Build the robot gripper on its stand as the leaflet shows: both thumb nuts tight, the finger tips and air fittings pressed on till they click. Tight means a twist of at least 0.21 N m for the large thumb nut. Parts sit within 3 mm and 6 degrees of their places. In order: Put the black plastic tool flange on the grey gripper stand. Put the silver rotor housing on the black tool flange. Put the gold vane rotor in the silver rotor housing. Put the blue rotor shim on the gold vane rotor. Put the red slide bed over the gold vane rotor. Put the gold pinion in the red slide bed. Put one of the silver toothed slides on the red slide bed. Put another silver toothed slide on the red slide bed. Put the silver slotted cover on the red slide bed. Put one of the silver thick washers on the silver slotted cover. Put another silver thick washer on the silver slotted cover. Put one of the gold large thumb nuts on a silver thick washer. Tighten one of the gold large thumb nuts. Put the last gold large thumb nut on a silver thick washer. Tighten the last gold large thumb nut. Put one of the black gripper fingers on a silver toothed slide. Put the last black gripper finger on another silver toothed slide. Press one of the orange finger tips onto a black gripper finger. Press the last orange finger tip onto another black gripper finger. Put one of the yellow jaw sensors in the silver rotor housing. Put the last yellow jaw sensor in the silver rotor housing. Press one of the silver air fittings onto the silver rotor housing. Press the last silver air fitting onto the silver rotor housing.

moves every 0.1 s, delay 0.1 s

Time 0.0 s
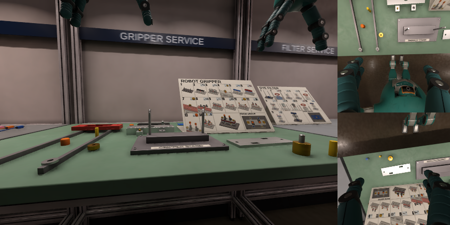C503 R578460323501600501400501496126t500425646i512574647m488574647e520436291 L471455309500600500600500504126t500575645i512426647m488426647e408431286 E497503

hold
R500497499 L500497499
R500489499501500500500e501491498 L500490499501500500500e501491498
R500480498e502482496 L500481498e501482496
R500473498501500500500e503475494 L500473497501500500500e502475494
R500471498501500500500e504474493 L500470498501500500500e504473493
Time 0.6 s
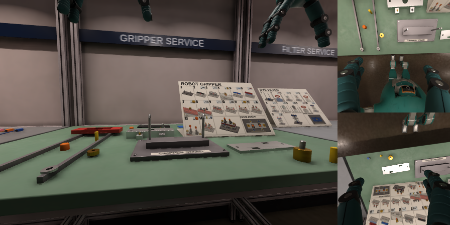C503 R578458322501600502400501496126t500425646i512574647m488574647e520437289 L471453307500600501600500504126t500575645i512426647m488426647e409432284 E497503

R501474499e504475493 L500473499e503475492
R500477499e504477493 L500477499e503477492
R500479499e504479492 L500480499e503479492
R500483499e503483493 L500484499501500500500e502483493
R500486499501500500500e504485493 L500486499e502485493
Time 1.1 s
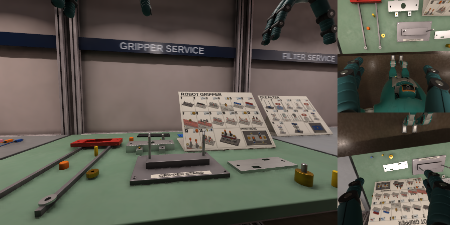C503 R578458320501600503400501496126t500425646i512574647m488574647e522437283 L471453305500600502600500504126t500575645i512426647m488426647e411432278 E497503

R500483500e505482490 L500482500e504481490
R500484501499500500500e508481489 L500483502499500500500e506481488
R500493503e510487490 L500492504498500500500e507487489
R500502506498500500500e508495493 L500502506498500500500e505494493
R500506505 L500505505499500500500
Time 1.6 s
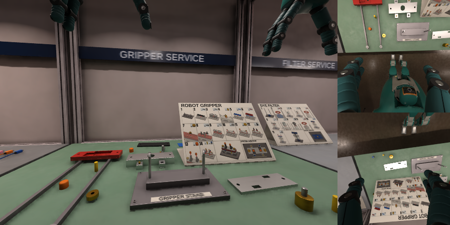C503 R578465319501600502400501496126t500425646i512574647m488574647e526443277 L471461304500600501600500504126t500575645i512426647m488426647e413438272 E497503

hold
R499498500500500500500 L500499500500500500500
hold
hold
E502511
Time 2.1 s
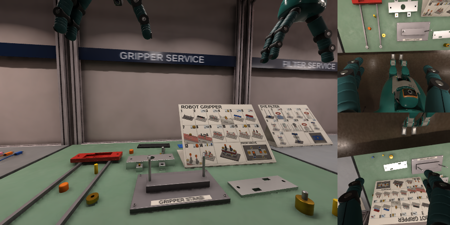C503 R578468320501600500400501496126t500425646i512574647m488574647e527444277 L471463306500600500600500504126t500575645i512426647m488426647e414439271 E497503

E506532
E509552
R500499500 E510555
E507539
hold
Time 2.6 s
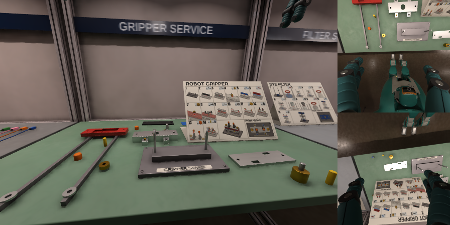C515 R581463317501600500400501499126t500425646i512574647m488574647e529440276 L474459306500600500600500500126t500575645i512426647m488426647e416435274 E500515

hold
hold
hold
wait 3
R501499500
R502498499500502499500
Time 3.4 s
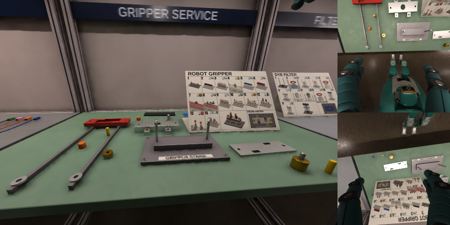C517 R582462316501600500400501500126t500425646i512574647m488574647e529439275 L475457306500600500600500499126t500575645i512426647m488426647e416433274 E500517

R504497499500503498500
R506497498501504498500
R509496498501505497500
R511494497500507496500e504504503
R512493497500509495500e505505504
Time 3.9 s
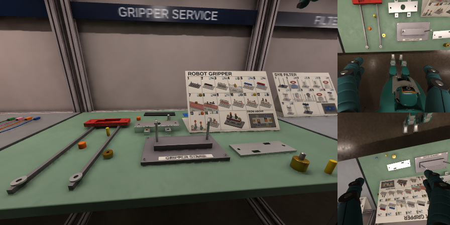C517 R586461316505600501400505508126t500425646i512574647m488574647e530438276 L475457306500600500600500499126t500575645i512426647m488426647e416433274 E500517

R513492496500510494500e505505504
R514490495501511493500e505505504
R516489495501512492500e505505504
R517488494501513491500e506506504
R517486493501515490500e507507505
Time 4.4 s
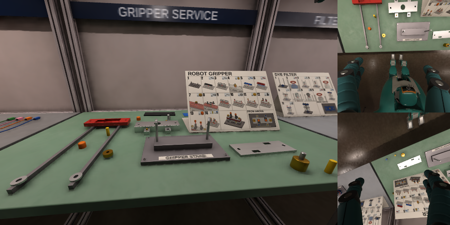C517 R594455313518598500406517528126t500425646i512574647m488574647e533441278 L475457306500600500600500499126t500575645i512426647m488426647e416433275 E500517

R517484492502516489500e507507504
R518485492502516488500e508509505
R517482491503517487500e508508505
R516481490503519486500e509510506
R515480490503519485500e509511506
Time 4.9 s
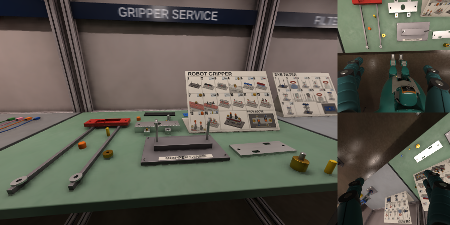C517 R603446308538592495425534556126t500425646i512574647m488574647e537445280 L475457306500600500600500499126t500575645i512426647m488426647e416433274 E500517

R513478489504519483500e510511505
R511477488505520482500e510512505
R508475488506520481500e510512505
R505477490506520480500e511514506
R502475491506520478500e511514506
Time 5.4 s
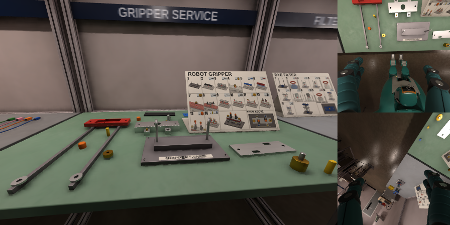C517 R610434302563576484465546581126t500425646i512574647m488574647e542451284 L475458306500600500600500500126t500575645i512426647m488426647e416433274 E500517

R498475492507520477500e511515505
R494476493508519476500e512517505
R490476494508518474500e512517504
R486478497508516473500e512518503
R482479499508512473500e512517503
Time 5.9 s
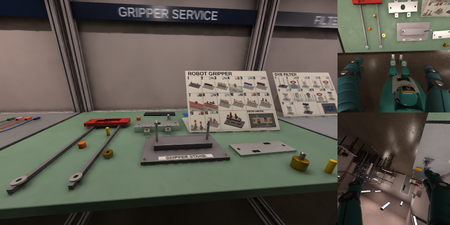C517 R607419297582546466517537591126t500425646i512574647m488574647e549459286 L475457306500600500600500499126t500575645i512426647m488426647e416433274 E500517

R478479501507508474500e512515502
R475480504506505475500e511512502
R472480505505501477500e510509501
R469483508503499478500e510509501
R467486509501498478500e510509501
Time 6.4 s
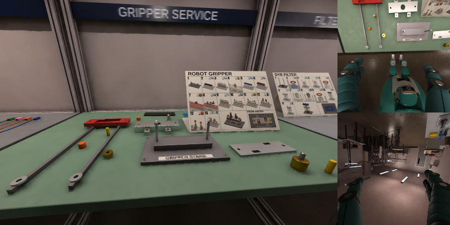C517 R594407299592509461537512592126t500425646i512574647m488574647e554467287 L475457306500600500600500500126t500575645i512426647m488426647e416433274 E500517

R465491512500497478500e511511501
R464494512500497477500e512509500
R466497510500498477500e515509499
R470496503501502475500e522505499
R477495492505508473500e533502497
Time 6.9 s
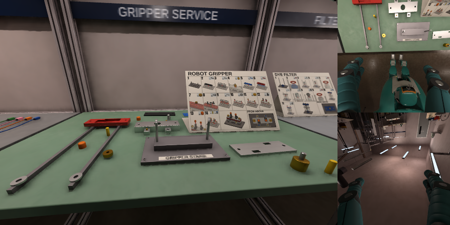C517 R574402305588469465535495593126t500425646i512574647m488574647e561471287 L475457306500600500600500499126t500575645i512426647m488426647e416433274 E500517

R484494481509513470500e544496494
R488496475511515468500e551492490
R489502474511516468500e552490486
R487508475510518468500e550488483
R483514475510520468500e548485479
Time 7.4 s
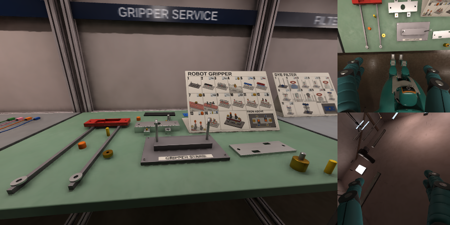C517 R564401294547436439544457579126t500425646i512574647m488574647e584470283 L475457306500600500600500499126t500575645i512426647m488426647e416433274 E500517

R481522475510521469500e546483476
R483529475511522470500e543481473
R486537477512522471500e540481470
R490544479513522472500e537479467
R491548481516522474500e530479469
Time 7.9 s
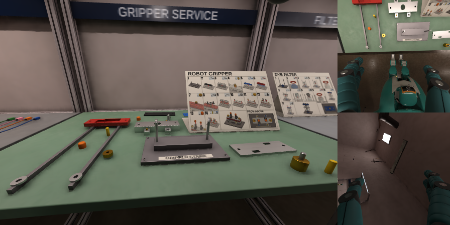C517 R554417281482441422535422551126t500425646i512574647m488574647e608461270 L475457306500600500600500499126t500575645i512426647m488426647e416433274 E500517

R489544483522519479500e518477476
R486538487528514484500e505476486
R484532493532509488500e497476494
R485528499533506490500e493476498
R489527504533504491500e492477498
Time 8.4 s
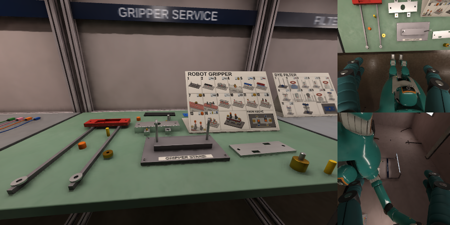C517 R547440274446491416515401501126t500425646i512574647m488574647e616449259 L475457306500600500600500499126t500575645i512426647m488426647e416433274 E500517

R495523507533502491500e492476496
R499521510532500491500e492478496
R503520514531499491500e492479496
R507516517530498491500e493479494
R510512519528497491500e493480494
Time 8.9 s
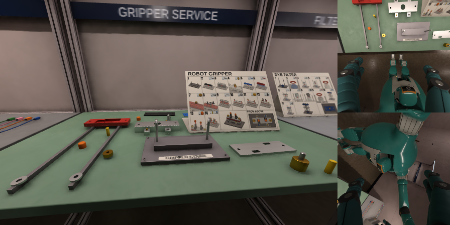C517 R546454280448548429500417444126t500425646i512574647m488574647e612437257 L475457306500600500600500500126t500575645i512426647m488426647e416433274 E500517

R513509520526496491500e493482495
R515505521524495490500e493482493
R516501520523495490500e494483492
R517498520521496490500e495485492
R518495519519496490500e495486493
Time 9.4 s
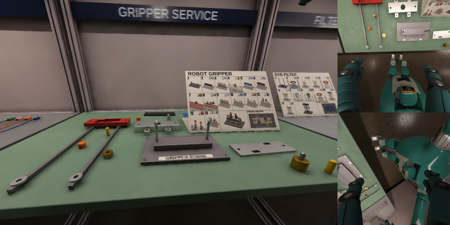C517 R554458292465583456494451413126t500425646i512574647m488574647e608427254 L475457306500600500600500499126t500575645i512426647m488426647e416433274 E500517

R519494518517495490500e496487491
R518493517516495491500e496488493
R517490515515496491500e497489492
R517489513513497491500e497490493
R516490512511497492500e497491494
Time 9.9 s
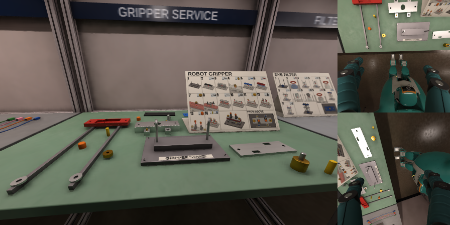C517 R565454301484597482496481402126t500425646i512574647m488574647e606421249 L475457306500600500600500499126t500575645i512426647m488426647e416433274 E500517

R514491511509497493500e497493495
R512490508508497493500
R510490506507498494500
R508493505505498495500
R507494505504499496500
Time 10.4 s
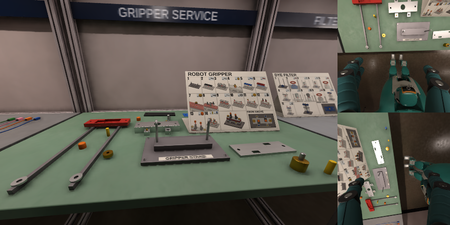C517 R572449307496600496499496400126t500425646i512574647m488574647e605417247 L475458306500600500600500499126t500575645i512426647m488426647e416434274 E500517

R505496504503499497500
R503497502
R501498500501500500500
hold
hold
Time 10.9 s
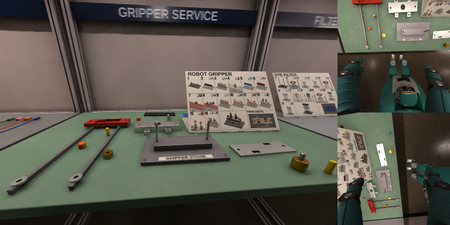C517 R574447308500600500500500400126t500425646i512574647m488574647e605416246 L475458306500600500600500499126t500575645i512426647m488426647e416434274 E500517

hold
B500501499
B502503494
B506508486
L499500501 B510513478
B513518471
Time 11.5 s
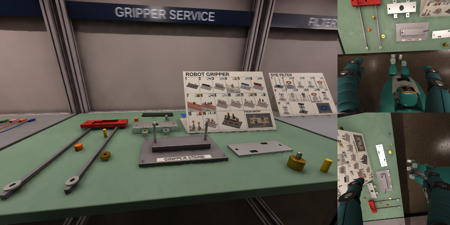C517 R574447308499600500500500400126t500425646i512574647m488574647e605416247 L475457306500600500600500499126t500575645i512426647m488426647e416434273 E500517

B516522464
B519525457
R500500500 B521528451
B523531446
B525533443
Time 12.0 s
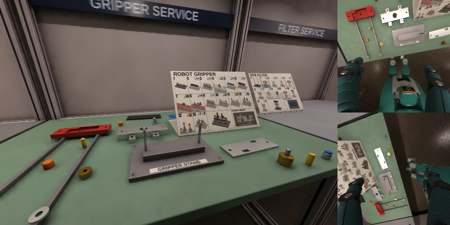C517 R574447308499600500500500400126t500425646i512574647m488574647e605416247 L475457306500600500600500499126t500575645i512426647m488426647e416433271 E500517

B527534440
B528535438
B528535437
B528535438
B527535440
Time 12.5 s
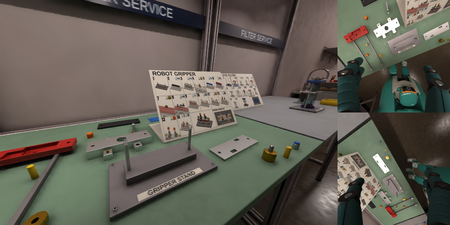C517 R574447308500600500500500400126t500425646i512574647m488574647e606416247 L475458306500600500600500499126t500575645i512426647m488426647e416433271 E500517

B525533442
B523531446
B522528451
B519525456
B516522462
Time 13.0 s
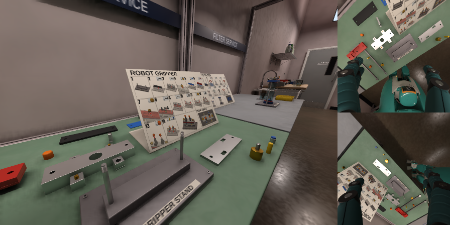C517 R574447308500600500500500400126t500425646i512574647m488574647e606417247 L475457306500600500600500499126t500575645i512426647m488426647e416433272 E500517

B513518469
B510514477
B507509484
B503504492
hold
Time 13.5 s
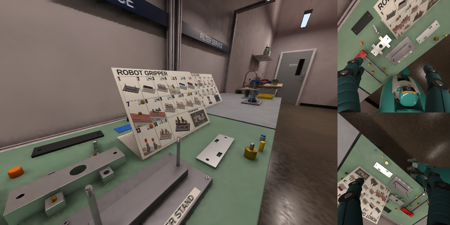C517 R574447308500600500500500400126t500425646i512574647m488574647e605416246 L475458306500600500600500499126t500575645i512426647m488426647e416433274 E500517

hold
hold
hold
hold
hold
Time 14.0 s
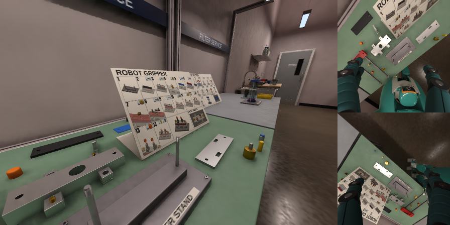C517 R574447308500600500500500400126t500425646i512574647m488574647e605416246 L475458306500600500600500499126t500575645i512426647m488426647e416433274 E500517

hold
L492511504500502500500t500498500i500502500m500502500e490500496
L482523510500504500500t500490500i500510500m500510500e481500492
L474533515500506500500t500488500i500512500m500512500e475501490
L471538517500508500500t500489500i500511500m500511500e475506491
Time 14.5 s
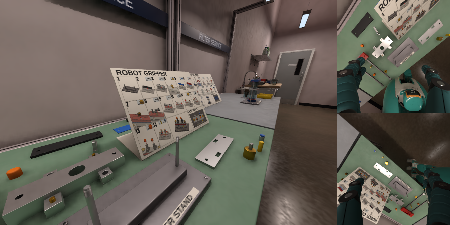C517 R574447308500600500500500400126t500425646i512574647m488574647e605417246 L470464309500600500600500495119t500569646i512433647m488433647e412434273 E500517

L470541518500510500500t500492500i500511500m500511500e476516495
L470539517500511500500t500494500i500511500m500511500e477520496
L469542517500511500500t500495500i500511500m500511500e479523498
L468542518500512500500t500494500i500511500m500511500e481523498
L469540518500513500500t500493500i500511500m500511500
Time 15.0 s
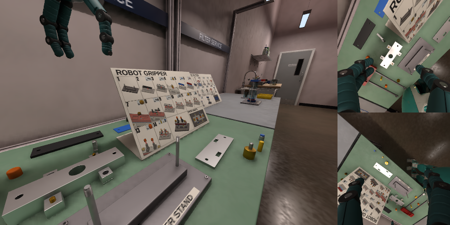C517 R574447308500600500500500400126t500425646i512574647m488574647e605417246 L453486319500600500597500476090t500557646i512450647m488450647e399442270 E500517

L469540517500513500500t500492500i500511500m500511500
L469540517501514500500t500491500i500512500m500512500
L469541518501514500500t500491500i500505500m500505500
L469541518500513500500t500491500i500505500m500505500
L469540518500513500500t500492500
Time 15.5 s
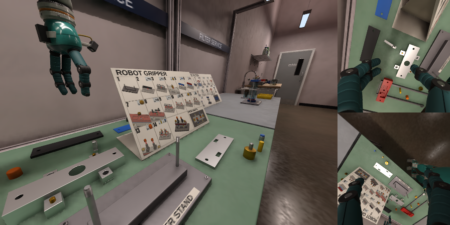C517 R574447308500600500500500400126t500425646i512574647m488574647e605416246 L436509329500600500588500452063t500544646i512464647m488464647e392454269 E500517

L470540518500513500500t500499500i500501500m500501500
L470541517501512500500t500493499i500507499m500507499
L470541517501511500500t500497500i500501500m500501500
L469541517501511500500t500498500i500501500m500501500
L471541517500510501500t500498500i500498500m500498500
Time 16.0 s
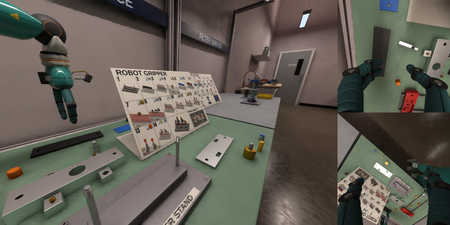C517 R574447308500600500500500400126t500425646i512574647m488574647e605416246 L420531338501600500575499433051t500536646i512468647m488468647e390465269 E500517

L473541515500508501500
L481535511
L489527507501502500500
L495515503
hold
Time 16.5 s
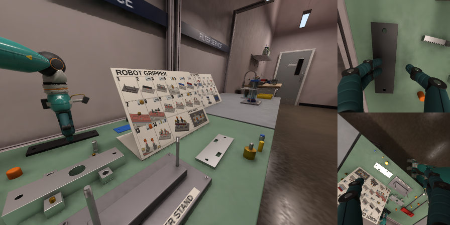C517 R574447308500600500500500400126t500425646i512574647m488574647e605416246 L409549345500600500567499426051t500535646i512467647m488467647e394477272 E500517

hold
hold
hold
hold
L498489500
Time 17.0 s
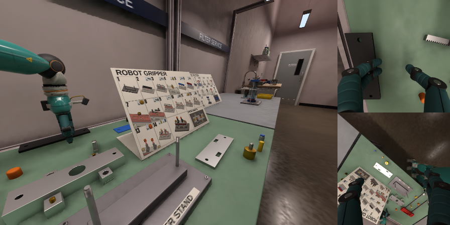C517 R574447308500600500500500400126t500425646i512574647m488574647e605416246 L409550345500600500567500426051t500535646i512467647m488467647e394477272 E500517

L495478500
L487471499
L481472497
L480477498
L484485499
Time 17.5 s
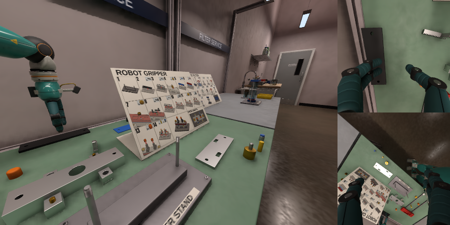C517 R574447308500600500500500400126t500425646i512574647m488574647e605416246 L402538344500600500567500426051t500535646i512467647m488467647e391472271 E500517

L491493499
hold
L500500500
R500500500
B501499500
B507495502
B517488504
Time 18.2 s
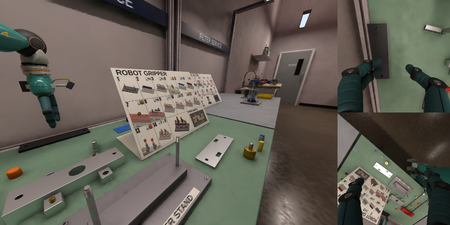C517 R574447308500600500500500400126t500425646i512574647m488574647e605417246 L399535344500600500568500426051t500535646i512467647m488467647e390470270 E500517

B524483505
B523483505
B514490503
hold
hold
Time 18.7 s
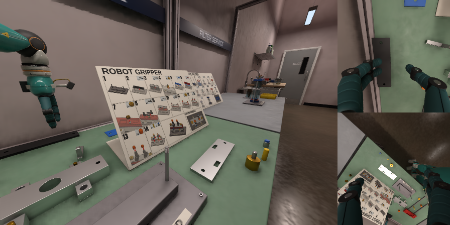C517 R574448308499600499500499400126t500425646i512574647m488574647e604416245 L399535344500600499567500426051t500535646i512467647m488467647e389470268 E500517

hold
L501501501
hold
hold
hold
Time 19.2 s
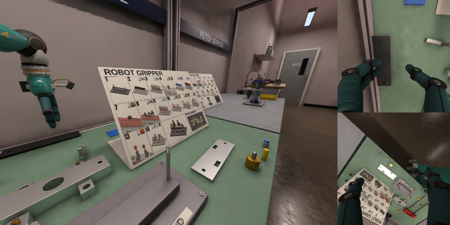C517 R574448308500600500500500400126t500425646i512574647m488574647e605416246 L399535344500600500567500426051t500535646i512467647m488467647e390470269 E500517

hold
hold
L493509500
R500500500 L486517499
L481525498
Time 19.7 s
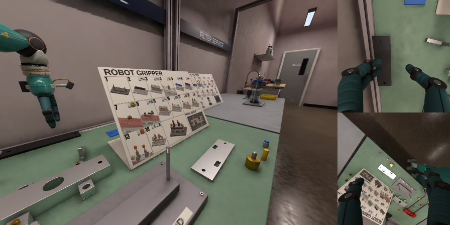C517 R574447308500600500500500400126t500425646i512574647m488574647e605416246 L398536344500600500567500426051t500535646i512467647m488467647e389471269 E500517

L480527499
L485526499
L492520500
L496511500
L499504500
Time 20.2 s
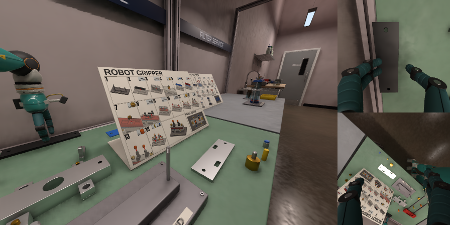C517 R574447308500600500500500400126t500425646i512574647m488574647e605416246 L390549343500600500568500426051t500535646i512467647m488467647e390477269 E500517

hold
hold
L495503502500497500500
L490507504500495500500
L491509504500496500500
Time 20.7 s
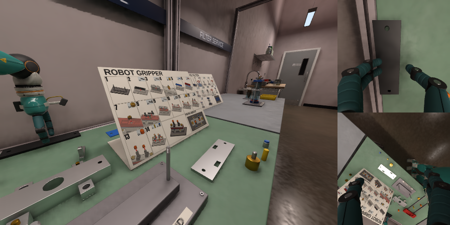C517 R574447308500600500500500400126t500425646i512574647m488574647e605416246 L389550344500600500569500427051t500535646i512467647m488467647e390478270 E500517

L495509502500497500500
L498506501
hold
hold
hold
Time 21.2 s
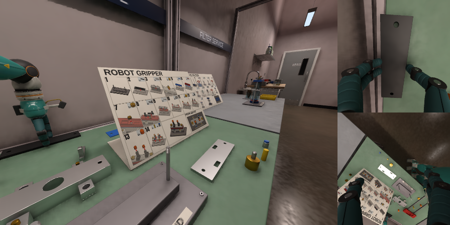C517 R574447308500600500500500400126t500425646i512574647m488574647e605417246 L386553345500600500572500431051t500535646i512467646m488467646e393481272 E500517

Lt500497499i500502500m500502500
L499502499t500493499i500504500m500504500
L498501499t500494499
Li500504500m500505500
L499501499
hold
Lm500503499
hold
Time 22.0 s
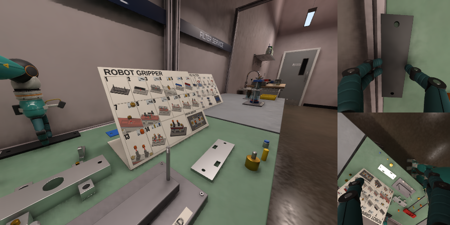C517 R574447308500600500500500400126t500425646i512574647m488574647e605417246 L386553345500600500572500431046t500532645i512468646m488468646e393481271 E500517

L500501499t500495499i500504499m500504499
hold
Li500505500m500504500
Lt500496500i500505500m500505500
Lt500496500i500505500m500505500
L500501500t500495499i500506499m500505499
Lt500494499i500506499m500505499
Lt500493498i500506499m500506499
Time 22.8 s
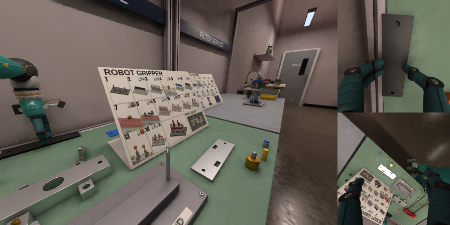C517 R574447308500600500500500400126t500425646i512574647m488574647e605416246 L385553345500600500572500431039t500528645i512472646m488472646e393480271 E500517

Lt500492498
Lt500491498i500507499m500507499
Lt500490498i500508499m500508499
L501500499t500489497
L505491496t500488497i500509498m500509498
L510481491
L518473484t500487496i500510497m500511497
L526473477
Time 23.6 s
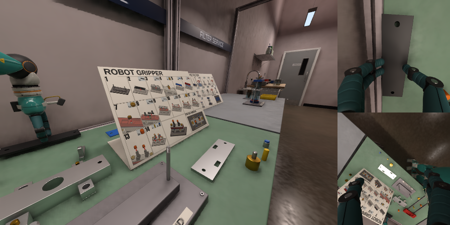C517 R574447308500600500500500400126t500425646i512574647m488574647e605416246 L388549343500600500572500431038t500528645i512472646m488472646e389477269 E500517

L530474473
L532476472
L533477472
L533478472
L532478473
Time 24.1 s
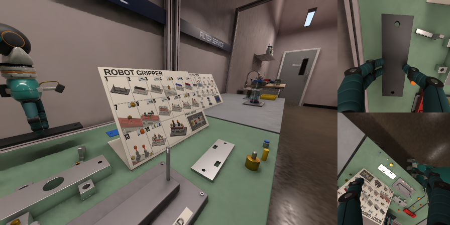C517 R574447308500600500500500400126t500425646i512574647m488574647e605416246 L403535329500600501572501431038t500528645i512472646m488472646e378467258 E500517

L530480474
L524484479
L517488485
L509493492
hold
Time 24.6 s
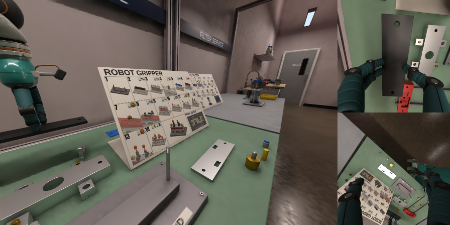C517 R574447308500600500500500400126t500425646i512574647m488574647e605416246 L417526316500600500572500431038t500528645i512472646m488472646e376462254 E500517

hold
hold
B499498503
B497493511
B494485522
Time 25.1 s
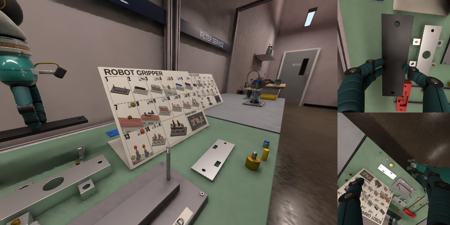C517 R574447308500600500500500400126t500425646i512574647m488574647e605416246 L418525316500600500572500431038t500528645i512472646m488472646e376461254 E500517

B492478532
B490472540
B489469544
B488468546
B489469544
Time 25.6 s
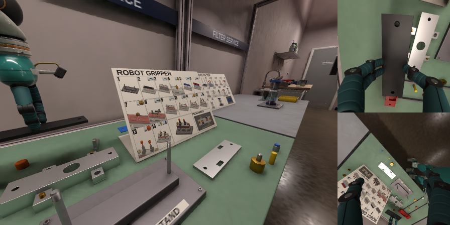C517 R574447308500600500500500400126t500425646i512574647m488574647e605416246 L418525316500600500572500431038t500528645i512472646m488472646e376462254 E500517

L500500500 B490473539
B492479531
B495486521
B498493510
hold
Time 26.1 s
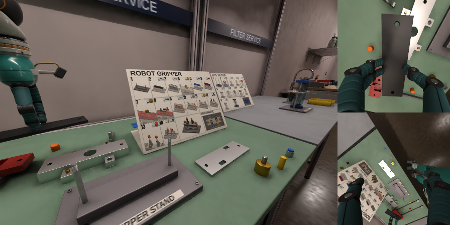C517 R574447308499600500500500400126t500425646i512574647m488574647e604417246 L418525316500600500572500431038t500528645i512472646m488472646e375462254 E500517

hold
hold
hold
hold
hold
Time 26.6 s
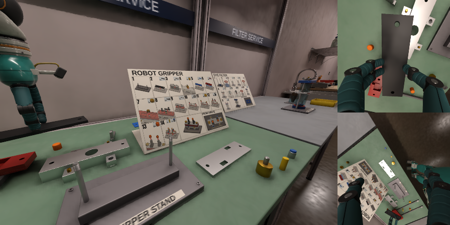C517 R574447308500600500500500400126t500425646i512574647m488574647e605416246 L418525316500600500572500431038t500528645i512472646m488472646e376462254 E500517

hold
L509491497500501500500
L521484494500502500500
L535486490500504500500
L545493487500506500500
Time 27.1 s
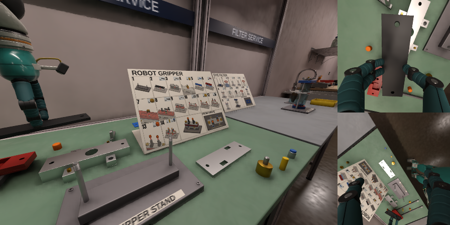C517 R574447308500600500500500400126t500425646i512574647m488574647e605416246 L423522314500600500571500430038t500528645i512472646m488472646e377460255 E500517

L549497486500507500500
L550498486499507500500
L550499486499507500500
L551500486500508500500e526499524
L551501486500508500500e529498523
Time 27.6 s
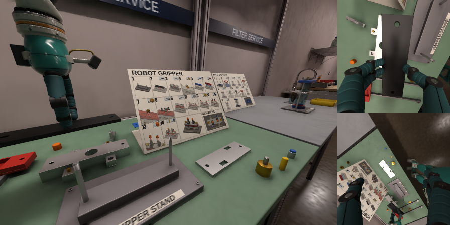C517 R574447308500600500500500400126t500425646i512574647m488574647e605416246 L448520307500600499562500421038t500528645i512472646m488472646e386461265 E500517

L551500486500507500500
L549500486500506500500
L546503486499505500500
L537505490500503499500
L526507493500502499500
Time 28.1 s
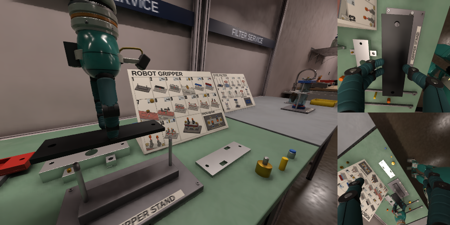C517 R574448308500600500500500400126t500425646i512574647m488574647e605417246 L475521299499600499551500414038t500528645i512472646m488472646e404462278 E500517

L513505496
L504501499
hold
hold
L500500500
L500501499
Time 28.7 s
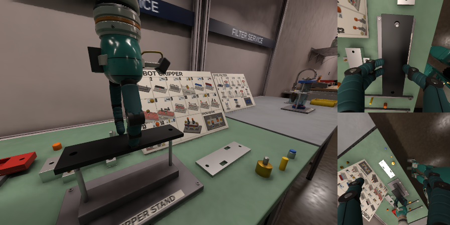C517 R574447308500600500500500400126t500425646i512574647m488574647e605417246 L482523297500600499550499413038t500528645i512472646m488472646e409463280 E500517

L500503499501500500500
L500503499
L500503499
L500504500
L500504500
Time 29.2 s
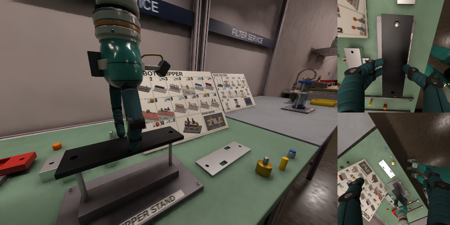C517 R574447308500600500500500400126t500425646i512574647m488574647e605417246 L482524297500600500550500413038t500528645i512472646m488472646e409464280 E500517

L499504500
L500504500
L500504500
L500503500
L500502500
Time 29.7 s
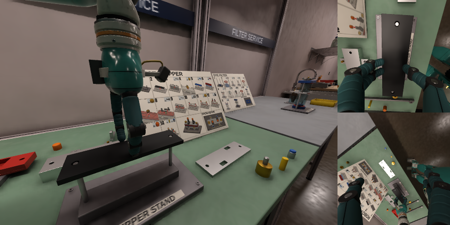C517 R574447308500600500500500400126t500425646i512574647m488574647e605417246 L482527297500600500550500413038t500528645i512472646m488472646e409465281 E500517

hold
hold
hold
L500508500
L500516500
L500520500
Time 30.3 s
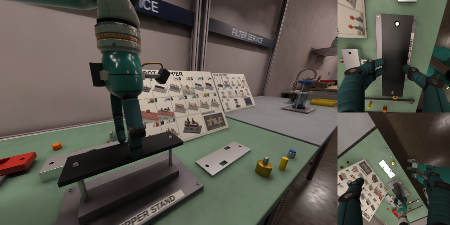C517 R574447308500600500500500400126t500425646i512574647m488574647e605417246 L482529297500600500550500413038t500528645i512472646m488472646e409466281 E500517

L500520500
L500521500501500500500
L500521500
L500519500
L500517500
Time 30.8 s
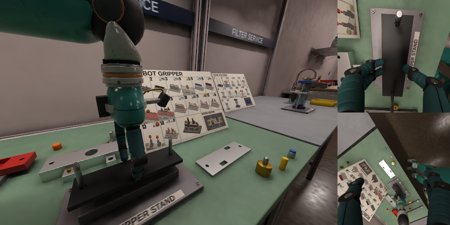C517 R574447308500600500500500400126t500425646i512574647m488574647e605417246 L482540297500600501550501413038t500528645i512472646m488472646e410473281 E500517

L500510499
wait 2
L500500500
hold
Lt500492498i500506499m500506499
Lt500503500i500497500m500497500
Lt500511500i500491500m500491500
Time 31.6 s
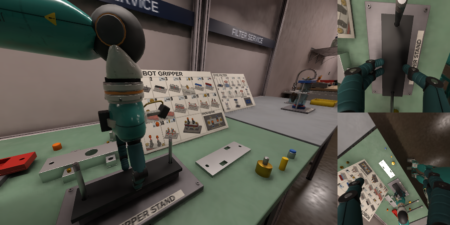C517 R574447308500600500500500400126t500425646i512574647m488574647e605417246 L482545297500600501550501413038t500528645i512472646m488472646e410475281 E500517

Lt500512500i500489500m500489500
Li500492500m500492500
hold
Lm500499500
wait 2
L492490505t500508500i500492500m500492500
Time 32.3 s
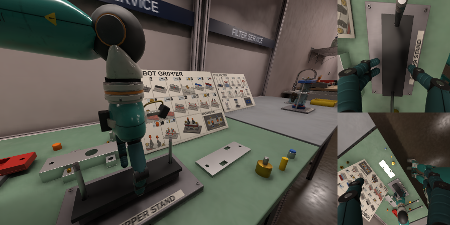C517 R574447308500600500500500400126t500425646i512574647m488574647e605417246 L482545297500600501550501413060t500539645i512462646m488462646e410475281 E500517

L483480511
L470483519
L458492525
L453499528499499500500e472493485
L453502529
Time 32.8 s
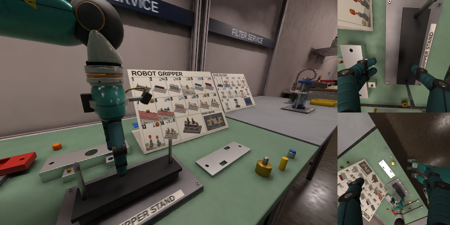C517 R574447308500600500500500400126t500425646i512574647m488574647e605417246 L470538304500600501550501413075t500547645i512455646m488455646e401471277 E500517

L454505529500499500500
L456507527
L466512521
L478515514500500500500
L489510506
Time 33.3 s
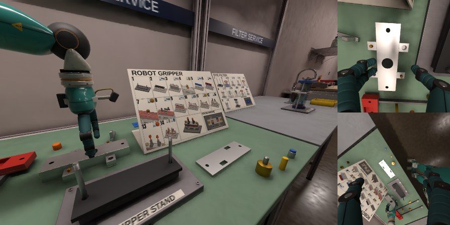C517 R574447308500600500500500400126t500425646i512574647m488574647e605416246 L447542319501600500551500414075t500547645i512454646m488454646e391471270 E500517

hold
hold
L500500500
L500502500
L501509501
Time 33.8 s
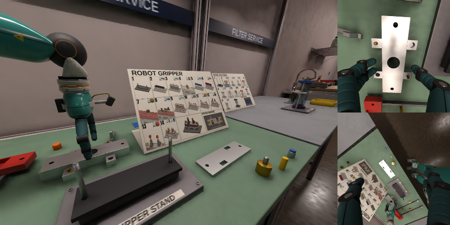C517 R574447308500600500500500400126t500425646i512574647m488574647e605416246 L444544320500600500551500414075t500547645i512454646m488454646e390472270 E500517

L501517501
L500520500500500501500
L500518500
L501511501
L500504500
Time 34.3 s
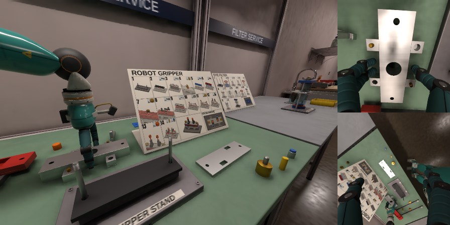C517 R574447308500600500500500400126t500425646i512574647m488574647e605416246 L444552321500600500551500414076t500547645i512454646m488454646e391476271 E500517

hold
hold
Lt500495500i500505500m500505500
Lt500494500
Li500505500m500505500
Lt500495500i500505500m500505500
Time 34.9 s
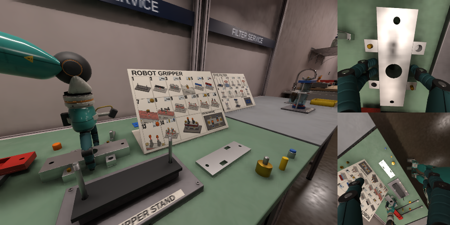C517 R574447308500600500500500400126t500425646i512574647m488574647e605416246 L444553321500600500551500414069t500544645i512457646m488457646e391477271 E500517

L499500500t500495500i500505500m500505500
Lt500495500i500505500m500505500
Lt500495500i500505500m500505500
Lt500499500i500505500m500505500
Lt500501500i500505500m500505500
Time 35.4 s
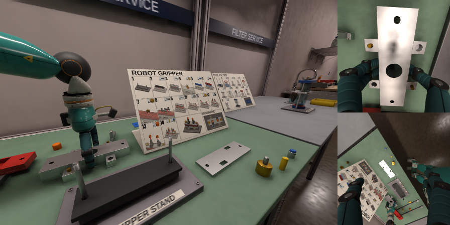C517 R574447308500600500500500400126t500425646i512574647m488574647e605416246 L444553321500600500551500414056t500537645i512464646m488464646e391477271 E500517

Lt500490499i500507499m500507499
Lt500479496i500513498m500514498
L501500499t500470491i500520495m500520495
hold
Lt500472492i500522495m500523495
Lt500472492
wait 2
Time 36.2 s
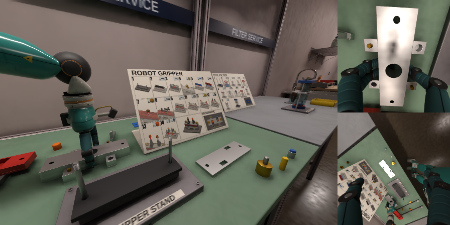C517 R574447308500600500500500400126t500425646i512574647m488574647e605416246 L444553321500600500551500414052t500535645i512466646m488466646e391477271 E500517

L500485500
L501468499
L506451499
L513442494
L521446487
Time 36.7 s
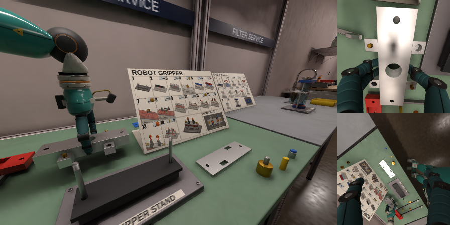C517 R574447308500600500500500400126t500425646i512574647m488574647e605416246 L446539320500600500551500414052t500535645i512466647m488466647e390472270 E500517

L529455482e509477504
L537465478e514482508
L542470475500501500500e518485510
L543475473e521488512
L544477473e524488513
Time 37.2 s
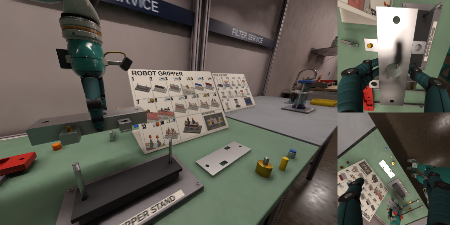C517 R574447308500600500500500400126t500425646i512574647m488574647e605417246 L464520308499600500550501414052t500535645i512466647m488466647e396461273 E500517

L543488473e526493514
L539500476e526499513
L526513484e517506509
L511520493500501499500e507510505
L502515498e501508502
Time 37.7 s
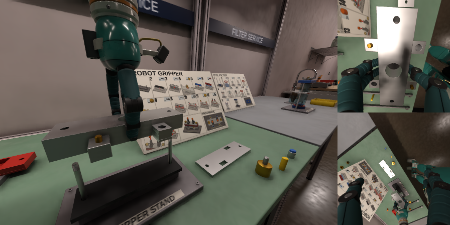C517 R574447308500600500500500400126t500425646i512574647m488574647e605416246 L482520297499600500550501413052t500535645i512466647m488466647e409459280 E500517

Le500502500
hold
hold
hold
L500499500
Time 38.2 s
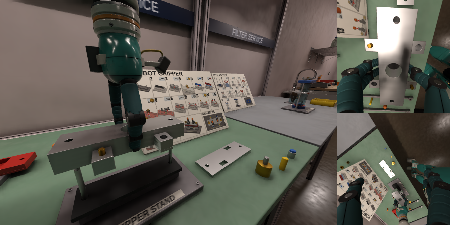C517 R574447308500600500500500400126t500425646i512574647m488574647e605416246 L483523296500600500550500413052t500535645i512466647m488466647e409462280 E500517

L500500500
L500501499
L501501499
L501501499
L500501499
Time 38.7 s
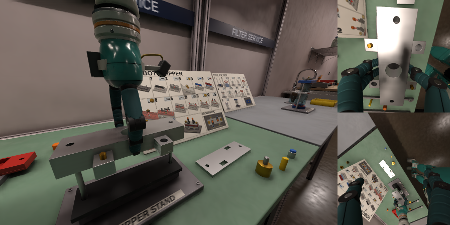C517 R574447308500600500500500400126t500425646i512574647m488574647e605416246 L483525296500600500550500413052t500535645i512466647m488466647e409463280 E500517

L500501500
L500501500
L500501500
L500501499
hold
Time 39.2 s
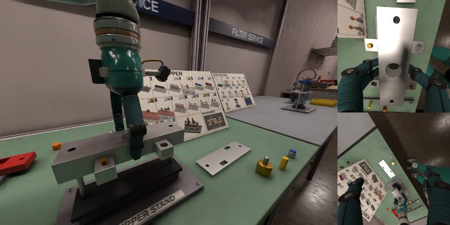C517 R574447308500600500500500400126t500425646i512574647m488574647e605416246 L483527296500600500550500413052t500535645i512466647m488466647e409464280 E500517

hold
L500497500
hold
L500498500
L500504500
L500511499
L500515499
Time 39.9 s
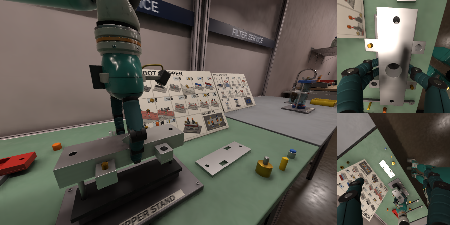C517 R574447308500600500500500400126t500425646i512574647m488574647e605416246 L483529296500600500550500413052t500535645i512466647m488466647e409465281 E500517

L500515500
L500516500
L500516500
L500514499
L500511500
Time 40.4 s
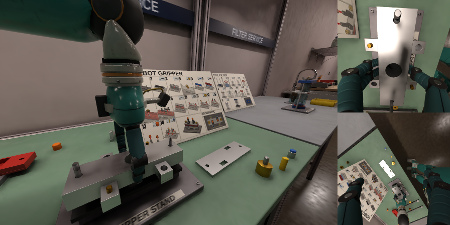C517 R574447308500600500500500400126t500425646i512574647m488574647e605416246 L483540296500600500550500413052t500535645i512466647m488466647e409471281 E500517

L500506500
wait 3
L500499499t500486497i500512498m500512498
Lt500499500i500501500m500501500
Lt500501500i500498500m500498500
Lt500502500i500497500m500497500
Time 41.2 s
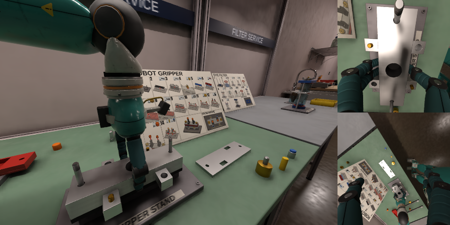C517 R574447308500600500500500400126t500425646i512574647m488574647e605416246 L483543296500600500550500413053t500536645i512465647m488465647e410473281 E500517

Lt500503500i500497500m500497500
L500500500t500508500i500493500m500493500
Lt500510500i500491500m500491500
Li500493500
Lt500504500
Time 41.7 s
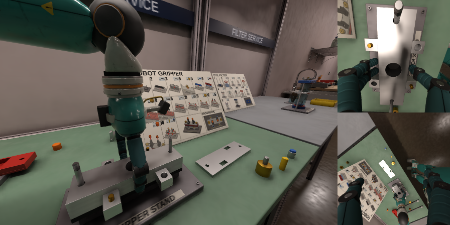C517 R574447308500600500500500400126t500425646i512574647m488574647e605417246 L483543296500600500550500413069t500543646i512458647m488458647e410473281 E500517

hold
hold
hold
R498513500500499500500t500508500i500492500m500492500 L498485499
R495528500500497500500t500512500i500488500m500488500 L493469498e493478497
R494541499500495500500t500511500i500489500m500489500 L483460497
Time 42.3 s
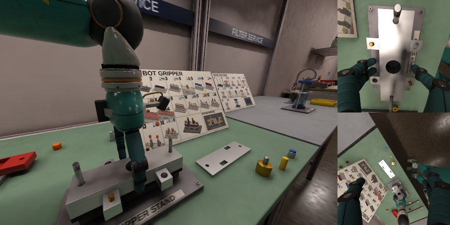C517 R573451308500600500501500400122t500430646i512569647m488569647e606417246 L482538296500600500550500413076t500547646i512454647m488454647e409472281 E500517

R492548499500493500500t500509499i500490499m500490499 L472459494
R491551499500491500500t500507500i500489500m500489500 L462462491
R491551500500490500500t500506500i500489500m500489500e508512503 L456467489
R491551500500490501500t500506500i500488500m500488500e505510504 L454470489
R491551500500490501500t500507500i500489500m500489500 L454471489
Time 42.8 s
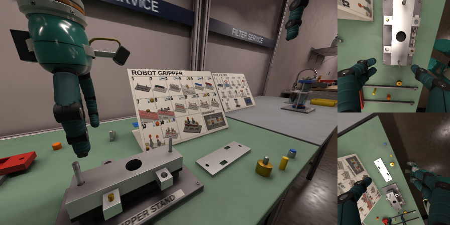C517 R569478308500600500517500401091t500443646i512551647m488551647e611424247 L463518292501600501550500413076t500547646i512454647m488454647e393459271 E500517

R492551499501490500500t500507500i500489500m500489500 L454472489
R492551500501489500500t500508500i500488500m500488500 L453473489
R491550500500489501500t500509500i500488500m500488500 L454472489
R491551500500490501500t500509500i500488500m500488500 L456473489
R492552500500490500500t500509500i500488500m500488500e496514515 L463478491
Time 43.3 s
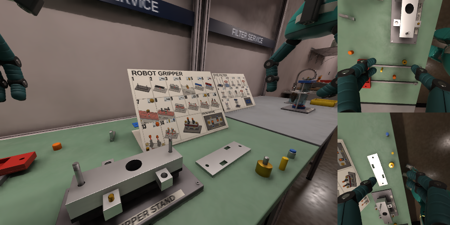C517 R564506308500600500536500407062t500455646i512534647m488534647e613432253 L438503286501600501550500413076t500547646i512454647m488454647e375451249 E500517

R492551500501491500500t500511500i500487500m500487500 L473484494
R492550500501493500500t500512500i500494500m500494500 L486491497
R493548500500494500500t500512500i500494500m500494500 L496497499500500501500
R495540500500496500500t500513500
R497529500t500503499i500496499m500496499
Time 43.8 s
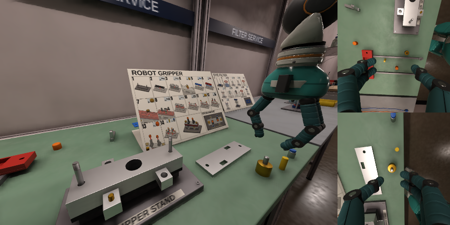C517 R560533308500600499549499413033t500471646i512521647m488521647e610442262 L428497283500600501550500413076t500547646i512454647m488454647e369448238 E500517

R498515500501499501500t500511496i500490497m500490497
Rt500503499i500498499m500498499
Rt500511497i500494498m500494498
Rt500499502i500504502m500504502
R501501500t500501500i500500501m500500501
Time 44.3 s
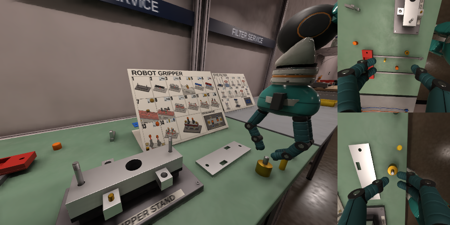C517 R559539308499600500550500414014t500483643i512514645m488514645e609446264 L429497284500600501550501413076t500547646i512454647m488454647e369448238 E500517

R500507500t500497502i500505501m500505501
R500514500500501499500
R500517501e494505506
R500515501e495504505
R500509500
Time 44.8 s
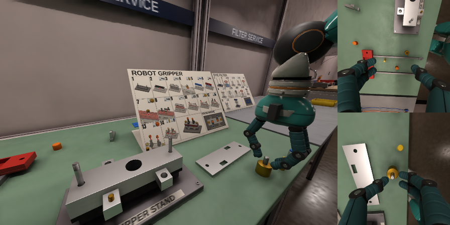C517 R559545308500600500549500413022t500480645i512519646m488519646e608448266 L429497283500600501550501413076t500547646i512454647m488454647e369448238 E500517

L500501500
hold
hold
R498500501t500504500i500497500m500497500
R498500502t500505500i500496500m500496500
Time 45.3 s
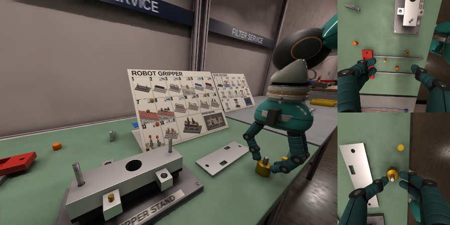C517 R559547308500600500549500413022t500480645i512519646m488519646e607449267 L429497284500600501550501413076t500547646i512454647m488454647e370448238 E500517

R498500502t500505500
Rt500505500i500496500m500496500
Rt500505500i500496500m500496500
Rt500505500i500496500m500496500
Rt500505500i500496500m500496500
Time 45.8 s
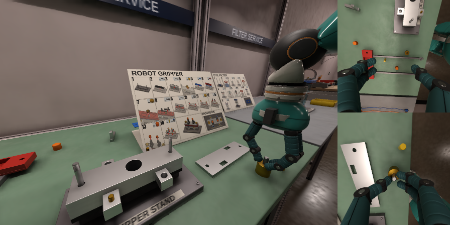C517 R559547309500600500549500413008t500488645i512513646m488513646e606449267 L429497284500600501550501413076t500547646i512454647m488454647e370448238 E500517

Rt500505500i500496500m500496500
Rt500499500i500501500m500496500
Rt500499500i500501500m500496501
Rm500496500
Rt500502500i500499500m500500499
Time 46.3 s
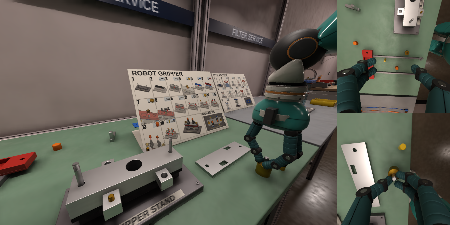C517 R559547309500600500549500413004t500490646i512513647m488508647e606449267 L429497284500600500550501413076t500547646i512454647m488454647e370448238 E500517

Rt500505498i500496499m500499499
Rm500499499
Rt500505498
Ri500496499
Rm500499500
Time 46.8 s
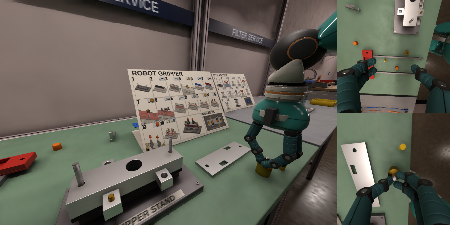C517 R559547309500600500549500413000t500492645i512513647m488506646e606449267 L429497284500600500550501413076t500547646i512454647m488454647e370448238 E500517

Ri500495498
Rm500499500
R499498499
R494489496500499500500i500495498
R487479493500497500500t500504498m500499499
R475476486500492500500i500494498
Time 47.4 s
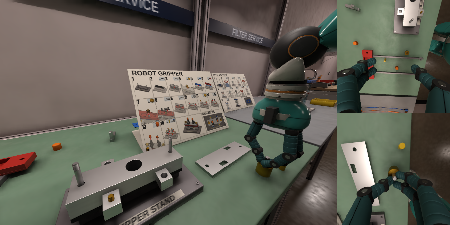C517 R558545308500600500550500413000t500492645i512512647m488505646e606448267 L429497284500600500550500413076t500547646i512454647m488454647e369448238 E500517

R465477480500488500500t500505498m500499499
R460479477499484499500i500493498m500498500
R460482477499482499500t500506497i500492497e477486509
R459483477500480500500t500507497m500497499e476486509
R458483477500478500500i500491497e473488510
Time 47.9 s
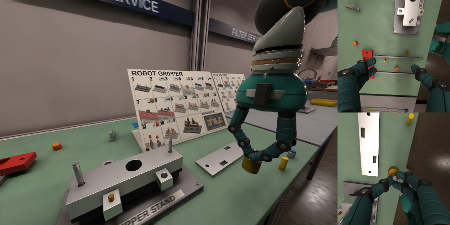C517 R540533298501600500569499428000t500493645i512512647m488504645e599441269 L429497284500600500550501413076t500547646i512454647m488454647e370448238 E500517

R456485480499477499500e468491513
R454485485499477499500i500491496e464493513
R452489491500477500500e461497513
R451492497500478500500e458500513
R450495504500479500500e456505513
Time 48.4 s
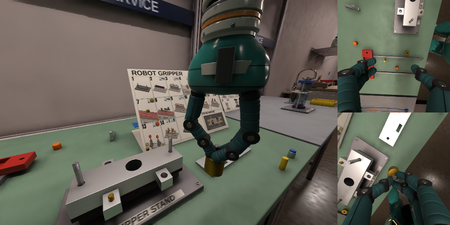C517 R515525288503600501593498463000t500493645i512512647m488503645e580436276 L429497284500600501550501413076t500547646i512454647m488454647e370448238 E500517

R450498509500480500500e456509511
R452500512500483500500e457511508
R456502513500486500500
R465505510500491501500
R475507507500495501500
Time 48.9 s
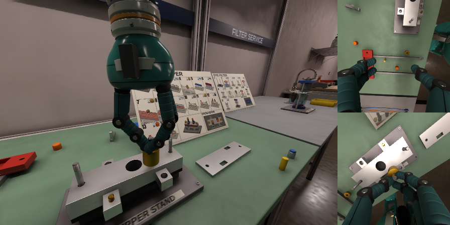C517 R489525293503600501600497497000t500493645i512512647m488503645e556441282 L429497284500600501550501413076t500547646i512454647m488454647e370448238 E500517

R488505504
hold
R500499501501500500500
hold
hold
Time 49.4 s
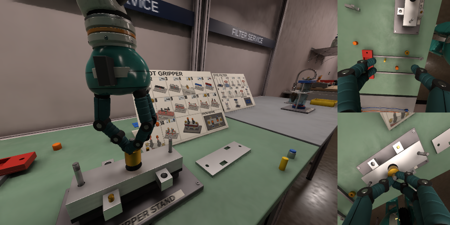C517 R482526295503600501600497501000t500493645i512512647m488503645e550444282 L429497284500600501550501413076t500547646i512454647m488454647e369448238 E500517

hold
R500502500501500500500
R499503500502500499500
R499504500502500498500
R499504501
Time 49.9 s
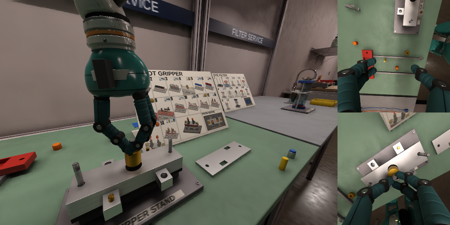C517 R482527295504600503600496501000t500493645i512512647m488503645e549444282 L429497284500600500550501413076t500547646i512454647m488454647e369448238 E500517

R499505500501500499500
R499505500
R500504500
R500504500
R500505500
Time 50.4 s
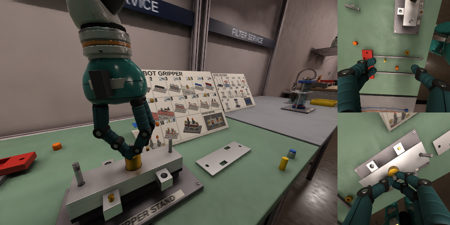C517 R482530296505600505600495501000t500493645i512512647m488503645e547445282 L429497284500600501550501413076t500547646i512454647m488454647e370448238 E500517

R500505500
R500505500
R500504500
R500504500
R500505500
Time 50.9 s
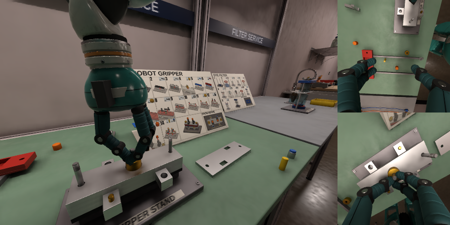C517 R482533296505600505600494501000t500493645i512512647m488503645e547447283 L429497284500600501550501413076t500547646i512454647m488454647e370448238 E500517

R500505500
R500504500
R500504499
R500505499t500506498i500490496
R500505500
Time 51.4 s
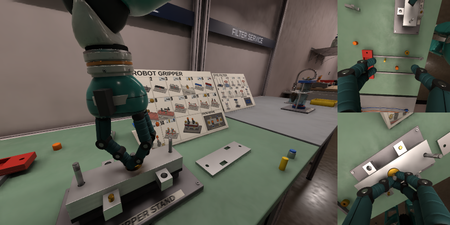C517 R482535296505600505600495501000t500493645i512512647m488503645e546448283 L429497284500600501550501413076t500547646i512454647m488454647e370448238 E500517

R500504501
R500502500
hold
hold
R500500500
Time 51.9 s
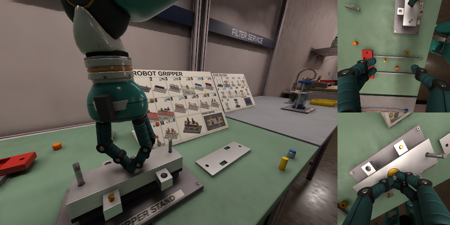C517 R482537296505600505600495501000t500493645i512512647m488503645e546449283 L429497284500600500550501413076t500547646i512454647m488454647e370448238 E500517

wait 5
Rt500503499i500494498
Rt500501500i500499500m500499500
Rt500499500i500501500m500501500
Rt500497500i500502500m500503500
Rt500496500i500503499m500504500
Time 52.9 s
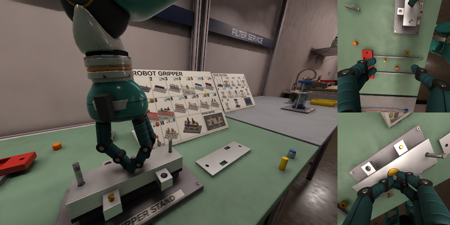C517 R482537296505600505600495501000t500493645i512514647m488504645e546449283 L429497284500600501550501413076t500547646i512454647m488454647e370448238 E500517

Rt500491500i500506499m500508500
Rt500488500i500507499m500510501
Rt500487501i500503500m500509501
Rt500490501i500499500m500506501
Rt500493501m500503501
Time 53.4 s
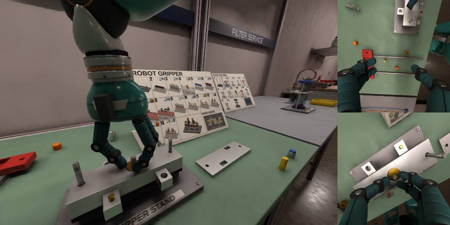C517 R482536296505600505600495501018t500482645i512520646m488514646e546449283 L429497284500600501550501413076t500547646i512454647m488454647e370448238 E500517

hold
hold
R505489500t500498501
R513478499
R526473497t500503500
R538475495499500501500t500505500
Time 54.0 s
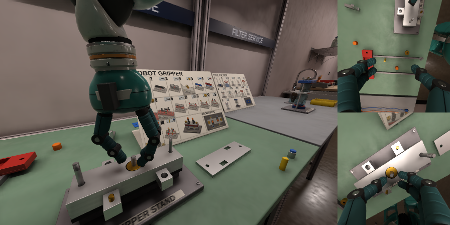C517 R484532295505600505600495501023t500477646i512517646m488516646e550446283 L429497284500600500550500413076t500547646i512454647m488454647e370448238 E500517

R545478495
R547481494
R547483494499500500500
R547483494e547487483
R547483494499500501500e547488479
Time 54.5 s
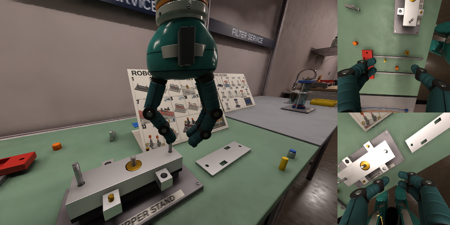C517 R508520292504600504600496501018t500482645i512517646m488516646e575437278 L429497284500600501550500413076t500547646i512454647m488454647e369448238 E500517

R547483494498500501500e547492476
R548484494
R548484494499500500500
R547484493499500501500
R547483494
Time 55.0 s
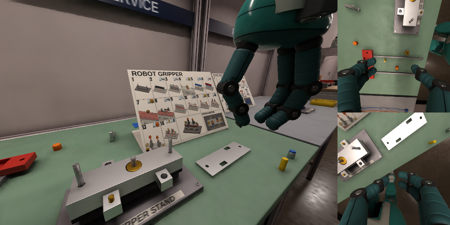C517 R533511289502600502600498501018t500482645i512517646m488516646e601434264 L429498284500600501550501413076t500547646i512454647m488454647e370448238 E500517

R548483494499500500500
R547484494498500500500e533502462
R546484494e528502462
R544484495499500500500
R536487495
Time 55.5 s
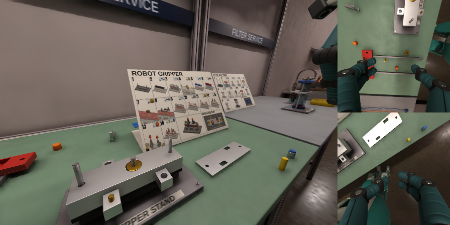C517 R559502285500600501600500501018t500482645i512517646m488516646e621435243 L429498284500600500550500413076t500547646i512454647m488454647e370448238 E500517

R526491496
R514495499
hold
hold
hold
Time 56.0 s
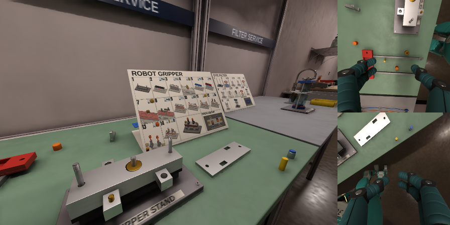C517 R571498283500600500600500501018t500482645i512517646m488516646e627437234 L429498284500600501550501413076t500547646i512454647m488454647e370448238 E500517

B500500499
B504498492
B512496480
B520492465
R501502503 B527489451
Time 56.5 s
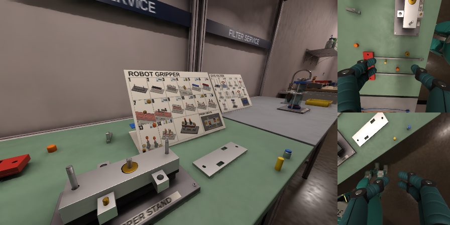C517 R571498284500600501600500501018t500482645i512517646m488516646e627437235 L429497284500600501550501413076t500547646i512454647m488454647e370448239 E500517

B533486440
B537484433
B539483429
B540483428
B539483430
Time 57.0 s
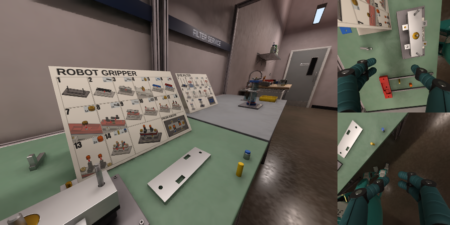C517 R571498283500600500600500501018t500482645i512517646m488516646e627437234 L429498284500600500550500413076t500547646i512454647m488454647e370448238 E500517

B536484434
B531487443
B525490454
B518493467
B510496482
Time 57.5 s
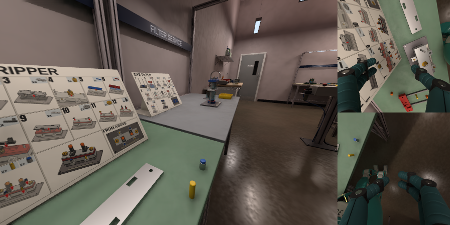C517 R571498283500600500600500501018t500482645i512517646m488516646e626437233 L429498284500600500550500413076t500547646i512454647m488454647e369448238 E500517

hold
hold
hold
hold
hold
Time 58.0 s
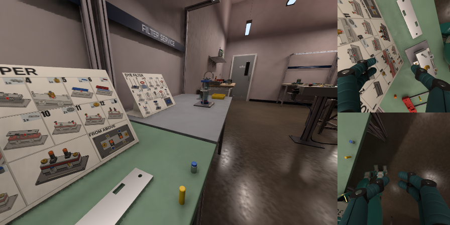C517 R571498283500600500600500501018t500482645i512517646m488516646e627437234 L429498284500600501550501413076t500547646i512454647m488454647e370448238 E500517

hold
hold
hold
L499486501500499500500t500495500i500504500m500504500
L496471503500498500500
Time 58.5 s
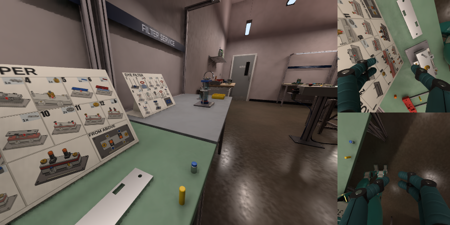C517 R571498283500600500600500501018t500482645i512517646m488516646e627437234 L429498284500600501550501413076t500547646i512454647m488454647e370448238 E500517

L488464510500497500500t500495500i500504500
L478465517500495500500t500495500i500505500m500504500
L467475524500494500500m500505500
L461487529500494500500t500499500i500501500m500501500
L458496532500494500500t500493499i500505499m500505499
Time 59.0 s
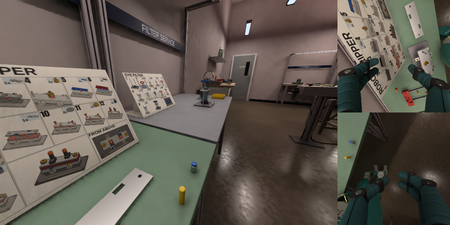C517 R571498283500600500600500501018t500482645i512517646m488516646e627437234 L419481291500600501556500417063t500540646i512460647m488459647e370446238 E500517

L457500532500494501500t500499500i500501500m500501500
L457506530500493501500i500501500m500501500
L458512529500492501500t500503500e502503506
L459520525500492501500
L462528520501492501500t500501500
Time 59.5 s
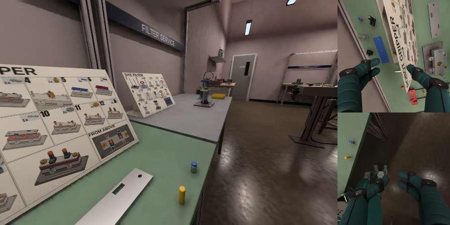C517 R571498283500600500600500501018t500482645i512517646m488516646e627437234 L396482307501600500566499425059t500538645i512462647m488461647e371448241 E500517

L467538515501492501500
L473544510501493501500
L481548507500493500500
L487550504500492500500
L493553502501493501500
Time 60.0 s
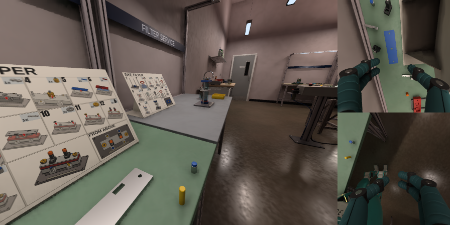C517 R571498283500600500600500501018t500482645i512517646m488516646e627437234 L380503315500600500576499435060t500539645i512462647m488461647e370454242 E500517

L497553501501494501500
L499552500501494500500
L500553500500494500500
L500552500500495500500e501515505
L500550500500496500500
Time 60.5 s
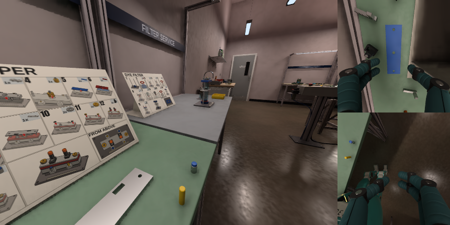C517 R571498283500600500600500501018t500482645i512517646m488516646e627437234 L378532316500600500584500445060t500539645i512462647m488461647e368464242 E500517

L500540500501497500500
R500501500 L500531500
L500516500
hold
hold
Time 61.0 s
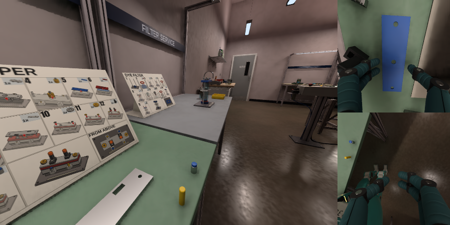C517 R571498283500600500600500501018t500482645i512517646m488516646e627437234 L378552316500600500586500449060t500539645i512462647m488461647e369471244 E500517

hold
L500504502
L500508503
L500510502
L500508501
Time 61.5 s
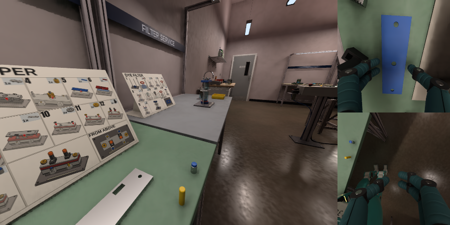C517 R571498283500600500600500501018t500482645i512517646m488516646e627437234 L378553316500600500586500449060t500539645i512462647m488461647e369472245 E500517

L500504500
hold
hold
Lt500496500i500504500m500504500
Lt500495500i500505500m500505500
L501502499t500495500
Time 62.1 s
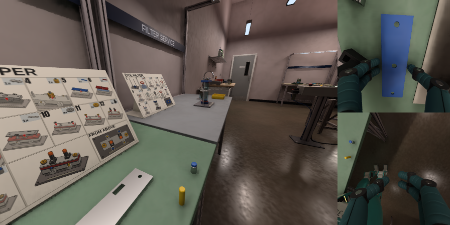C517 R571498283500600500600500501018t500482645i512517646m488516646e626437234 L378555317499600501586501449059t500539645i512463647m488462647e369473246 E500517

Lt500495500i500505500m500505500
L500503499t500495500i500505500m500505500
Lt500495500i500505500m500505500
Lt500500499i500505500m500505500
Lt500501500i500499500m500505500
Lt500496499i500503499m500503499
Lt500493499i500504499m500504499
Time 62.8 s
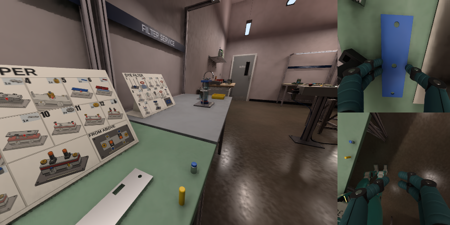C517 R571498283500600500600500501018t500482645i512517646m488516646e626437234 L378555317500600501586501449048t500534645i512469647m488468647e369473245 E500517

hold
Lt500493499i500504499
Lt500493499i500506499m500505499
Lt500494499i500506499m500506499
Lt500494499i500506499m500506499
Lt500493499i500507500m500507500
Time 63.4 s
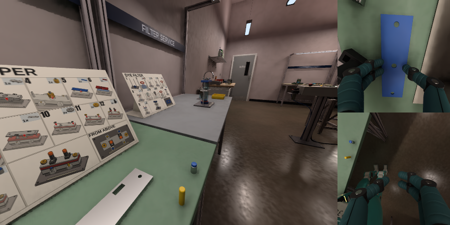C517 R571498283500600500600500501018t500482645i512517646m488516646e626437234 L378555317500600501586501449039t500527645i512471646m488471646e369473246 E500517

Lt500492498i500508499m500507499
Lt500491498m500508499
hold
L501501499t500489497i500510498m500509498
L501492499
L500479499t500488497i500511498m500510498
L500467500t500487496m500511497
L500463500
L501468500
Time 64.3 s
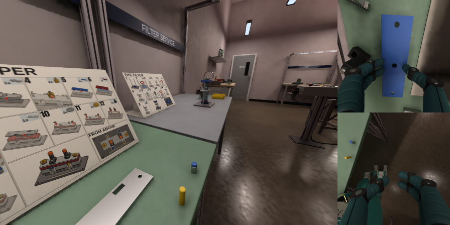C517 R571498283500600500600500501018t500482645i512517646m488516646e627437234 L378547316500600500586500449038t500528645i512472646m488472646e369469244 E500517

L501477500
L500488500499499500500
hold
L500500500
hold
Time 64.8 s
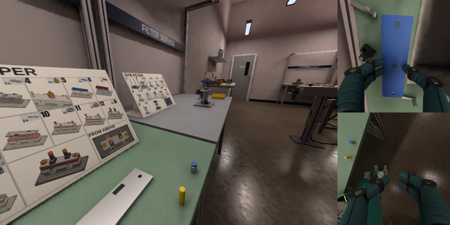C517 R571498283500600500600500501018t500482645i512517646m488516646e627437234 L378536316500600500586500450038t500528645i512472646m488472646e368465243 E500517

hold
B499500505
B498499513
B498498523
B497498532
B496497541
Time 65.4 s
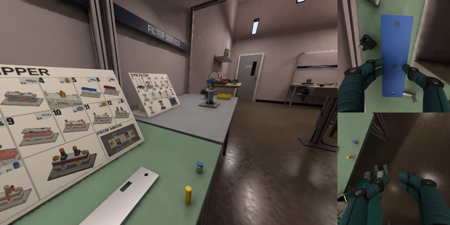C517 R571498283500600500600500501018t500482645i512517646m488516646e627437232 L378536316500600500586500450038t500528645i512472646m488472646e369465245 E500517

B494496549
B494496556
B493496562
B493495568
B492494573
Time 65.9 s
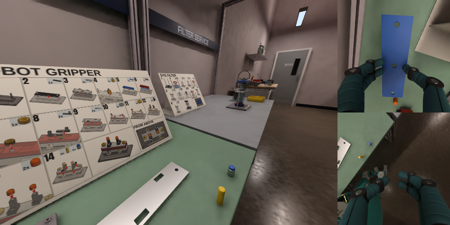C517 R571498283500600500600500501018t500482645i512517646m488516646e627437231 L378536316500600500586500450038t500528645i512472646m488472646e369465247 E500517

B492494577
B492494579
B492494581
B491494581
B491494581
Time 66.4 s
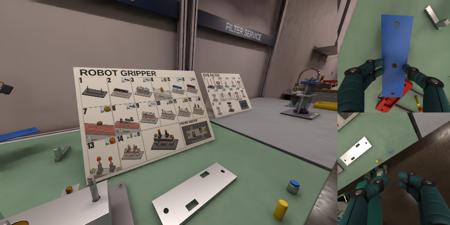C517 R571498283500600500600500501018t500482645i512517646m488516646e627437230 L378536316500600500586500450038t500528645i512472646m488472646e370465247 E500517

B492494579
B492494575
B493494571
B493495566
B494495561
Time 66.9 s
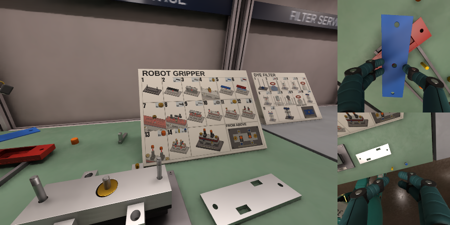C517 R571498283500600500600500501018t500482645i512517646m488516646e627437231 L378536316500600500586500450038t500528645i512472646m488472646e369465246 E500517

B494496554
B495497546
B496497538
B497498529
B498499520
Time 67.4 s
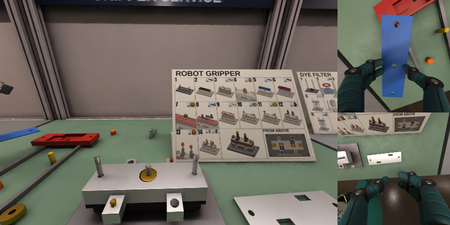C517 R571498283500600500600500501018t500482645i512517646m488516646e627437233 L378536316500600500586500450038t500528645i512472646m488472646e369465244 E500517

B499499510
hold
hold
hold
hold
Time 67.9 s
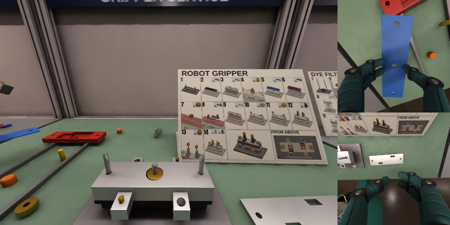C517 R571498283500600500600500501018t500482645i512517646m488516646e626437234 L378536316500600500586500450038t500528645i512472646m488472646e368465243 E500517

hold
L515495500500502500500
L531491501500505500500
L543487501500508500500
L549485501500510500500
L552485501500512500500
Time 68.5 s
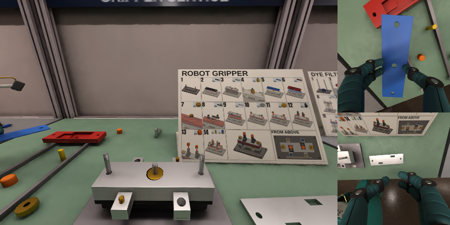C517 R571498283500600500600500501018t500482645i512517646m488516646e627437234 L390533316500600500583500444038t500528645i512472646m488472646e370464245 E500517

L553485501500514500500
L553486501500515500500
L553486500500515500500
L553488496499516499500e517496521
L553491492499517499500
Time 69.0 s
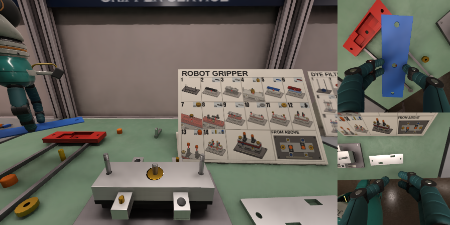C517 R571498283500600500600500501018t500482645i512517646m488516646e627437234 L418525316499600501565501424038t500528645i512472646m488472646e376464254 E500517

L553494489500517500500
L553496486500517500500
L553497483500517500500
L552499481500517499500
L551500481500516499500
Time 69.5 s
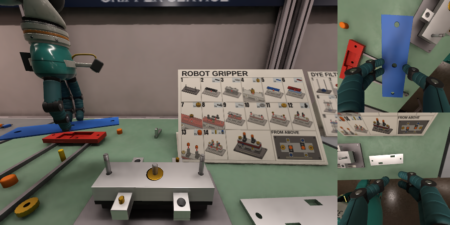C517 R571498283500600500600500501018t500482645i512517646m488516646e626437234 L447522310499600500538501407038t500528645i512472646m488472646e387464266 E500517

L551500481500515500500e529500522
L552500481500515500500e533499522
L552500481499514499500e536501521
L550501481500511499500
L548503482500509500500
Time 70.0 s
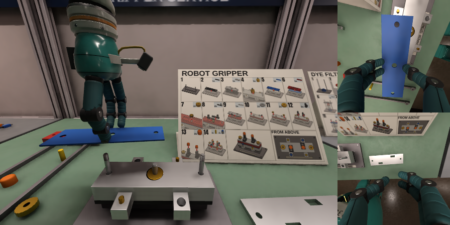C517 R571498283500600500600500501018t500482645i512517646m488516646e627437234 L475522299499600500510501400038t500528645i512472646m488472646e403464277 E500517

L539505485500507500500
L528506490500504499500
L514505495500502499500
L504502498
hold
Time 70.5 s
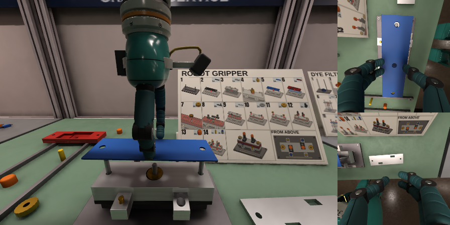C517 R571498283500600500600500501018t500482645i512517646m488516646e626437234 L493524292500600501499501400038t500528645i512472646m488472646e419466284 E500517

hold
hold
L500502500
L499504501500500499500
L499505501
L500504501500500499500
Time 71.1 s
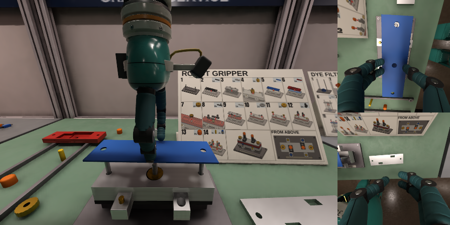C517 R571498283500600500600500501018t500482645i512517646m488516646e627437234 L493525292500600501499501400038t500528645i512472646m488472646e418467284 E500517

L501504501
L500505500
L500505500
L500505500
L500505500
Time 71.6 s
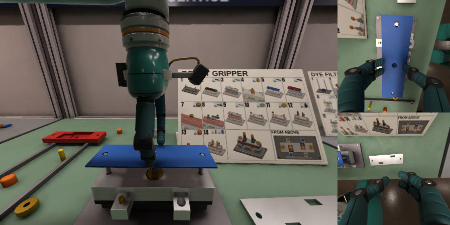C517 R571498283500600500600500501018t500482645i512517646m488516646e627437234 L493528292501600501499501400038t500528645i512472646m488472646e418468284 E500517

L500505500
L500505500
L500505500
L500505500
L500505500
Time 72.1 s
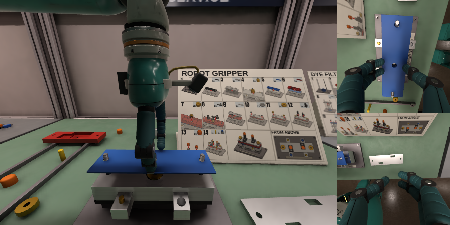C517 R571498283500600500600500501018t500482645i512517646m488516646e627437234 L493530292501600501499501400038t500528645i512472646m488472646e418470284 E500517

L500505500
L500505500
L500505500
L500506500
L500506500
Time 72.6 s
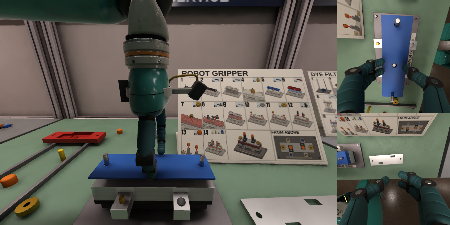C517 R571498283500600500600500501018t500482645i512517646m488516646e627437234 L493533292501600501499501400038t500528645i512472646m488472646e418472284 E500517

L500505500
L500504500
L500505500
L500505500
L500504500
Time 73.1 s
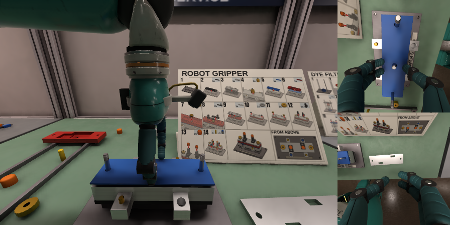C517 R571498283500600500600500501018t500482645i512517646m488516646e627437234 L493536292501600501499501400038t500528645i512472646m488472646e418473284 E500517

L500503500
hold
L500500500
L500499500
hold
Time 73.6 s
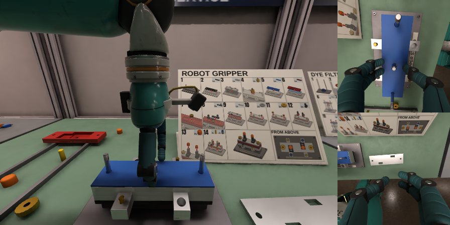C517 R571498283500600500600500501018t500482645i512517646m488516646e627437234 L494537292501600501499501400038t500528645i512472646m488472646e418474284 E500517

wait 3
Lt500486496i500511497
Lt500489497i500508498m500508498
Lt500500499i500500499m500499500
Lt500509500i500492500m500492500
Lt500512501i500490501m500490501
hold
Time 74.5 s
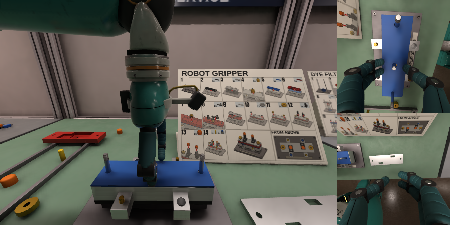C517 R571498283500600500600500501018t500482645i512517646m488516646e627437234 L494537292501600501499501400041t500529644i512471646m488470646e418474284 E500517

Li500495500
hold
hold
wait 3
L500501500
hold
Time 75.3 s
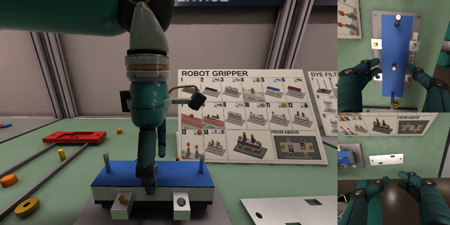C517 R571498283500600500600500501018t500482645i512517646m488516646e627437234 L494537292501600501499501400060t500539646i512462647m488462647e418474284 E500517

hold
hold
L493489505500498500500t500506500i500495500m500494500
L486479513500495500500t500508500i500492500m500492500
L476481522500484500500i500493500
L468489529500473500500
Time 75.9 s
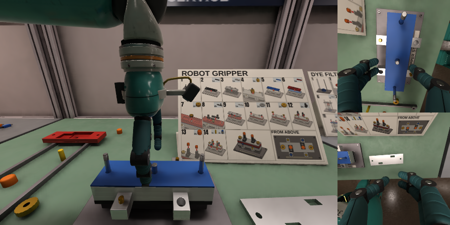C517 R571498283500600500600500501018t500482645i512517646m488516646e627437234 L491532295501600501502501400069t500544646i512458647m488458647e415471283 E500517

L466495530500467500500
L469498527500466500500
L472500525500466500500
L474500523500466501500
L476500522500466501500
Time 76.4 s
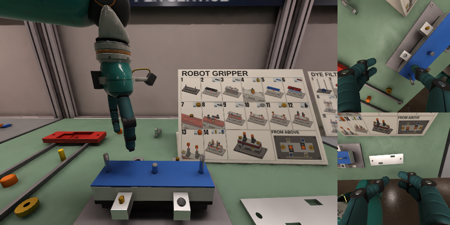C517 R571498283500600500600500501018t500482645i512517646m488516646e627437234 L474529310501600501557500418075t500547646i512454647m488455647e405469278 E500517

L477501521501467500500
L477501520501467500500
L477500520500466500500
L478500520500466500500
L478501519500467500500
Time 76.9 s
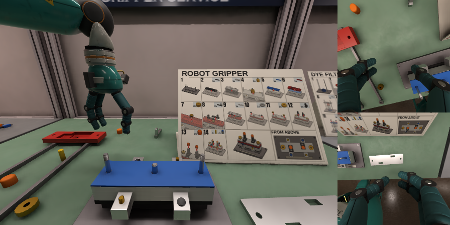C517 R571498283500600500600500501018t500482645i512517646m488516646e627437234 L461530322500600501595500469075t500547646i512454647m488455647e401469276 E500517

L477501518500467501500
L477502517500466501500
L476503517500466500500
L475504516501466500500
L475505515501467500500
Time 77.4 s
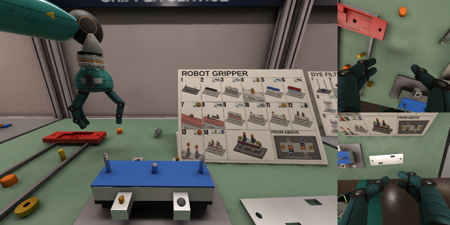C517 R571498283500600500600500501018t500482645i512517646m488516646e627437234 L449530332500600500595500532075t500547646i512454647m488455647e399470275 E500517

L474506514500467500500
L472507514500466500500e497499498
L470508514500466500500
L468508514501466500500
L465511513500467500500
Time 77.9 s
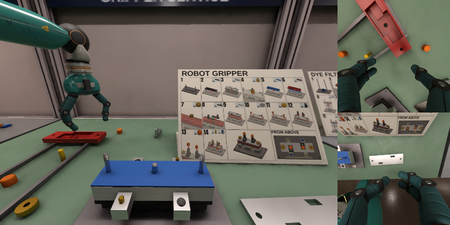C517 R571498283500600500600500501018t500482645i512517646m488516646e627437234 L434534340500600500557500582075t500547646i512454647m488454647e397471274 E500517

L462514514500467500500
L462517515500470501500
L469519512501479501500
L479519508501489500500
L490512504500496500500
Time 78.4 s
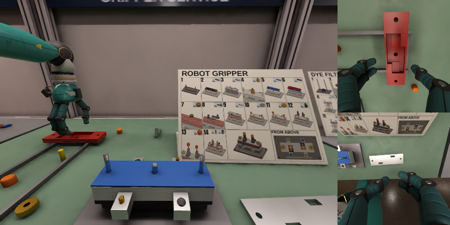C517 R571498283500600500600500501018t500482645i512517646m488516646e627437234 L415542347500600500505500600075t500547646i512454647m488454647e398475274 E500517

hold
hold
hold
L501506501501500500500
L502513502
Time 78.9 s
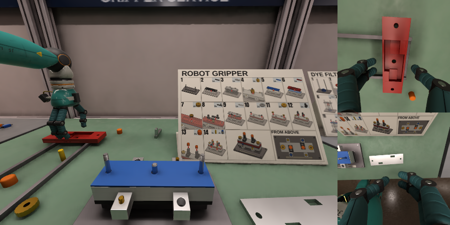C517 R571498283500600500600500501018t500482645i512517646m488516646e627437234 L412545348500600500501500600075t500547646i512454647m488454647e399477275 E500517

L502516501
L501513501
L500507500
hold
hold
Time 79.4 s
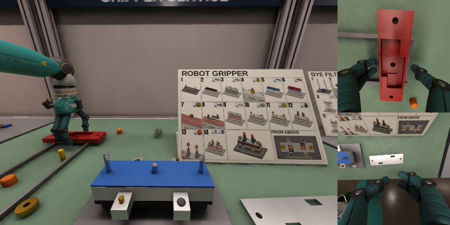C517 R571498283500600500600500501018t500482645i512517646m488516646e627437234 L413551349500600500501500600075t500547646i512454647m488454647e400480275 E500517

L499501500t500496500i500504500m500503500
Lt500495500i500505500m500504500
L499500500i500505500m500504500
Lt500495500i500505500m500504500
Lt500496500i500505500m500505500
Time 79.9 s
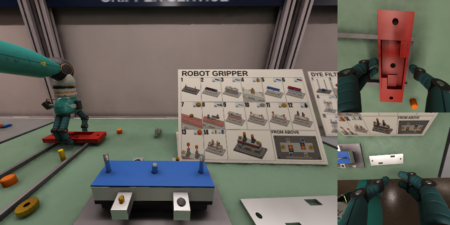C517 R571498283500600500600500501018t500482645i512517646m488516646e627437234 L412551348500600500501500600067t500543646i512459647m488458647e400480275 E500517

Lt500495500i500505500m500505500
Lt500495500i500505500m500505500
Lt500495500i500501500m500505500
Lt500495500m500500499
Lt500499500i500501500m500501500
Lt500491498i500508499m500508499
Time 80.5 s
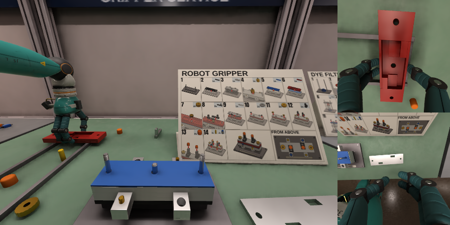C517 R571498283500600500600500501018t500482645i512517646m488516646e627437234 L412551349500600501501499600056t500536646i512463647m488462647e400480275 E500517

Lt500483495i500515497m500515497
Lt500478494i500519496m500519496
hold
L504492497t500478494i500519496m500519496
L510481491
L519473482
L529472472
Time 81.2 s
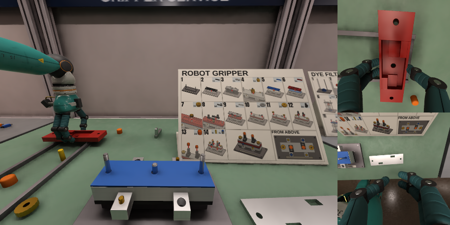C517 R571498283500600500600500501018t500482645i512517646m488516646e627437234 L414548347500600501501499600052t500534645i512465646m488465646e397478274 E500517

L535474467
L537477466
L537480465499500500500
L538480465
L538479465
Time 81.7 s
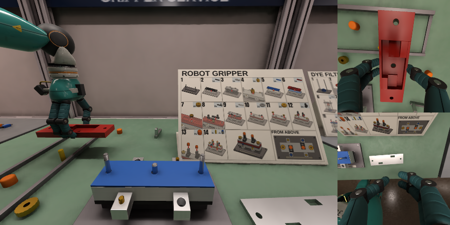C517 R571498283500600500600500501018t500482645i512517646m488516646e627437234 L432536330500600501501499600052t500534645i512465646m488465646e389470268 E500517

L538479465
L539480466499500500500
L540482467
L543485469
L546487472
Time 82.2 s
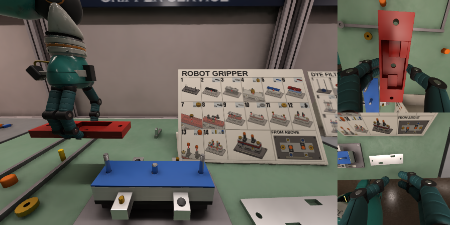C517 R571498283500600500600500501018t500482645i512517646m488516646e627437234 L453525311499600500501500600052t500534645i512465646m488465646e391465269 E500517

L549491475e529494518
L550494478e534495519
L550497481e538498520
L550500483e540501519
L543503486e537502515
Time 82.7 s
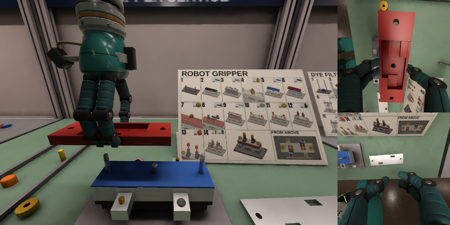C517 R571498283500600500600500501018t500482645i512517646m488516646e626437234 L479521297499600500501500600052t500534645i512465646m488465646e407463279 E500517

L533505490e528503509
L519505494e517503505
L507503497e506502502
hold
hold
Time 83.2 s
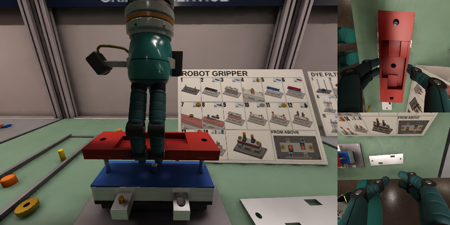C517 R571498283500600500600500501018t500482645i512517646m488516646e626437234 L494524292499600500501500600052t500534645i512465646m488465646e420464284 E500517

L500498500
L500500500
L500502500
L500504500499499499500
L500504499
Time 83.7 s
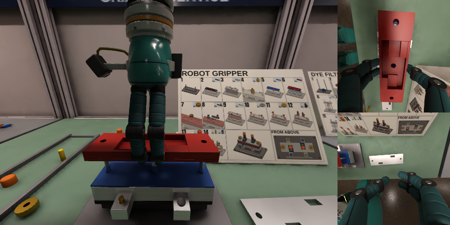C517 R571498283500600500600500501018t500482645i512517646m488516646e627437234 L494525292500600499501501600052t500534645i512465646m488465646e420465284 E500517

L499503499500500500500
L499503500
L500504500
L500504500
L500504500
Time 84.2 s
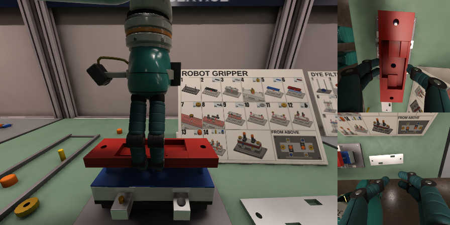C517 R571498283500600500600500501018t500482645i512517646m488516646e627437234 L494528292500600499501501600052t500534645i512465646m488465646e419466284 E500517

L500504500
L500503500
L500503500
L501503500
L501504499
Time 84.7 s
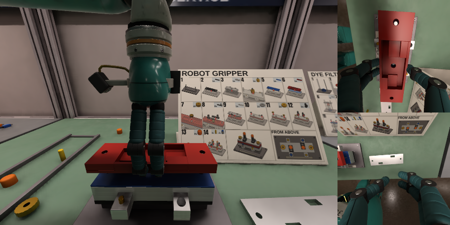C517 R571498283500600500600500501018t500482645i512517646m488516646e627437234 L494530292500600499501501600052t500534645i512465646m488465646e419468284 E500517

L500504500
L499504500
L500503500
L500503499
L500504500
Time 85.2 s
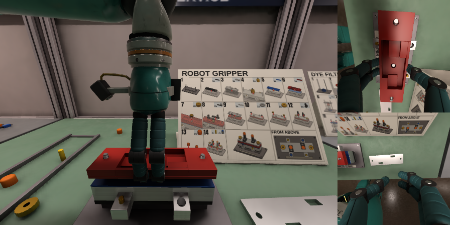C517 R571498283500600500600500501018t500482645i512517646m488516646e627437234 L494533292500600499501501600052t500534645i512465646m488465646e419469284 E500517

L500504500
L500504500
L500503500
L500503500
L500503500
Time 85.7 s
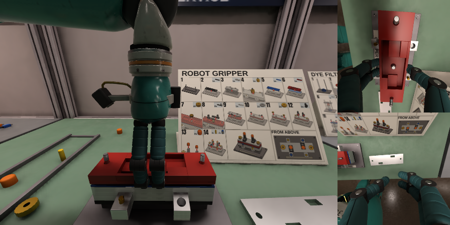C517 R571498283500600500600500501018t500482645i512517646m488516646e627437234 L494536292500600499501501600052t500534645i512465646m488465646e419471284 E500517

L500502500
L500501500
hold
L500499500
L500498500
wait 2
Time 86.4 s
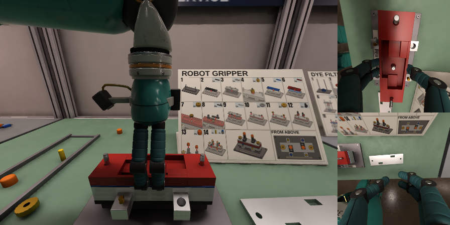C517 R571498283500600500600500501018t500482645i512517646m488516646e627437234 L494536292500600499501501600052t500534645i512465646m488465646e419471284 E500517

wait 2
L500500500t500482495i500515497m500515497
Lt500493499i500506500m500506500
L500499500t500501500i500499500m500499500
Lt500502500i500498500m500498500
Lt500503500i500497500m500497500
Lt500504500i500496500m500496500
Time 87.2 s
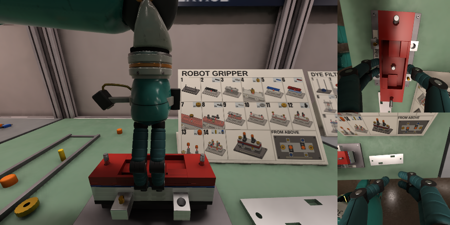C517 R571498283500600500600500501018t500482645i512517646m488516646e627437234 L494536292500600499501501600057t500536645i512463647m488462647e419471284 E500517

Lt500511500i500491500m500491500
Lt500509500i500493500m500493500
hold
hold
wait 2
L495488499
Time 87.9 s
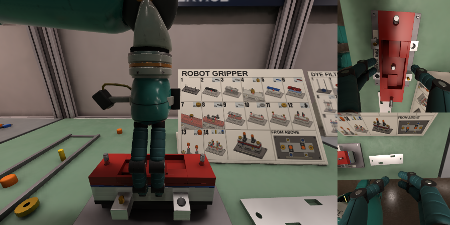C517 R571498283500600500600500501018t500482645i512517646m488516646e627437234 L494536292500600499501501600075t500547645i512455647m488455647e419471284 E500517

L488476498
L476470496
L465472494
L457474494
L455477494500500500500
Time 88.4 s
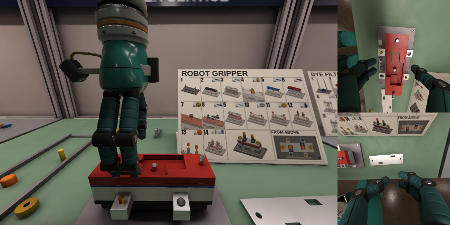C517 R571498283500600500600500501018t500482645i512517646m488516646e626437234 L484525291500600499501501600075t500547645i512455647m488455647e409465280 E500517

L454478494
L454479494
L455479494
L455479493
L454479493500500501500
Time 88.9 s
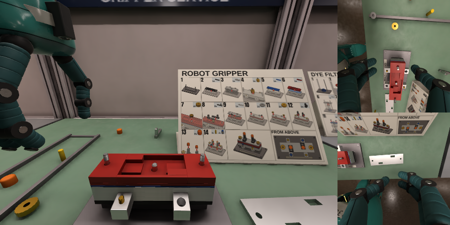C517 R571498283500600500600500501018t500482645i512517646m488516646e627437234 L459512288501600500501500600075t500547645i512455647m488455647e387458265 E500517

L454479494
L455479494
L458480494
L466484495500500500500e485489467
L475488497
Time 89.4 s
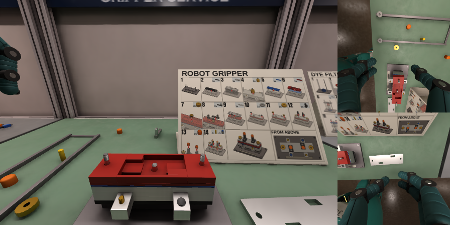C517 R571498283500600500600500501018t500482645i512517646m488516646e627437234 L435501284500600500501500600075t500547645i512455647m488455647e372452244 E500517

L486494499
L496499499
L500500500
hold
hold
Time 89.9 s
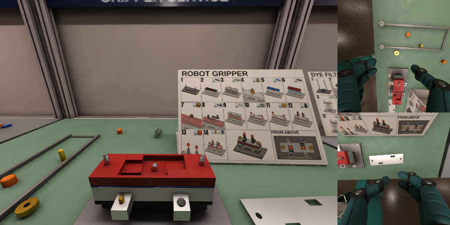C517 R571498283500600500600500501018t500482645i512517646m488516646e626437234 L428498283500600500501500600075t500547645i512455647m488455647e369450237 E500517

hold
B501498500
B504493500
B508486499
B511478499
B514472499
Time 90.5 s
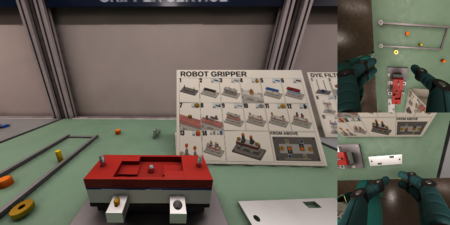C517 R571498283500600500600500501018t500482645i512517646m488516646e627438234 L428498283501600500501500600075t500547645i512455647m488455647e370450238 E500517

B516469499
B517468498
B517468498
B516470498
B514474499
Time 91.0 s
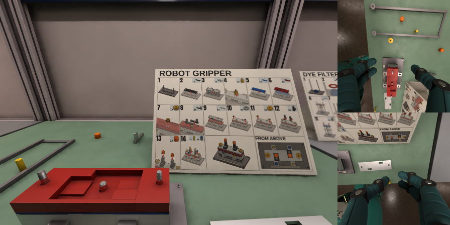C517 R571498283500600500600500501018t500482645i512517646m488516646e626437234 L428498283500600500501500600075t500547645i512455647m488455647e369450237 E500517

B511480499
B507487499
hold
hold
hold
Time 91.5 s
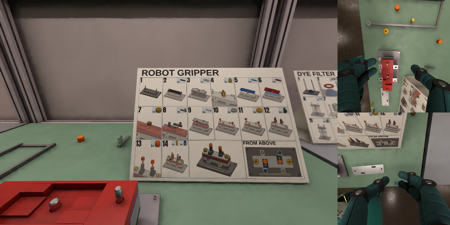C517 R571499283500600500600500501018t500482645i512517646m488516646e626437233 L428498283500600500501500600075t500547645i512455647m488455647e369450237 E500517

hold
hold
hold
hold
hold
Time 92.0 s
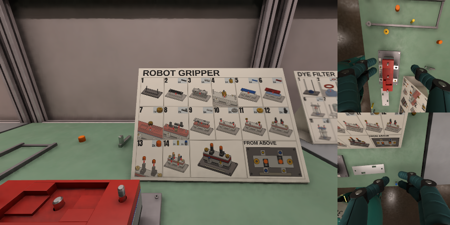C517 R571498283500600500600500501018t500482645i512517646m488516646e626437234 L428498283500600500501500600075t500547645i512455647m488455647e369450237 E500517

R511498509500502500500t500492500i500507500m500508500
R524498521500505500500t500490500i500510500m500511500
R534500529500508500500m500509500
R539501534500511500500
R541500536500513500500
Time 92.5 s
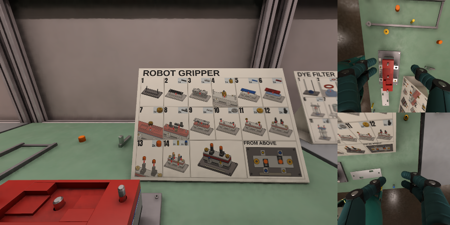C517 R580498291500600500600500495035t500473646i512525646m488525646e627439234 L428498283500600500501500600075t500547645i512455647m488455647e369450237 E500517

R540502537501514500500
R536509539501515499500
R530517540500516499500e490503522
R519528539500517500500e487505528
R508537537501517500500
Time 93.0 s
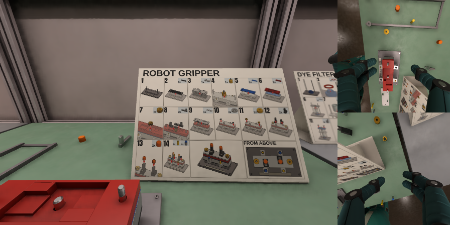C517 R600502312500600500595500468038t500472646i512527646m488527647e625442241 L428498283500600500501500600075t500547645i512455647m488455647e369450237 E500517

R499544534501516499500
R493545531501516499500
R490547529501515500500
R490547529501514500500
R491547528501512500500
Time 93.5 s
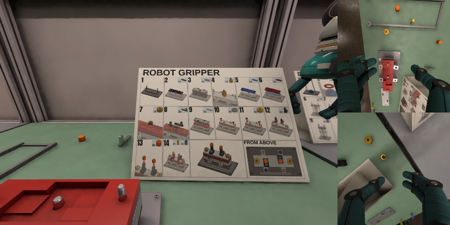C517 R601524330500600500581500441038t500472646i512527646m488527647e616450259 L428498283500600500501500600075t500547645i512455647m488455647e369450237 E500517

R492546525501510500500
R494539518501506500500
R496530511501503500500
R498516505
hold
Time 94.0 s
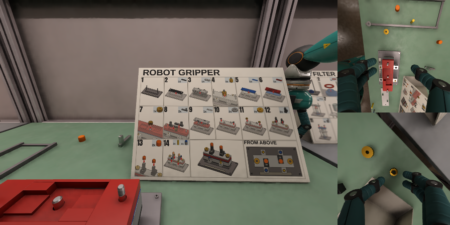C517 R597546341499600500571501429038t500472646i512527646m488527647e607464270 L428498283500600500501500600075t500547645i512455647m488455647e369450237 E500517

R500500500
hold
hold
hold
R500501500
R500502500
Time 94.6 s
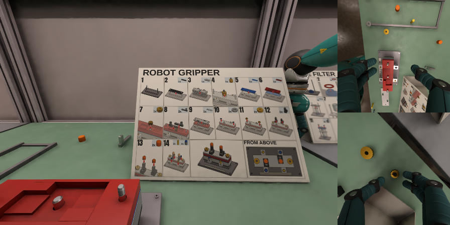C517 R597547341500600501571501429038t500472646i512527646m488527647e606465271 L428498283500600500501500600075t500547645i512455647m488455647e369450237 E500517

R500502499
hold
R501500500
hold
R500501500
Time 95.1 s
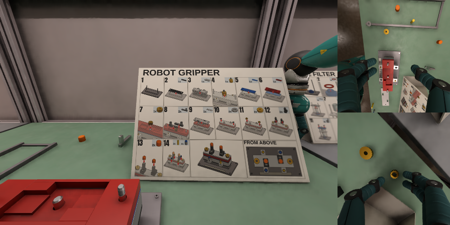C517 R597548341500600501571501429038t500472646i512527646m488527647e606465271 L428498283500600500501500600075t500547645i512455647m488455647e369450237 E500517

R501507500499500499500
R503512501
R503514501499500500500
R501512500
R500507499
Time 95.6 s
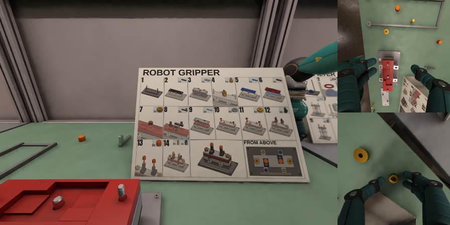C517 R598553341500600499571499429038t500472646i512527646m488527647e605468272 L428498283500600500501500600075t500547645i512455647m488455647e369450237 E500517

R500502500
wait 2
Rt500504500i500497500m500496500
Rt500505500i500496500m500495500
Rt500505500m500495500
R499500499t500505500i500496500m500495500
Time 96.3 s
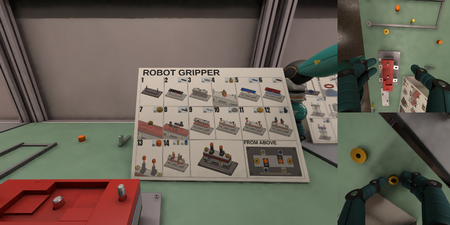C517 R598554341500600500571500429033t500475645i512525646m488524647e605469272 L428498283500600500501500600075t500547645i512455647m488455647e369450237 E500517

Rt500505500i500496500m500495500
R500500500t500505500i500496500m500495500
Rt500505500i500496500m500495500
Rt500505500i500496500m500495500
Rt500505500i500496500m500495500
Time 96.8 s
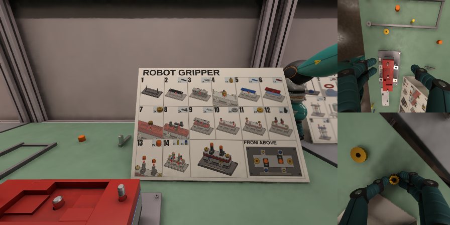C517 R598554341500600500571500429019t500482645i512520646m488517647e605469272 L428498283500600500501500600075t500547645i512455647m488455647e369450237 E500517

Rt500503500i500496500m500498500
Rt500499500i500496501m500501500
R500501500t500502499i500501500m500498499
R500502500t500507497i500498499m500494498
Rt500511496i500495497m500492497
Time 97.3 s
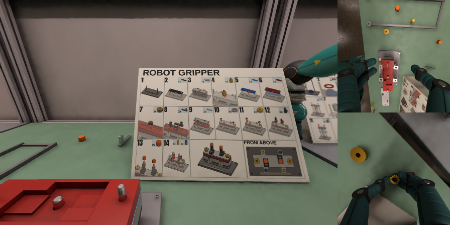C517 R598554341500600500571500429014t500485646i512516647m488515647e605469272 L428498283500600500501500600075t500547645i512455647m488455647e369450237 E500517

Rt500509497
hold
R501501500
Rm500492498
Rt500509496i500494498
Rt500510496i500493498m500491497
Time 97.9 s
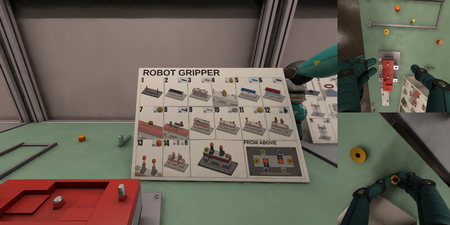C517 R598554341500600500571500429011t500487645i512516646m488514647e605469272 L428498283500600500501500600075t500547645i512455647m488455647e369450237 E500517

R500502500t500511495m500490496
R500501500i500492498
Rt500511496
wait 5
R501487495
R503472488
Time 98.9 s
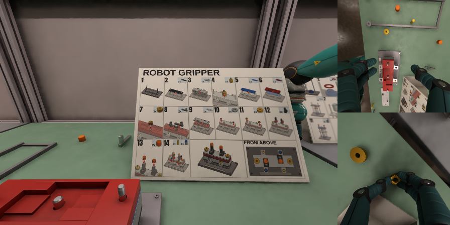C517 R598554341500600499571499429011t500487645i512515646m488513646e605469272 L428498283500600500501500600075t500547645i512455647m488455647e369450238 E500517

R506460480
R507457471500498500500
R508457467
R508458465499498500500
R502459464499498500500
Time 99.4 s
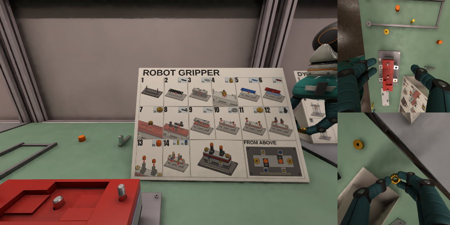C517 R602533327500600500572500431011t500487645i512515646m488513646e617455259 L428498283500600500501500600075t500547645i512455647m488455647e369450237 E500517

R493461465500497500500e515477468
R477469469499497500500
R462478474499497500500
R452490481499497500500
R448496487499497500500
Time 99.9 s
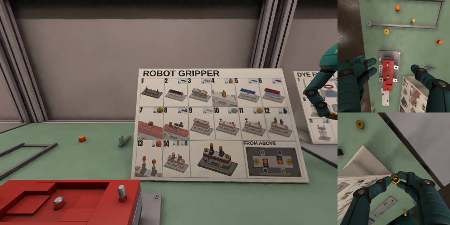C517 R590517310501600501576500435011t500487645i512515646m488513646e624445245 L428498283500600500501500600075t500547645i512455647m488455647e369450237 E500517

R445499490499497500500
R445500490500497501500e482492520
R445500489500497501500e479491521
R445500489500497500500e476493523
R445500489500497500500e473494524
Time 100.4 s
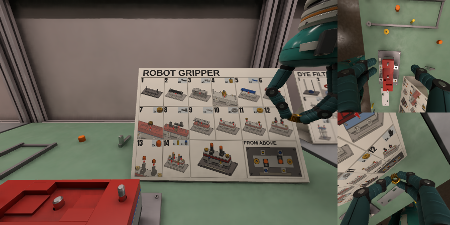C517 R560516304501600500579500439011t500487645i512515646m488513646e615441255 L428498283500600500501500600075t500547645i512455647m488455647e369450237 E500517

R446501489499497501500e470494524
R446500490499497501500
R446499490500497500500
R446500489500497500500
R446500489500497501500i500492497m500491497
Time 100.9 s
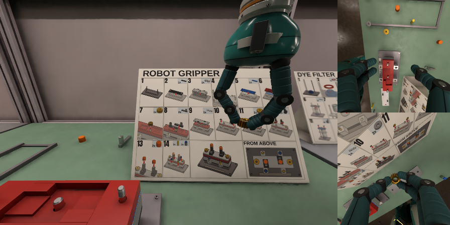C517 R531516299501600500583499444011t500487645i512516646m488513646e598438268 L428498283500600500501500600075t500547645i512455647m488455647e369450237 E500517

R446500490500497501500e456496518
R445500490
R445500489500498500500
R446499489501497501500
R447500490
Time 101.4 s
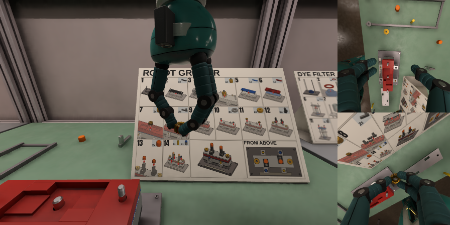C517 R501516293501600500585499448011t500487645i512516646m488514647e573437278 L428498283500600500501500600075t500547645i512455647m488455647e369450237 E500517

R449501490500498500500
R457500491
R469500494
R484500497
R495500499
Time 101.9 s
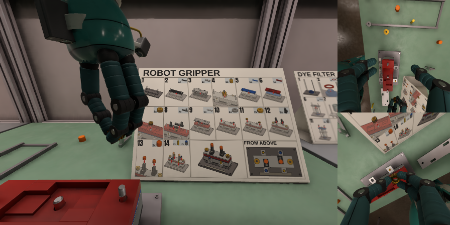C517 R479516289501600500586499450011t500487645i512516646m488514647e550439280 L428498283500600500501500600075t500547645i512455647m488455647e369450237 E500517

hold
R500500500500500501500
hold
Rt500510496i500491496 B500500501
B500497508
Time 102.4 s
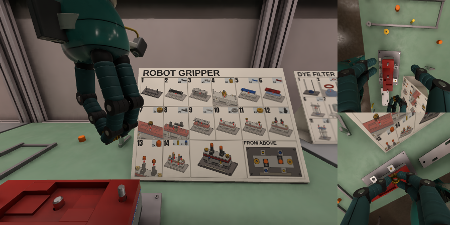C517 R478516289500600500586500450011t500487645i512516646m488514647e549439280 L428498283500600500501500600075t500547645i512455647m488455647e369450237 E500517

B501492521
B503487535
B504482548
B504477559
B505474567
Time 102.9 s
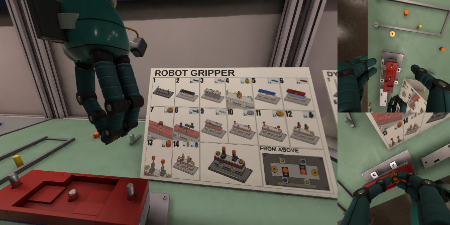C517 R478516289500600500586500450011t500487645i512515646m488513647e550439278 L428498283500600500501500600075t500547645i512455647m488455647e369450240 E500517

B506473572
B506473572
B505474569
B505476564
B504479556
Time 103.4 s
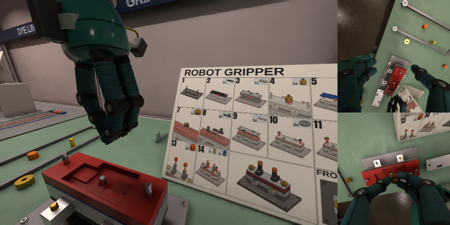C517 R478516289500600500586500450011t500487645i512515646m488513647e550439278 L428498283500600500501500600075t500547645i512455647m488455647e369450240 E500517

B503484544
B502489530
B501494515
hold
hold
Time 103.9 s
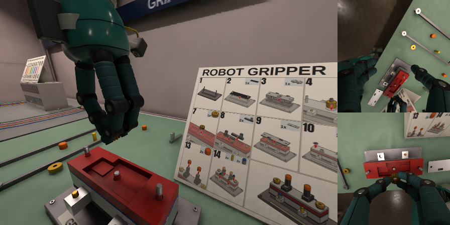C517 R478516289500600500586500450011t500487645i512515646m488513647e549439280 L428498283500600500501500600075t500547645i512455647m488455647e369450237 E500517

hold
hold
hold
R500513500500499500500
R499527499
R498532499500499500500
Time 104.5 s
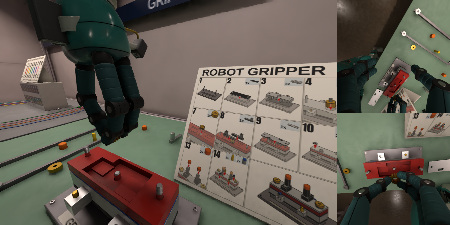C517 R478518289500600500587500450011t500487645i512515646m488513647e549440280 L428498283500600500501500600075t500547645i512455647m488455647e369450237 E500517

R499527500
R499516499
hold
R500500500
hold
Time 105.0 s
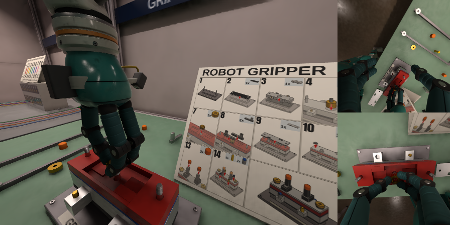C517 R477529288500600500587500451011t500487645i512515646m488513647e547446282 L428498283500600500501500600075t500547645i512455647m488455647e369450237 E500517

hold
hold
R500499500
R500498501
hold
hold
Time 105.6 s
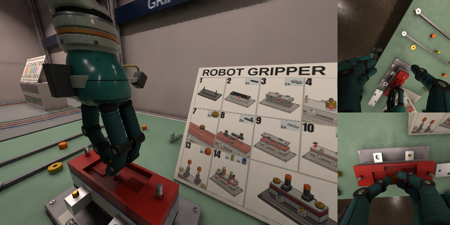C517 R477529289500600500587500451011t500487645i512515646m488513647e547446282 L428498283500600500501500600075t500547645i512455647m488455647e369450237 E500517

hold
R500501500500500501500
R500503501
R500504501500500501500
R501505501
R501505501500500501500
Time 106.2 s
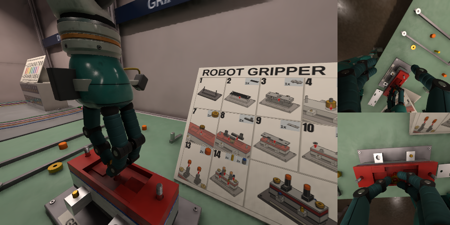C517 R477530289499600500587501451011t500487645i512515646m488513647e548446282 L428498283500600500501500600075t500547645i512455647m488455647e369450237 E500517

R500505501
R500505500
R500505500
R500505500
R500505500
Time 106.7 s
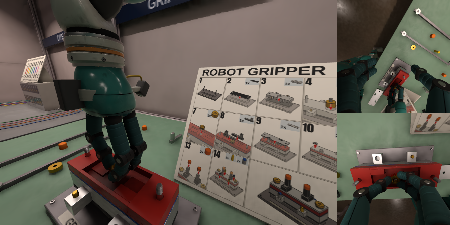C517 R477533289498600500587502451010t500487645i512515646m488513646e548448283 L428498283500600500501500600075t500547645i512455647m488455647e369450237 E500517

R500505500
R500505500
R500504500
hold
hold
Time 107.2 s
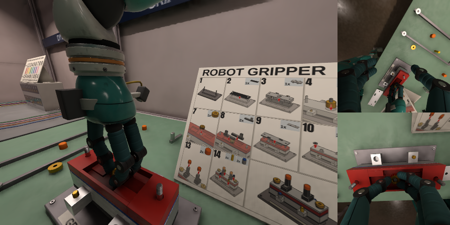C517 R477535289498600500587502451010t500487645i512515646m488513647e548449283 L428498283500600500501500600075t500547645i512455647m488455647e369450237 E500517

Rt500507497i500494498m500494498
Rt500502499i500498499m500498499
Rt500499500i500501500m500501500
Rt500498500i500502500m500503500
Rt500496500i500503500m500504500
Rt500494500i500504500m500506500
Rt500491500i500506500m500508500
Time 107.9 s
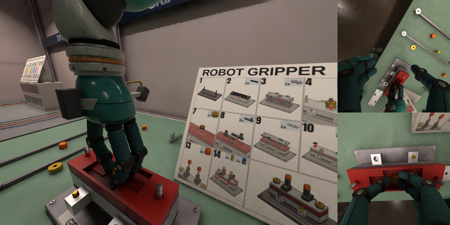C517 R477535289498600500587502451013t500486645i512518646m488514646e548449283 L428498283500600500501500600075t500547645i512455647m488455647e369450237 E500517

Rt500490501m500509501
Rt500489502i500501501m500510502
Rt500489503m500510502
Rt500490503i500499501m500510503
Rt500496502i500499500m500505502
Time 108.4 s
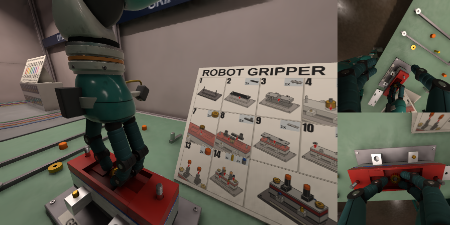C517 R477535289498600500587502451025t500478644i512522647m488518645e548449283 L428498283500600500501500600075t500547645i512455647m488455647e369450237 E500517

Rt500504499i500497498m500499500
Rt500509498i500494498m500495499
Rt500510497i500494498
R501502500
R501500500t500494502i500504501m500505501
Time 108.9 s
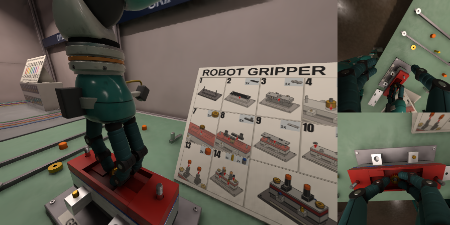C517 R477535289498600500587502451015t500484643i512517645m488515645e548449283 L428498283500600500501500600075t500547645i512455647m488455647e369450237 E500517

R500499500t500492503i500506502m500508502
R500498500t500492503i500505502m500508502
Rt500494502i500502501m500508502
R501499500
Rt500499500i500499500
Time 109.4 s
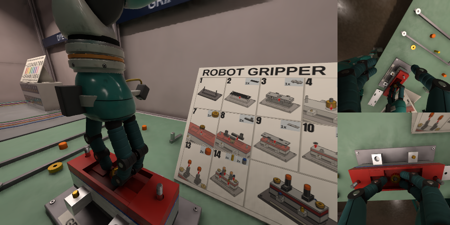C517 R477534289498600500587502451027t500477646i512522647m488520646e548449283 L428498283500600500501500600075t500547645i512455647m488455647e369450237 E500517

Rt500501500m500506502
Rt500502499m500506501
hold
hold
Rm500505501
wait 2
R500486499
R500469499500501500500
R500455501500506500500m500500501
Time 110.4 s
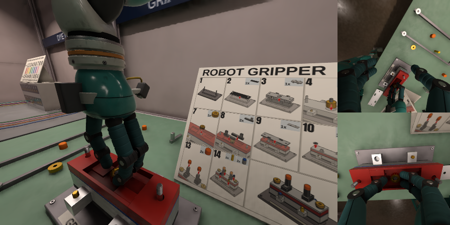C517 R478532289498600500587501451027t500478645i512521647m488524647e548448283 L428498283500600500501500600075t500547645i512455647m488455647e369450237 E500517

R500449500500510500500m500497499
R499446500500513500500m500496499
R500445500500515500500e503469486
R502446502499516500500e503470485
R505447504499517500500m500499500
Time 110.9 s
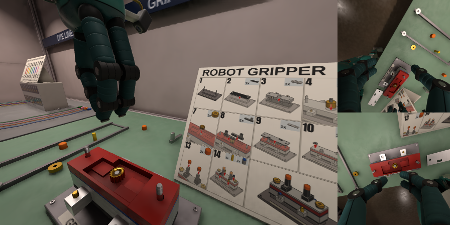C517 R478504289498600501576502435027t500478645i512521647m488522647e551433277 L428498283500600500501500600075t500547645i512455647m488455647e369450237 E500517

R515453511500518499500
R526461518500519499500
R536475524500520500500
R543488529500521500500
R546497531499522499500
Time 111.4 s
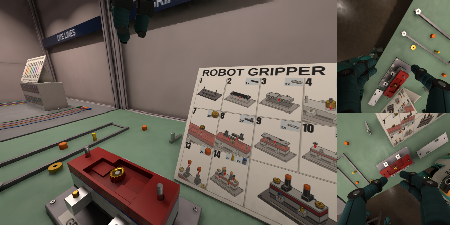C517 R488482296498600501549502413026t500478645i512521647m488521647e560422271 L428498283500600500501500600075t500547645i512455647m488455647e369450237 E500517

R545500531499523499500
R545500531500523499500
R545500531501523500500
R545501531500524500500
R545501531500524499500
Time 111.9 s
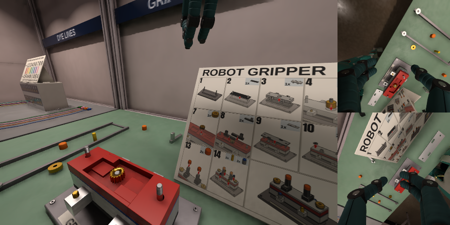C517 R513481313498600501508501400026t500478645i512521647m488521647e575424270 L428498283500600500501500600075t500547645i512455647m488455647e369450237 E500517

R545502530500524499500e514503497
R545505529500524500500e514504498
R545511526500524500500
R545519524500523499500
R543524520501523499500
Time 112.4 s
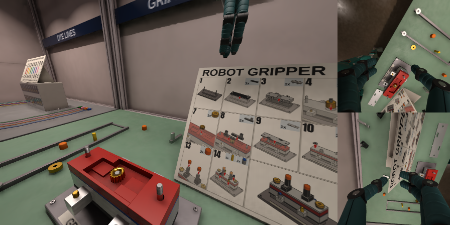C517 R538483329499600500463500407026t500478645i512521647m488521647e584428270 L428498283500600500501500600075t500547645i512455647m488455647e369450238 E500517

R541532515500523500500
R539536512500522500500
R538537511500521500500
R537538510500521500500
R537539510500520500500
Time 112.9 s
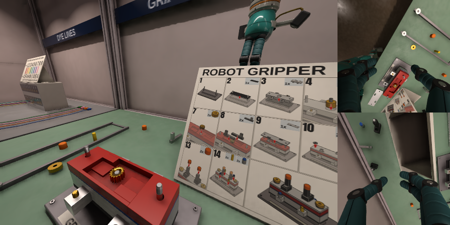C517 R560500337499600500428500431026t500478645i512521647m488521647e593436270 L428498283500600500501500600075t500547645i512455647m488455647e369450237 E500517

R537539510500519500500
R537539510500518500500
R538539510501516500500
R537539510501515500500
R536539509500514500500
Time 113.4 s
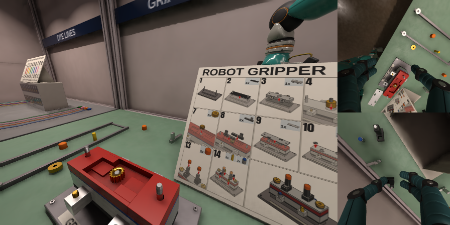C517 R581522342499600501409499460026t500478645i512521647m488521647e599447271 L428498283500600500501500600075t500547645i512455647m488455647e369450237 E500517

R532539508500512499500
R523534507500508499500
R514527504500504500500
R507515502
hold
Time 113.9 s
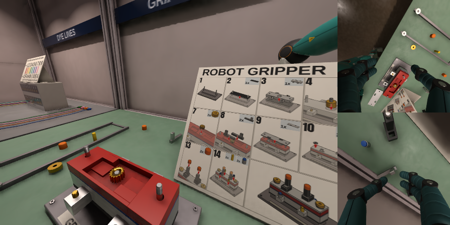C517 R596540346499600500403499477026t500478645i512521647m488521647e600461275 L428498283500600500501500600075t500547645i512455647m488455647e369450237 E500517

R499500500
hold
R500501500
R499507501
R498514502500499499500
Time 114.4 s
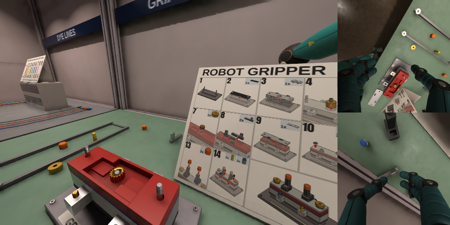C517 R596542346499600501403499477026t500478645i512521647m488521647e600462275 L428498283500600500501500600075t500547645i512455647m488455647e369450237 E500517

R498517502
R499515501
R499509500
hold
hold
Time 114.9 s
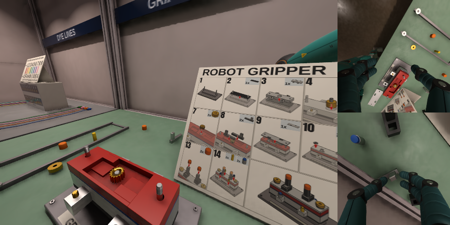C517 R595549347500600501403500476026t500478645i512521647m488521647e598466276 L428498283500600500501500600075t500547645i512455647m488455647e369450237 E500517

R501500500
Rt500504500i500495500m500496500
R501500500m500495500
Rt500504500i500495500m500495500
R501500500t500504500i500494500m500495500
Rt500504500i500495500m500495500
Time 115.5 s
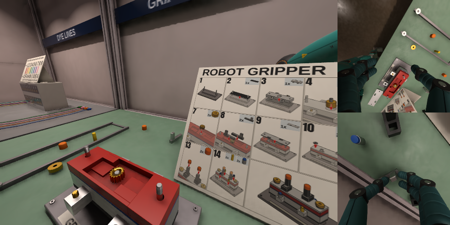C517 R596549347500600501403500476018t500481645i512516647m488517647e598466276 L428498283500600500501500600075t500547645i512455647m488455647e369450237 E500517

Rt500504500i500494500m500495500
Rt500504501i500500499m500495500
Rt500504500m500495500
Rt500499500m500495500
Rm500494500
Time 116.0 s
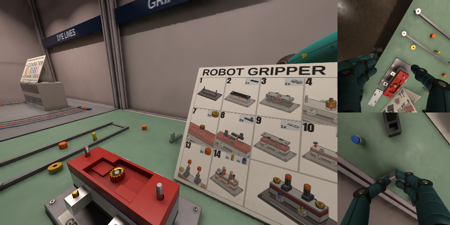C517 R596549347500600501403500477008t500486646i512513647m488510647e598466276 L428498283500600500501500600075t500547645i512455647m488455647e369450237 E500517

Rt500504499i500498500m500498499
Rt500509497i500495499m500497498
Rt500513495i500492497m500495496
R500500499t500510496
Ri500490496e498497501
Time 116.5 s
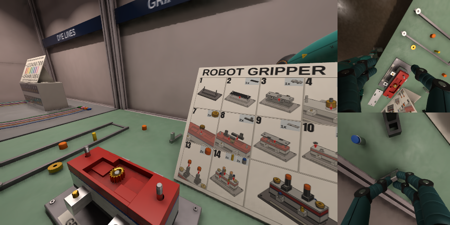C517 R596549347500600501403500476002t500490645i512514647m488504645e598466276 L428498283500600500501500600075t500547645i512455647m488455647e369450237 E500517

Ri500489496m500498500
R500500500
hold
Ri500488496
R498493499t500509497m500498499
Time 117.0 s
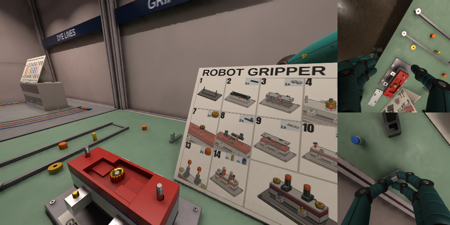C517 R596549347500600501403500477000t500490645i512514647m488501644e598466276 L428498283500600500501500600075t500547645i512455647m488455647e369450237 E500517

R494479498500499500500t500509496
R487465496500497500500
R479458494500494500500
R474456492499491500500i500487495m500498499
R472455491499489500500
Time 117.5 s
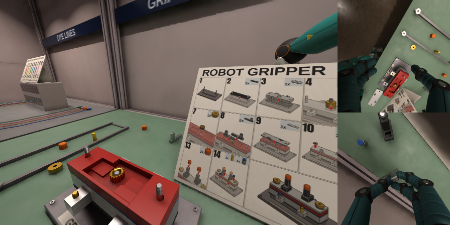C517 R590537345500600501404500472000t500491645i512514647m488501644e599456274 L428498283500600500501500600075t500547645i512455647m488455647e369450237 E500517

R471455490500489500500
R470456490500488500500
R470456491499487500500
R471456491499486500500
R470456491499485500500
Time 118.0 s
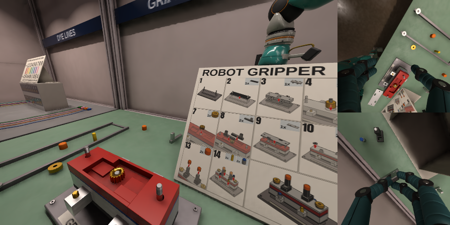C517 R575512340500600500412501452000t500491645i512514647m488501644e598442270 L428498283500600500501500600075t500547645i512455647m488455647e369450237 E500517

R470456490500485500500e488478496
R470456490500485501500e486478496
R471456491499484500500
R469458490499483500500
R467461487499483500500
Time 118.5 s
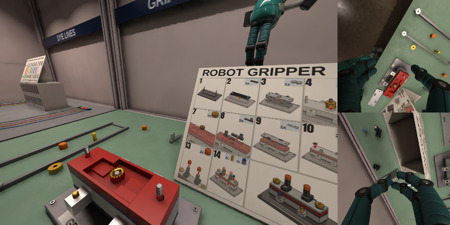C517 R558488335500600500430500429000t500491645i512514647m488501644e591431268 L428498283500600500501500600075t500547645i512455647m488455647e369450237 E500517

R464466483500483500500
R461472478500483500500
R459481474499483500500
R457490471499482500500
R456496470499482500500
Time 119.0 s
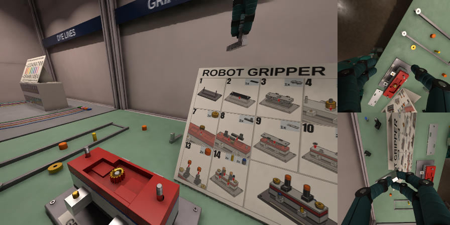C517 R538472325501600500457500410000t500491645i512514647m488501644e583423266 L428498283500600500501500600075t500547645i512455647m488455647e369450237 E500517

R457498469500483501500
R457500468500483501500e484490498
R458500467499483500500
R457500468499483500500
R457499468500483501500t500508497i500486494
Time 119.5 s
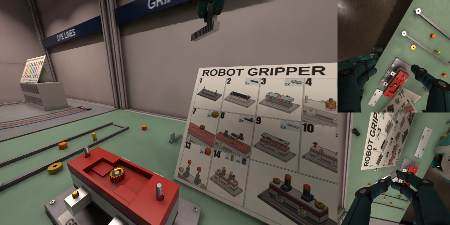C517 R514471307501600499488499401000t500491645i512514647m488501644e575418266 L428498283500600500501500600075t500547645i512455647m488455647e369450237 E500517

R458503469500483501500
R459508469499484500500
R463519472499485500500
R471532479500486500500
R482544487500486500500
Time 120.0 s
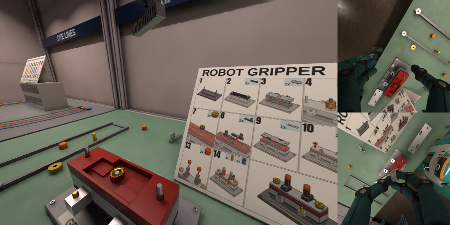C517 R492475291502600499519499402000t500490645i512513646m488500643e561417267 L428498283500600500501500600075t500547645i512455647m488455647e369450237 E500517

R492550494499486501500e494517513
R498553498499488501500e498520514
R500554500500489500500
R500552500500489500500
R500551500500490500500
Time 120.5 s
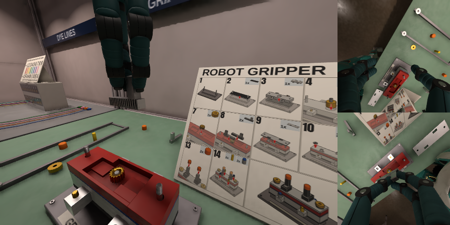C517 R487502287502600499542498409000t500490645i512513646m488500643e557427274 L428498283500600500501500600075t500547645i512455647m488455647e369450237 E500517

R500546500500493501500
R500536500500495501500
R501523500
R500510500
hold
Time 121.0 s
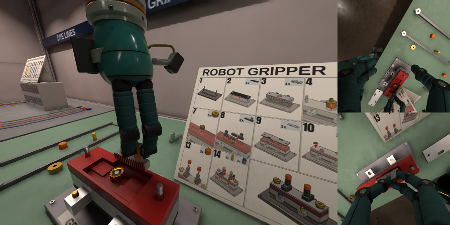C517 R487524287502600499553498415000t500490645i512513646m488500643e555438280 L428498283500600500501500600075t500547645i512455647m488455647e369450237 E500517

hold
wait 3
R500499501
hold
hold
hold
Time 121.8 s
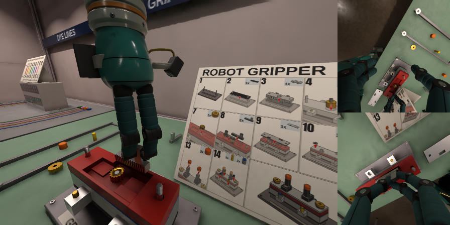C517 R487524288502600499553498415000t500490645i512513646m488500643e555439280 L428498283500600500501500600075t500547645i512455647m488455647e369450237 E500517

R501500500501500501500
R501502499501499502500
R501503499501499503500
R501504500501499504500
R501504500501499503500
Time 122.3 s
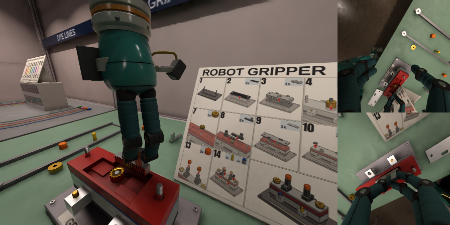C517 R487525287498600500554501416000t500490645i512513646m488500643e556439280 L428498283500600500501500600075t500547645i512455647m488455647e369450237 E500517

R501505501
R500505500
R500505501
R501505501
R500499500
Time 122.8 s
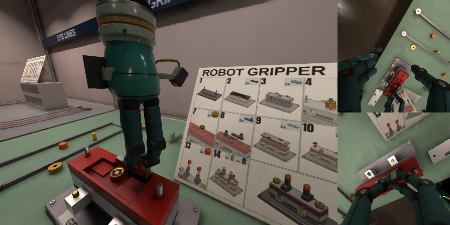C517 R487527288496600501555503416000t500490645i512513646m488500643e558440281 L428498283500600500501500600075t500547645i512455647m488455647e369450237 E500517

R500498500
hold
hold
hold
hold
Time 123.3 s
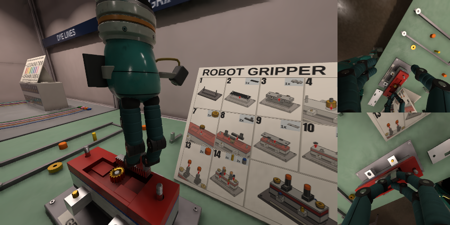C517 R487527288497600501555503416000t500490645i512513646m488500643e558440281 L428498283500600500501500600075t500547645i512455647m488455647e369450237 E500517

R500497501
R500495501
hold
hold
hold
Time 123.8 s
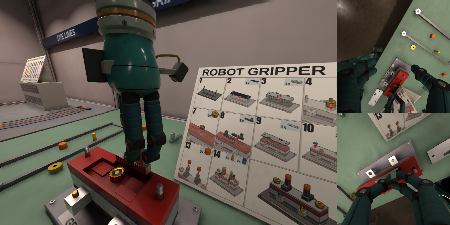C517 R487526288496600501555503416000t500490645i512513646m488500643e558439280 L428498283500600500501500600075t500547645i512455647m488455647e369450237 E500517

R500500499500500501500
R500501499498500502500
R500502499
R500503499
R500504500
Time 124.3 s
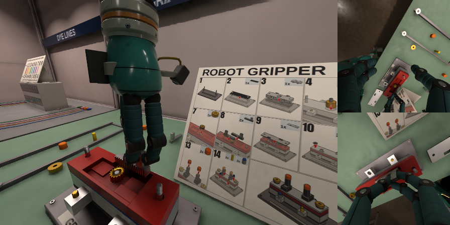C517 R487526287495600499555502416000t500490645i512513646m488500643e559440281 L428498283500600500501500600075t500547645i512455647m488455647e369450237 E500517

R501505501
R501505501
R501505500
R500505500
R500505500
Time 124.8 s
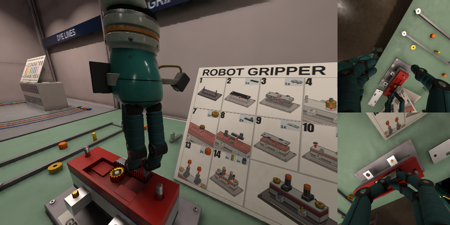C517 R488529287495600499555502416000t500490645i512513646m488500643e559442281 L428498283500600500501500600075t500547645i512455647m488455647e369450237 E500517

R500503500
R500501500
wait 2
Rt500505498i500494498m500499500
Rt500499500i500499500m500499500
Rt500498500i500501500m500502500
R500501500t500497500i500502500m500503500
Rt500497500i500504500m500505500
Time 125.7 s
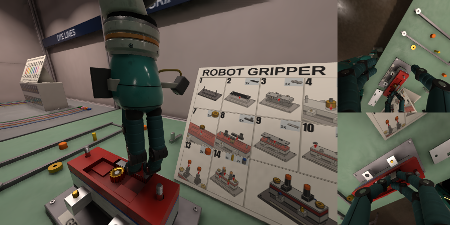C517 R488530288495600499555502416002t500488646i512514646m488500644e559442282 L428498283500600500501500600075t500547645i512455647m488455647e369450237 E500517

Rt500492500i500508500m500513502
Rt500492500i500508500m500515502
Ri500504500m500513502
Ri500499500
Rm500504501
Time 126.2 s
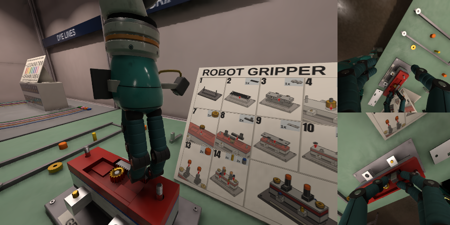C517 R488530288495600499555502416022t500479646i512522646m488515645e559442282 L428498283500600500501500600075t500547645i512455647m488455647e369450237 E500517

hold
hold
R501485500m500501500
R504469500
R513458500
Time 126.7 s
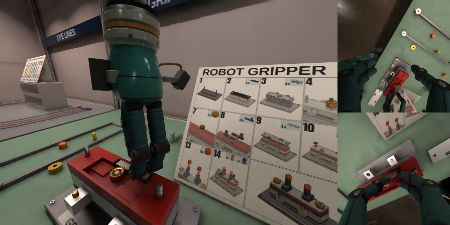C517 R488526287495600499555502416024t500479646i512520646m488519646e559441281 L428498283500600500501500600075t500547645i512455647m488455647e369450237 E500517

R524457499
R537465498500500499500
R547476498
R552485498e547490481
R554490497500500498500
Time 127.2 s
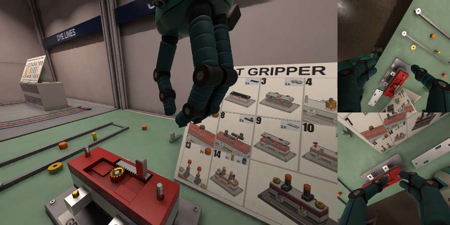C517 R506508287495600500555502416024t500479646i512520646m488520646e577431274 L428498283500600500501500600075t500547645i512455647m488455647e369450237 E500517

R555491497
R555491497500500498500
R555492497
R554492498499500498500
R554492498e538504465
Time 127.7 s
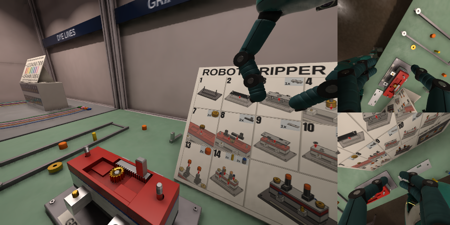C517 R536503285497600500555501416024t500479646i512520646m488520646e604431260 L428498283500600500501500600075t500547645i512455647m488455647e369450237 E500517

R554492497500500498500
R554492497
R552493497
R543494498
R531495499
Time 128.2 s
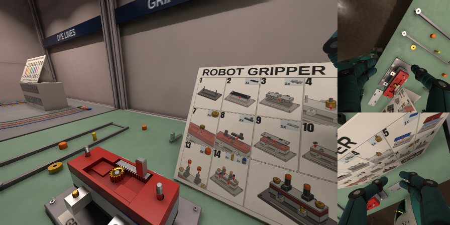C517 R565499283498600500555501416024t500479646i512520646m488520646e623436239 L428498283500600500501500600075t500547645i512455647m488455647e369450237 E500517

R516497500
R505499500500501499500
hold
R500500500500500499500
B500500499
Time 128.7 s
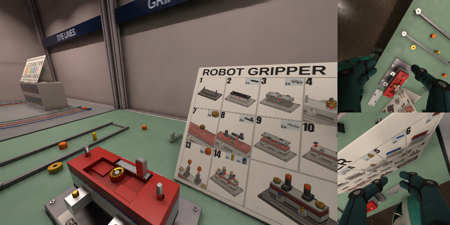C517 R571498283499600500554500416024t500479646i512520646m488520646e627438233 L428498283500600500501500600075t500547645i512455647m488455647e369450237 E500517

B501499489
B503498472
B504498455
B505497444
B505497442
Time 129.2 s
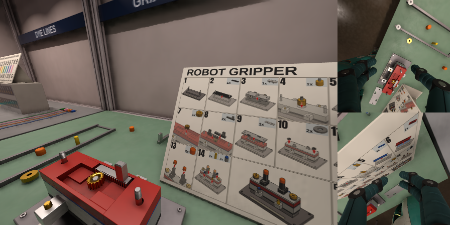C517 R571498283500600500554500416024t500479646i512520646m488520646e626438236 L428498283500600500501500600075t500547645i512455647m488455647e368450234 E500517

B505497447
B503498460
R499500500 B502499478
hold
hold
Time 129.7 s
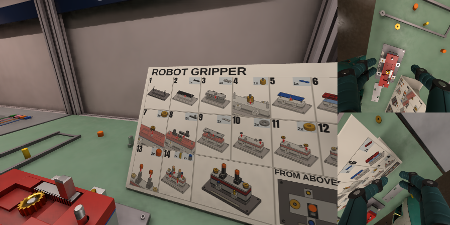C517 R571498283500600500554500416024t500479646i512520646m488520646e627438234 L428498283500600500501500600075t500547645i512455647m488455647e369450237 E500517

hold
hold
hold
L508507510t500495500i500505500m500505500
L515515522t500488500i500512500m500512500
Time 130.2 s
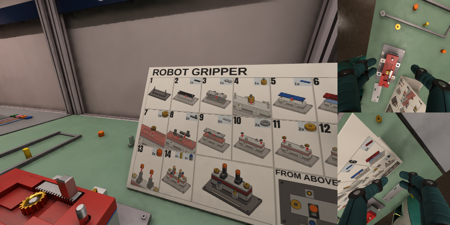C517 R571498283500600500554500416024t500479646i512520646m488520646e627438234 L428498284500600500501500600075t500547645i512455647m488455647e369450237 E500517

L522522531t500488500i500512500
L526525536t500488500i500512500m500512500
L527527538t500488500i500512500m500512500
L527527538t500492500i500508500m500508500
L527527538t500494499i500505499m500505499
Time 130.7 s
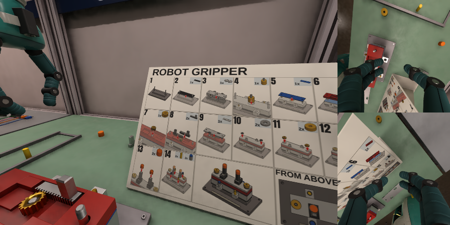C517 R571498283500600500554500416024t500479646i512520646m488520646e627438234 L441511302500600499501501600040t500529646i512472647m488472647e379457256 E500517

L528527538t500497500i500503500m500504500
L528527538t500495499i500504499m500504499
L527527539t500488497i500509498m500510498
L527527539t500498500i500501500m500502500
L527527538t500493498i500506499m500507499
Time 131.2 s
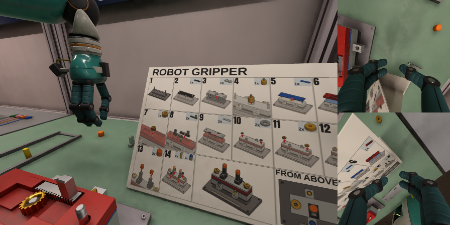C517 R571498283500600500554500416024t500479646i512520646m488520646e627438234 L456526323500600499501501600021t500519644i512480645m488480646e396467274 E500517

L526528537t500505502i500498501m500497501
L524528534
L518527525i500497501
L511523516
L505513508
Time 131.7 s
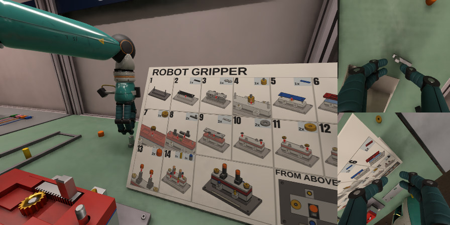C517 R571498283500600500554500416024t500479646i512520646m488520646e627438234 L468541339500600499501501600027t500522645i512478646m488478646e417476283 E500517

L501504502
hold
hold
L499507501
L499515501
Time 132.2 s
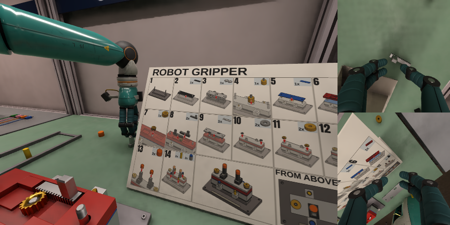C517 R571498283500600500554500416024t500479646i512520646m488520646e627438234 L469543340500600500501500600027t500523645i512478646m488478646e420478284 E500517

L500518500500501500500
L500515500
L500509500
hold
hold
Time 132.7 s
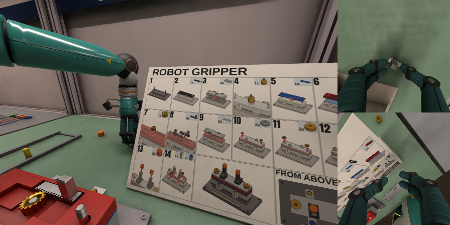C517 R571498283500600500554500416024t500479646i512520646m488520646e627438234 L469550340500600500502500600027t500523645i512478646m488478646e420482284 E500517

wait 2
Lt500495500i500504500m500505500
hold
L501500500t500495500i500505500
Lt500495500i500504500m500505500
Lt500495500i500504500m500505500
Lt500495500i500505500m500505500
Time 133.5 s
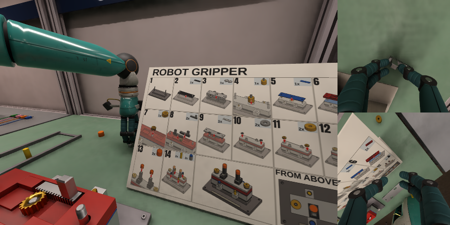C517 R571498283500600500554500416024t500479646i512520646m488520646e627438234 L469550340500600500502500600017t500517646i512483646m488483646e421482284 E500517

Lt500495500i500505500m500505500
Lt500495500i500505500m500505500
Lt500500499i500499500m500505500
Lt500501499m500505500
Li500500499m500505500
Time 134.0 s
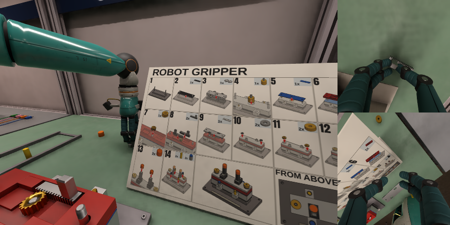C517 R571498283500600500554500416024t500479646i512520646m488520646e627438234 L469550341500600500502500600007t500512646i512486647m488491647e421482284 E500517

Lt500497499i500504499m500501499
Lt500492498i500507498m500503498
Lt500488496i500510497m500505497
Lt500488495i500510496m500506497
Li500511496
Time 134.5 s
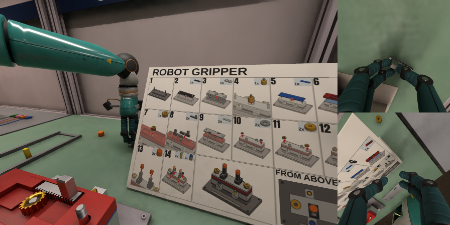C517 R571498283500600500554500416024t500479646i512520646m488520646e627438234 L469550340500600500502500600002t500510645i512486647m488496645e421482284 E500517

Li500512496
Lt500491496
hold
L500492500
L500478500
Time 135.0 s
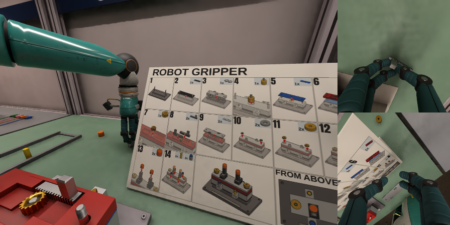C517 R571498283500600500554500416024t500479646i512520646m488520646e627438234 L469550340500600500502500600000t500509645i512486647m488499643e421482284 E500517

L500463500
L500454499
L500455500
L501464500
L500478500
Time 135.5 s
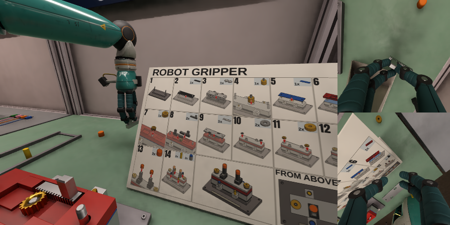C517 R571498283500600500554500416024t500479646i512520646m488520646e627438234 L469529340500600501502499600000t500509645i512486647m488499643e419472284 E500517

L500490500i500513495
hold
hold
B499500501
B492503511
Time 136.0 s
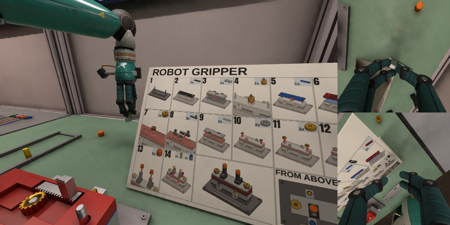C517 R571498283500600500554500416024t500479646i512520646m488520646e627438234 L469525340500600500502500600000t500509645i512486647m488499643e419469284 E500517

B478508528
B464513545
B455516556
B452517559
B456515555
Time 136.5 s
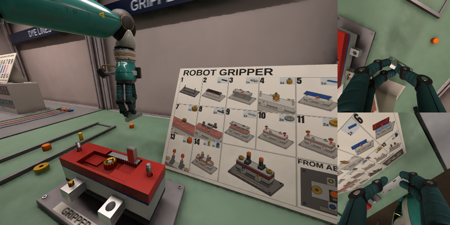C517 R571498283500600500554500416024t500479646i512520646m488520646e629438233 L469525340500600500502500600000t500509645i512486647m488499643e423469289 E500517

B466511543
B480506525
hold
hold
L501501503499500501500
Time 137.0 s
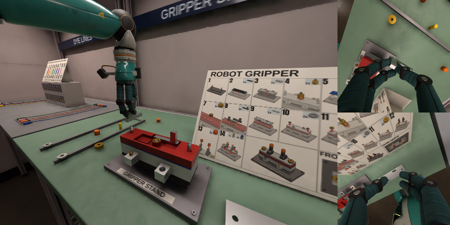C517 R571498283500600500554500416024t500479646i512520646m488520646e627438234 L469525340501600501502499600000t500509645i512486647m488499643e419469284 E500517

hold
hold
L499499499
hold
hold
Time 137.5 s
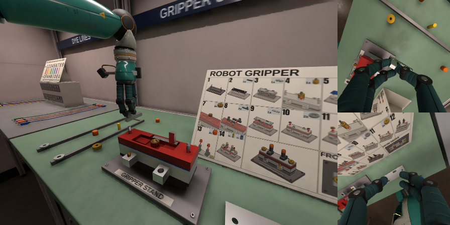C517 R571498283500600500554500416024t500479646i512520646m488520646e627438234 L469525340500600500502500600000t500509645i512486647m488499643e420469284 E500517

hold
Li500514494
L501497496500504500500
L505494488500511500500
L508490482500518500500
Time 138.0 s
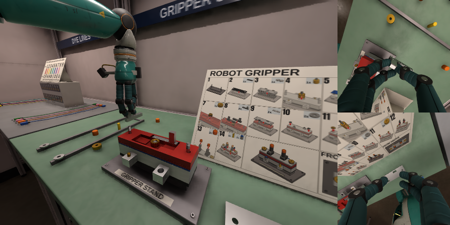C517 R571498283500600500554500416024t500479646i512520646m488520646e627438234 L469525339500600500506500600000t500509645i512486647m488499643e419469284 E500517

L509489479500525500500
L509489479500529500500
L509490480499530500500
L508490481499530500500
L508490482499530500500t500492497
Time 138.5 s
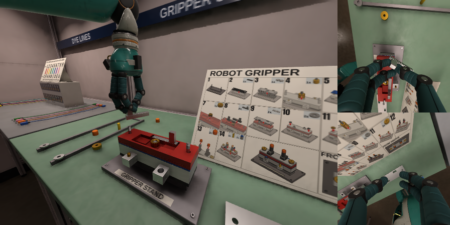C517 R571498283500600500554500416024t500479646i512520646m488520646e627438234 L474519328499600500553500585000t500509645i512486647m488499643e415466283 E500517

L508491482500529500500
L508492482500529500500
L508494481499530500500
L508497480499530500500
L508502480499529500500
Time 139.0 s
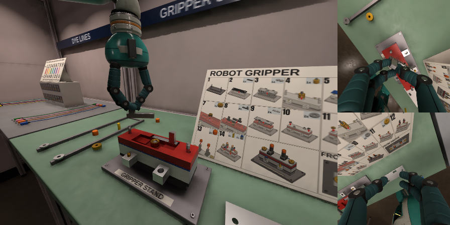C517 R571498283500600500554500416024t500479646i512520646m488520646e627438234 L478515318499600500590501543000t500510645i512487647m488499643e413464282 E500517

L508510481499529500500
L506517486499525500500
L503521492500517500500
L501518497500509499500
L501509499
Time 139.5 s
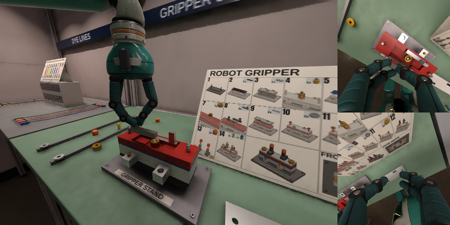C517 R571498283500600500554500416024t500479646i512520646m488520646e627438234 L481523310499600500600501501000t500510645i512487647m488499643e413468282 E500517

L500502500
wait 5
L500499500
hold
hold
hold
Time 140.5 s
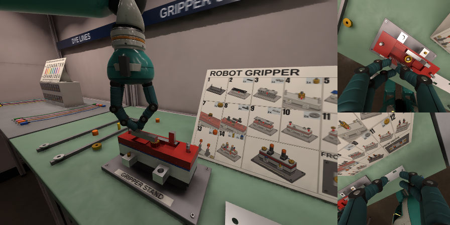C517 R571498283500600500554500416024t500479646i512520646m488520646e627438234 L482524310500600500600500500000t500510645i512487647m488499643e412469282 E500517

L500500500
L500502500
L500504500
L500505500500501499500
L501504500
L501503500
L501504500
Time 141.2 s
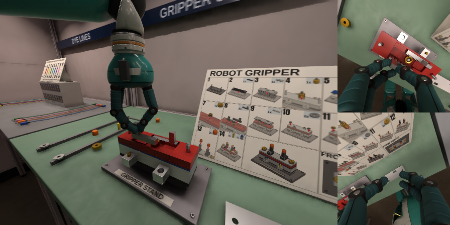C517 R571498283500600500554500416024t500479646i512520646m488520646e627438234 L482526310500600500600500499000t500510645i512487647m488499643e412471282 E500517

L500505500
L500505499
L499504499
L499504499
L500505499
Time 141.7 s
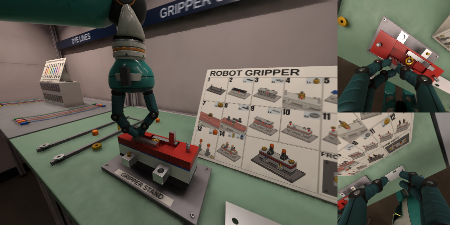C517 R571498283500600500554500416024t500479646i512520646m488520646e627438234 L482528310500600500600500499000t500510645i512487647m488499643e412472282 E500517

L500505500
L500504500
L500503500
hold
hold
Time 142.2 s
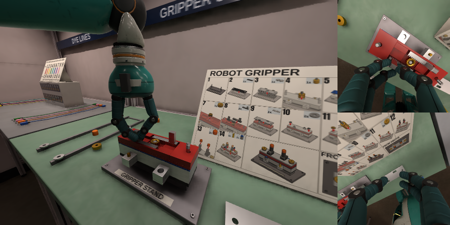C517 R571498283500600500554500416024t500479646i512520646m488520646e627438234 L482531310501600500600499499000t500510645i512487647m488499643e412473281 E500517

L500501500t500495498i500508497m500501500
Lt500499500i500501500m500501500
Lt500501500i500499500m500498500
Lt500503500i500498500m500497500
Lt500504500i500497500m500495500
Lt500508500i500493500m500489502
Lt500508500i500492500m500486502
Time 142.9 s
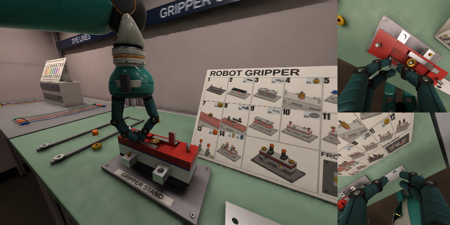C517 R571498283500600500554500416024t500479646i512520646m488520646e627438234 L482531310501600500600499499005t500513645i512484647m488497643e412473282 E500517

Li500497500m500488502
L500500500i500501500m500492502
Lm500495501
hold
hold
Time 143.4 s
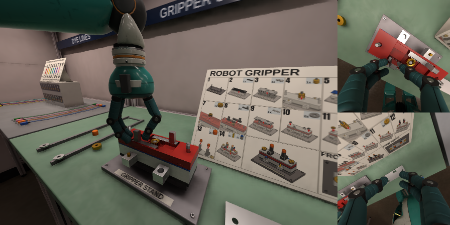C517 R571498283500600500554500416024t500479646i512520646m488520646e627438234 L482531310501600500600499499023t500521645i512480647m488481646e412473282 E500517

R494513497500506500500t500493500i500508500m500508500 L495487497
R486527495500512500500t500487500i500513500m500514500 L488475494
R480537492500520500500 L476470489
R477543491500527500500 L465472483
R477545491501531500500i500503500m500503500 L459474480
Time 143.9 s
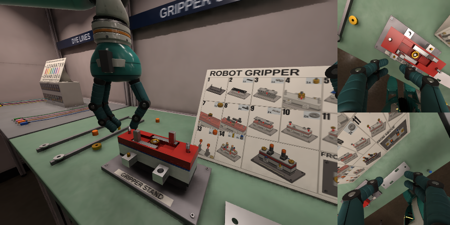C517 R565510280500600500534500406048t500467646i512531646m488532646e625439238 L474521306501600500600499499023t500521645i512480647m488480646e406469279 E500517

R478543491501533500500e487506526 L457478478
R478543491500533500500e485507529 L456480478
R478543491500533500500e482512532 L456480478
R478545492501530500500e481517533 L457479479
R480544492501525500500e480521532 L457479479
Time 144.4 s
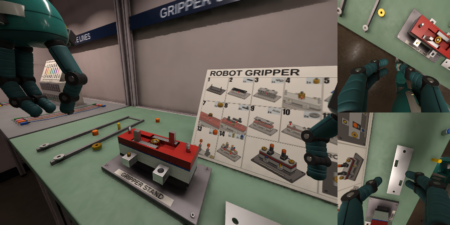C517 R552535276501600500474500403050t500466646i512533646m488533646e618444254 L450509295501600500600499499023t500521645i512480647m488480646e385461264 E500517

R485538493500517501500e485521524 L457480479
R491529496500508501500 L459481479
R497515499501503500500 L467483483
L476489487
R500500500 L487494493
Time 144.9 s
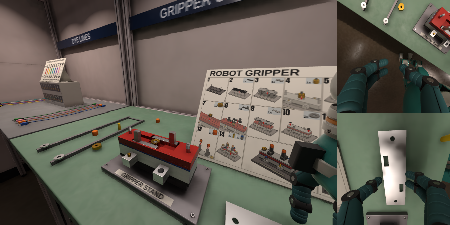C517 R547550274500600500455500411050t500466646i512533646m488533646e610453265 L430499285501600500600499499023t500521645i512480647m488480646e370454242 E500517

hold
hold
hold
hold
hold
hold
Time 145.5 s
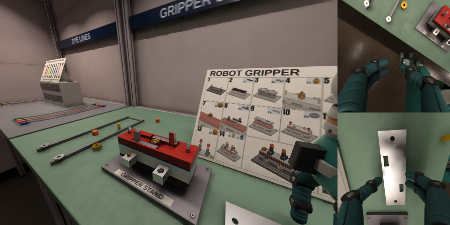C517 R547550273500600501455501411050t500466646i512533646m488533646e610453265 L428498283501600500600499499023t500521645i512480647m488480646e369453238 E500517

R501499500
hold
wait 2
R499505500
R499511500499500500500
R499512499
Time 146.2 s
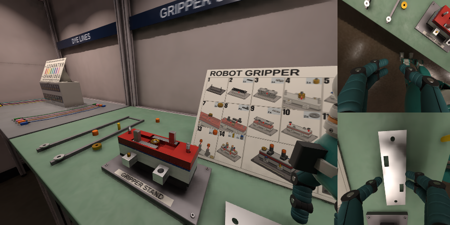C517 R547550273500600501455501411050t500466646i512533646m488533646e610454265 L428498283501600500600499499023t500521645i512480647m488480646e369453238 E500517

R499509499
R500505500500501501500
R500502500
R500502500500500500500
hold
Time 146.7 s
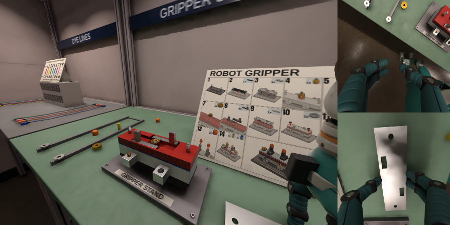C517 R546554273499600500454499411052t500465646i512534646m488534646e610456267 L428498283501600500600499499023t500521645i512480647m488480646e369453238 E500517

Rt500503499i500498500m500498500
Rt500507499i500495500m500495500
hold
Rt500506499
hold
hold
hold
R500501500
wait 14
R501500500
R501499500
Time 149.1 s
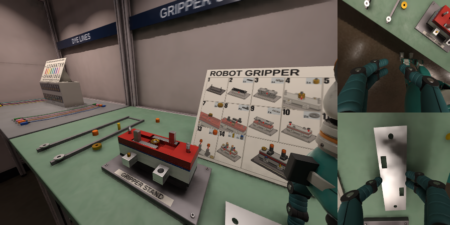C517 R546554273500600500454499411050t500466645i512533647m488533647e610456267 L428498283501600500600499499023t500521645i512480647m488480646e369453238 E500517

Ri500495499m500495499
Rt500505499
Rt500505499i500495499m500495499
R500501501t500505500i500495500m500495500
Rt500505500i500494500m500494500
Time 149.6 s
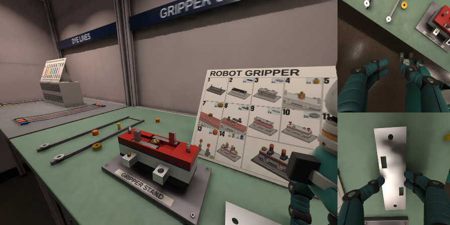C517 R546553273500600499454499411040t500473644i512529646m488529646e610456266 L428498283501600500600499499023t500521645i512480647m488480646e369453238 E500517

Rt500506499i500494499
Rm500494499
Rt500507498i500493499
R500501501t500508498m500493499
Rt500509497i500492498m500492498
Rt500510497i500491498
hold
Rt500512497i500490498m500490498
R500499501
R500487501t500513496i500489497m500489497
R499471501
R494458500
R488452500e497471492
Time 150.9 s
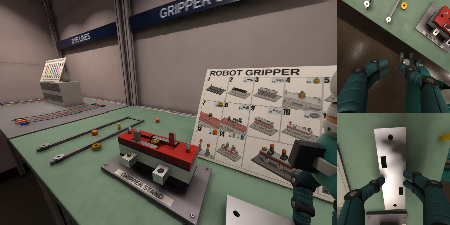C517 R546547273500600499454499411039t500473645i512528646m488528646e611452264 L428498283501600500600499499023t500521645i512480647m488480646e369453238 E500517

R477455502500501500500e486472501
R467461503e476477510
R458470505499501500500e465481518
R453477507
R452483513
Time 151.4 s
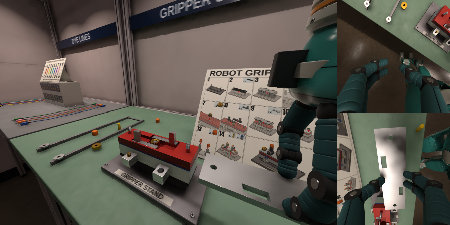C517 R532525275500600500453499412039t500473645i512528646m488528646e601439267 L428498283501600500600499499023t500521645i512480647m488480646e369453238 E500517

R454487521500501501500
R459491529
R463494536500501501500
R467497540500501500500
R469499543500501500500
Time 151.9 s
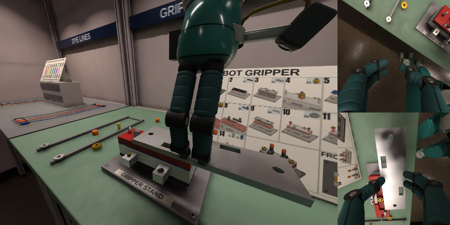C517 R508519287499600499452499413039t500473645i512528646m488528646e579439277 L428498283500600500600500499023t500521645i512480647m488480646e369453238 E500517

R471501543
R473502541
R479505533501501501500
R485507523
R493505512
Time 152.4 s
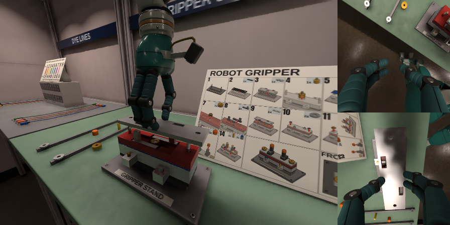C517 R494520309499600498450498413039t500473645i512528646m488528646e562446283 L428498283501600500600499499023t500521645i512480647m488480646e369453238 E500517

R498501504
hold
hold
hold
R500501500
R500503499
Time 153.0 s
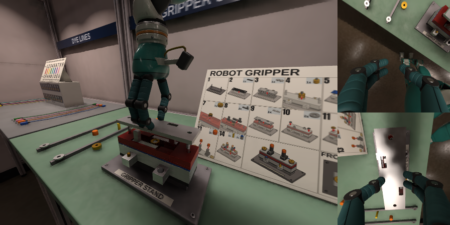C517 R491521312499600499450499413039t500473645i512528646m488528646e559448283 L428498283501600500600499499023t500521645i512480647m488480646e369453238 E500517

R499503499501499499500
R499503499
R499503499
R500505499
R500505500
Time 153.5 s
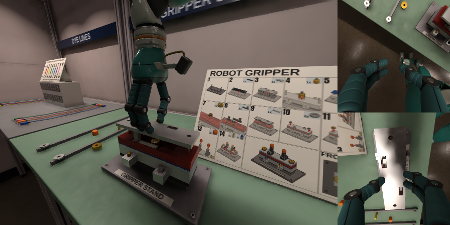C517 R491523312499600500451500413039t500473645i512528646m488528646e558448284 L428498283501600500600499499023t500521645i512480647m488480646e369453238 E500517

R500505500
R500504500
R500504500
R500505500
R500505500
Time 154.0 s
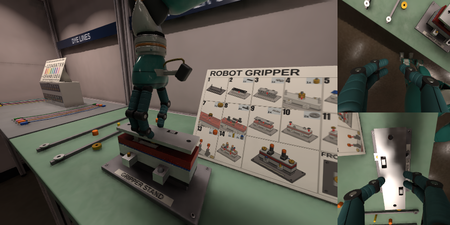C517 R491526312499600500451500413039t500473645i512528646m488528646e558450284 L428498283501600500600499499023t500521645i512480647m488480646e369453238 E500517

R500505500
R500504500
R500504500
R500505500
R500505500
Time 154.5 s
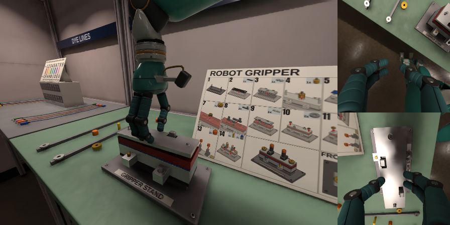C517 R491529312500600500451500413037t500473645i512529646m488525645e558451284 L428498283501600500600499499023t500521645i512480647m488480646e369453238 E500517

R500504499
R500502499500500500500m500499500 L500500500
hold
R500499500
hold
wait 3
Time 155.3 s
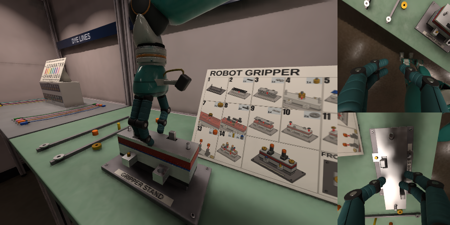C517 R491530312500600500450500413033t500474644i512530646m488518643e558452284 L428498283501600500600499499023t500521645i512480647m488480646e369453238 E500517

hold
Rt500510497i500489498m500501501
Rt500502499i500496499m500508502
Rt500491501i500504500m500516503
Rt500487501i500508500m500518502
R500500499t500487501i500509500
Ri500506500 L500500500
Ri500502500
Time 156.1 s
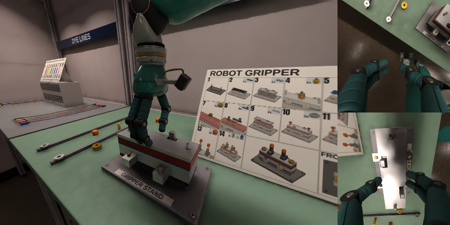C517 R491530312500600500451500413055t500464645i512536647m488535647e558452284 L428498283501600500600499499023t500521645i512480647m488480646e369453238 E500517

Rt500499500
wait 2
Lt500502501i500498500m500498501
Lt500514504i500486503m500486504
Lt500533505i500468504m500467504
Lt500547500i500454500m500459501
Lt500540496m500461496
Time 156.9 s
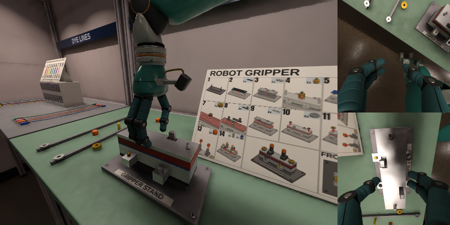C517 R491530312500600500451500413060t500461645i512538646m488538646e558452284 L428498283501600500600499499051t500535650i512467650m488466650e369453238 E500517

Lt500523495i500475495m500474495
Lt500510497
hold
hold
R505488498 L498510508500502500500t500493500i500507500m500508500
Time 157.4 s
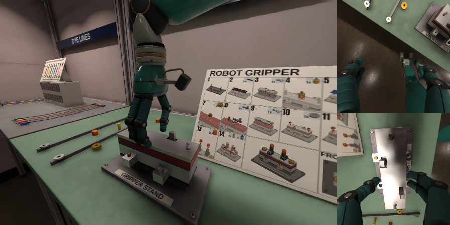C517 R491530312500600500451500413060t500461645i512538646m488538646e558452284 L428498283501600500600499499126t500575646i512427647m488427647e369453238 E500517

R513477496 L496521516500504500500t500488500i500512500m500512500
R526473492 L495530523500508500500t500489499i500512500m500512500
R538476487 L494535528500511500500t500491499i500511500m500511500
R545480484 L493538530500512500500t500493500i500511500m500511500
R547483483 L493539530501513501500t500494500i500511500m500511500
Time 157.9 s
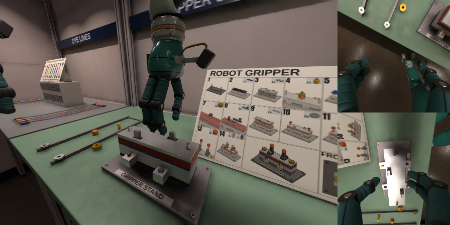C517 R502520308499600500451500413060t500461645i512538646m488538646e570445282 L426510293501600499599499488104t500562646i512441647m488440647e370459243 E500517

R547485484 L493539530501514501500t500494500i500511500m500511500
R547485484 L492538531501515500500t500493500i500511496m500511496
R547485483 L492539531501514500500t500492500i500511492m500512492
R547485483 L493539530501513500500t500491499i500513485m500513485
R547486484e539492469 L494538528501511500500t500491497i500512488m500512488e511517515
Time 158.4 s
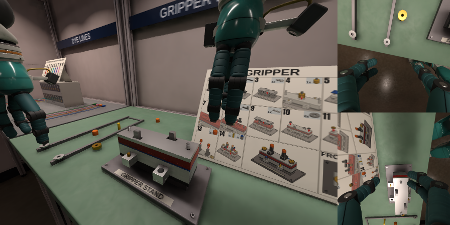C517 R527511299499600501451500413060t500461645i512538646m488538646e595439270 L421531310500600499593499463076t500552646i512459643m488459643e373471252 E500517

R547486484 L494537525501509501500t500491493i500511492m500510492
R547485484 L495531518501506501500t500491490i500508497m500508497
R547485484 L497525510t500488487i500503499m500503499
R546486484500500499500 L499513505t500489490i500503499m500503499
R544487484 Lt500492494i500502500m500502500
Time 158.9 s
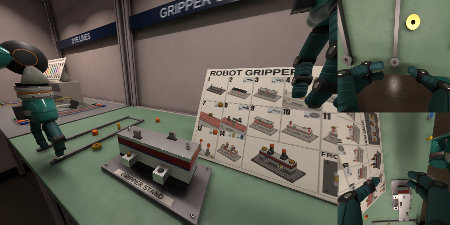C517 R553503290499600500451500413060t500461645i512538646m488538646e617437251 L419549321500600500587500450044t500536635i512474631m488474631e379479258 E500517

R536489487 L500500500t500494498
R526492490 Lt500506504i500501500m500501500
R514496495 Lt500497500
hold
Lt500495498
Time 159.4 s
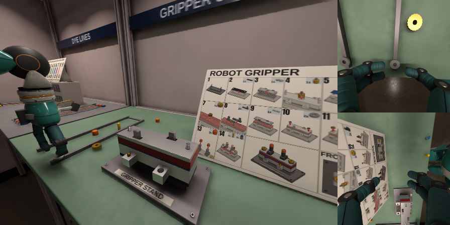C517 R570498284499600500451500413060t500461645i512538646m488538646e627439235 L419550321500600500587500450037t500530632i512476631m488476631e379480259 E500517

hold
L500501500
L500506501
L501512501
L501513501
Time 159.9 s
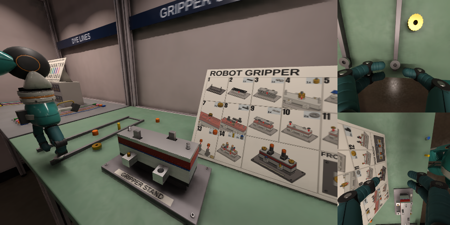C517 R570498284500600500450500413060t500461645i512538646m488538646e627439235 L419551321500600500587500450032t500525630i512476631m488476630e379480259 E500517

L501511501500501499500
L501507500
L500503500500500500500
hold
hold
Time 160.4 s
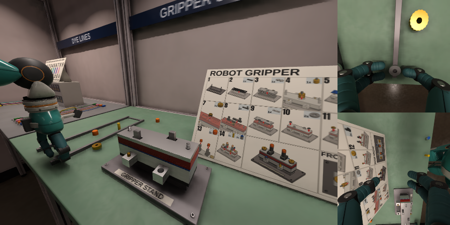C517 R570498284500600500450500413060t500461645i512538646m488538646e627439235 L419556322500600500587500450032t500525630i512476631m488476630e380483259 E500517

Lt500497500i500504500m500504500
Lt500496500i500505500m500505500
Li500505500m500505500
Lt500497500i500505500m500505500
Lt500497500i500505500m500505500
Lt500497500i500505500m500505500
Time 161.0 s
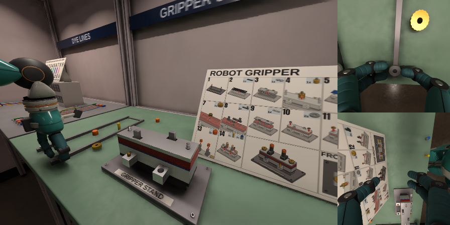C517 R570498284500600500450500413060t500461645i512538646m488538646e627439235 L419556322500600500587500450023t500522630i512481631m488481630e380483259 E500517

Lt500496500i500505500m500505500
Lt500496500i500505500m500505500
Lt500501500i500505500m500500499
Li500505500m500500499
Lt500501499i500506499
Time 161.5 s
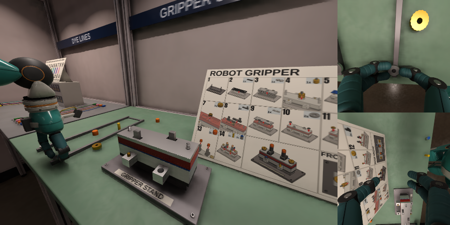C517 R570498284500600500450500413060t500461645i512538646m488538646e627439235 L419556322500600500587500450015t500519630i512488631m488485631e380483259 E500517

Li500505499
R500499500 Lt500498499i500500499
Lt500495499i500500499m500502500
hold
L500498500i500501500m500503499
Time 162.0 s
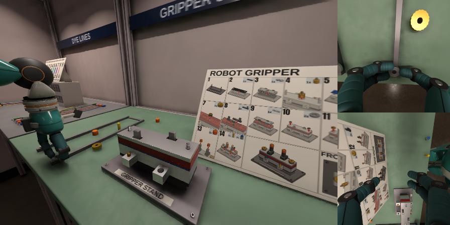C517 R570498284500600500450500413060t500461645i512538646m488538646e627439235 L419556322500600500587500450013t500519629i512492630m488485631e380483259 E500517

L502486500500499500500m500504498
L505471500500498500500t500496498i500503499m500505497
L515462501500495500500
L527460501500491500500t500495498m500506498
L538465501500488500500
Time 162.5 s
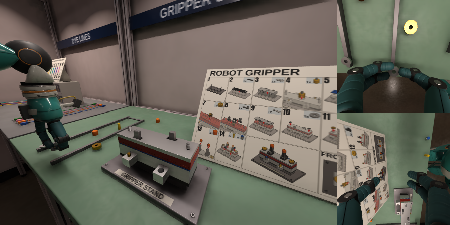C517 R570498284500600500450500413060t500461645i512538646m488538646e627439235 L422545322500600500589500453012t500518630i512493630m488485631e380478260 E500517

L545472501500486500500
L548477501499485500500
L550480501499485500500
L551481501500485500500
L551483501500486500500
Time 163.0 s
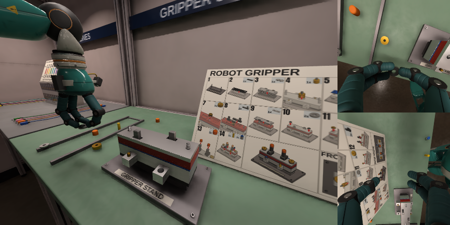C517 R570498284500600500450500413060t500461645i512538646m488538646e627439235 L446530322500600500597500478012t500518630i512493630m488485632e391474270 E500517

L550486501500487500500
L548493501500489500500
L534505501500493500500
L519515501500496499500
L507512500
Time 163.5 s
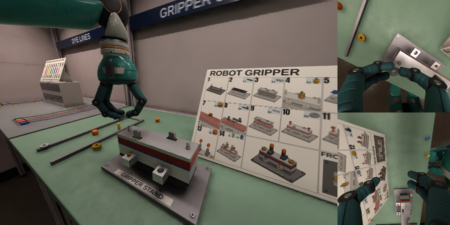C517 R570498284500600500450500413060t500461645i512538646m488538646e626439235 L471525322500600499600500499012t500518630i512493630m488485632e409473281 E500517

L502504500
Lt500495497i500501500m500506496
hold
L500501500
L500502501498500500500
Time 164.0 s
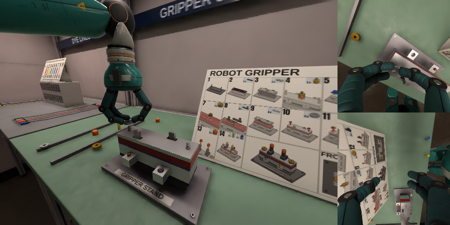C517 R570498284500600500450500413060t500461645i512538646m488538646e627439235 L473528322501600499600499501012t500518630i512493630m488485631e410475281 E500517

L500503501497500500500
L501504501496500499500
L502505501496500499500
L501505501497500500500
L500505500
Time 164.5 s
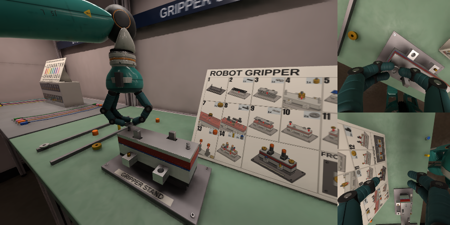C517 R570498284500600500450500413060t500461645i512538646m488538646e627439235 L473530323502600494600499501012t500518630i512493630m488485631e412476282 E500517

L500505500
L500504500
L500504500
L500505500
L500505500
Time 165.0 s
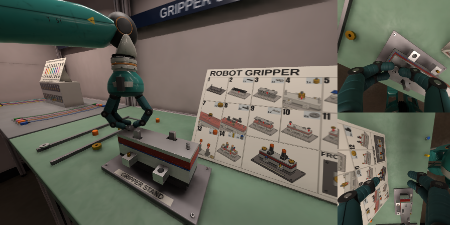C517 R570498284500600500450500413060t500461645i512538646m488538646e627439235 L473533323501600493600499501012t500518630i512493630m488485631e413478282 E500517

L500504500
L500503500
hold
Lt500494497i500501500
Lm500507496
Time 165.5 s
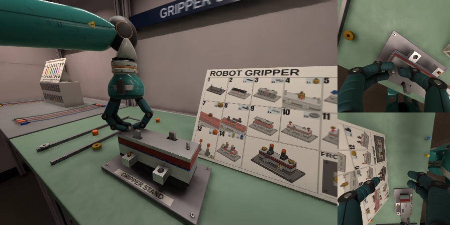C517 R570498284500600500450500413060t500461645i512538646m488538646e627439235 L473534323501600493600499501012t500518630i512493630m488484631e413478282 E500517

L500500500i500502500m500508496
hold
hold
hold
hold
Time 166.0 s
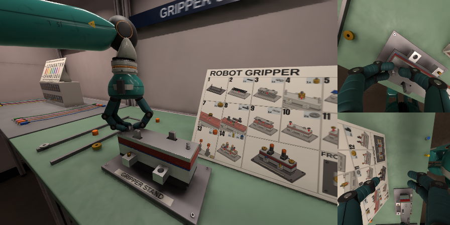C517 R570498284500600500450500413060t500461645i512538646m488538646e627439235 L473534323501600493600499501012t500518630i512493630m488484631e413478282 E500517

hold
Lt500496498i500501500m500504498
Lt500499500i500501500m500501500
Lt500501500i500499500m500499500
Lt500503500i500497500m500497500
Lt500505500i500495500m500495500
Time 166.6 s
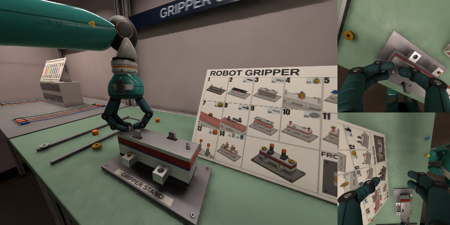C517 R570498284500600500450500413060t500461645i512538646m488538646e627439235 L473534323501600493600499501012t500518630i512493630m488484631e413478282 E500517

Lt500508500i500489500m500493500
Li500488500m500497499
Lt500505500
hold
hold
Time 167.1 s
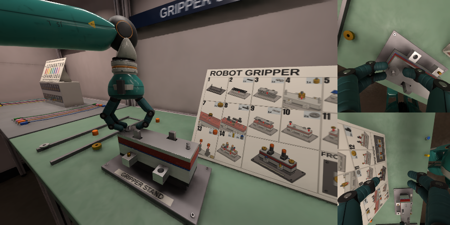C517 R570498284500600500450500413060t500461645i512538646m488538646e627439235 L473534323501600493600499501029t500526629i512480630m488479630e413478282 E500517

Lt500498500
hold
Lt500497500
Lt500497500
hold
L499494500t500501500i500497500m500497500
L496480501t500502500
L486473503500502500500
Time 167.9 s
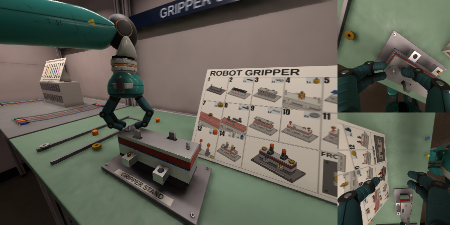C517 R570498284500600500450500413060t500461645i512538646m488538646e627439235 L473532323501600493600499501028t500523629i512478630m488478630e413478282 E500517

L469479505500504500500
L455492507501507500500
L449504508501509500500
L449513508501510500500
L450516508501510500500
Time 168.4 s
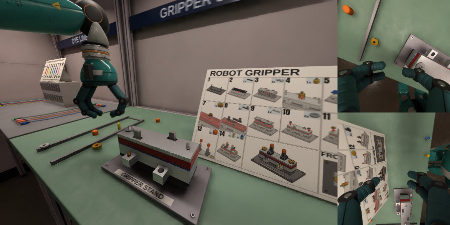C517 R570498284500600500450500413060t500461645i512538646m488538646e627439235 L453527326501600494599499489031t500525629i512476630m488476630e402473277 E500517

L450516508502511500500
L449516508502512500500
L450516508502512500500
L450516508501511500500
L450516508501511500500
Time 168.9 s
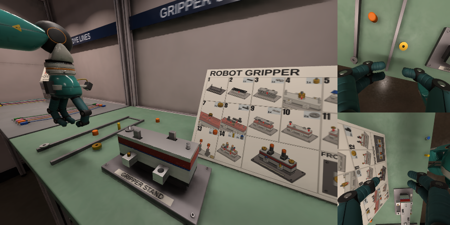C517 R570498284500600500450500413060t500461645i512538646m488538646e627439235 L426535331500600497595499468031t500525629i512476630m488476630e389476268 E500517

L450516508502510500500
L451516507502509500500
L452518507501508500500
L459519507501506500500
L472520505501504500500
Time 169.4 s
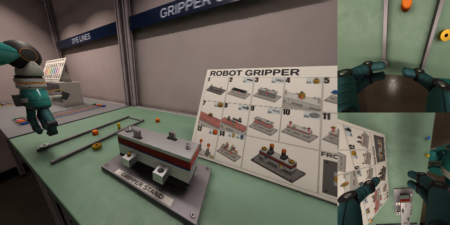C517 R570498284500600500450500413060t500461645i512538646m488538646e627439235 L399545336500600499588499453031t500525629i512476630m488476630e383479263 E500517

L484516503
L494509501
L499502500
hold
hold
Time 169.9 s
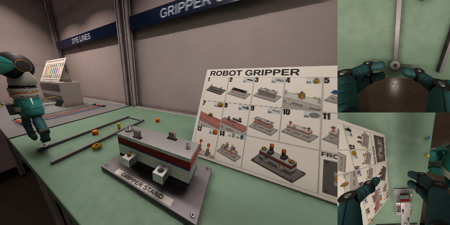C517 R570498284500600500450500413060t500461645i512538646m488538646e627439235 L393550337501600500587500450031t500525629i512476630m488476630e383482263 E500517

L501506500
L501512501
L501514501
L501511500500500501500
L500506500
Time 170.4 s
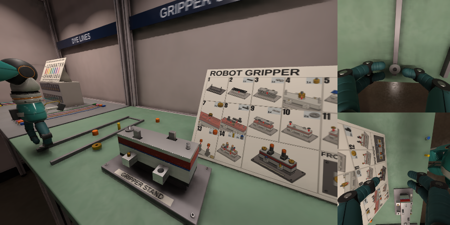C517 R570498284500600500450500413060t500461645i512538646m488538646e627439235 L393555337500600500587500450031t500525629i512476630m488476630e384484263 E500517

L500502500
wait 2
Lt500494500i500505500m500505500
hold
Lm500505500
Lt500497500i500505500m500505500
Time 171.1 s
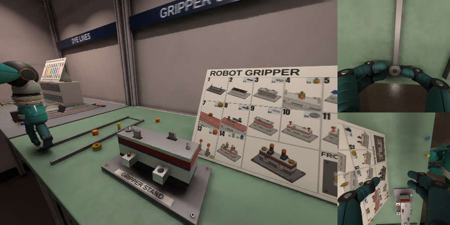C517 R570498284500600500450500413060t500461645i512538646m488538646e627439235 L393556337500600500587500451024t500521629i512479630m488479630e384485263 E500517

Li500505500m500505500
Lt500498500i500505500m500505500
Lt500497500i500505500m500505500
Lt500501500i500505500m500501500
Li500505500m500500499
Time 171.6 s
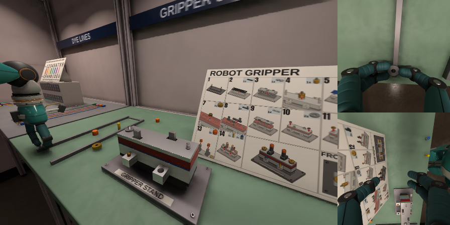C517 R570498284500600500450500413060t500461645i512538646m488538646e627439235 L393556337500600500587500451015t500518630i512486630m488485631e384484263 E500517

Li500505500m500500499
Li500505500
Li500505500
Lt500498500i500500499
Lt500495499i500501499m500503500
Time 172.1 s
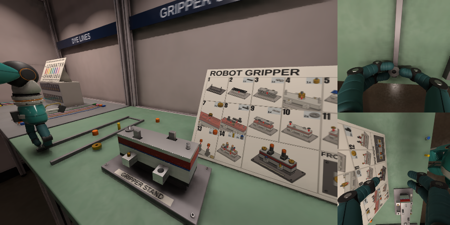C517 R570498284500600500450500413060t500461645i512538646m488538646e627439235 L393556337500600500587500451013t500519630i512493631m488485630e384484263 E500517

Lm500503499
hold
Lt500496498i500502499m500504498
Lm500505498
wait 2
L507489497
L515478492
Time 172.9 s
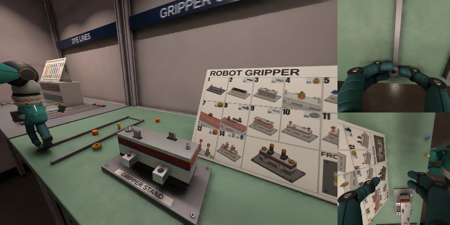C517 R570498284500600500450500413060t500461645i512538646m488538646e627439235 L393556337500600500587500451012t500517630i512493630m488484631e384484263 E500517

L526473487500498500500
L536476481500496500500
L541478479500496500500t500495497m500505497
L542479478499495500500i500502499m500506497
L543480478499494499500t500494497i500503499
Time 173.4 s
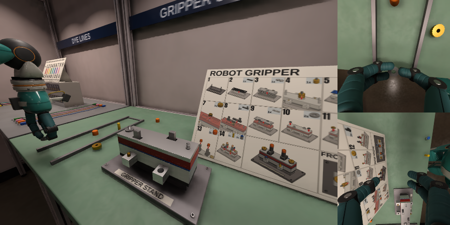C517 R570498284500600500450500413060t500461645i512538646m488538646e627439235 L408543329499600501589501454012t500517630i512493630m488484631e380478260 E500517

L543480478499494499500
L543480478500494500500
L543481478500493500500m500507497
L543481478499493499500
L543481479499493499500t500495497i500501499m500506497
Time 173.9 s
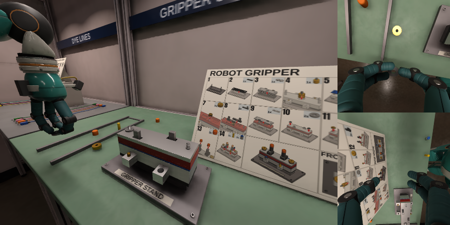C517 R570498284500600500450500413060t500461645i512538646m488538646e627439235 L432532316499600501594501465011t500517630i512494630m488484631e381474261 E500517

L544481480499492500500i500502499
L545483481499492500500m500506497
L547486483500493500500e524494520
L548489487500493500500m500507497e529494522
L550492491499493499500t500495498
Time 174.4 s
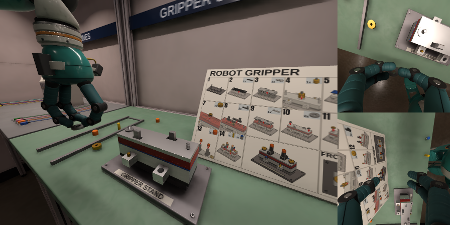C517 R570498284500600500450500413060t500461645i512538646m488538646e627439235 L456523305499600500598501478009t500517630i512496629m488484631e391472270 E500517

L552495494499493499500
L552497497500493500500m500507496
L552499498500493500500m500508496
L552501499500494499500
L552502499500495499500
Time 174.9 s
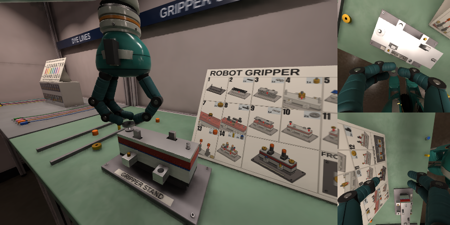C517 R570498284500600500450500413060t500461645i512538646m488538646e627439235 L484520302499600499600500492009t500516630i512496629m488484632e413471282 E500517

L550506499500495500500
L545511499500496500500
L531517500
L517520500501499499500i500501500
L506513500t500494497
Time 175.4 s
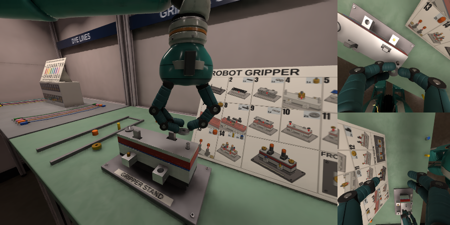C517 R570498284500600500450500413060t500461645i512538646m488538646e626439235 L508525301499600498600501499009t500516630i512496629m488484632e435473287 E500517

L501504500i500501499
hold
hold
hold
L500501501
L500502501499499499500
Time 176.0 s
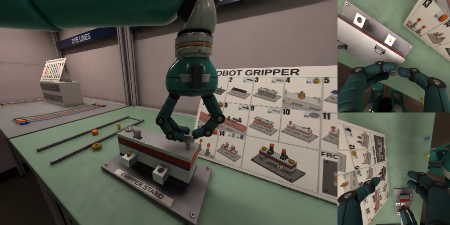C517 R570498284500600500450500413060t500461645i512538646m488538646e627439235 L510528301500600499600500500009t500516630i512497628m488484632e437475287 E500517

L500503501
L500503501499500499500
L500503501
L500504500
L500505500
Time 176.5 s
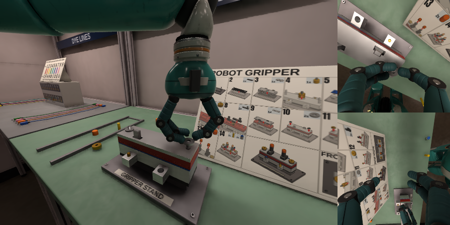C517 R570498284500600500450500413060t500461645i512538646m488538646e627439235 L510530302502600498600498500009t500516630i512497628m488484632e436476287 E500517

L500505500
L500505500
L500505500
L500505500
L501505500m500509495
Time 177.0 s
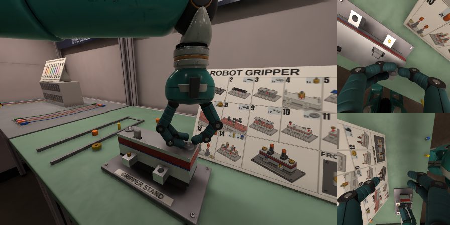C517 R570498284500600500450500413060t500461645i512538646m488538646e627439235 L510533302502600498600498500009t500516630i512497628m488484632e436478287 E500517

hold
hold
hold
Lt500497499m500504498
Lt500501500m500500501
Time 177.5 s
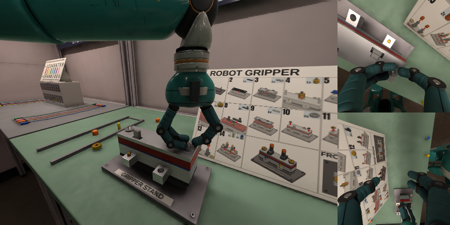C517 R570498284500600500450500413060t500461645i512538646m488538646e627439235 L510534302502600498600498500009t500516630i512497628m488484631e436478287 E500517

Lt500502500i500498500m500498500
Lt500503500i500497500m500497500
Lt500504500i500495500m500495500
Lt500507500i500487501m500493500
Lt500504500i500486502m500496500
Li500488502m500500499
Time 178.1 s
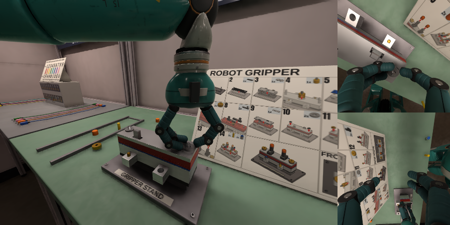C517 R570498284500600500450500413060t500461645i512538646m488538646e627439235 L510534302502600498600498500019t500521630i512491628m488479631e436478287 E500517

Lt500499499
hold
Lm500501500
hold
hold
L500492500
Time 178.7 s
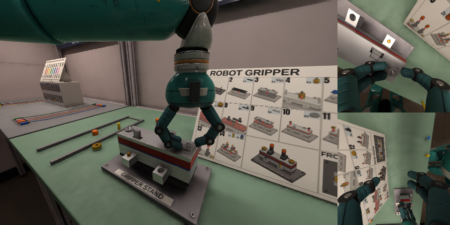C517 R570498284500600500450500413060t500461645i512538646m488538646e627439235 L510534302502600498600498500025t500522629i512480630m488479630e436478286 E500517

L500483500
L500479500
L499482500
L499489500
L500496500
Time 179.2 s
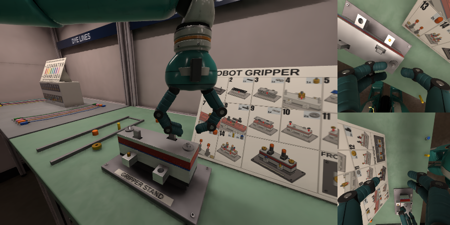C517 R570498284500600500450500413060t500461645i512538646m488538646e627439235 L510525302502600498600498500025t500522629i512480630m488479630e436474287 E500517

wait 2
Lt500500501i500499501
Lt500506506i500493506m500494506
Lt500520514i500477515m500478515
Lt500540516i500459516m500459516
Lt500542510i500456509m500455509
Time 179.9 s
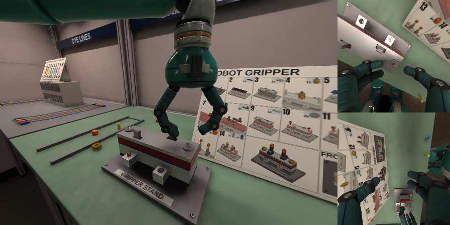C517 R570498284500600500450500413060t500461645i512538646m488538646e627439235 L510525302502600498600498500052t500535640i512465642m488466642e436473287 E500517

Lt500529503
Lt500517498i500485498m500485498
hold
hold
L498486501t500496500i500504500m500504500
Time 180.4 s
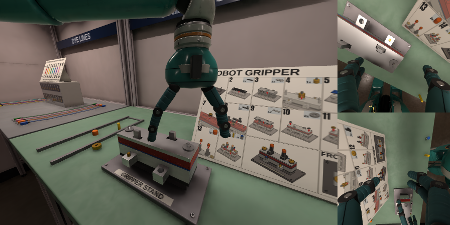C517 R570498284500600500450500413060t500461645i512538646m488538646e627439235 L510525302502600498600498500126t500574646i512427647m488427647e436473287 E500517

L492473504500498500500t500487500i500512500m500512500
L478475511500491501500i500512500m500512500
L463488517500485501500t500490500i500511500m500511500
L455503521500480500500t500493500i500511500m500511500
L454515522500477500500t500495500i500511500m500512500
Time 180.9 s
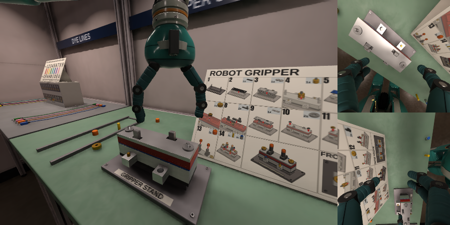C517 R570498284500600500450500413060t500461645i512538646m488538646e627439235 L499516308501600498599499516102t500561646i512441647m488441647e429468286 E500517

L454520522500475501500t500495500i500511500m500511500
L455521521501473501500t500494500i500511500m500511500
L455521521501471501500t500493500i500511500m500512500
L455521521500471501500t500492500i500512500m500512500
L455521522500472501500t500491500i500512500m500512500
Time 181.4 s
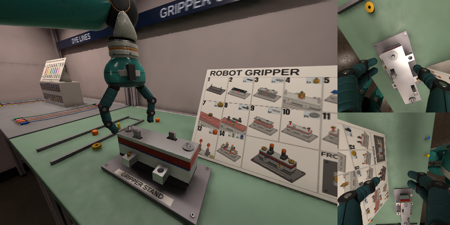C517 R570498284500600500450500413060t500461645i512538646m488538646e627439235 L474527319501600499579499562076t500551646i512458647m488459647e411473281 E500517

L455521522500472501500t500491500i500512500m500512500
L455521521501474501500t500491500i500505500m500505500
L455521521501476501500t500491500i500505500m500505500
L456522521500479501500t500489500i500504500m500503500
L460524519500482501500t500495500i500501500m500501500
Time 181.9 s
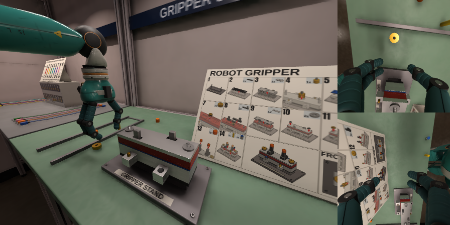C517 R570498284500600500450500413060t500461645i512538646m488538646e627439235 L450539331500600500540500592050t500538646i512470647m488471647e400478276 E500517

L470524514500489501500t500496499i500505499m500505499
L481521509500495500500t500496500i500502500m500501500
L492513504501498500500t500497499i500502499m500502499
Lt500493499i500504499m500504499
Lt500497500i500499500m500499500
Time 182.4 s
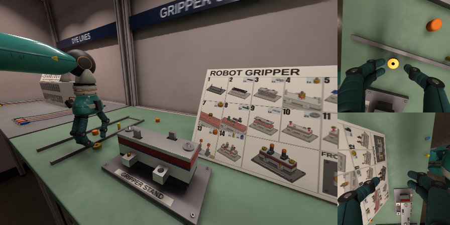C517 R570498284500600500450500413060t500461645i512538646m488538646e627439235 L438549337500600500526500597039t500530645i512474646m488474646e398483274 E500517

hold
L500501500
L500506500
L500512499
L501514499
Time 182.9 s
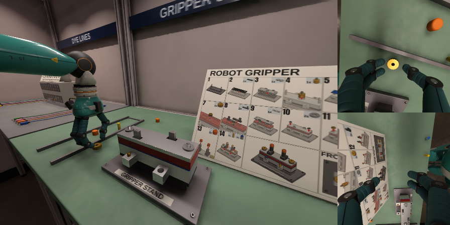C517 R570498284500600500450500413060t500461645i512538646m488538646e627439235 L438550337500600500526500597038t500528646i512473646m488473646e398483274 E500517

L501512500
L501507500
hold
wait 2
Lt500495500i500505500m500505500
hold
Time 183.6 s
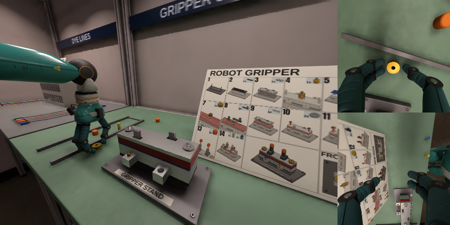C517 R570498284500600500450500413060t500461645i512538646m488538646e627439235 L438554337500600500526500597038t500528646i512473646m488473646e398486274 E500517

Lt500495500
Lt500495500i500505500m500505500
Lt500495500i500505500m500504500
Lt500495500i500505500m500504500
Lt500495500i500505500m500505500
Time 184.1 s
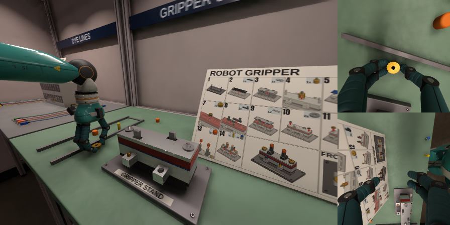C517 R570498284500600500450500413060t500461645i512538646m488538646e627439235 L438554337500600500526500597023t500521646i512480646m488480646e398486274 E500517

L500501500t500500499i500499500
L500502500t500500499m500505500
L500503500t500495499i500504499m500502500
L500504500t500489497i500509498m500505498
Lt500483494i500513496m500510496
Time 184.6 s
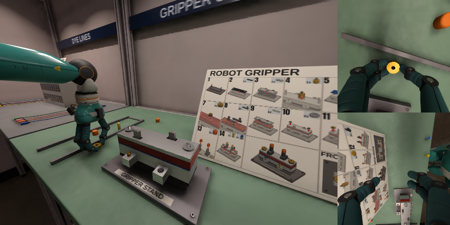C517 R570498284500600500450500413060t500461645i512538646m488538646e627439235 L438555337500600500526500597020t500520645i512481647m488484647e398486274 E500517

Lt500483493i500514495m500511495
hold
hold
hold
L499503499
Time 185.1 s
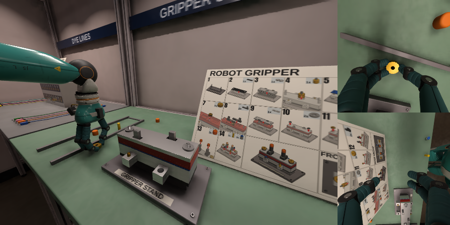C517 R570498284500600500450500413060t500461645i512538646m488538646e627439236 L438555337500600500526500597017t500517645i512482646m488484646e399486274 E500517

hold
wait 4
L504489497500497500500
L510476495500492500500
L517467494500483500500
L520468492499473500500
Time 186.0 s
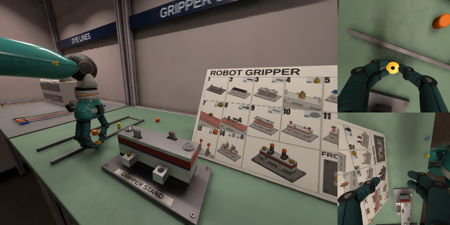C517 R570498284500600500450500413060t500461645i512538646m488538646e627439235 L440550336500600500520500598017t500517645i512482646m488484646e398484274 E500517

L521472491500468500500
L520476492500468500500
L519478492500468500500
L519479492499467500500
L518481493499467500500
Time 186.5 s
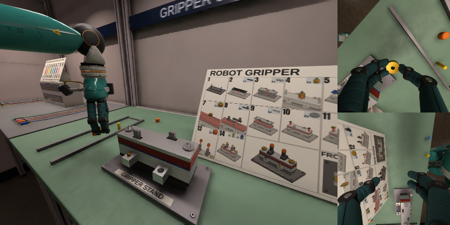C517 R570498284500600500450500413060t500461645i512538646m488538646e627439235 L451535331500600500465500594017t500517645i512482646m488484646e400478276 E500517

L518481493500467500500
L517480493500468500500
L518480493500468500500
L519481492499467500500
L521482491499467500500
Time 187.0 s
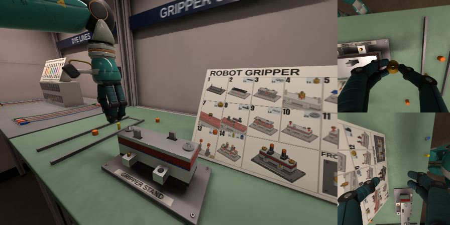C517 R570498284500600500450500413060t500461645i512538646m488538646e627439235 L461524327500600500418500557017t500517645i512482646m488484646e404473278 E500517

L524489489500468500500
L525499489500470500500
L517513493500478500500
L507520498500486499500
L502516499500493499500
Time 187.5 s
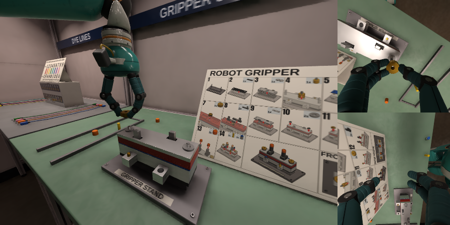C517 R570498284500600500450500413060t500461645i512538646m488538646e627439235 L472521322500600499400500506017t500517645i512482646m488484646e410472281 E500517

hold
L500500500
hold
hold
L500502501499500500500
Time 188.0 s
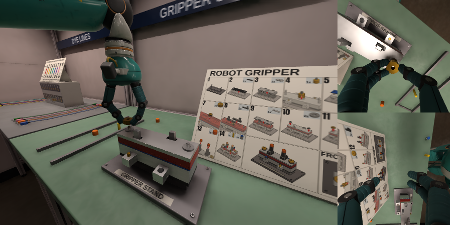C517 R570498284500600500450500413060t500461645i512538646m488538646e627439235 L473525322501600500400501500017t500517645i512482646m488484646e410475281 E500517

L500504501499500501500
L500504500
L500503500
L500503500
L500503500
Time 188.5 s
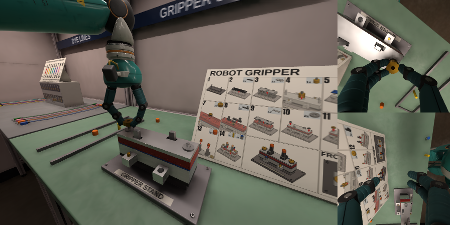C517 R570498284500600500450500413060t500461645i512538646m488538646e627439235 L473527322500600499400500500017t500517645i512482646m488484646e410475281 E500517

L500503500
hold
L500501500
hold
hold
L500500501500515500500
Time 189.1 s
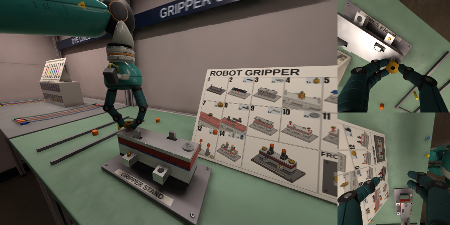C517 R570498284500600500450500413060t500461645i512538646m488538646e627439235 L473528322500600499400500500017t500517645i512482646m488484646e411476281 E500517

L500500501501531500500
L500500502501544500500
L501500502500553500500
L501501502500557500500
L502501502500558500500
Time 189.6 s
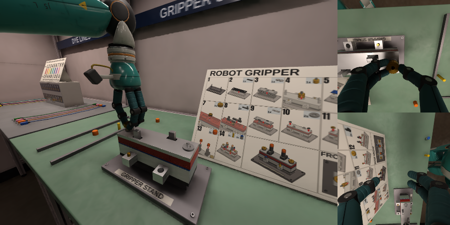C517 R570498284500600500450500413060t500461645i512538646m488538646e627439235 L473528323500600499425500566017t500517645i512482646m488484646e411475281 E500517

L502500502500559500500
L503500502500559500500
L503500502500558500500
L503500501500558499500t500486495i500515495m500512496
L504500500500559499500
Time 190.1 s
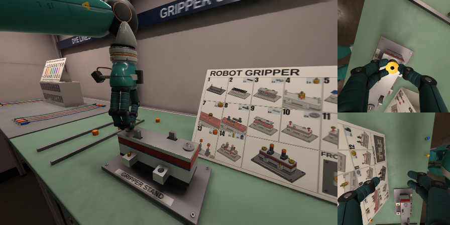C517 R570498284500600500450500413060t500461645i512538646m488538646e627439235 L474528323499600499524501597017t500516645i512481647m488484646e412475282 E500517

L504500500500559499500
L504501500500559499500
L503501499500558499500
L503500498500558499500
L503501498500559499500
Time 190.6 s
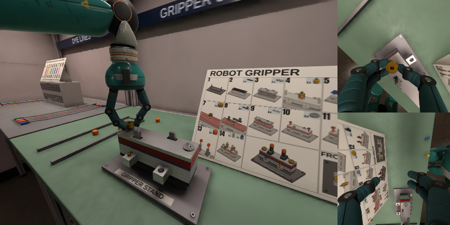C517 R570498284500600500450500413060t500461645i512538646m488538646e627439235 L474528322499600500597501523016t500516645i512481647m488483646e412474282 E500517

L502501498500559499500
L502500498500559499500
L501501498500559500500
L501501498500559500500
L501500499499559499500
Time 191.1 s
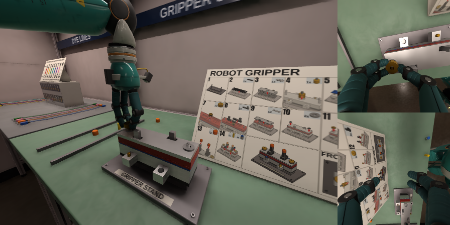C517 R570498284500600500450500413060t500461645i512538646m488538646e627439235 L474528321500600501565501424016t500516645i512481647m488483646e411474281 E500517

L500501499499559499500
L500501499499559500500
L500501499499556500500
L500501499499542500500
L501501499500528500500
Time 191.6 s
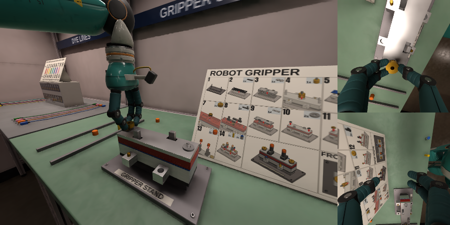C517 R570498284500600500450500413060t500461645i512538646m488538646e627439235 L473528321500600500467500406016t500516645i512482647m488483646e410473281 E500517

L501501499500521500500
L501501499499520500500
L500501500499520500500
L500501500499519500500
L500501499500516500500
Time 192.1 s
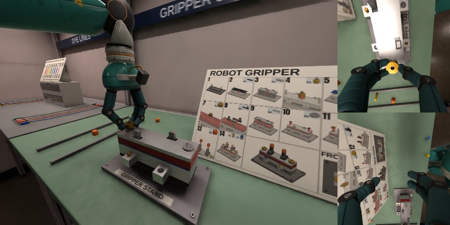C517 R570498284500600500450500413060t500461645i512538646m488538646e627439235 L473528321500600500432500426016t500516645i512482647m488484646e410473281 E500517

L500500500500499500500
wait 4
Lt500487495i500513495m500511496
Lt500494498i500506498m500505498
Lt500501500i500499500m500499500
Lt500502500i500498500m500498500
Lt500503500i500497500m500497500
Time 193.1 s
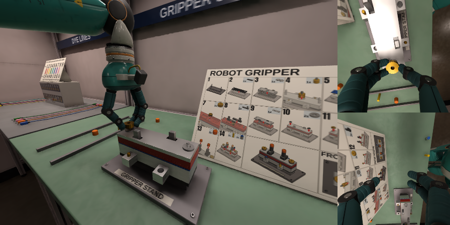C517 R570498284500600500450500413060t500461645i512538646m488538646e627439235 L473528321500600500430500428018t500518646i512481647m488483646e410473281 E500517

Lt500503500i500497500m500496500
Lt500506500i500495500m500495500
Li500497500
Lt500503500i500499500m500498500
Li500501500
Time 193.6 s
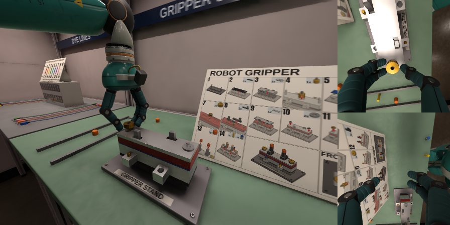C517 R570498284500600500450500413060t500461645i512538646m488538646e627439235 L473528321500600500431500428030t500524646i512476647m488477646e410473281 E500517

hold
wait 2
L500500500500490500500
L501500500500476500500
L501500500500461500500
L502500500500450500500
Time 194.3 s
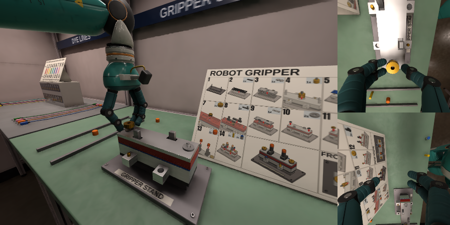C517 R570498284500600500450500413060t500461645i512538646m488538646e627439235 L473528321500600500450500413031t500525646i512476647m488477646e410473281 E500517

L502500500500444500500
L502500500500442501500
L502500501500442501500
L502500501501443500500
L501500501501443500500
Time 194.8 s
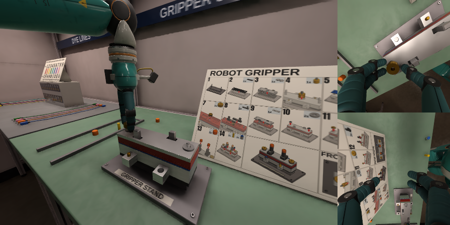C517 R570498284500600500450500413060t500461645i512538646m488538646e627439235 L474528322500600500550500414031t500525646i512476647m488477646e411473281 E500517

L500501500500442500500
L500501500500442500500
L500500501500442500500
L500500501500443500500
L500500501500443500500
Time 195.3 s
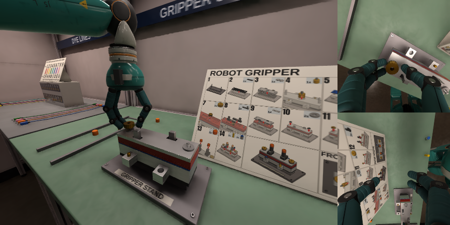C517 R570498284500600500450500413060t500461645i512538646m488538646e627439235 L474528322500600500600500504031t500525646i512476647m488477646e411474281 E500517

L500500501500442500500
L500500501500442501500
L500500501500443501500
L500500501501443500500
L499500500501442500500
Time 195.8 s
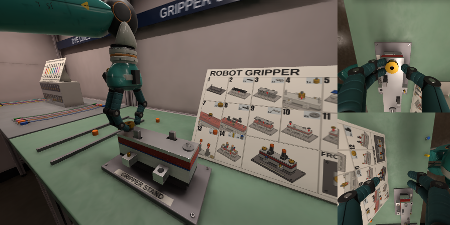C517 R570498284500600500450500413060t500461645i512538646m488538646e627439235 L474528323500600500545500590031t500525646i512477647m488477646e412475282 E500517

L498500500500442500500
L499500500500443500500
L499500500500443500500
L499500499500442500500
L499500499500442500500
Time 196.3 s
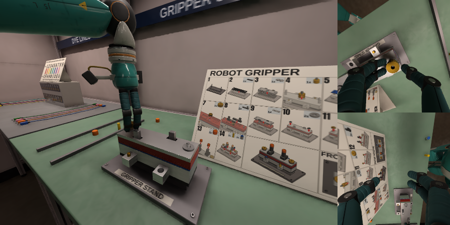C517 R570498284500600500450500413060t500461645i512538646m488538646e627439235 L474528323500600500442500581031t500525646i512477647m488477646e411475281 E500517

L500500499500443501500
L500500499500443501500
L500500499500449500500
L500501499500459500500
L500500500500474500500
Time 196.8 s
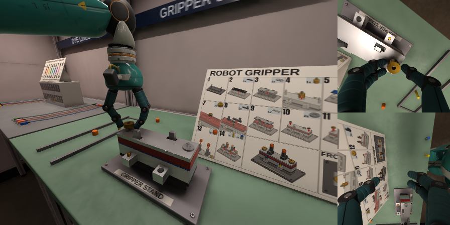C517 R570498284500600500450500413060t500461645i512538646m488538646e627439235 L473528322500600500400500494031t500525646i512477647m488477646e411476281 E500517

L500500500
L500500500500498500500
hold
Lt500497500i500502500m500501500
Lt500494500i500505500m500504500
Li500505500
Li500505500m500504500
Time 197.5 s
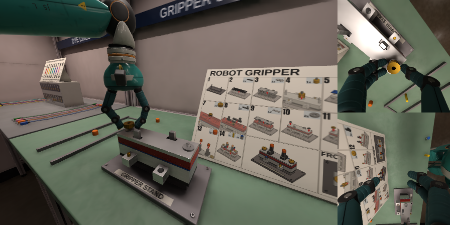C517 R570498284500600500450500413060t500461645i512538646m488538646e627439235 L473528322500600500402500479027t500522646i512478647m488478646e411476281 E500517

Lt500500499i500505500m500504500
Li500506500m500504500
Li500501499m500504500
Li500500499m500504500
Lm500504500
L500500500500510500500i500502500m500501500
L500500500500524500500t500492498i500507498m500505498
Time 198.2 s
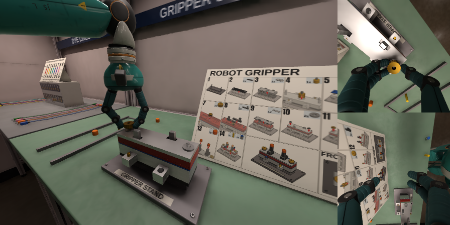C517 R570498284500600500450500413060t500461645i512538646m488538646e627439235 L473528322500600500402500479022t500522646i512482647m488485647e411476281 E500517

L500500500500538500500t500486495i500512496m500509496
L499500500500548499500
L500500501500553499500t500490497i500510497m500506498
L500500501500555500500t500491497
L500500501500555500500t500490496i500511496m500507497
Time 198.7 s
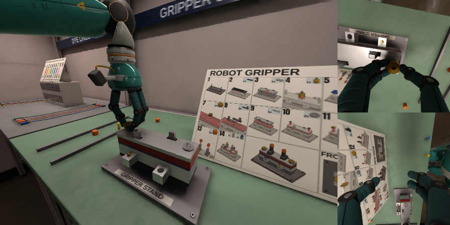C517 R570498284500600500450500413060t500461645i512538646m488538646e627439235 L474528322501600500413501549017t500519645i512483647m488486646e410476281 E500517

L501500502500556500500t500488495i500513495m500509496
L501500502500556500500t500487495i500514495m500510496
L501499501500556500500m500511496
L501499501500555500500
L502500502500555500500
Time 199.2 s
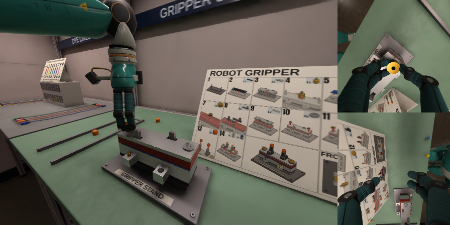C517 R570498284500600500450500413060t500461645i512538646m488538646e627439235 L474528322500600499498501600017t500519644i512483647m488486646e411475281 E500517

L502500502501556499500
L502499501501556499500
L502499501500555499500
L502499501500556500500
L503499501500556500500
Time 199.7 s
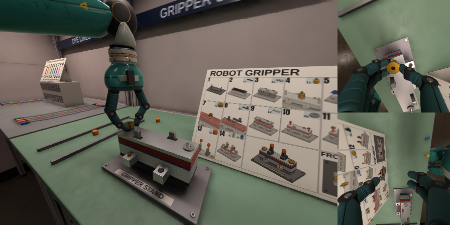C517 R570498284500600500450500413060t500461645i512538646m488538646e627439235 L474529322500600499585501553017t500518644i512483647m488486646e411475282 E500517

L503500501500555499500
L502500501500555499500
L502499500500556499500
L502499500500556499500
L502500500500556499500
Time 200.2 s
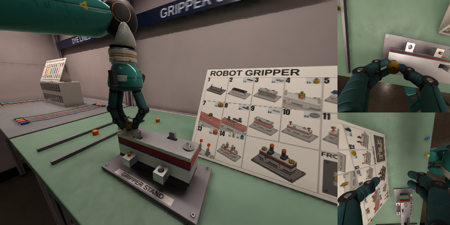C517 R570498284500600500450500413060t500461645i512538646m488538646e627439235 L474529322499600500589501453017t500518644i512483647m488485646e411474281 E500517

L502500500500556499500
L502500500500556500500
L502500500499556500500
L502499500499556500500
L502499500499556499500
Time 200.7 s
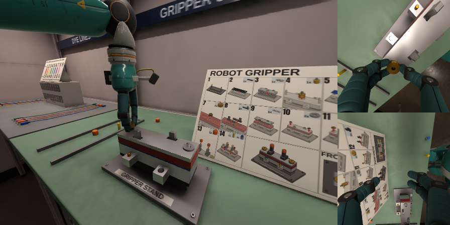C517 R570498284500600500450500413060t500461645i512538646m488538646e627439235 L473529322499600500505500400017t500519645i512484647m488486646e411473281 E500517

L501500499499555499500
L501500499500542499500
L501500499500525500500
L501499499500514500500
L501499499500511500500
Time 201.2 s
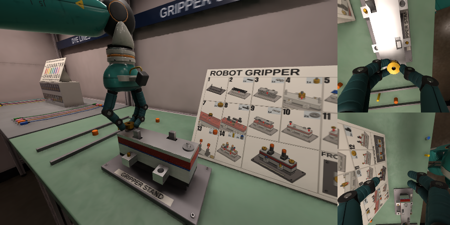C517 R570498284500600500450500413060t500461645i512538646m488538646e627439235 L473529322500600501430500429017t500519645i512484647m488486646e410473281 E500517

L501500499500511500500
L501500499499510500500
L501500499499507500500
hold
hold
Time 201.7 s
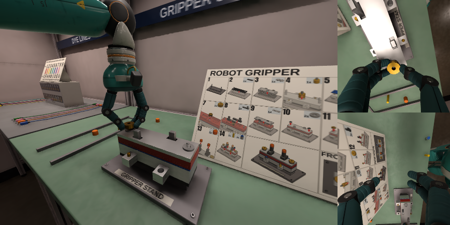C517 R570498284500600500450500413060t500461645i512538646m488538646e627439235 L473529322500600500418500443017t500519645i512484647m488486646e410473281 E500517

Lt500492497i500509497m500507497
Lt500498499i500502499m500502499
Lt500501500i500499500m500499500
Lt500502500i500497500m500497500
Lt500503500i500497500m500496500
Lt500504500i500496500m500496500
Lt500503500
Lt500499500
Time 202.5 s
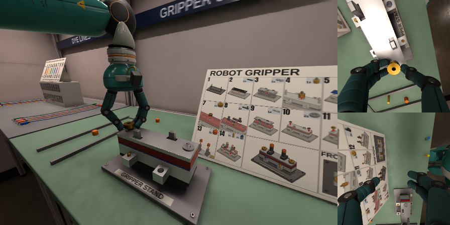C517 R570498284500600500450500413060t500461645i512538646m488538646e627439235 L474529322500600500418500443025t500523645i512481647m488482646e410473281 E500517

Lt500499500i500497500m500496500
hold
L500499500500496500500t500501500
L500499500500484500500
L500500500500469500500
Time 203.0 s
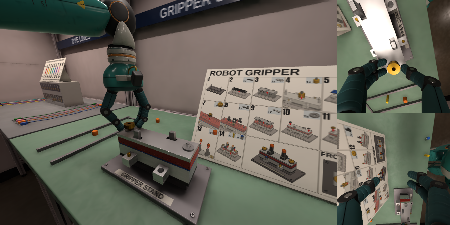C517 R570498284500600500450500413060t500461645i512538646m488538646e627439235 L474528322500600500421500439030t500524645i512477647m488477646e410473281 E500517

L501500500500456500500
L501500500501448500500
L501500500501445500500
L501500499500445500500
L501500499500445500500
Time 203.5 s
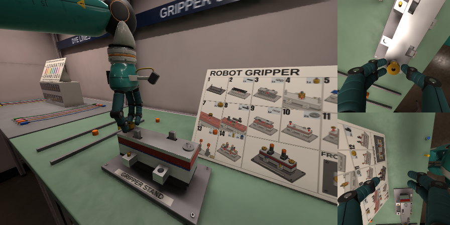C517 R570498284500600500450500413060t500461645i512538646m488538646e627439235 L474528322500600500497500400030t500524645i512477647m488477646e410473281 E500517

L501500500500445500500
L501500501500445500500
L501500501500444500500
L501500500500444500500
L500500500500445500500
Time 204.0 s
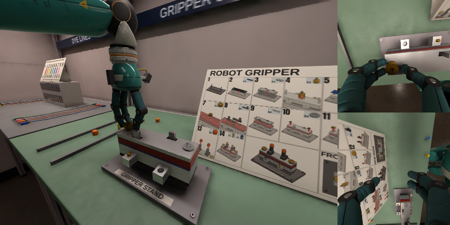C517 R570498284500600500450500413060t500461645i512538646m488538646e627439235 L475528322500600500585500447030t500524645i512477647m488477646e411474281 E500517

L500500501500445501500
L500500501500445501500
L501500501501445500500
L500500501501445500500
L499500501500444500500
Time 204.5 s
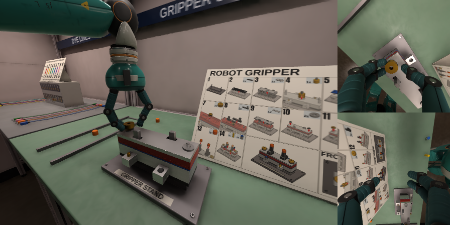C517 R570498284500600500450500413060t500461645i512538646m488538646e627439235 L475528322500600500589500545031t500524645i512477647m488477646e412474282 E500517

L499500501500444500500
L500500500500445500500
L500500500500445500500
L499500500500445500500
L499500500500445501500
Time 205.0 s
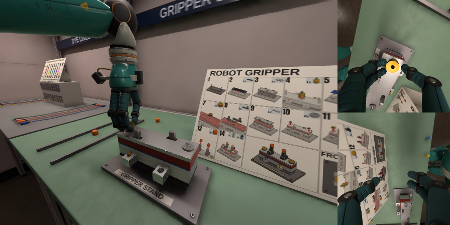C517 R570498284500600500450500413060t500461645i512538646m488538646e627439235 L474528322500600500506500600031t500524645i512476647m488477646e411475281 E500517

L499500500500444501500
L499500500501445500500
L499500499501445500500
L499500499500444500500
L500500499500445500500
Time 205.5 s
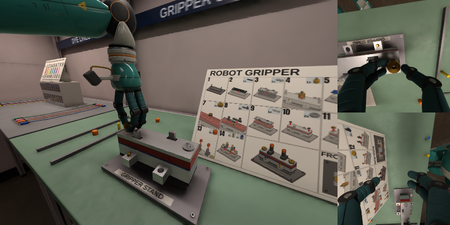C517 R570498284500600500450500413060t500461645i512538646m488538646e627439235 L474528322500600500417500556031t500524645i512476647m488477646e411476281 E500517

L500500499500447500500
L500500499500456500500
L500500500500467500500
L500500500500483500500
L500500500500495500500
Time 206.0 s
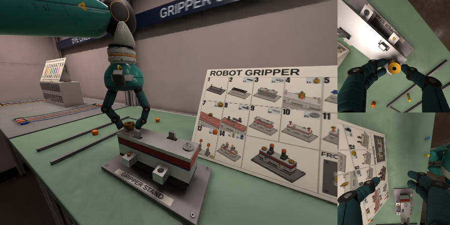C517 R570498284500600500450500413060t500461645i512538646m488538646e627439235 L474528322500600500402500480031t500524645i512476647m488477646e411477281 E500517

hold
hold
Lt500496501i500505500m500504501
hold
Lt500496500i500505500m500505500
L500500500t500501500i500506500m500506500
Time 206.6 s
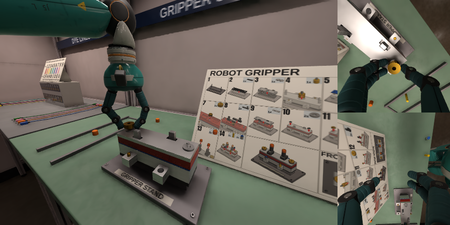C517 R570498284500600500450500413060t500461645i512538646m488538646e627439235 L474528322500600500402500479025t500522646i512480647m488480647e411477281 E500517

Li500505500m500506500
Li500506500m500506500
Li500506499m500501499
Lt500494498i500503498m500504498
Lt500487496i500506497m500508497
Lt500484495i500509496m500511496
Lt500488496i500508497m500510497
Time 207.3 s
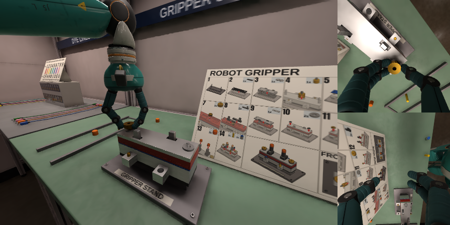C517 R570498284500600500450500413060t500461645i512538646m488538646e627439235 L474528322500600500402500479019t500521645i512486646m488485647e411477281 E500517

Li500509497
L500500500500504500500
L500500500500516500500m500510496
L500500501499531500500
L500500501499544500500
L500500502500552500500
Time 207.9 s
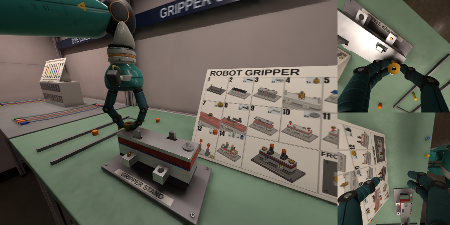C517 R570498284500600500450500413060t500461645i512538646m488538646e627439235 L474529322500600500400500503018t500521645i512486646m488485647e411476281 E500517

L500500502500555500500t500487495i500510496m500511496
L500500502500555500500t500485494i500512495m500512495
L500500503500555500500i500513495m500513495
L500500503500555500500t500485494
L501500503500555499500m500514495
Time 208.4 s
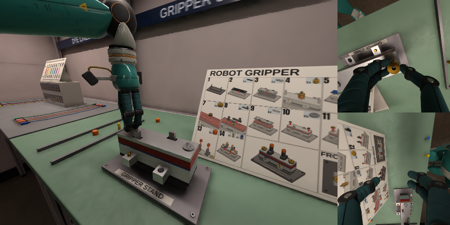C517 R570498284500600500450500413060t500461645i512538646m488538646e627439235 L474529322500600499449500586018t500520645i512485647m488485647e411476281 E500517

L502499503501556499500
L502499503501556500500
L502500502501555500500
L503500502500555499500
L503499502500556499500
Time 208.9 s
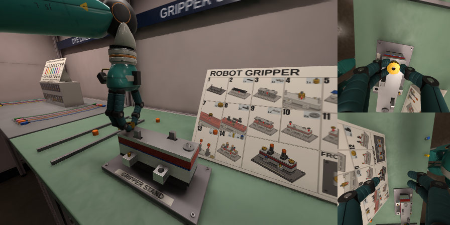C517 R570498284500600500450500413060t500461645i512538646m488538646e627439235 L474529322499600500548501588018t500520645i512485647m488484647e411475282 E500517

L503499501500556499500
L503500501501556499500
L503500500501556499500
L503499500500555499500
L503500500500555500500
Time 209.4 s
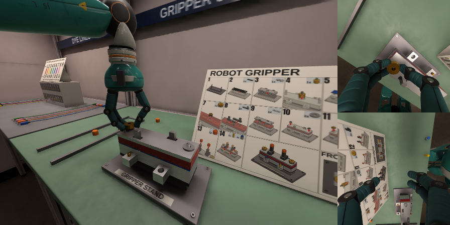C517 R570498284500600500450500413060t500461645i512538646m488538646e627439235 L474529322500600500600500503018t500520645i512485647m488484647e411474281 E500517

L503500499500556499500
L502499499500556499500
L502500499499556499500
L502500499499556500500
L501500499500556500500
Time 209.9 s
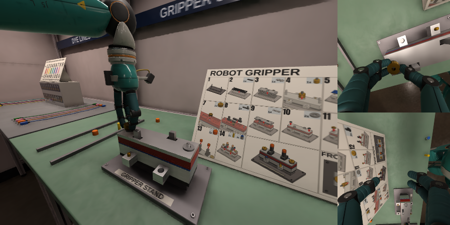C517 R570498284500600500450500413060t500461645i512538646m488538646e627439235 L474529322500600500553500415018t500520645i512486647m488484647e411474281 E500517

L501500499500556499500
L500500499499555499500
L500499499499555500500
L500500500500553500500
L499500500500545500500
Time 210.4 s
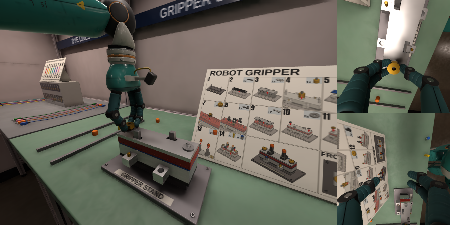C517 R570498284500600500450500413060t500461645i512538646m488538646e627439235 L474529322500600500454500411018t500520645i512486646m488484647e410473281 E500517

L498499500500532500500t500487495
L498500500499516500500t500490497i500509496m500511496
Lt500489496i500511496m500513495
Lt500487495i500512495m500514494
Lt500486495i500513495m500515494
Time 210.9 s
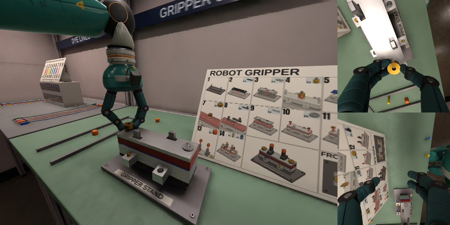C517 R570498284500600500450500413060t500461645i512538646m488538646e627439235 L473529322501600500418500443018t500521645i512486646m488485647e410473281 E500517

Lt500490497i500508497m500510497
Lt500498499i500502499m500502499
Lt500501500i500499500m500499500
Lt500503500i500498500m500498500
Lt500504500i500497500m500497500
Lt500505500i500495500m500495500
Lt500502500i500493499m500493499
Lt500499500m500496499
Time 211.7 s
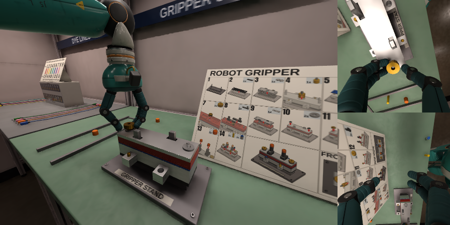C517 R570498284500600500450500413060t500461645i512538646m488538646e627439235 L473529322500600499418500443029t500526645i512480647m488479647e410473281 E500517

Li500497500
Lt500499500
L501499500501496500500
L501499500501483501500
L500500500500469501500
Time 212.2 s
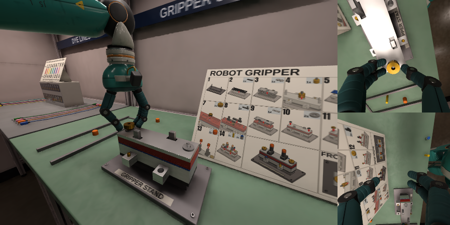C517 R570498284500600500450500413060t500461645i512538646m488538646e627439235 L473529322500600500421500438031t500524645i512476647m488476646e410473281 E500517

L500501500500457501500
L501500500500449500500
L501499500500445500500
L501500499500444500500
L501500500500445500500
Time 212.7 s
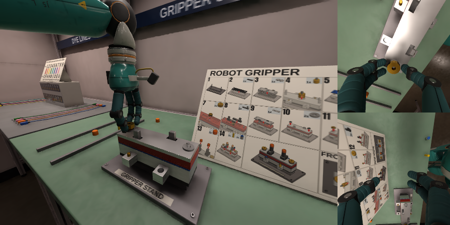C517 R570498284500600500450500413060t500461645i512538646m488538646e627439235 L473529322499600499498499400031t500524645i512476647m488476646e411473281 E500517

L501500500500445500500
L500500500500444500500
L500501500500444500500
L500500501501445501500e501505500
L501500501501445501500
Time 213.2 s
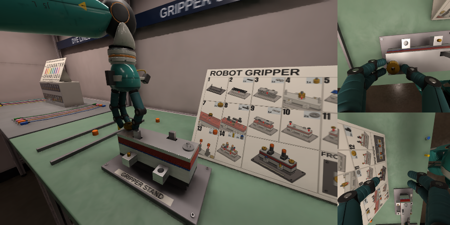C517 R570498284500600500450500413060t500461645i512538646m488538646e627439235 L474529322500600499585499448031t500524645i512476647m488476646e411474281 E500517

L501500501500445500500
L500500501500445500500
L500500501500445500500
L500500501501445500500
L499500501500445500500
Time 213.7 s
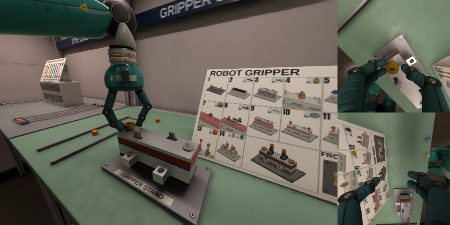C517 R570498284500600500450500413060t500461645i512538646m488538646e627439235 L474529322501600500589500546031t500524645i512476647m488476646e411476281 E500517

L499500500500444500500
L499500500500444500500
L499500500500445500500
L499500500500445500500
L499500500500444501500
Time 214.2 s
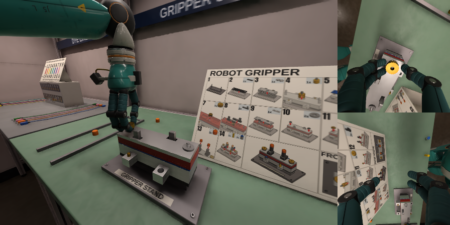C517 R570498284500600500450500413060t500461645i512538646m488538646e627439235 L473529323501600500505500600031t500524645i512476647m488476646e410477281 E500517

L499500500500444501500
L500500500500445500500
L500500500501445500500
L500500499501445500500
L500500499500445500500
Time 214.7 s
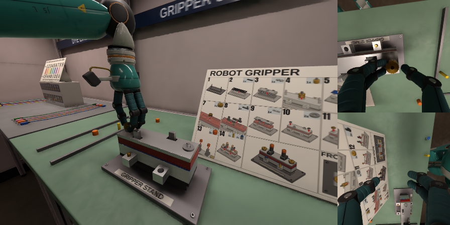C517 R570498284500600500450500413060t500461645i512538646m488538646e627439235 L473529323500600501416499555031t500524645i512476647m488476646e411478281 E500517

L499500499500447500500
L499500499500455500500
L500500499500467500500
L500500500500483500500
hold
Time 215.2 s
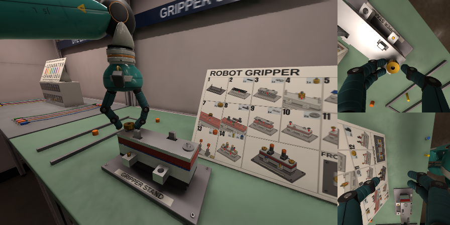C517 R570498284500600500450500413060t500461645i512538646m488538646e627439235 L473529322499600501402500479031t500524645i512476647m488476646e411479281 E500517

hold
Lt500499500i500502500m500501500
Lt500496500i500505500m500504500
hold
Lt500496500i500505500m500504500
Lt500496500i500502500m500504500
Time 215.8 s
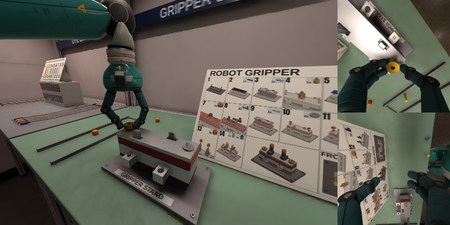C517 R570498284500600500450500413060t500461645i512538646m488538646e627439235 L473529322500600501403500478023t500521645i512480647m488480646e411479281 E500517

Lt500496500i500500499m500504500
Lt500501500m500504500
Lm500504500
Lt500498500i500502500m500501500
L500500500500510500500t500491498i500506499m500504498
L500500500499524500500t500490497i500507499m500505498
L500500501499538500500t500492497i500506498
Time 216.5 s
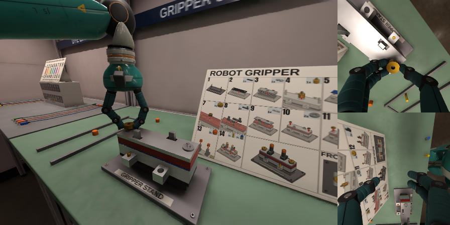C517 R570498284500600500450500413060t500461645i512538646m488538646e627439235 L473529322499600501401500483019t500519645i512480646m488484646e411479281 E500517

L501500501499548500500t500492497i500507498m500506498
L501500501500553500500t500490496i500508497m500508497
L501500501500555499500
L501500500500556500500t500489496i500509497m500508497
L502500500500556500500t500487495i500510497m500510497
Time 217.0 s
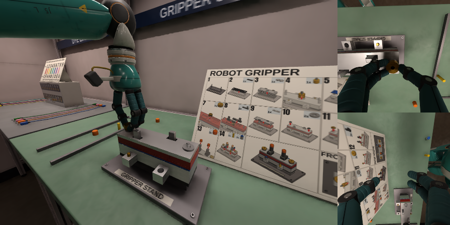C517 R570498284500600500450500413060t500461645i512538646m488538646e627439235 L473529322500600500424500565017t500517645i512481646m488484646e411478281 E500517

L502500500500556500500t500486494i500512496m500511496
L501500500500555500500
L501500500500556500500
L501500500499556500500
L501500500500555500500
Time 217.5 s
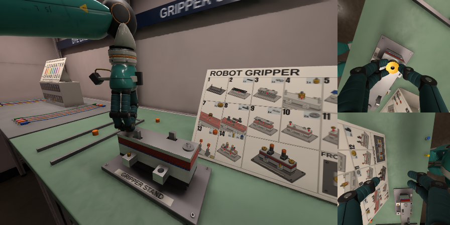C517 R570498284500600500450500413060t500461645i512538646m488538646e627439235 L474529322500600500518500598017t500517645i512481646m488484646e411476281 E500517

L501500500500555500500
L501500501500555500500
L501500501500555500500
L500500501500556500500
L500500501500556499500
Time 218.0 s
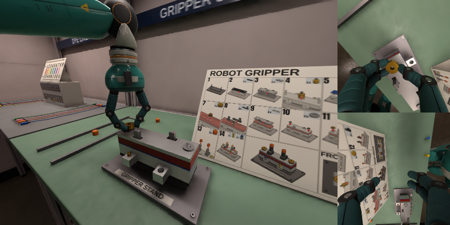C517 R570498284500600500450500413060t500461645i512538646m488538646e627439235 L474529322500600500594500535017t500516645i512481646m488484646e411476282 E500517

L500500501500555499500
L500500501500555500500
L501500501500556500500
L501500501500556499500
L501500502500555499500
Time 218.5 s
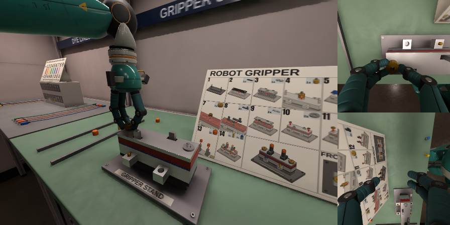C517 R570498284500600500450500413060t500461645i512538646m488538646e627439235 L474529321499600500577500437016t500516645i512482646m488484646e411475281 E500517

L501500502500555499500
L501500502500556500500
L501500501500556500500
L501500501500555499500
L501500501500555499500
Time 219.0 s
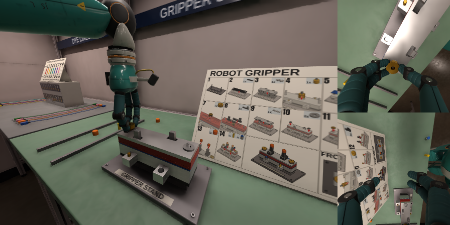C517 R570498284500600500450500413060t500461645i512538646m488538646e627439235 L473529321500600500485500401016t500517645i512482646m488485646e410474281 E500517

L502500501500549500500
L502500501500540500500
L502500501499525500500
L502500500499511500500
hold
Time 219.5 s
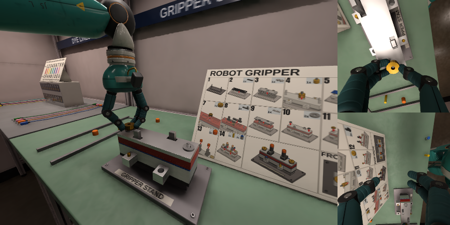C517 R570498284500600500450500413060t500461645i512538646m488538646e627439235 L473529322500600500419500441016t500517645i512482646m488485646e410474281 E500517

hold
L500500500500500500500
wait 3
Lt500489496i500508497m500507498
Lt500496499i500503499m500502499
Lt500501500i500499500m500499500
Lt500502500i500498500m500498500
Lt500503500i500497500m500497500
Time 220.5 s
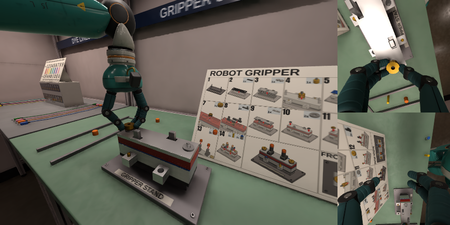C517 R570498284500600500450500413060t500461645i512538646m488538646e627439235 L473529322500600500418499443019t500519645i512481646m488484646e410474281 E500517

Lt500503500i500496500m500496500
Lt500503500
Li500499500m500497500
Lt500502500m500497500
Li500499500
L500500500500497500500
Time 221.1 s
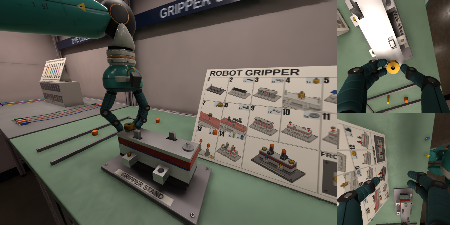C517 R570498284500600500450500413060t500461645i512538646m488538646e627439235 L473529322500600500418499443028t500523645i512478646m488478646e410474281 E500517

L501500500501485499500t500501500
L503500499501471499500
L503500499501458500500m500499500
L502500500500449500500
L502499500500444500500
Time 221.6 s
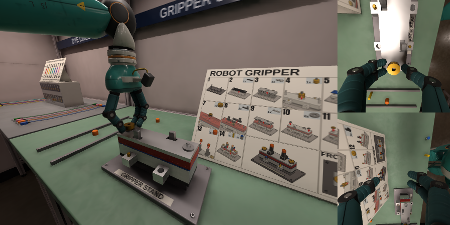C517 R570498284500600500450500413060t500461645i512538646m488538646e627439235 L474529322500600501455501411031t500525645i512477646m488477646e410474281 E500517

L502500500500443500500
L502500500501443500500
L501500500500443500500
L501500500500443500500
L501500501500444500500
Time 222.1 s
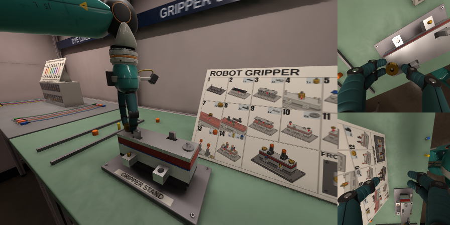C517 R570498284500600500450500413060t500461645i512538646m488538646e627439235 L475529322500600500556500417031t500525645i512477646m488476646e411475281 E500517

L501500501500444500500
L500500501500443501500
L500500501500443501500
L500500501501444500500m500501500
L500500501501443500500
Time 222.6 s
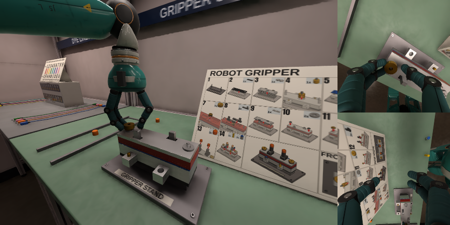C517 R570498284500600500450500413060t500461645i512538646m488538646e627439235 L475529322499600500600501509031t500525645i512476646m488476646e412475282 E500517

L500500501500443500500
L500500501500443500500
L499500500500443500500
L499500500500444500500i500501500
L499500500500443500500
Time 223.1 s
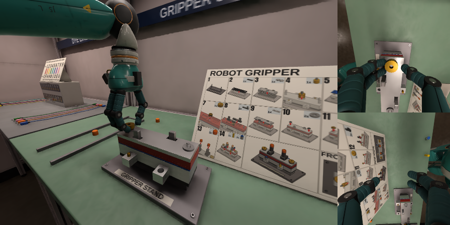C517 R570498284500600500450500413060t500461645i512538646m488538646e627439235 L475529322500600499541501591031t500525645i512476646m488476646e412476282 E500517

L499500500500443501500
L499500500500445501500
L499500500500453500500
L499500500500463500500
L499500500500479500500
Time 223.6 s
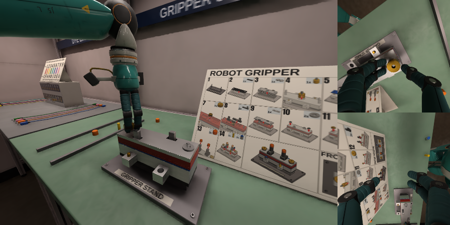C517 R570498284500600500450500413060t500461645i512538646m488538646e627439235 L474529322500600499448501586031t500525645i512477646m488476646e412477281 E500517

hold
hold
Lt500496500i500503500m500503500
Lt500495500i500504500m500504500
Lm500504500
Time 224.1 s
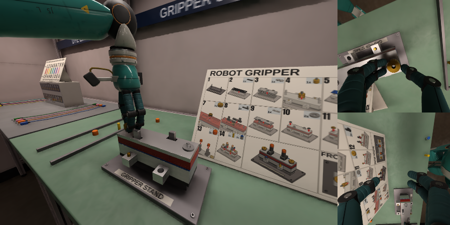C517 R570498284500600500450500413060t500461645i512538646m488538646e627439235 L474529322500600499438501579028t500523645i512478646m488478646e411477281 E500517

Lt500495500i500504500m500504500
Lt500501500i500504500m500504500
Lt500501500i500499500m500504500
Lm500504500
Lm500504500
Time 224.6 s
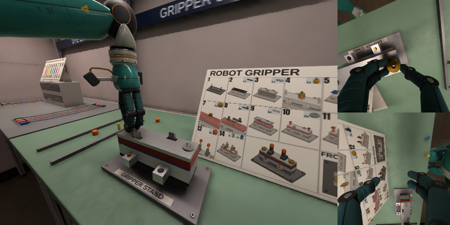C517 R570498284500600500450500413060t500461645i512538646m488538646e627439235 L474529322500600499439501579022t500521646i512480647m488484646e411477281 E500517

L500500500500502500500m500504500
L500500500501514500500m500504500
L500500500501529500500t500499500m500499500
L500500500501543500500t500494498i500504499m500503499
L500500500500553500500t500492497i500506498m500504498
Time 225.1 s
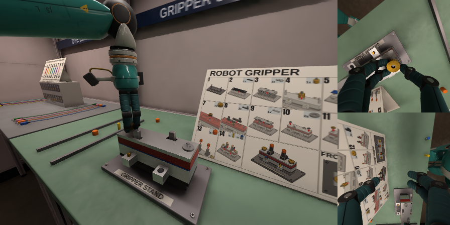C517 R570498284500600500450500413060t500461645i512538646m488538646e627439235 L474529323500600500465500594021t500521646i512479646m488487647e411477281 E500517

L500500500500557500500t500492497m500505498
L499500500500558500500t500493498i500508498m500506498
L499500500500558500500t500492497i500509497m500508497
L499500501500558500500t500491497i500511497m500509497
L499500502500558500500t500490496i500512496m500510496
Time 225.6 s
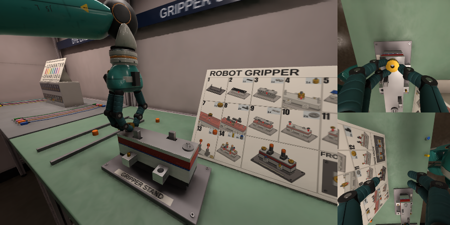C517 R570498284500600500450500413060t500461645i512538646m488538646e627439235 L475529322500600500565500576015t500516644i512479646m488488646e411476282 E500517

L499500502500558500500t500489496i500514496m500511496
L499500503501558500500
L500500504501558499500t500488495m500512495
L501500504500558499500
L501500504500556499500
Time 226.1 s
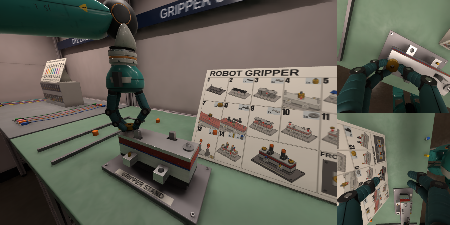C517 R570498284500600500450500413060t500461645i512538646m488538646e627439236 L474529321500600499598500478014t500516644i512480646m488489646e411475282 E500517

L502500504501543499500
L504500504501528499500
L504500504500521499500
L501500501500497500500
hold
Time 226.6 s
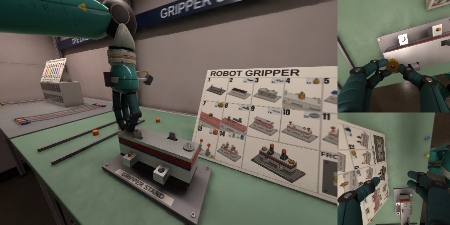C517 R570498284500600500450500413060t500461645i512538646m488538646e627439236 L473529321499600499568500426014t500516644i512481646m488489646e411475281 E500517

hold
hold
hold
Lt500485494i500516494m500512495
Lt500479491i500520492m500515493
L502501501500503500500t500479490m500516493
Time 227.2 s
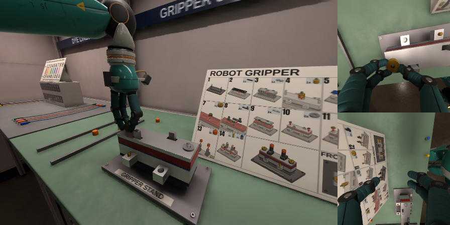C517 R570498284500600500450500413060t500461645i512538646m488538646e627439235 L473529321499600499574500433014t500516644i512481646m488490645e410475281 E500517

L502500502500507500500i500521492
L502500502500509500500t500479490
L503500502500509499500
L503500502500510499500
L504500502500510499500
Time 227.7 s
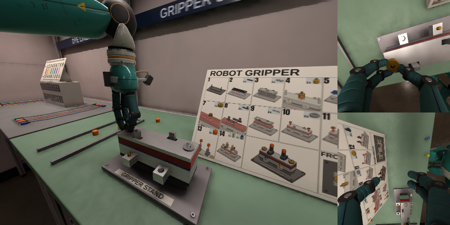C517 R570498284500600500450500413060t500461645i512538646m488538646e627439235 L473529321498600499565500424012t500516644i512481646m488492645e411475281 E500517

L504500502500510500500
L504500502501510500500
L505500502501510499500
L505500502500510499500
L505500502500510499500
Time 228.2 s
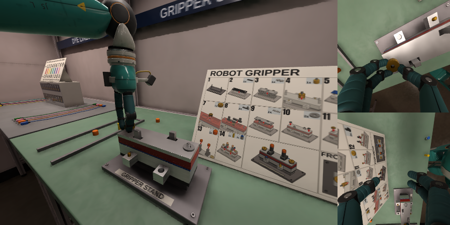C517 R570498284500600500450500413060t500461645i512538646m488538646e627439235 L473529321498600500550501413012t500516644i512481646m488492645e411474281 E500517

L506500502500509499500
L506500502500506499500
hold
hold
L507500502500504499500
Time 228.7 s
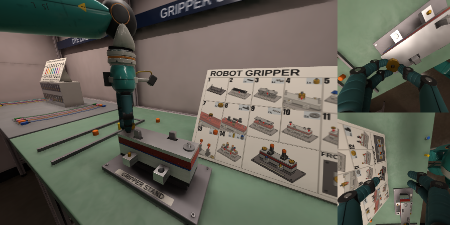C517 R570498284500600500450500413060t500461645i512538646m488538646e627439235 L473529321498600499539500408012t500516644i512481646m488492645e411474281 E500517

L507500502500507499500
L507500502501509499500
L507500502501509499500
hold
L507500502500502499500
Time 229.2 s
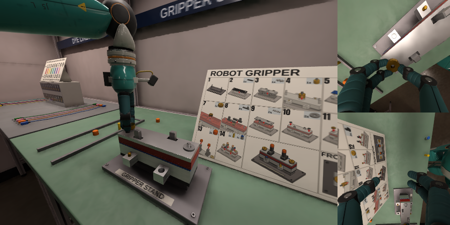C517 R570498284500600500450500413060t500461645i512538646m488538646e627439236 L473529321498600500528500404012t500516644i512481646m488492645e411474281 E500517

Li500522491m500513494
hold
L501500501500500500500
hold
hold
hold
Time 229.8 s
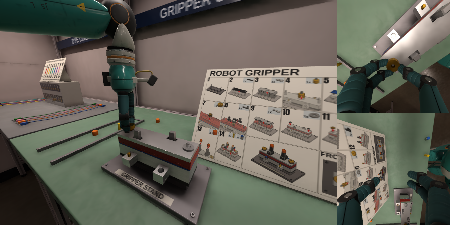C517 R570498284500600500450500413060t500461645i512538646m488538646e627439235 L472529321497600499526500404012t500516644i512481646m488493645e410474281 E500517

L500500500500500500500
hold
Lm500510495
hold
Lt500480491i500521492m500509496
Lt500490496i500511496m500504498
Lt500501500i500500501m500499500
Lt500502500i500498500m500498500
Lt500502500i500497500m500498500
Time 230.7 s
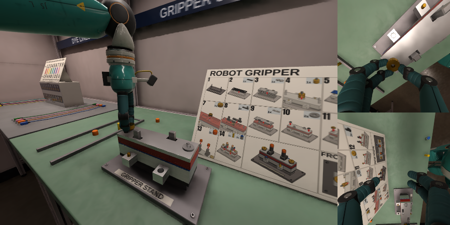C517 R570498284500600500450500413060t500461645i512538646m488538646e627439235 L472529321497600499526500404014t500518645i512480646m488492645e410474281 E500517

Lt500503500i500497500m500496500
Lt500506500i500495500m500488501
Li500496500m500483501
Li500499500m500483501
Lt500501501i500502500m500493501
Lm500499501
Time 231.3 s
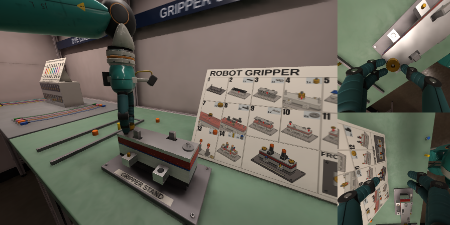C517 R570498284500600500450500413060t500461645i512538646m488538646e627439235 L472529321497600499526500403031t500524645i512474646m488477646e410474281 E500517

hold
Lm500502500
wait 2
L507500502501500498500
L514499504501500496500
L511499503501500496500
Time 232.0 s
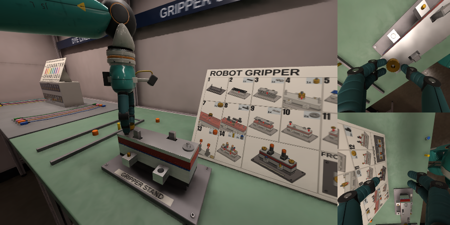C517 R570498284500600500450500413060t500461645i512538646m488538646e627439235 L473529321498600500526500403031t500524646i512477646m488476646e411474281 E500517

hold
L500500500500500500500
hold
hold
hold
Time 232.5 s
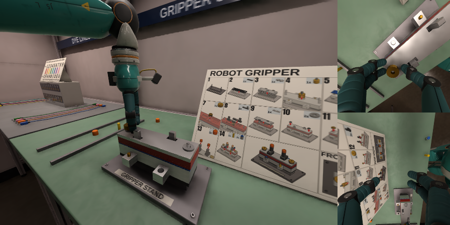C517 R570498284500600500450500413060t500461645i512538646m488538646e627439235 L476529322501600500526500404031t500524646i512477646m488476646e412475282 E500517

hold
L496500499500500501500
L493500498
L495500499500500501500
hold
hold
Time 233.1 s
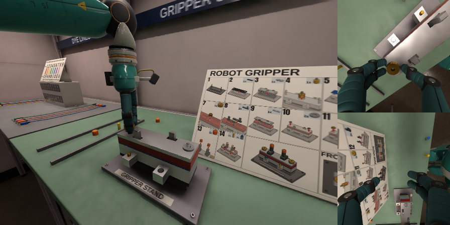C517 R570498284500600500450500413060t500461645i512538646m488538646e627439235 L474529322500600500526500403031t500524646i512477646m488476646e411474281 E500517

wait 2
Lt500495500i500504500m500505500
hold
Lt500495500i500504500m500505500
Lt500499500i500504500m500505500
Li500504500m500501500
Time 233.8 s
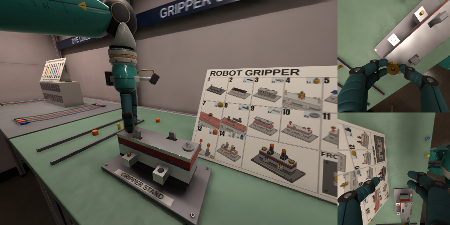C517 R570498284500600500450500413060t500461645i512538646m488538646e627439235 L474529322500600500526500403023t500520646i512480646m488480647e411474281 E500517

Li500504501
L500500500499502500500i500504500m500500499
L500500500499506500500i500505500
L500500500500509500500t500494498i500504499m500504499
L501500500500510500500t500484494i500510496m500512497
L501500500500510500500t500476489i500515493m500519494
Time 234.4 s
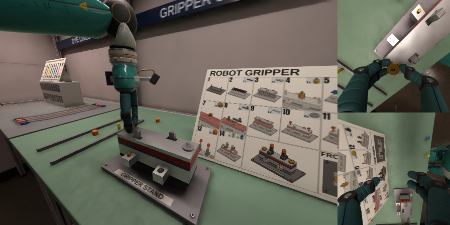C517 R570498284500600500450500413060t500461645i512538646m488538646e627439235 L474529322500600500519500402020t500521646i512486647m488481646e411474281 E500517

L501500500500509500500t500480492i500512495m500515495
L501500500500509500500t500481492i500510496
L501500501500510500500t500479491i500512495m500517494
L501500501500510500500t500477489i500514494m500519492
L502500501500510500500t500476488i500515493m500520492
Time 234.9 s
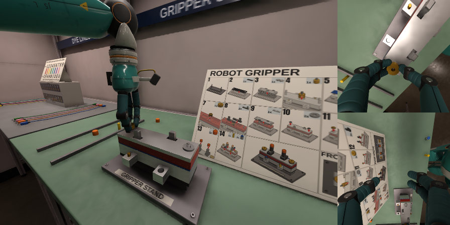C517 R570498284500600500450500413060t500461645i512538646m488538646e627439235 L474529322500600500501500400016t500518645i512488646m488482646e411474281 E500517

L502500501500510499500m500519492
L502499501500511499500
L502499501500509500500
hold
hold
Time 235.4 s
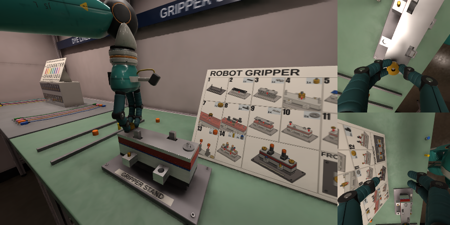C517 R570498284500600500450500413060t500461645i512538646m488538646e627439235 L474529322499600500484500401015t500518645i512488645m488483646e411474282 E500517

L503499501500504499500
L503499501500507499500
L503499501500509499500
L504499501500509499500
L504499501500506499500
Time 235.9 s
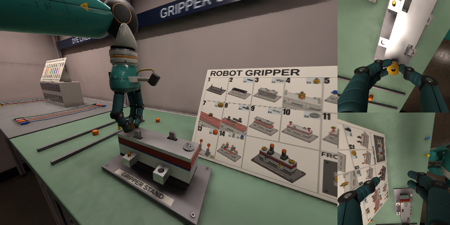C517 R570498284500600500450500413060t500461645i512538646m488538646e627439235 L474529322500600500475500403015t500518645i512488645m488483646e411474282 E500517

Li500513494
hold
hold
L504499501501504500500
L504499501501508500500
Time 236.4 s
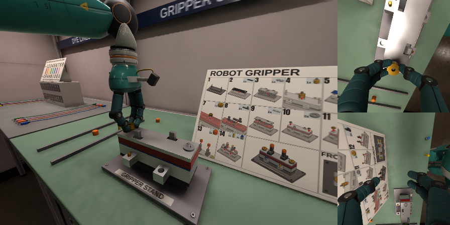C517 R570498284500600500450500413060t500461645i512538646m488538646e627439235 L474529322500600500470499405015t500518645i512488645m488483646e411474282 E500517

L504499501500510499500
L504499501500509499500
L505499501500506499500
hold
hold
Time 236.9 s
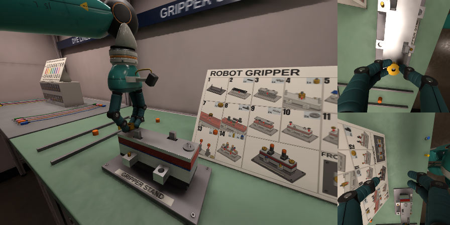C517 R570498284500600500450500413060t500461645i512538646m488538646e627439235 L474529322499600500459500409015t500519645i512489645m488483646e412474282 E500517

L505499501500505499500
L505499501500509499500
L505499501500510499500
L505499500500511499500
L505499500500511499500
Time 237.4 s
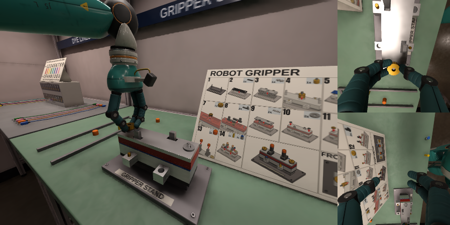C517 R570498284500600500450500413060t500461645i512538646m488538646e627439235 L474529322499600500449499414015t500519645i512489645m488483646e412474282 E500517

L505499500500510499500
L505499500500507499500
hold
hold
L505499500501505499500t500475488i500512496
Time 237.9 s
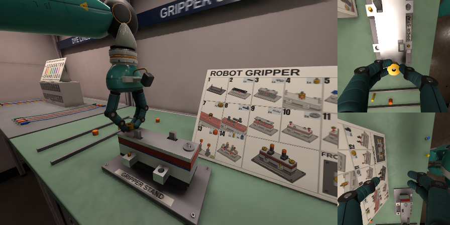C517 R570498284500600500450500413060t500461645i512538646m488538646e627439235 L474529321500600500440499420016t500519645i512489645m488483646e411474281 E500517

L505499500501508499500
L505499501500509500500
L504499502500509500500i500509496m500519492
L504499502500509499500t500474487i500506497
L503499502500509499500i500503498m500519492
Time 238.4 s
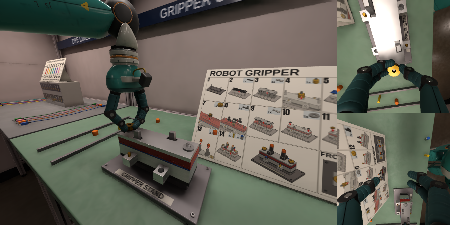C517 R570498284500600500450500413060t500461645i512538646m488538646e627439235 L475529321499600500430499429012t500519645i512494644m488483646e412474282 E500517

L503499502500508499500
L504499503501508499500t500475488i500501500m500520492
L504499503
hold
hold
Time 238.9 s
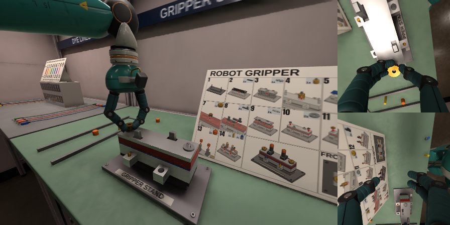C517 R570498284500600500450500413060t500461645i512538646m488538646e627439236 L475529321500600500422500438012t500518645i512495644m488484646e411474282 E500517

L501500501500500500500
hold
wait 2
L500500500500500500500
Li500501500m500521491
hold
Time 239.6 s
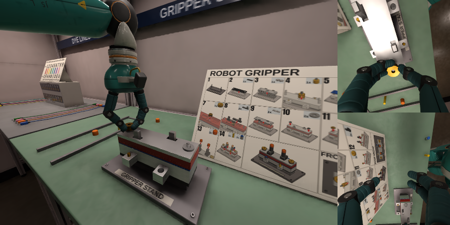C517 R570498284500600500450500413060t500461645i512538646m488538646e627439235 L474529320499600500422499437011t500516645i512494644m488482646e411474281 E500517

L501500501m500523490
L500500500
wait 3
Lt500482491m500520492
Lt500493497i500501500m500508498
Lt500501500i500499500m500499500
Lt500502500i500498500m500498500
Lt500503500i500496500m500497500
Lt500503500i500495500m500496500
Lt500506500i500485501m500495500
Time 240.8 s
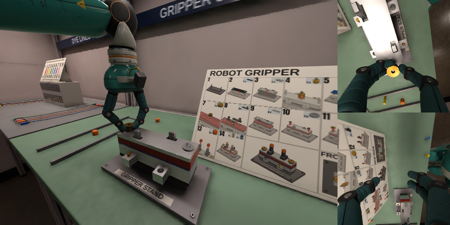C517 R570498284500600500450500413060t500461645i512538646m488538646e627439235 L474529320500600500422500437016t500519645i512492644m488479647e410474281 E500517

Li500487502m500498500
Lt500503501i500490502m500501500
hold
L500500500500499500500m500501500
L500500503500490499500i500499500
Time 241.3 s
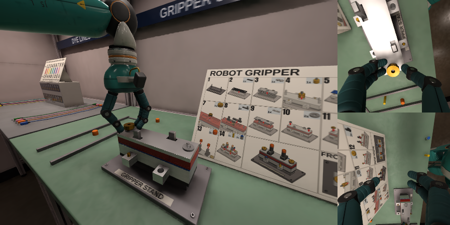C517 R570498284500600500450500413060t500461645i512538646m488538646e627439235 L474529320499600500422499437030t500525646i512478646m488476647e411474281 E500517

L500499505500477499500i500499500
L499500504500464500500
L497500502501455501500
L498500500501451500500
L499500499500451500500
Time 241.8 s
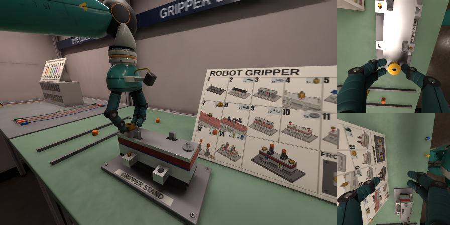C517 R570498284500600500450500413060t500461645i512538646m488538646e627439235 L474529322500600500461500408031t500525646i512477646m488477647e411474281 E500517

L500500500500458500500
L500500500500467500500
L500500500500480500500
hold
hold
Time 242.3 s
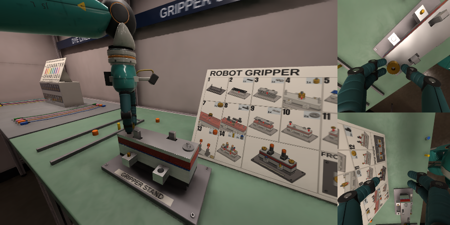C517 R570498284500600500450500413060t500461645i512538646m488538646e627439235 L474529322500600500528500404031t500525646i512477646m488477647e410474281 E500517

Lt500496500i500503500m500503500
Lt500494500i500505500m500505500
Lt500494500m500505500
Lt500494500i500505500m500505500
Lt500500499i500505500m500505500
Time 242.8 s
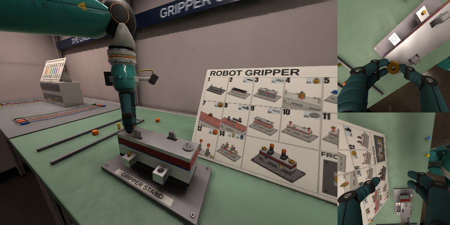C517 R570498284500600500450500413060t500461645i512538646m488538646e627439235 L474529322500600500529500404022t500520646i512481646m488481647e410474281 E500517

L500500500t500500499i500505500m500502500
Lt500493498i500503499m500504499
Lt500481493i500509496m500511496
Lt500477490i500513494m500515494
Lt500479491
Lt500479491i500514495m500516494
L500499501500503500500i500514494m500516493
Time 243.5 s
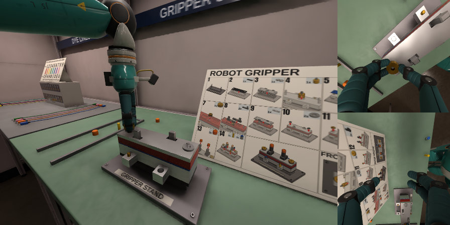C517 R570498284500600500450500413060t500461645i512538646m488538646e627439235 L474529321500600500529500404016t500517645i512484646m488483647e410474281 E500517

L500499501500507500500t500476489i500516493m500518492
L500500501500509500500t500474487i500518492m500520491
L500499501500509500500t500473486i500519492m500521491
L500499501500509500500
L500499501500510500500
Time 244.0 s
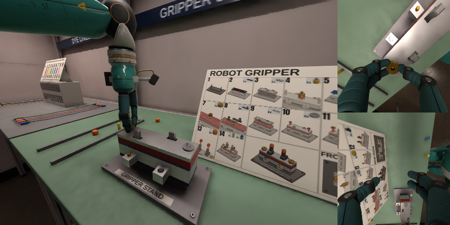C517 R570498284500600500450500413060t500461645i512538646m488538646e627439235 L474529321500600500516500401015t500517645i512485646m488484646e410474281 E500517

L501499501500510500500
L501499501500510500500
L501499501500510499500
L501499501500510499500
L501499501501511500500
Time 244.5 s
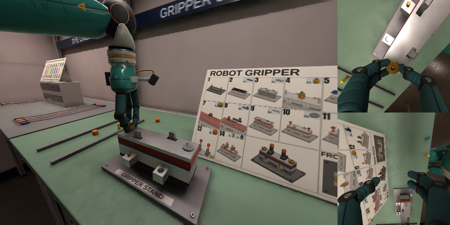C517 R570498284500600500450500413060t500461645i512538646m488538646e627439235 L473529321500600499499499400015t500517645i512484646m488484646e410474281 E500517

L502499501501511500500
L502499501500507500500
hold
hold
L500500500500500500500
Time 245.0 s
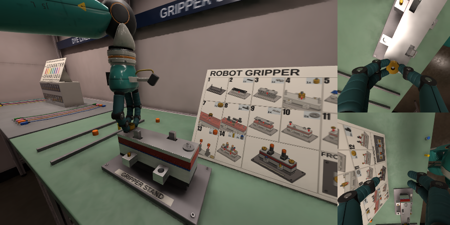C517 R570498284500600500450500413060t500461645i512538646m488538646e627439235 L473529322500600500489500401015t500517645i512484646m488484646e411474281 E500517

hold
hold
hold
L500500500500500500500
hold
hold
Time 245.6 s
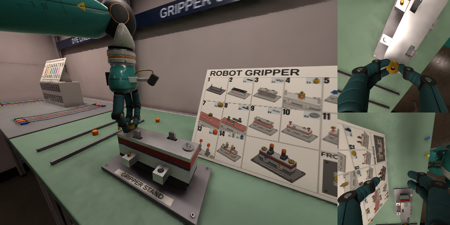C517 R570498284500600500450500413060t500461645i512538646m488538646e627439235 L473529321500600500491500400015t500517645i512484646m488484646e410474281 E500517

hold
Lt500479491i500515494m500515494
Lt500493497i500505498m500505498
Lt500501500i500499500m500499500
Lt500502500i500498500m500498500
Lt500503500i500497500m500497500
Lt500504500i500497500m500496500
Lt500505500i500495500m500495500
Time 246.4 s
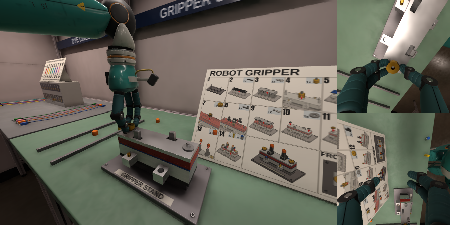C517 R570498284500600500450500413060t500461645i512538646m488538646e627439235 L473529321499600500490500400022t500520645i512481646m488481646e410474281 E500517

Lm500495500
Lt500502500i500498500m500497500
hold
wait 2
R512492503500502500500t500508500i500492500m500492500 L497487497500502499500
R525484506500504500500t500502500i500498500m500498500 L492475492500501499500
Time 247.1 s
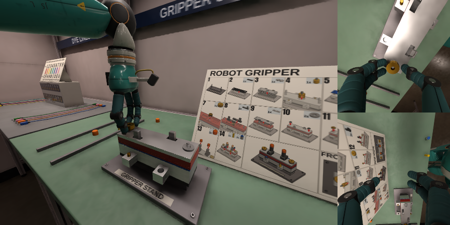C517 R570498284500600500450500413060t500461645i512538646m488538646e627439235 L473529321499600500490500401031t500525646i512477646m488476646e410474281 E500517

R535477507500505500500t500508499i500494499m500494499 L481470484501496500500
R541475509500507500500t500505500i500495500m500495500 L472473476500491500500
R544475512500509500500 L465476472500487500500
R546478515500510499500t500504501i500496501m500496501 L463479470500485500500
R547483518500510499500t500504500i500497500m500497500 L463480469499484500500
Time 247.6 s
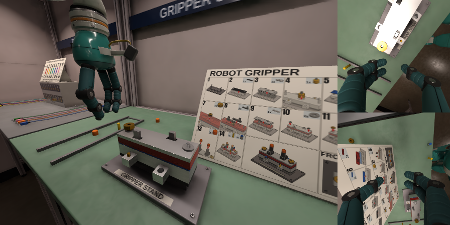C517 R589486288499600500441500419044t500469645i512530646m488530646e630440227 L462515312500600501500501400031t500525646i512477646m488476646e397467274 E500517

R547488521500511499500t500510497i500492498m500492498 L463481469499483500500
R547493524500512499500t500503499i500497499m500497499 L463481469499482500500
R546497526500512499500t500498501i500500501m500500501e496498513 L463480469499483500500
R546500527500513499500i500503501m500503501e494497515 L464481469499485500500
R545500528501513499500 L466482471499487500500
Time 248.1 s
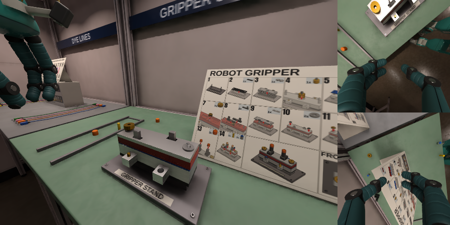C517 R615480300499600500425499434033t500475644i512525646m488525646e630441230 L441505295501600501532501405031t500525646i512477646m488476646e378459256 E500517

R545501528501513499500 L472486477499491500500
R546502528500513499500 L479488483500494500500
R544511527500514499500 L489494491
R540520525501514499500
R531534520501513499500
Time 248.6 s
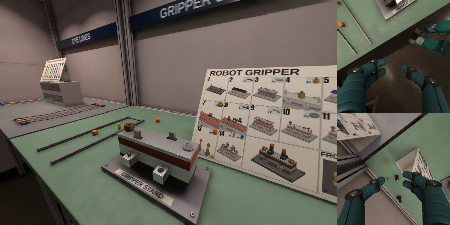C517 R640482314499600499411499455038t500472646i512527647m488527646e623442244 L428497284501600501546501411031t500525646i512477646m488476646e369453239 E500517

R520545514500513499500e495517515
R510551507500513499500e503516503
R503552502501512499500
R500554500500511499500
R500554500500511500500 L500500500
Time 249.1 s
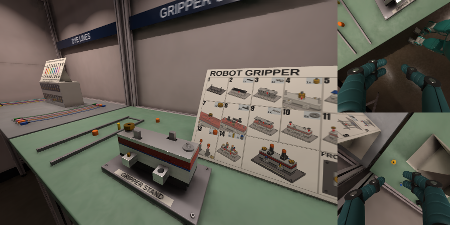C517 R649505320500600500403500477038t500472646i512527647m488527646e622451251 L428498284501600501546500411031t500525646i512477646m488476646e369453239 E500517

R500554501501510500500
R500553501501509500500
R500553500500508500500
R500551500500507500500
R499542500500504500500
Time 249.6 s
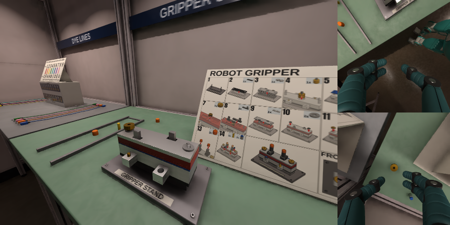C517 R650535320500600500400500495038t500472646i512527647m488527646e625462252 L428498284501600501546500411031t500525646i512477646m488476646e369453239 E500517

R500530499500502500500
R500515500
R500505500
hold
hold
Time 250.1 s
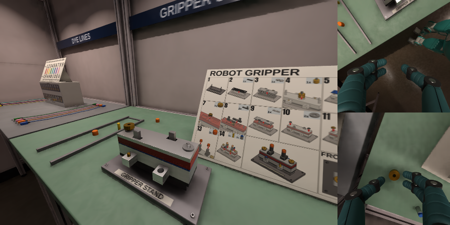C517 R650548320500600500400500500038t500472646i512527647m488527646e624469254 L428498284501600501546500411031t500525646i512477646m488476646e369453239 E500517

R500506500
R500512499
R500514499501500500500
R501512500
R501507500
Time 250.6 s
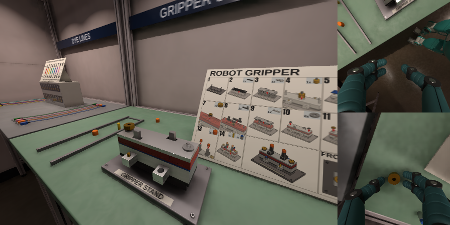C517 R649553320500600500400500500038t500472646i512527647m488527646e624471254 L428498284501600501546500411031t500525646i512477646m488476646e369453239 E500517

hold
hold
Rt500505500i500495500m500495500
hold
R501500499t500505500i500495500
Rt500505500i500495500m500495500
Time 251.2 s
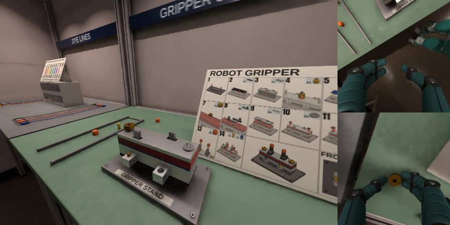C517 R650554320500600501400500500030t500476646i512523647m488523646e624472254 L428498284501600501546500411031t500525646i512477646m488476646e369453239 E500517

Rt500505500i500495500m500495500
Rt500505500i500495500m500495500
Rt500505500i500495500m500495500
R500501500t500501500i500495500m500501500
Rt500504498i500498499m500497499
Rt500510496i500494497m500493497
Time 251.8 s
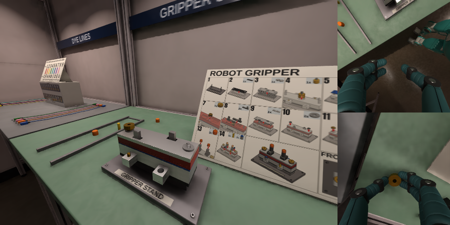C517 R650554320500600501400500500020t500481646i512517647m488519647e624472254 L428498284501600501546500411031t500525646i512477646m488476646e369453239 E500517

Rt500515494i500490496m500488496
Rt500512496i500492497m500491497
R499501500t500511496
hold
Ri500492497m500490497
R500502500t500513495i500490497m500489497
Rt500515494i500489496m500488496
R500501500
Rm500488496
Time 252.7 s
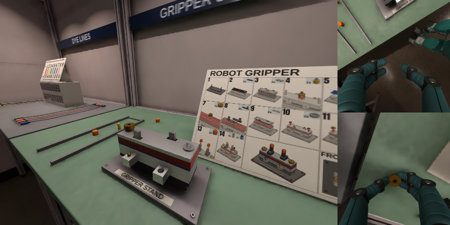C517 R650554320500600501400500500017t500483645i512516646m488518646e624472254 L428498284501600501546500411031t500525646i512477646m488476646e369453239 E500517

hold
hold
hold
R500502500 L500500500
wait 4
Re497494504
Re495491507
Re494491507
hold
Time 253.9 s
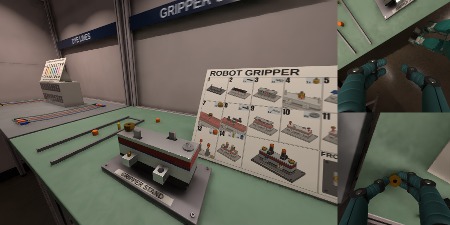C517 R650554320500600501400500500017t500483645i512516646m488518646e623469255 L428498284501600501546500411031t500525646i512477646m488476646e369453239 E500517

Re494493507
Re492491509
Re492492508
Re493494507
Re492495508
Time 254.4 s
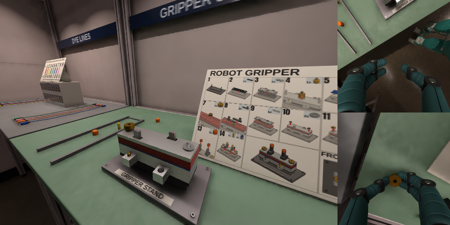C517 R650554320500600501400500500017t500483645i512516646m488518646e620465259 L428498284501600501546500411031t500525646i512477646m488476646e369453239 E500517

R499502500e492495508
Re492496507
hold
hold
R500501500
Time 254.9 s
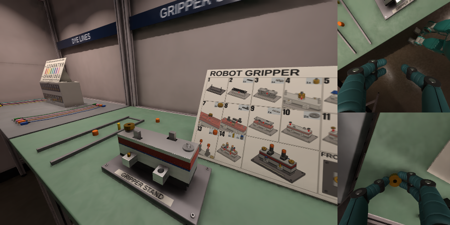C517 R650554320500600501400500500017t500483645i512516646m488518646e616463262 L428498284501600501546500411031t500525646i512477646m488476646e369453239 E500517

hold
hold
R500486500500501499500
R501469500e508482489
R501454501500502500500e511479482
R501448499e510480482
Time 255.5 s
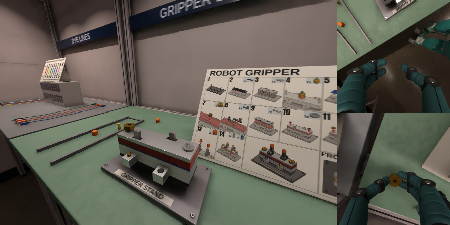C517 R650545320501600501400501501017t500483645i512516646m488518646e617458260 L428498284501600501546500411031t500525646i512477646m488476646e369453239 E500517

R500444500500502500500e508481483
R500444501500503500500e506485485
R500445500500504500500e503486491
R500446500499504500500
R500443501500504500500
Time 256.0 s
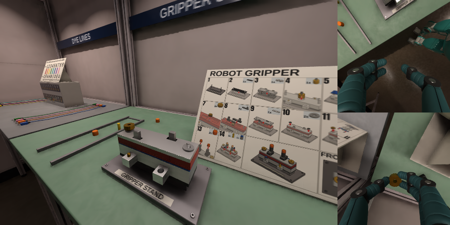C517 R650516320500600501400500507017t500483645i512516646m488518646e621449251 L428498284501600501546500411031t500525646i512477646m488476646e369454239 E500517

R498446500499503500500
R494447500499504500500
R486449501500504500500
R472458502500504500500
R459470502500504500500
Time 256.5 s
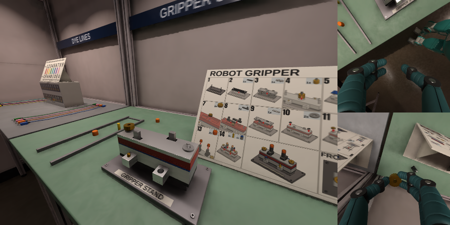C517 R646487320500600501401500514017t500483645i512516646m488518646e617439251 L428498284501600501546500411031t500525646i512477646m488476646e369454239 E500517

R450484502499505500500
R446494502499505500500
R445500502500505500500i500489496m500487495e496487496
R445500502500505500500e493487498
R445500502500505501500e491489502
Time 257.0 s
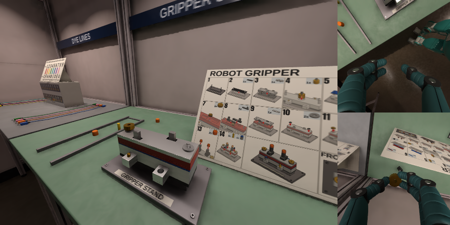C517 R618481321501600501403501523017t500483645i512516646m488518646e615430247 L428498284501600501546500411031t500525646i512477646m488476646e369453239 E500517

R444502502500505501500
R445504500500504501500
R446509497500504501500
R447513494500505501500
R449517491500505500500
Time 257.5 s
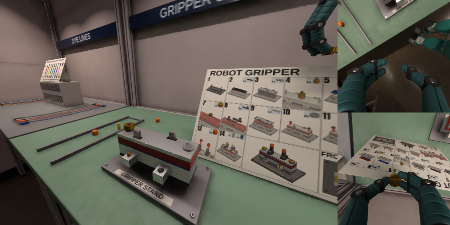C517 R588483321501600501405500531017t500483645i512516646m488518646e610425249 L428498284501600501546500411031t500525646i512477646m488476646e369453239 E500517

R451521489500505500500e487493507
R452524488500505501500e486493507
R452524487500504501500
R453526486500504500500
R453526487500504500500
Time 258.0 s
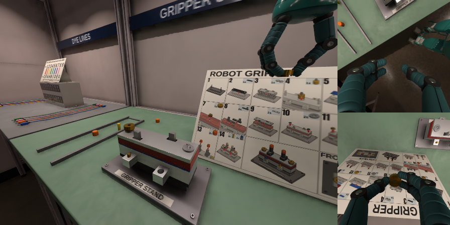C517 R561496315501600501408500539017t500483645i512516646m488518646e602422254 L428498284501600501546500411031t500525646i512477646m488476646e369454239 E500517

R453525487500504501500
R453525486500504501500
R453525486500503501500e467496516
R452525486500503501500e452486512
R452524487500503500500e437479506
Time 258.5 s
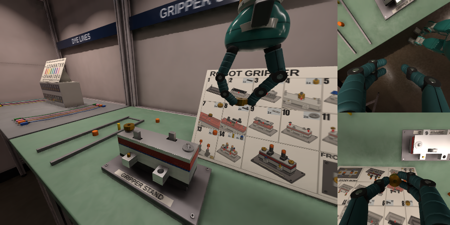C517 R535510308500600500411500546017t500483645i512516646m488518646e588421262 L428498284501600501546500411031t500525646i512477646m488476646e369454239 E500517

R454525487500503500500e431482502
R457524488e436490500
R466524490500502501500e449500502
R477520493e465504502
R489510497
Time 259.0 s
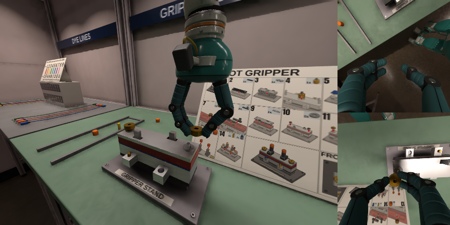C517 R513523301501600500413500550016t500483645i512516646m488518646e555414265 L428498284501600501546500411031t500525646i512477646m488476646e369453239 E500517

hold
R500501500
hold
hold
R499501500
R499502500
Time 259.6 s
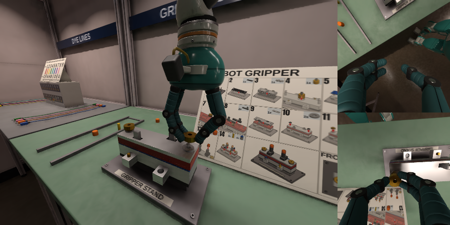C517 R511525301500600501413500550016t500483645i512516646m488518646e550415265 L428498284501600501546500411031t500525646i512477646m488476646e369454239 E500517

R499503500501500500500
R499503500
R499502500
R500502500
R500503500
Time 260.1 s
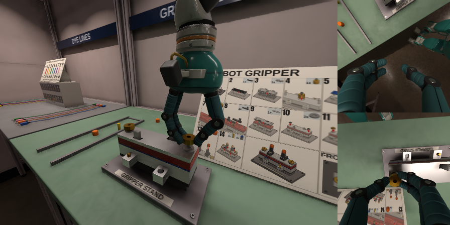C517 R510527301500600501413499550016t500483645i512516646m488518646e549415265 L428498284501600501546500411031t500525646i512477646m488476646e369454239 E500517

R500503500
R500502500
R500502500
hold
hold
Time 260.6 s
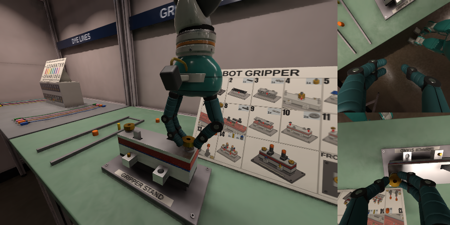C517 R510528301500600502413499550016t500483645i512516646m488518646e549416266 L428498284501600501546500411031t500525646i512477646m488476646e369454239 E500517

R500501500499503500500
R500501500498506500500
R500501500499507500500
R501501500500507500500
hold
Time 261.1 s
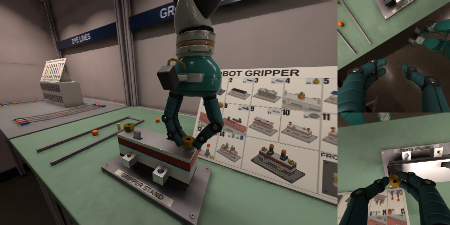C517 R510528301500600500417500556016t500483645i512516646m488517646e547416265 L428498284501600501546500411031t500525646i512477646m488476646e369454239 E500517

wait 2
Rt500510496i500492497m500490496
Rt500504499i500497499m500497499
Rt500499500i500501500m500501500
Rt500498500i500502500m500502500
Rt500497500i500503500m500503500
R500501500t500496500i500504500m500504500
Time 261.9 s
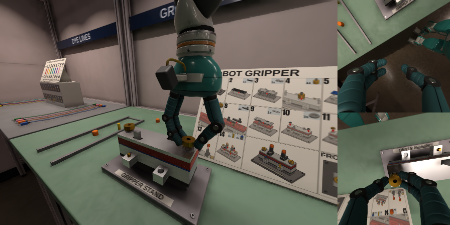C517 R510528301500600500419499559021t500481645i512518646m488520646e546415264 L428498284501600501546500411031t500525646i512477646m488476646e369454239 E500517

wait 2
Rt500498500i500501500m500499500
Rt500498500i500501500m500500501
R500500500500498500500i500502500
R500500500499487500500m500501500
R500500501499472500500
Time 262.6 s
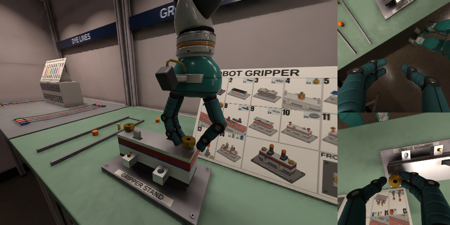C517 R510528301500600500418500558029t500476645i512522646m488523647e546415264 L428498284501600501546500411031t500525646i512477646m488476646e369454239 E500517

R501500502500459500500
R501500501500450500500
R501499501500446500500
R500500501500444500500
R500500501500444500500
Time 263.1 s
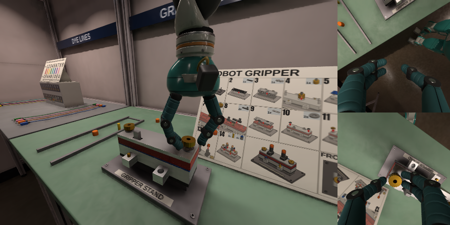C517 R511528302501600500401501484031t500476645i512523646m488524646e554419269 L428498284501600501546500411031t500525646i512477646m488476646e369454239 E500517

R500500501499445500500
R500500501499445501500
R500500501500445501500
R500500501500445500500
R499500500500445500500e510511506
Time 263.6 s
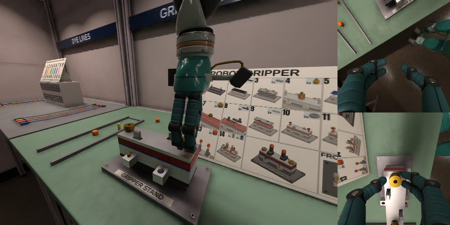C517 R510528302500600500464500407031t500476645i512523646m488524646e564427274 L428498284501600501546500411031t500525646i512477646m488476646e369454239 E500517

R498500500500445501500
R499500499500445501500
R500499500500445500500
R500500499500444500500
R499500499500444500500e507511504
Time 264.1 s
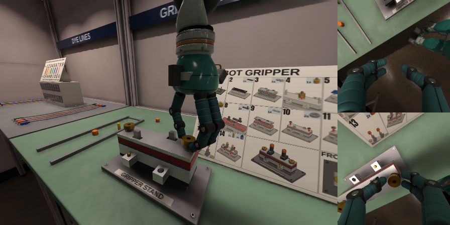C517 R510527302500600501562500422031t500476645i512523646m488524646e570433277 L428498284501600501546501411031t500525646i512477646m488476646e369453239 E500517

R499500500500445500500
R499500499500445501500
R500501499499445501500e507510503
R501500499500445500500
R500499500500444500500
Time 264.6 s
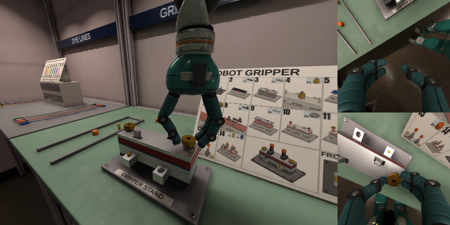C517 R510528302499600500599501514031t500476645i512523646m488524646e575440279 L428498284501600501546500411031t500525646i512477646m488476646e369453239 E500517

R500500499500444500500
R501501499500445500500e505509502
R501500499500445500500
R501499500500444501500
R501501500499444500500e504508501
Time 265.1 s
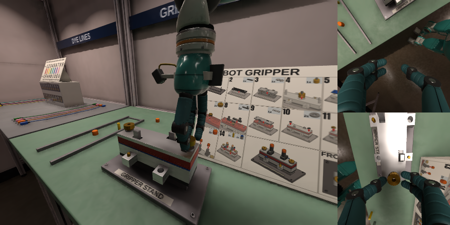C517 R510527301500600500538500592031t500476645i512523646m488524646e577445280 L428497284501600501546500411031t500525646i512477646m488476646e369453239 E500517

R501501500499446500500
R500500500500454500500
R501500500500464500500
R500500500500480500500
R500500501
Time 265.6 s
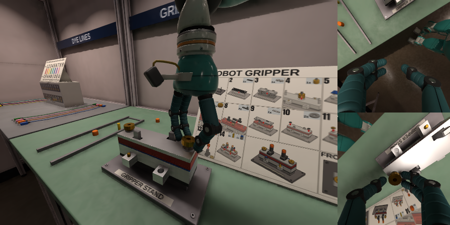C517 R511528301500600499451501587031t500476645i512523646m488524646e579449281 L428498284501600501546500411031t500525646i512477646m488476646e369453239 E500517

R500500500500499500500
R500500500
hold
Rt500504500i500497500m500496500
Ri500496500
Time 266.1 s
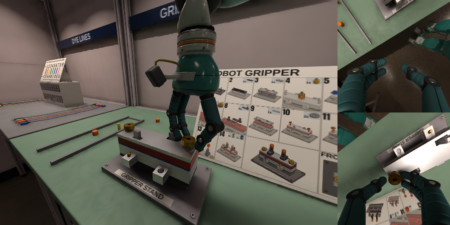C517 R511528301500600499446500584030t500476645i512523646m488524646e579450281 L428498284501600501546500411031t500525646i512477646m488476646e369453239 E500517

Rt500505500m500496500
Rt500505500i500496500m500496500
Rt500504500i500496500m500496500
Rt500499500i500501500m500496500
Rt500503499i500499500m500499500
Rt500509497i500494498m500495498
R500500500500502500500t500515494i500489496m500491496
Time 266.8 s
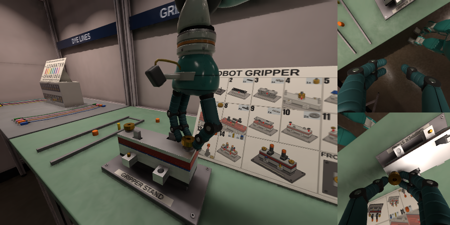C517 R511528301500600499446500584021t500481646i512520646m488518647e579450281 L428498284501600501546500411031t500525646i512477646m488476646e369453239 E500517

R500500500500514500500t500512495i500491497m500492497
R499500500501528500500t500511496e498493499
R499499500501541500500
R498499500500550500500t500512496i500491498
R498500501500554500500t500514495i500490497m500492498e495490498
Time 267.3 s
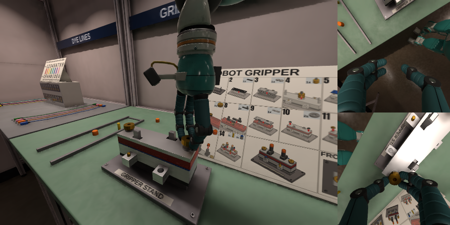C517 R510528301500600500491500600018t500482645i512519646m488516646e579448281 L428498284501600501546500411031t500525646i512477646m488476646e369453239 E500517

R498500502500556500500t500515494i500488496m500491497
R498500502501556500500t500516493m500491497
R498500503501555500500
R499500504500555500500e493489498
R499500504500556499500
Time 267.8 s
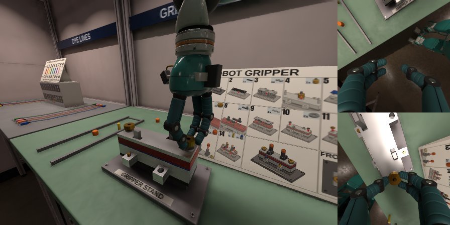C517 R510528301500600500581500559018t500482645i512518646m488516646e576443280 L428498284501600501546500411031t500525646i512477646m488476646e369453239 E500517

R500500504501556499500
R501500505501556500500
R501500505501555500500e493489496
R502500504500555499500e491487496
R503500504500556499500
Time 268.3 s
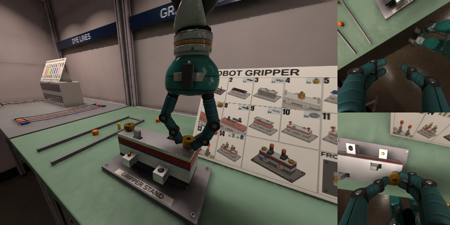C517 R509528301500600500592500461018t500482645i512518646m488516646e573438279 L428498284501600501546501411031t500525646i512477646m488476646e369453239 E500517

R503500504500556499500
R504500503500555499500
R504500503501555499500e490486494
R504500502500556499500e489485493
R505500501500556499500
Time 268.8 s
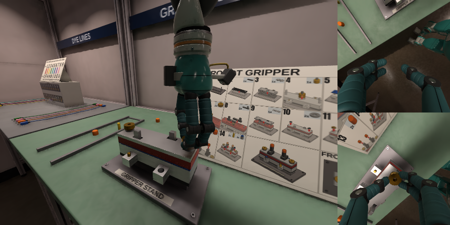C517 R509528302500600500513500401018t500483645i512519646m488516646e568431276 L428498284501600501546500411031t500525646i512477646m488476646e369453239 E500517

R505500500500555499500
R504500499500555499500
R504501499500556499500
R504501498499556499500
R503500497499555499500
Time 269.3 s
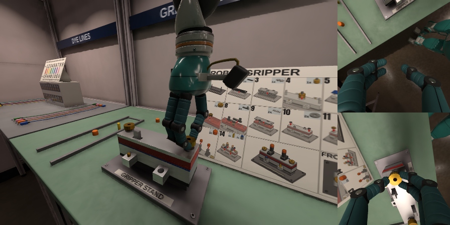C517 R510528303500600500421500438017t500483645i512519646m488516646e561424272 L428498284501600501546500411031t500525646i512477646m488476646e369453239 E500517

R502500497500554499500
R502501497500546499500
R501500497500536500500
R501500498499520500500
R500501498499507500500
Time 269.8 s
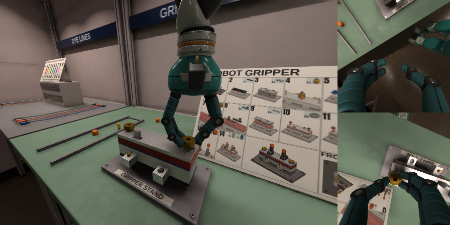C517 R511528302499600500401499516017t500483645i512519646m488516646e553418268 L428498284501600501546500411031t500525646i512477646m488476646e369453239 E500517

hold
R500500498
Rt500511496i500490497m500493498
Rt500504499i500496499m500497499
Rt500499500i500501500m500501500
Rt500498500i500502500m500502500
Rt500497500i500503500m500503500
Rt500497500i500504500m500503500
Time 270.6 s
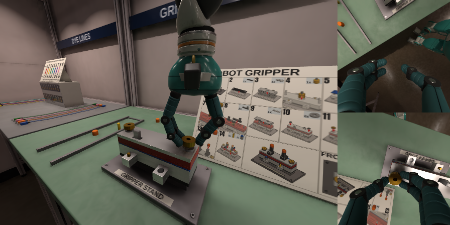C517 R511528302499600500402499519022t500481645i512521646m488519646e552418268 L428498284501600501546500411031t500525646i512477646m488476646e369453239 E500517

Ri500503500m500503500
Ri500500499
Rt500498500i500499500
Rt500498500m500501500
Rt500498500m500501500
Rt500498500m500501500
R500500500500498500500m500501500
R500500500500486499500
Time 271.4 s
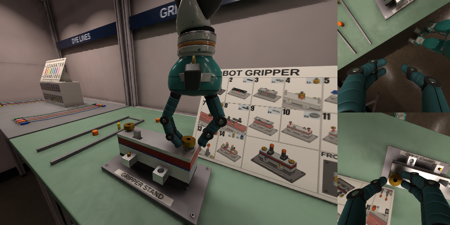C517 R511528302499600500402500518030t500476645i512523646m488523646e552418268 L428498284501600501546500411031t500525646i512477646m488476646e369453239 E500517

R500500500500471499500
R500500500500458500500
R500500500500449501500
R500500500500444501500
R499500500500444500500
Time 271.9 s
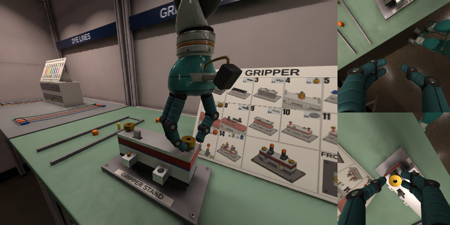C517 R511528302500600500413500451031t500475645i512523646m488523646e558421271 L428498284501600501546500411031t500525646i512477646m488476646e369453239 E500517

R499500500500444500500
R499500500500444501500e513512506
R499500500500443501500
R499499500500443500500
R499501500500444500500
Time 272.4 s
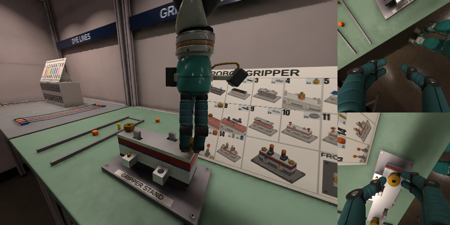C517 R510528302500600501501501400031t500475645i512523646m488523646e566429274 L428498284501600501546500411031t500525646i512477646m488476646e369454239 E500517

R499500500500444501500
R499500500500444501500
R499500500500444500500e507510504
R500500499500444500500
R500500499500444500500
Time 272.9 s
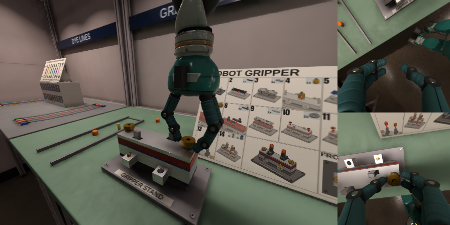C517 R510528302500600500587500452031t500475645i512523646m488523646e572436278 L428498284501600501546500411031t500525646i512477646m488476646e369453239 E500517

R500500499500443501500
R500500499500443501500e506509503
R500500499500444500500
R500500499500444500500
R501499500500443500500
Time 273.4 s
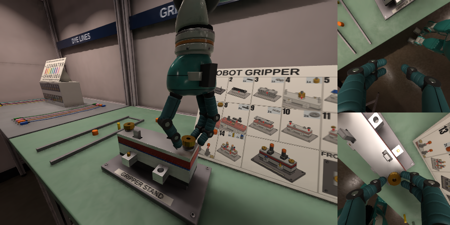C517 R510528301500600500585500553031t500475645i512523646m488523646e576441280 L428497284501600501546500411031t500525646i512477646m488476646e369453239 E500517

R501500499499443500500e504508501
R501500500500444500500
R500500500500444501500
R501501500499444500500
R501500500500445500500e502506502
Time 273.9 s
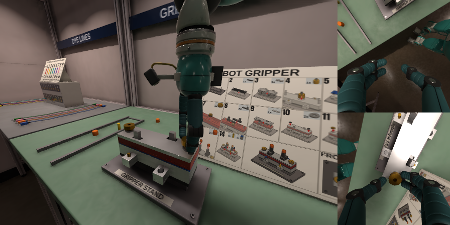C517 R510528301500600499496501600031t500475645i512523646m488523646e578447281 L428498284501600501546500411031t500525646i512477646m488476646e369453239 E500517

R500500500500453500500
R500500500500463500500
R500500500500479500500
hold
hold
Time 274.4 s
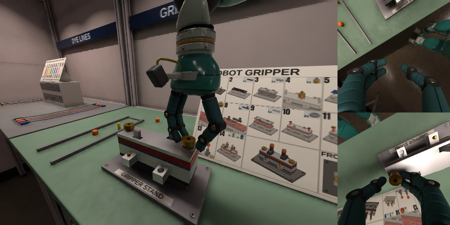C517 R510528301501600500436501577031t500475645i512523646m488523646e579450281 L428497284501600501546500411031t500525646i512477646m488476646e369453239 E500517

Rt500504500i500496500m500496500
Ri500495500m500495500
Rt500505500
Rt500504500i500501500m500495500
Rt500504500i500501500m500501500
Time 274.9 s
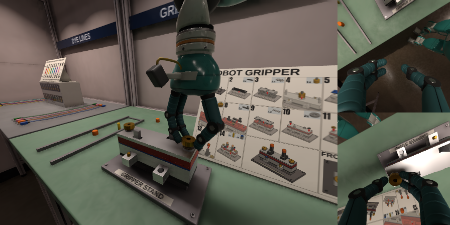C517 R510528301500600500436500577023t500480645i512520647m488520647e579450281 L428498284501600501546500411031t500525646i512477646m488476646e369453239 E500517

Rt500505500m500501500
Rt500505498i500495498m500495498
Rt500509496i500489497m500488496
Rt500514494i500485496m500484495
Rt500511495i500489497m500488496
R500500500500502500500t500509496i500492497m500491497
R500500499500514500500
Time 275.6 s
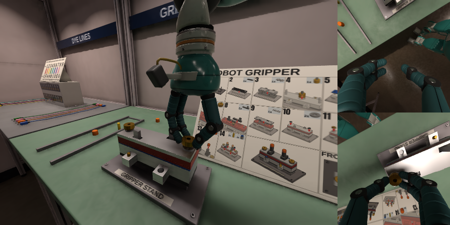C517 R510528301501600500436500577018t500483645i512519646m488518646e579450281 L428498284501600501546500411031t500525646i512477646m488476646e369453239 E500517

R500500499500528501500i500492498
R500500500500542500500e499492498
R500500500500551500500t500510496
R499500501500555500500t500511496i500491497m500491497
R500500501500556500500t500512495i500491497m500490497e495490498
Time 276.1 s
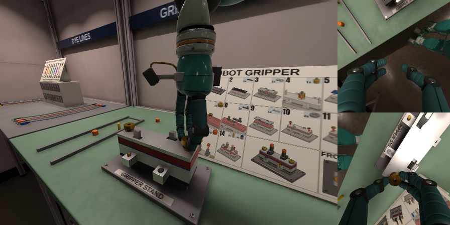C517 R510528301499600500500500600019t500482645i512519646m488518646e579448281 L428498284501600501546500411031t500525646i512477646m488476646e369453239 E500517

R500500501500557499500t500513495i500490497
R500500502500557499500t500515494i500489496m500489496
R500500502500557500500
R500500502501557500500e494489497
R501500502500556499500
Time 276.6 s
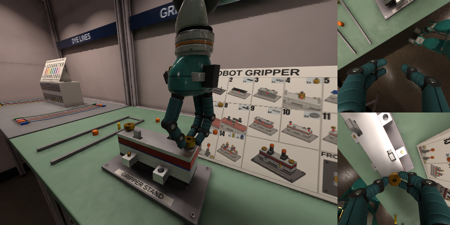C517 R509528301499600500587501549018t500482645i512518646m488517646e576443280 L428498284501600501546500411031t500525646i512477646m488476646e369453239 E500517

R501500502500556499500
R501500502500557499500e493488497
R502500502500557500500
R502500502501556499500
R502500502501556499500
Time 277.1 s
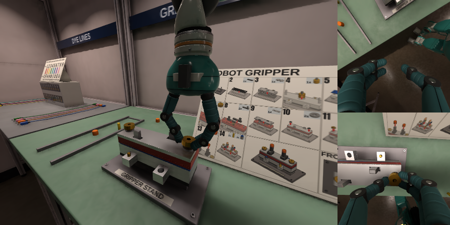C517 R509528302500600500586500449018t500482645i512518646m488517646e573437278 L428498284501600501546500411031t500525646i512477646m488476646e369453239 E500517

R502500501500557499500e491486495
R503500501500557500500
R503500501500557499500
R503500500500556499500
R503500500500556499500e487485493
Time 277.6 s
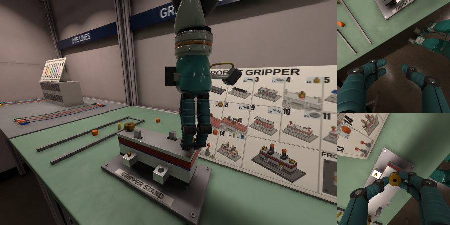C517 R510528302500600500497500400018t500482645i512518646m488517646e568431276 L428497284501600501546500411031t500525646i512477646m488476646e369453239 E500517

R503500500500556500500
R502500499500557500500
R502500499500557499500
R502500499499556499500
R502500498500554499500
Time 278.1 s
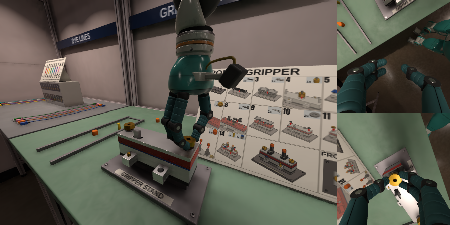C517 R510528302500600500412500453018t500483645i512519646m488517646e560423272 L428497284501600501546500411031t500525646i512477646m488476646e369453239 E500517

R501501498500547499500
R501501499500536500500
R501500499500521500500
hold
hold
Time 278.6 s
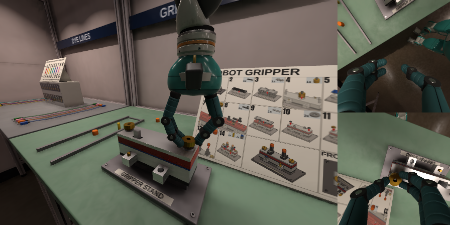C517 R511528302500600500401500517018t500483645i512519646m488517646e553418268 L428497284501600501546500411031t500525646i512477646m488476646e369453239 E500517

Rt500510496i500491498m500492498
Rt500504499i500497499m500497499
Rt500499500i500501500m500501500
Rt500498500i500502500m500502500
Rt500497500i500503500m500503500
Rt500497500m500503500
Ri500502500
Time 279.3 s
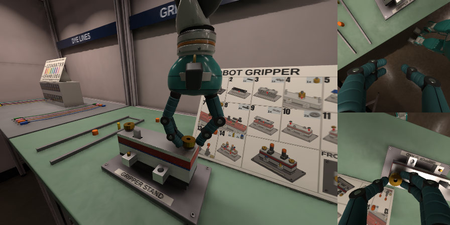C517 R511528302500600500401500517024t500480645i512522647m488521647e553418268 L428497284501600501546500411031t500525646i512477646m488476646e369453239 E500517

Ri500500499
Rt500498500
Rt500497500i500499500m500501500
R500500500500498500500i500501501
R500500501500486500500
R500500501500472500500
R500500501500458501500
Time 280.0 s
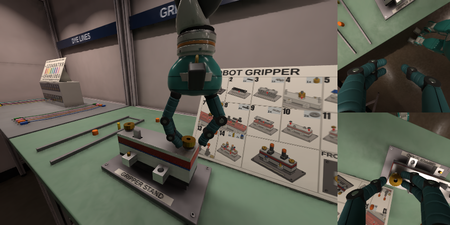C517 R511528302500600500400500508030t500476645i512523647m488523647e554419269 L428497284501600501546500411031t500525646i512477646m488476646e369453239 E500517

R500500500500448501500
R500500501500444500500
R499500501500443500500
R499500501500444500500
R499500500500444500500
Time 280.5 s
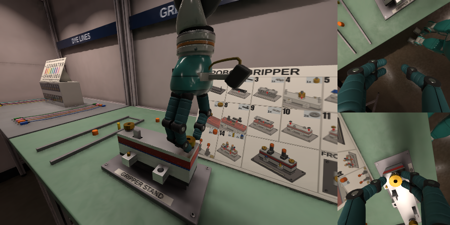C517 R510528302500600500435500424031t500476645i512524647m488523647e563425273 L428497284501600501546500411031t500525646i512477646m488476646e369453239 E500517

R499500500499444500500e511513506
R499500500499444500500
R499500500500444501500
R499501500500443501500
R499500499500443501500e508511504
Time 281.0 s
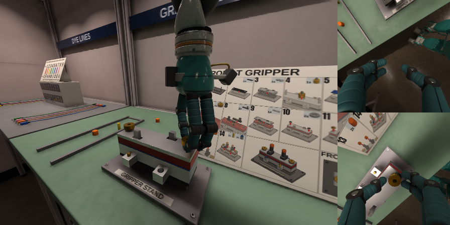C517 R510528302500600500534500406031t500476645i512524647m488523647e570433277 L428498284501600501546500411031t500525646i512477646m488476646e369453239 E500517

R500500499500444500500
R500500499500444500500
R499500499500443500500
R500500499500443501500e506509502
R500500499500443501500
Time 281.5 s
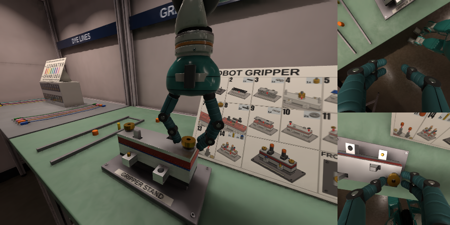C517 R510528302500600501599500484031t500476645i512524647m488523647e574439279 L428498284501600501546500411031t500525646i512477646m488476646e369453239 E500517

R500500499500444500500
R501501499500444500500
R501500500500443500500e505508502
R501500500500443500500
R501500499499444500500
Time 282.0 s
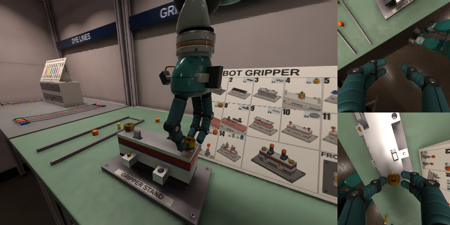C517 R510528301500600501562500578031t500476645i512524647m488523647e577445280 L428498284501600501546500411031t500525646i512477646m488476646e369453239 E500517

R501500500499444500500e504508501
R501500500500443501500
R500500500500444501500
R501501500500453500500
R500500501500464500500e500502501
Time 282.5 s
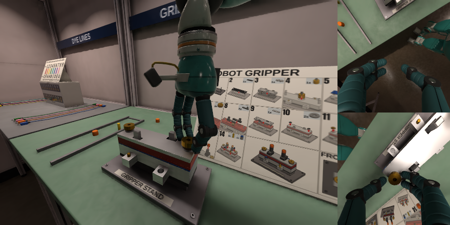C517 R511528301499600500462500593031t500476645i512524647m488523647e580450281 L428498284501600501546500411031t500525646i512477646m488476646e369453239 E500517

R500500500500480500500
R500500500500493500500
hold
hold
R500500500t500503501i500495500m500496500
Rt500504501m500495500
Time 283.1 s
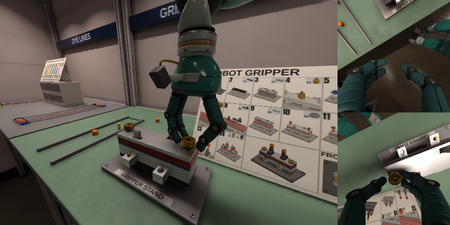C517 R511528301500600500433500575031t500476645i512524647m488523647e580450281 L428498284501600501546500411031t500525646i512477646m488476646e369453239 E500517

Rt500504500i500494500m500495500
Rt500506500i500499500m500495500
Rt500506500m500495500
Rt500505500i500500499m500495500
Rt500503498i500494498m500497499
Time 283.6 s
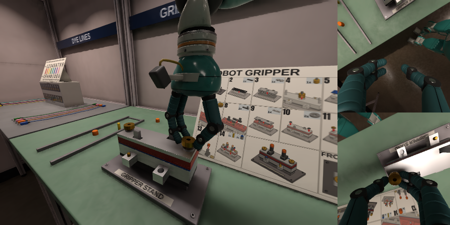C517 R511528301500600500434500575020t500482646i512521647m488517647e580450281 L428498284501600501546500411031t500525646i512477646m488476646e369453239 E500517

Rt500509496i500489497m500493497
Rt500514493i500485495m500488495
Rt500516493i500485495m500488495
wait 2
R500499499500502500500
R500499499500514500500
R500500499500528499500
R499500500500542499500
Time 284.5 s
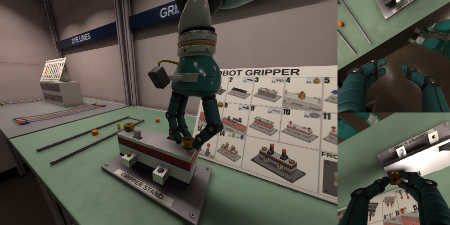C517 R511528301500600500440500580017t500483645i512520647m488516646e580450281 L428498284501600501546500411031t500525646i512477646m488476646e369453239 E500517

R499500500500552499500e496492499
R499499500500556500500
R498500501500557500500
R499500502500557500500e495490498
R499500502501557500500
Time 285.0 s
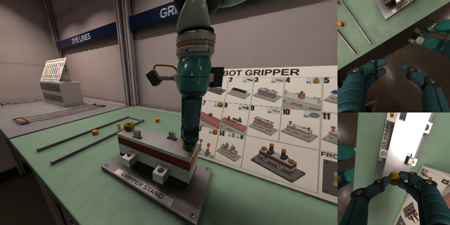C517 R510528301500600499529501596017t500483645i512519647m488515646e578447281 L428498284501600501546500411031t500525646i512477646m488476646e369453239 E500517

R499499502501557499500
R499500503500557499500
R500500503500557500500e494489497
R500500503501557500500
R501500503501557499500
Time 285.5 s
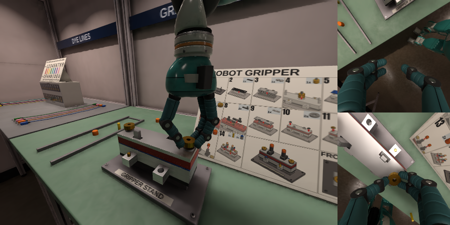C517 R509528301500600499598500521017t500483645i512519646m488515646e575442280 L428498284501600501546500411031t500525646i512477646m488476646e369453239 E500517

R501500504500557500500
R502500504500557500500e493487496
R503500503500557499500
R503500503500557499500
R503500502500557499500
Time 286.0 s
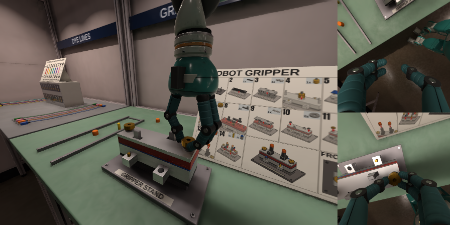C517 R509528302499600500566500425017t500483645i512519646m488515646e571435278 L428498284501600501546500411031t500525646i512477646m488476646e369453239 E500517

R504500502500557499500
R504500501500557499500e488484493
R504500501500557499500
R504500500500557499500
R504500499500557499500
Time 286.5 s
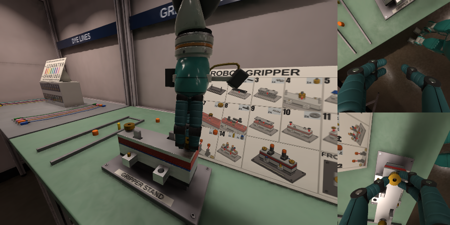C517 R510528302499600500466500406017t500483645i512519647m488515646e565428275 L428498284501600501546500411031t500525646i512477646m488476646e369453239 E500517

R504500499500557499500
R503501498500557499500
R503501498500555499500
R502500498499547499500
R502500498499537499500
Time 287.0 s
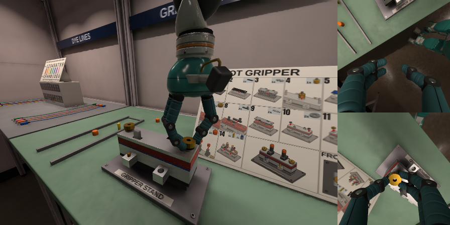C517 R510528302500600501401500483017t500483645i512519647m488515646e557421270 L428498284501600501546500411031t500525646i512477646m488476646e369453239 E500517

R501500498500521500500
R501500498500507500500
hold
hold
Rt500508497i500493498m500494498
Rt500501500i500499500m500500501
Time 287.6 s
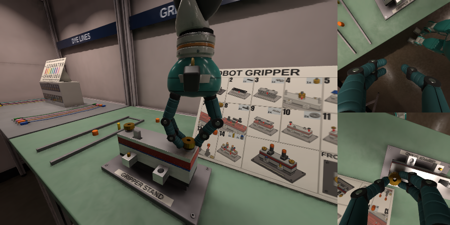C517 R510528302500600500402500518018t500483645i512520647m488516646e553419269 L428498284501600501546500411031t500525646i512477646m488476646e369453239 E500517

Rt500498500i500501500m500501500
Rt500497500i500502500m500502500
Rt500496499i500503499m500503499
Rt500495500i500504500m500505500
Ri500503500m500506500
Ri500501500
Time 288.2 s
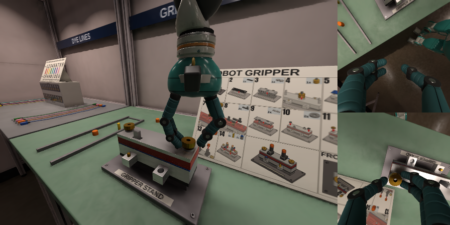C517 R511528302500600500402500518028t500478645i512524647m488521646e553419269 L428498284501600501546500411031t500525646i512477646m488476646e369453239 E500517

Ri500499500m500502500
Rt500499500
R500500500500492500500
R500500500500479500500
R501500500500465500500
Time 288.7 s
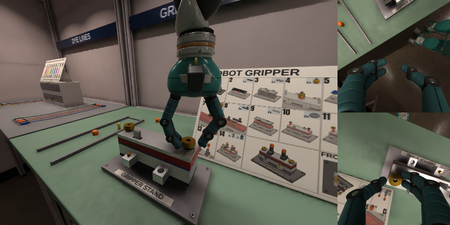C517 R511528302500600500400500509031t500476645i512524647m488524647e554419269 L428498284501600501546500411031t500525646i512477646m488476646e369453239 E500517

R500500501500452500500
R500500501500446500500
R500500501500444500500
R500500500500443501500
R499500500499443501500
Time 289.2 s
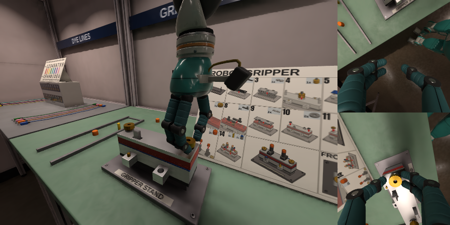C517 R511528302501600500434501425031t500476645i512523647m488524647e562425273 L428498284501600501546500411031t500525646i512477646m488476646e369453239 E500517

R499500500500443500500
R499500501500444500500e510511505
R499500500500443500500
R499500500500443501500
R500500499500443501500
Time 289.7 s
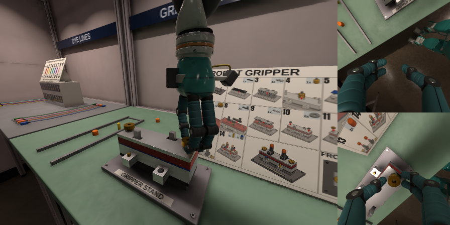C517 R510528302500600501534501406031t500476645i512523647m488524647e569432276 L428498284501600501546500411031t500525646i512477646m488476646e369453239 E500517

R500500499500444500500e507511504
R499500499500444500500
R499500499500443500500
R500500499500443500500e506510503
R500500499500443500500
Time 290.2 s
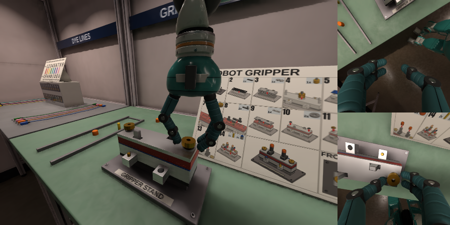C517 R510528301500600501599500484031t500476645i512523647m488524647e574439279 L428498284501600501546500411031t500525646i512477646m488476646e369453239 E500517

R500500499499443501500
R501501499499443501500e506510502
R501500500500443500500
R500499500500443500500
R501501499500443500500
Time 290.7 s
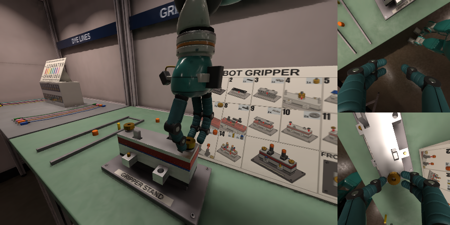C517 R510528301500600500562500579031t500476645i512523647m488524647e577444280 L428498284501600501546500411031t500525646i512477646m488476646e369453239 E500517

R501500500500443501500e504507501
R501500500500443501500
R500500500500443500500
R501501500500449500500
R500500501500458500500
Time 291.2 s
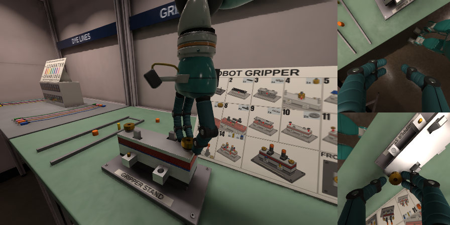C517 R511529301500600500462500592031t500476645i512523647m488524647e579450281 L428498284501600501546500411031t500525646i512477646m488476646e369453239 E500517

R501500500500471500500e500501500
R500500500500486500500
hold
hold
hold
Rt500504500i500494500m500495500
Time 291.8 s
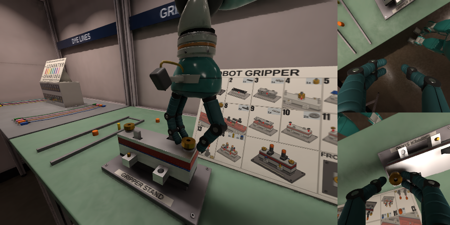C517 R511529301500600500432500574031t500476645i512524647m488524647e580451281 L428498284501600501546500411031t500525646i512477646m488476646e369453239 E500517

hold
Rt500504500i500499500m500495500
Rt500504500m500495500
Rt500504500m500495500
Rt500504500m500499500
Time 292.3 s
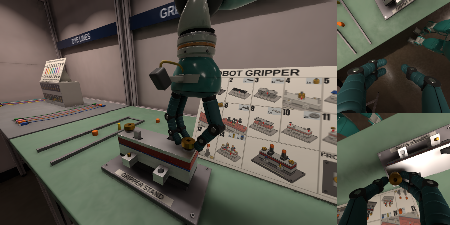C517 R511529301500600500432500574022t500481645i512522647m488519647e580451281 L428498284501600501546500411031t500525646i512477646m488476646e369453239 E500517

Rt500504500m500500499
Rt500502499i500497499m500497499
Rt500507497i500492497m500491497
Rt500510496i500489497m500488497
hold
Rm500491497
R500499499500508500500
R500500499500521500500m500491497
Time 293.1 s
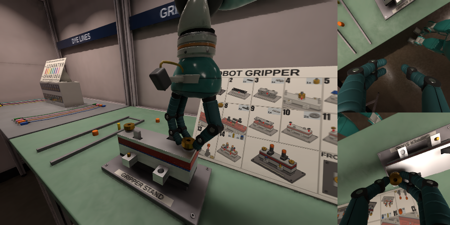C517 R511529301500600500433500575018t500484645i512521647m488517647e580451281 L428498284501600501546500411031t500525646i512477646m488476646e369453239 E500517

R500500499500536500500t500510496m500490497
R499500500500548500500m500491497
R499500500500555500500e496490499
R499500501500557500500
R499500502500557499500
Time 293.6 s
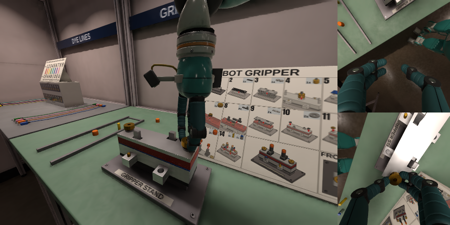C517 R510528301500600500507500600017t500484645i512520647m488516647e579448281 L428498284501600501546500411031t500525646i512477646m488476646e369453239 E500517

R499499502500557499500t500512495i500491497m500491497
R499500502501557500500t500514494i500490497m500490496e495489497
R500500503501557500500t500516493i500489496m500489496
R500500503500557500500
R501500503500557500500e494489498
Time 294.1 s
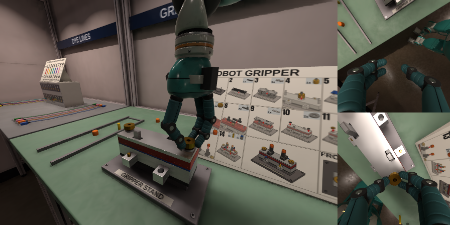C517 R509529301500600500591500542017t500483645i512519646m488516646e576444280 L428498284501600501546500411031t500525646i512477646m488476646e369453239 E500517

R501500503500557499500i500490497
R502500503500557499500
R502500503501558499500
R503500502501558499500e492487495
R503500502500557499500
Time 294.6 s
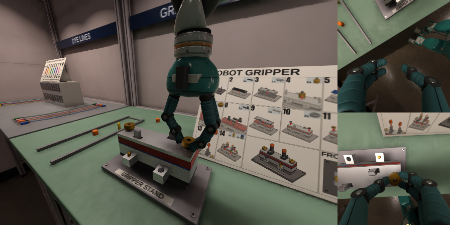C517 R509528302500600500581501441017t500483645i512519646m488516646e573438279 L428497284501600501546500411031t500525646i512477646m488476646e369453239 E500517

R503500502500557499500
R504500501500557499500e491486495
R504500501500557499500e490485494
R504500500500557499500e489486494
R504500499500557499500e489486493
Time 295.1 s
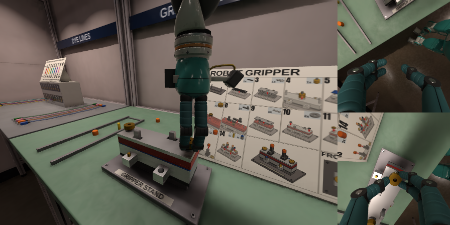C517 R510528302500600500487500401017t500484645i512519646m488516646e568431276 L428498284501600501546500411031t500525646i512477646m488476646e369453239 E500517

R503500499500557499500e487486493
R503500498500557499500
R503500498500557499500
R502500498500557500500
R501501498500552500500
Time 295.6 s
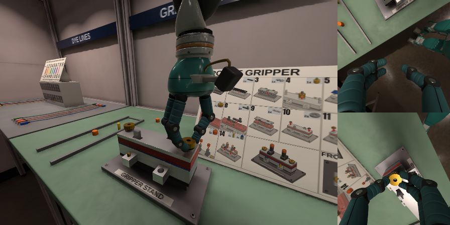C517 R510528302500600500407500464017t500484645i512520647m488516647e560424272 L428498284501600501546500411031t500525646i512477646m488476646e369453239 E500517

R501500498500543499500
R500500498499528499500
R500500499499513500500t500513495i500491497m500489496
R500500499500503500500t500515494i500489497m500488496
Rt500512495i500491497m500490496
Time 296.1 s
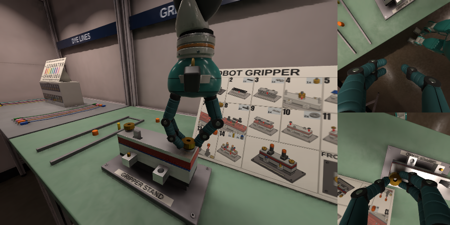C517 R511528302500600499402500519017t500484645i512520647m488516647e554420269 L428498284501600501546500411031t500525646i512477646m488476646e369453239 E500517

Rt500510496i500493498m500492497
Rt500505498i500496499m500496499
Rt500501500i500499500m500499500
Rt500499500i500501500m500501500
Rt500498500i500503500m500503500
Rt500497500i500504500m500504500
Rt500494500i500505500m500506500
Ri500502500
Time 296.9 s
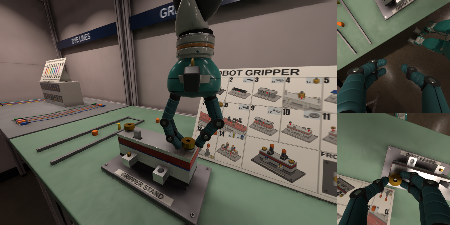C517 R511529302500600500402500518024t500480645i512523647m488520647e554419269 L428498284501600501546500411031t500525646i512477646m488476646e369453239 E500517

Ri500499500
Rm500501500
Rt500499500
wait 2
R500500500500492500500
R500500500500479501500
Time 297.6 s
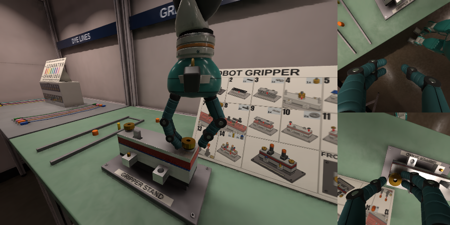C517 R511528302500600500401500516031t500476645i512523647m488524647e554419269 L428498284501600501546500411031t500525646i512477646m488476646e369453239 E500517

R500500500500464501500
R500500501500452501500
R500500501500446500500
R499500501500444500500
R499500501500443501500
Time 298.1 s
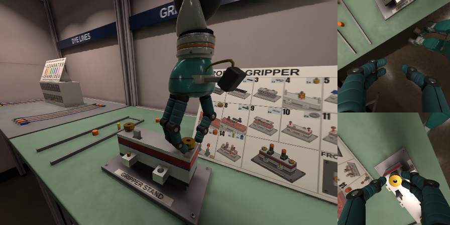C517 R510528302500600500419500441031t500475645i512523647m488524647e561424272 L428498284501600501546500411031t500525646i512477646m488476646e369453239 E500517

R499500501500443501500
R499500500500443500500
R499500500500443500500e508511505
R499500500500443501500
R499500500500443501500
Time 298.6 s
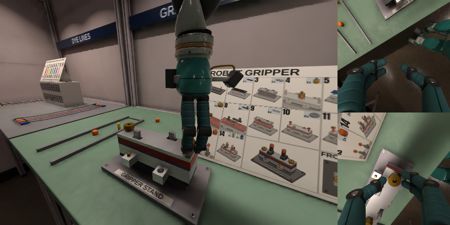C517 R510528302500600500514500401031t500475645i512523647m488524647e568432276 L428498284501600501546500411031t500525646i512477646m488476646e369453239 E500517

R499500500500443500500
R499500500500444500500
R499500499500443501500e506510503
R500500499500443501500
R500500499500443500500
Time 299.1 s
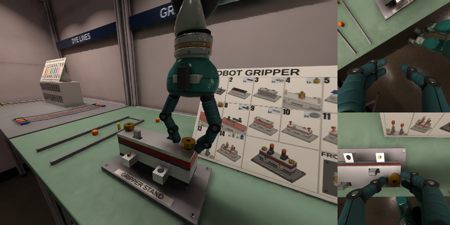C517 R509528302500600500593500464031t500475645i512523647m488524647e573439279 L428498284501600501546500411031t500525646i512477646m488476646e369453239 E500517

R500501499500443500500
R500500499500443500500e505509502
R501500499500443500500
R500500499500443501500
R501501499499443501500e504508502
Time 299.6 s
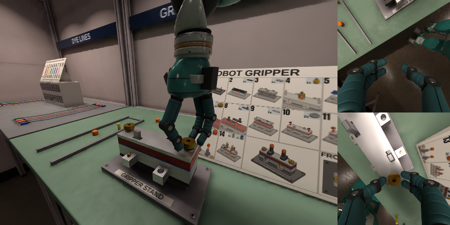C517 R510529301500600500576500565031t500475645i512523647m488524647e576445280 L428498284501600501546500411031t500525646i512477646m488476646e369453239 E500517

R501500500500443500500
R501499500500443500500
R501500500500443500500
R501500500500443500500e503507501
R501500500500448500500
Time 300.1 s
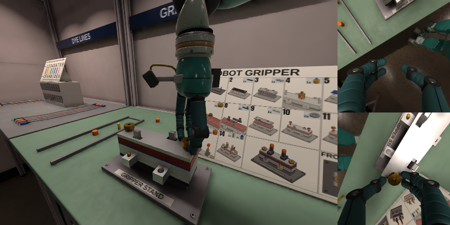C517 R510529301500600500480500598031t500475645i512523647m488524647e579449281 L428498284501600501546500411031t500525646i512477646m488476646e369453239 E500517

R500500500500457500500
R500501500499471500500
R500500500500487500500
hold
R500500500500500500500
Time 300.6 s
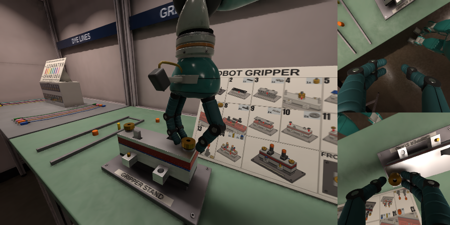C517 R510529301500600500431500573031t500475645i512523647m488524647e579452281 L428498284501600501546500411031t500525646i512477646m488476646e369453239 E500517

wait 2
Rt500505500i500494500m500494500
hold
Ri500494500m500494500
Rt500505500m500494499
Ri500499499m500499499
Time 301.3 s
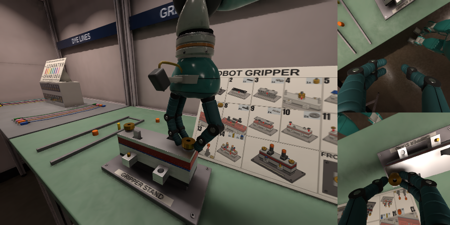C517 R510529301500600500431500573022t500480645i512519647m488519647e579452282 L428498284501600501546500411031t500525646i512477646m488476646e369453239 E500517

Rt500501500i500497499m500498499
Rt500506498i500492498m500494498
Rt500511495i500488496m500488496
Rt500515493i500485495m500486495
hold
Rt500515494
hold
R500499500500508500500
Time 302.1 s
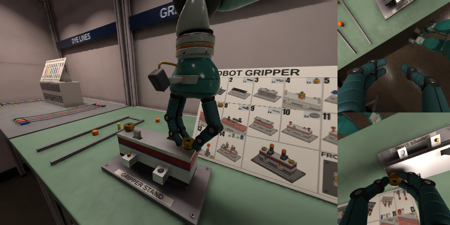C517 R510529301500600500431500573017t500483645i512517647m488517646e579452282 L428498284501600501546500411031t500525646i512477646m488476646e369453239 E500517

R500500500500521500500e499495499
R500500500500536500500
R500499500500548500500
R499500501500554500500e497492499
R499500501500556500500
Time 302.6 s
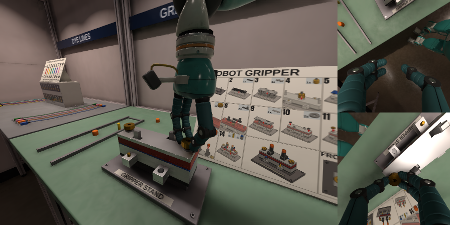C517 R510529301500600500474500597017t500483645i512517647m488516646e579450281 L428498284501600501546500411031t500525646i512477646m488476646e369453239 E500517

R499499501500557500500
R499500502500557500500e496490498
R499500502500558500500
R500500502501558499500
R500500502500557499500
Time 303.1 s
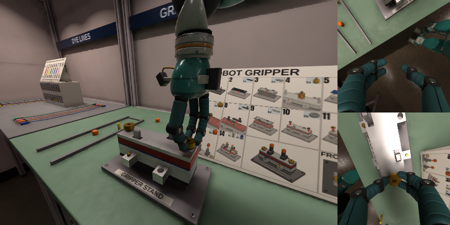C517 R510529301500600500572500570017t500482645i512516647m488516646e577445281 L428498284501600501546500411031t500525646i512477646m488476646e369453239 E500517

R500500503500556500500e494489497
R500500503501557500500
R500500503501557499500
R501500503500557499500
R501500503500557500500e493488497
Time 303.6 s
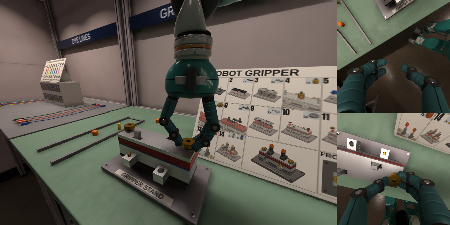C517 R509529302500600500596500471017t500482645i512516647m488516646e573440279 L428498284501600501546500411031t500525646i512477646m488476646e369453239 E500517

R501500503501557500500
R501500502501557499500
R502500502500557499500
R502500502500557500500e490487494
R502500501500557500500
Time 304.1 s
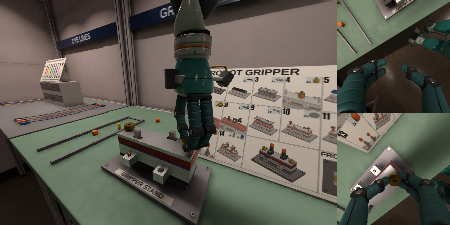C517 R510529302500600500521500402017t500483645i512516647m488517646e569434277 L428497284501600501546500411031t500525646i512477646m488476646e369453239 E500517

R501500501500558499500
R501500501500558499500
R500500501501557500500
R500500501500493500500
R498500503i500491497m500483495
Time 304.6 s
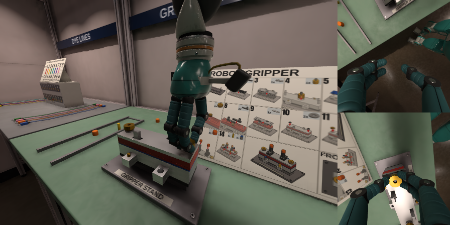C517 R511529302501600499425500434016t500483645i512514646m488519647e563427274 L428498284501600501546500411031t500525646i512477646m488476646e369454239 E500517

hold
hold
hold
R500500500500500500500 L500499500
hold
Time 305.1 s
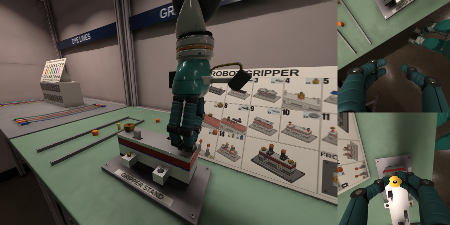C517 R511529302501600499444500417016t500483645i512514646m488519647e565429275 L428498284501600501546500411031t500525646i512477646m488476646e369454239 E500517

hold
hold
R500500500500500500500 L500498500501500500500
hold
hold
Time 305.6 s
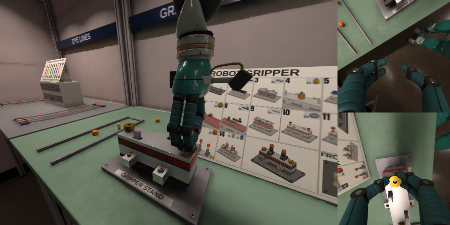C517 R511529302501600499443500418016t500483645i512514646m488519647e566429275 L428497284501600502546501411031t500525646i512477646m488476646e369453239 E500517

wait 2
Rt500508497i500495498m500491497
Rt500501500i500499500m500499500
Rt500499500i500502500m500501500
Rt500498500i500503500m500503500
Rt500497500i500504500m500504500
Rt500494500i500508500m500504500
Rt500495500i500508500m500503499
Rt500497500m500500499
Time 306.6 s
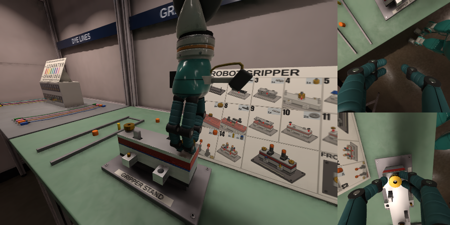C517 R511529302501600499444500417028t500477646i512520647m488524647e566429275 L428497284501600502546501411031t500525646i512477646m488476646e369453239 E500517

Ri500502500
hold
R499499501501494500500
R496498502501485501500
R495499502501477501500
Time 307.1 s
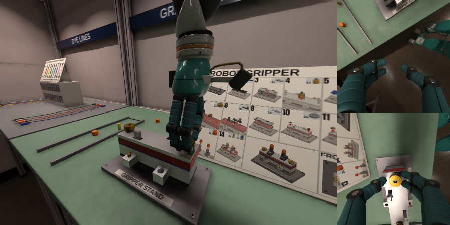C517 R510529302501600500449500414032t500475646i512524647m488524647e566429275 L428497284501600502546501411031t500525646i512477646m488476646e369453239 E500517

R497500501500471501500
R498500500500470501500
R499500500500474500500
R499500500500483500500
R500500500500493500500
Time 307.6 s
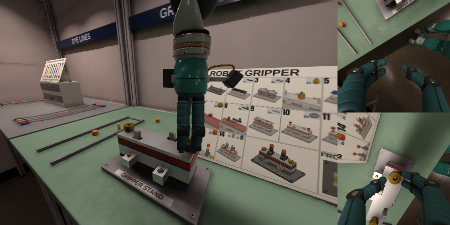C517 R509528302500600500496500400032t500475646i512524647m488524647e568433277 L428497284501600502546501411031t500525646i512477646m488476646e369453239 E500517

hold
hold
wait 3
R499501500
R499502500
hold
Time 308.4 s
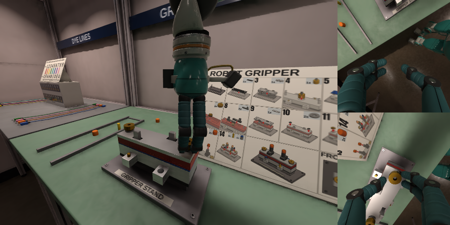C517 R509529302500600500499500400032t500475646i512524647m488524647e568433277 L428497284501600502546501411031t500525646i512477646m488476646e369453239 E500517

hold
hold
R502500499
R503500499
hold
hold
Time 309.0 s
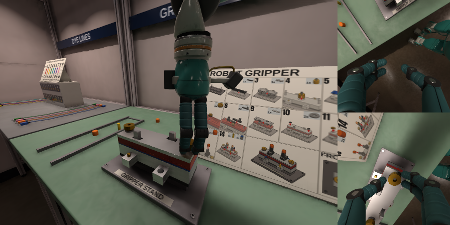C517 R509529302500600500499500400032t500475646i512524647m488524647e569433277 L428497284501600502546501411031t500525646i512477646m488476646e369453239 E500517

hold
Rt500505500i500495500m500495500
hold
Rt500505500i500495500m500495500
Rt500505500i500495500m500495500
Rt500501500i500495500m500495500
Rt500501500i500499500m500499500
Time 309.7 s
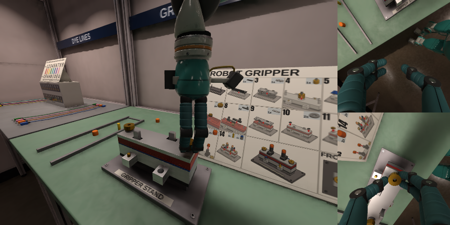C517 R509529302500600500499500400021t500480646i512519647m488518647e569433277 L428497284501600502546501411031t500525646i512477646m488476646e369453239 E500517

Rt500511496i500492497m500493497
R500500500t500522490i500485493m500486494
Rt500528485i500479490m500480491
Rt500527486i500479491
R501499499500502500500t500524488i500481492m500483493
R501499500500506500500t500526487i500479491m500481492
R501499500500510500500
R500499499500511500500
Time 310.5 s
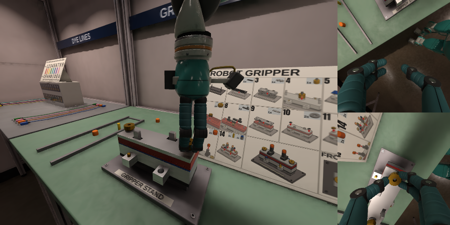C517 R509529302500600500495500400017t500483645i512518646m488516646e569433277 L428497284501600502546501411031t500525646i512477646m488476646e369453239 E500517

R500499499500511500500
R500499499500511500500
R500499499500511500500
R500499499500511500500
R499499499500511500500
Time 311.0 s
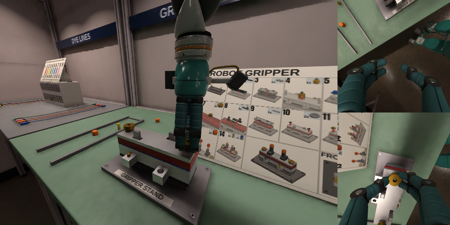C517 R510529302500600500475500403016t500483645i512516646m488516646e568432276 L428497284501600502546501411031t500525646i512477646m488476646e369453239 E500517

R499499500500511500500
R498499500500510500500i500482493
R498499500500511500500
R498499500500511500500
R497499500501511500500
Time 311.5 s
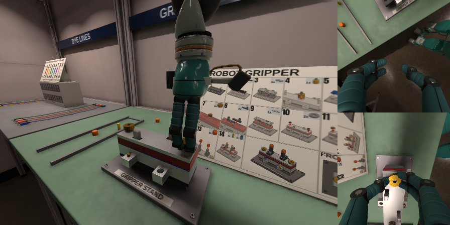C517 R510529302500600500457500410015t500483645i512515646m488517646e567431276 L428497284501600502546501411031t500525646i512477646m488476646e369453239 E500517

R497499501501509500500
hold
hold
R499500500500500500500 L499498499
hold
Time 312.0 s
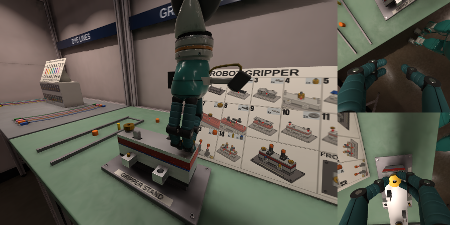C517 R510529302501600501447501415015t500483645i512514646m488517646e566430275 L428497284501600502546501411031t500525646i512477646m488476646e369453239 E500517

hold
hold
R500500500500500500500i500485493m500479491 L499499500
hold
L500499500
hold
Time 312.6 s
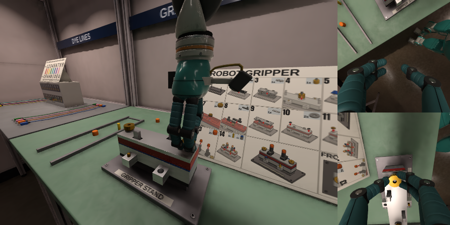C517 R510529302501600500449501414015t500483645i512514646m488517646e566430275 L428496283501600502546501411031t500525646i512477646m488476646e369453238 E500517

Rt500525488i500486494m500480492
Rt500512495i500493497m500490497
Rt500499500i500501500m500500501
Rt500498500i500502500m500501500
Rt500497500i500503500m500502500
Rt500497500i500503500m500503500
Rt500496500i500506500m500505500
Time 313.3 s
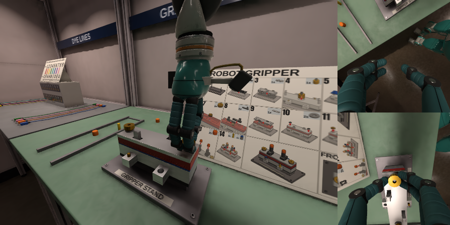C517 R510529302501600500448501414021t500480645i512517646m488519647e566430275 L428496283501600502546501411031t500525646i512477646m488476646e369453239 E500517

Ri500507500
Rm500502500
Rt500499500i500502501
hold
hold
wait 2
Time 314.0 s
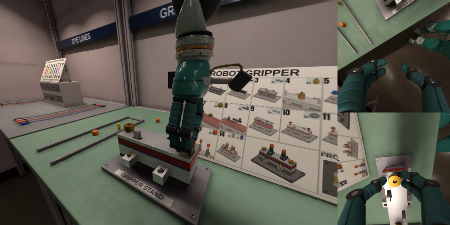C517 R510529302501600501448501415031t500476645i512523647m488524647e566430275 L428496283501600502546501411031t500525646i512477646m488476646e369453239 E500517

R500498500500501501500
R500496500
R500497500500501500500
hold
hold
R498487501t500494500i500505500m500505500
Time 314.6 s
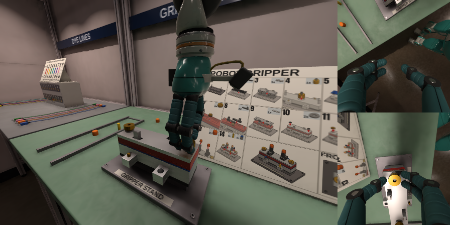C517 R510528302500600501447501415031t500476645i512523647m488524647e567429275 L428496283501600502546501411031t500525646i512477646m488476646e369453239 E500517

R497474501t500487500i500513500m500512500
R498470500m500512500
R499475499m500508500
R500486500
R500495501
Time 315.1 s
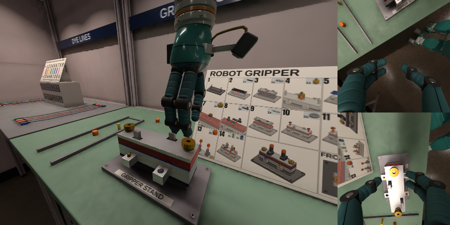C517 R509517302500600501447501415054t500464645i512535647m488535647e568424272 L428496283501600502546501411031t500525646i512477646m488476646e369453239 E500517

hold
hold
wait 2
R500501500
R500503500
hold
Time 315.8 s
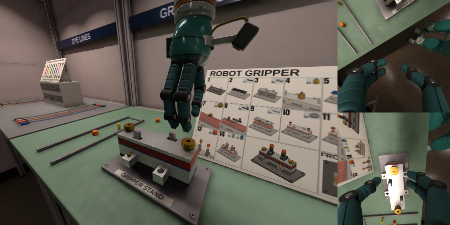C517 R509516302500600501447501415056t500463645i512536647m488536647e568424271 L428496283501600502546501411031t500525646i512477646m488476646e369453239 E500517

hold
hold
B502500503
B510499515
R500500501 B523497532
L500501503500500500500 B535496548
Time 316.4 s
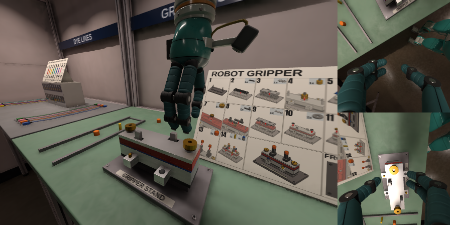C517 R509516302500600501447501415056t500463645i512536647m488536647e568424272 L428496283501600502546501411031t500525646i512477646m488476646e369453239 E500517

B542496558
B543496560
B539497554
B531497543
B518498527
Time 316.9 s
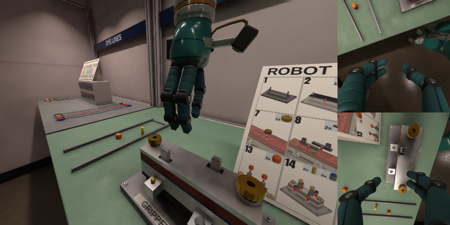C517 R509517302500600500447500415056t500463645i512536647m488536647e568424271 L428496283501600502546501411031t500525646i512477646m488476646e368453238 E500517

hold
hold
hold
hold
hold
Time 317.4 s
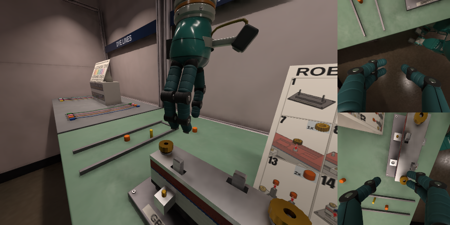C517 R509516302500600501447501415056t500463645i512536647m488536647e568424272 L428496283501600502546502411031t500525646i512477646m488476646e369453239 E500517

hold
hold
hold
hold
hold
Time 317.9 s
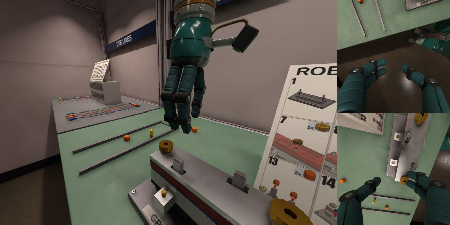C517 R509516302500600501447501415056t500463645i512536647m488536647e568424272 L428496283501600502546502411031t500525646i512477646m488476646e369453239 E500517

R511498510500496500500
R524497520500490500500
R534499528500485500500
R539501533500480500500
R542500535500476500500
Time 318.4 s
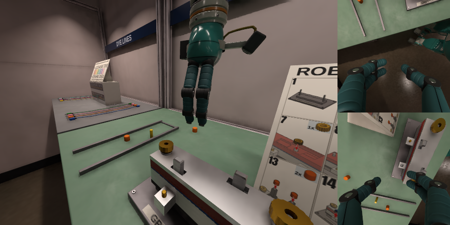C517 R518516309500600501458501409056t500463645i512536647m488536647e575427272 L428496283501600502546502411031t500525646i512477646m488476646e369453238 E500517

R542499535500474500500
R542500535500472500500
R542501534499470499500
R544502531500468499500
R547502527500466500500
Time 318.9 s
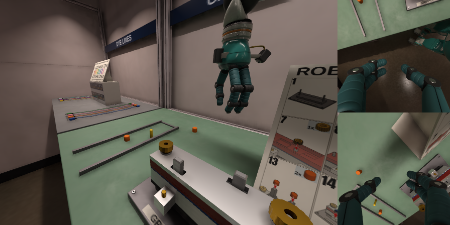C517 R541516328500600499507499400056t500463645i512536647m488536647e587438274 L428496283501600502546502411031t500525646i512477646m488476646e369453238 E500517

R549504518500466500500e518511496
R551506511500466499500
R552508503501466499500
R552509497501466499500
R552509494500466499500
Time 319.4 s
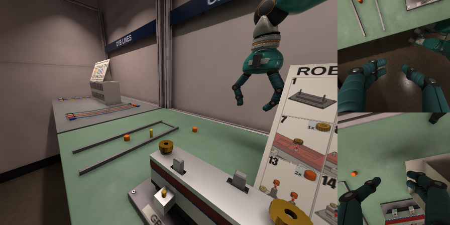C517 R569518337502600500564499424056t500463645i512536647m488536647e599445271 L428496283501600502546501411031t500525646i512477646m488476646e369453238 E500517

R552510493500467499500
R553510493500469500500
R553510493500470500500
R553510493501472500500e519506483
R553510493501474499500
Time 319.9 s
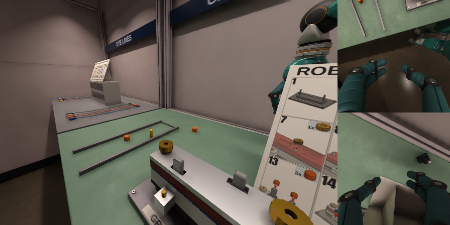C517 R597524333502600501596498473056t500463645i512536647m488536647e613450262 L428496283501600502546501411031t500525646i512477646m488476646e369453238 E500517

R552511492500478499500
R549515493500481500500
R537516495501487500500
R524517497500494499500
R511511498500498499500
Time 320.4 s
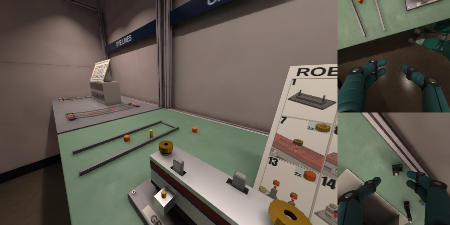C517 R623531329502600503599498511056t500463645i512536647m488536647e620456255 L428497283501600502546501411031t500525646i512477646m488476646e369453238 E500517

hold
hold
hold
R500510501
R500519501
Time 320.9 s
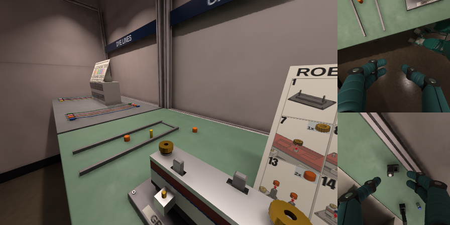C517 R626534329503600503599497513056t500463645i512536647m488536647e621457255 L428496283501600502546502411031t500525646i512477646m488476646e369453238 E500517

R500524500
R500523501
R500524501
R500524501
R500523500
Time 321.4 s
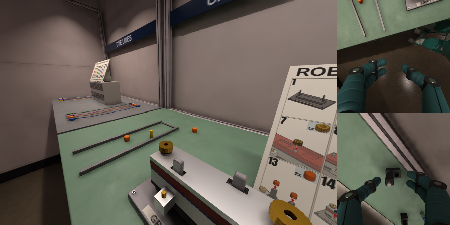C517 R627546329503600503599497513056t500463645i512536647m488536647e620463257 L428497283501600502546501411031t500525646i512477646m488476646e369453238 E500517

R501520500501499499500
R500512501
R500504500500500500500
hold
hold
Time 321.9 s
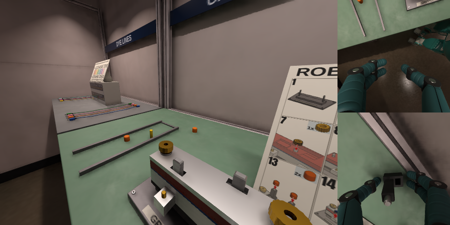C517 R627554330504600504599496513056t500463645i512536647m488536647e619467259 L428496283501600502546501411031t500525646i512477646m488476646e369453238 E500517

hold
hold
hold
R500500499
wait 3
Rt500505500i500495500m500495500
hold
Ri500495500m500495500
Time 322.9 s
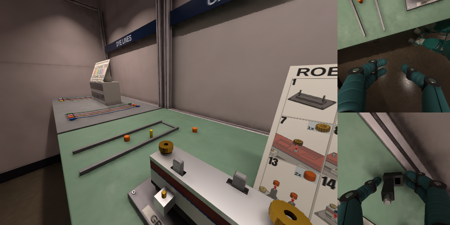C517 R627554329503600504599496513052t500465645i512534647m488534647e620467258 L428497283501600502546501411031t500525646i512477646m488476646e369453238 E500517

Rt500505500i500495500m500495500
Ri500494500m500495500
Rt500504500i500494500m500495500
Rt500504500i500494500m500495500
Rt500499500i500499500m500495500
Rt500507498i500495498m500495498
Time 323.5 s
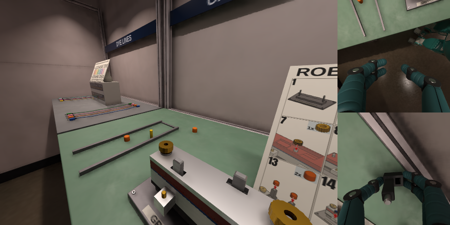C517 R627554329503600504599496513039t500471645i512527647m488527647e620467258 L428497283501600502546501411031t500525646i512477646m488476646e369453238 E500517

Rt500514496i500489497m500490497
Rt500521493i500485495m500487495
Ri500486496m500487496
Rt500520494i500485496m500486496
R496493500e499492501
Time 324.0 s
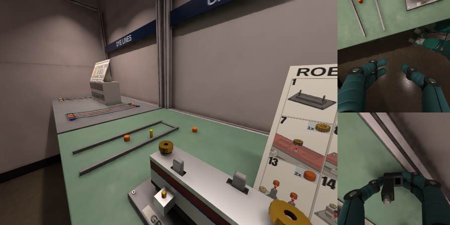C517 R627554329503600504599496513036t500473645i512525646m488525646e619467258 L428497283501600502546501411031t500525646i512477646m488476646e369453238 E500517

R489482501500499500500
R477474503500498500500
R464473504500496500500
R456474505499494500500
R452476506499493500500
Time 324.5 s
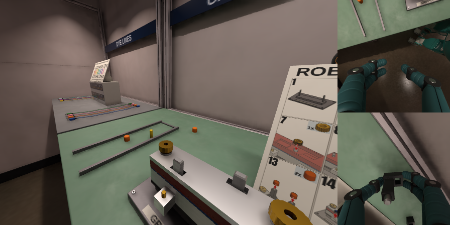C517 R617544331503600504599496517035t500473645i512525646m488525646e619460258 L428496283501600502546502411031t500525646i512477646m488476646e369453238 E500517

R451478507500493500500
R451478506500492500500
R451478506500491500500
R451478506499491500500e480487514
R451478506499491501500e478487515
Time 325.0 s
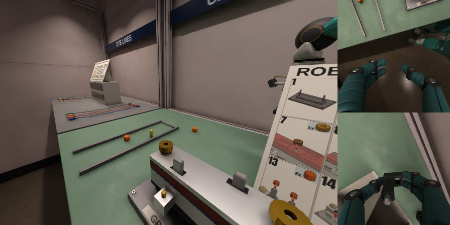C517 R590532334503600504595496531035t500473645i512525646m488525646e612454264 L428496283501600502546501411031t500525646i512477646m488476646e369453238 E500517

R451478507500490501500
R451479505500489500500
R450480501500489500500
R450483495500490500500
R450486489500490500500
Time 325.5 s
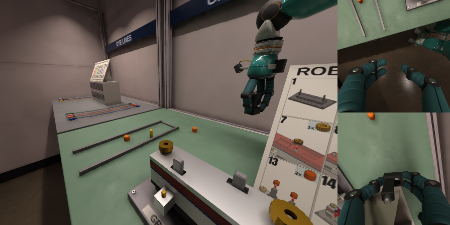C517 R563520336502600504587496548035t500473645i512525646m488525646e600448271 L428496283501600502546502411031t500525646i512477646m488476646e369453238 E500517

R452491481499489500500
R455494474499489501500e486489503
R457497469500489501500
R457499467500489500500
R457501466499490500500
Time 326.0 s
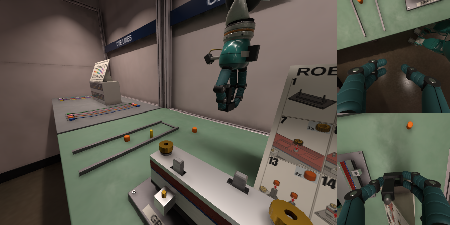C517 R538515325501600504576496565035t500473645i512525646m488525646e591443274 L428496283501600502546502411031t500525646i512477646m488476646e369453238 E500517

R458500466499490500500
R459500466500491501500
R459500466500491501500e477492505
R458500466499491500500
R458500466499492500500
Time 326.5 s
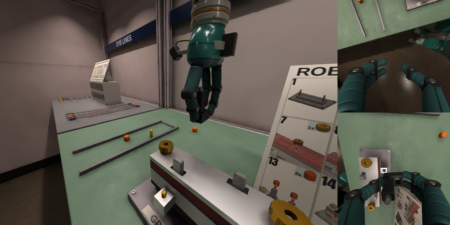C517 R514516307500600504563497578035t500473645i512525646m488525646e581439277 L428496283501600502546501411031t500525646i512477646m488476646e369453238 E500517

R459500467500493500500
R459499467500494501500
R464500470500495501500
R471500477500496500500
R482500485e481496499
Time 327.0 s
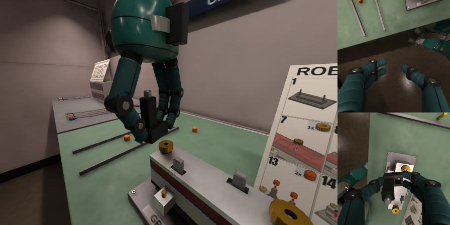C517 R492516289500600504552497585035t500473645i512525646m488525646e564437279 L428496283501600502546502411031t500525646i512477646m488476646e369453238 E500517

R492500494499499500500e492497499
hold
hold
hold
hold
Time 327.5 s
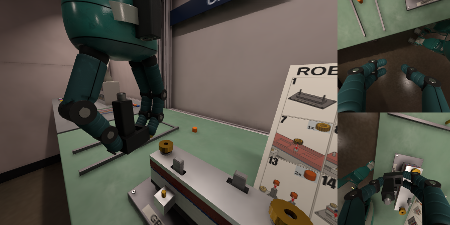C517 R487516285500600503550497586035t500473645i512525646m488525646e559436279 L428496283501600502546501411031t500525646i512477646m488476646e369453238 E500517

hold
R500499501
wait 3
B499498495
B497494482
B495488464
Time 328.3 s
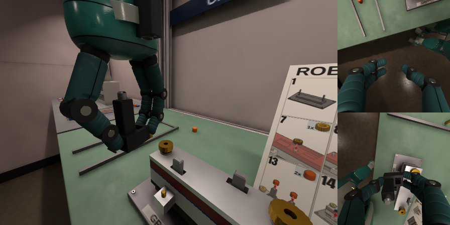C517 R487516286500600503550497586035t500473645i512525646m488525646e559436279 L428496283501600502546501411031t500525646i512477646m488476646e369453238 E500517

B492482449
B491479441
B491479441
B492482449
B494488464
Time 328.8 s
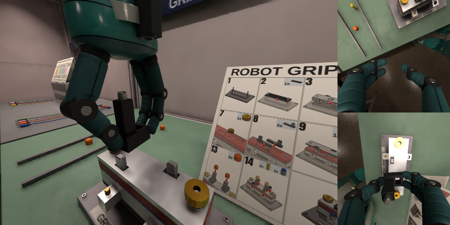C517 R487515286500600503550497586035t500473645i512525646m488525646e558436279 L428496283501600502546501411031t500525646i512477646m488476646e368453238 E500517

B497495483
hold
hold
hold
hold
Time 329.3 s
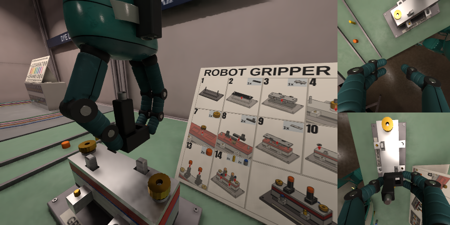C517 R487516286500600503550497586035t500473645i512525646m488525646e559436279 L428496283501600502546501411031t500525646i512477646m488476646e369453238 E500517

hold
hold
hold
R501505500
R502511501
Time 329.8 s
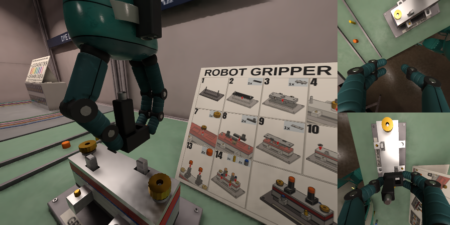C517 R487516286500600503550497586035t500473645i512525646m488525646e559436279 L428496283501600502546501411031t500525646i512477646m488476646e369453238 E500517

R501514501500501501500
R500512500
R501507500
hold
hold
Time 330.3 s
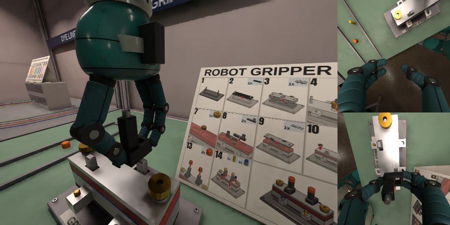C517 R488521286499600504551497586035t500473645i512525646m488525646e559439280 L428496283501600502546501411031t500525646i512477646m488476646e369453238 E500517

hold
R499501499
R499502499501500500500
R500503500
R500504500
R500504500500499500500
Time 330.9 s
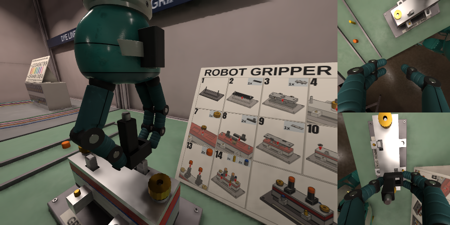C517 R488522286499600504551497586035t500473645i512525646m488525646e559439280 L428496283501600502546501411031t500525646i512477646m488476646e369453238 E500517

R500504500
R501504499500500501500
R501505499
R500505500
R499504500
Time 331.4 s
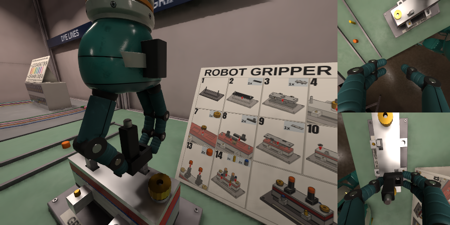C517 R488524285498600504551497586035t500473645i512525646m488525646e559440281 L428496283501600502546501411031t500525646i512477646m488476646e369453238 E500517

R500504500
R500504500
R500505500
R500504500
R500504500
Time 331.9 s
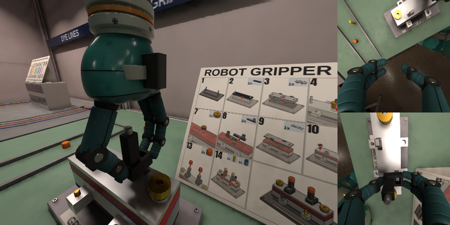C517 R488527285498600504551497586035t500473645i512525646m488525646e558442281 L428496283501600502546501411031t500525646i512477646m488476646e369453238 E500517

R500504500
R500505500
R500505500
R500504500
hold
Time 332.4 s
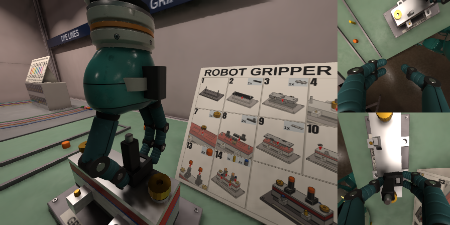C517 R488529285498600504551497586035t500473645i512525646m488525646e558443282 L428496283501600502546501411031t500525646i512477646m488476646e369453238 E500517

hold
R500500500 L500498500
hold
hold
hold
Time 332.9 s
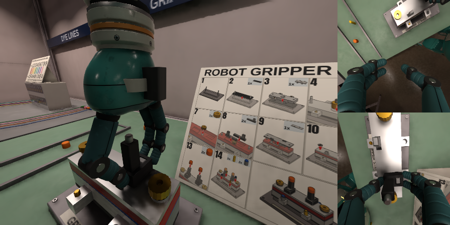C517 R488529285498600504551497586035t500473645i512525646m488525646e558443282 L428496283501600502546501411031t500525646i512477646m488476646e369453238 E500517

R500500500 L500498499501500500500
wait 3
Rt500514496i500489497m500490498
Rt500504499i500497499m500497499
Rt500499500i500501500m500501500
Rt500498500i500502500m500502500
Rt500497500i500503500m500503500
Rt500496500i500504500m500504500
Ri500503500m500503500
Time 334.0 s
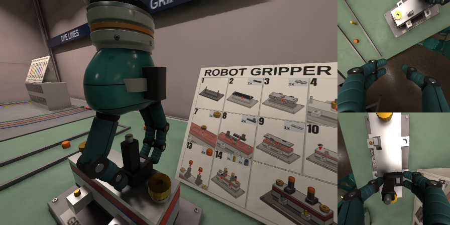C517 R488529285498600504551497586041t500470645i512528647m488528647e558443282 L428495283501600503546502411031t500525646i512477646m488476646e369452238 E500517

Rt500498500i500503500m500503500
hold
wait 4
R500498500
R500497500
hold
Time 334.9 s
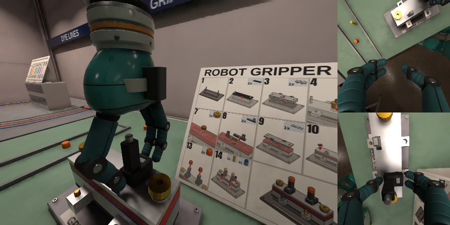C517 R488529285498600504551497586048t500467645i512532647m488532647e558443282 L428495283501600503546502411031t500525646i512477646m488476646e369452238 E500517

R500499500
hold
Rt500499500i500501500m500501500
R500492500t500496500i500504500m500504500
R500479500500501500500
R502464501500504500500 L500500500
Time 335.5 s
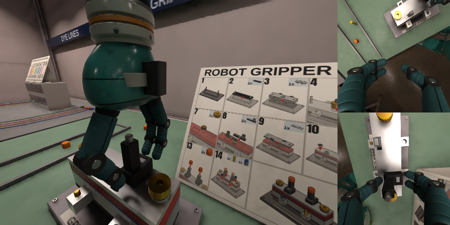C517 R488527285498600504551497586050t500466645i512533647m488533647e558442281 L428495283501600503546502411031t500525646i512477646m488476646e369452238 E500517

R504453502500508499500
R511450506500511499500
R521454510500514500500e523476486
R533463515499516500500e531481486
R541472519499516500500e535488487
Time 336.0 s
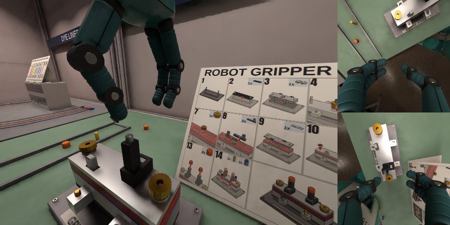C517 R493504288499600505564497577055t500464645i512535647m488535647e566430276 L428495283501600503546502411031t500525646i512477646m488476646e369452238 E500517

R545479522500517500500
R547483523500519499500
R548485523499520499500
R547485523499520500500
R547485522500521500500e526498485
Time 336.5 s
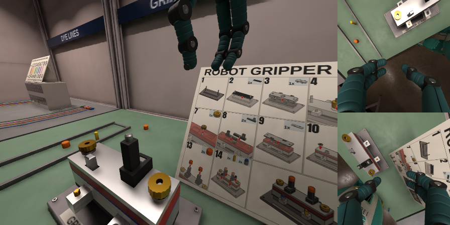C517 R517492299500600504586498551055t500464645i512535647m488535647e586427268 L428495283501600503546502411031t500525646i512477646m488476646e369452238 E500517

R548485523500522499500e523497484
R548486522500522499500e521499486
R549488520499523500500e521502487
R550490517499523500500e521503487
R552490514500523500500e520502485
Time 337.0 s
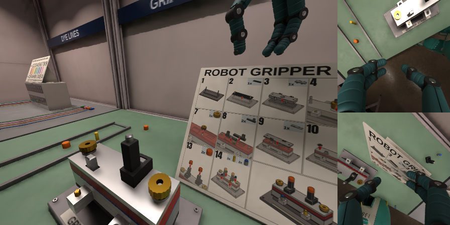C517 R544484311501600502599499512055t500464645i512535647m488535647e599427261 L428495283501600503546502411031t500525646i512477646m488476646e369453238 E500517

R553495510500523499500e521505485
R554495507500522500500e521504483
R555501505499522500500e520506484
R554499504500523500500
R554502503500522500500
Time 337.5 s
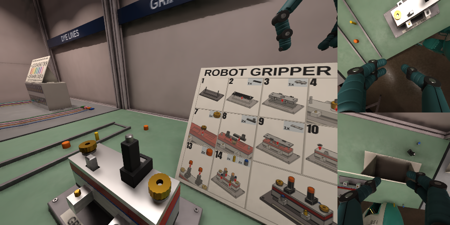C517 R573481316501600501595499469055t500464645i512535647m488535647e610430252 L428495283501600503546502411031t500525646i512477646m488476646e369453238 E500517

R554508502500521499500
R547519502500521499500
R537532502500520500500
R524544502500519500500e510513496
R512551501500518500500e507512499
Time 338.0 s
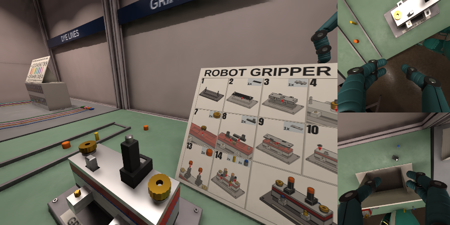C517 R599490317501600500575500434055t500464645i512535647m488535647e619436246 L428495283501600503546502411031t500525646i512477646m488476646e369453238 E500517

R504554500500516500500e505513502
R500554500501515500500e504514504
R499554500501514500500e502514507
R499554500500513500500e501515508
R500546500500509500500e500514508
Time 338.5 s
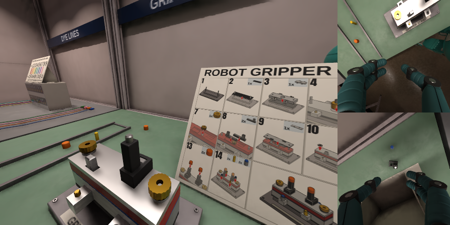C517 R603518318500600500552500414055t500464645i512536647m488536647e621443248 L428495283501600503546502411031t500525646i512477646m488476646e369452238 E500517

R500536500501505501500e500512507
R500523500
R500510499500501500500
R500501500
hold
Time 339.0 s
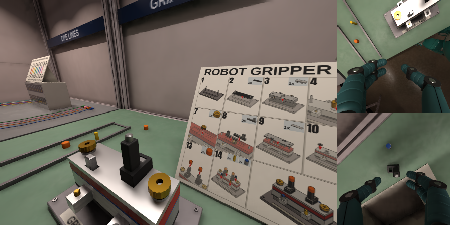C517 R602535317500600500543500410055t500464645i512536647m488536647e621448251 L428495283501600503546502411031t500525646i512477646m488476646e369452238 E500517

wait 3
R500501500
hold
R500501500
hold
hold
R500508500
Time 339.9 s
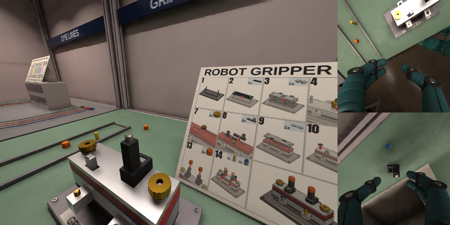C517 R603535317500600500543500410055t500464645i512536647m488536647e621448251 L428495283501600503546502411031t500525646i512477646m488476646e369452238 E500517

R500517500
R500522500
R500522501
R500522500
R500522500
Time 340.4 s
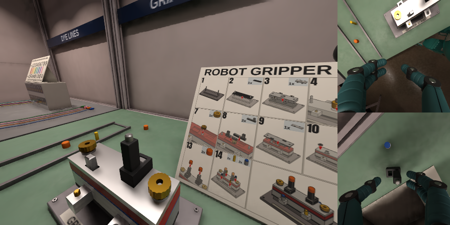C517 R603544318500600500543500410055t500464645i512536647m488536647e621452254 L428495283501600503546502411031t500525646i512477646m488476646e369452238 E500517

R500521500500499500500
R500518500
R500510500
R500503500
hold
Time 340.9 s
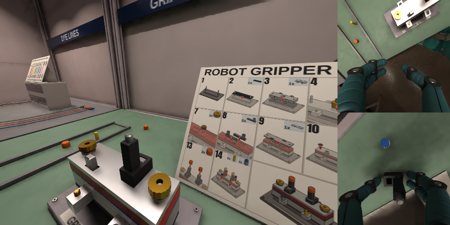C517 R603553318500600500544500410055t500464645i512536647m488536647e620456256 L428495283501600503546502411031t500525646i512477646m488476646e369452238 E500517

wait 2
Rt500504500i500496500m500496500
R500500499i500495500m500495500
Rt500505500i500495500m500495500
Rt500504500i500495500m500495500
Rt500504500i500495500m500495500
Rt500504500i500495500m500495500
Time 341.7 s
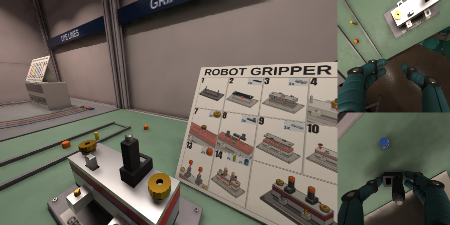C517 R603553317500600500544500410045t500468645i512530647m488530647e620456256 L428495283501600503546502411031t500525646i512477646m488476646e369452238 E500517

Rt500504500i500495500m500495500
Rt500499500i500495500m500495500
Rt500504499i500497499m500497499
Rt500512497i500492498m500493498
Rt500520494i500488496m500488496
Rt500520494i500486496m500487496
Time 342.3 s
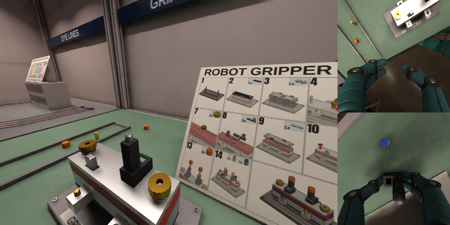C517 R603553317500600500544500410037t500472645i512525647m488525646e620456256 L428495283501600503546502411031t500525646i512477646m488476646e369452238 E500517

Rt500520494i500485496m500485496
hold
R500490500
R500475500500499500500i500484495
R500461500500496500500e502480490
R500451499500492500500
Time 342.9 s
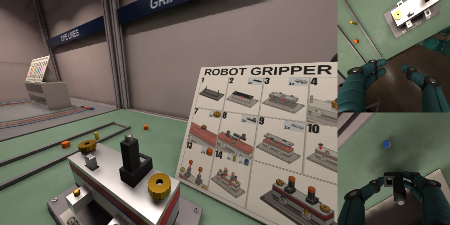C517 R603546317500600500545500411035t500473645i512526647m488525646e621454254 L428495283501600503546502411031t500525646i512477646m488476646e369452238 E500517

R500446500500489500500
R500446500499488500500
R500446500499487500500
R500445500500486500500
R500445500500485499500e497483493
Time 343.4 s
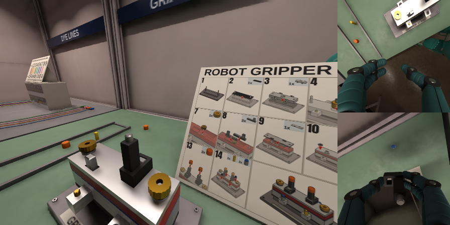C517 R603517317500600500563500423035t500473645i512525647m488525646e622444247 L428495283501600503546502411031t500525646i512477646m488476646e369452238 E500517

R500445500499485499500e494483497
R496446499499484500500e494485497
R491448497500483500500e494485497
R480455492500482500500
R467466486499481500500
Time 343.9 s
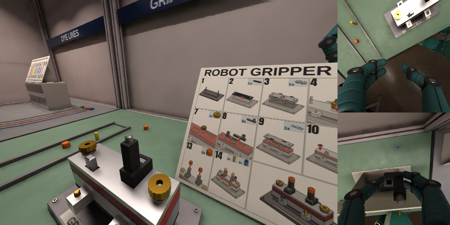C517 R600488316501600501584500445035t500473645i512525647m488525646e620436244 L428495283501600503546502411031t500525646i512477646m488476646e369452238 E500517

R457479482499481499500
R452491480500481499500
R450498479500480500500
R450499479500480501500e490490505
R449500479499480501500
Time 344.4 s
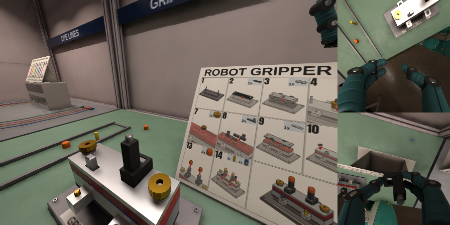C517 R575481306501600501598499479035t500473645i512525647m488525646e617431244 L428495283501600503546502411031t500525646i512477646m488476646e369452238 E500517

R449500479499480500500
R449501480500480500500
R450500479500480501500
R450501480499480501500e478489514
R449504482499481500500e472488517
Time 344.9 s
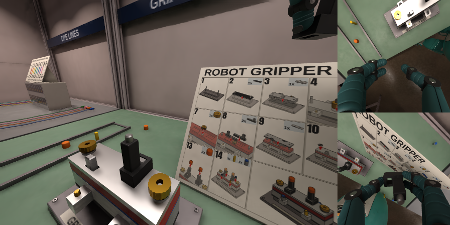C517 R548481294501600501598499517035t500473645i512525647m488525646e609426250 L428495283501600503546502411031t500525646i512477646m488476646e369452238 E500517

R448509485500481500500e468492521
R449513489500481501500e467497523
R451519493500481501500e463501525
R452523498500482501500e462506526
R452526500500483501500e459508525
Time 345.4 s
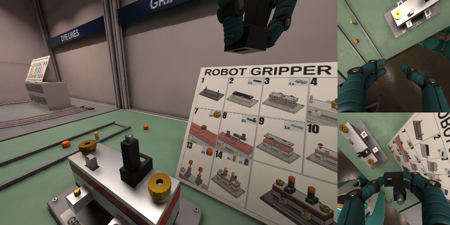C517 R520488288502600501586498551035t500473645i512525647m488525646e591422262 L428495283501600503546502411031t500525646i512477646m488476646e369452238 E500517

R453529502500483500500
R454529503500484500500
R454529503500485501500
R454529502501486501500
R454529502501487501500e455518512
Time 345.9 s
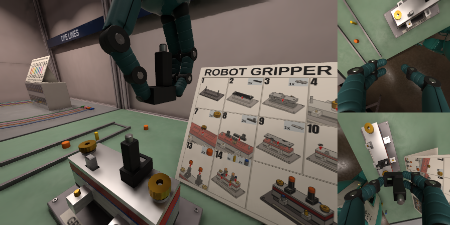C517 R494503290501600501566498575035t500473645i512525647m488525646e568429275 L428495283501600503546502411031t500525646i512477646m488476646e369452238 E500517

R455529502500488501500e456519508
R456529503500489501500e457521506
R463527502500492500500
R474525501501495500500
R485515501501497501500
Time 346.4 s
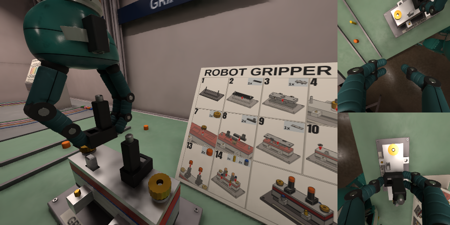C517 R472519291502600501551498586035t500473645i512525647m488525646e544441279 L428495283501600503546502411031t500525646i512477646m488476646e369452238 E500517

R495506501
hold
hold
R500500500
R500501500
R500503501
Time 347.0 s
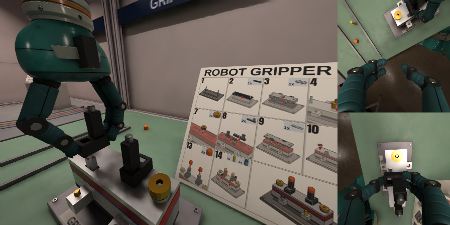C517 R469522291501600502549498587035t500473645i512525647m488525646e540444280 L428495283501600503546502411031t500525646i512477646m488476646e369452238 E500517

R501504501
R501504501
R500504501
R500505500
R500505500
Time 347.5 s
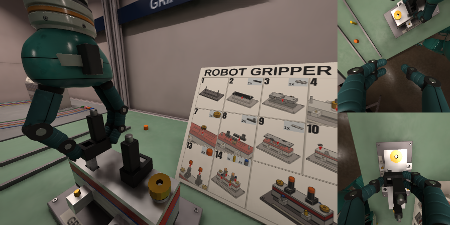C517 R469524292501600502549498587035t500473645i512525647m488525646e540445280 L428495283501600503546502411031t500525646i512477646m488476646e369452238 E500517

R500504500
R500504500
R500504500
R500505500
R500505500
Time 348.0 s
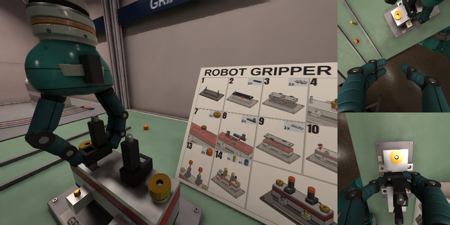C517 R469526292501600502549498587035t500473645i512525647m488525646e540446280 L428495283501600503546502411031t500525646i512477646m488476646e369452238 E500517

R500504500
R500504500
R500505500
R500505500
R500503500
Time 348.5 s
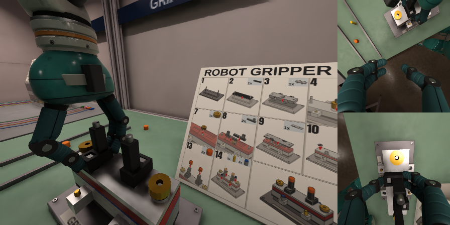C517 R469529292501600502549498587035t500473645i512525647m488525646e539448281 L428495283501600503546502411031t500525646i512477646m488476646e369452238 E500517

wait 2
Rt500514496i500489497m500489497
Rt500504499i500497499m500497499
Rt500499500i500501500m500501500
Rt500498500i500502500m500502500
Rt500497500i500503500m500503500
Rt500496500i500504500m500504500
hold
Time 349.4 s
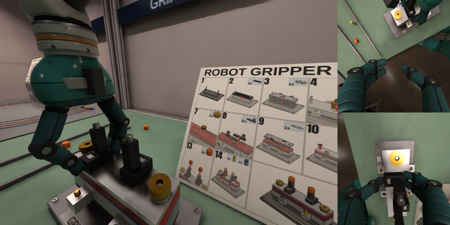C517 R469530292500600502549498587041t500470645i512528647m488528647e539448281 L428495283501600503546502411031t500525646i512477646m488476646e369452238 E500517

Rt500498500i500503500m500503500
hold
hold
R500498500 L499502502500499500500
R501486500 L496510511499493500500
R504472500 L493519521499485500500
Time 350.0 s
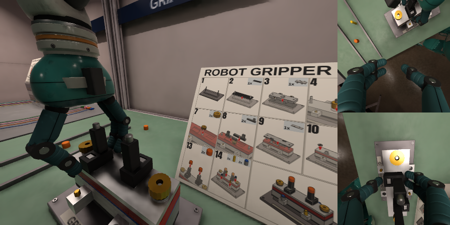C517 R469529292501600502549498587047t500467645i512532647m488532647e539448281 L428496284501600503547502412031t500525646i512477646m488476646e369453238 E500517

R512462499 L490525529500476500500
R523460499 L490527532500470500500
R535467498 L490526531500468500500
R545477497499500499500e543481495 L491524528500467500500
R550486496e547485494 L491522526500467500500
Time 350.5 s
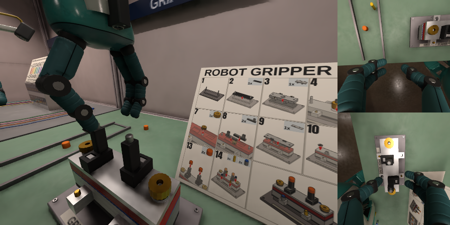C517 R482510291500600502549498587047t500467645i512532647m488532647e551437279 L423509300500600501584500446031t500525646i512477646m488476646e371459245 E500517

R551491497499500500500e550491493 L491521525501467500500
R552494497e551495491 L492521525501467500500
R553494497e550496487 L492520525500467500500
R553494496e549498484 L492520524500468500500
R552494496e548500480 L492520524501468500500
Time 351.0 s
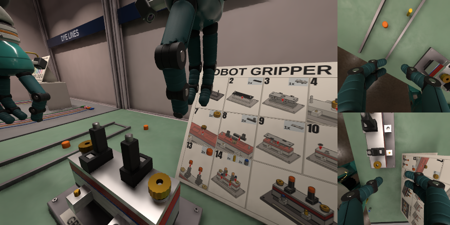C517 R510505289500600501549499587048t500467645i512532647m488532647e578432274 L418521313500600500600500505031t500525646i512477646m488476646e374465252 E500517

R551493496e546501477 L491521525501467500500
R552493497499500499500e545501473 L491521526500467500500
R552496497e543505473 L491525526500468500500
R552493497e542505468 L490524529501468500500
R552493496e540506465 L490529530500468500500
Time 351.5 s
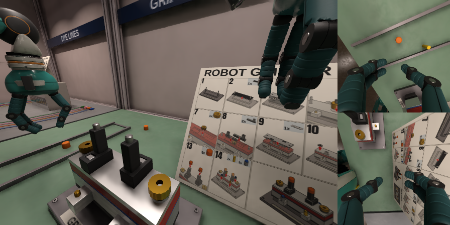C517 R538502286500600500549499587048t500467645i512532647m488532647e604433261 L413533328501600500578499562031t500525646i512477646m488476646e379471259 E500517

R552492496e535506463 L490530531501471500500
R551494496499500500500e532509463 L492530524501481500500
R549495497e527509464 L494524515501490500500
R540495497 L498514507
R529496497
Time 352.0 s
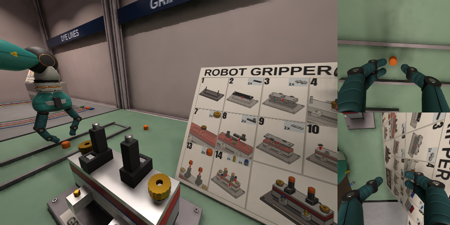C517 R566499284500600500549500587048t500467645i512532647m488532647e623437240 L409547340501600500550499587031t500525646i512477646m488476646e388480267 E500517

R515498499
L499500500
R500500501
hold
hold
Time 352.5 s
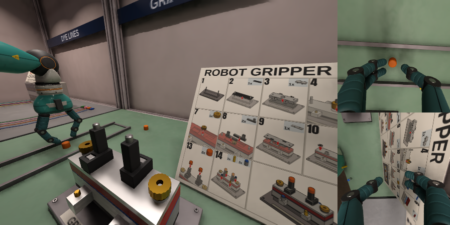C517 R571498284500600500549500587048t500467645i512532647m488532647e627439234 L409548340501600501550499587031t500525646i512477646m488476646e389481268 E500517

hold
hold
L500501500
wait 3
L501507500500500501500
L501513499
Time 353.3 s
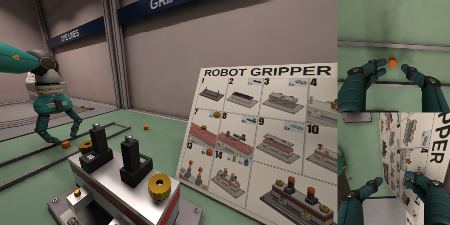C517 R571498284500600500549500587048t500467645i512532647m488532647e627439235 L409548340501600501550499586031t500525646i512477646m488476646e389481268 E500517

L500515499499500501500
L500512500
L500508500
L500503500
hold
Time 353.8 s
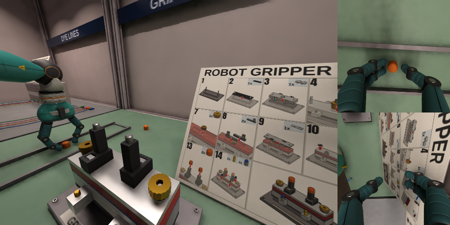C517 R571498284500600500549500587048t500467645i512532647m488532647e627439235 L409555340500600500550500586031t500525646i512477646m488476646e390484268 E500517

hold
Lt500495500i500504500m500504500
hold
Lt500495500i500504500m500504500
Lt500495500i500504500m500504500
Lt500495500i500504500m500504500
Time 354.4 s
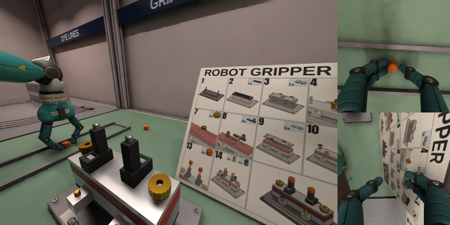C517 R571498284500600500549500587048t500467645i512532647m488532647e627439235 L409555340500600500550500586023t500520646i512480646m488480646e390484268 E500517

Lt500495500i500504500m500504500
Lt500495500i500504500m500504500
Lt500500499i500499500m500505500
Lt500495498i500503499m500503499
Lt500485493i500511496m500510496
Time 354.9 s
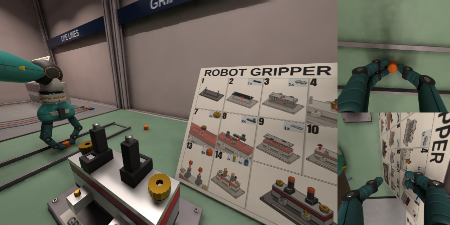C517 R571498284500600500549500587048t500467645i512532647m488532647e627439235 L409555340500600500550500586015t500516646i512483647m488484647e390484268 E500517

Lt500480491i500515494m500513494
hold
Lm500513495
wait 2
Li500515495
hold
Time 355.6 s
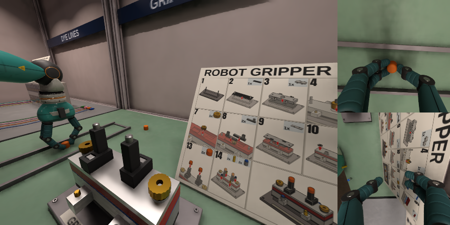C517 R571498284500600500549500587048t500467645i512532647m488532647e627439235 L409555340500600500550500586011t500513645i512484646m488485646e390484268 E500517

Lt500482491i500516494m500514494
Lt500481491
Li500516493m500515494
Lt500480491i500517493
L501498499t500480490
L508488496t500479489m500516493
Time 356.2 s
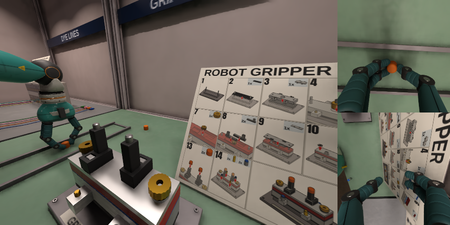C517 R571498284500600500549500587048t500467645i512532647m488532647e627439235 L409555340500600500550500586011t500513645i512485646m488485646e390484268 E500517

L516477493i500518492
L529472488t500478489m500517493
L539473482
L545476480i500519491m500518492
L546477479t500477488i500520491
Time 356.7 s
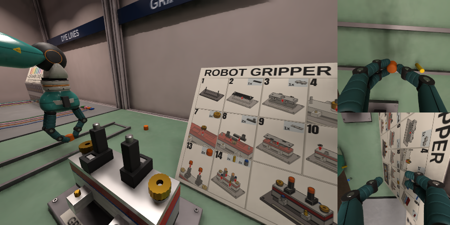C517 R571498284500600500549500587048t500467645i512532647m488532647e627439235 L421544334500600500550500586011t500513645i512485646m488485646e388478267 E500517

L546478479
L546478479
L546478480
L544479481
L536483484
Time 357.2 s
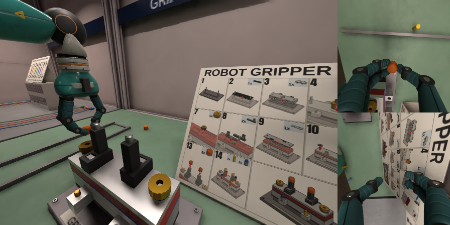C517 R571498284500600500549500587048t500467645i512532647m488532647e627439235 L446531323499600500550500586011t500513645i512485646m488486646e392474271 E500517

L526488488e511492508
L514493493
L505498497
hold
hold
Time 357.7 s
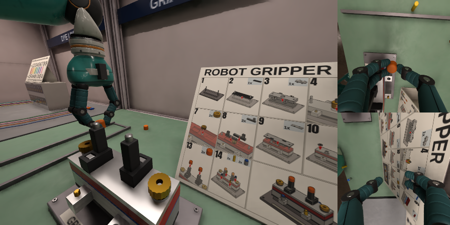C517 R571498284500600500549500587048t500467645i512532647m488532647e627439235 L458525317500600500550500587011t500513645i512485646m488486646e397470274 E500517

hold
hold
L499500501
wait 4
B500502497
B499505494
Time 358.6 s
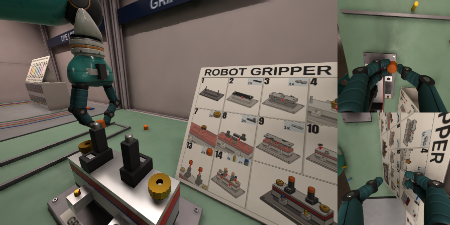C517 R571498284500600500549500587048t500467645i512532647m488532647e627439235 L458526317500600500550500586011t500513645i512485646m488486646e397471274 E500517

B499508491
B499511488
B499514485
B499516482
B498518479
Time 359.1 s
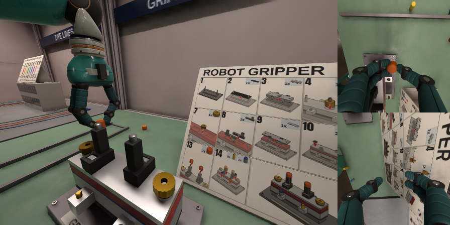C517 R571498284500600500549500587048t500467645i512532647m488532647e627439235 L458525317500600500550500586011t500513645i512485646m488486646e397471274 E500517

B498520477
L500500500 B498522474
B498525471
B498527469
B498529467
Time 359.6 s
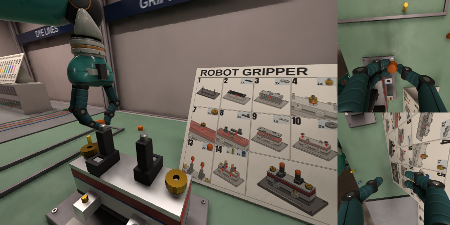C517 R571498284500600500549500587048t500467645i512532647m488532647e627439235 L458526317500600500550500586011t500513645i512485646m488486646e397471274 E500517

B498531465
B497533463
B497534461
B497535460
B498536459
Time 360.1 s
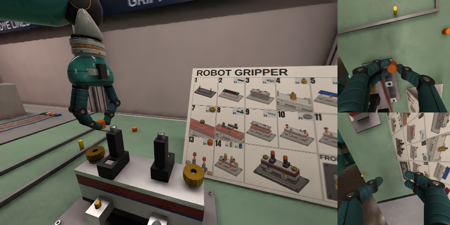C517 R571498284500600500549500587048t500467645i512532647m488532647e627439235 L458526317500600500550500586011t500513645i512485646m488486646e397471274 E500517

B498537457
B497538456
B497539455
B497540455
B497540455
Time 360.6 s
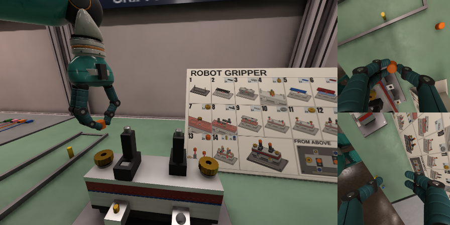C517 R571498284500600500549500587048t500467645i512532647m488532647e627439235 L458526317500600500550500586010t500513645i512485646m488486646e397471274 E500517

B497540454
B498540454
B498540454
Lt500478489i500521491m500519492 B497540455
B497539456
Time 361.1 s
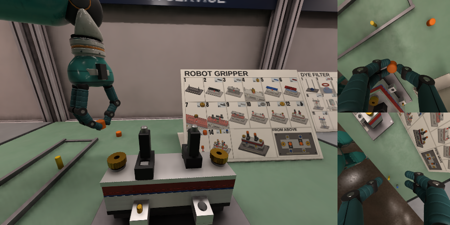C517 R571498284500600500549500587048t500467645i512532647m488532647e627439235 L458526317500600500550500586010t500513645i512485646m488486646e397471274 E500517

B497538456
B497537457
B498536459
B498535460
B498534461
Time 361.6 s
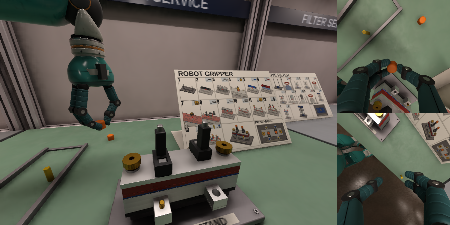C517 R571498284500600500549500587048t500467645i512532647m488532647e627439235 L458526317500600500550500586010t500513645i512485646m488486646e397471274 E500517

B497532464
B497530466
B498528468
B498526470
B498524472
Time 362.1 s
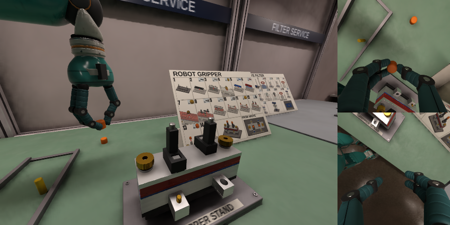C517 R571498284500600500549500587048t500467645i512532647m488532647e627439235 L458526317500600500550500586010t500513645i512485646m488486646e397471274 E500517

B498522474
B498520477
B498517480
B499515483
B499512486
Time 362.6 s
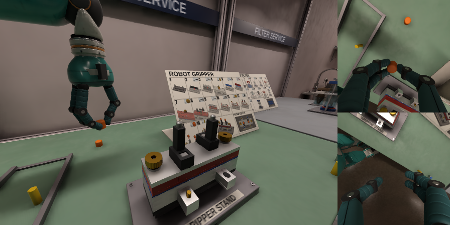C517 R571498284500600500549500587048t500467645i512532647m488532647e627439235 L458526317500600500550500586010t500513645i512485646m488486646e397471274 E500517

B499510489
B499507492
B499504495
hold
hold
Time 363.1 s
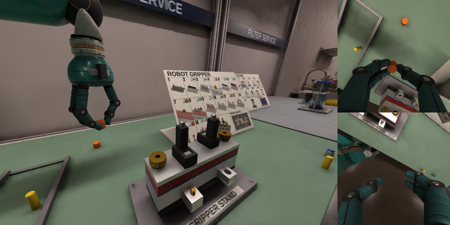C517 R571498284500600500549500587048t500467645i512532647m488532647e627439235 L458526317500600500550500586010t500513645i512485646m488486646e397471274 E500517

hold
hold
hold
L512492494500505500500
L526485488500512500500
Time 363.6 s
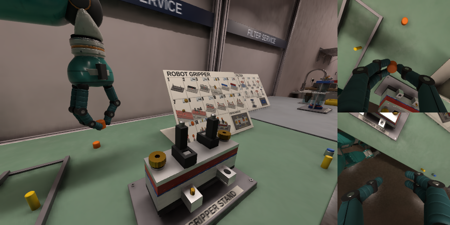C517 R571498284500600500549500587048t500467645i512532647m488532647e627439235 L458525317500600500551500586010t500513645i512485646m488486646e397471274 E500517

L538480484500520500500
L544478481500526500500
L545477480500530500500
L544477480500533500500
L544478480500533500500
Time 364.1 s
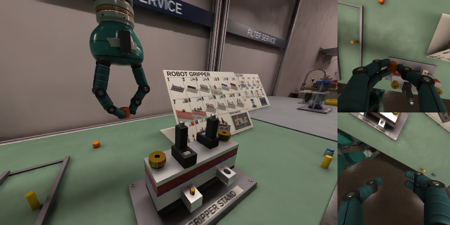C517 R571498284500600500549500587048t500467645i512532647m488532647e627439235 L480514307500600500583500555010t500513645i512485646m488486646e409466280 E500517

L545478480500532500500i500521489
L546482480500530500500
L544489481500525500500e538486506
L532503485500517500500e526488503
L518515492500509499500e513498501
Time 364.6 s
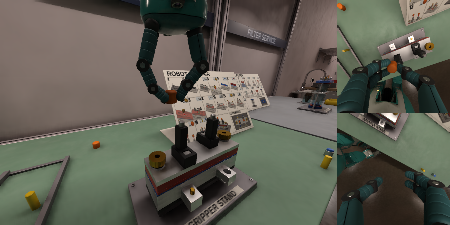C517 R571498284500600500549500587048t500467645i512532647m488532647e627439235 L504505297499600501600501504010t500513645i512485645m488486646e429459285 E500517

L506513497499504499500
L501505500
hold
L500500500
L500500500501500500500
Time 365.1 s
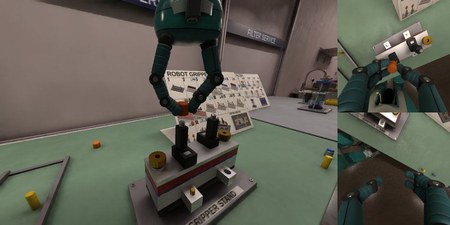C517 R571498284500600500549500587048t500467645i512532647m488532647e627439235 L506510295500600500600500499010t500513645i512485645m488486646e433459285 E500517

L500502499
L500504499
L500505498
L501505498
L501505499
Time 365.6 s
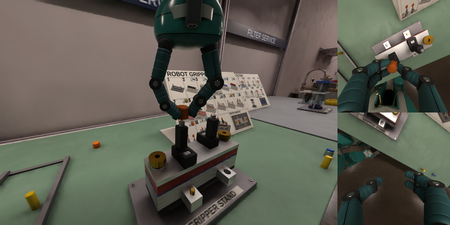C517 R571498284500600500549500587048t500467645i512532647m488532647e627439235 L507511295500600501600500499010t500513645i512485645m488486646e432460285 E500517

L500505500499500501500
L499505500
L500506500500500500500
L500506500
L500507500i500520491m500518491
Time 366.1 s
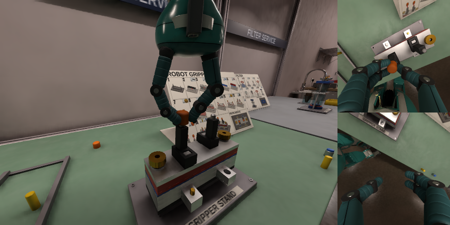C517 R571498284500600500549500587048t500467645i512532647m488532647e627439235 L507514295499600501600501498010t500513645i512485645m488486646e433461286 E500517

L500508500
L500509500
hold
hold
hold
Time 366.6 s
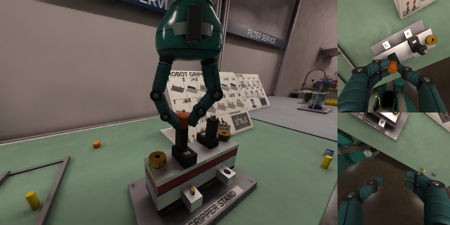C517 R571498284500600500549500587048t500467645i512532647m488532647e627439235 L507515295499600501600501499010t500513645i512485645m488487645e433462286 E500517

R500498500 L500500500
hold
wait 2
R500499500501500500500 L500500500
R500499500
hold
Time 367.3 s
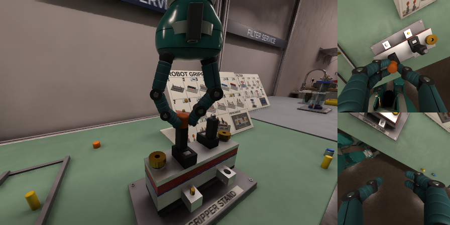C517 R571497284500600500549500587048t500467645i512532647m488532647e627439234 L507515294499600501600501499010t500513645i512485645m488487645e433462286 E500517

hold
Lt500484493i500514495m500512495
Lt500495498i500504499m500504499
Lt500501500i500499500m500499500
Lt500502500i500498500m500498500
Lt500503500i500497500m500497500
hold
Lt500502500i500498500m500498500
hold
Li500502500
Lt500503500i500501500
Li500500501m500499501
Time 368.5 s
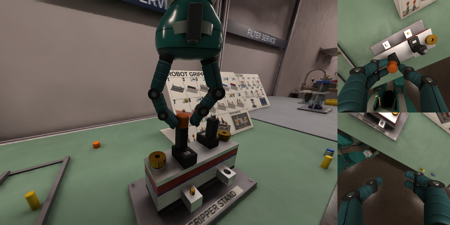C517 R571497284500600501549499587048t500467645i512532647m488532647e627439234 L507515294499600501600501499020t500519645i512482646m488482646e433462286 E500517

hold
Li500499500
Li500499500m500499500
Lm500499500
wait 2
L500498500i500499500
L500497500
L500498500
hold
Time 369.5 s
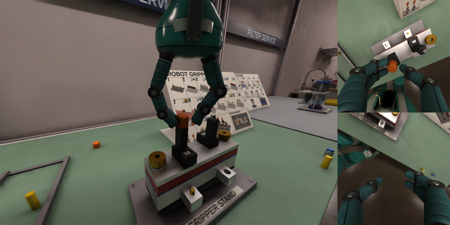C517 R571497284500600501549499587048t500467645i512532647m488532647e627439234 L507514294499600501600501498024t500521645i512480646m488480646e433462286 E500517

hold
L498490501t500504500i500497500m500496500
L493481504500498500500
L480484513500494500500i500497500
L467495522500490500500
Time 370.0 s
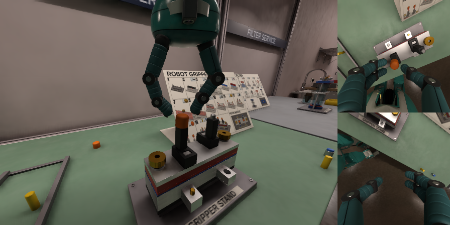C517 R571497284500600501549499587048t500467645i512532647m488532647e627439234 L504509296499600501600501501030t500524645i512477646m488477646e432460285 E500517

L460509526500487500500
L460518526500484500500
L461522525500482500500
L462523524500481500500
L461524524500480500500
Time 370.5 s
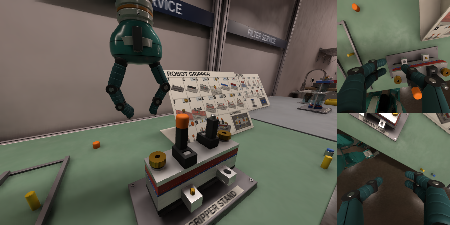C517 R571497284500600501549499587048t500467645i512532647m488532647e627439234 L484516310499600500596500529031t500525645i512476646m488476646e416463282 E500517

L461523525500480500500
L461523525500479500500
L462523525500479500500
L462523524500480500500
L462523524501481500500
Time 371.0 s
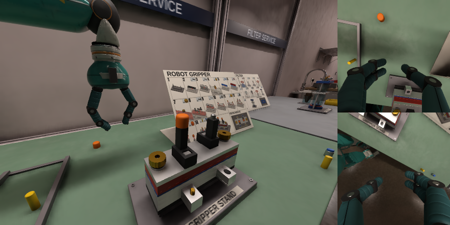C517 R571497284500600501549499587048t500467645i512532647m488532647e627439234 L463529323500600499578500563031t500525645i512476646m488476646e404469278 E500517

L462524525501482500500
L462523525500483500500
L463524523500485500500
L467525521501488500500
L476525516501493501500
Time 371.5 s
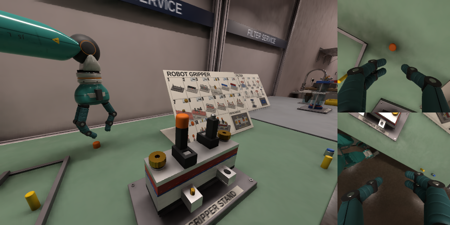C517 R571497284500600501549499587048t500467645i512532647m488532647e627439234 L442542336501600499554500584031t500525645i512476646m488476646e399476275 E500517

L485521510500497501500
L493512504
hold
L500500500501500500500
hold
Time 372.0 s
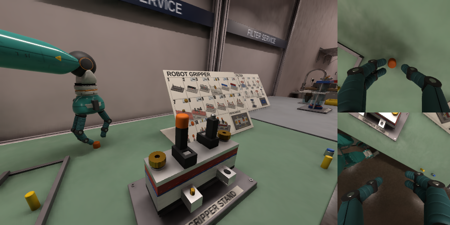C517 R571497284500600501549499587048t500467645i512532647m488532647e627439234 L436549340500600500550500587031t500525645i512476646m488476646e400480276 E500517

L500501500
L501506499
L501511498
L500513499
L500511499
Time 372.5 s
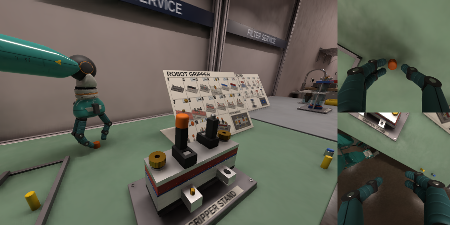C517 R571497284500600501549499587048t500467645i512532647m488532647e627439234 L437552340500600500550500587031t500525645i512476646m488476646e400481275 E500517

L500506499
hold
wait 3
L500501500
hold
L500501500
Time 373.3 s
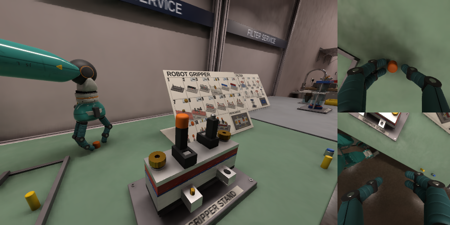C517 R571497284500600501549499587048t500467645i512532647m488532647e627439234 L437554340500600500550500587031t500525645i512476646m488476646e400483275 E500517

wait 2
Lt500495500i500505500m500505500
L499500500
Lt500495500i500505500m500505500
Lt500495500i500505500m500505500
Lt500495500i500505500m500505500
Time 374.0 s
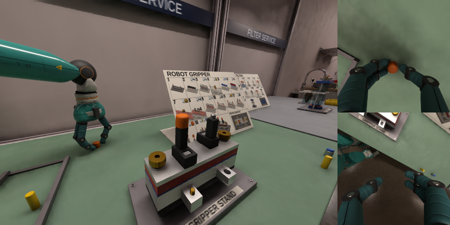C517 R571497284500600501549499587048t500467645i512532647m488532647e627439234 L436555340500600500550500587022t500520645i512480647m488481646e400483275 E500517

Lt500495500i500505500m500505500
Lt500495500i500505500m500505500
Lt500499500i500501500m500501500
Lt500490496i500507497m500508497
Lt500480490i500515493m500515493
Lt500474486i500520491m500521491
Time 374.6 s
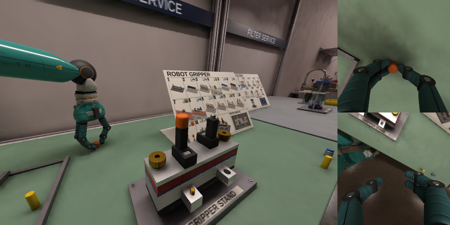C517 R571497284500600501549499587048t500467645i512532647m488532647e627439234 L436554340500600500550500587014t500516646i512485647m488484647e400483275 E500517

Lm500520491
Lm500520491
hold
hold
hold
L508488497500501500500
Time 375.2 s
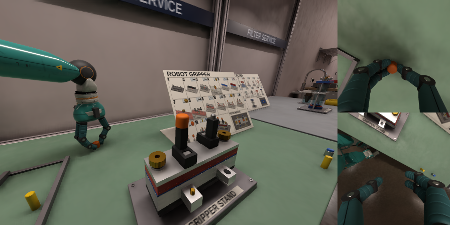C517 R571497284500600501549499587048t500467645i512532647m488532647e627439234 L436555340500600500550500587011t500514645i512486646m488486646e400483275 E500517

L517475494500504500500
L529469489500510500500
L539470484500516500500
L545472482500520500500
L546474482500523500500
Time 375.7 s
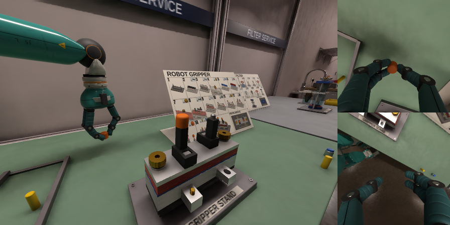C517 R571497284500600501549499587048t500467645i512532647m488532647e627439234 L450541334500600501565499576011t500514645i512486646m488486646e401477276 E500517

L546475482499525500500
L546474481499527500500
L546474481500529500500
L547474481500530500500
L547474482499530500500
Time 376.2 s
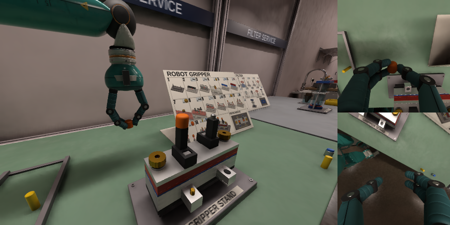C517 R571497284500600501549499587048t500467645i512532647m488532647e627439234 L476527323500600501594500535011t500514645i512486646m488486646e411471281 E500517

L546475482499529500500
L546475482500529500500
L546474481500528500500
L546474481500526499500
L546475482500524499500
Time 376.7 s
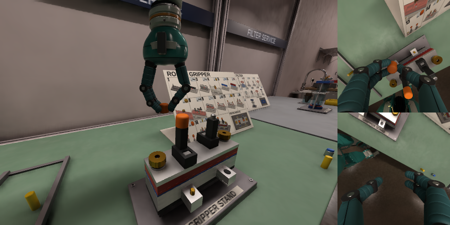C517 R571497284500600501549499587048t500467645i512532647m488532647e627439234 L501513313500600501598500481011t500514645i512486646m488486646e429464286 E500517

L547479482500521500500
L545487482500518500500
L533503486500513500500
L518515493500507500500
L507513498500503499500
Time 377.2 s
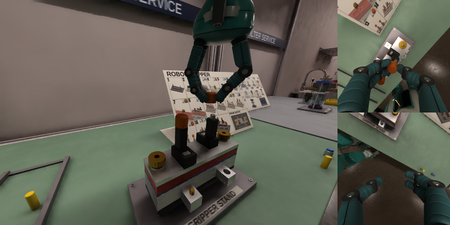C517 R571497284500600501549499587048t500467645i512532647m488532647e627439234 L522508304500600501587501450011t500514644i512486646m488486646e449459285 E500517

hold
L500500500
hold
L499501500
L499502500
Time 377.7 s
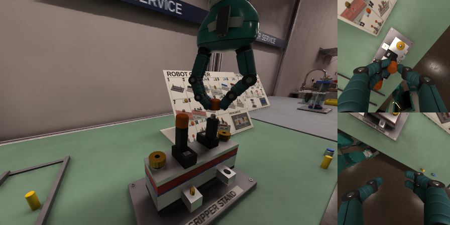C517 R571497284500600501549499587048t500467645i512532647m488532647e627439234 L523510304501600501586500449011t500514644i512486646m488486646e451461285 E500517

R500500500 L499503499
L500504498
L500505499t500477488i500520491m500520491
L500505499
L500505500
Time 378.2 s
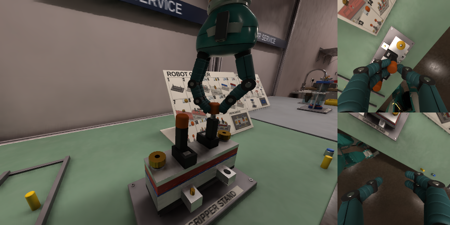C517 R571497284500600501549499587048t500467645i512532647m488532647e627439234 L523512304501600501586500449011t500514645i512486646m488486646e450462286 E500517

L500505500
L500505500
L500506500
L500507500
L499508500
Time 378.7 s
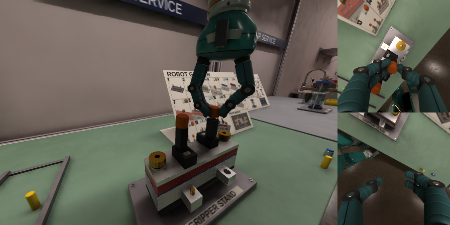C517 R571497284500600501549499587048t500467645i512532647m488532647e627439234 L523514304501600501586500449010t500514644i512486646m488486646e450463286 E500517

L499508500500500501500
L499508500
hold
hold
R500498500 L500500500
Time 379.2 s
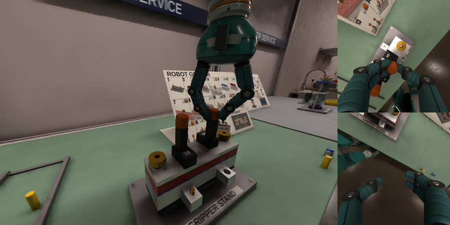C517 R571497284500600501549499587048t500467645i512532647m488532647e627439234 L523515304500600501586500449010t500514644i512486646m488487646e450464286 E500517

hold
hold
hold
R500499499 L500500500
R500499500
hold
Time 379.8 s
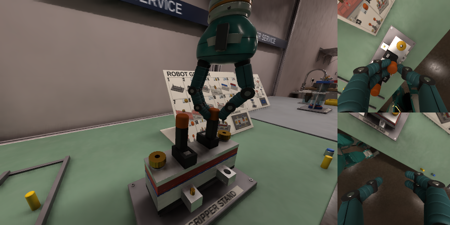C517 R571497283500600501549499587048t500467645i512532647m488532647e627439234 L523515303500600501586500449010t500514644i512486646m488486646e450463286 E500517

hold
Lt500478489m500518492
Lt500489496i500510497m500509497
Lt500501500i500500501m500500501
Lt500502500i500499500m500499500
Lt500502499i500498499m500498499
Lt500503499i500496499m500496499
hold
Lt500502500
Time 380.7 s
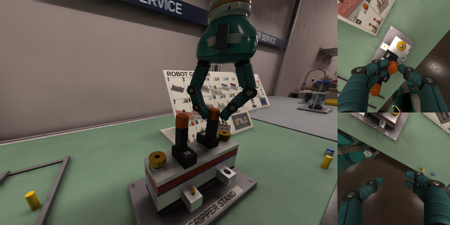C517 R571497284500600501549499587048t500467645i512532647m488532647e627439234 L523515303500600501586500449018t500518644i512482646m488483646e450463286 E500517

hold
Lt500501501
Lt500502501i500499500m500499500
Lt500502501i500499501m500499501
Lm500499501
hold
hold
hold
L500498500
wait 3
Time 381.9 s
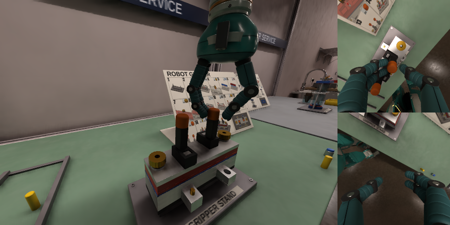C517 R571497284500600501549499587048t500467645i512532647m488532647e627439234 L523515303500600501586500449024t500521645i512480647m488480647e450463286 E500517

R511508508499502501500t500504500i500495500m500495500 L494491497
R522518518499505503500t500511500i500488500m500488500 L485482492
R531523525500508506500t500511500i500488500m500488500 L473479484
R535524529501510507500t500502500i500498500m500498500 L463482477
R537524530502512508500t500508498i500493498m500493498 L457486473
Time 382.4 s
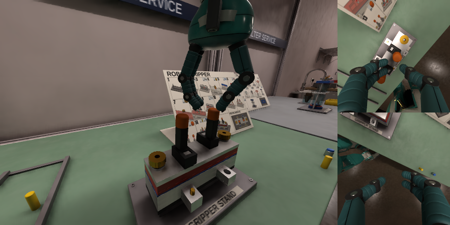C517 R579503290495600500555503583030t500476645i512523647m488523647e629442233 L517508300500600501586500449024t500521645i512480647m488480647e443460286 E500517

R538524530503514509500t500502500i500498500m500498500 L455489472
R538525529503515509500t500509498i500492498m500492498 L455491472
R536528528503515509500t500500501i500500501m500500501 L455491473
R532534525504514508500t500504499i500497499m500497499 L453492476
R527541521504513508500t500497501i500502501m500502501e501510505 L451494480
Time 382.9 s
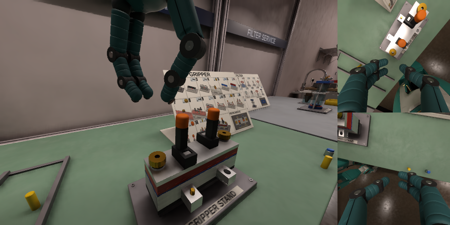C517 R599517306480598507574511567017t500483644i512517646m488517646e632448232 L493502285501600502586500449024t500521645i512480647m488480647e419457282 E500517

R518546514504512507500t500498501 L448495486
R510547509504510505500 L447496493
R504541503503506503500 L447498499
R501531501502503502500 L447500503
R500517500 L446500505499500501500
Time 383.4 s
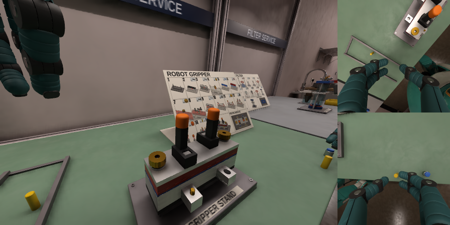C517 R608540314471594517584516553021t500480645i512519647m488518646e632456235 L465499279501600501586500449024t500521645i512480647m488480647e392457269 E500517

L446500507
L448500507e467496458
L451500507
L459500506
L470500504
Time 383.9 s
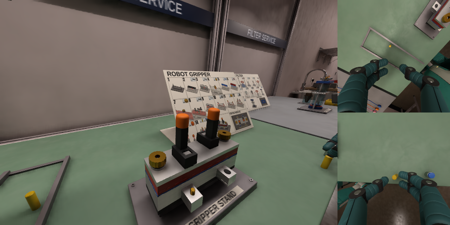C517 R609544314471594518584516552021t500480645i512519647m488518646e632457236 L437499283500600501586500449024t500521645i512480647m488480647e372457247 E500517

L484500502
hold
hold
hold
hold
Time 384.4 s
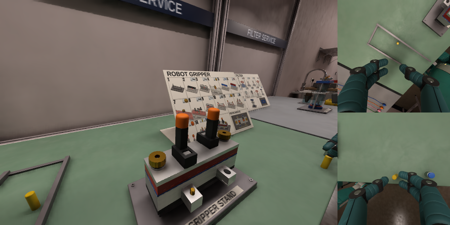C517 R609544314471594518584516552021t500480645i512519647m488518646e632457236 L428499284500600501586500449024t500521645i512480647m488480647e369456240 E500517

hold
R500499500 L500501500
L500501501499500500500
hold
hold
hold
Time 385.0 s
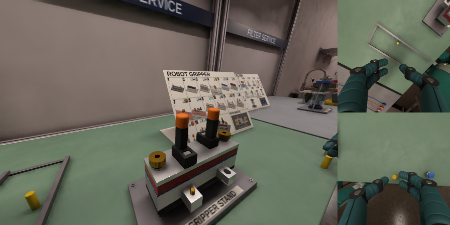C517 R609544314471594518584516552021t500480645i512519647m488518646e632457236 L428500284500600500586500449024t500521645i512480647m488480647e369456241 E500517

R499506498
R499513497
R500515498
R501513499500501499500
R500508500
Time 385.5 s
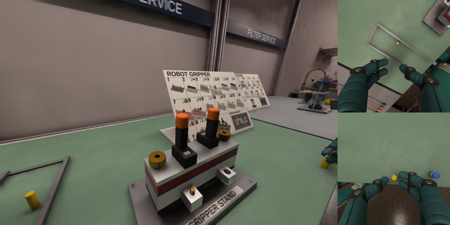C517 R608549313471594518584516552021t500480645i512519647m488518646e632458237 L428500284500600500586500449024t500521645i512480647m488480647e369456241 E500517

R500503500500500500500
R500500500
hold
Rt500504500i500496500m500496500
Rt500505500i500495500m500495500
Rt500505500i500495500
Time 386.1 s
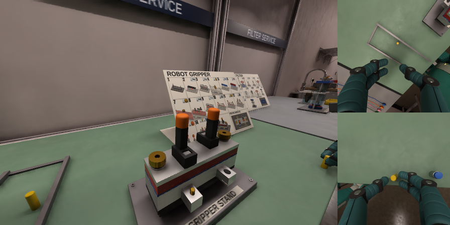C517 R608550313471594518584516552020t500481645i512518647m488518646e632459237 L428500284500600500586500449024t500521645i512480647m488480647e369456241 E500517

Rt500505500i500495500m500495500
R501500499t500505500i500495500m500495500
Rt500505500i500495500m500495500
R500500500t500502500i500498500m500495500
Rt500499500i500500499m500495500
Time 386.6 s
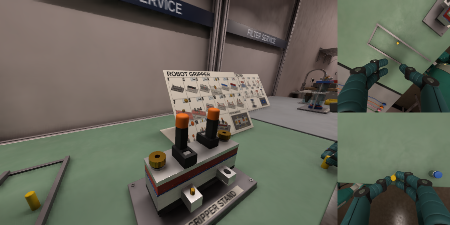C517 R609550313471594518584516552006t500488646i512512647m488510647e632459237 L428500284500600500586500449024t500521645i512480647m488480647e369456241 E500517

Ri500500499m500495500
Rt500504498i500496498m500499499
Rt500507498i500495499m500499499
Rt500506498i500495499
Ri500494499
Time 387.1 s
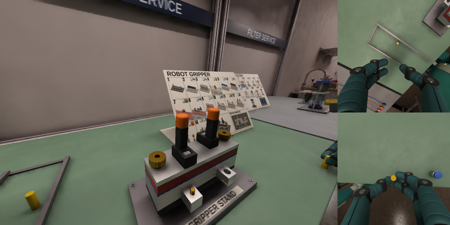C517 R608550313471594518584516552003t500489645i512512647m488506646e632459237 L428500284500600500586500449024t500521645i512480647m488480647e369456241 E500517

Rt500503499i500493498
hold
hold
hold
hold
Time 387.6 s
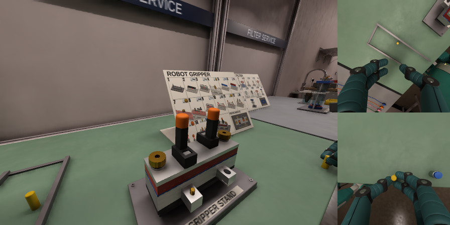C517 R608550313471594518584516552002t500490645i512512647m488505646e632459237 L428500284500600500586500449024t500521645i512480647m488480647e369456241 E500517

R491490497
R480480495500502500500
R466479492500504500500
R454484488500506499500e498486497 L500500499
R449488487500507499500
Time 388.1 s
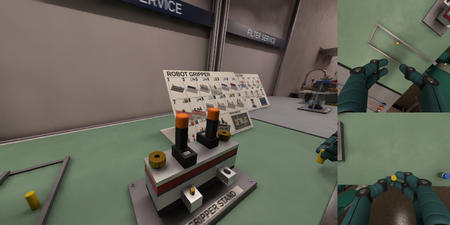C517 R597543310472594520586515548002t500490645i512512647m488505646e632456235 L428500284500600500586500449024t500521645i512480647m488480647e369456241 E500517

R448489487500508500500
R447490486500509500500
R447490486500510500500
R447491487500511500500
R448491487501511500500e484493526
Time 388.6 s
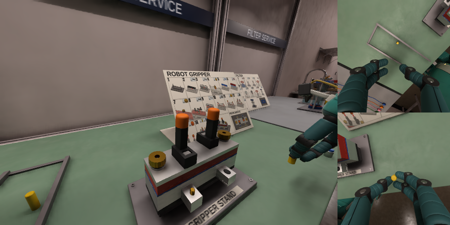C517 R569537303477594524593514534002t500490645i512512647m488505646e630451239 L428500284500600500586500449024t500521645i512480647m488480647e369456241 E500517

R448490487501510500500e478491531
R448490487500510500500
R448491487500509500500
R450494487500507500500
R459498490500505500500
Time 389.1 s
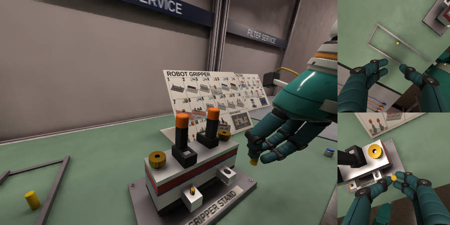C517 R540532296482594529598513518002t500490645i512511647m488505646e618448256 L428500284500600500586500449024t500521645i512480647m488480647e369456241 E500517

R471502493
R485502496
hold
hold
hold
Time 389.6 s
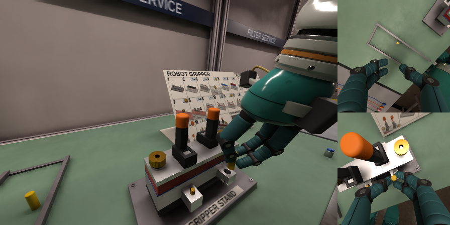C517 R530532293483594530598513514002t500490645i512511647m488505646e607448266 L428500284500600500586500449024t500521645i512480647m488480647e369456241 E500517

R500501500500501500500
hold
R499502500500500499500e496497502
R498503502501500498500
R497505503502500497500
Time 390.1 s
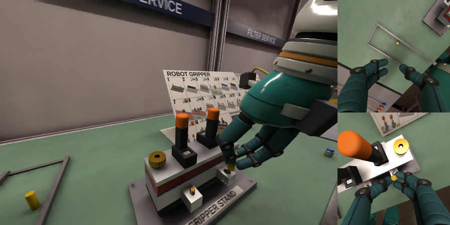C517 R530533293484594530598512514002t500490645i512511647m488505646e607448266 L428500284500600500586500449024t500521645i512480647m488480647e369456241 E500517

R498506502
R499504501501500499500
R500502500
hold
hold
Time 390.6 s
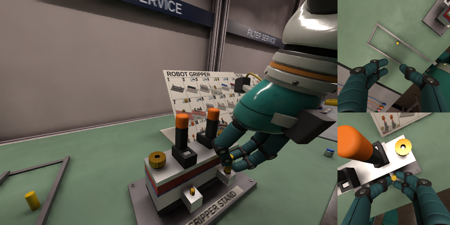C517 R529535294487594532599509514002t500490645i512511647m488505646e604449269 L428500284500600500586500449024t500521645i512480647m488480647e369456241 E500517

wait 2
R500500500500499500500
hold
R500501500
hold
R500502500
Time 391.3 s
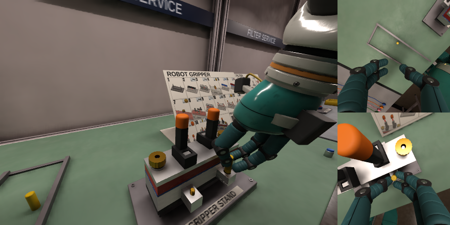C517 R529535294487594532598509515002t500490645i512511647m488505646e604449269 L428500284500600500586500449024t500521645i512480647m488480647e369456241 E500517

hold
R500502500
hold
R500502500
R500502500
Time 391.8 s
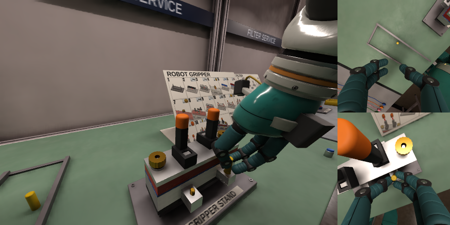C517 R529536294487594532598509515002t500490645i512511647m488505646e604450269 L428500284500600500586500449024t500521645i512480647m488480647e369456241 E500517

R500503500
R500503501
R500504500
R500505500
R500506500
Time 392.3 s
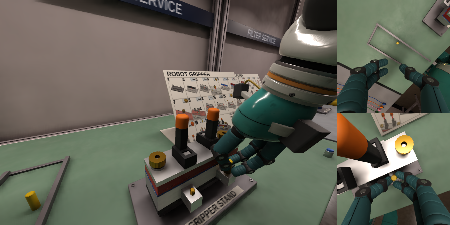C517 R529538294487594532598509515002t500490645i512511647m488505646e604451269 L428500284500600500586500449024t500521645i512480647m488480647e369456241 E500517

R500505500
R500503500
R500499500t500503499i500493497
hold
hold
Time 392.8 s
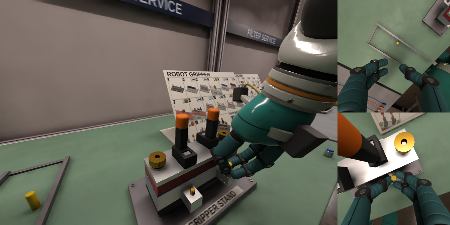C517 R529539294487594532598509515002t500489645i512511647m488505646e604452270 L428500284500600500586500449024t500521645i512480647m488480647e369456241 E500517

hold
hold
hold
R500499500t500502500i500496499
Rt500501500i500499500
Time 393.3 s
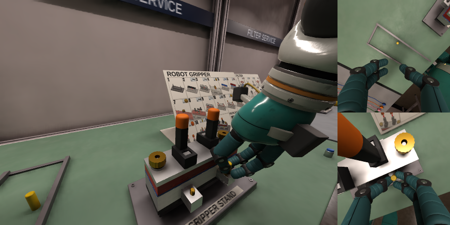C517 R529539294487594532598509515002t500489646i512511647m488505646e604452270 L428500284500600500586500449024t500521645i512480647m488480647e369456241 E500517

Rt500499500i500501500m500501500
Rt500497499i500502499m500503500
Rt500496499i500504499m500505500
Rt500495500i500505500m500508501
Rt500497500i500503500
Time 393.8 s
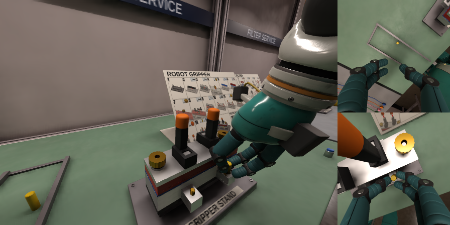C517 R529539294487594532598509515009t500486645i512514647m488509646e604452270 L428500284500600500586500449024t500521645i512480647m488480647e369456241 E500517

Ri500501500m500505501
Ri500499500m500503500
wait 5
R500501500
hold
hold
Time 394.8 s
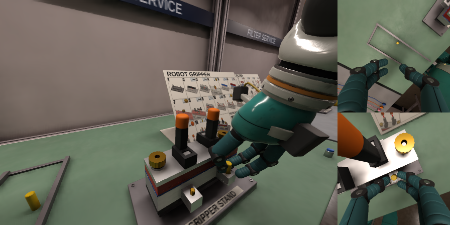C517 R529539294487594532598509515015t500483645i512515647m488515646e604452270 L428500284500600500586500449024t500521645i512480647m488480647e369456241 E500517

hold
R505486499
R511472497499500499500
R522464495496500498500
R532463493493500497500
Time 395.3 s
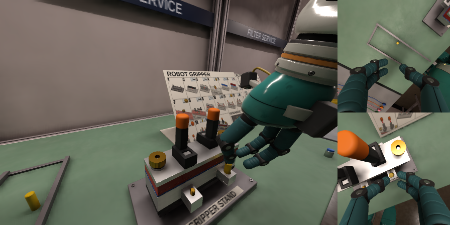C517 R532531293487594531599508515015t500483645i512515647m488515646e607448266 L428500284500600500586500449024t500521645i512480647m488480647e369456241 E500517

R538463492491500496500
R541465491489499495500
R541466491488499495500e521487465
R541467491488499495500
R541467490489499495500
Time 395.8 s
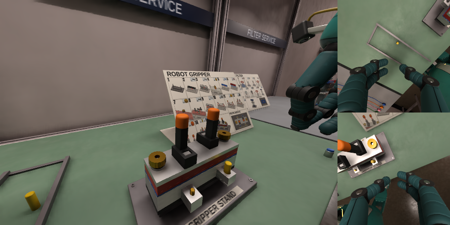C517 R554512288494599513599504514015t500483645i512515647m488515646e620439247 L428500284500600500586500449024t500521645i512480647m488480647e369456241 E500517

R540469491490500495500
R533474493493500496500
R524481495496500498500
R513490497498500498500
hold
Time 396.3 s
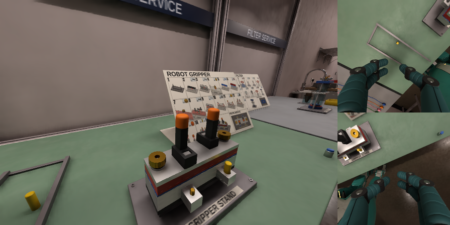C517 R571498284499600501599501515015t500483645i512515647m488515646e626438234 L428500284500600500586500449024t500521645i512480647m488480647e369456241 E500517

R501500501499500499500
hold
R500500500
hold
L500498500e500491496
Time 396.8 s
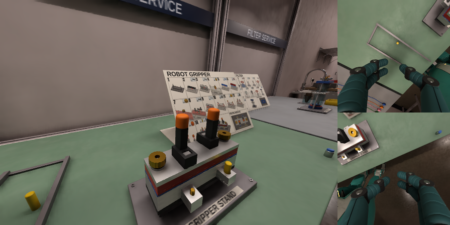C517 R571498284500600500599500515015t500483645i512515647m488515646e626438234 L428500284500600500586500449024t500521645i512480647m488480647e369456241 E500517

Le500484493
Le501481492
Le501483493
Le502484494
Le502485494
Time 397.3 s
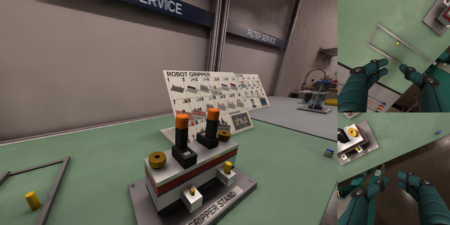C517 R571498284500600500599500515015t500483645i512515647m488515646e626438234 L428499284500600500586500449024t500521645i512480647m488480647e370449238 E500517

Le502486494
Le502488495
Le502488495
L500500500e503488496
Le504485495
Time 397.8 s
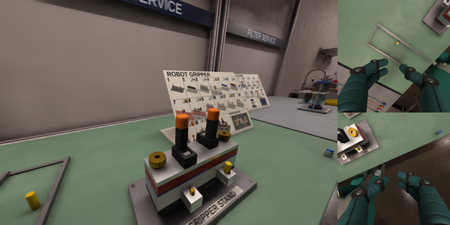C517 R571498284501600500599500515015t500483645i512515647m488515646e626438234 L428499284500600500586500449024t500521645i512480647m488480647e371442236 E500517

Le504486496
L501499500e503487495
Le504487497
Le504486496
Le505486495
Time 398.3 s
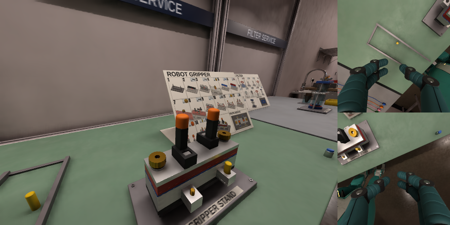C517 R571498284500600500599500515015t500483645i512515647m488515646e626438234 L428499284500600500586500449024t500521645i512480647m488480647e374435233 E500517

Le507485495
Le507485495
Le508485496
L501499500e507485495
hold
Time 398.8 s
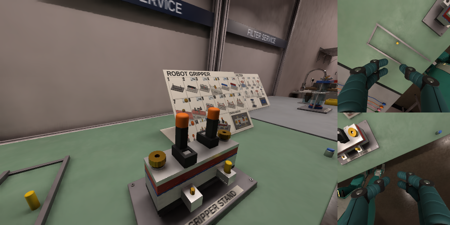C517 R571498284500600500599500515015t500483645i512515647m488515646e626438234 L428499284500600500586500449024t500521645i512480647m488480647e377426231 E500517

hold
hold
hold
L500499500
L503506502501501498500
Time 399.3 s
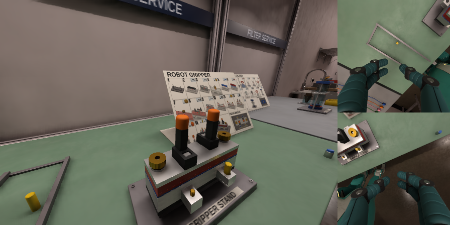C517 R571498284500600500599500515015t500483645i512515647m488515646e626438234 L428500284499600500586500449024t500521645i512480647m488480647e378425231 E500517

L509517506502503496500e497510509
L513531508504505494500e493519513
L513542509505508491500e488526512
Re500498498 L510546507507510488500e486529504
L506548504507510487500e486526499
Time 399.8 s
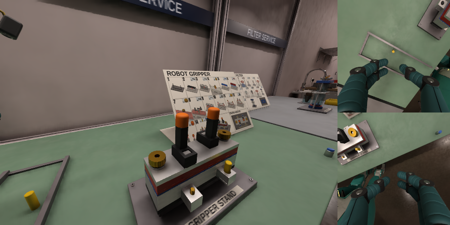C517 R571498284500600500599500515015t500483645i512515647m488515646e626437234 L434514288511599505581494441024t500521645i512480647m488480647e376431235 E500517

L502548502507510487500e489521498
L499551500505509488500e491523502
L499545501504506491500e493524505
L499536500502503495500
L500522500
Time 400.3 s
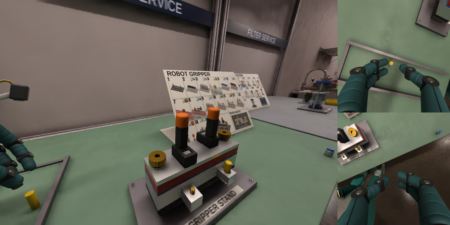C517 R571498284500600500599500515015t500483645i512515647m488515646e626437234 L436539288532594511569485429024t500521645i512480647m488480647e371444237 E500517

L500510499500501499500
hold
hold
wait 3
L499500500
hold
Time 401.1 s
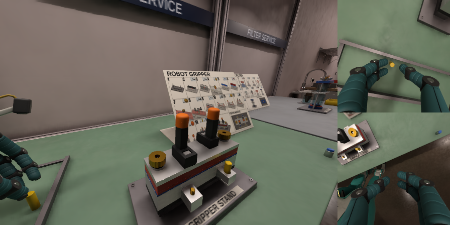C517 R571498284500600500599500515015t500483645i512515647m488515646e626437234 L436543288533594510568484428024t500521645i512480647m488480647e371447239 E500517

hold
L500501500
hold
L500501500
L500507498500499500500
L499514497500499501500
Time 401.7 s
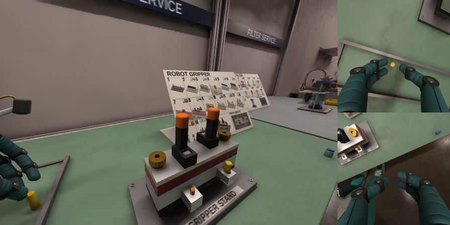C517 R571498284500600500599500515015t500483645i512515647m488515646e626437234 L435544288533594510568484428024t500521645i512480647m488480647e371447239 E500517

L499517498
L500515500
L500509500
hold
hold
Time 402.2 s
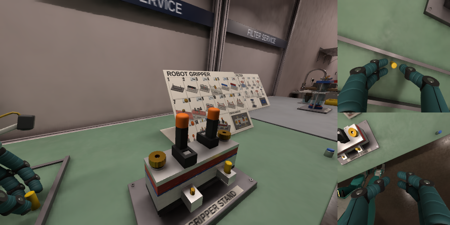C517 R571498284500600500599500515015t500483645i512515647m488515646e626437234 L435551288532594511568485429024t500521645i512480647m488480647e372449243 E500517

hold
Lt500496500i500506500m500505500
hold
Lt500495500i500506500m500506500
Lt500496500i500506500m500506500
Lt500496500i500506500m500506500
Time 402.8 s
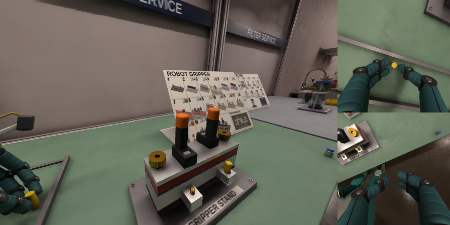C517 R571498284500600500599500515015t500483645i512515647m488515646e626437234 L435551288532594511568485429015t500517645i512485647m488484647e372449243 E500517

Lt500496501i500506500m500506500
Lt500496500i500506499m500506499
Lt500501500i500501499m500506500
Lt500497498i500503498m500501499
Lt500494498i500505498m500502499
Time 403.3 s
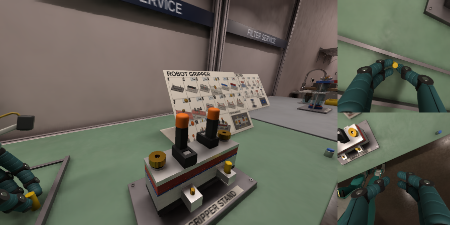C517 R571498284500600500599500515015t500483645i512515647m488515646e626437234 L435551288532594511568485429005t500514646i512490647m488493647e372449242 E500517

hold
hold
Lt500497499i500506498
hold
hold
hold
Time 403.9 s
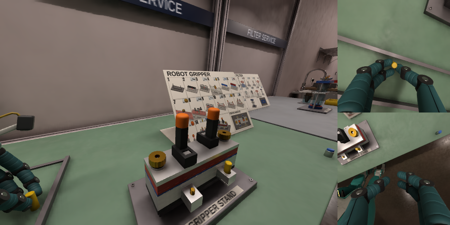C517 R571498284500600500599500515015t500483645i512515647m488515646e626437234 L435551288532594511568485429002t500512645i512489647m488495646e372449242 E500517

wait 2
L507489502500502500500
L516479505500505500500
L529475510501514500500
L539478513500523500500
L542481515500529500500e527494535
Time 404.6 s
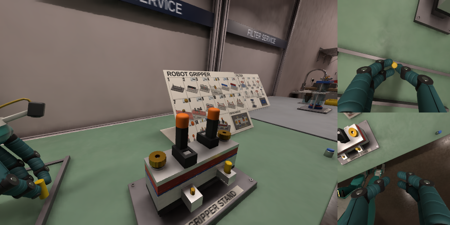C517 R571498284501600500599499515015t500483645i512515647m488515646e626437234 L442543290533594508561485422002t500512645i512490647m488495646e374447246 E500517

L541483515500531500500
L539485514501531500500
L537487512501531500500
L536486513501532499500
L536486513501532499500e536504529
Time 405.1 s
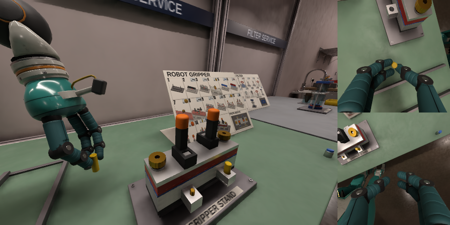C517 R571498284501600500599500515015t500483645i512515647m488515646e626437234 L464535297532594490509486401002t500512645i512490647m488495646e390447264 E500517

L538486513501532500500
L540485514501531500500
L542485515501529499500
L543487514500526499500
L536492511500518500500
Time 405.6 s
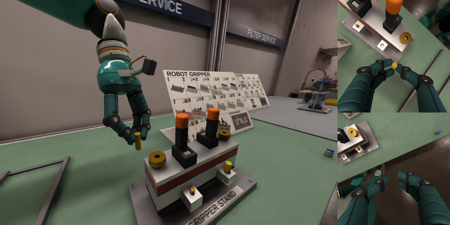C517 R571498284501600500599499515015t500483645i512515647m488515646e626437234 L485527304522594475453488413002t500512645i512490647m488495646e412450279 E500517

L525498508501510500500e532503509
L513500505
L504500501500501500500
L500501500500500500500
hold
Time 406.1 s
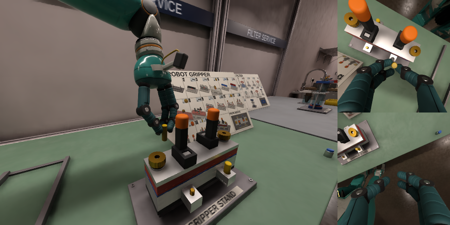C517 R571498284500600500599500515015t500483645i512515647m488515646e626437234 L496525307517594471437488423002t500512645i512490647m488495646e426452283 E500517

L500501500
L501506496499500500500
L502512492
L502517494499500500500
L501518498
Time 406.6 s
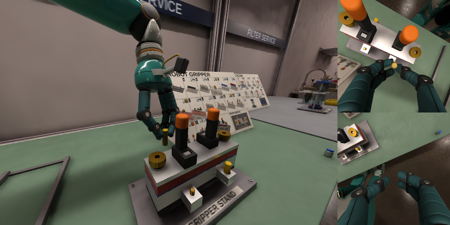C517 R571498284500600500599500515015t500483645i512515647m488515646e626437234 L497527306517594470437487423002t500512645i512490647m488495646e426454283 E500517

L500519499
L500516500
L500509500
L500503500
Li500507497
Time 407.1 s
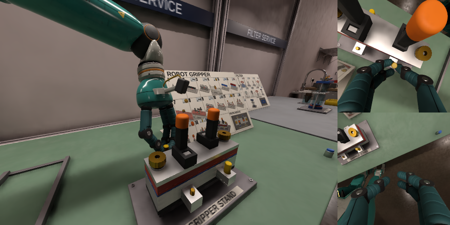C517 R571498284500600500599500515015t500483645i512515647m488515646e626437234 L497536305517594470437487423002t500512645i512490647m488495646e427459284 E500517

hold
hold
L500500500499500501500
L501499499
L501500499
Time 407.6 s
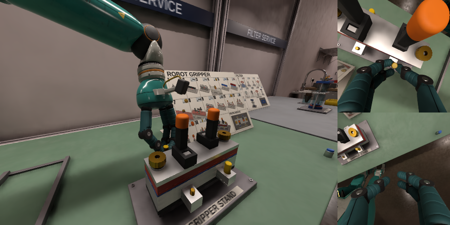C517 R571498284500600500599500515015t500483645i512515647m488515646e626437234 L497536305516594469437486423002t500512645i512490647m488495646e427459284 E500517

hold
L500502500
L500502500
L500502500
L500502500
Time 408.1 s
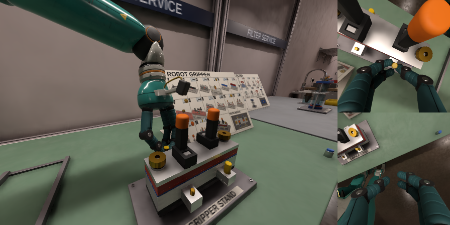C517 R571498284500600500599500515015t500483645i512515647m488515646e626437234 L497536305516594469437485424002t500512645i512490647m488495646e427459285 E500517

L500502500
L500502500
L500502500
L500503500
L500504500
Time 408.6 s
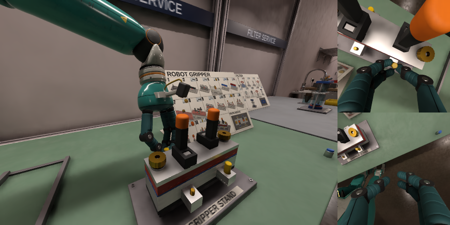C517 R571498284500600500599500515015t500483645i512515647m488515646e626437234 L498537305516594469437485424002t500512645i512490647m488495646e428460285 E500517

L500505500
L500505500
L500505500e503500501
L500505500
L500498500
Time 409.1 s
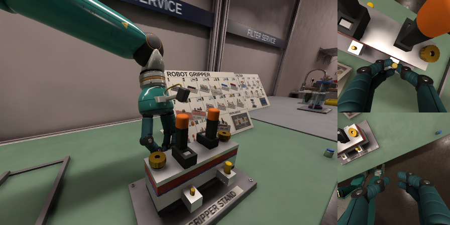C517 R571498284500600500599500515015t500483645i512515647m488515646e626437234 L498540305516594469437486424002t500512645i512490647m488495645e428461285 E500517

L499497499m500497501
Lm500499501
hold
hold
hold
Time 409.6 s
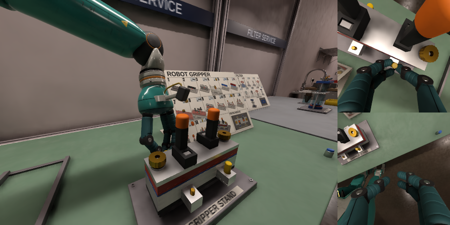C517 R571498284500600500599500515015t500483645i512515647m488515646e626437234 L497539305516594469437486424002t500512645i512490647m488494646e428460285 E500517

hold
L500501500
L500502500
L500502500
hold
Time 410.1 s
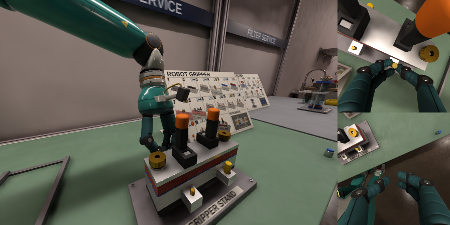C517 R571498284500600500599500515015t500483645i512515647m488515646e626437234 L497539305516594469437486423002t500512645i512490647m488495646e428460285 E500517

hold
Lt500498499i500504499
Lt500499500i500501500
Lt500501500i500499500m500499500
Lt500503500i500498500m500497500
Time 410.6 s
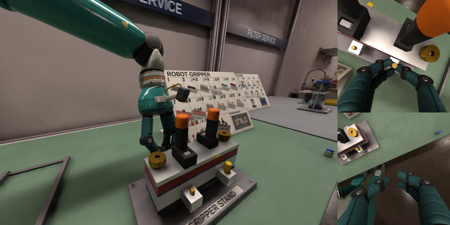C517 R571498284500600500599500515015t500483645i512515647m488515646e626437234 L497540305516594469437486424003t500512646i512489648m488495646e428460285 E500517

Lt500504499i500496499m500495500
Lt500505500i500495500m500491501
Lt500502500i500496499m500489501
Li500498500m500489502
Lm500490502
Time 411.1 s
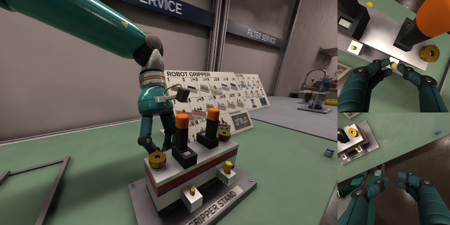C517 R571498284500600500599500515015t500483645i512515647m488515646e626437234 L497540305516594469437485424014t500517645i512484647m488488645e428460285 E500517

Lm500492502
Li500501500m500496501
Lm500502500
Lm500504500
R504502503501502500500t500495500i500506500m500506500 L500495500
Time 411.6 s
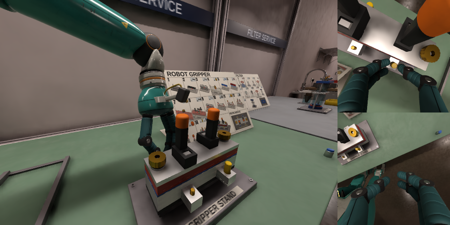C517 R571498284500600500599500515015t500483645i512515647m488515646e626437234 L497540305516594469437485424017t500517645i512485647m488482647e428460285 E500517

R513508509502506501500 L499483500
R523517517503512502500 L495469498501499501500
R530524523504519502500t500498500i500502500 L489460496502496502500
R534528526506525502500 L480458493503493502500
R536529527507530502500 L469464490504491502500
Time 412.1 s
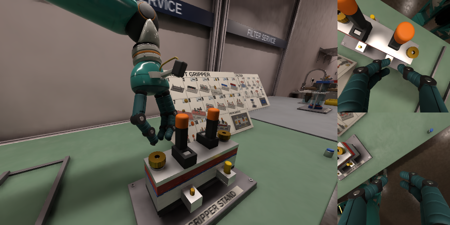C517 R582506292498600505600502492026t500478645i512521647m488521646e629441232 L494526304516595472441486421015t500517645i512485647m488484647e424453283 E500517

R535529528508532501500 L461471487505490503500
R535529528509533500500 L457478486505489504500
R534529527509534499500 L455483486505489505500e462478471
R534529527509534498500 L454485485505488505500e464480468
R534529528509534497500 L454484485505488506500e464484466
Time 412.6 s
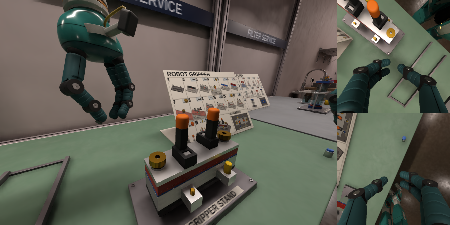C517 R601522307505598519577508437026t500478645i512521647m488521646e631446231 L472512297514598485459492409015t500517645i512485647m488484647e403439270 E500517

R534529528507532496500e493506522 L454485485504488506500e467488466
R533530528506529495500e490507527 L454486485504488506500
R532530528506526495500 L454485485504489506500
R528530524505520496500 L454485485503490506500
R520528517503512498500 L456485486503491505500
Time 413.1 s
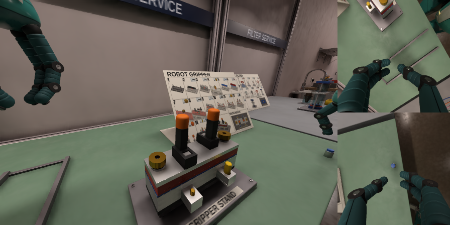C517 R620538322524595522535513407026t500478645i512521647m488521646e627451243 L446504289506600496480497402015t500517645i512485647m488484647e384433250 E500517

R511521511502505499500 L460486487502492504500
R504510505 L467489490501495504500
R501503501 L477493493500497503500
R500500500500500500500 L490497496
hold
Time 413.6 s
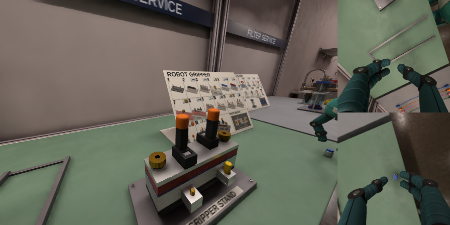C517 R625546326527594522528515405026t500478645i512521647m488521646e625455249 L429498284500600500491500400015t500517645i512485647m488484647e373436234 E500517

L501500501500500500500
hold
R499503500 L500500500
R497511500
R497517501499500500500
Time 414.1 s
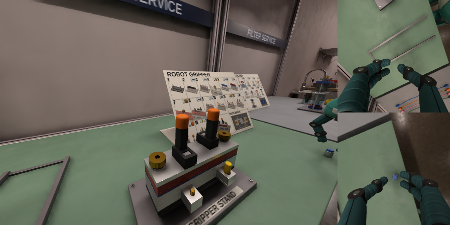C517 R625547326526594522528515405026t500478645i512521647m488521646e625456249 L429498284500600500491500400015t500517645i512485647m488484647e373436234 E500517

R498519501
R500515500
R500508499
hold
Rm500501501
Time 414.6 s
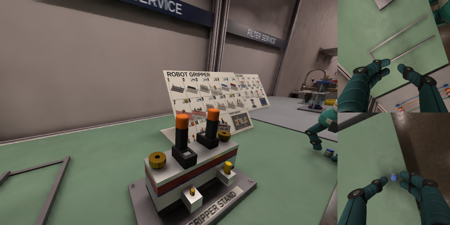C517 R624553326527594521528514405026t500478645i512521647m488520646e624459252 L429498284500600500491500400015t500517645i512485647m488484647e373436234 E500517

hold
Rt500505500i500494500m500497501
hold
R500502499t500505500i500494500m500496501
Rt500505500i500494499m500496500
Rt500505500i500494499m500496500
R500501501t500505500i500494500m500496500
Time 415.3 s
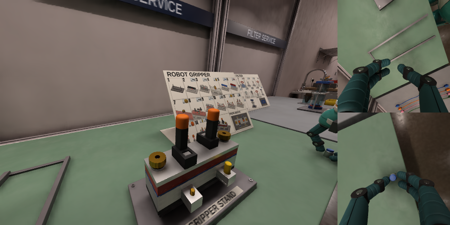C517 R624553325526594521528513405014t500484645i512514647m488516646e624459252 L429498284500600500491500400015t500517645i512485647m488484647e373436234 E500517

Rt500499500i500500499m500496501
Rt500499500i500500499m500497501
Ri500500499m500496500
Rm500495500
Rm500495500
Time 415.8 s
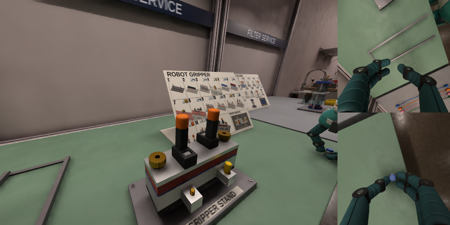C517 R624554326526594521528514405010t500485646i512514646m488510646e624459252 L429498284500600500491500400015t500517645i512485647m488484647e373436234 E500517

Rm500496500
Rt500503499i500499500m500500499
Rt500505498i500498499m500500499
Ri500497499
hold
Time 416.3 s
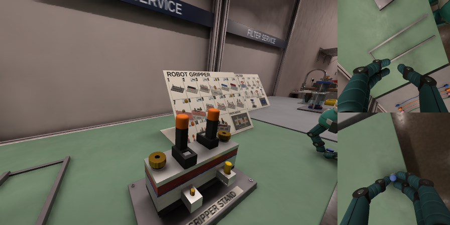C517 R624554326526594521528514405007t500486645i512514647m488506646e624459252 L429498284500600500491500400015t500517645i512485647m488484647e373436233 E500517

Ri500496499
R500501499t500502500
hold
hold
hold
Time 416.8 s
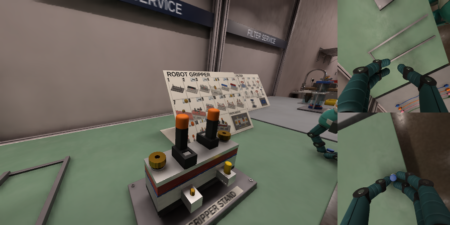C517 R624554325526594522528514405006t500486646i512513646m488506645e624459252 L429498284500600500491500400015t500517645i512485647m488484647e373436233 E500517

R492490500500502500500
R482479499500504500500
R468474499500508500500e492484506
R457476498499512500500
R450479498499516499500t500504499i500496499m500499500
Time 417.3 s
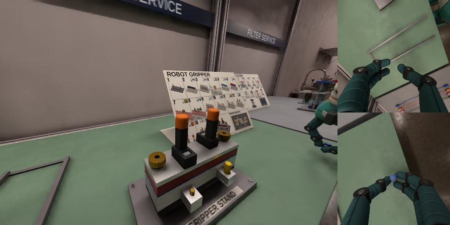C517 R616547325528594520522514403006t500486646i512514647m488506645e622455252 L429498284500600500491500400015t500517645i512485647m488484647e373436234 E500517

R449481498500519500500
R449483497499520500500t500504498i500494498m500498500
R450482497499522500500
R449482498499523500500e468491525
R449483498499524500500t500504499i500493498e465491524 Le501497499
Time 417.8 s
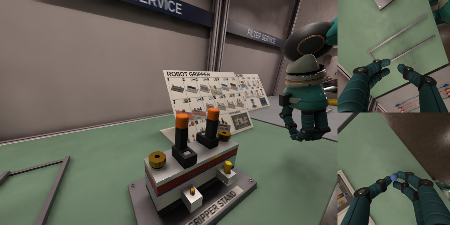C517 R589536323533594508487513402005t500487645i512514647m488504646e611451264 L429498284500600500491500400015t500517645i512485647m488484647e373436234 E500517

R449483498499525500500
R449482498500526501500
R450483498500526501500
R450482498499526501500
R450482498499525500500
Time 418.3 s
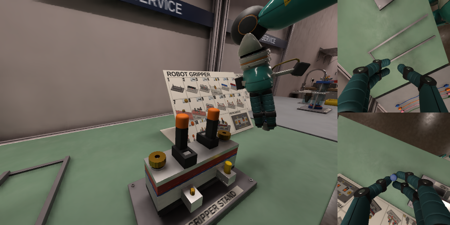C517 R561526322532594492444512418004t500487646i512514647m488504645e591447276 L429498284500600500491500400015t500517645i512485647m488484647e373435233 E500517

R450483498500525500500
R449483497500524501500
R450485497500523501500
R450493497500521500500
R453505498500519500500
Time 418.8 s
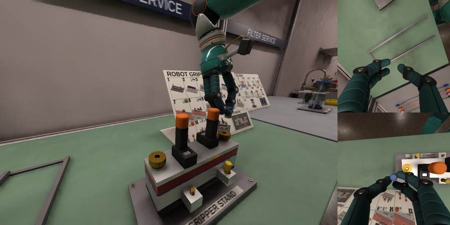C517 R534517320524595478413511452004t500487646i512514647m488504645e572447282 L429498284500600500491500400015t500517645i512485647m488484647e373435233 E500517

R465524499500517501500
R480539499500515501500
R492540499500510501500
R498531500500506500500
R500516500
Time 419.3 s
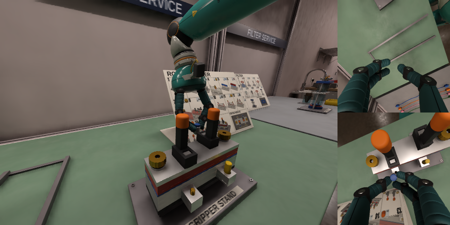C517 R517530319516595472403510479004t500487646i512514647m488504645e560456285 L429498284500600500491500400015t500517645i512485647m488484647e373435233 E500517

R501506500
hold
hold
Rt500505498i500492497m500498499
R500501498t500510496i500488495m500495498
R501502497t500514494i500485493m500492496
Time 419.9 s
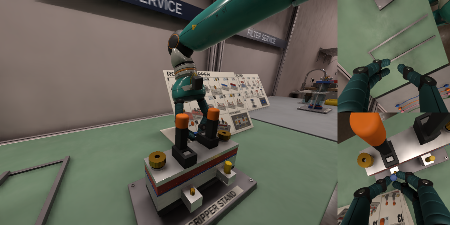C517 R518534320516595472402511482004t500487646i512513647m488504645e559459286 L429498284500600500491500400015t500517645i512485647m488484647e373435233 E500517

R502503496t500513494
R502503496i500484493
R500504498
R500504499t500512495
R500504500e498499500
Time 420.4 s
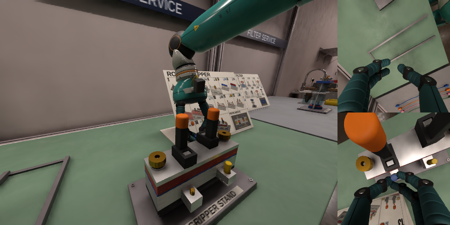C517 R518536318516595472402511482000t500489645i512514647m488498643e561459286 L429498284500600500491500400015t500517645i512485647m488484647e373435233 E500517

R500504500
R499504500
R500505500
R500504500
R500504500
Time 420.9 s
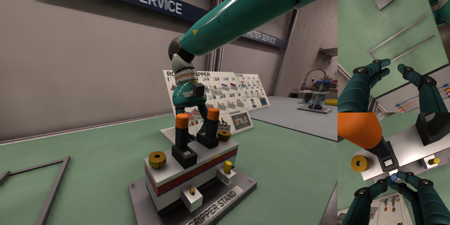C517 R518538318516595472402511482000t500489645i512514647m488498643e560459286 L429498284500600500491500400015t500517645i512485647m488484647e373435233 E500517

hold
hold
hold
R500500500 L500501501
hold
L500500500
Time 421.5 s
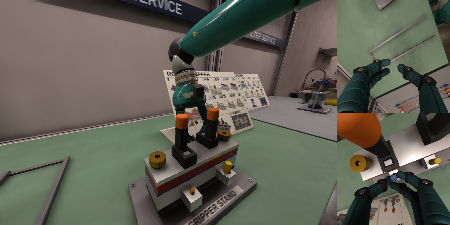C517 R518539318516595472402511481000t500489645i512513647m488498643e560460286 L429498284500600500491500400015t500517645i512485647m488484647e373435234 E500517

hold
R500500500 L500498500
hold
hold
hold
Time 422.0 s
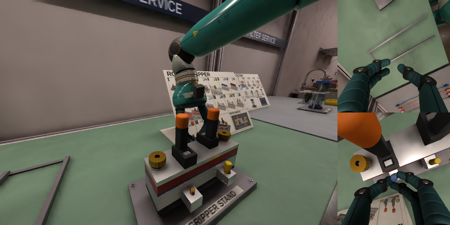C517 R518538318516595472402511482001t500488645i512514647m488498643e560459286 L429498284500600500491500400015t500517645i512485647m488484647e373435233 E500517

Rt500508496i500488495m500498499
Rt500502499i500496499m500499500
Rt500499500i500501500m500501500
Rt500498500i500502500m500503500
Rt500497500i500503500m500504500
Rt500496500i500504500m500506501
Rt500496500i500504499m500512502
Ri500501500m500512503
Ri500498500m500510503
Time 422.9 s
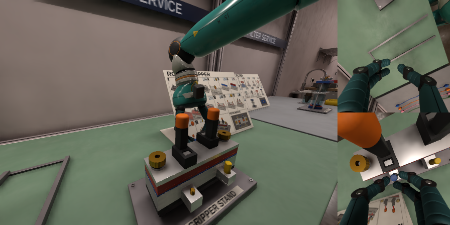C517 R518538318516595472402511482013t500483645i512519646m488507644e560459286 L429498284500600500491500400015t500517645i512485647m488484647e373435233 E500517

Rm500506502
Rm500504501
hold
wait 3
R500498500
R500496501
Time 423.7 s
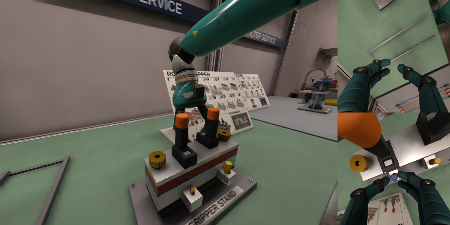C517 R518538318516595472402511482017t500482645i512516647m488516647e560459286 L429498284500600500491500400015t500517645i512485647m488484647e373435233 E500517

hold
hold
R500500500
hold
R500498500t500496500i500504500m500504500
R501489500m500505500
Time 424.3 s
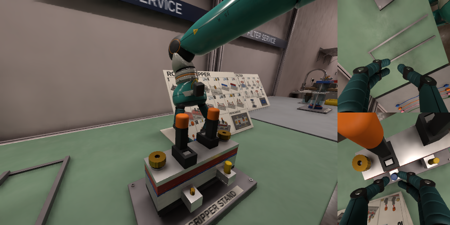C517 R518537318516595472402511482017t500482645i512517647m488516647e560459286 L429498284500600500491500400015t500517645i512485647m488484647e373435233 E500517

R502477500i500504500m500504500
R506465500500499500500t500498500
R512457500
R520454499499498500500
R527457498499498499500
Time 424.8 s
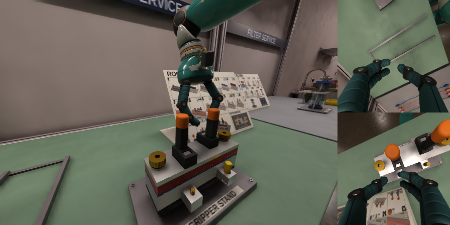C517 R522520318516595472402511481026t500478645i512521647m488521647e564451284 L429498284500600500491500400015t500517645i512485647m488484647e373435233 E500517

R532462493500498499500
R534467486500498499500
R532476474499497499500
R528485463499497499500
R523495457500498499500
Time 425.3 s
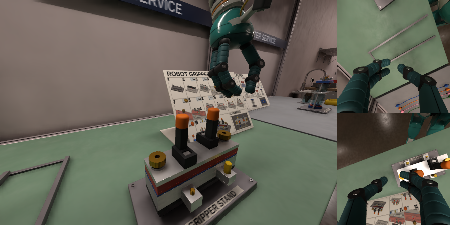C517 R539503309518594473404512476026t500478645i512521647m488521647e580438276 L429498284500600500491500400015t500517645i512485647m488484647e373435233 E500517

R519504455500498499500
R514518461499498499500
R510530470499499499500
R506532482
R502527493
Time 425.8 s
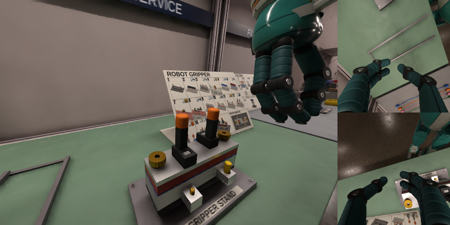C517 R547512289521594473405513473026t500478645i512521647m488521647e596435268 L429498284500600500491500400015t500517645i512485647m488484647e373435233 E500517

R500515498499499500500
Re497499501
R500500500500500500500
hold
L500501500
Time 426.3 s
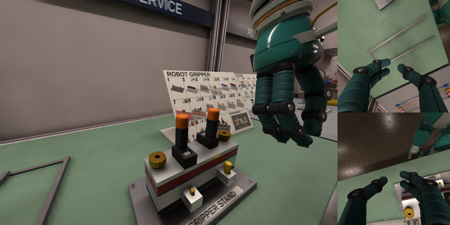C517 R547517288521594473405513472026t500478645i512521647m488521647e596438269 L429498284500600500491500400015t500517645i512485647m488484647e373435233 E500517

B500499502
B500496505
B500493509
B500491513
B499489516
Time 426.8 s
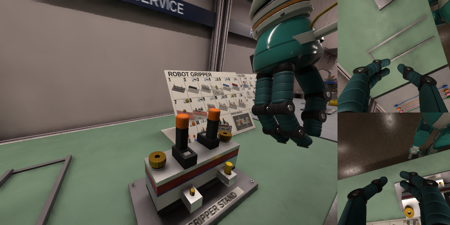C517 R547517288521594473405513472026t500478645i512521647m488521647e596438269 L429498284500600500491500400015t500517645i512485647m488484647e373435234 E500517

B499486520
B499483523
B500481527
B500479530
B500477533
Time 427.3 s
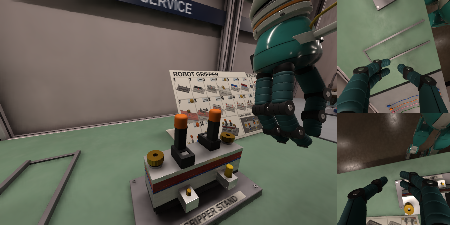C517 R547517288521594473405513472026t500478645i512521647m488521647e596438268 L429498284500600500491500400015t500517645i512485647m488484647e372435235 E500517

B499474535
B499472538
B499471541
B500469544
B500467546
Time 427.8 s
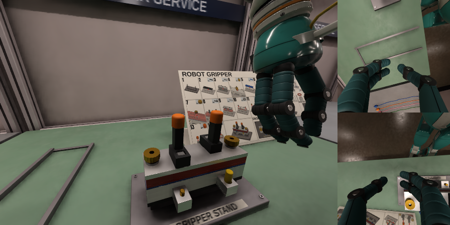C517 R547517288521594473405513472026t500478645i512521647m488521647e596438268 L429498284500600500491500400015t500517645i512485647m488484647e372435236 E500517

B500466548
B500465550
B500463552
B500462553
B500462554
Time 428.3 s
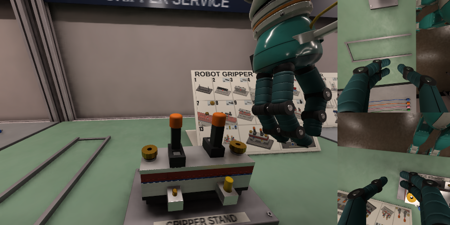C517 R547517288521594473405513472026t500478645i512521647m488521647e596438267 L429498284500600500491500400015t500517645i512485647m488484647e372435236 E500517

B500461555
B500460555
B500460556
B500460556
B500460556
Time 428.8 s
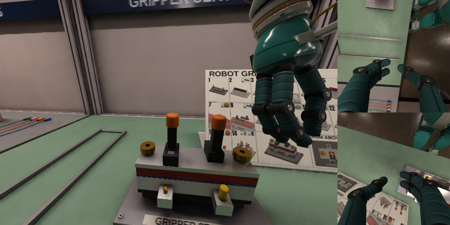C517 R547517288521594473405513472026t500478645i512521647m488521647e595438267 L429498284500600500491500400015t500517645i512485647m488484647e372435236 E500517

B499461556
B499461555
B500461554
B500462553
B500463552
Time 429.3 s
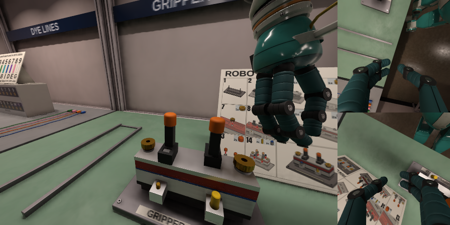C517 R547517288521594473405513472026t500478645i512521647m488521647e595438267 L429498284500600500491500400015t500517645i512485647m488484647e372435236 E500517

B500464551
B500465549
B500467547
B500468545
B499470542
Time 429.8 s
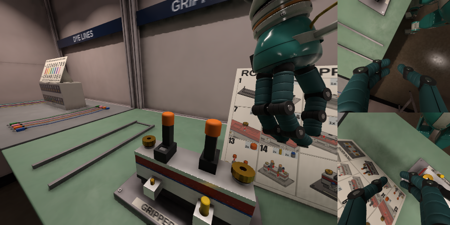C517 R547517288521594473405513472026t500478645i512521647m488521647e595438268 L429498284500600500491500400015t500517645i512485647m488484647e372435236 E500517

B499472539
B499474537
B500476534
B500478531
B500480528
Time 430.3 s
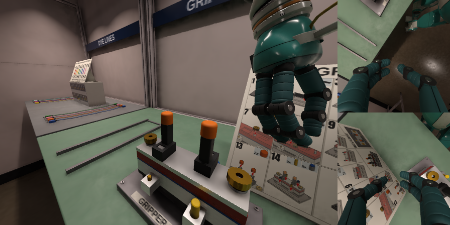C517 R547517288521594473405513472026t500478645i512521647m488521647e596438268 L429498284500600500491500400015t500517645i512485647m488484647e372435235 E500517

B499482525
B499485521
B499488518
B500490514
B500492510
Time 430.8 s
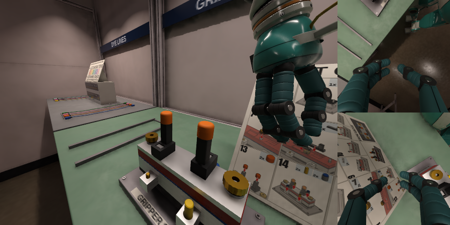C517 R547517288521594473405513472026t500478645i512521647m488521647e596438269 L429498284500600500491500400015t500517645i512485647m488484647e373435234 E500517

B500495507
hold
hold
hold
hold
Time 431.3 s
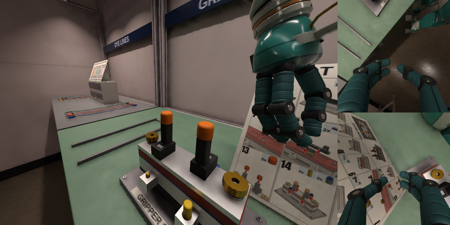C517 R547517288521594473405513472026t500478645i512521647m488521647e596438269 L429498284500600500491500400015t500517645i512485647m488484647e373435233 E500517

hold
hold
hold
R500483500
R500467500
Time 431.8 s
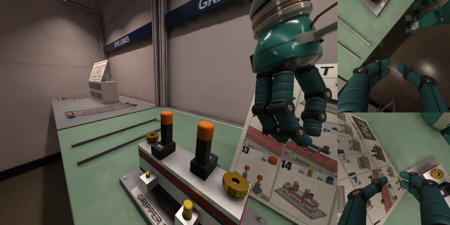C517 R547516288521594473405513472026t500478645i512521647m488521647e596438269 L429498284500600500491500400015t500517645i512485647m488484647e373435233 E500517

R500455500
R501450500
R506447501
R514450503
R528460507
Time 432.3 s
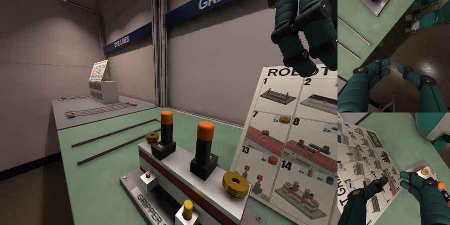C517 R549490288521594473405513472026t500478645i512521647m488521647e598429263 L429498284500600500491500400015t500517645i512485647m488484647e373435233 E500517

R540472510
R548485512500500499500e520500483
R551495513e519500482
R553499513e518502483
R553500514e516503485
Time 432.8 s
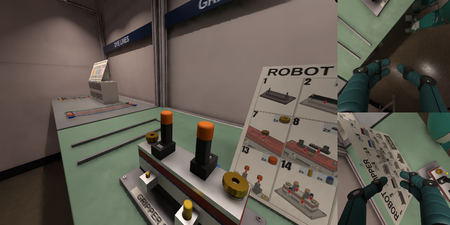C517 R573480294521594473405513472026t500478645i512521647m488521647e607427253 L429498284500600500491500400015t500517645i512485647m488484647e373435233 E500517

R553501514e512501487
R552502513e511503489
R551505512e511506491
R551513510
R548523507
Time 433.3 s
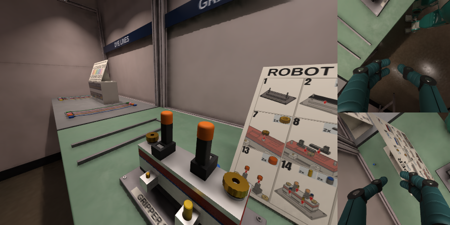C517 R601482301521594473405513472026t500478645i512521647m488521647e614429247 L429498284500600500491500400015t500517645i512485647m488484647e373435233 E500517

R543531504
R537537500
R533542498
R530544496501499500500
R529545496
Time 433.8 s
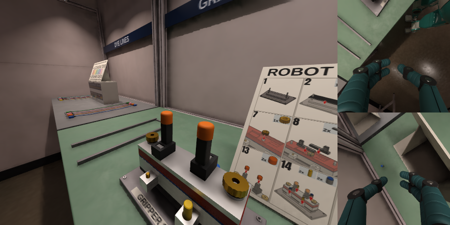C517 R623501301521594473405514472026t500478645i512521647m488521647e621438244 L429498284500600500491500400015t500517645i512485647m488484647e373435233 E500517

R530545496501500500500
R530545496
R530545496
R529546496
R528546497
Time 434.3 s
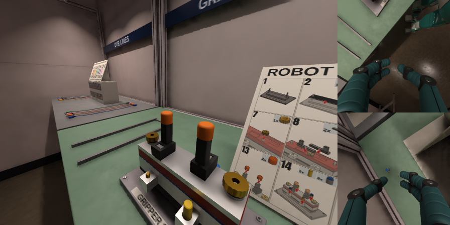C517 R639526299521594473405514472026t500478645i512521647m488521647e626447244 L429498284500600500491500400015t500517645i512485647m488484647e373435233 E500517

R525544497
R518537498
R511529499
R505516500
hold
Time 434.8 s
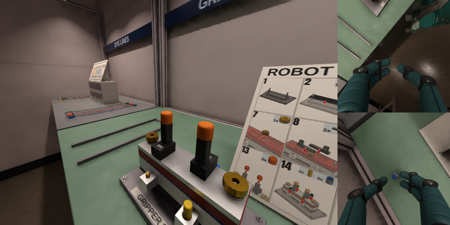C517 R650546298522594473405514472026t500478645i512521647m488521647e626457247 L429498284500600500491500400015t500517645i512485647m488484647e373435233 E500517

hold
hold
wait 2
R500501500
R500502499
hold
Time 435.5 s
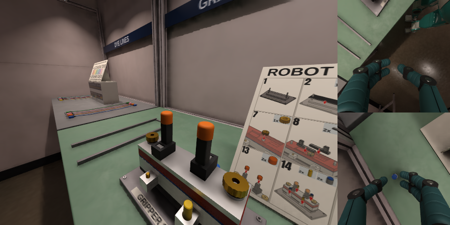C517 R650546298522594474405514472026t500478645i512521647m488521647e626457248 L429498284500600500491500400015t500517645i512485647m488484647e373435233 E500517

hold
hold
R500508502
R501515503e495506509
R500517502
R500515502
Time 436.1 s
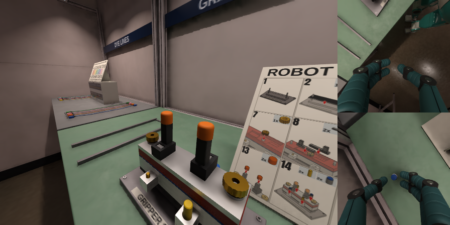C517 R650550298522594474405514472026t500478645i512521647m488521647e625459249 L429498284500600500491500400015t500517645i512485647m488484647e373435233 E500517

R500510500
R500503500
hold
hold
Rt500505500i500495500m500497501
hold
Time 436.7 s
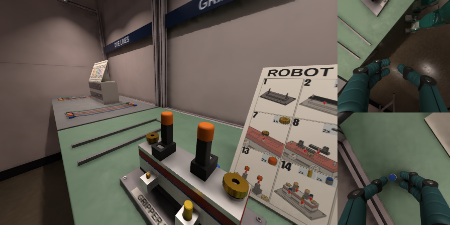C517 R650554299521594474405514472025t500478645i512521647m488519646e625461251 L429499284500600500491500400015t500517645i512485647m488484647e373435233 E500517

Rt500505500i500494500
Rt500505500i500494500m500497501
Rt500505500i500494500m500497501
Rt500505500i500494500m500497501
Rt500499500i500499500m500496501
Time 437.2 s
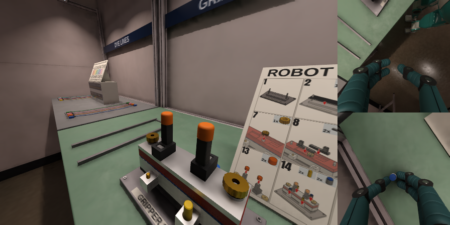C517 R650554299521594474405514472011t500485646i512513647m488514646e625461251 L429499284500600500491500400015t500517645i512485647m488484647e373435233 E500517

Rt500499500m500496501
Rm500496501
Rm500495500
Ri500499499m500495500
Rt500504499i500496499m500500499
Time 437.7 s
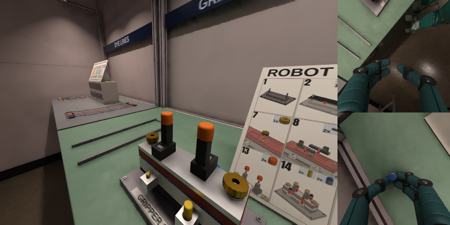C517 R650554299522594474405514472009t500484646i512513647m488507646e625461251 L429498284500600500491500400015t500517645i512485647m488484647e373435233 E500517

Rt500506498i500494498m500501500
hold
Rt500504499m500499500
Rt500503499
hold
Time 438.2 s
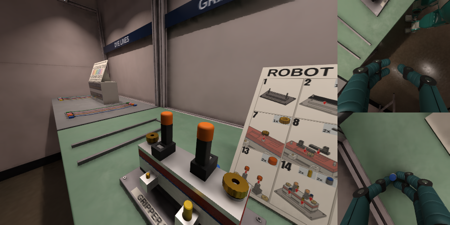C517 R650554299522594474405514472006t500486646i512513647m488506646e625461251 L429498284500600500491500400015t500517645i512485647m488484647e373435233 E500517

Ri500495499
hold
hold
R494488504500499500500
R485477509500498500500
R473472517500496500500
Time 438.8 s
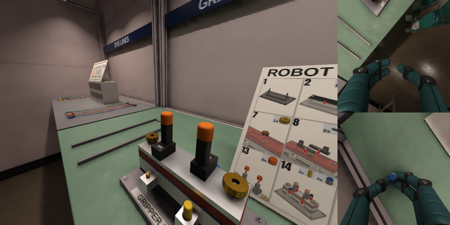C517 R649552299522594474405514471006t500486646i512513648m488505646e624460251 L429498284500600500491500400015t500517645i512485647m488484647e373435233 E500517

R464473522500494500500
R459475526500492500500
R458477526499492500500
R457477526499491500500
R457478526500490500500
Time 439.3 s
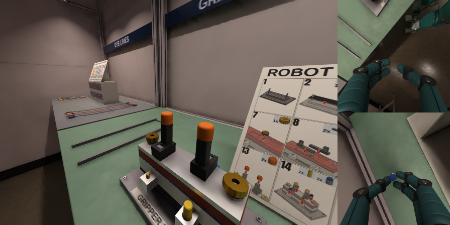C517 R630538311525594477409514460006t500486646i512513648m488505646e619454256 L429498284500600500491500400015t500517645i512485647m488484647e373435233 E500517

R457478526500489500500e477489520
R458478526500489500500
R458478526499488501500
R458477526500488501500
R458478525500488500500
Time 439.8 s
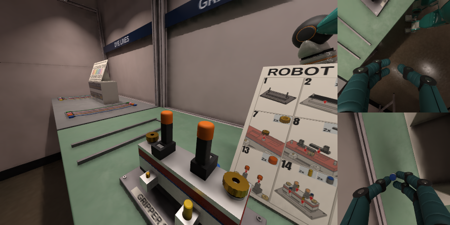C517 R607525326529594482419514442006t500486646i512513648m488505646e606449267 L429498284500600500491500400015t500517645i512485647m488484647e373435233 E500517

R457478525500487500500
R457478526500486500500
R458478526500486500500
R458479526500486500500
R457478525500486500500
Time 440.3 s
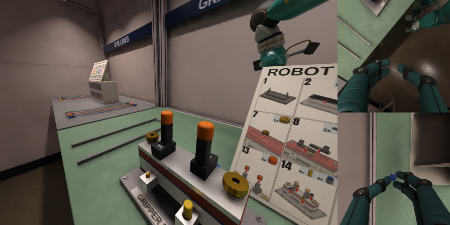C517 R584513340532594489436514424006t500486646i512513648m488505646e589447276 L429498284500600500491500400015t500517645i512485647m488484647e373435233 E500517

R455479520500486500500
R453481514500485500500
R452484501500485500500
R451488487500485500500
R455493475500485500500e500478492
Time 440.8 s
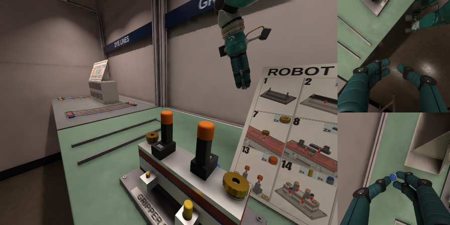C517 R559502348534594498459513410006t500486646i512513648m488505646e570445281 L429498284500600500491500400015t500517645i512485647m488484647e373435233 E500517

R459497467500486500500e505477490
R461500462500486500500
R461500462500486501500
R461500462499486501500
R461500462499486500500i500494498
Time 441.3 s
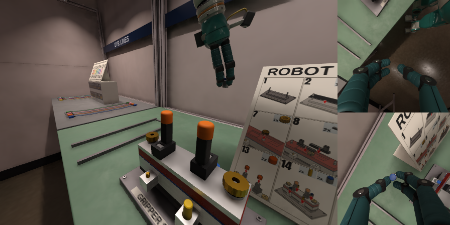C517 R536500331534594508485514402006t500486646i512513648m488505646e570434277 L429498284500600500491500400015t500517645i512485647m488484647e373435233 E500517

R459500463499487500500m500501500
R458500464499487500500
R459500465499487500500
R459500466499488501500
R458500466499488501500
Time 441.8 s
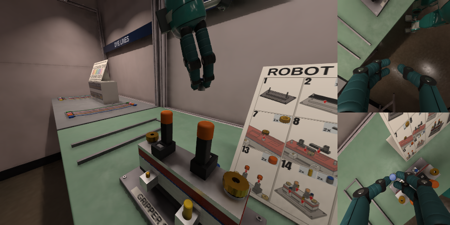C517 R513500312531594516511513401006t500486646i512513648m488506646e563429275 L429498284500600500491500400015t500517645i512485647m488484647e373435233 E500517

R457502466500489500500
R459510467500489500500e467498496
R463520470499490500500
R473533478499491500500
R483546486500491501500
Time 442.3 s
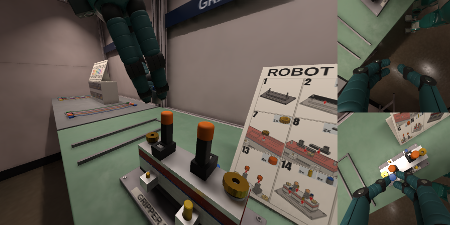C517 R491505294527594522531513406006t500486646i512513648m488506646e546429274 L429498284500600500491500400015t500517645i512485647m488484647e373435233 E500517

R492551494500492501500
R497550498500493500500
R500543499500495500500
R500532499500496501500
R500517500i500494497m500499500
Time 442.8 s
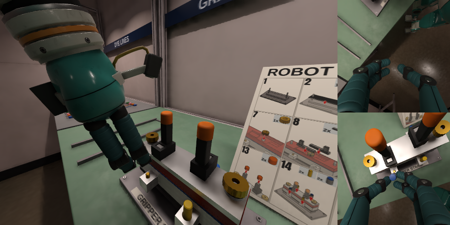C517 R486530290524594525544512411006t500486646i512513648m488506646e538441278 L429498284500600500491500400015t500517645i512485647m488484647e373435233 E500517

Rt500502499
hold
Rt500503499i500495498
Rt500505498i500495498
R501501501t500507498i500493498m500498499
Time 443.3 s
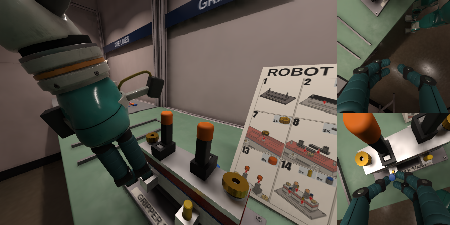C517 R486535290523594525545513412006t500485646i512512647m488505646e538444279 L429498284500600500491500400015t500517645i512485647m488484647e373435233 E500517

R502502503
R503502503499500499500i500492497
R503502503i500491496
R503503503
R503503503
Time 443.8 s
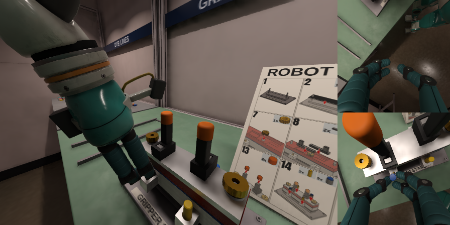C517 R487535291524594524545511412004t500487646i512513647m488504645e538445280 L429498284500600500491500400015t500517645i512485647m488484647e373435233 E500517

R502503502
R500503500
R500504500
R500504500
R500504500
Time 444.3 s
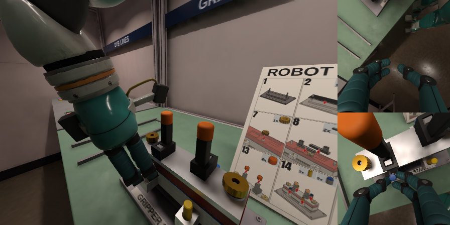C517 R488537292524594524545512412004t500487646i512512647m488504645e539446280 L429498284500600500491500400015t500517645i512485647m488484647e373435233 E500517

R500504500
R500504500
R500504499
R500504499t500507497i500490497m500498499
R500503500t500509496i500489496m500497498
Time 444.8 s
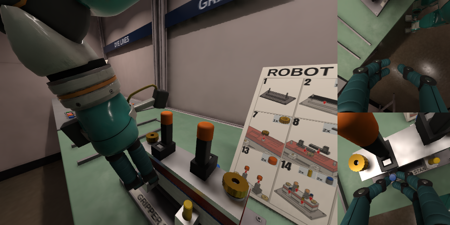C517 R488539292524594525545512412004t500487646i512512647m488504645e538447280 L429498284500600500491500400015t500517645i512485647m488484647e373435233 E500517

Rt500510496i500488496m500496498
Rt500511495i500487495m500496498
R500500500t500512495i500486495m500496499 L500496499501500500500
hold
hold
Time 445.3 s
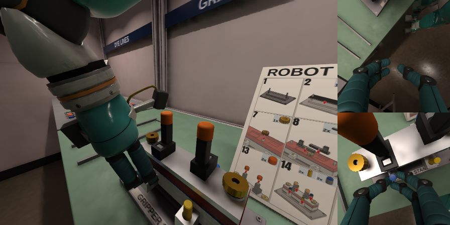C517 R488539292524594525545512412001t500488645i512512647m488499643e538447280 L429498283500600500491500400015t500517645i512485647m488484647e373435233 E500517

Ri500485494
R500500500 L500498500
hold
hold
hold
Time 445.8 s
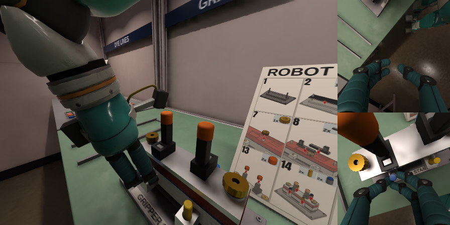C517 R488539292524594524545511412002t500487645i512513647m488498643e538447280 L429497283500600501491501400015t500517645i512485647m488484647e373435233 E500517

Ri500486494
Rt500506498i500493498
Rt500499500i500500501m500501500
Rt500498500i500502500m500502500
Rt500497499i500503499m500503500 L500500500
Rt500497499i500504499m500505500
Rt500496500i500504500m500512502
Ri500501500m500513503
Rt500499501m500511503
Rm500507502
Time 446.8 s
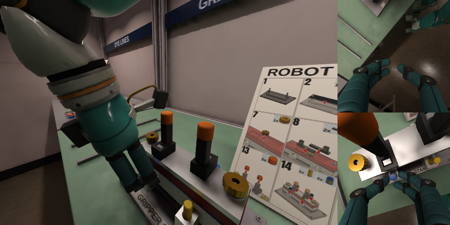C517 R488539292524594524545512412014t500482645i512517647m488509644e538447280 L429497283500600501491501400015t500517645i512485647m488484647e373435233 E500517

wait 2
Rm500502501
hold
R500497500
R500495501
hold
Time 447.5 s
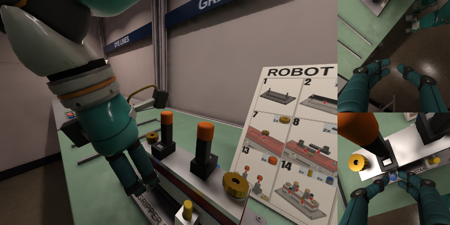C517 R488539292524594524545512412018t500482646i512517647m488516647e539447280 L429497283500600501491501400015t500517645i512485647m488484647e373435233 E500517

hold
hold
R500489499
R501476499
R503463499499500501500
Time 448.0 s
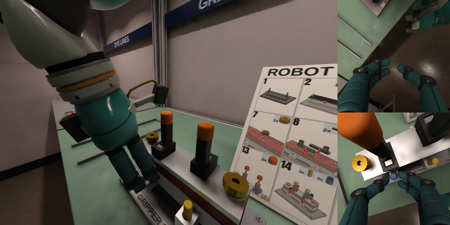C517 R488536292524594524545511412018t500482646i512517647m488516647e539445280 L429497283500600500491500400015t500517645i512485647m488484647e373435233 E500517

R505455497498500502500
R513454493497500502500
R522458488496500503500
R531466483496500503500
R537474480496500503500
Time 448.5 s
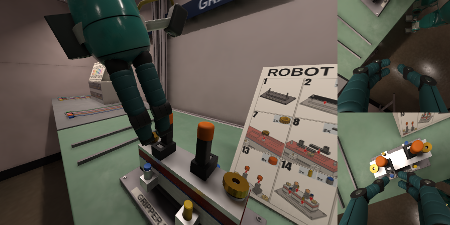C517 R493514289520596521545510411018t500482646i512517647m488516647e552432277 L429497283500600501491501400015t500517645i512485647m488484647e373435233 E500517

R541481478496500503500
R543484477496500503500e552489485
R546487480495499503500e555493482
R547488485495499504500e557498478
R549492491495500504500
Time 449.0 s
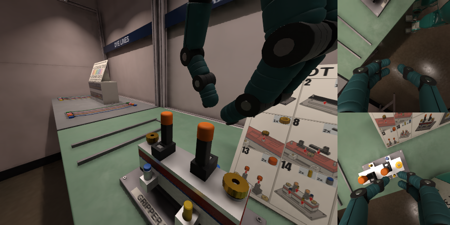C517 R516503277513598514546507411018t500482646i512517647m488516647e580426269 L429497283500600501491501400015t500517645i512485647m488484647e373435232 E500517

R550493497495500503500
R551496503495500503500
R550498509496500503500
R549499512496500503500
R549500513496500503500e534514466
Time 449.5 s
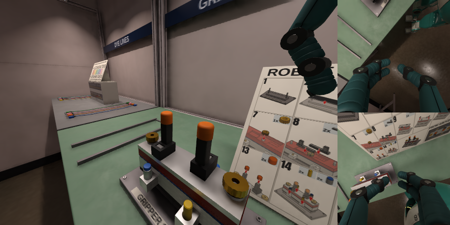C517 R542500276505600506545503411018t500482646i512517647m488516647e611432253 L429497283500600501491501400015t500517645i512485647m488484647e373435233 E500517

R548500514497500502500
R546500513497500502500
R538500510
R528500507499500500500
R514500504
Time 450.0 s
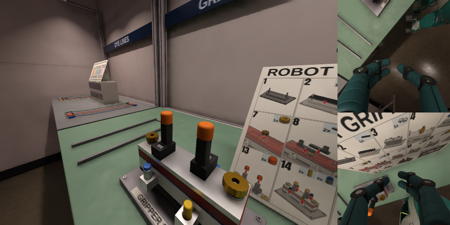C517 R567500283500600500545500411018t500482646i512517647m488516647e626439237 L429497283500600501491501400015t500517645i512485647m488484647e373435233 E500517

R504500502500500500500
hold
hold
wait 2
R499501500
R499502501
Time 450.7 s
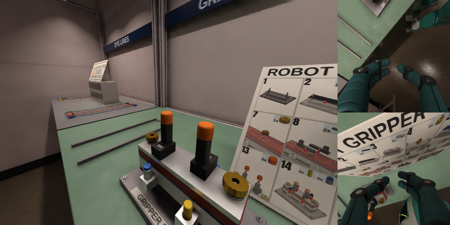C517 R571500284500600500546500411018t500482646i512517647m488516647e627440235 L429497283500600501491501400015t500517645i512485647m488484647e373435233 E500517

hold
R500501500
hold
hold
hold
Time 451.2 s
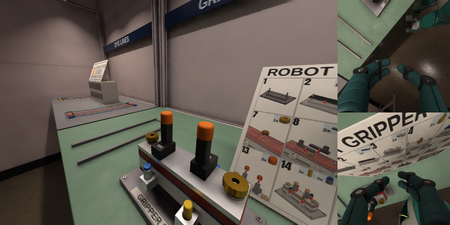C517 R571500284500600500546500411018t500482646i512517647m488516647e627440235 L429497283500600501491501400015t500517645i512485647m488484647e373435233 E500517

hold
hold
hold
hold
hold
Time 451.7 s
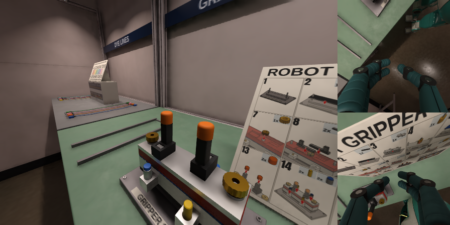C517 R571500284500600500546500411018t500482646i512517647m488516647e627440235 L429497283500600501491501400015t500517645i512485647m488484647e373435233 E500517

done
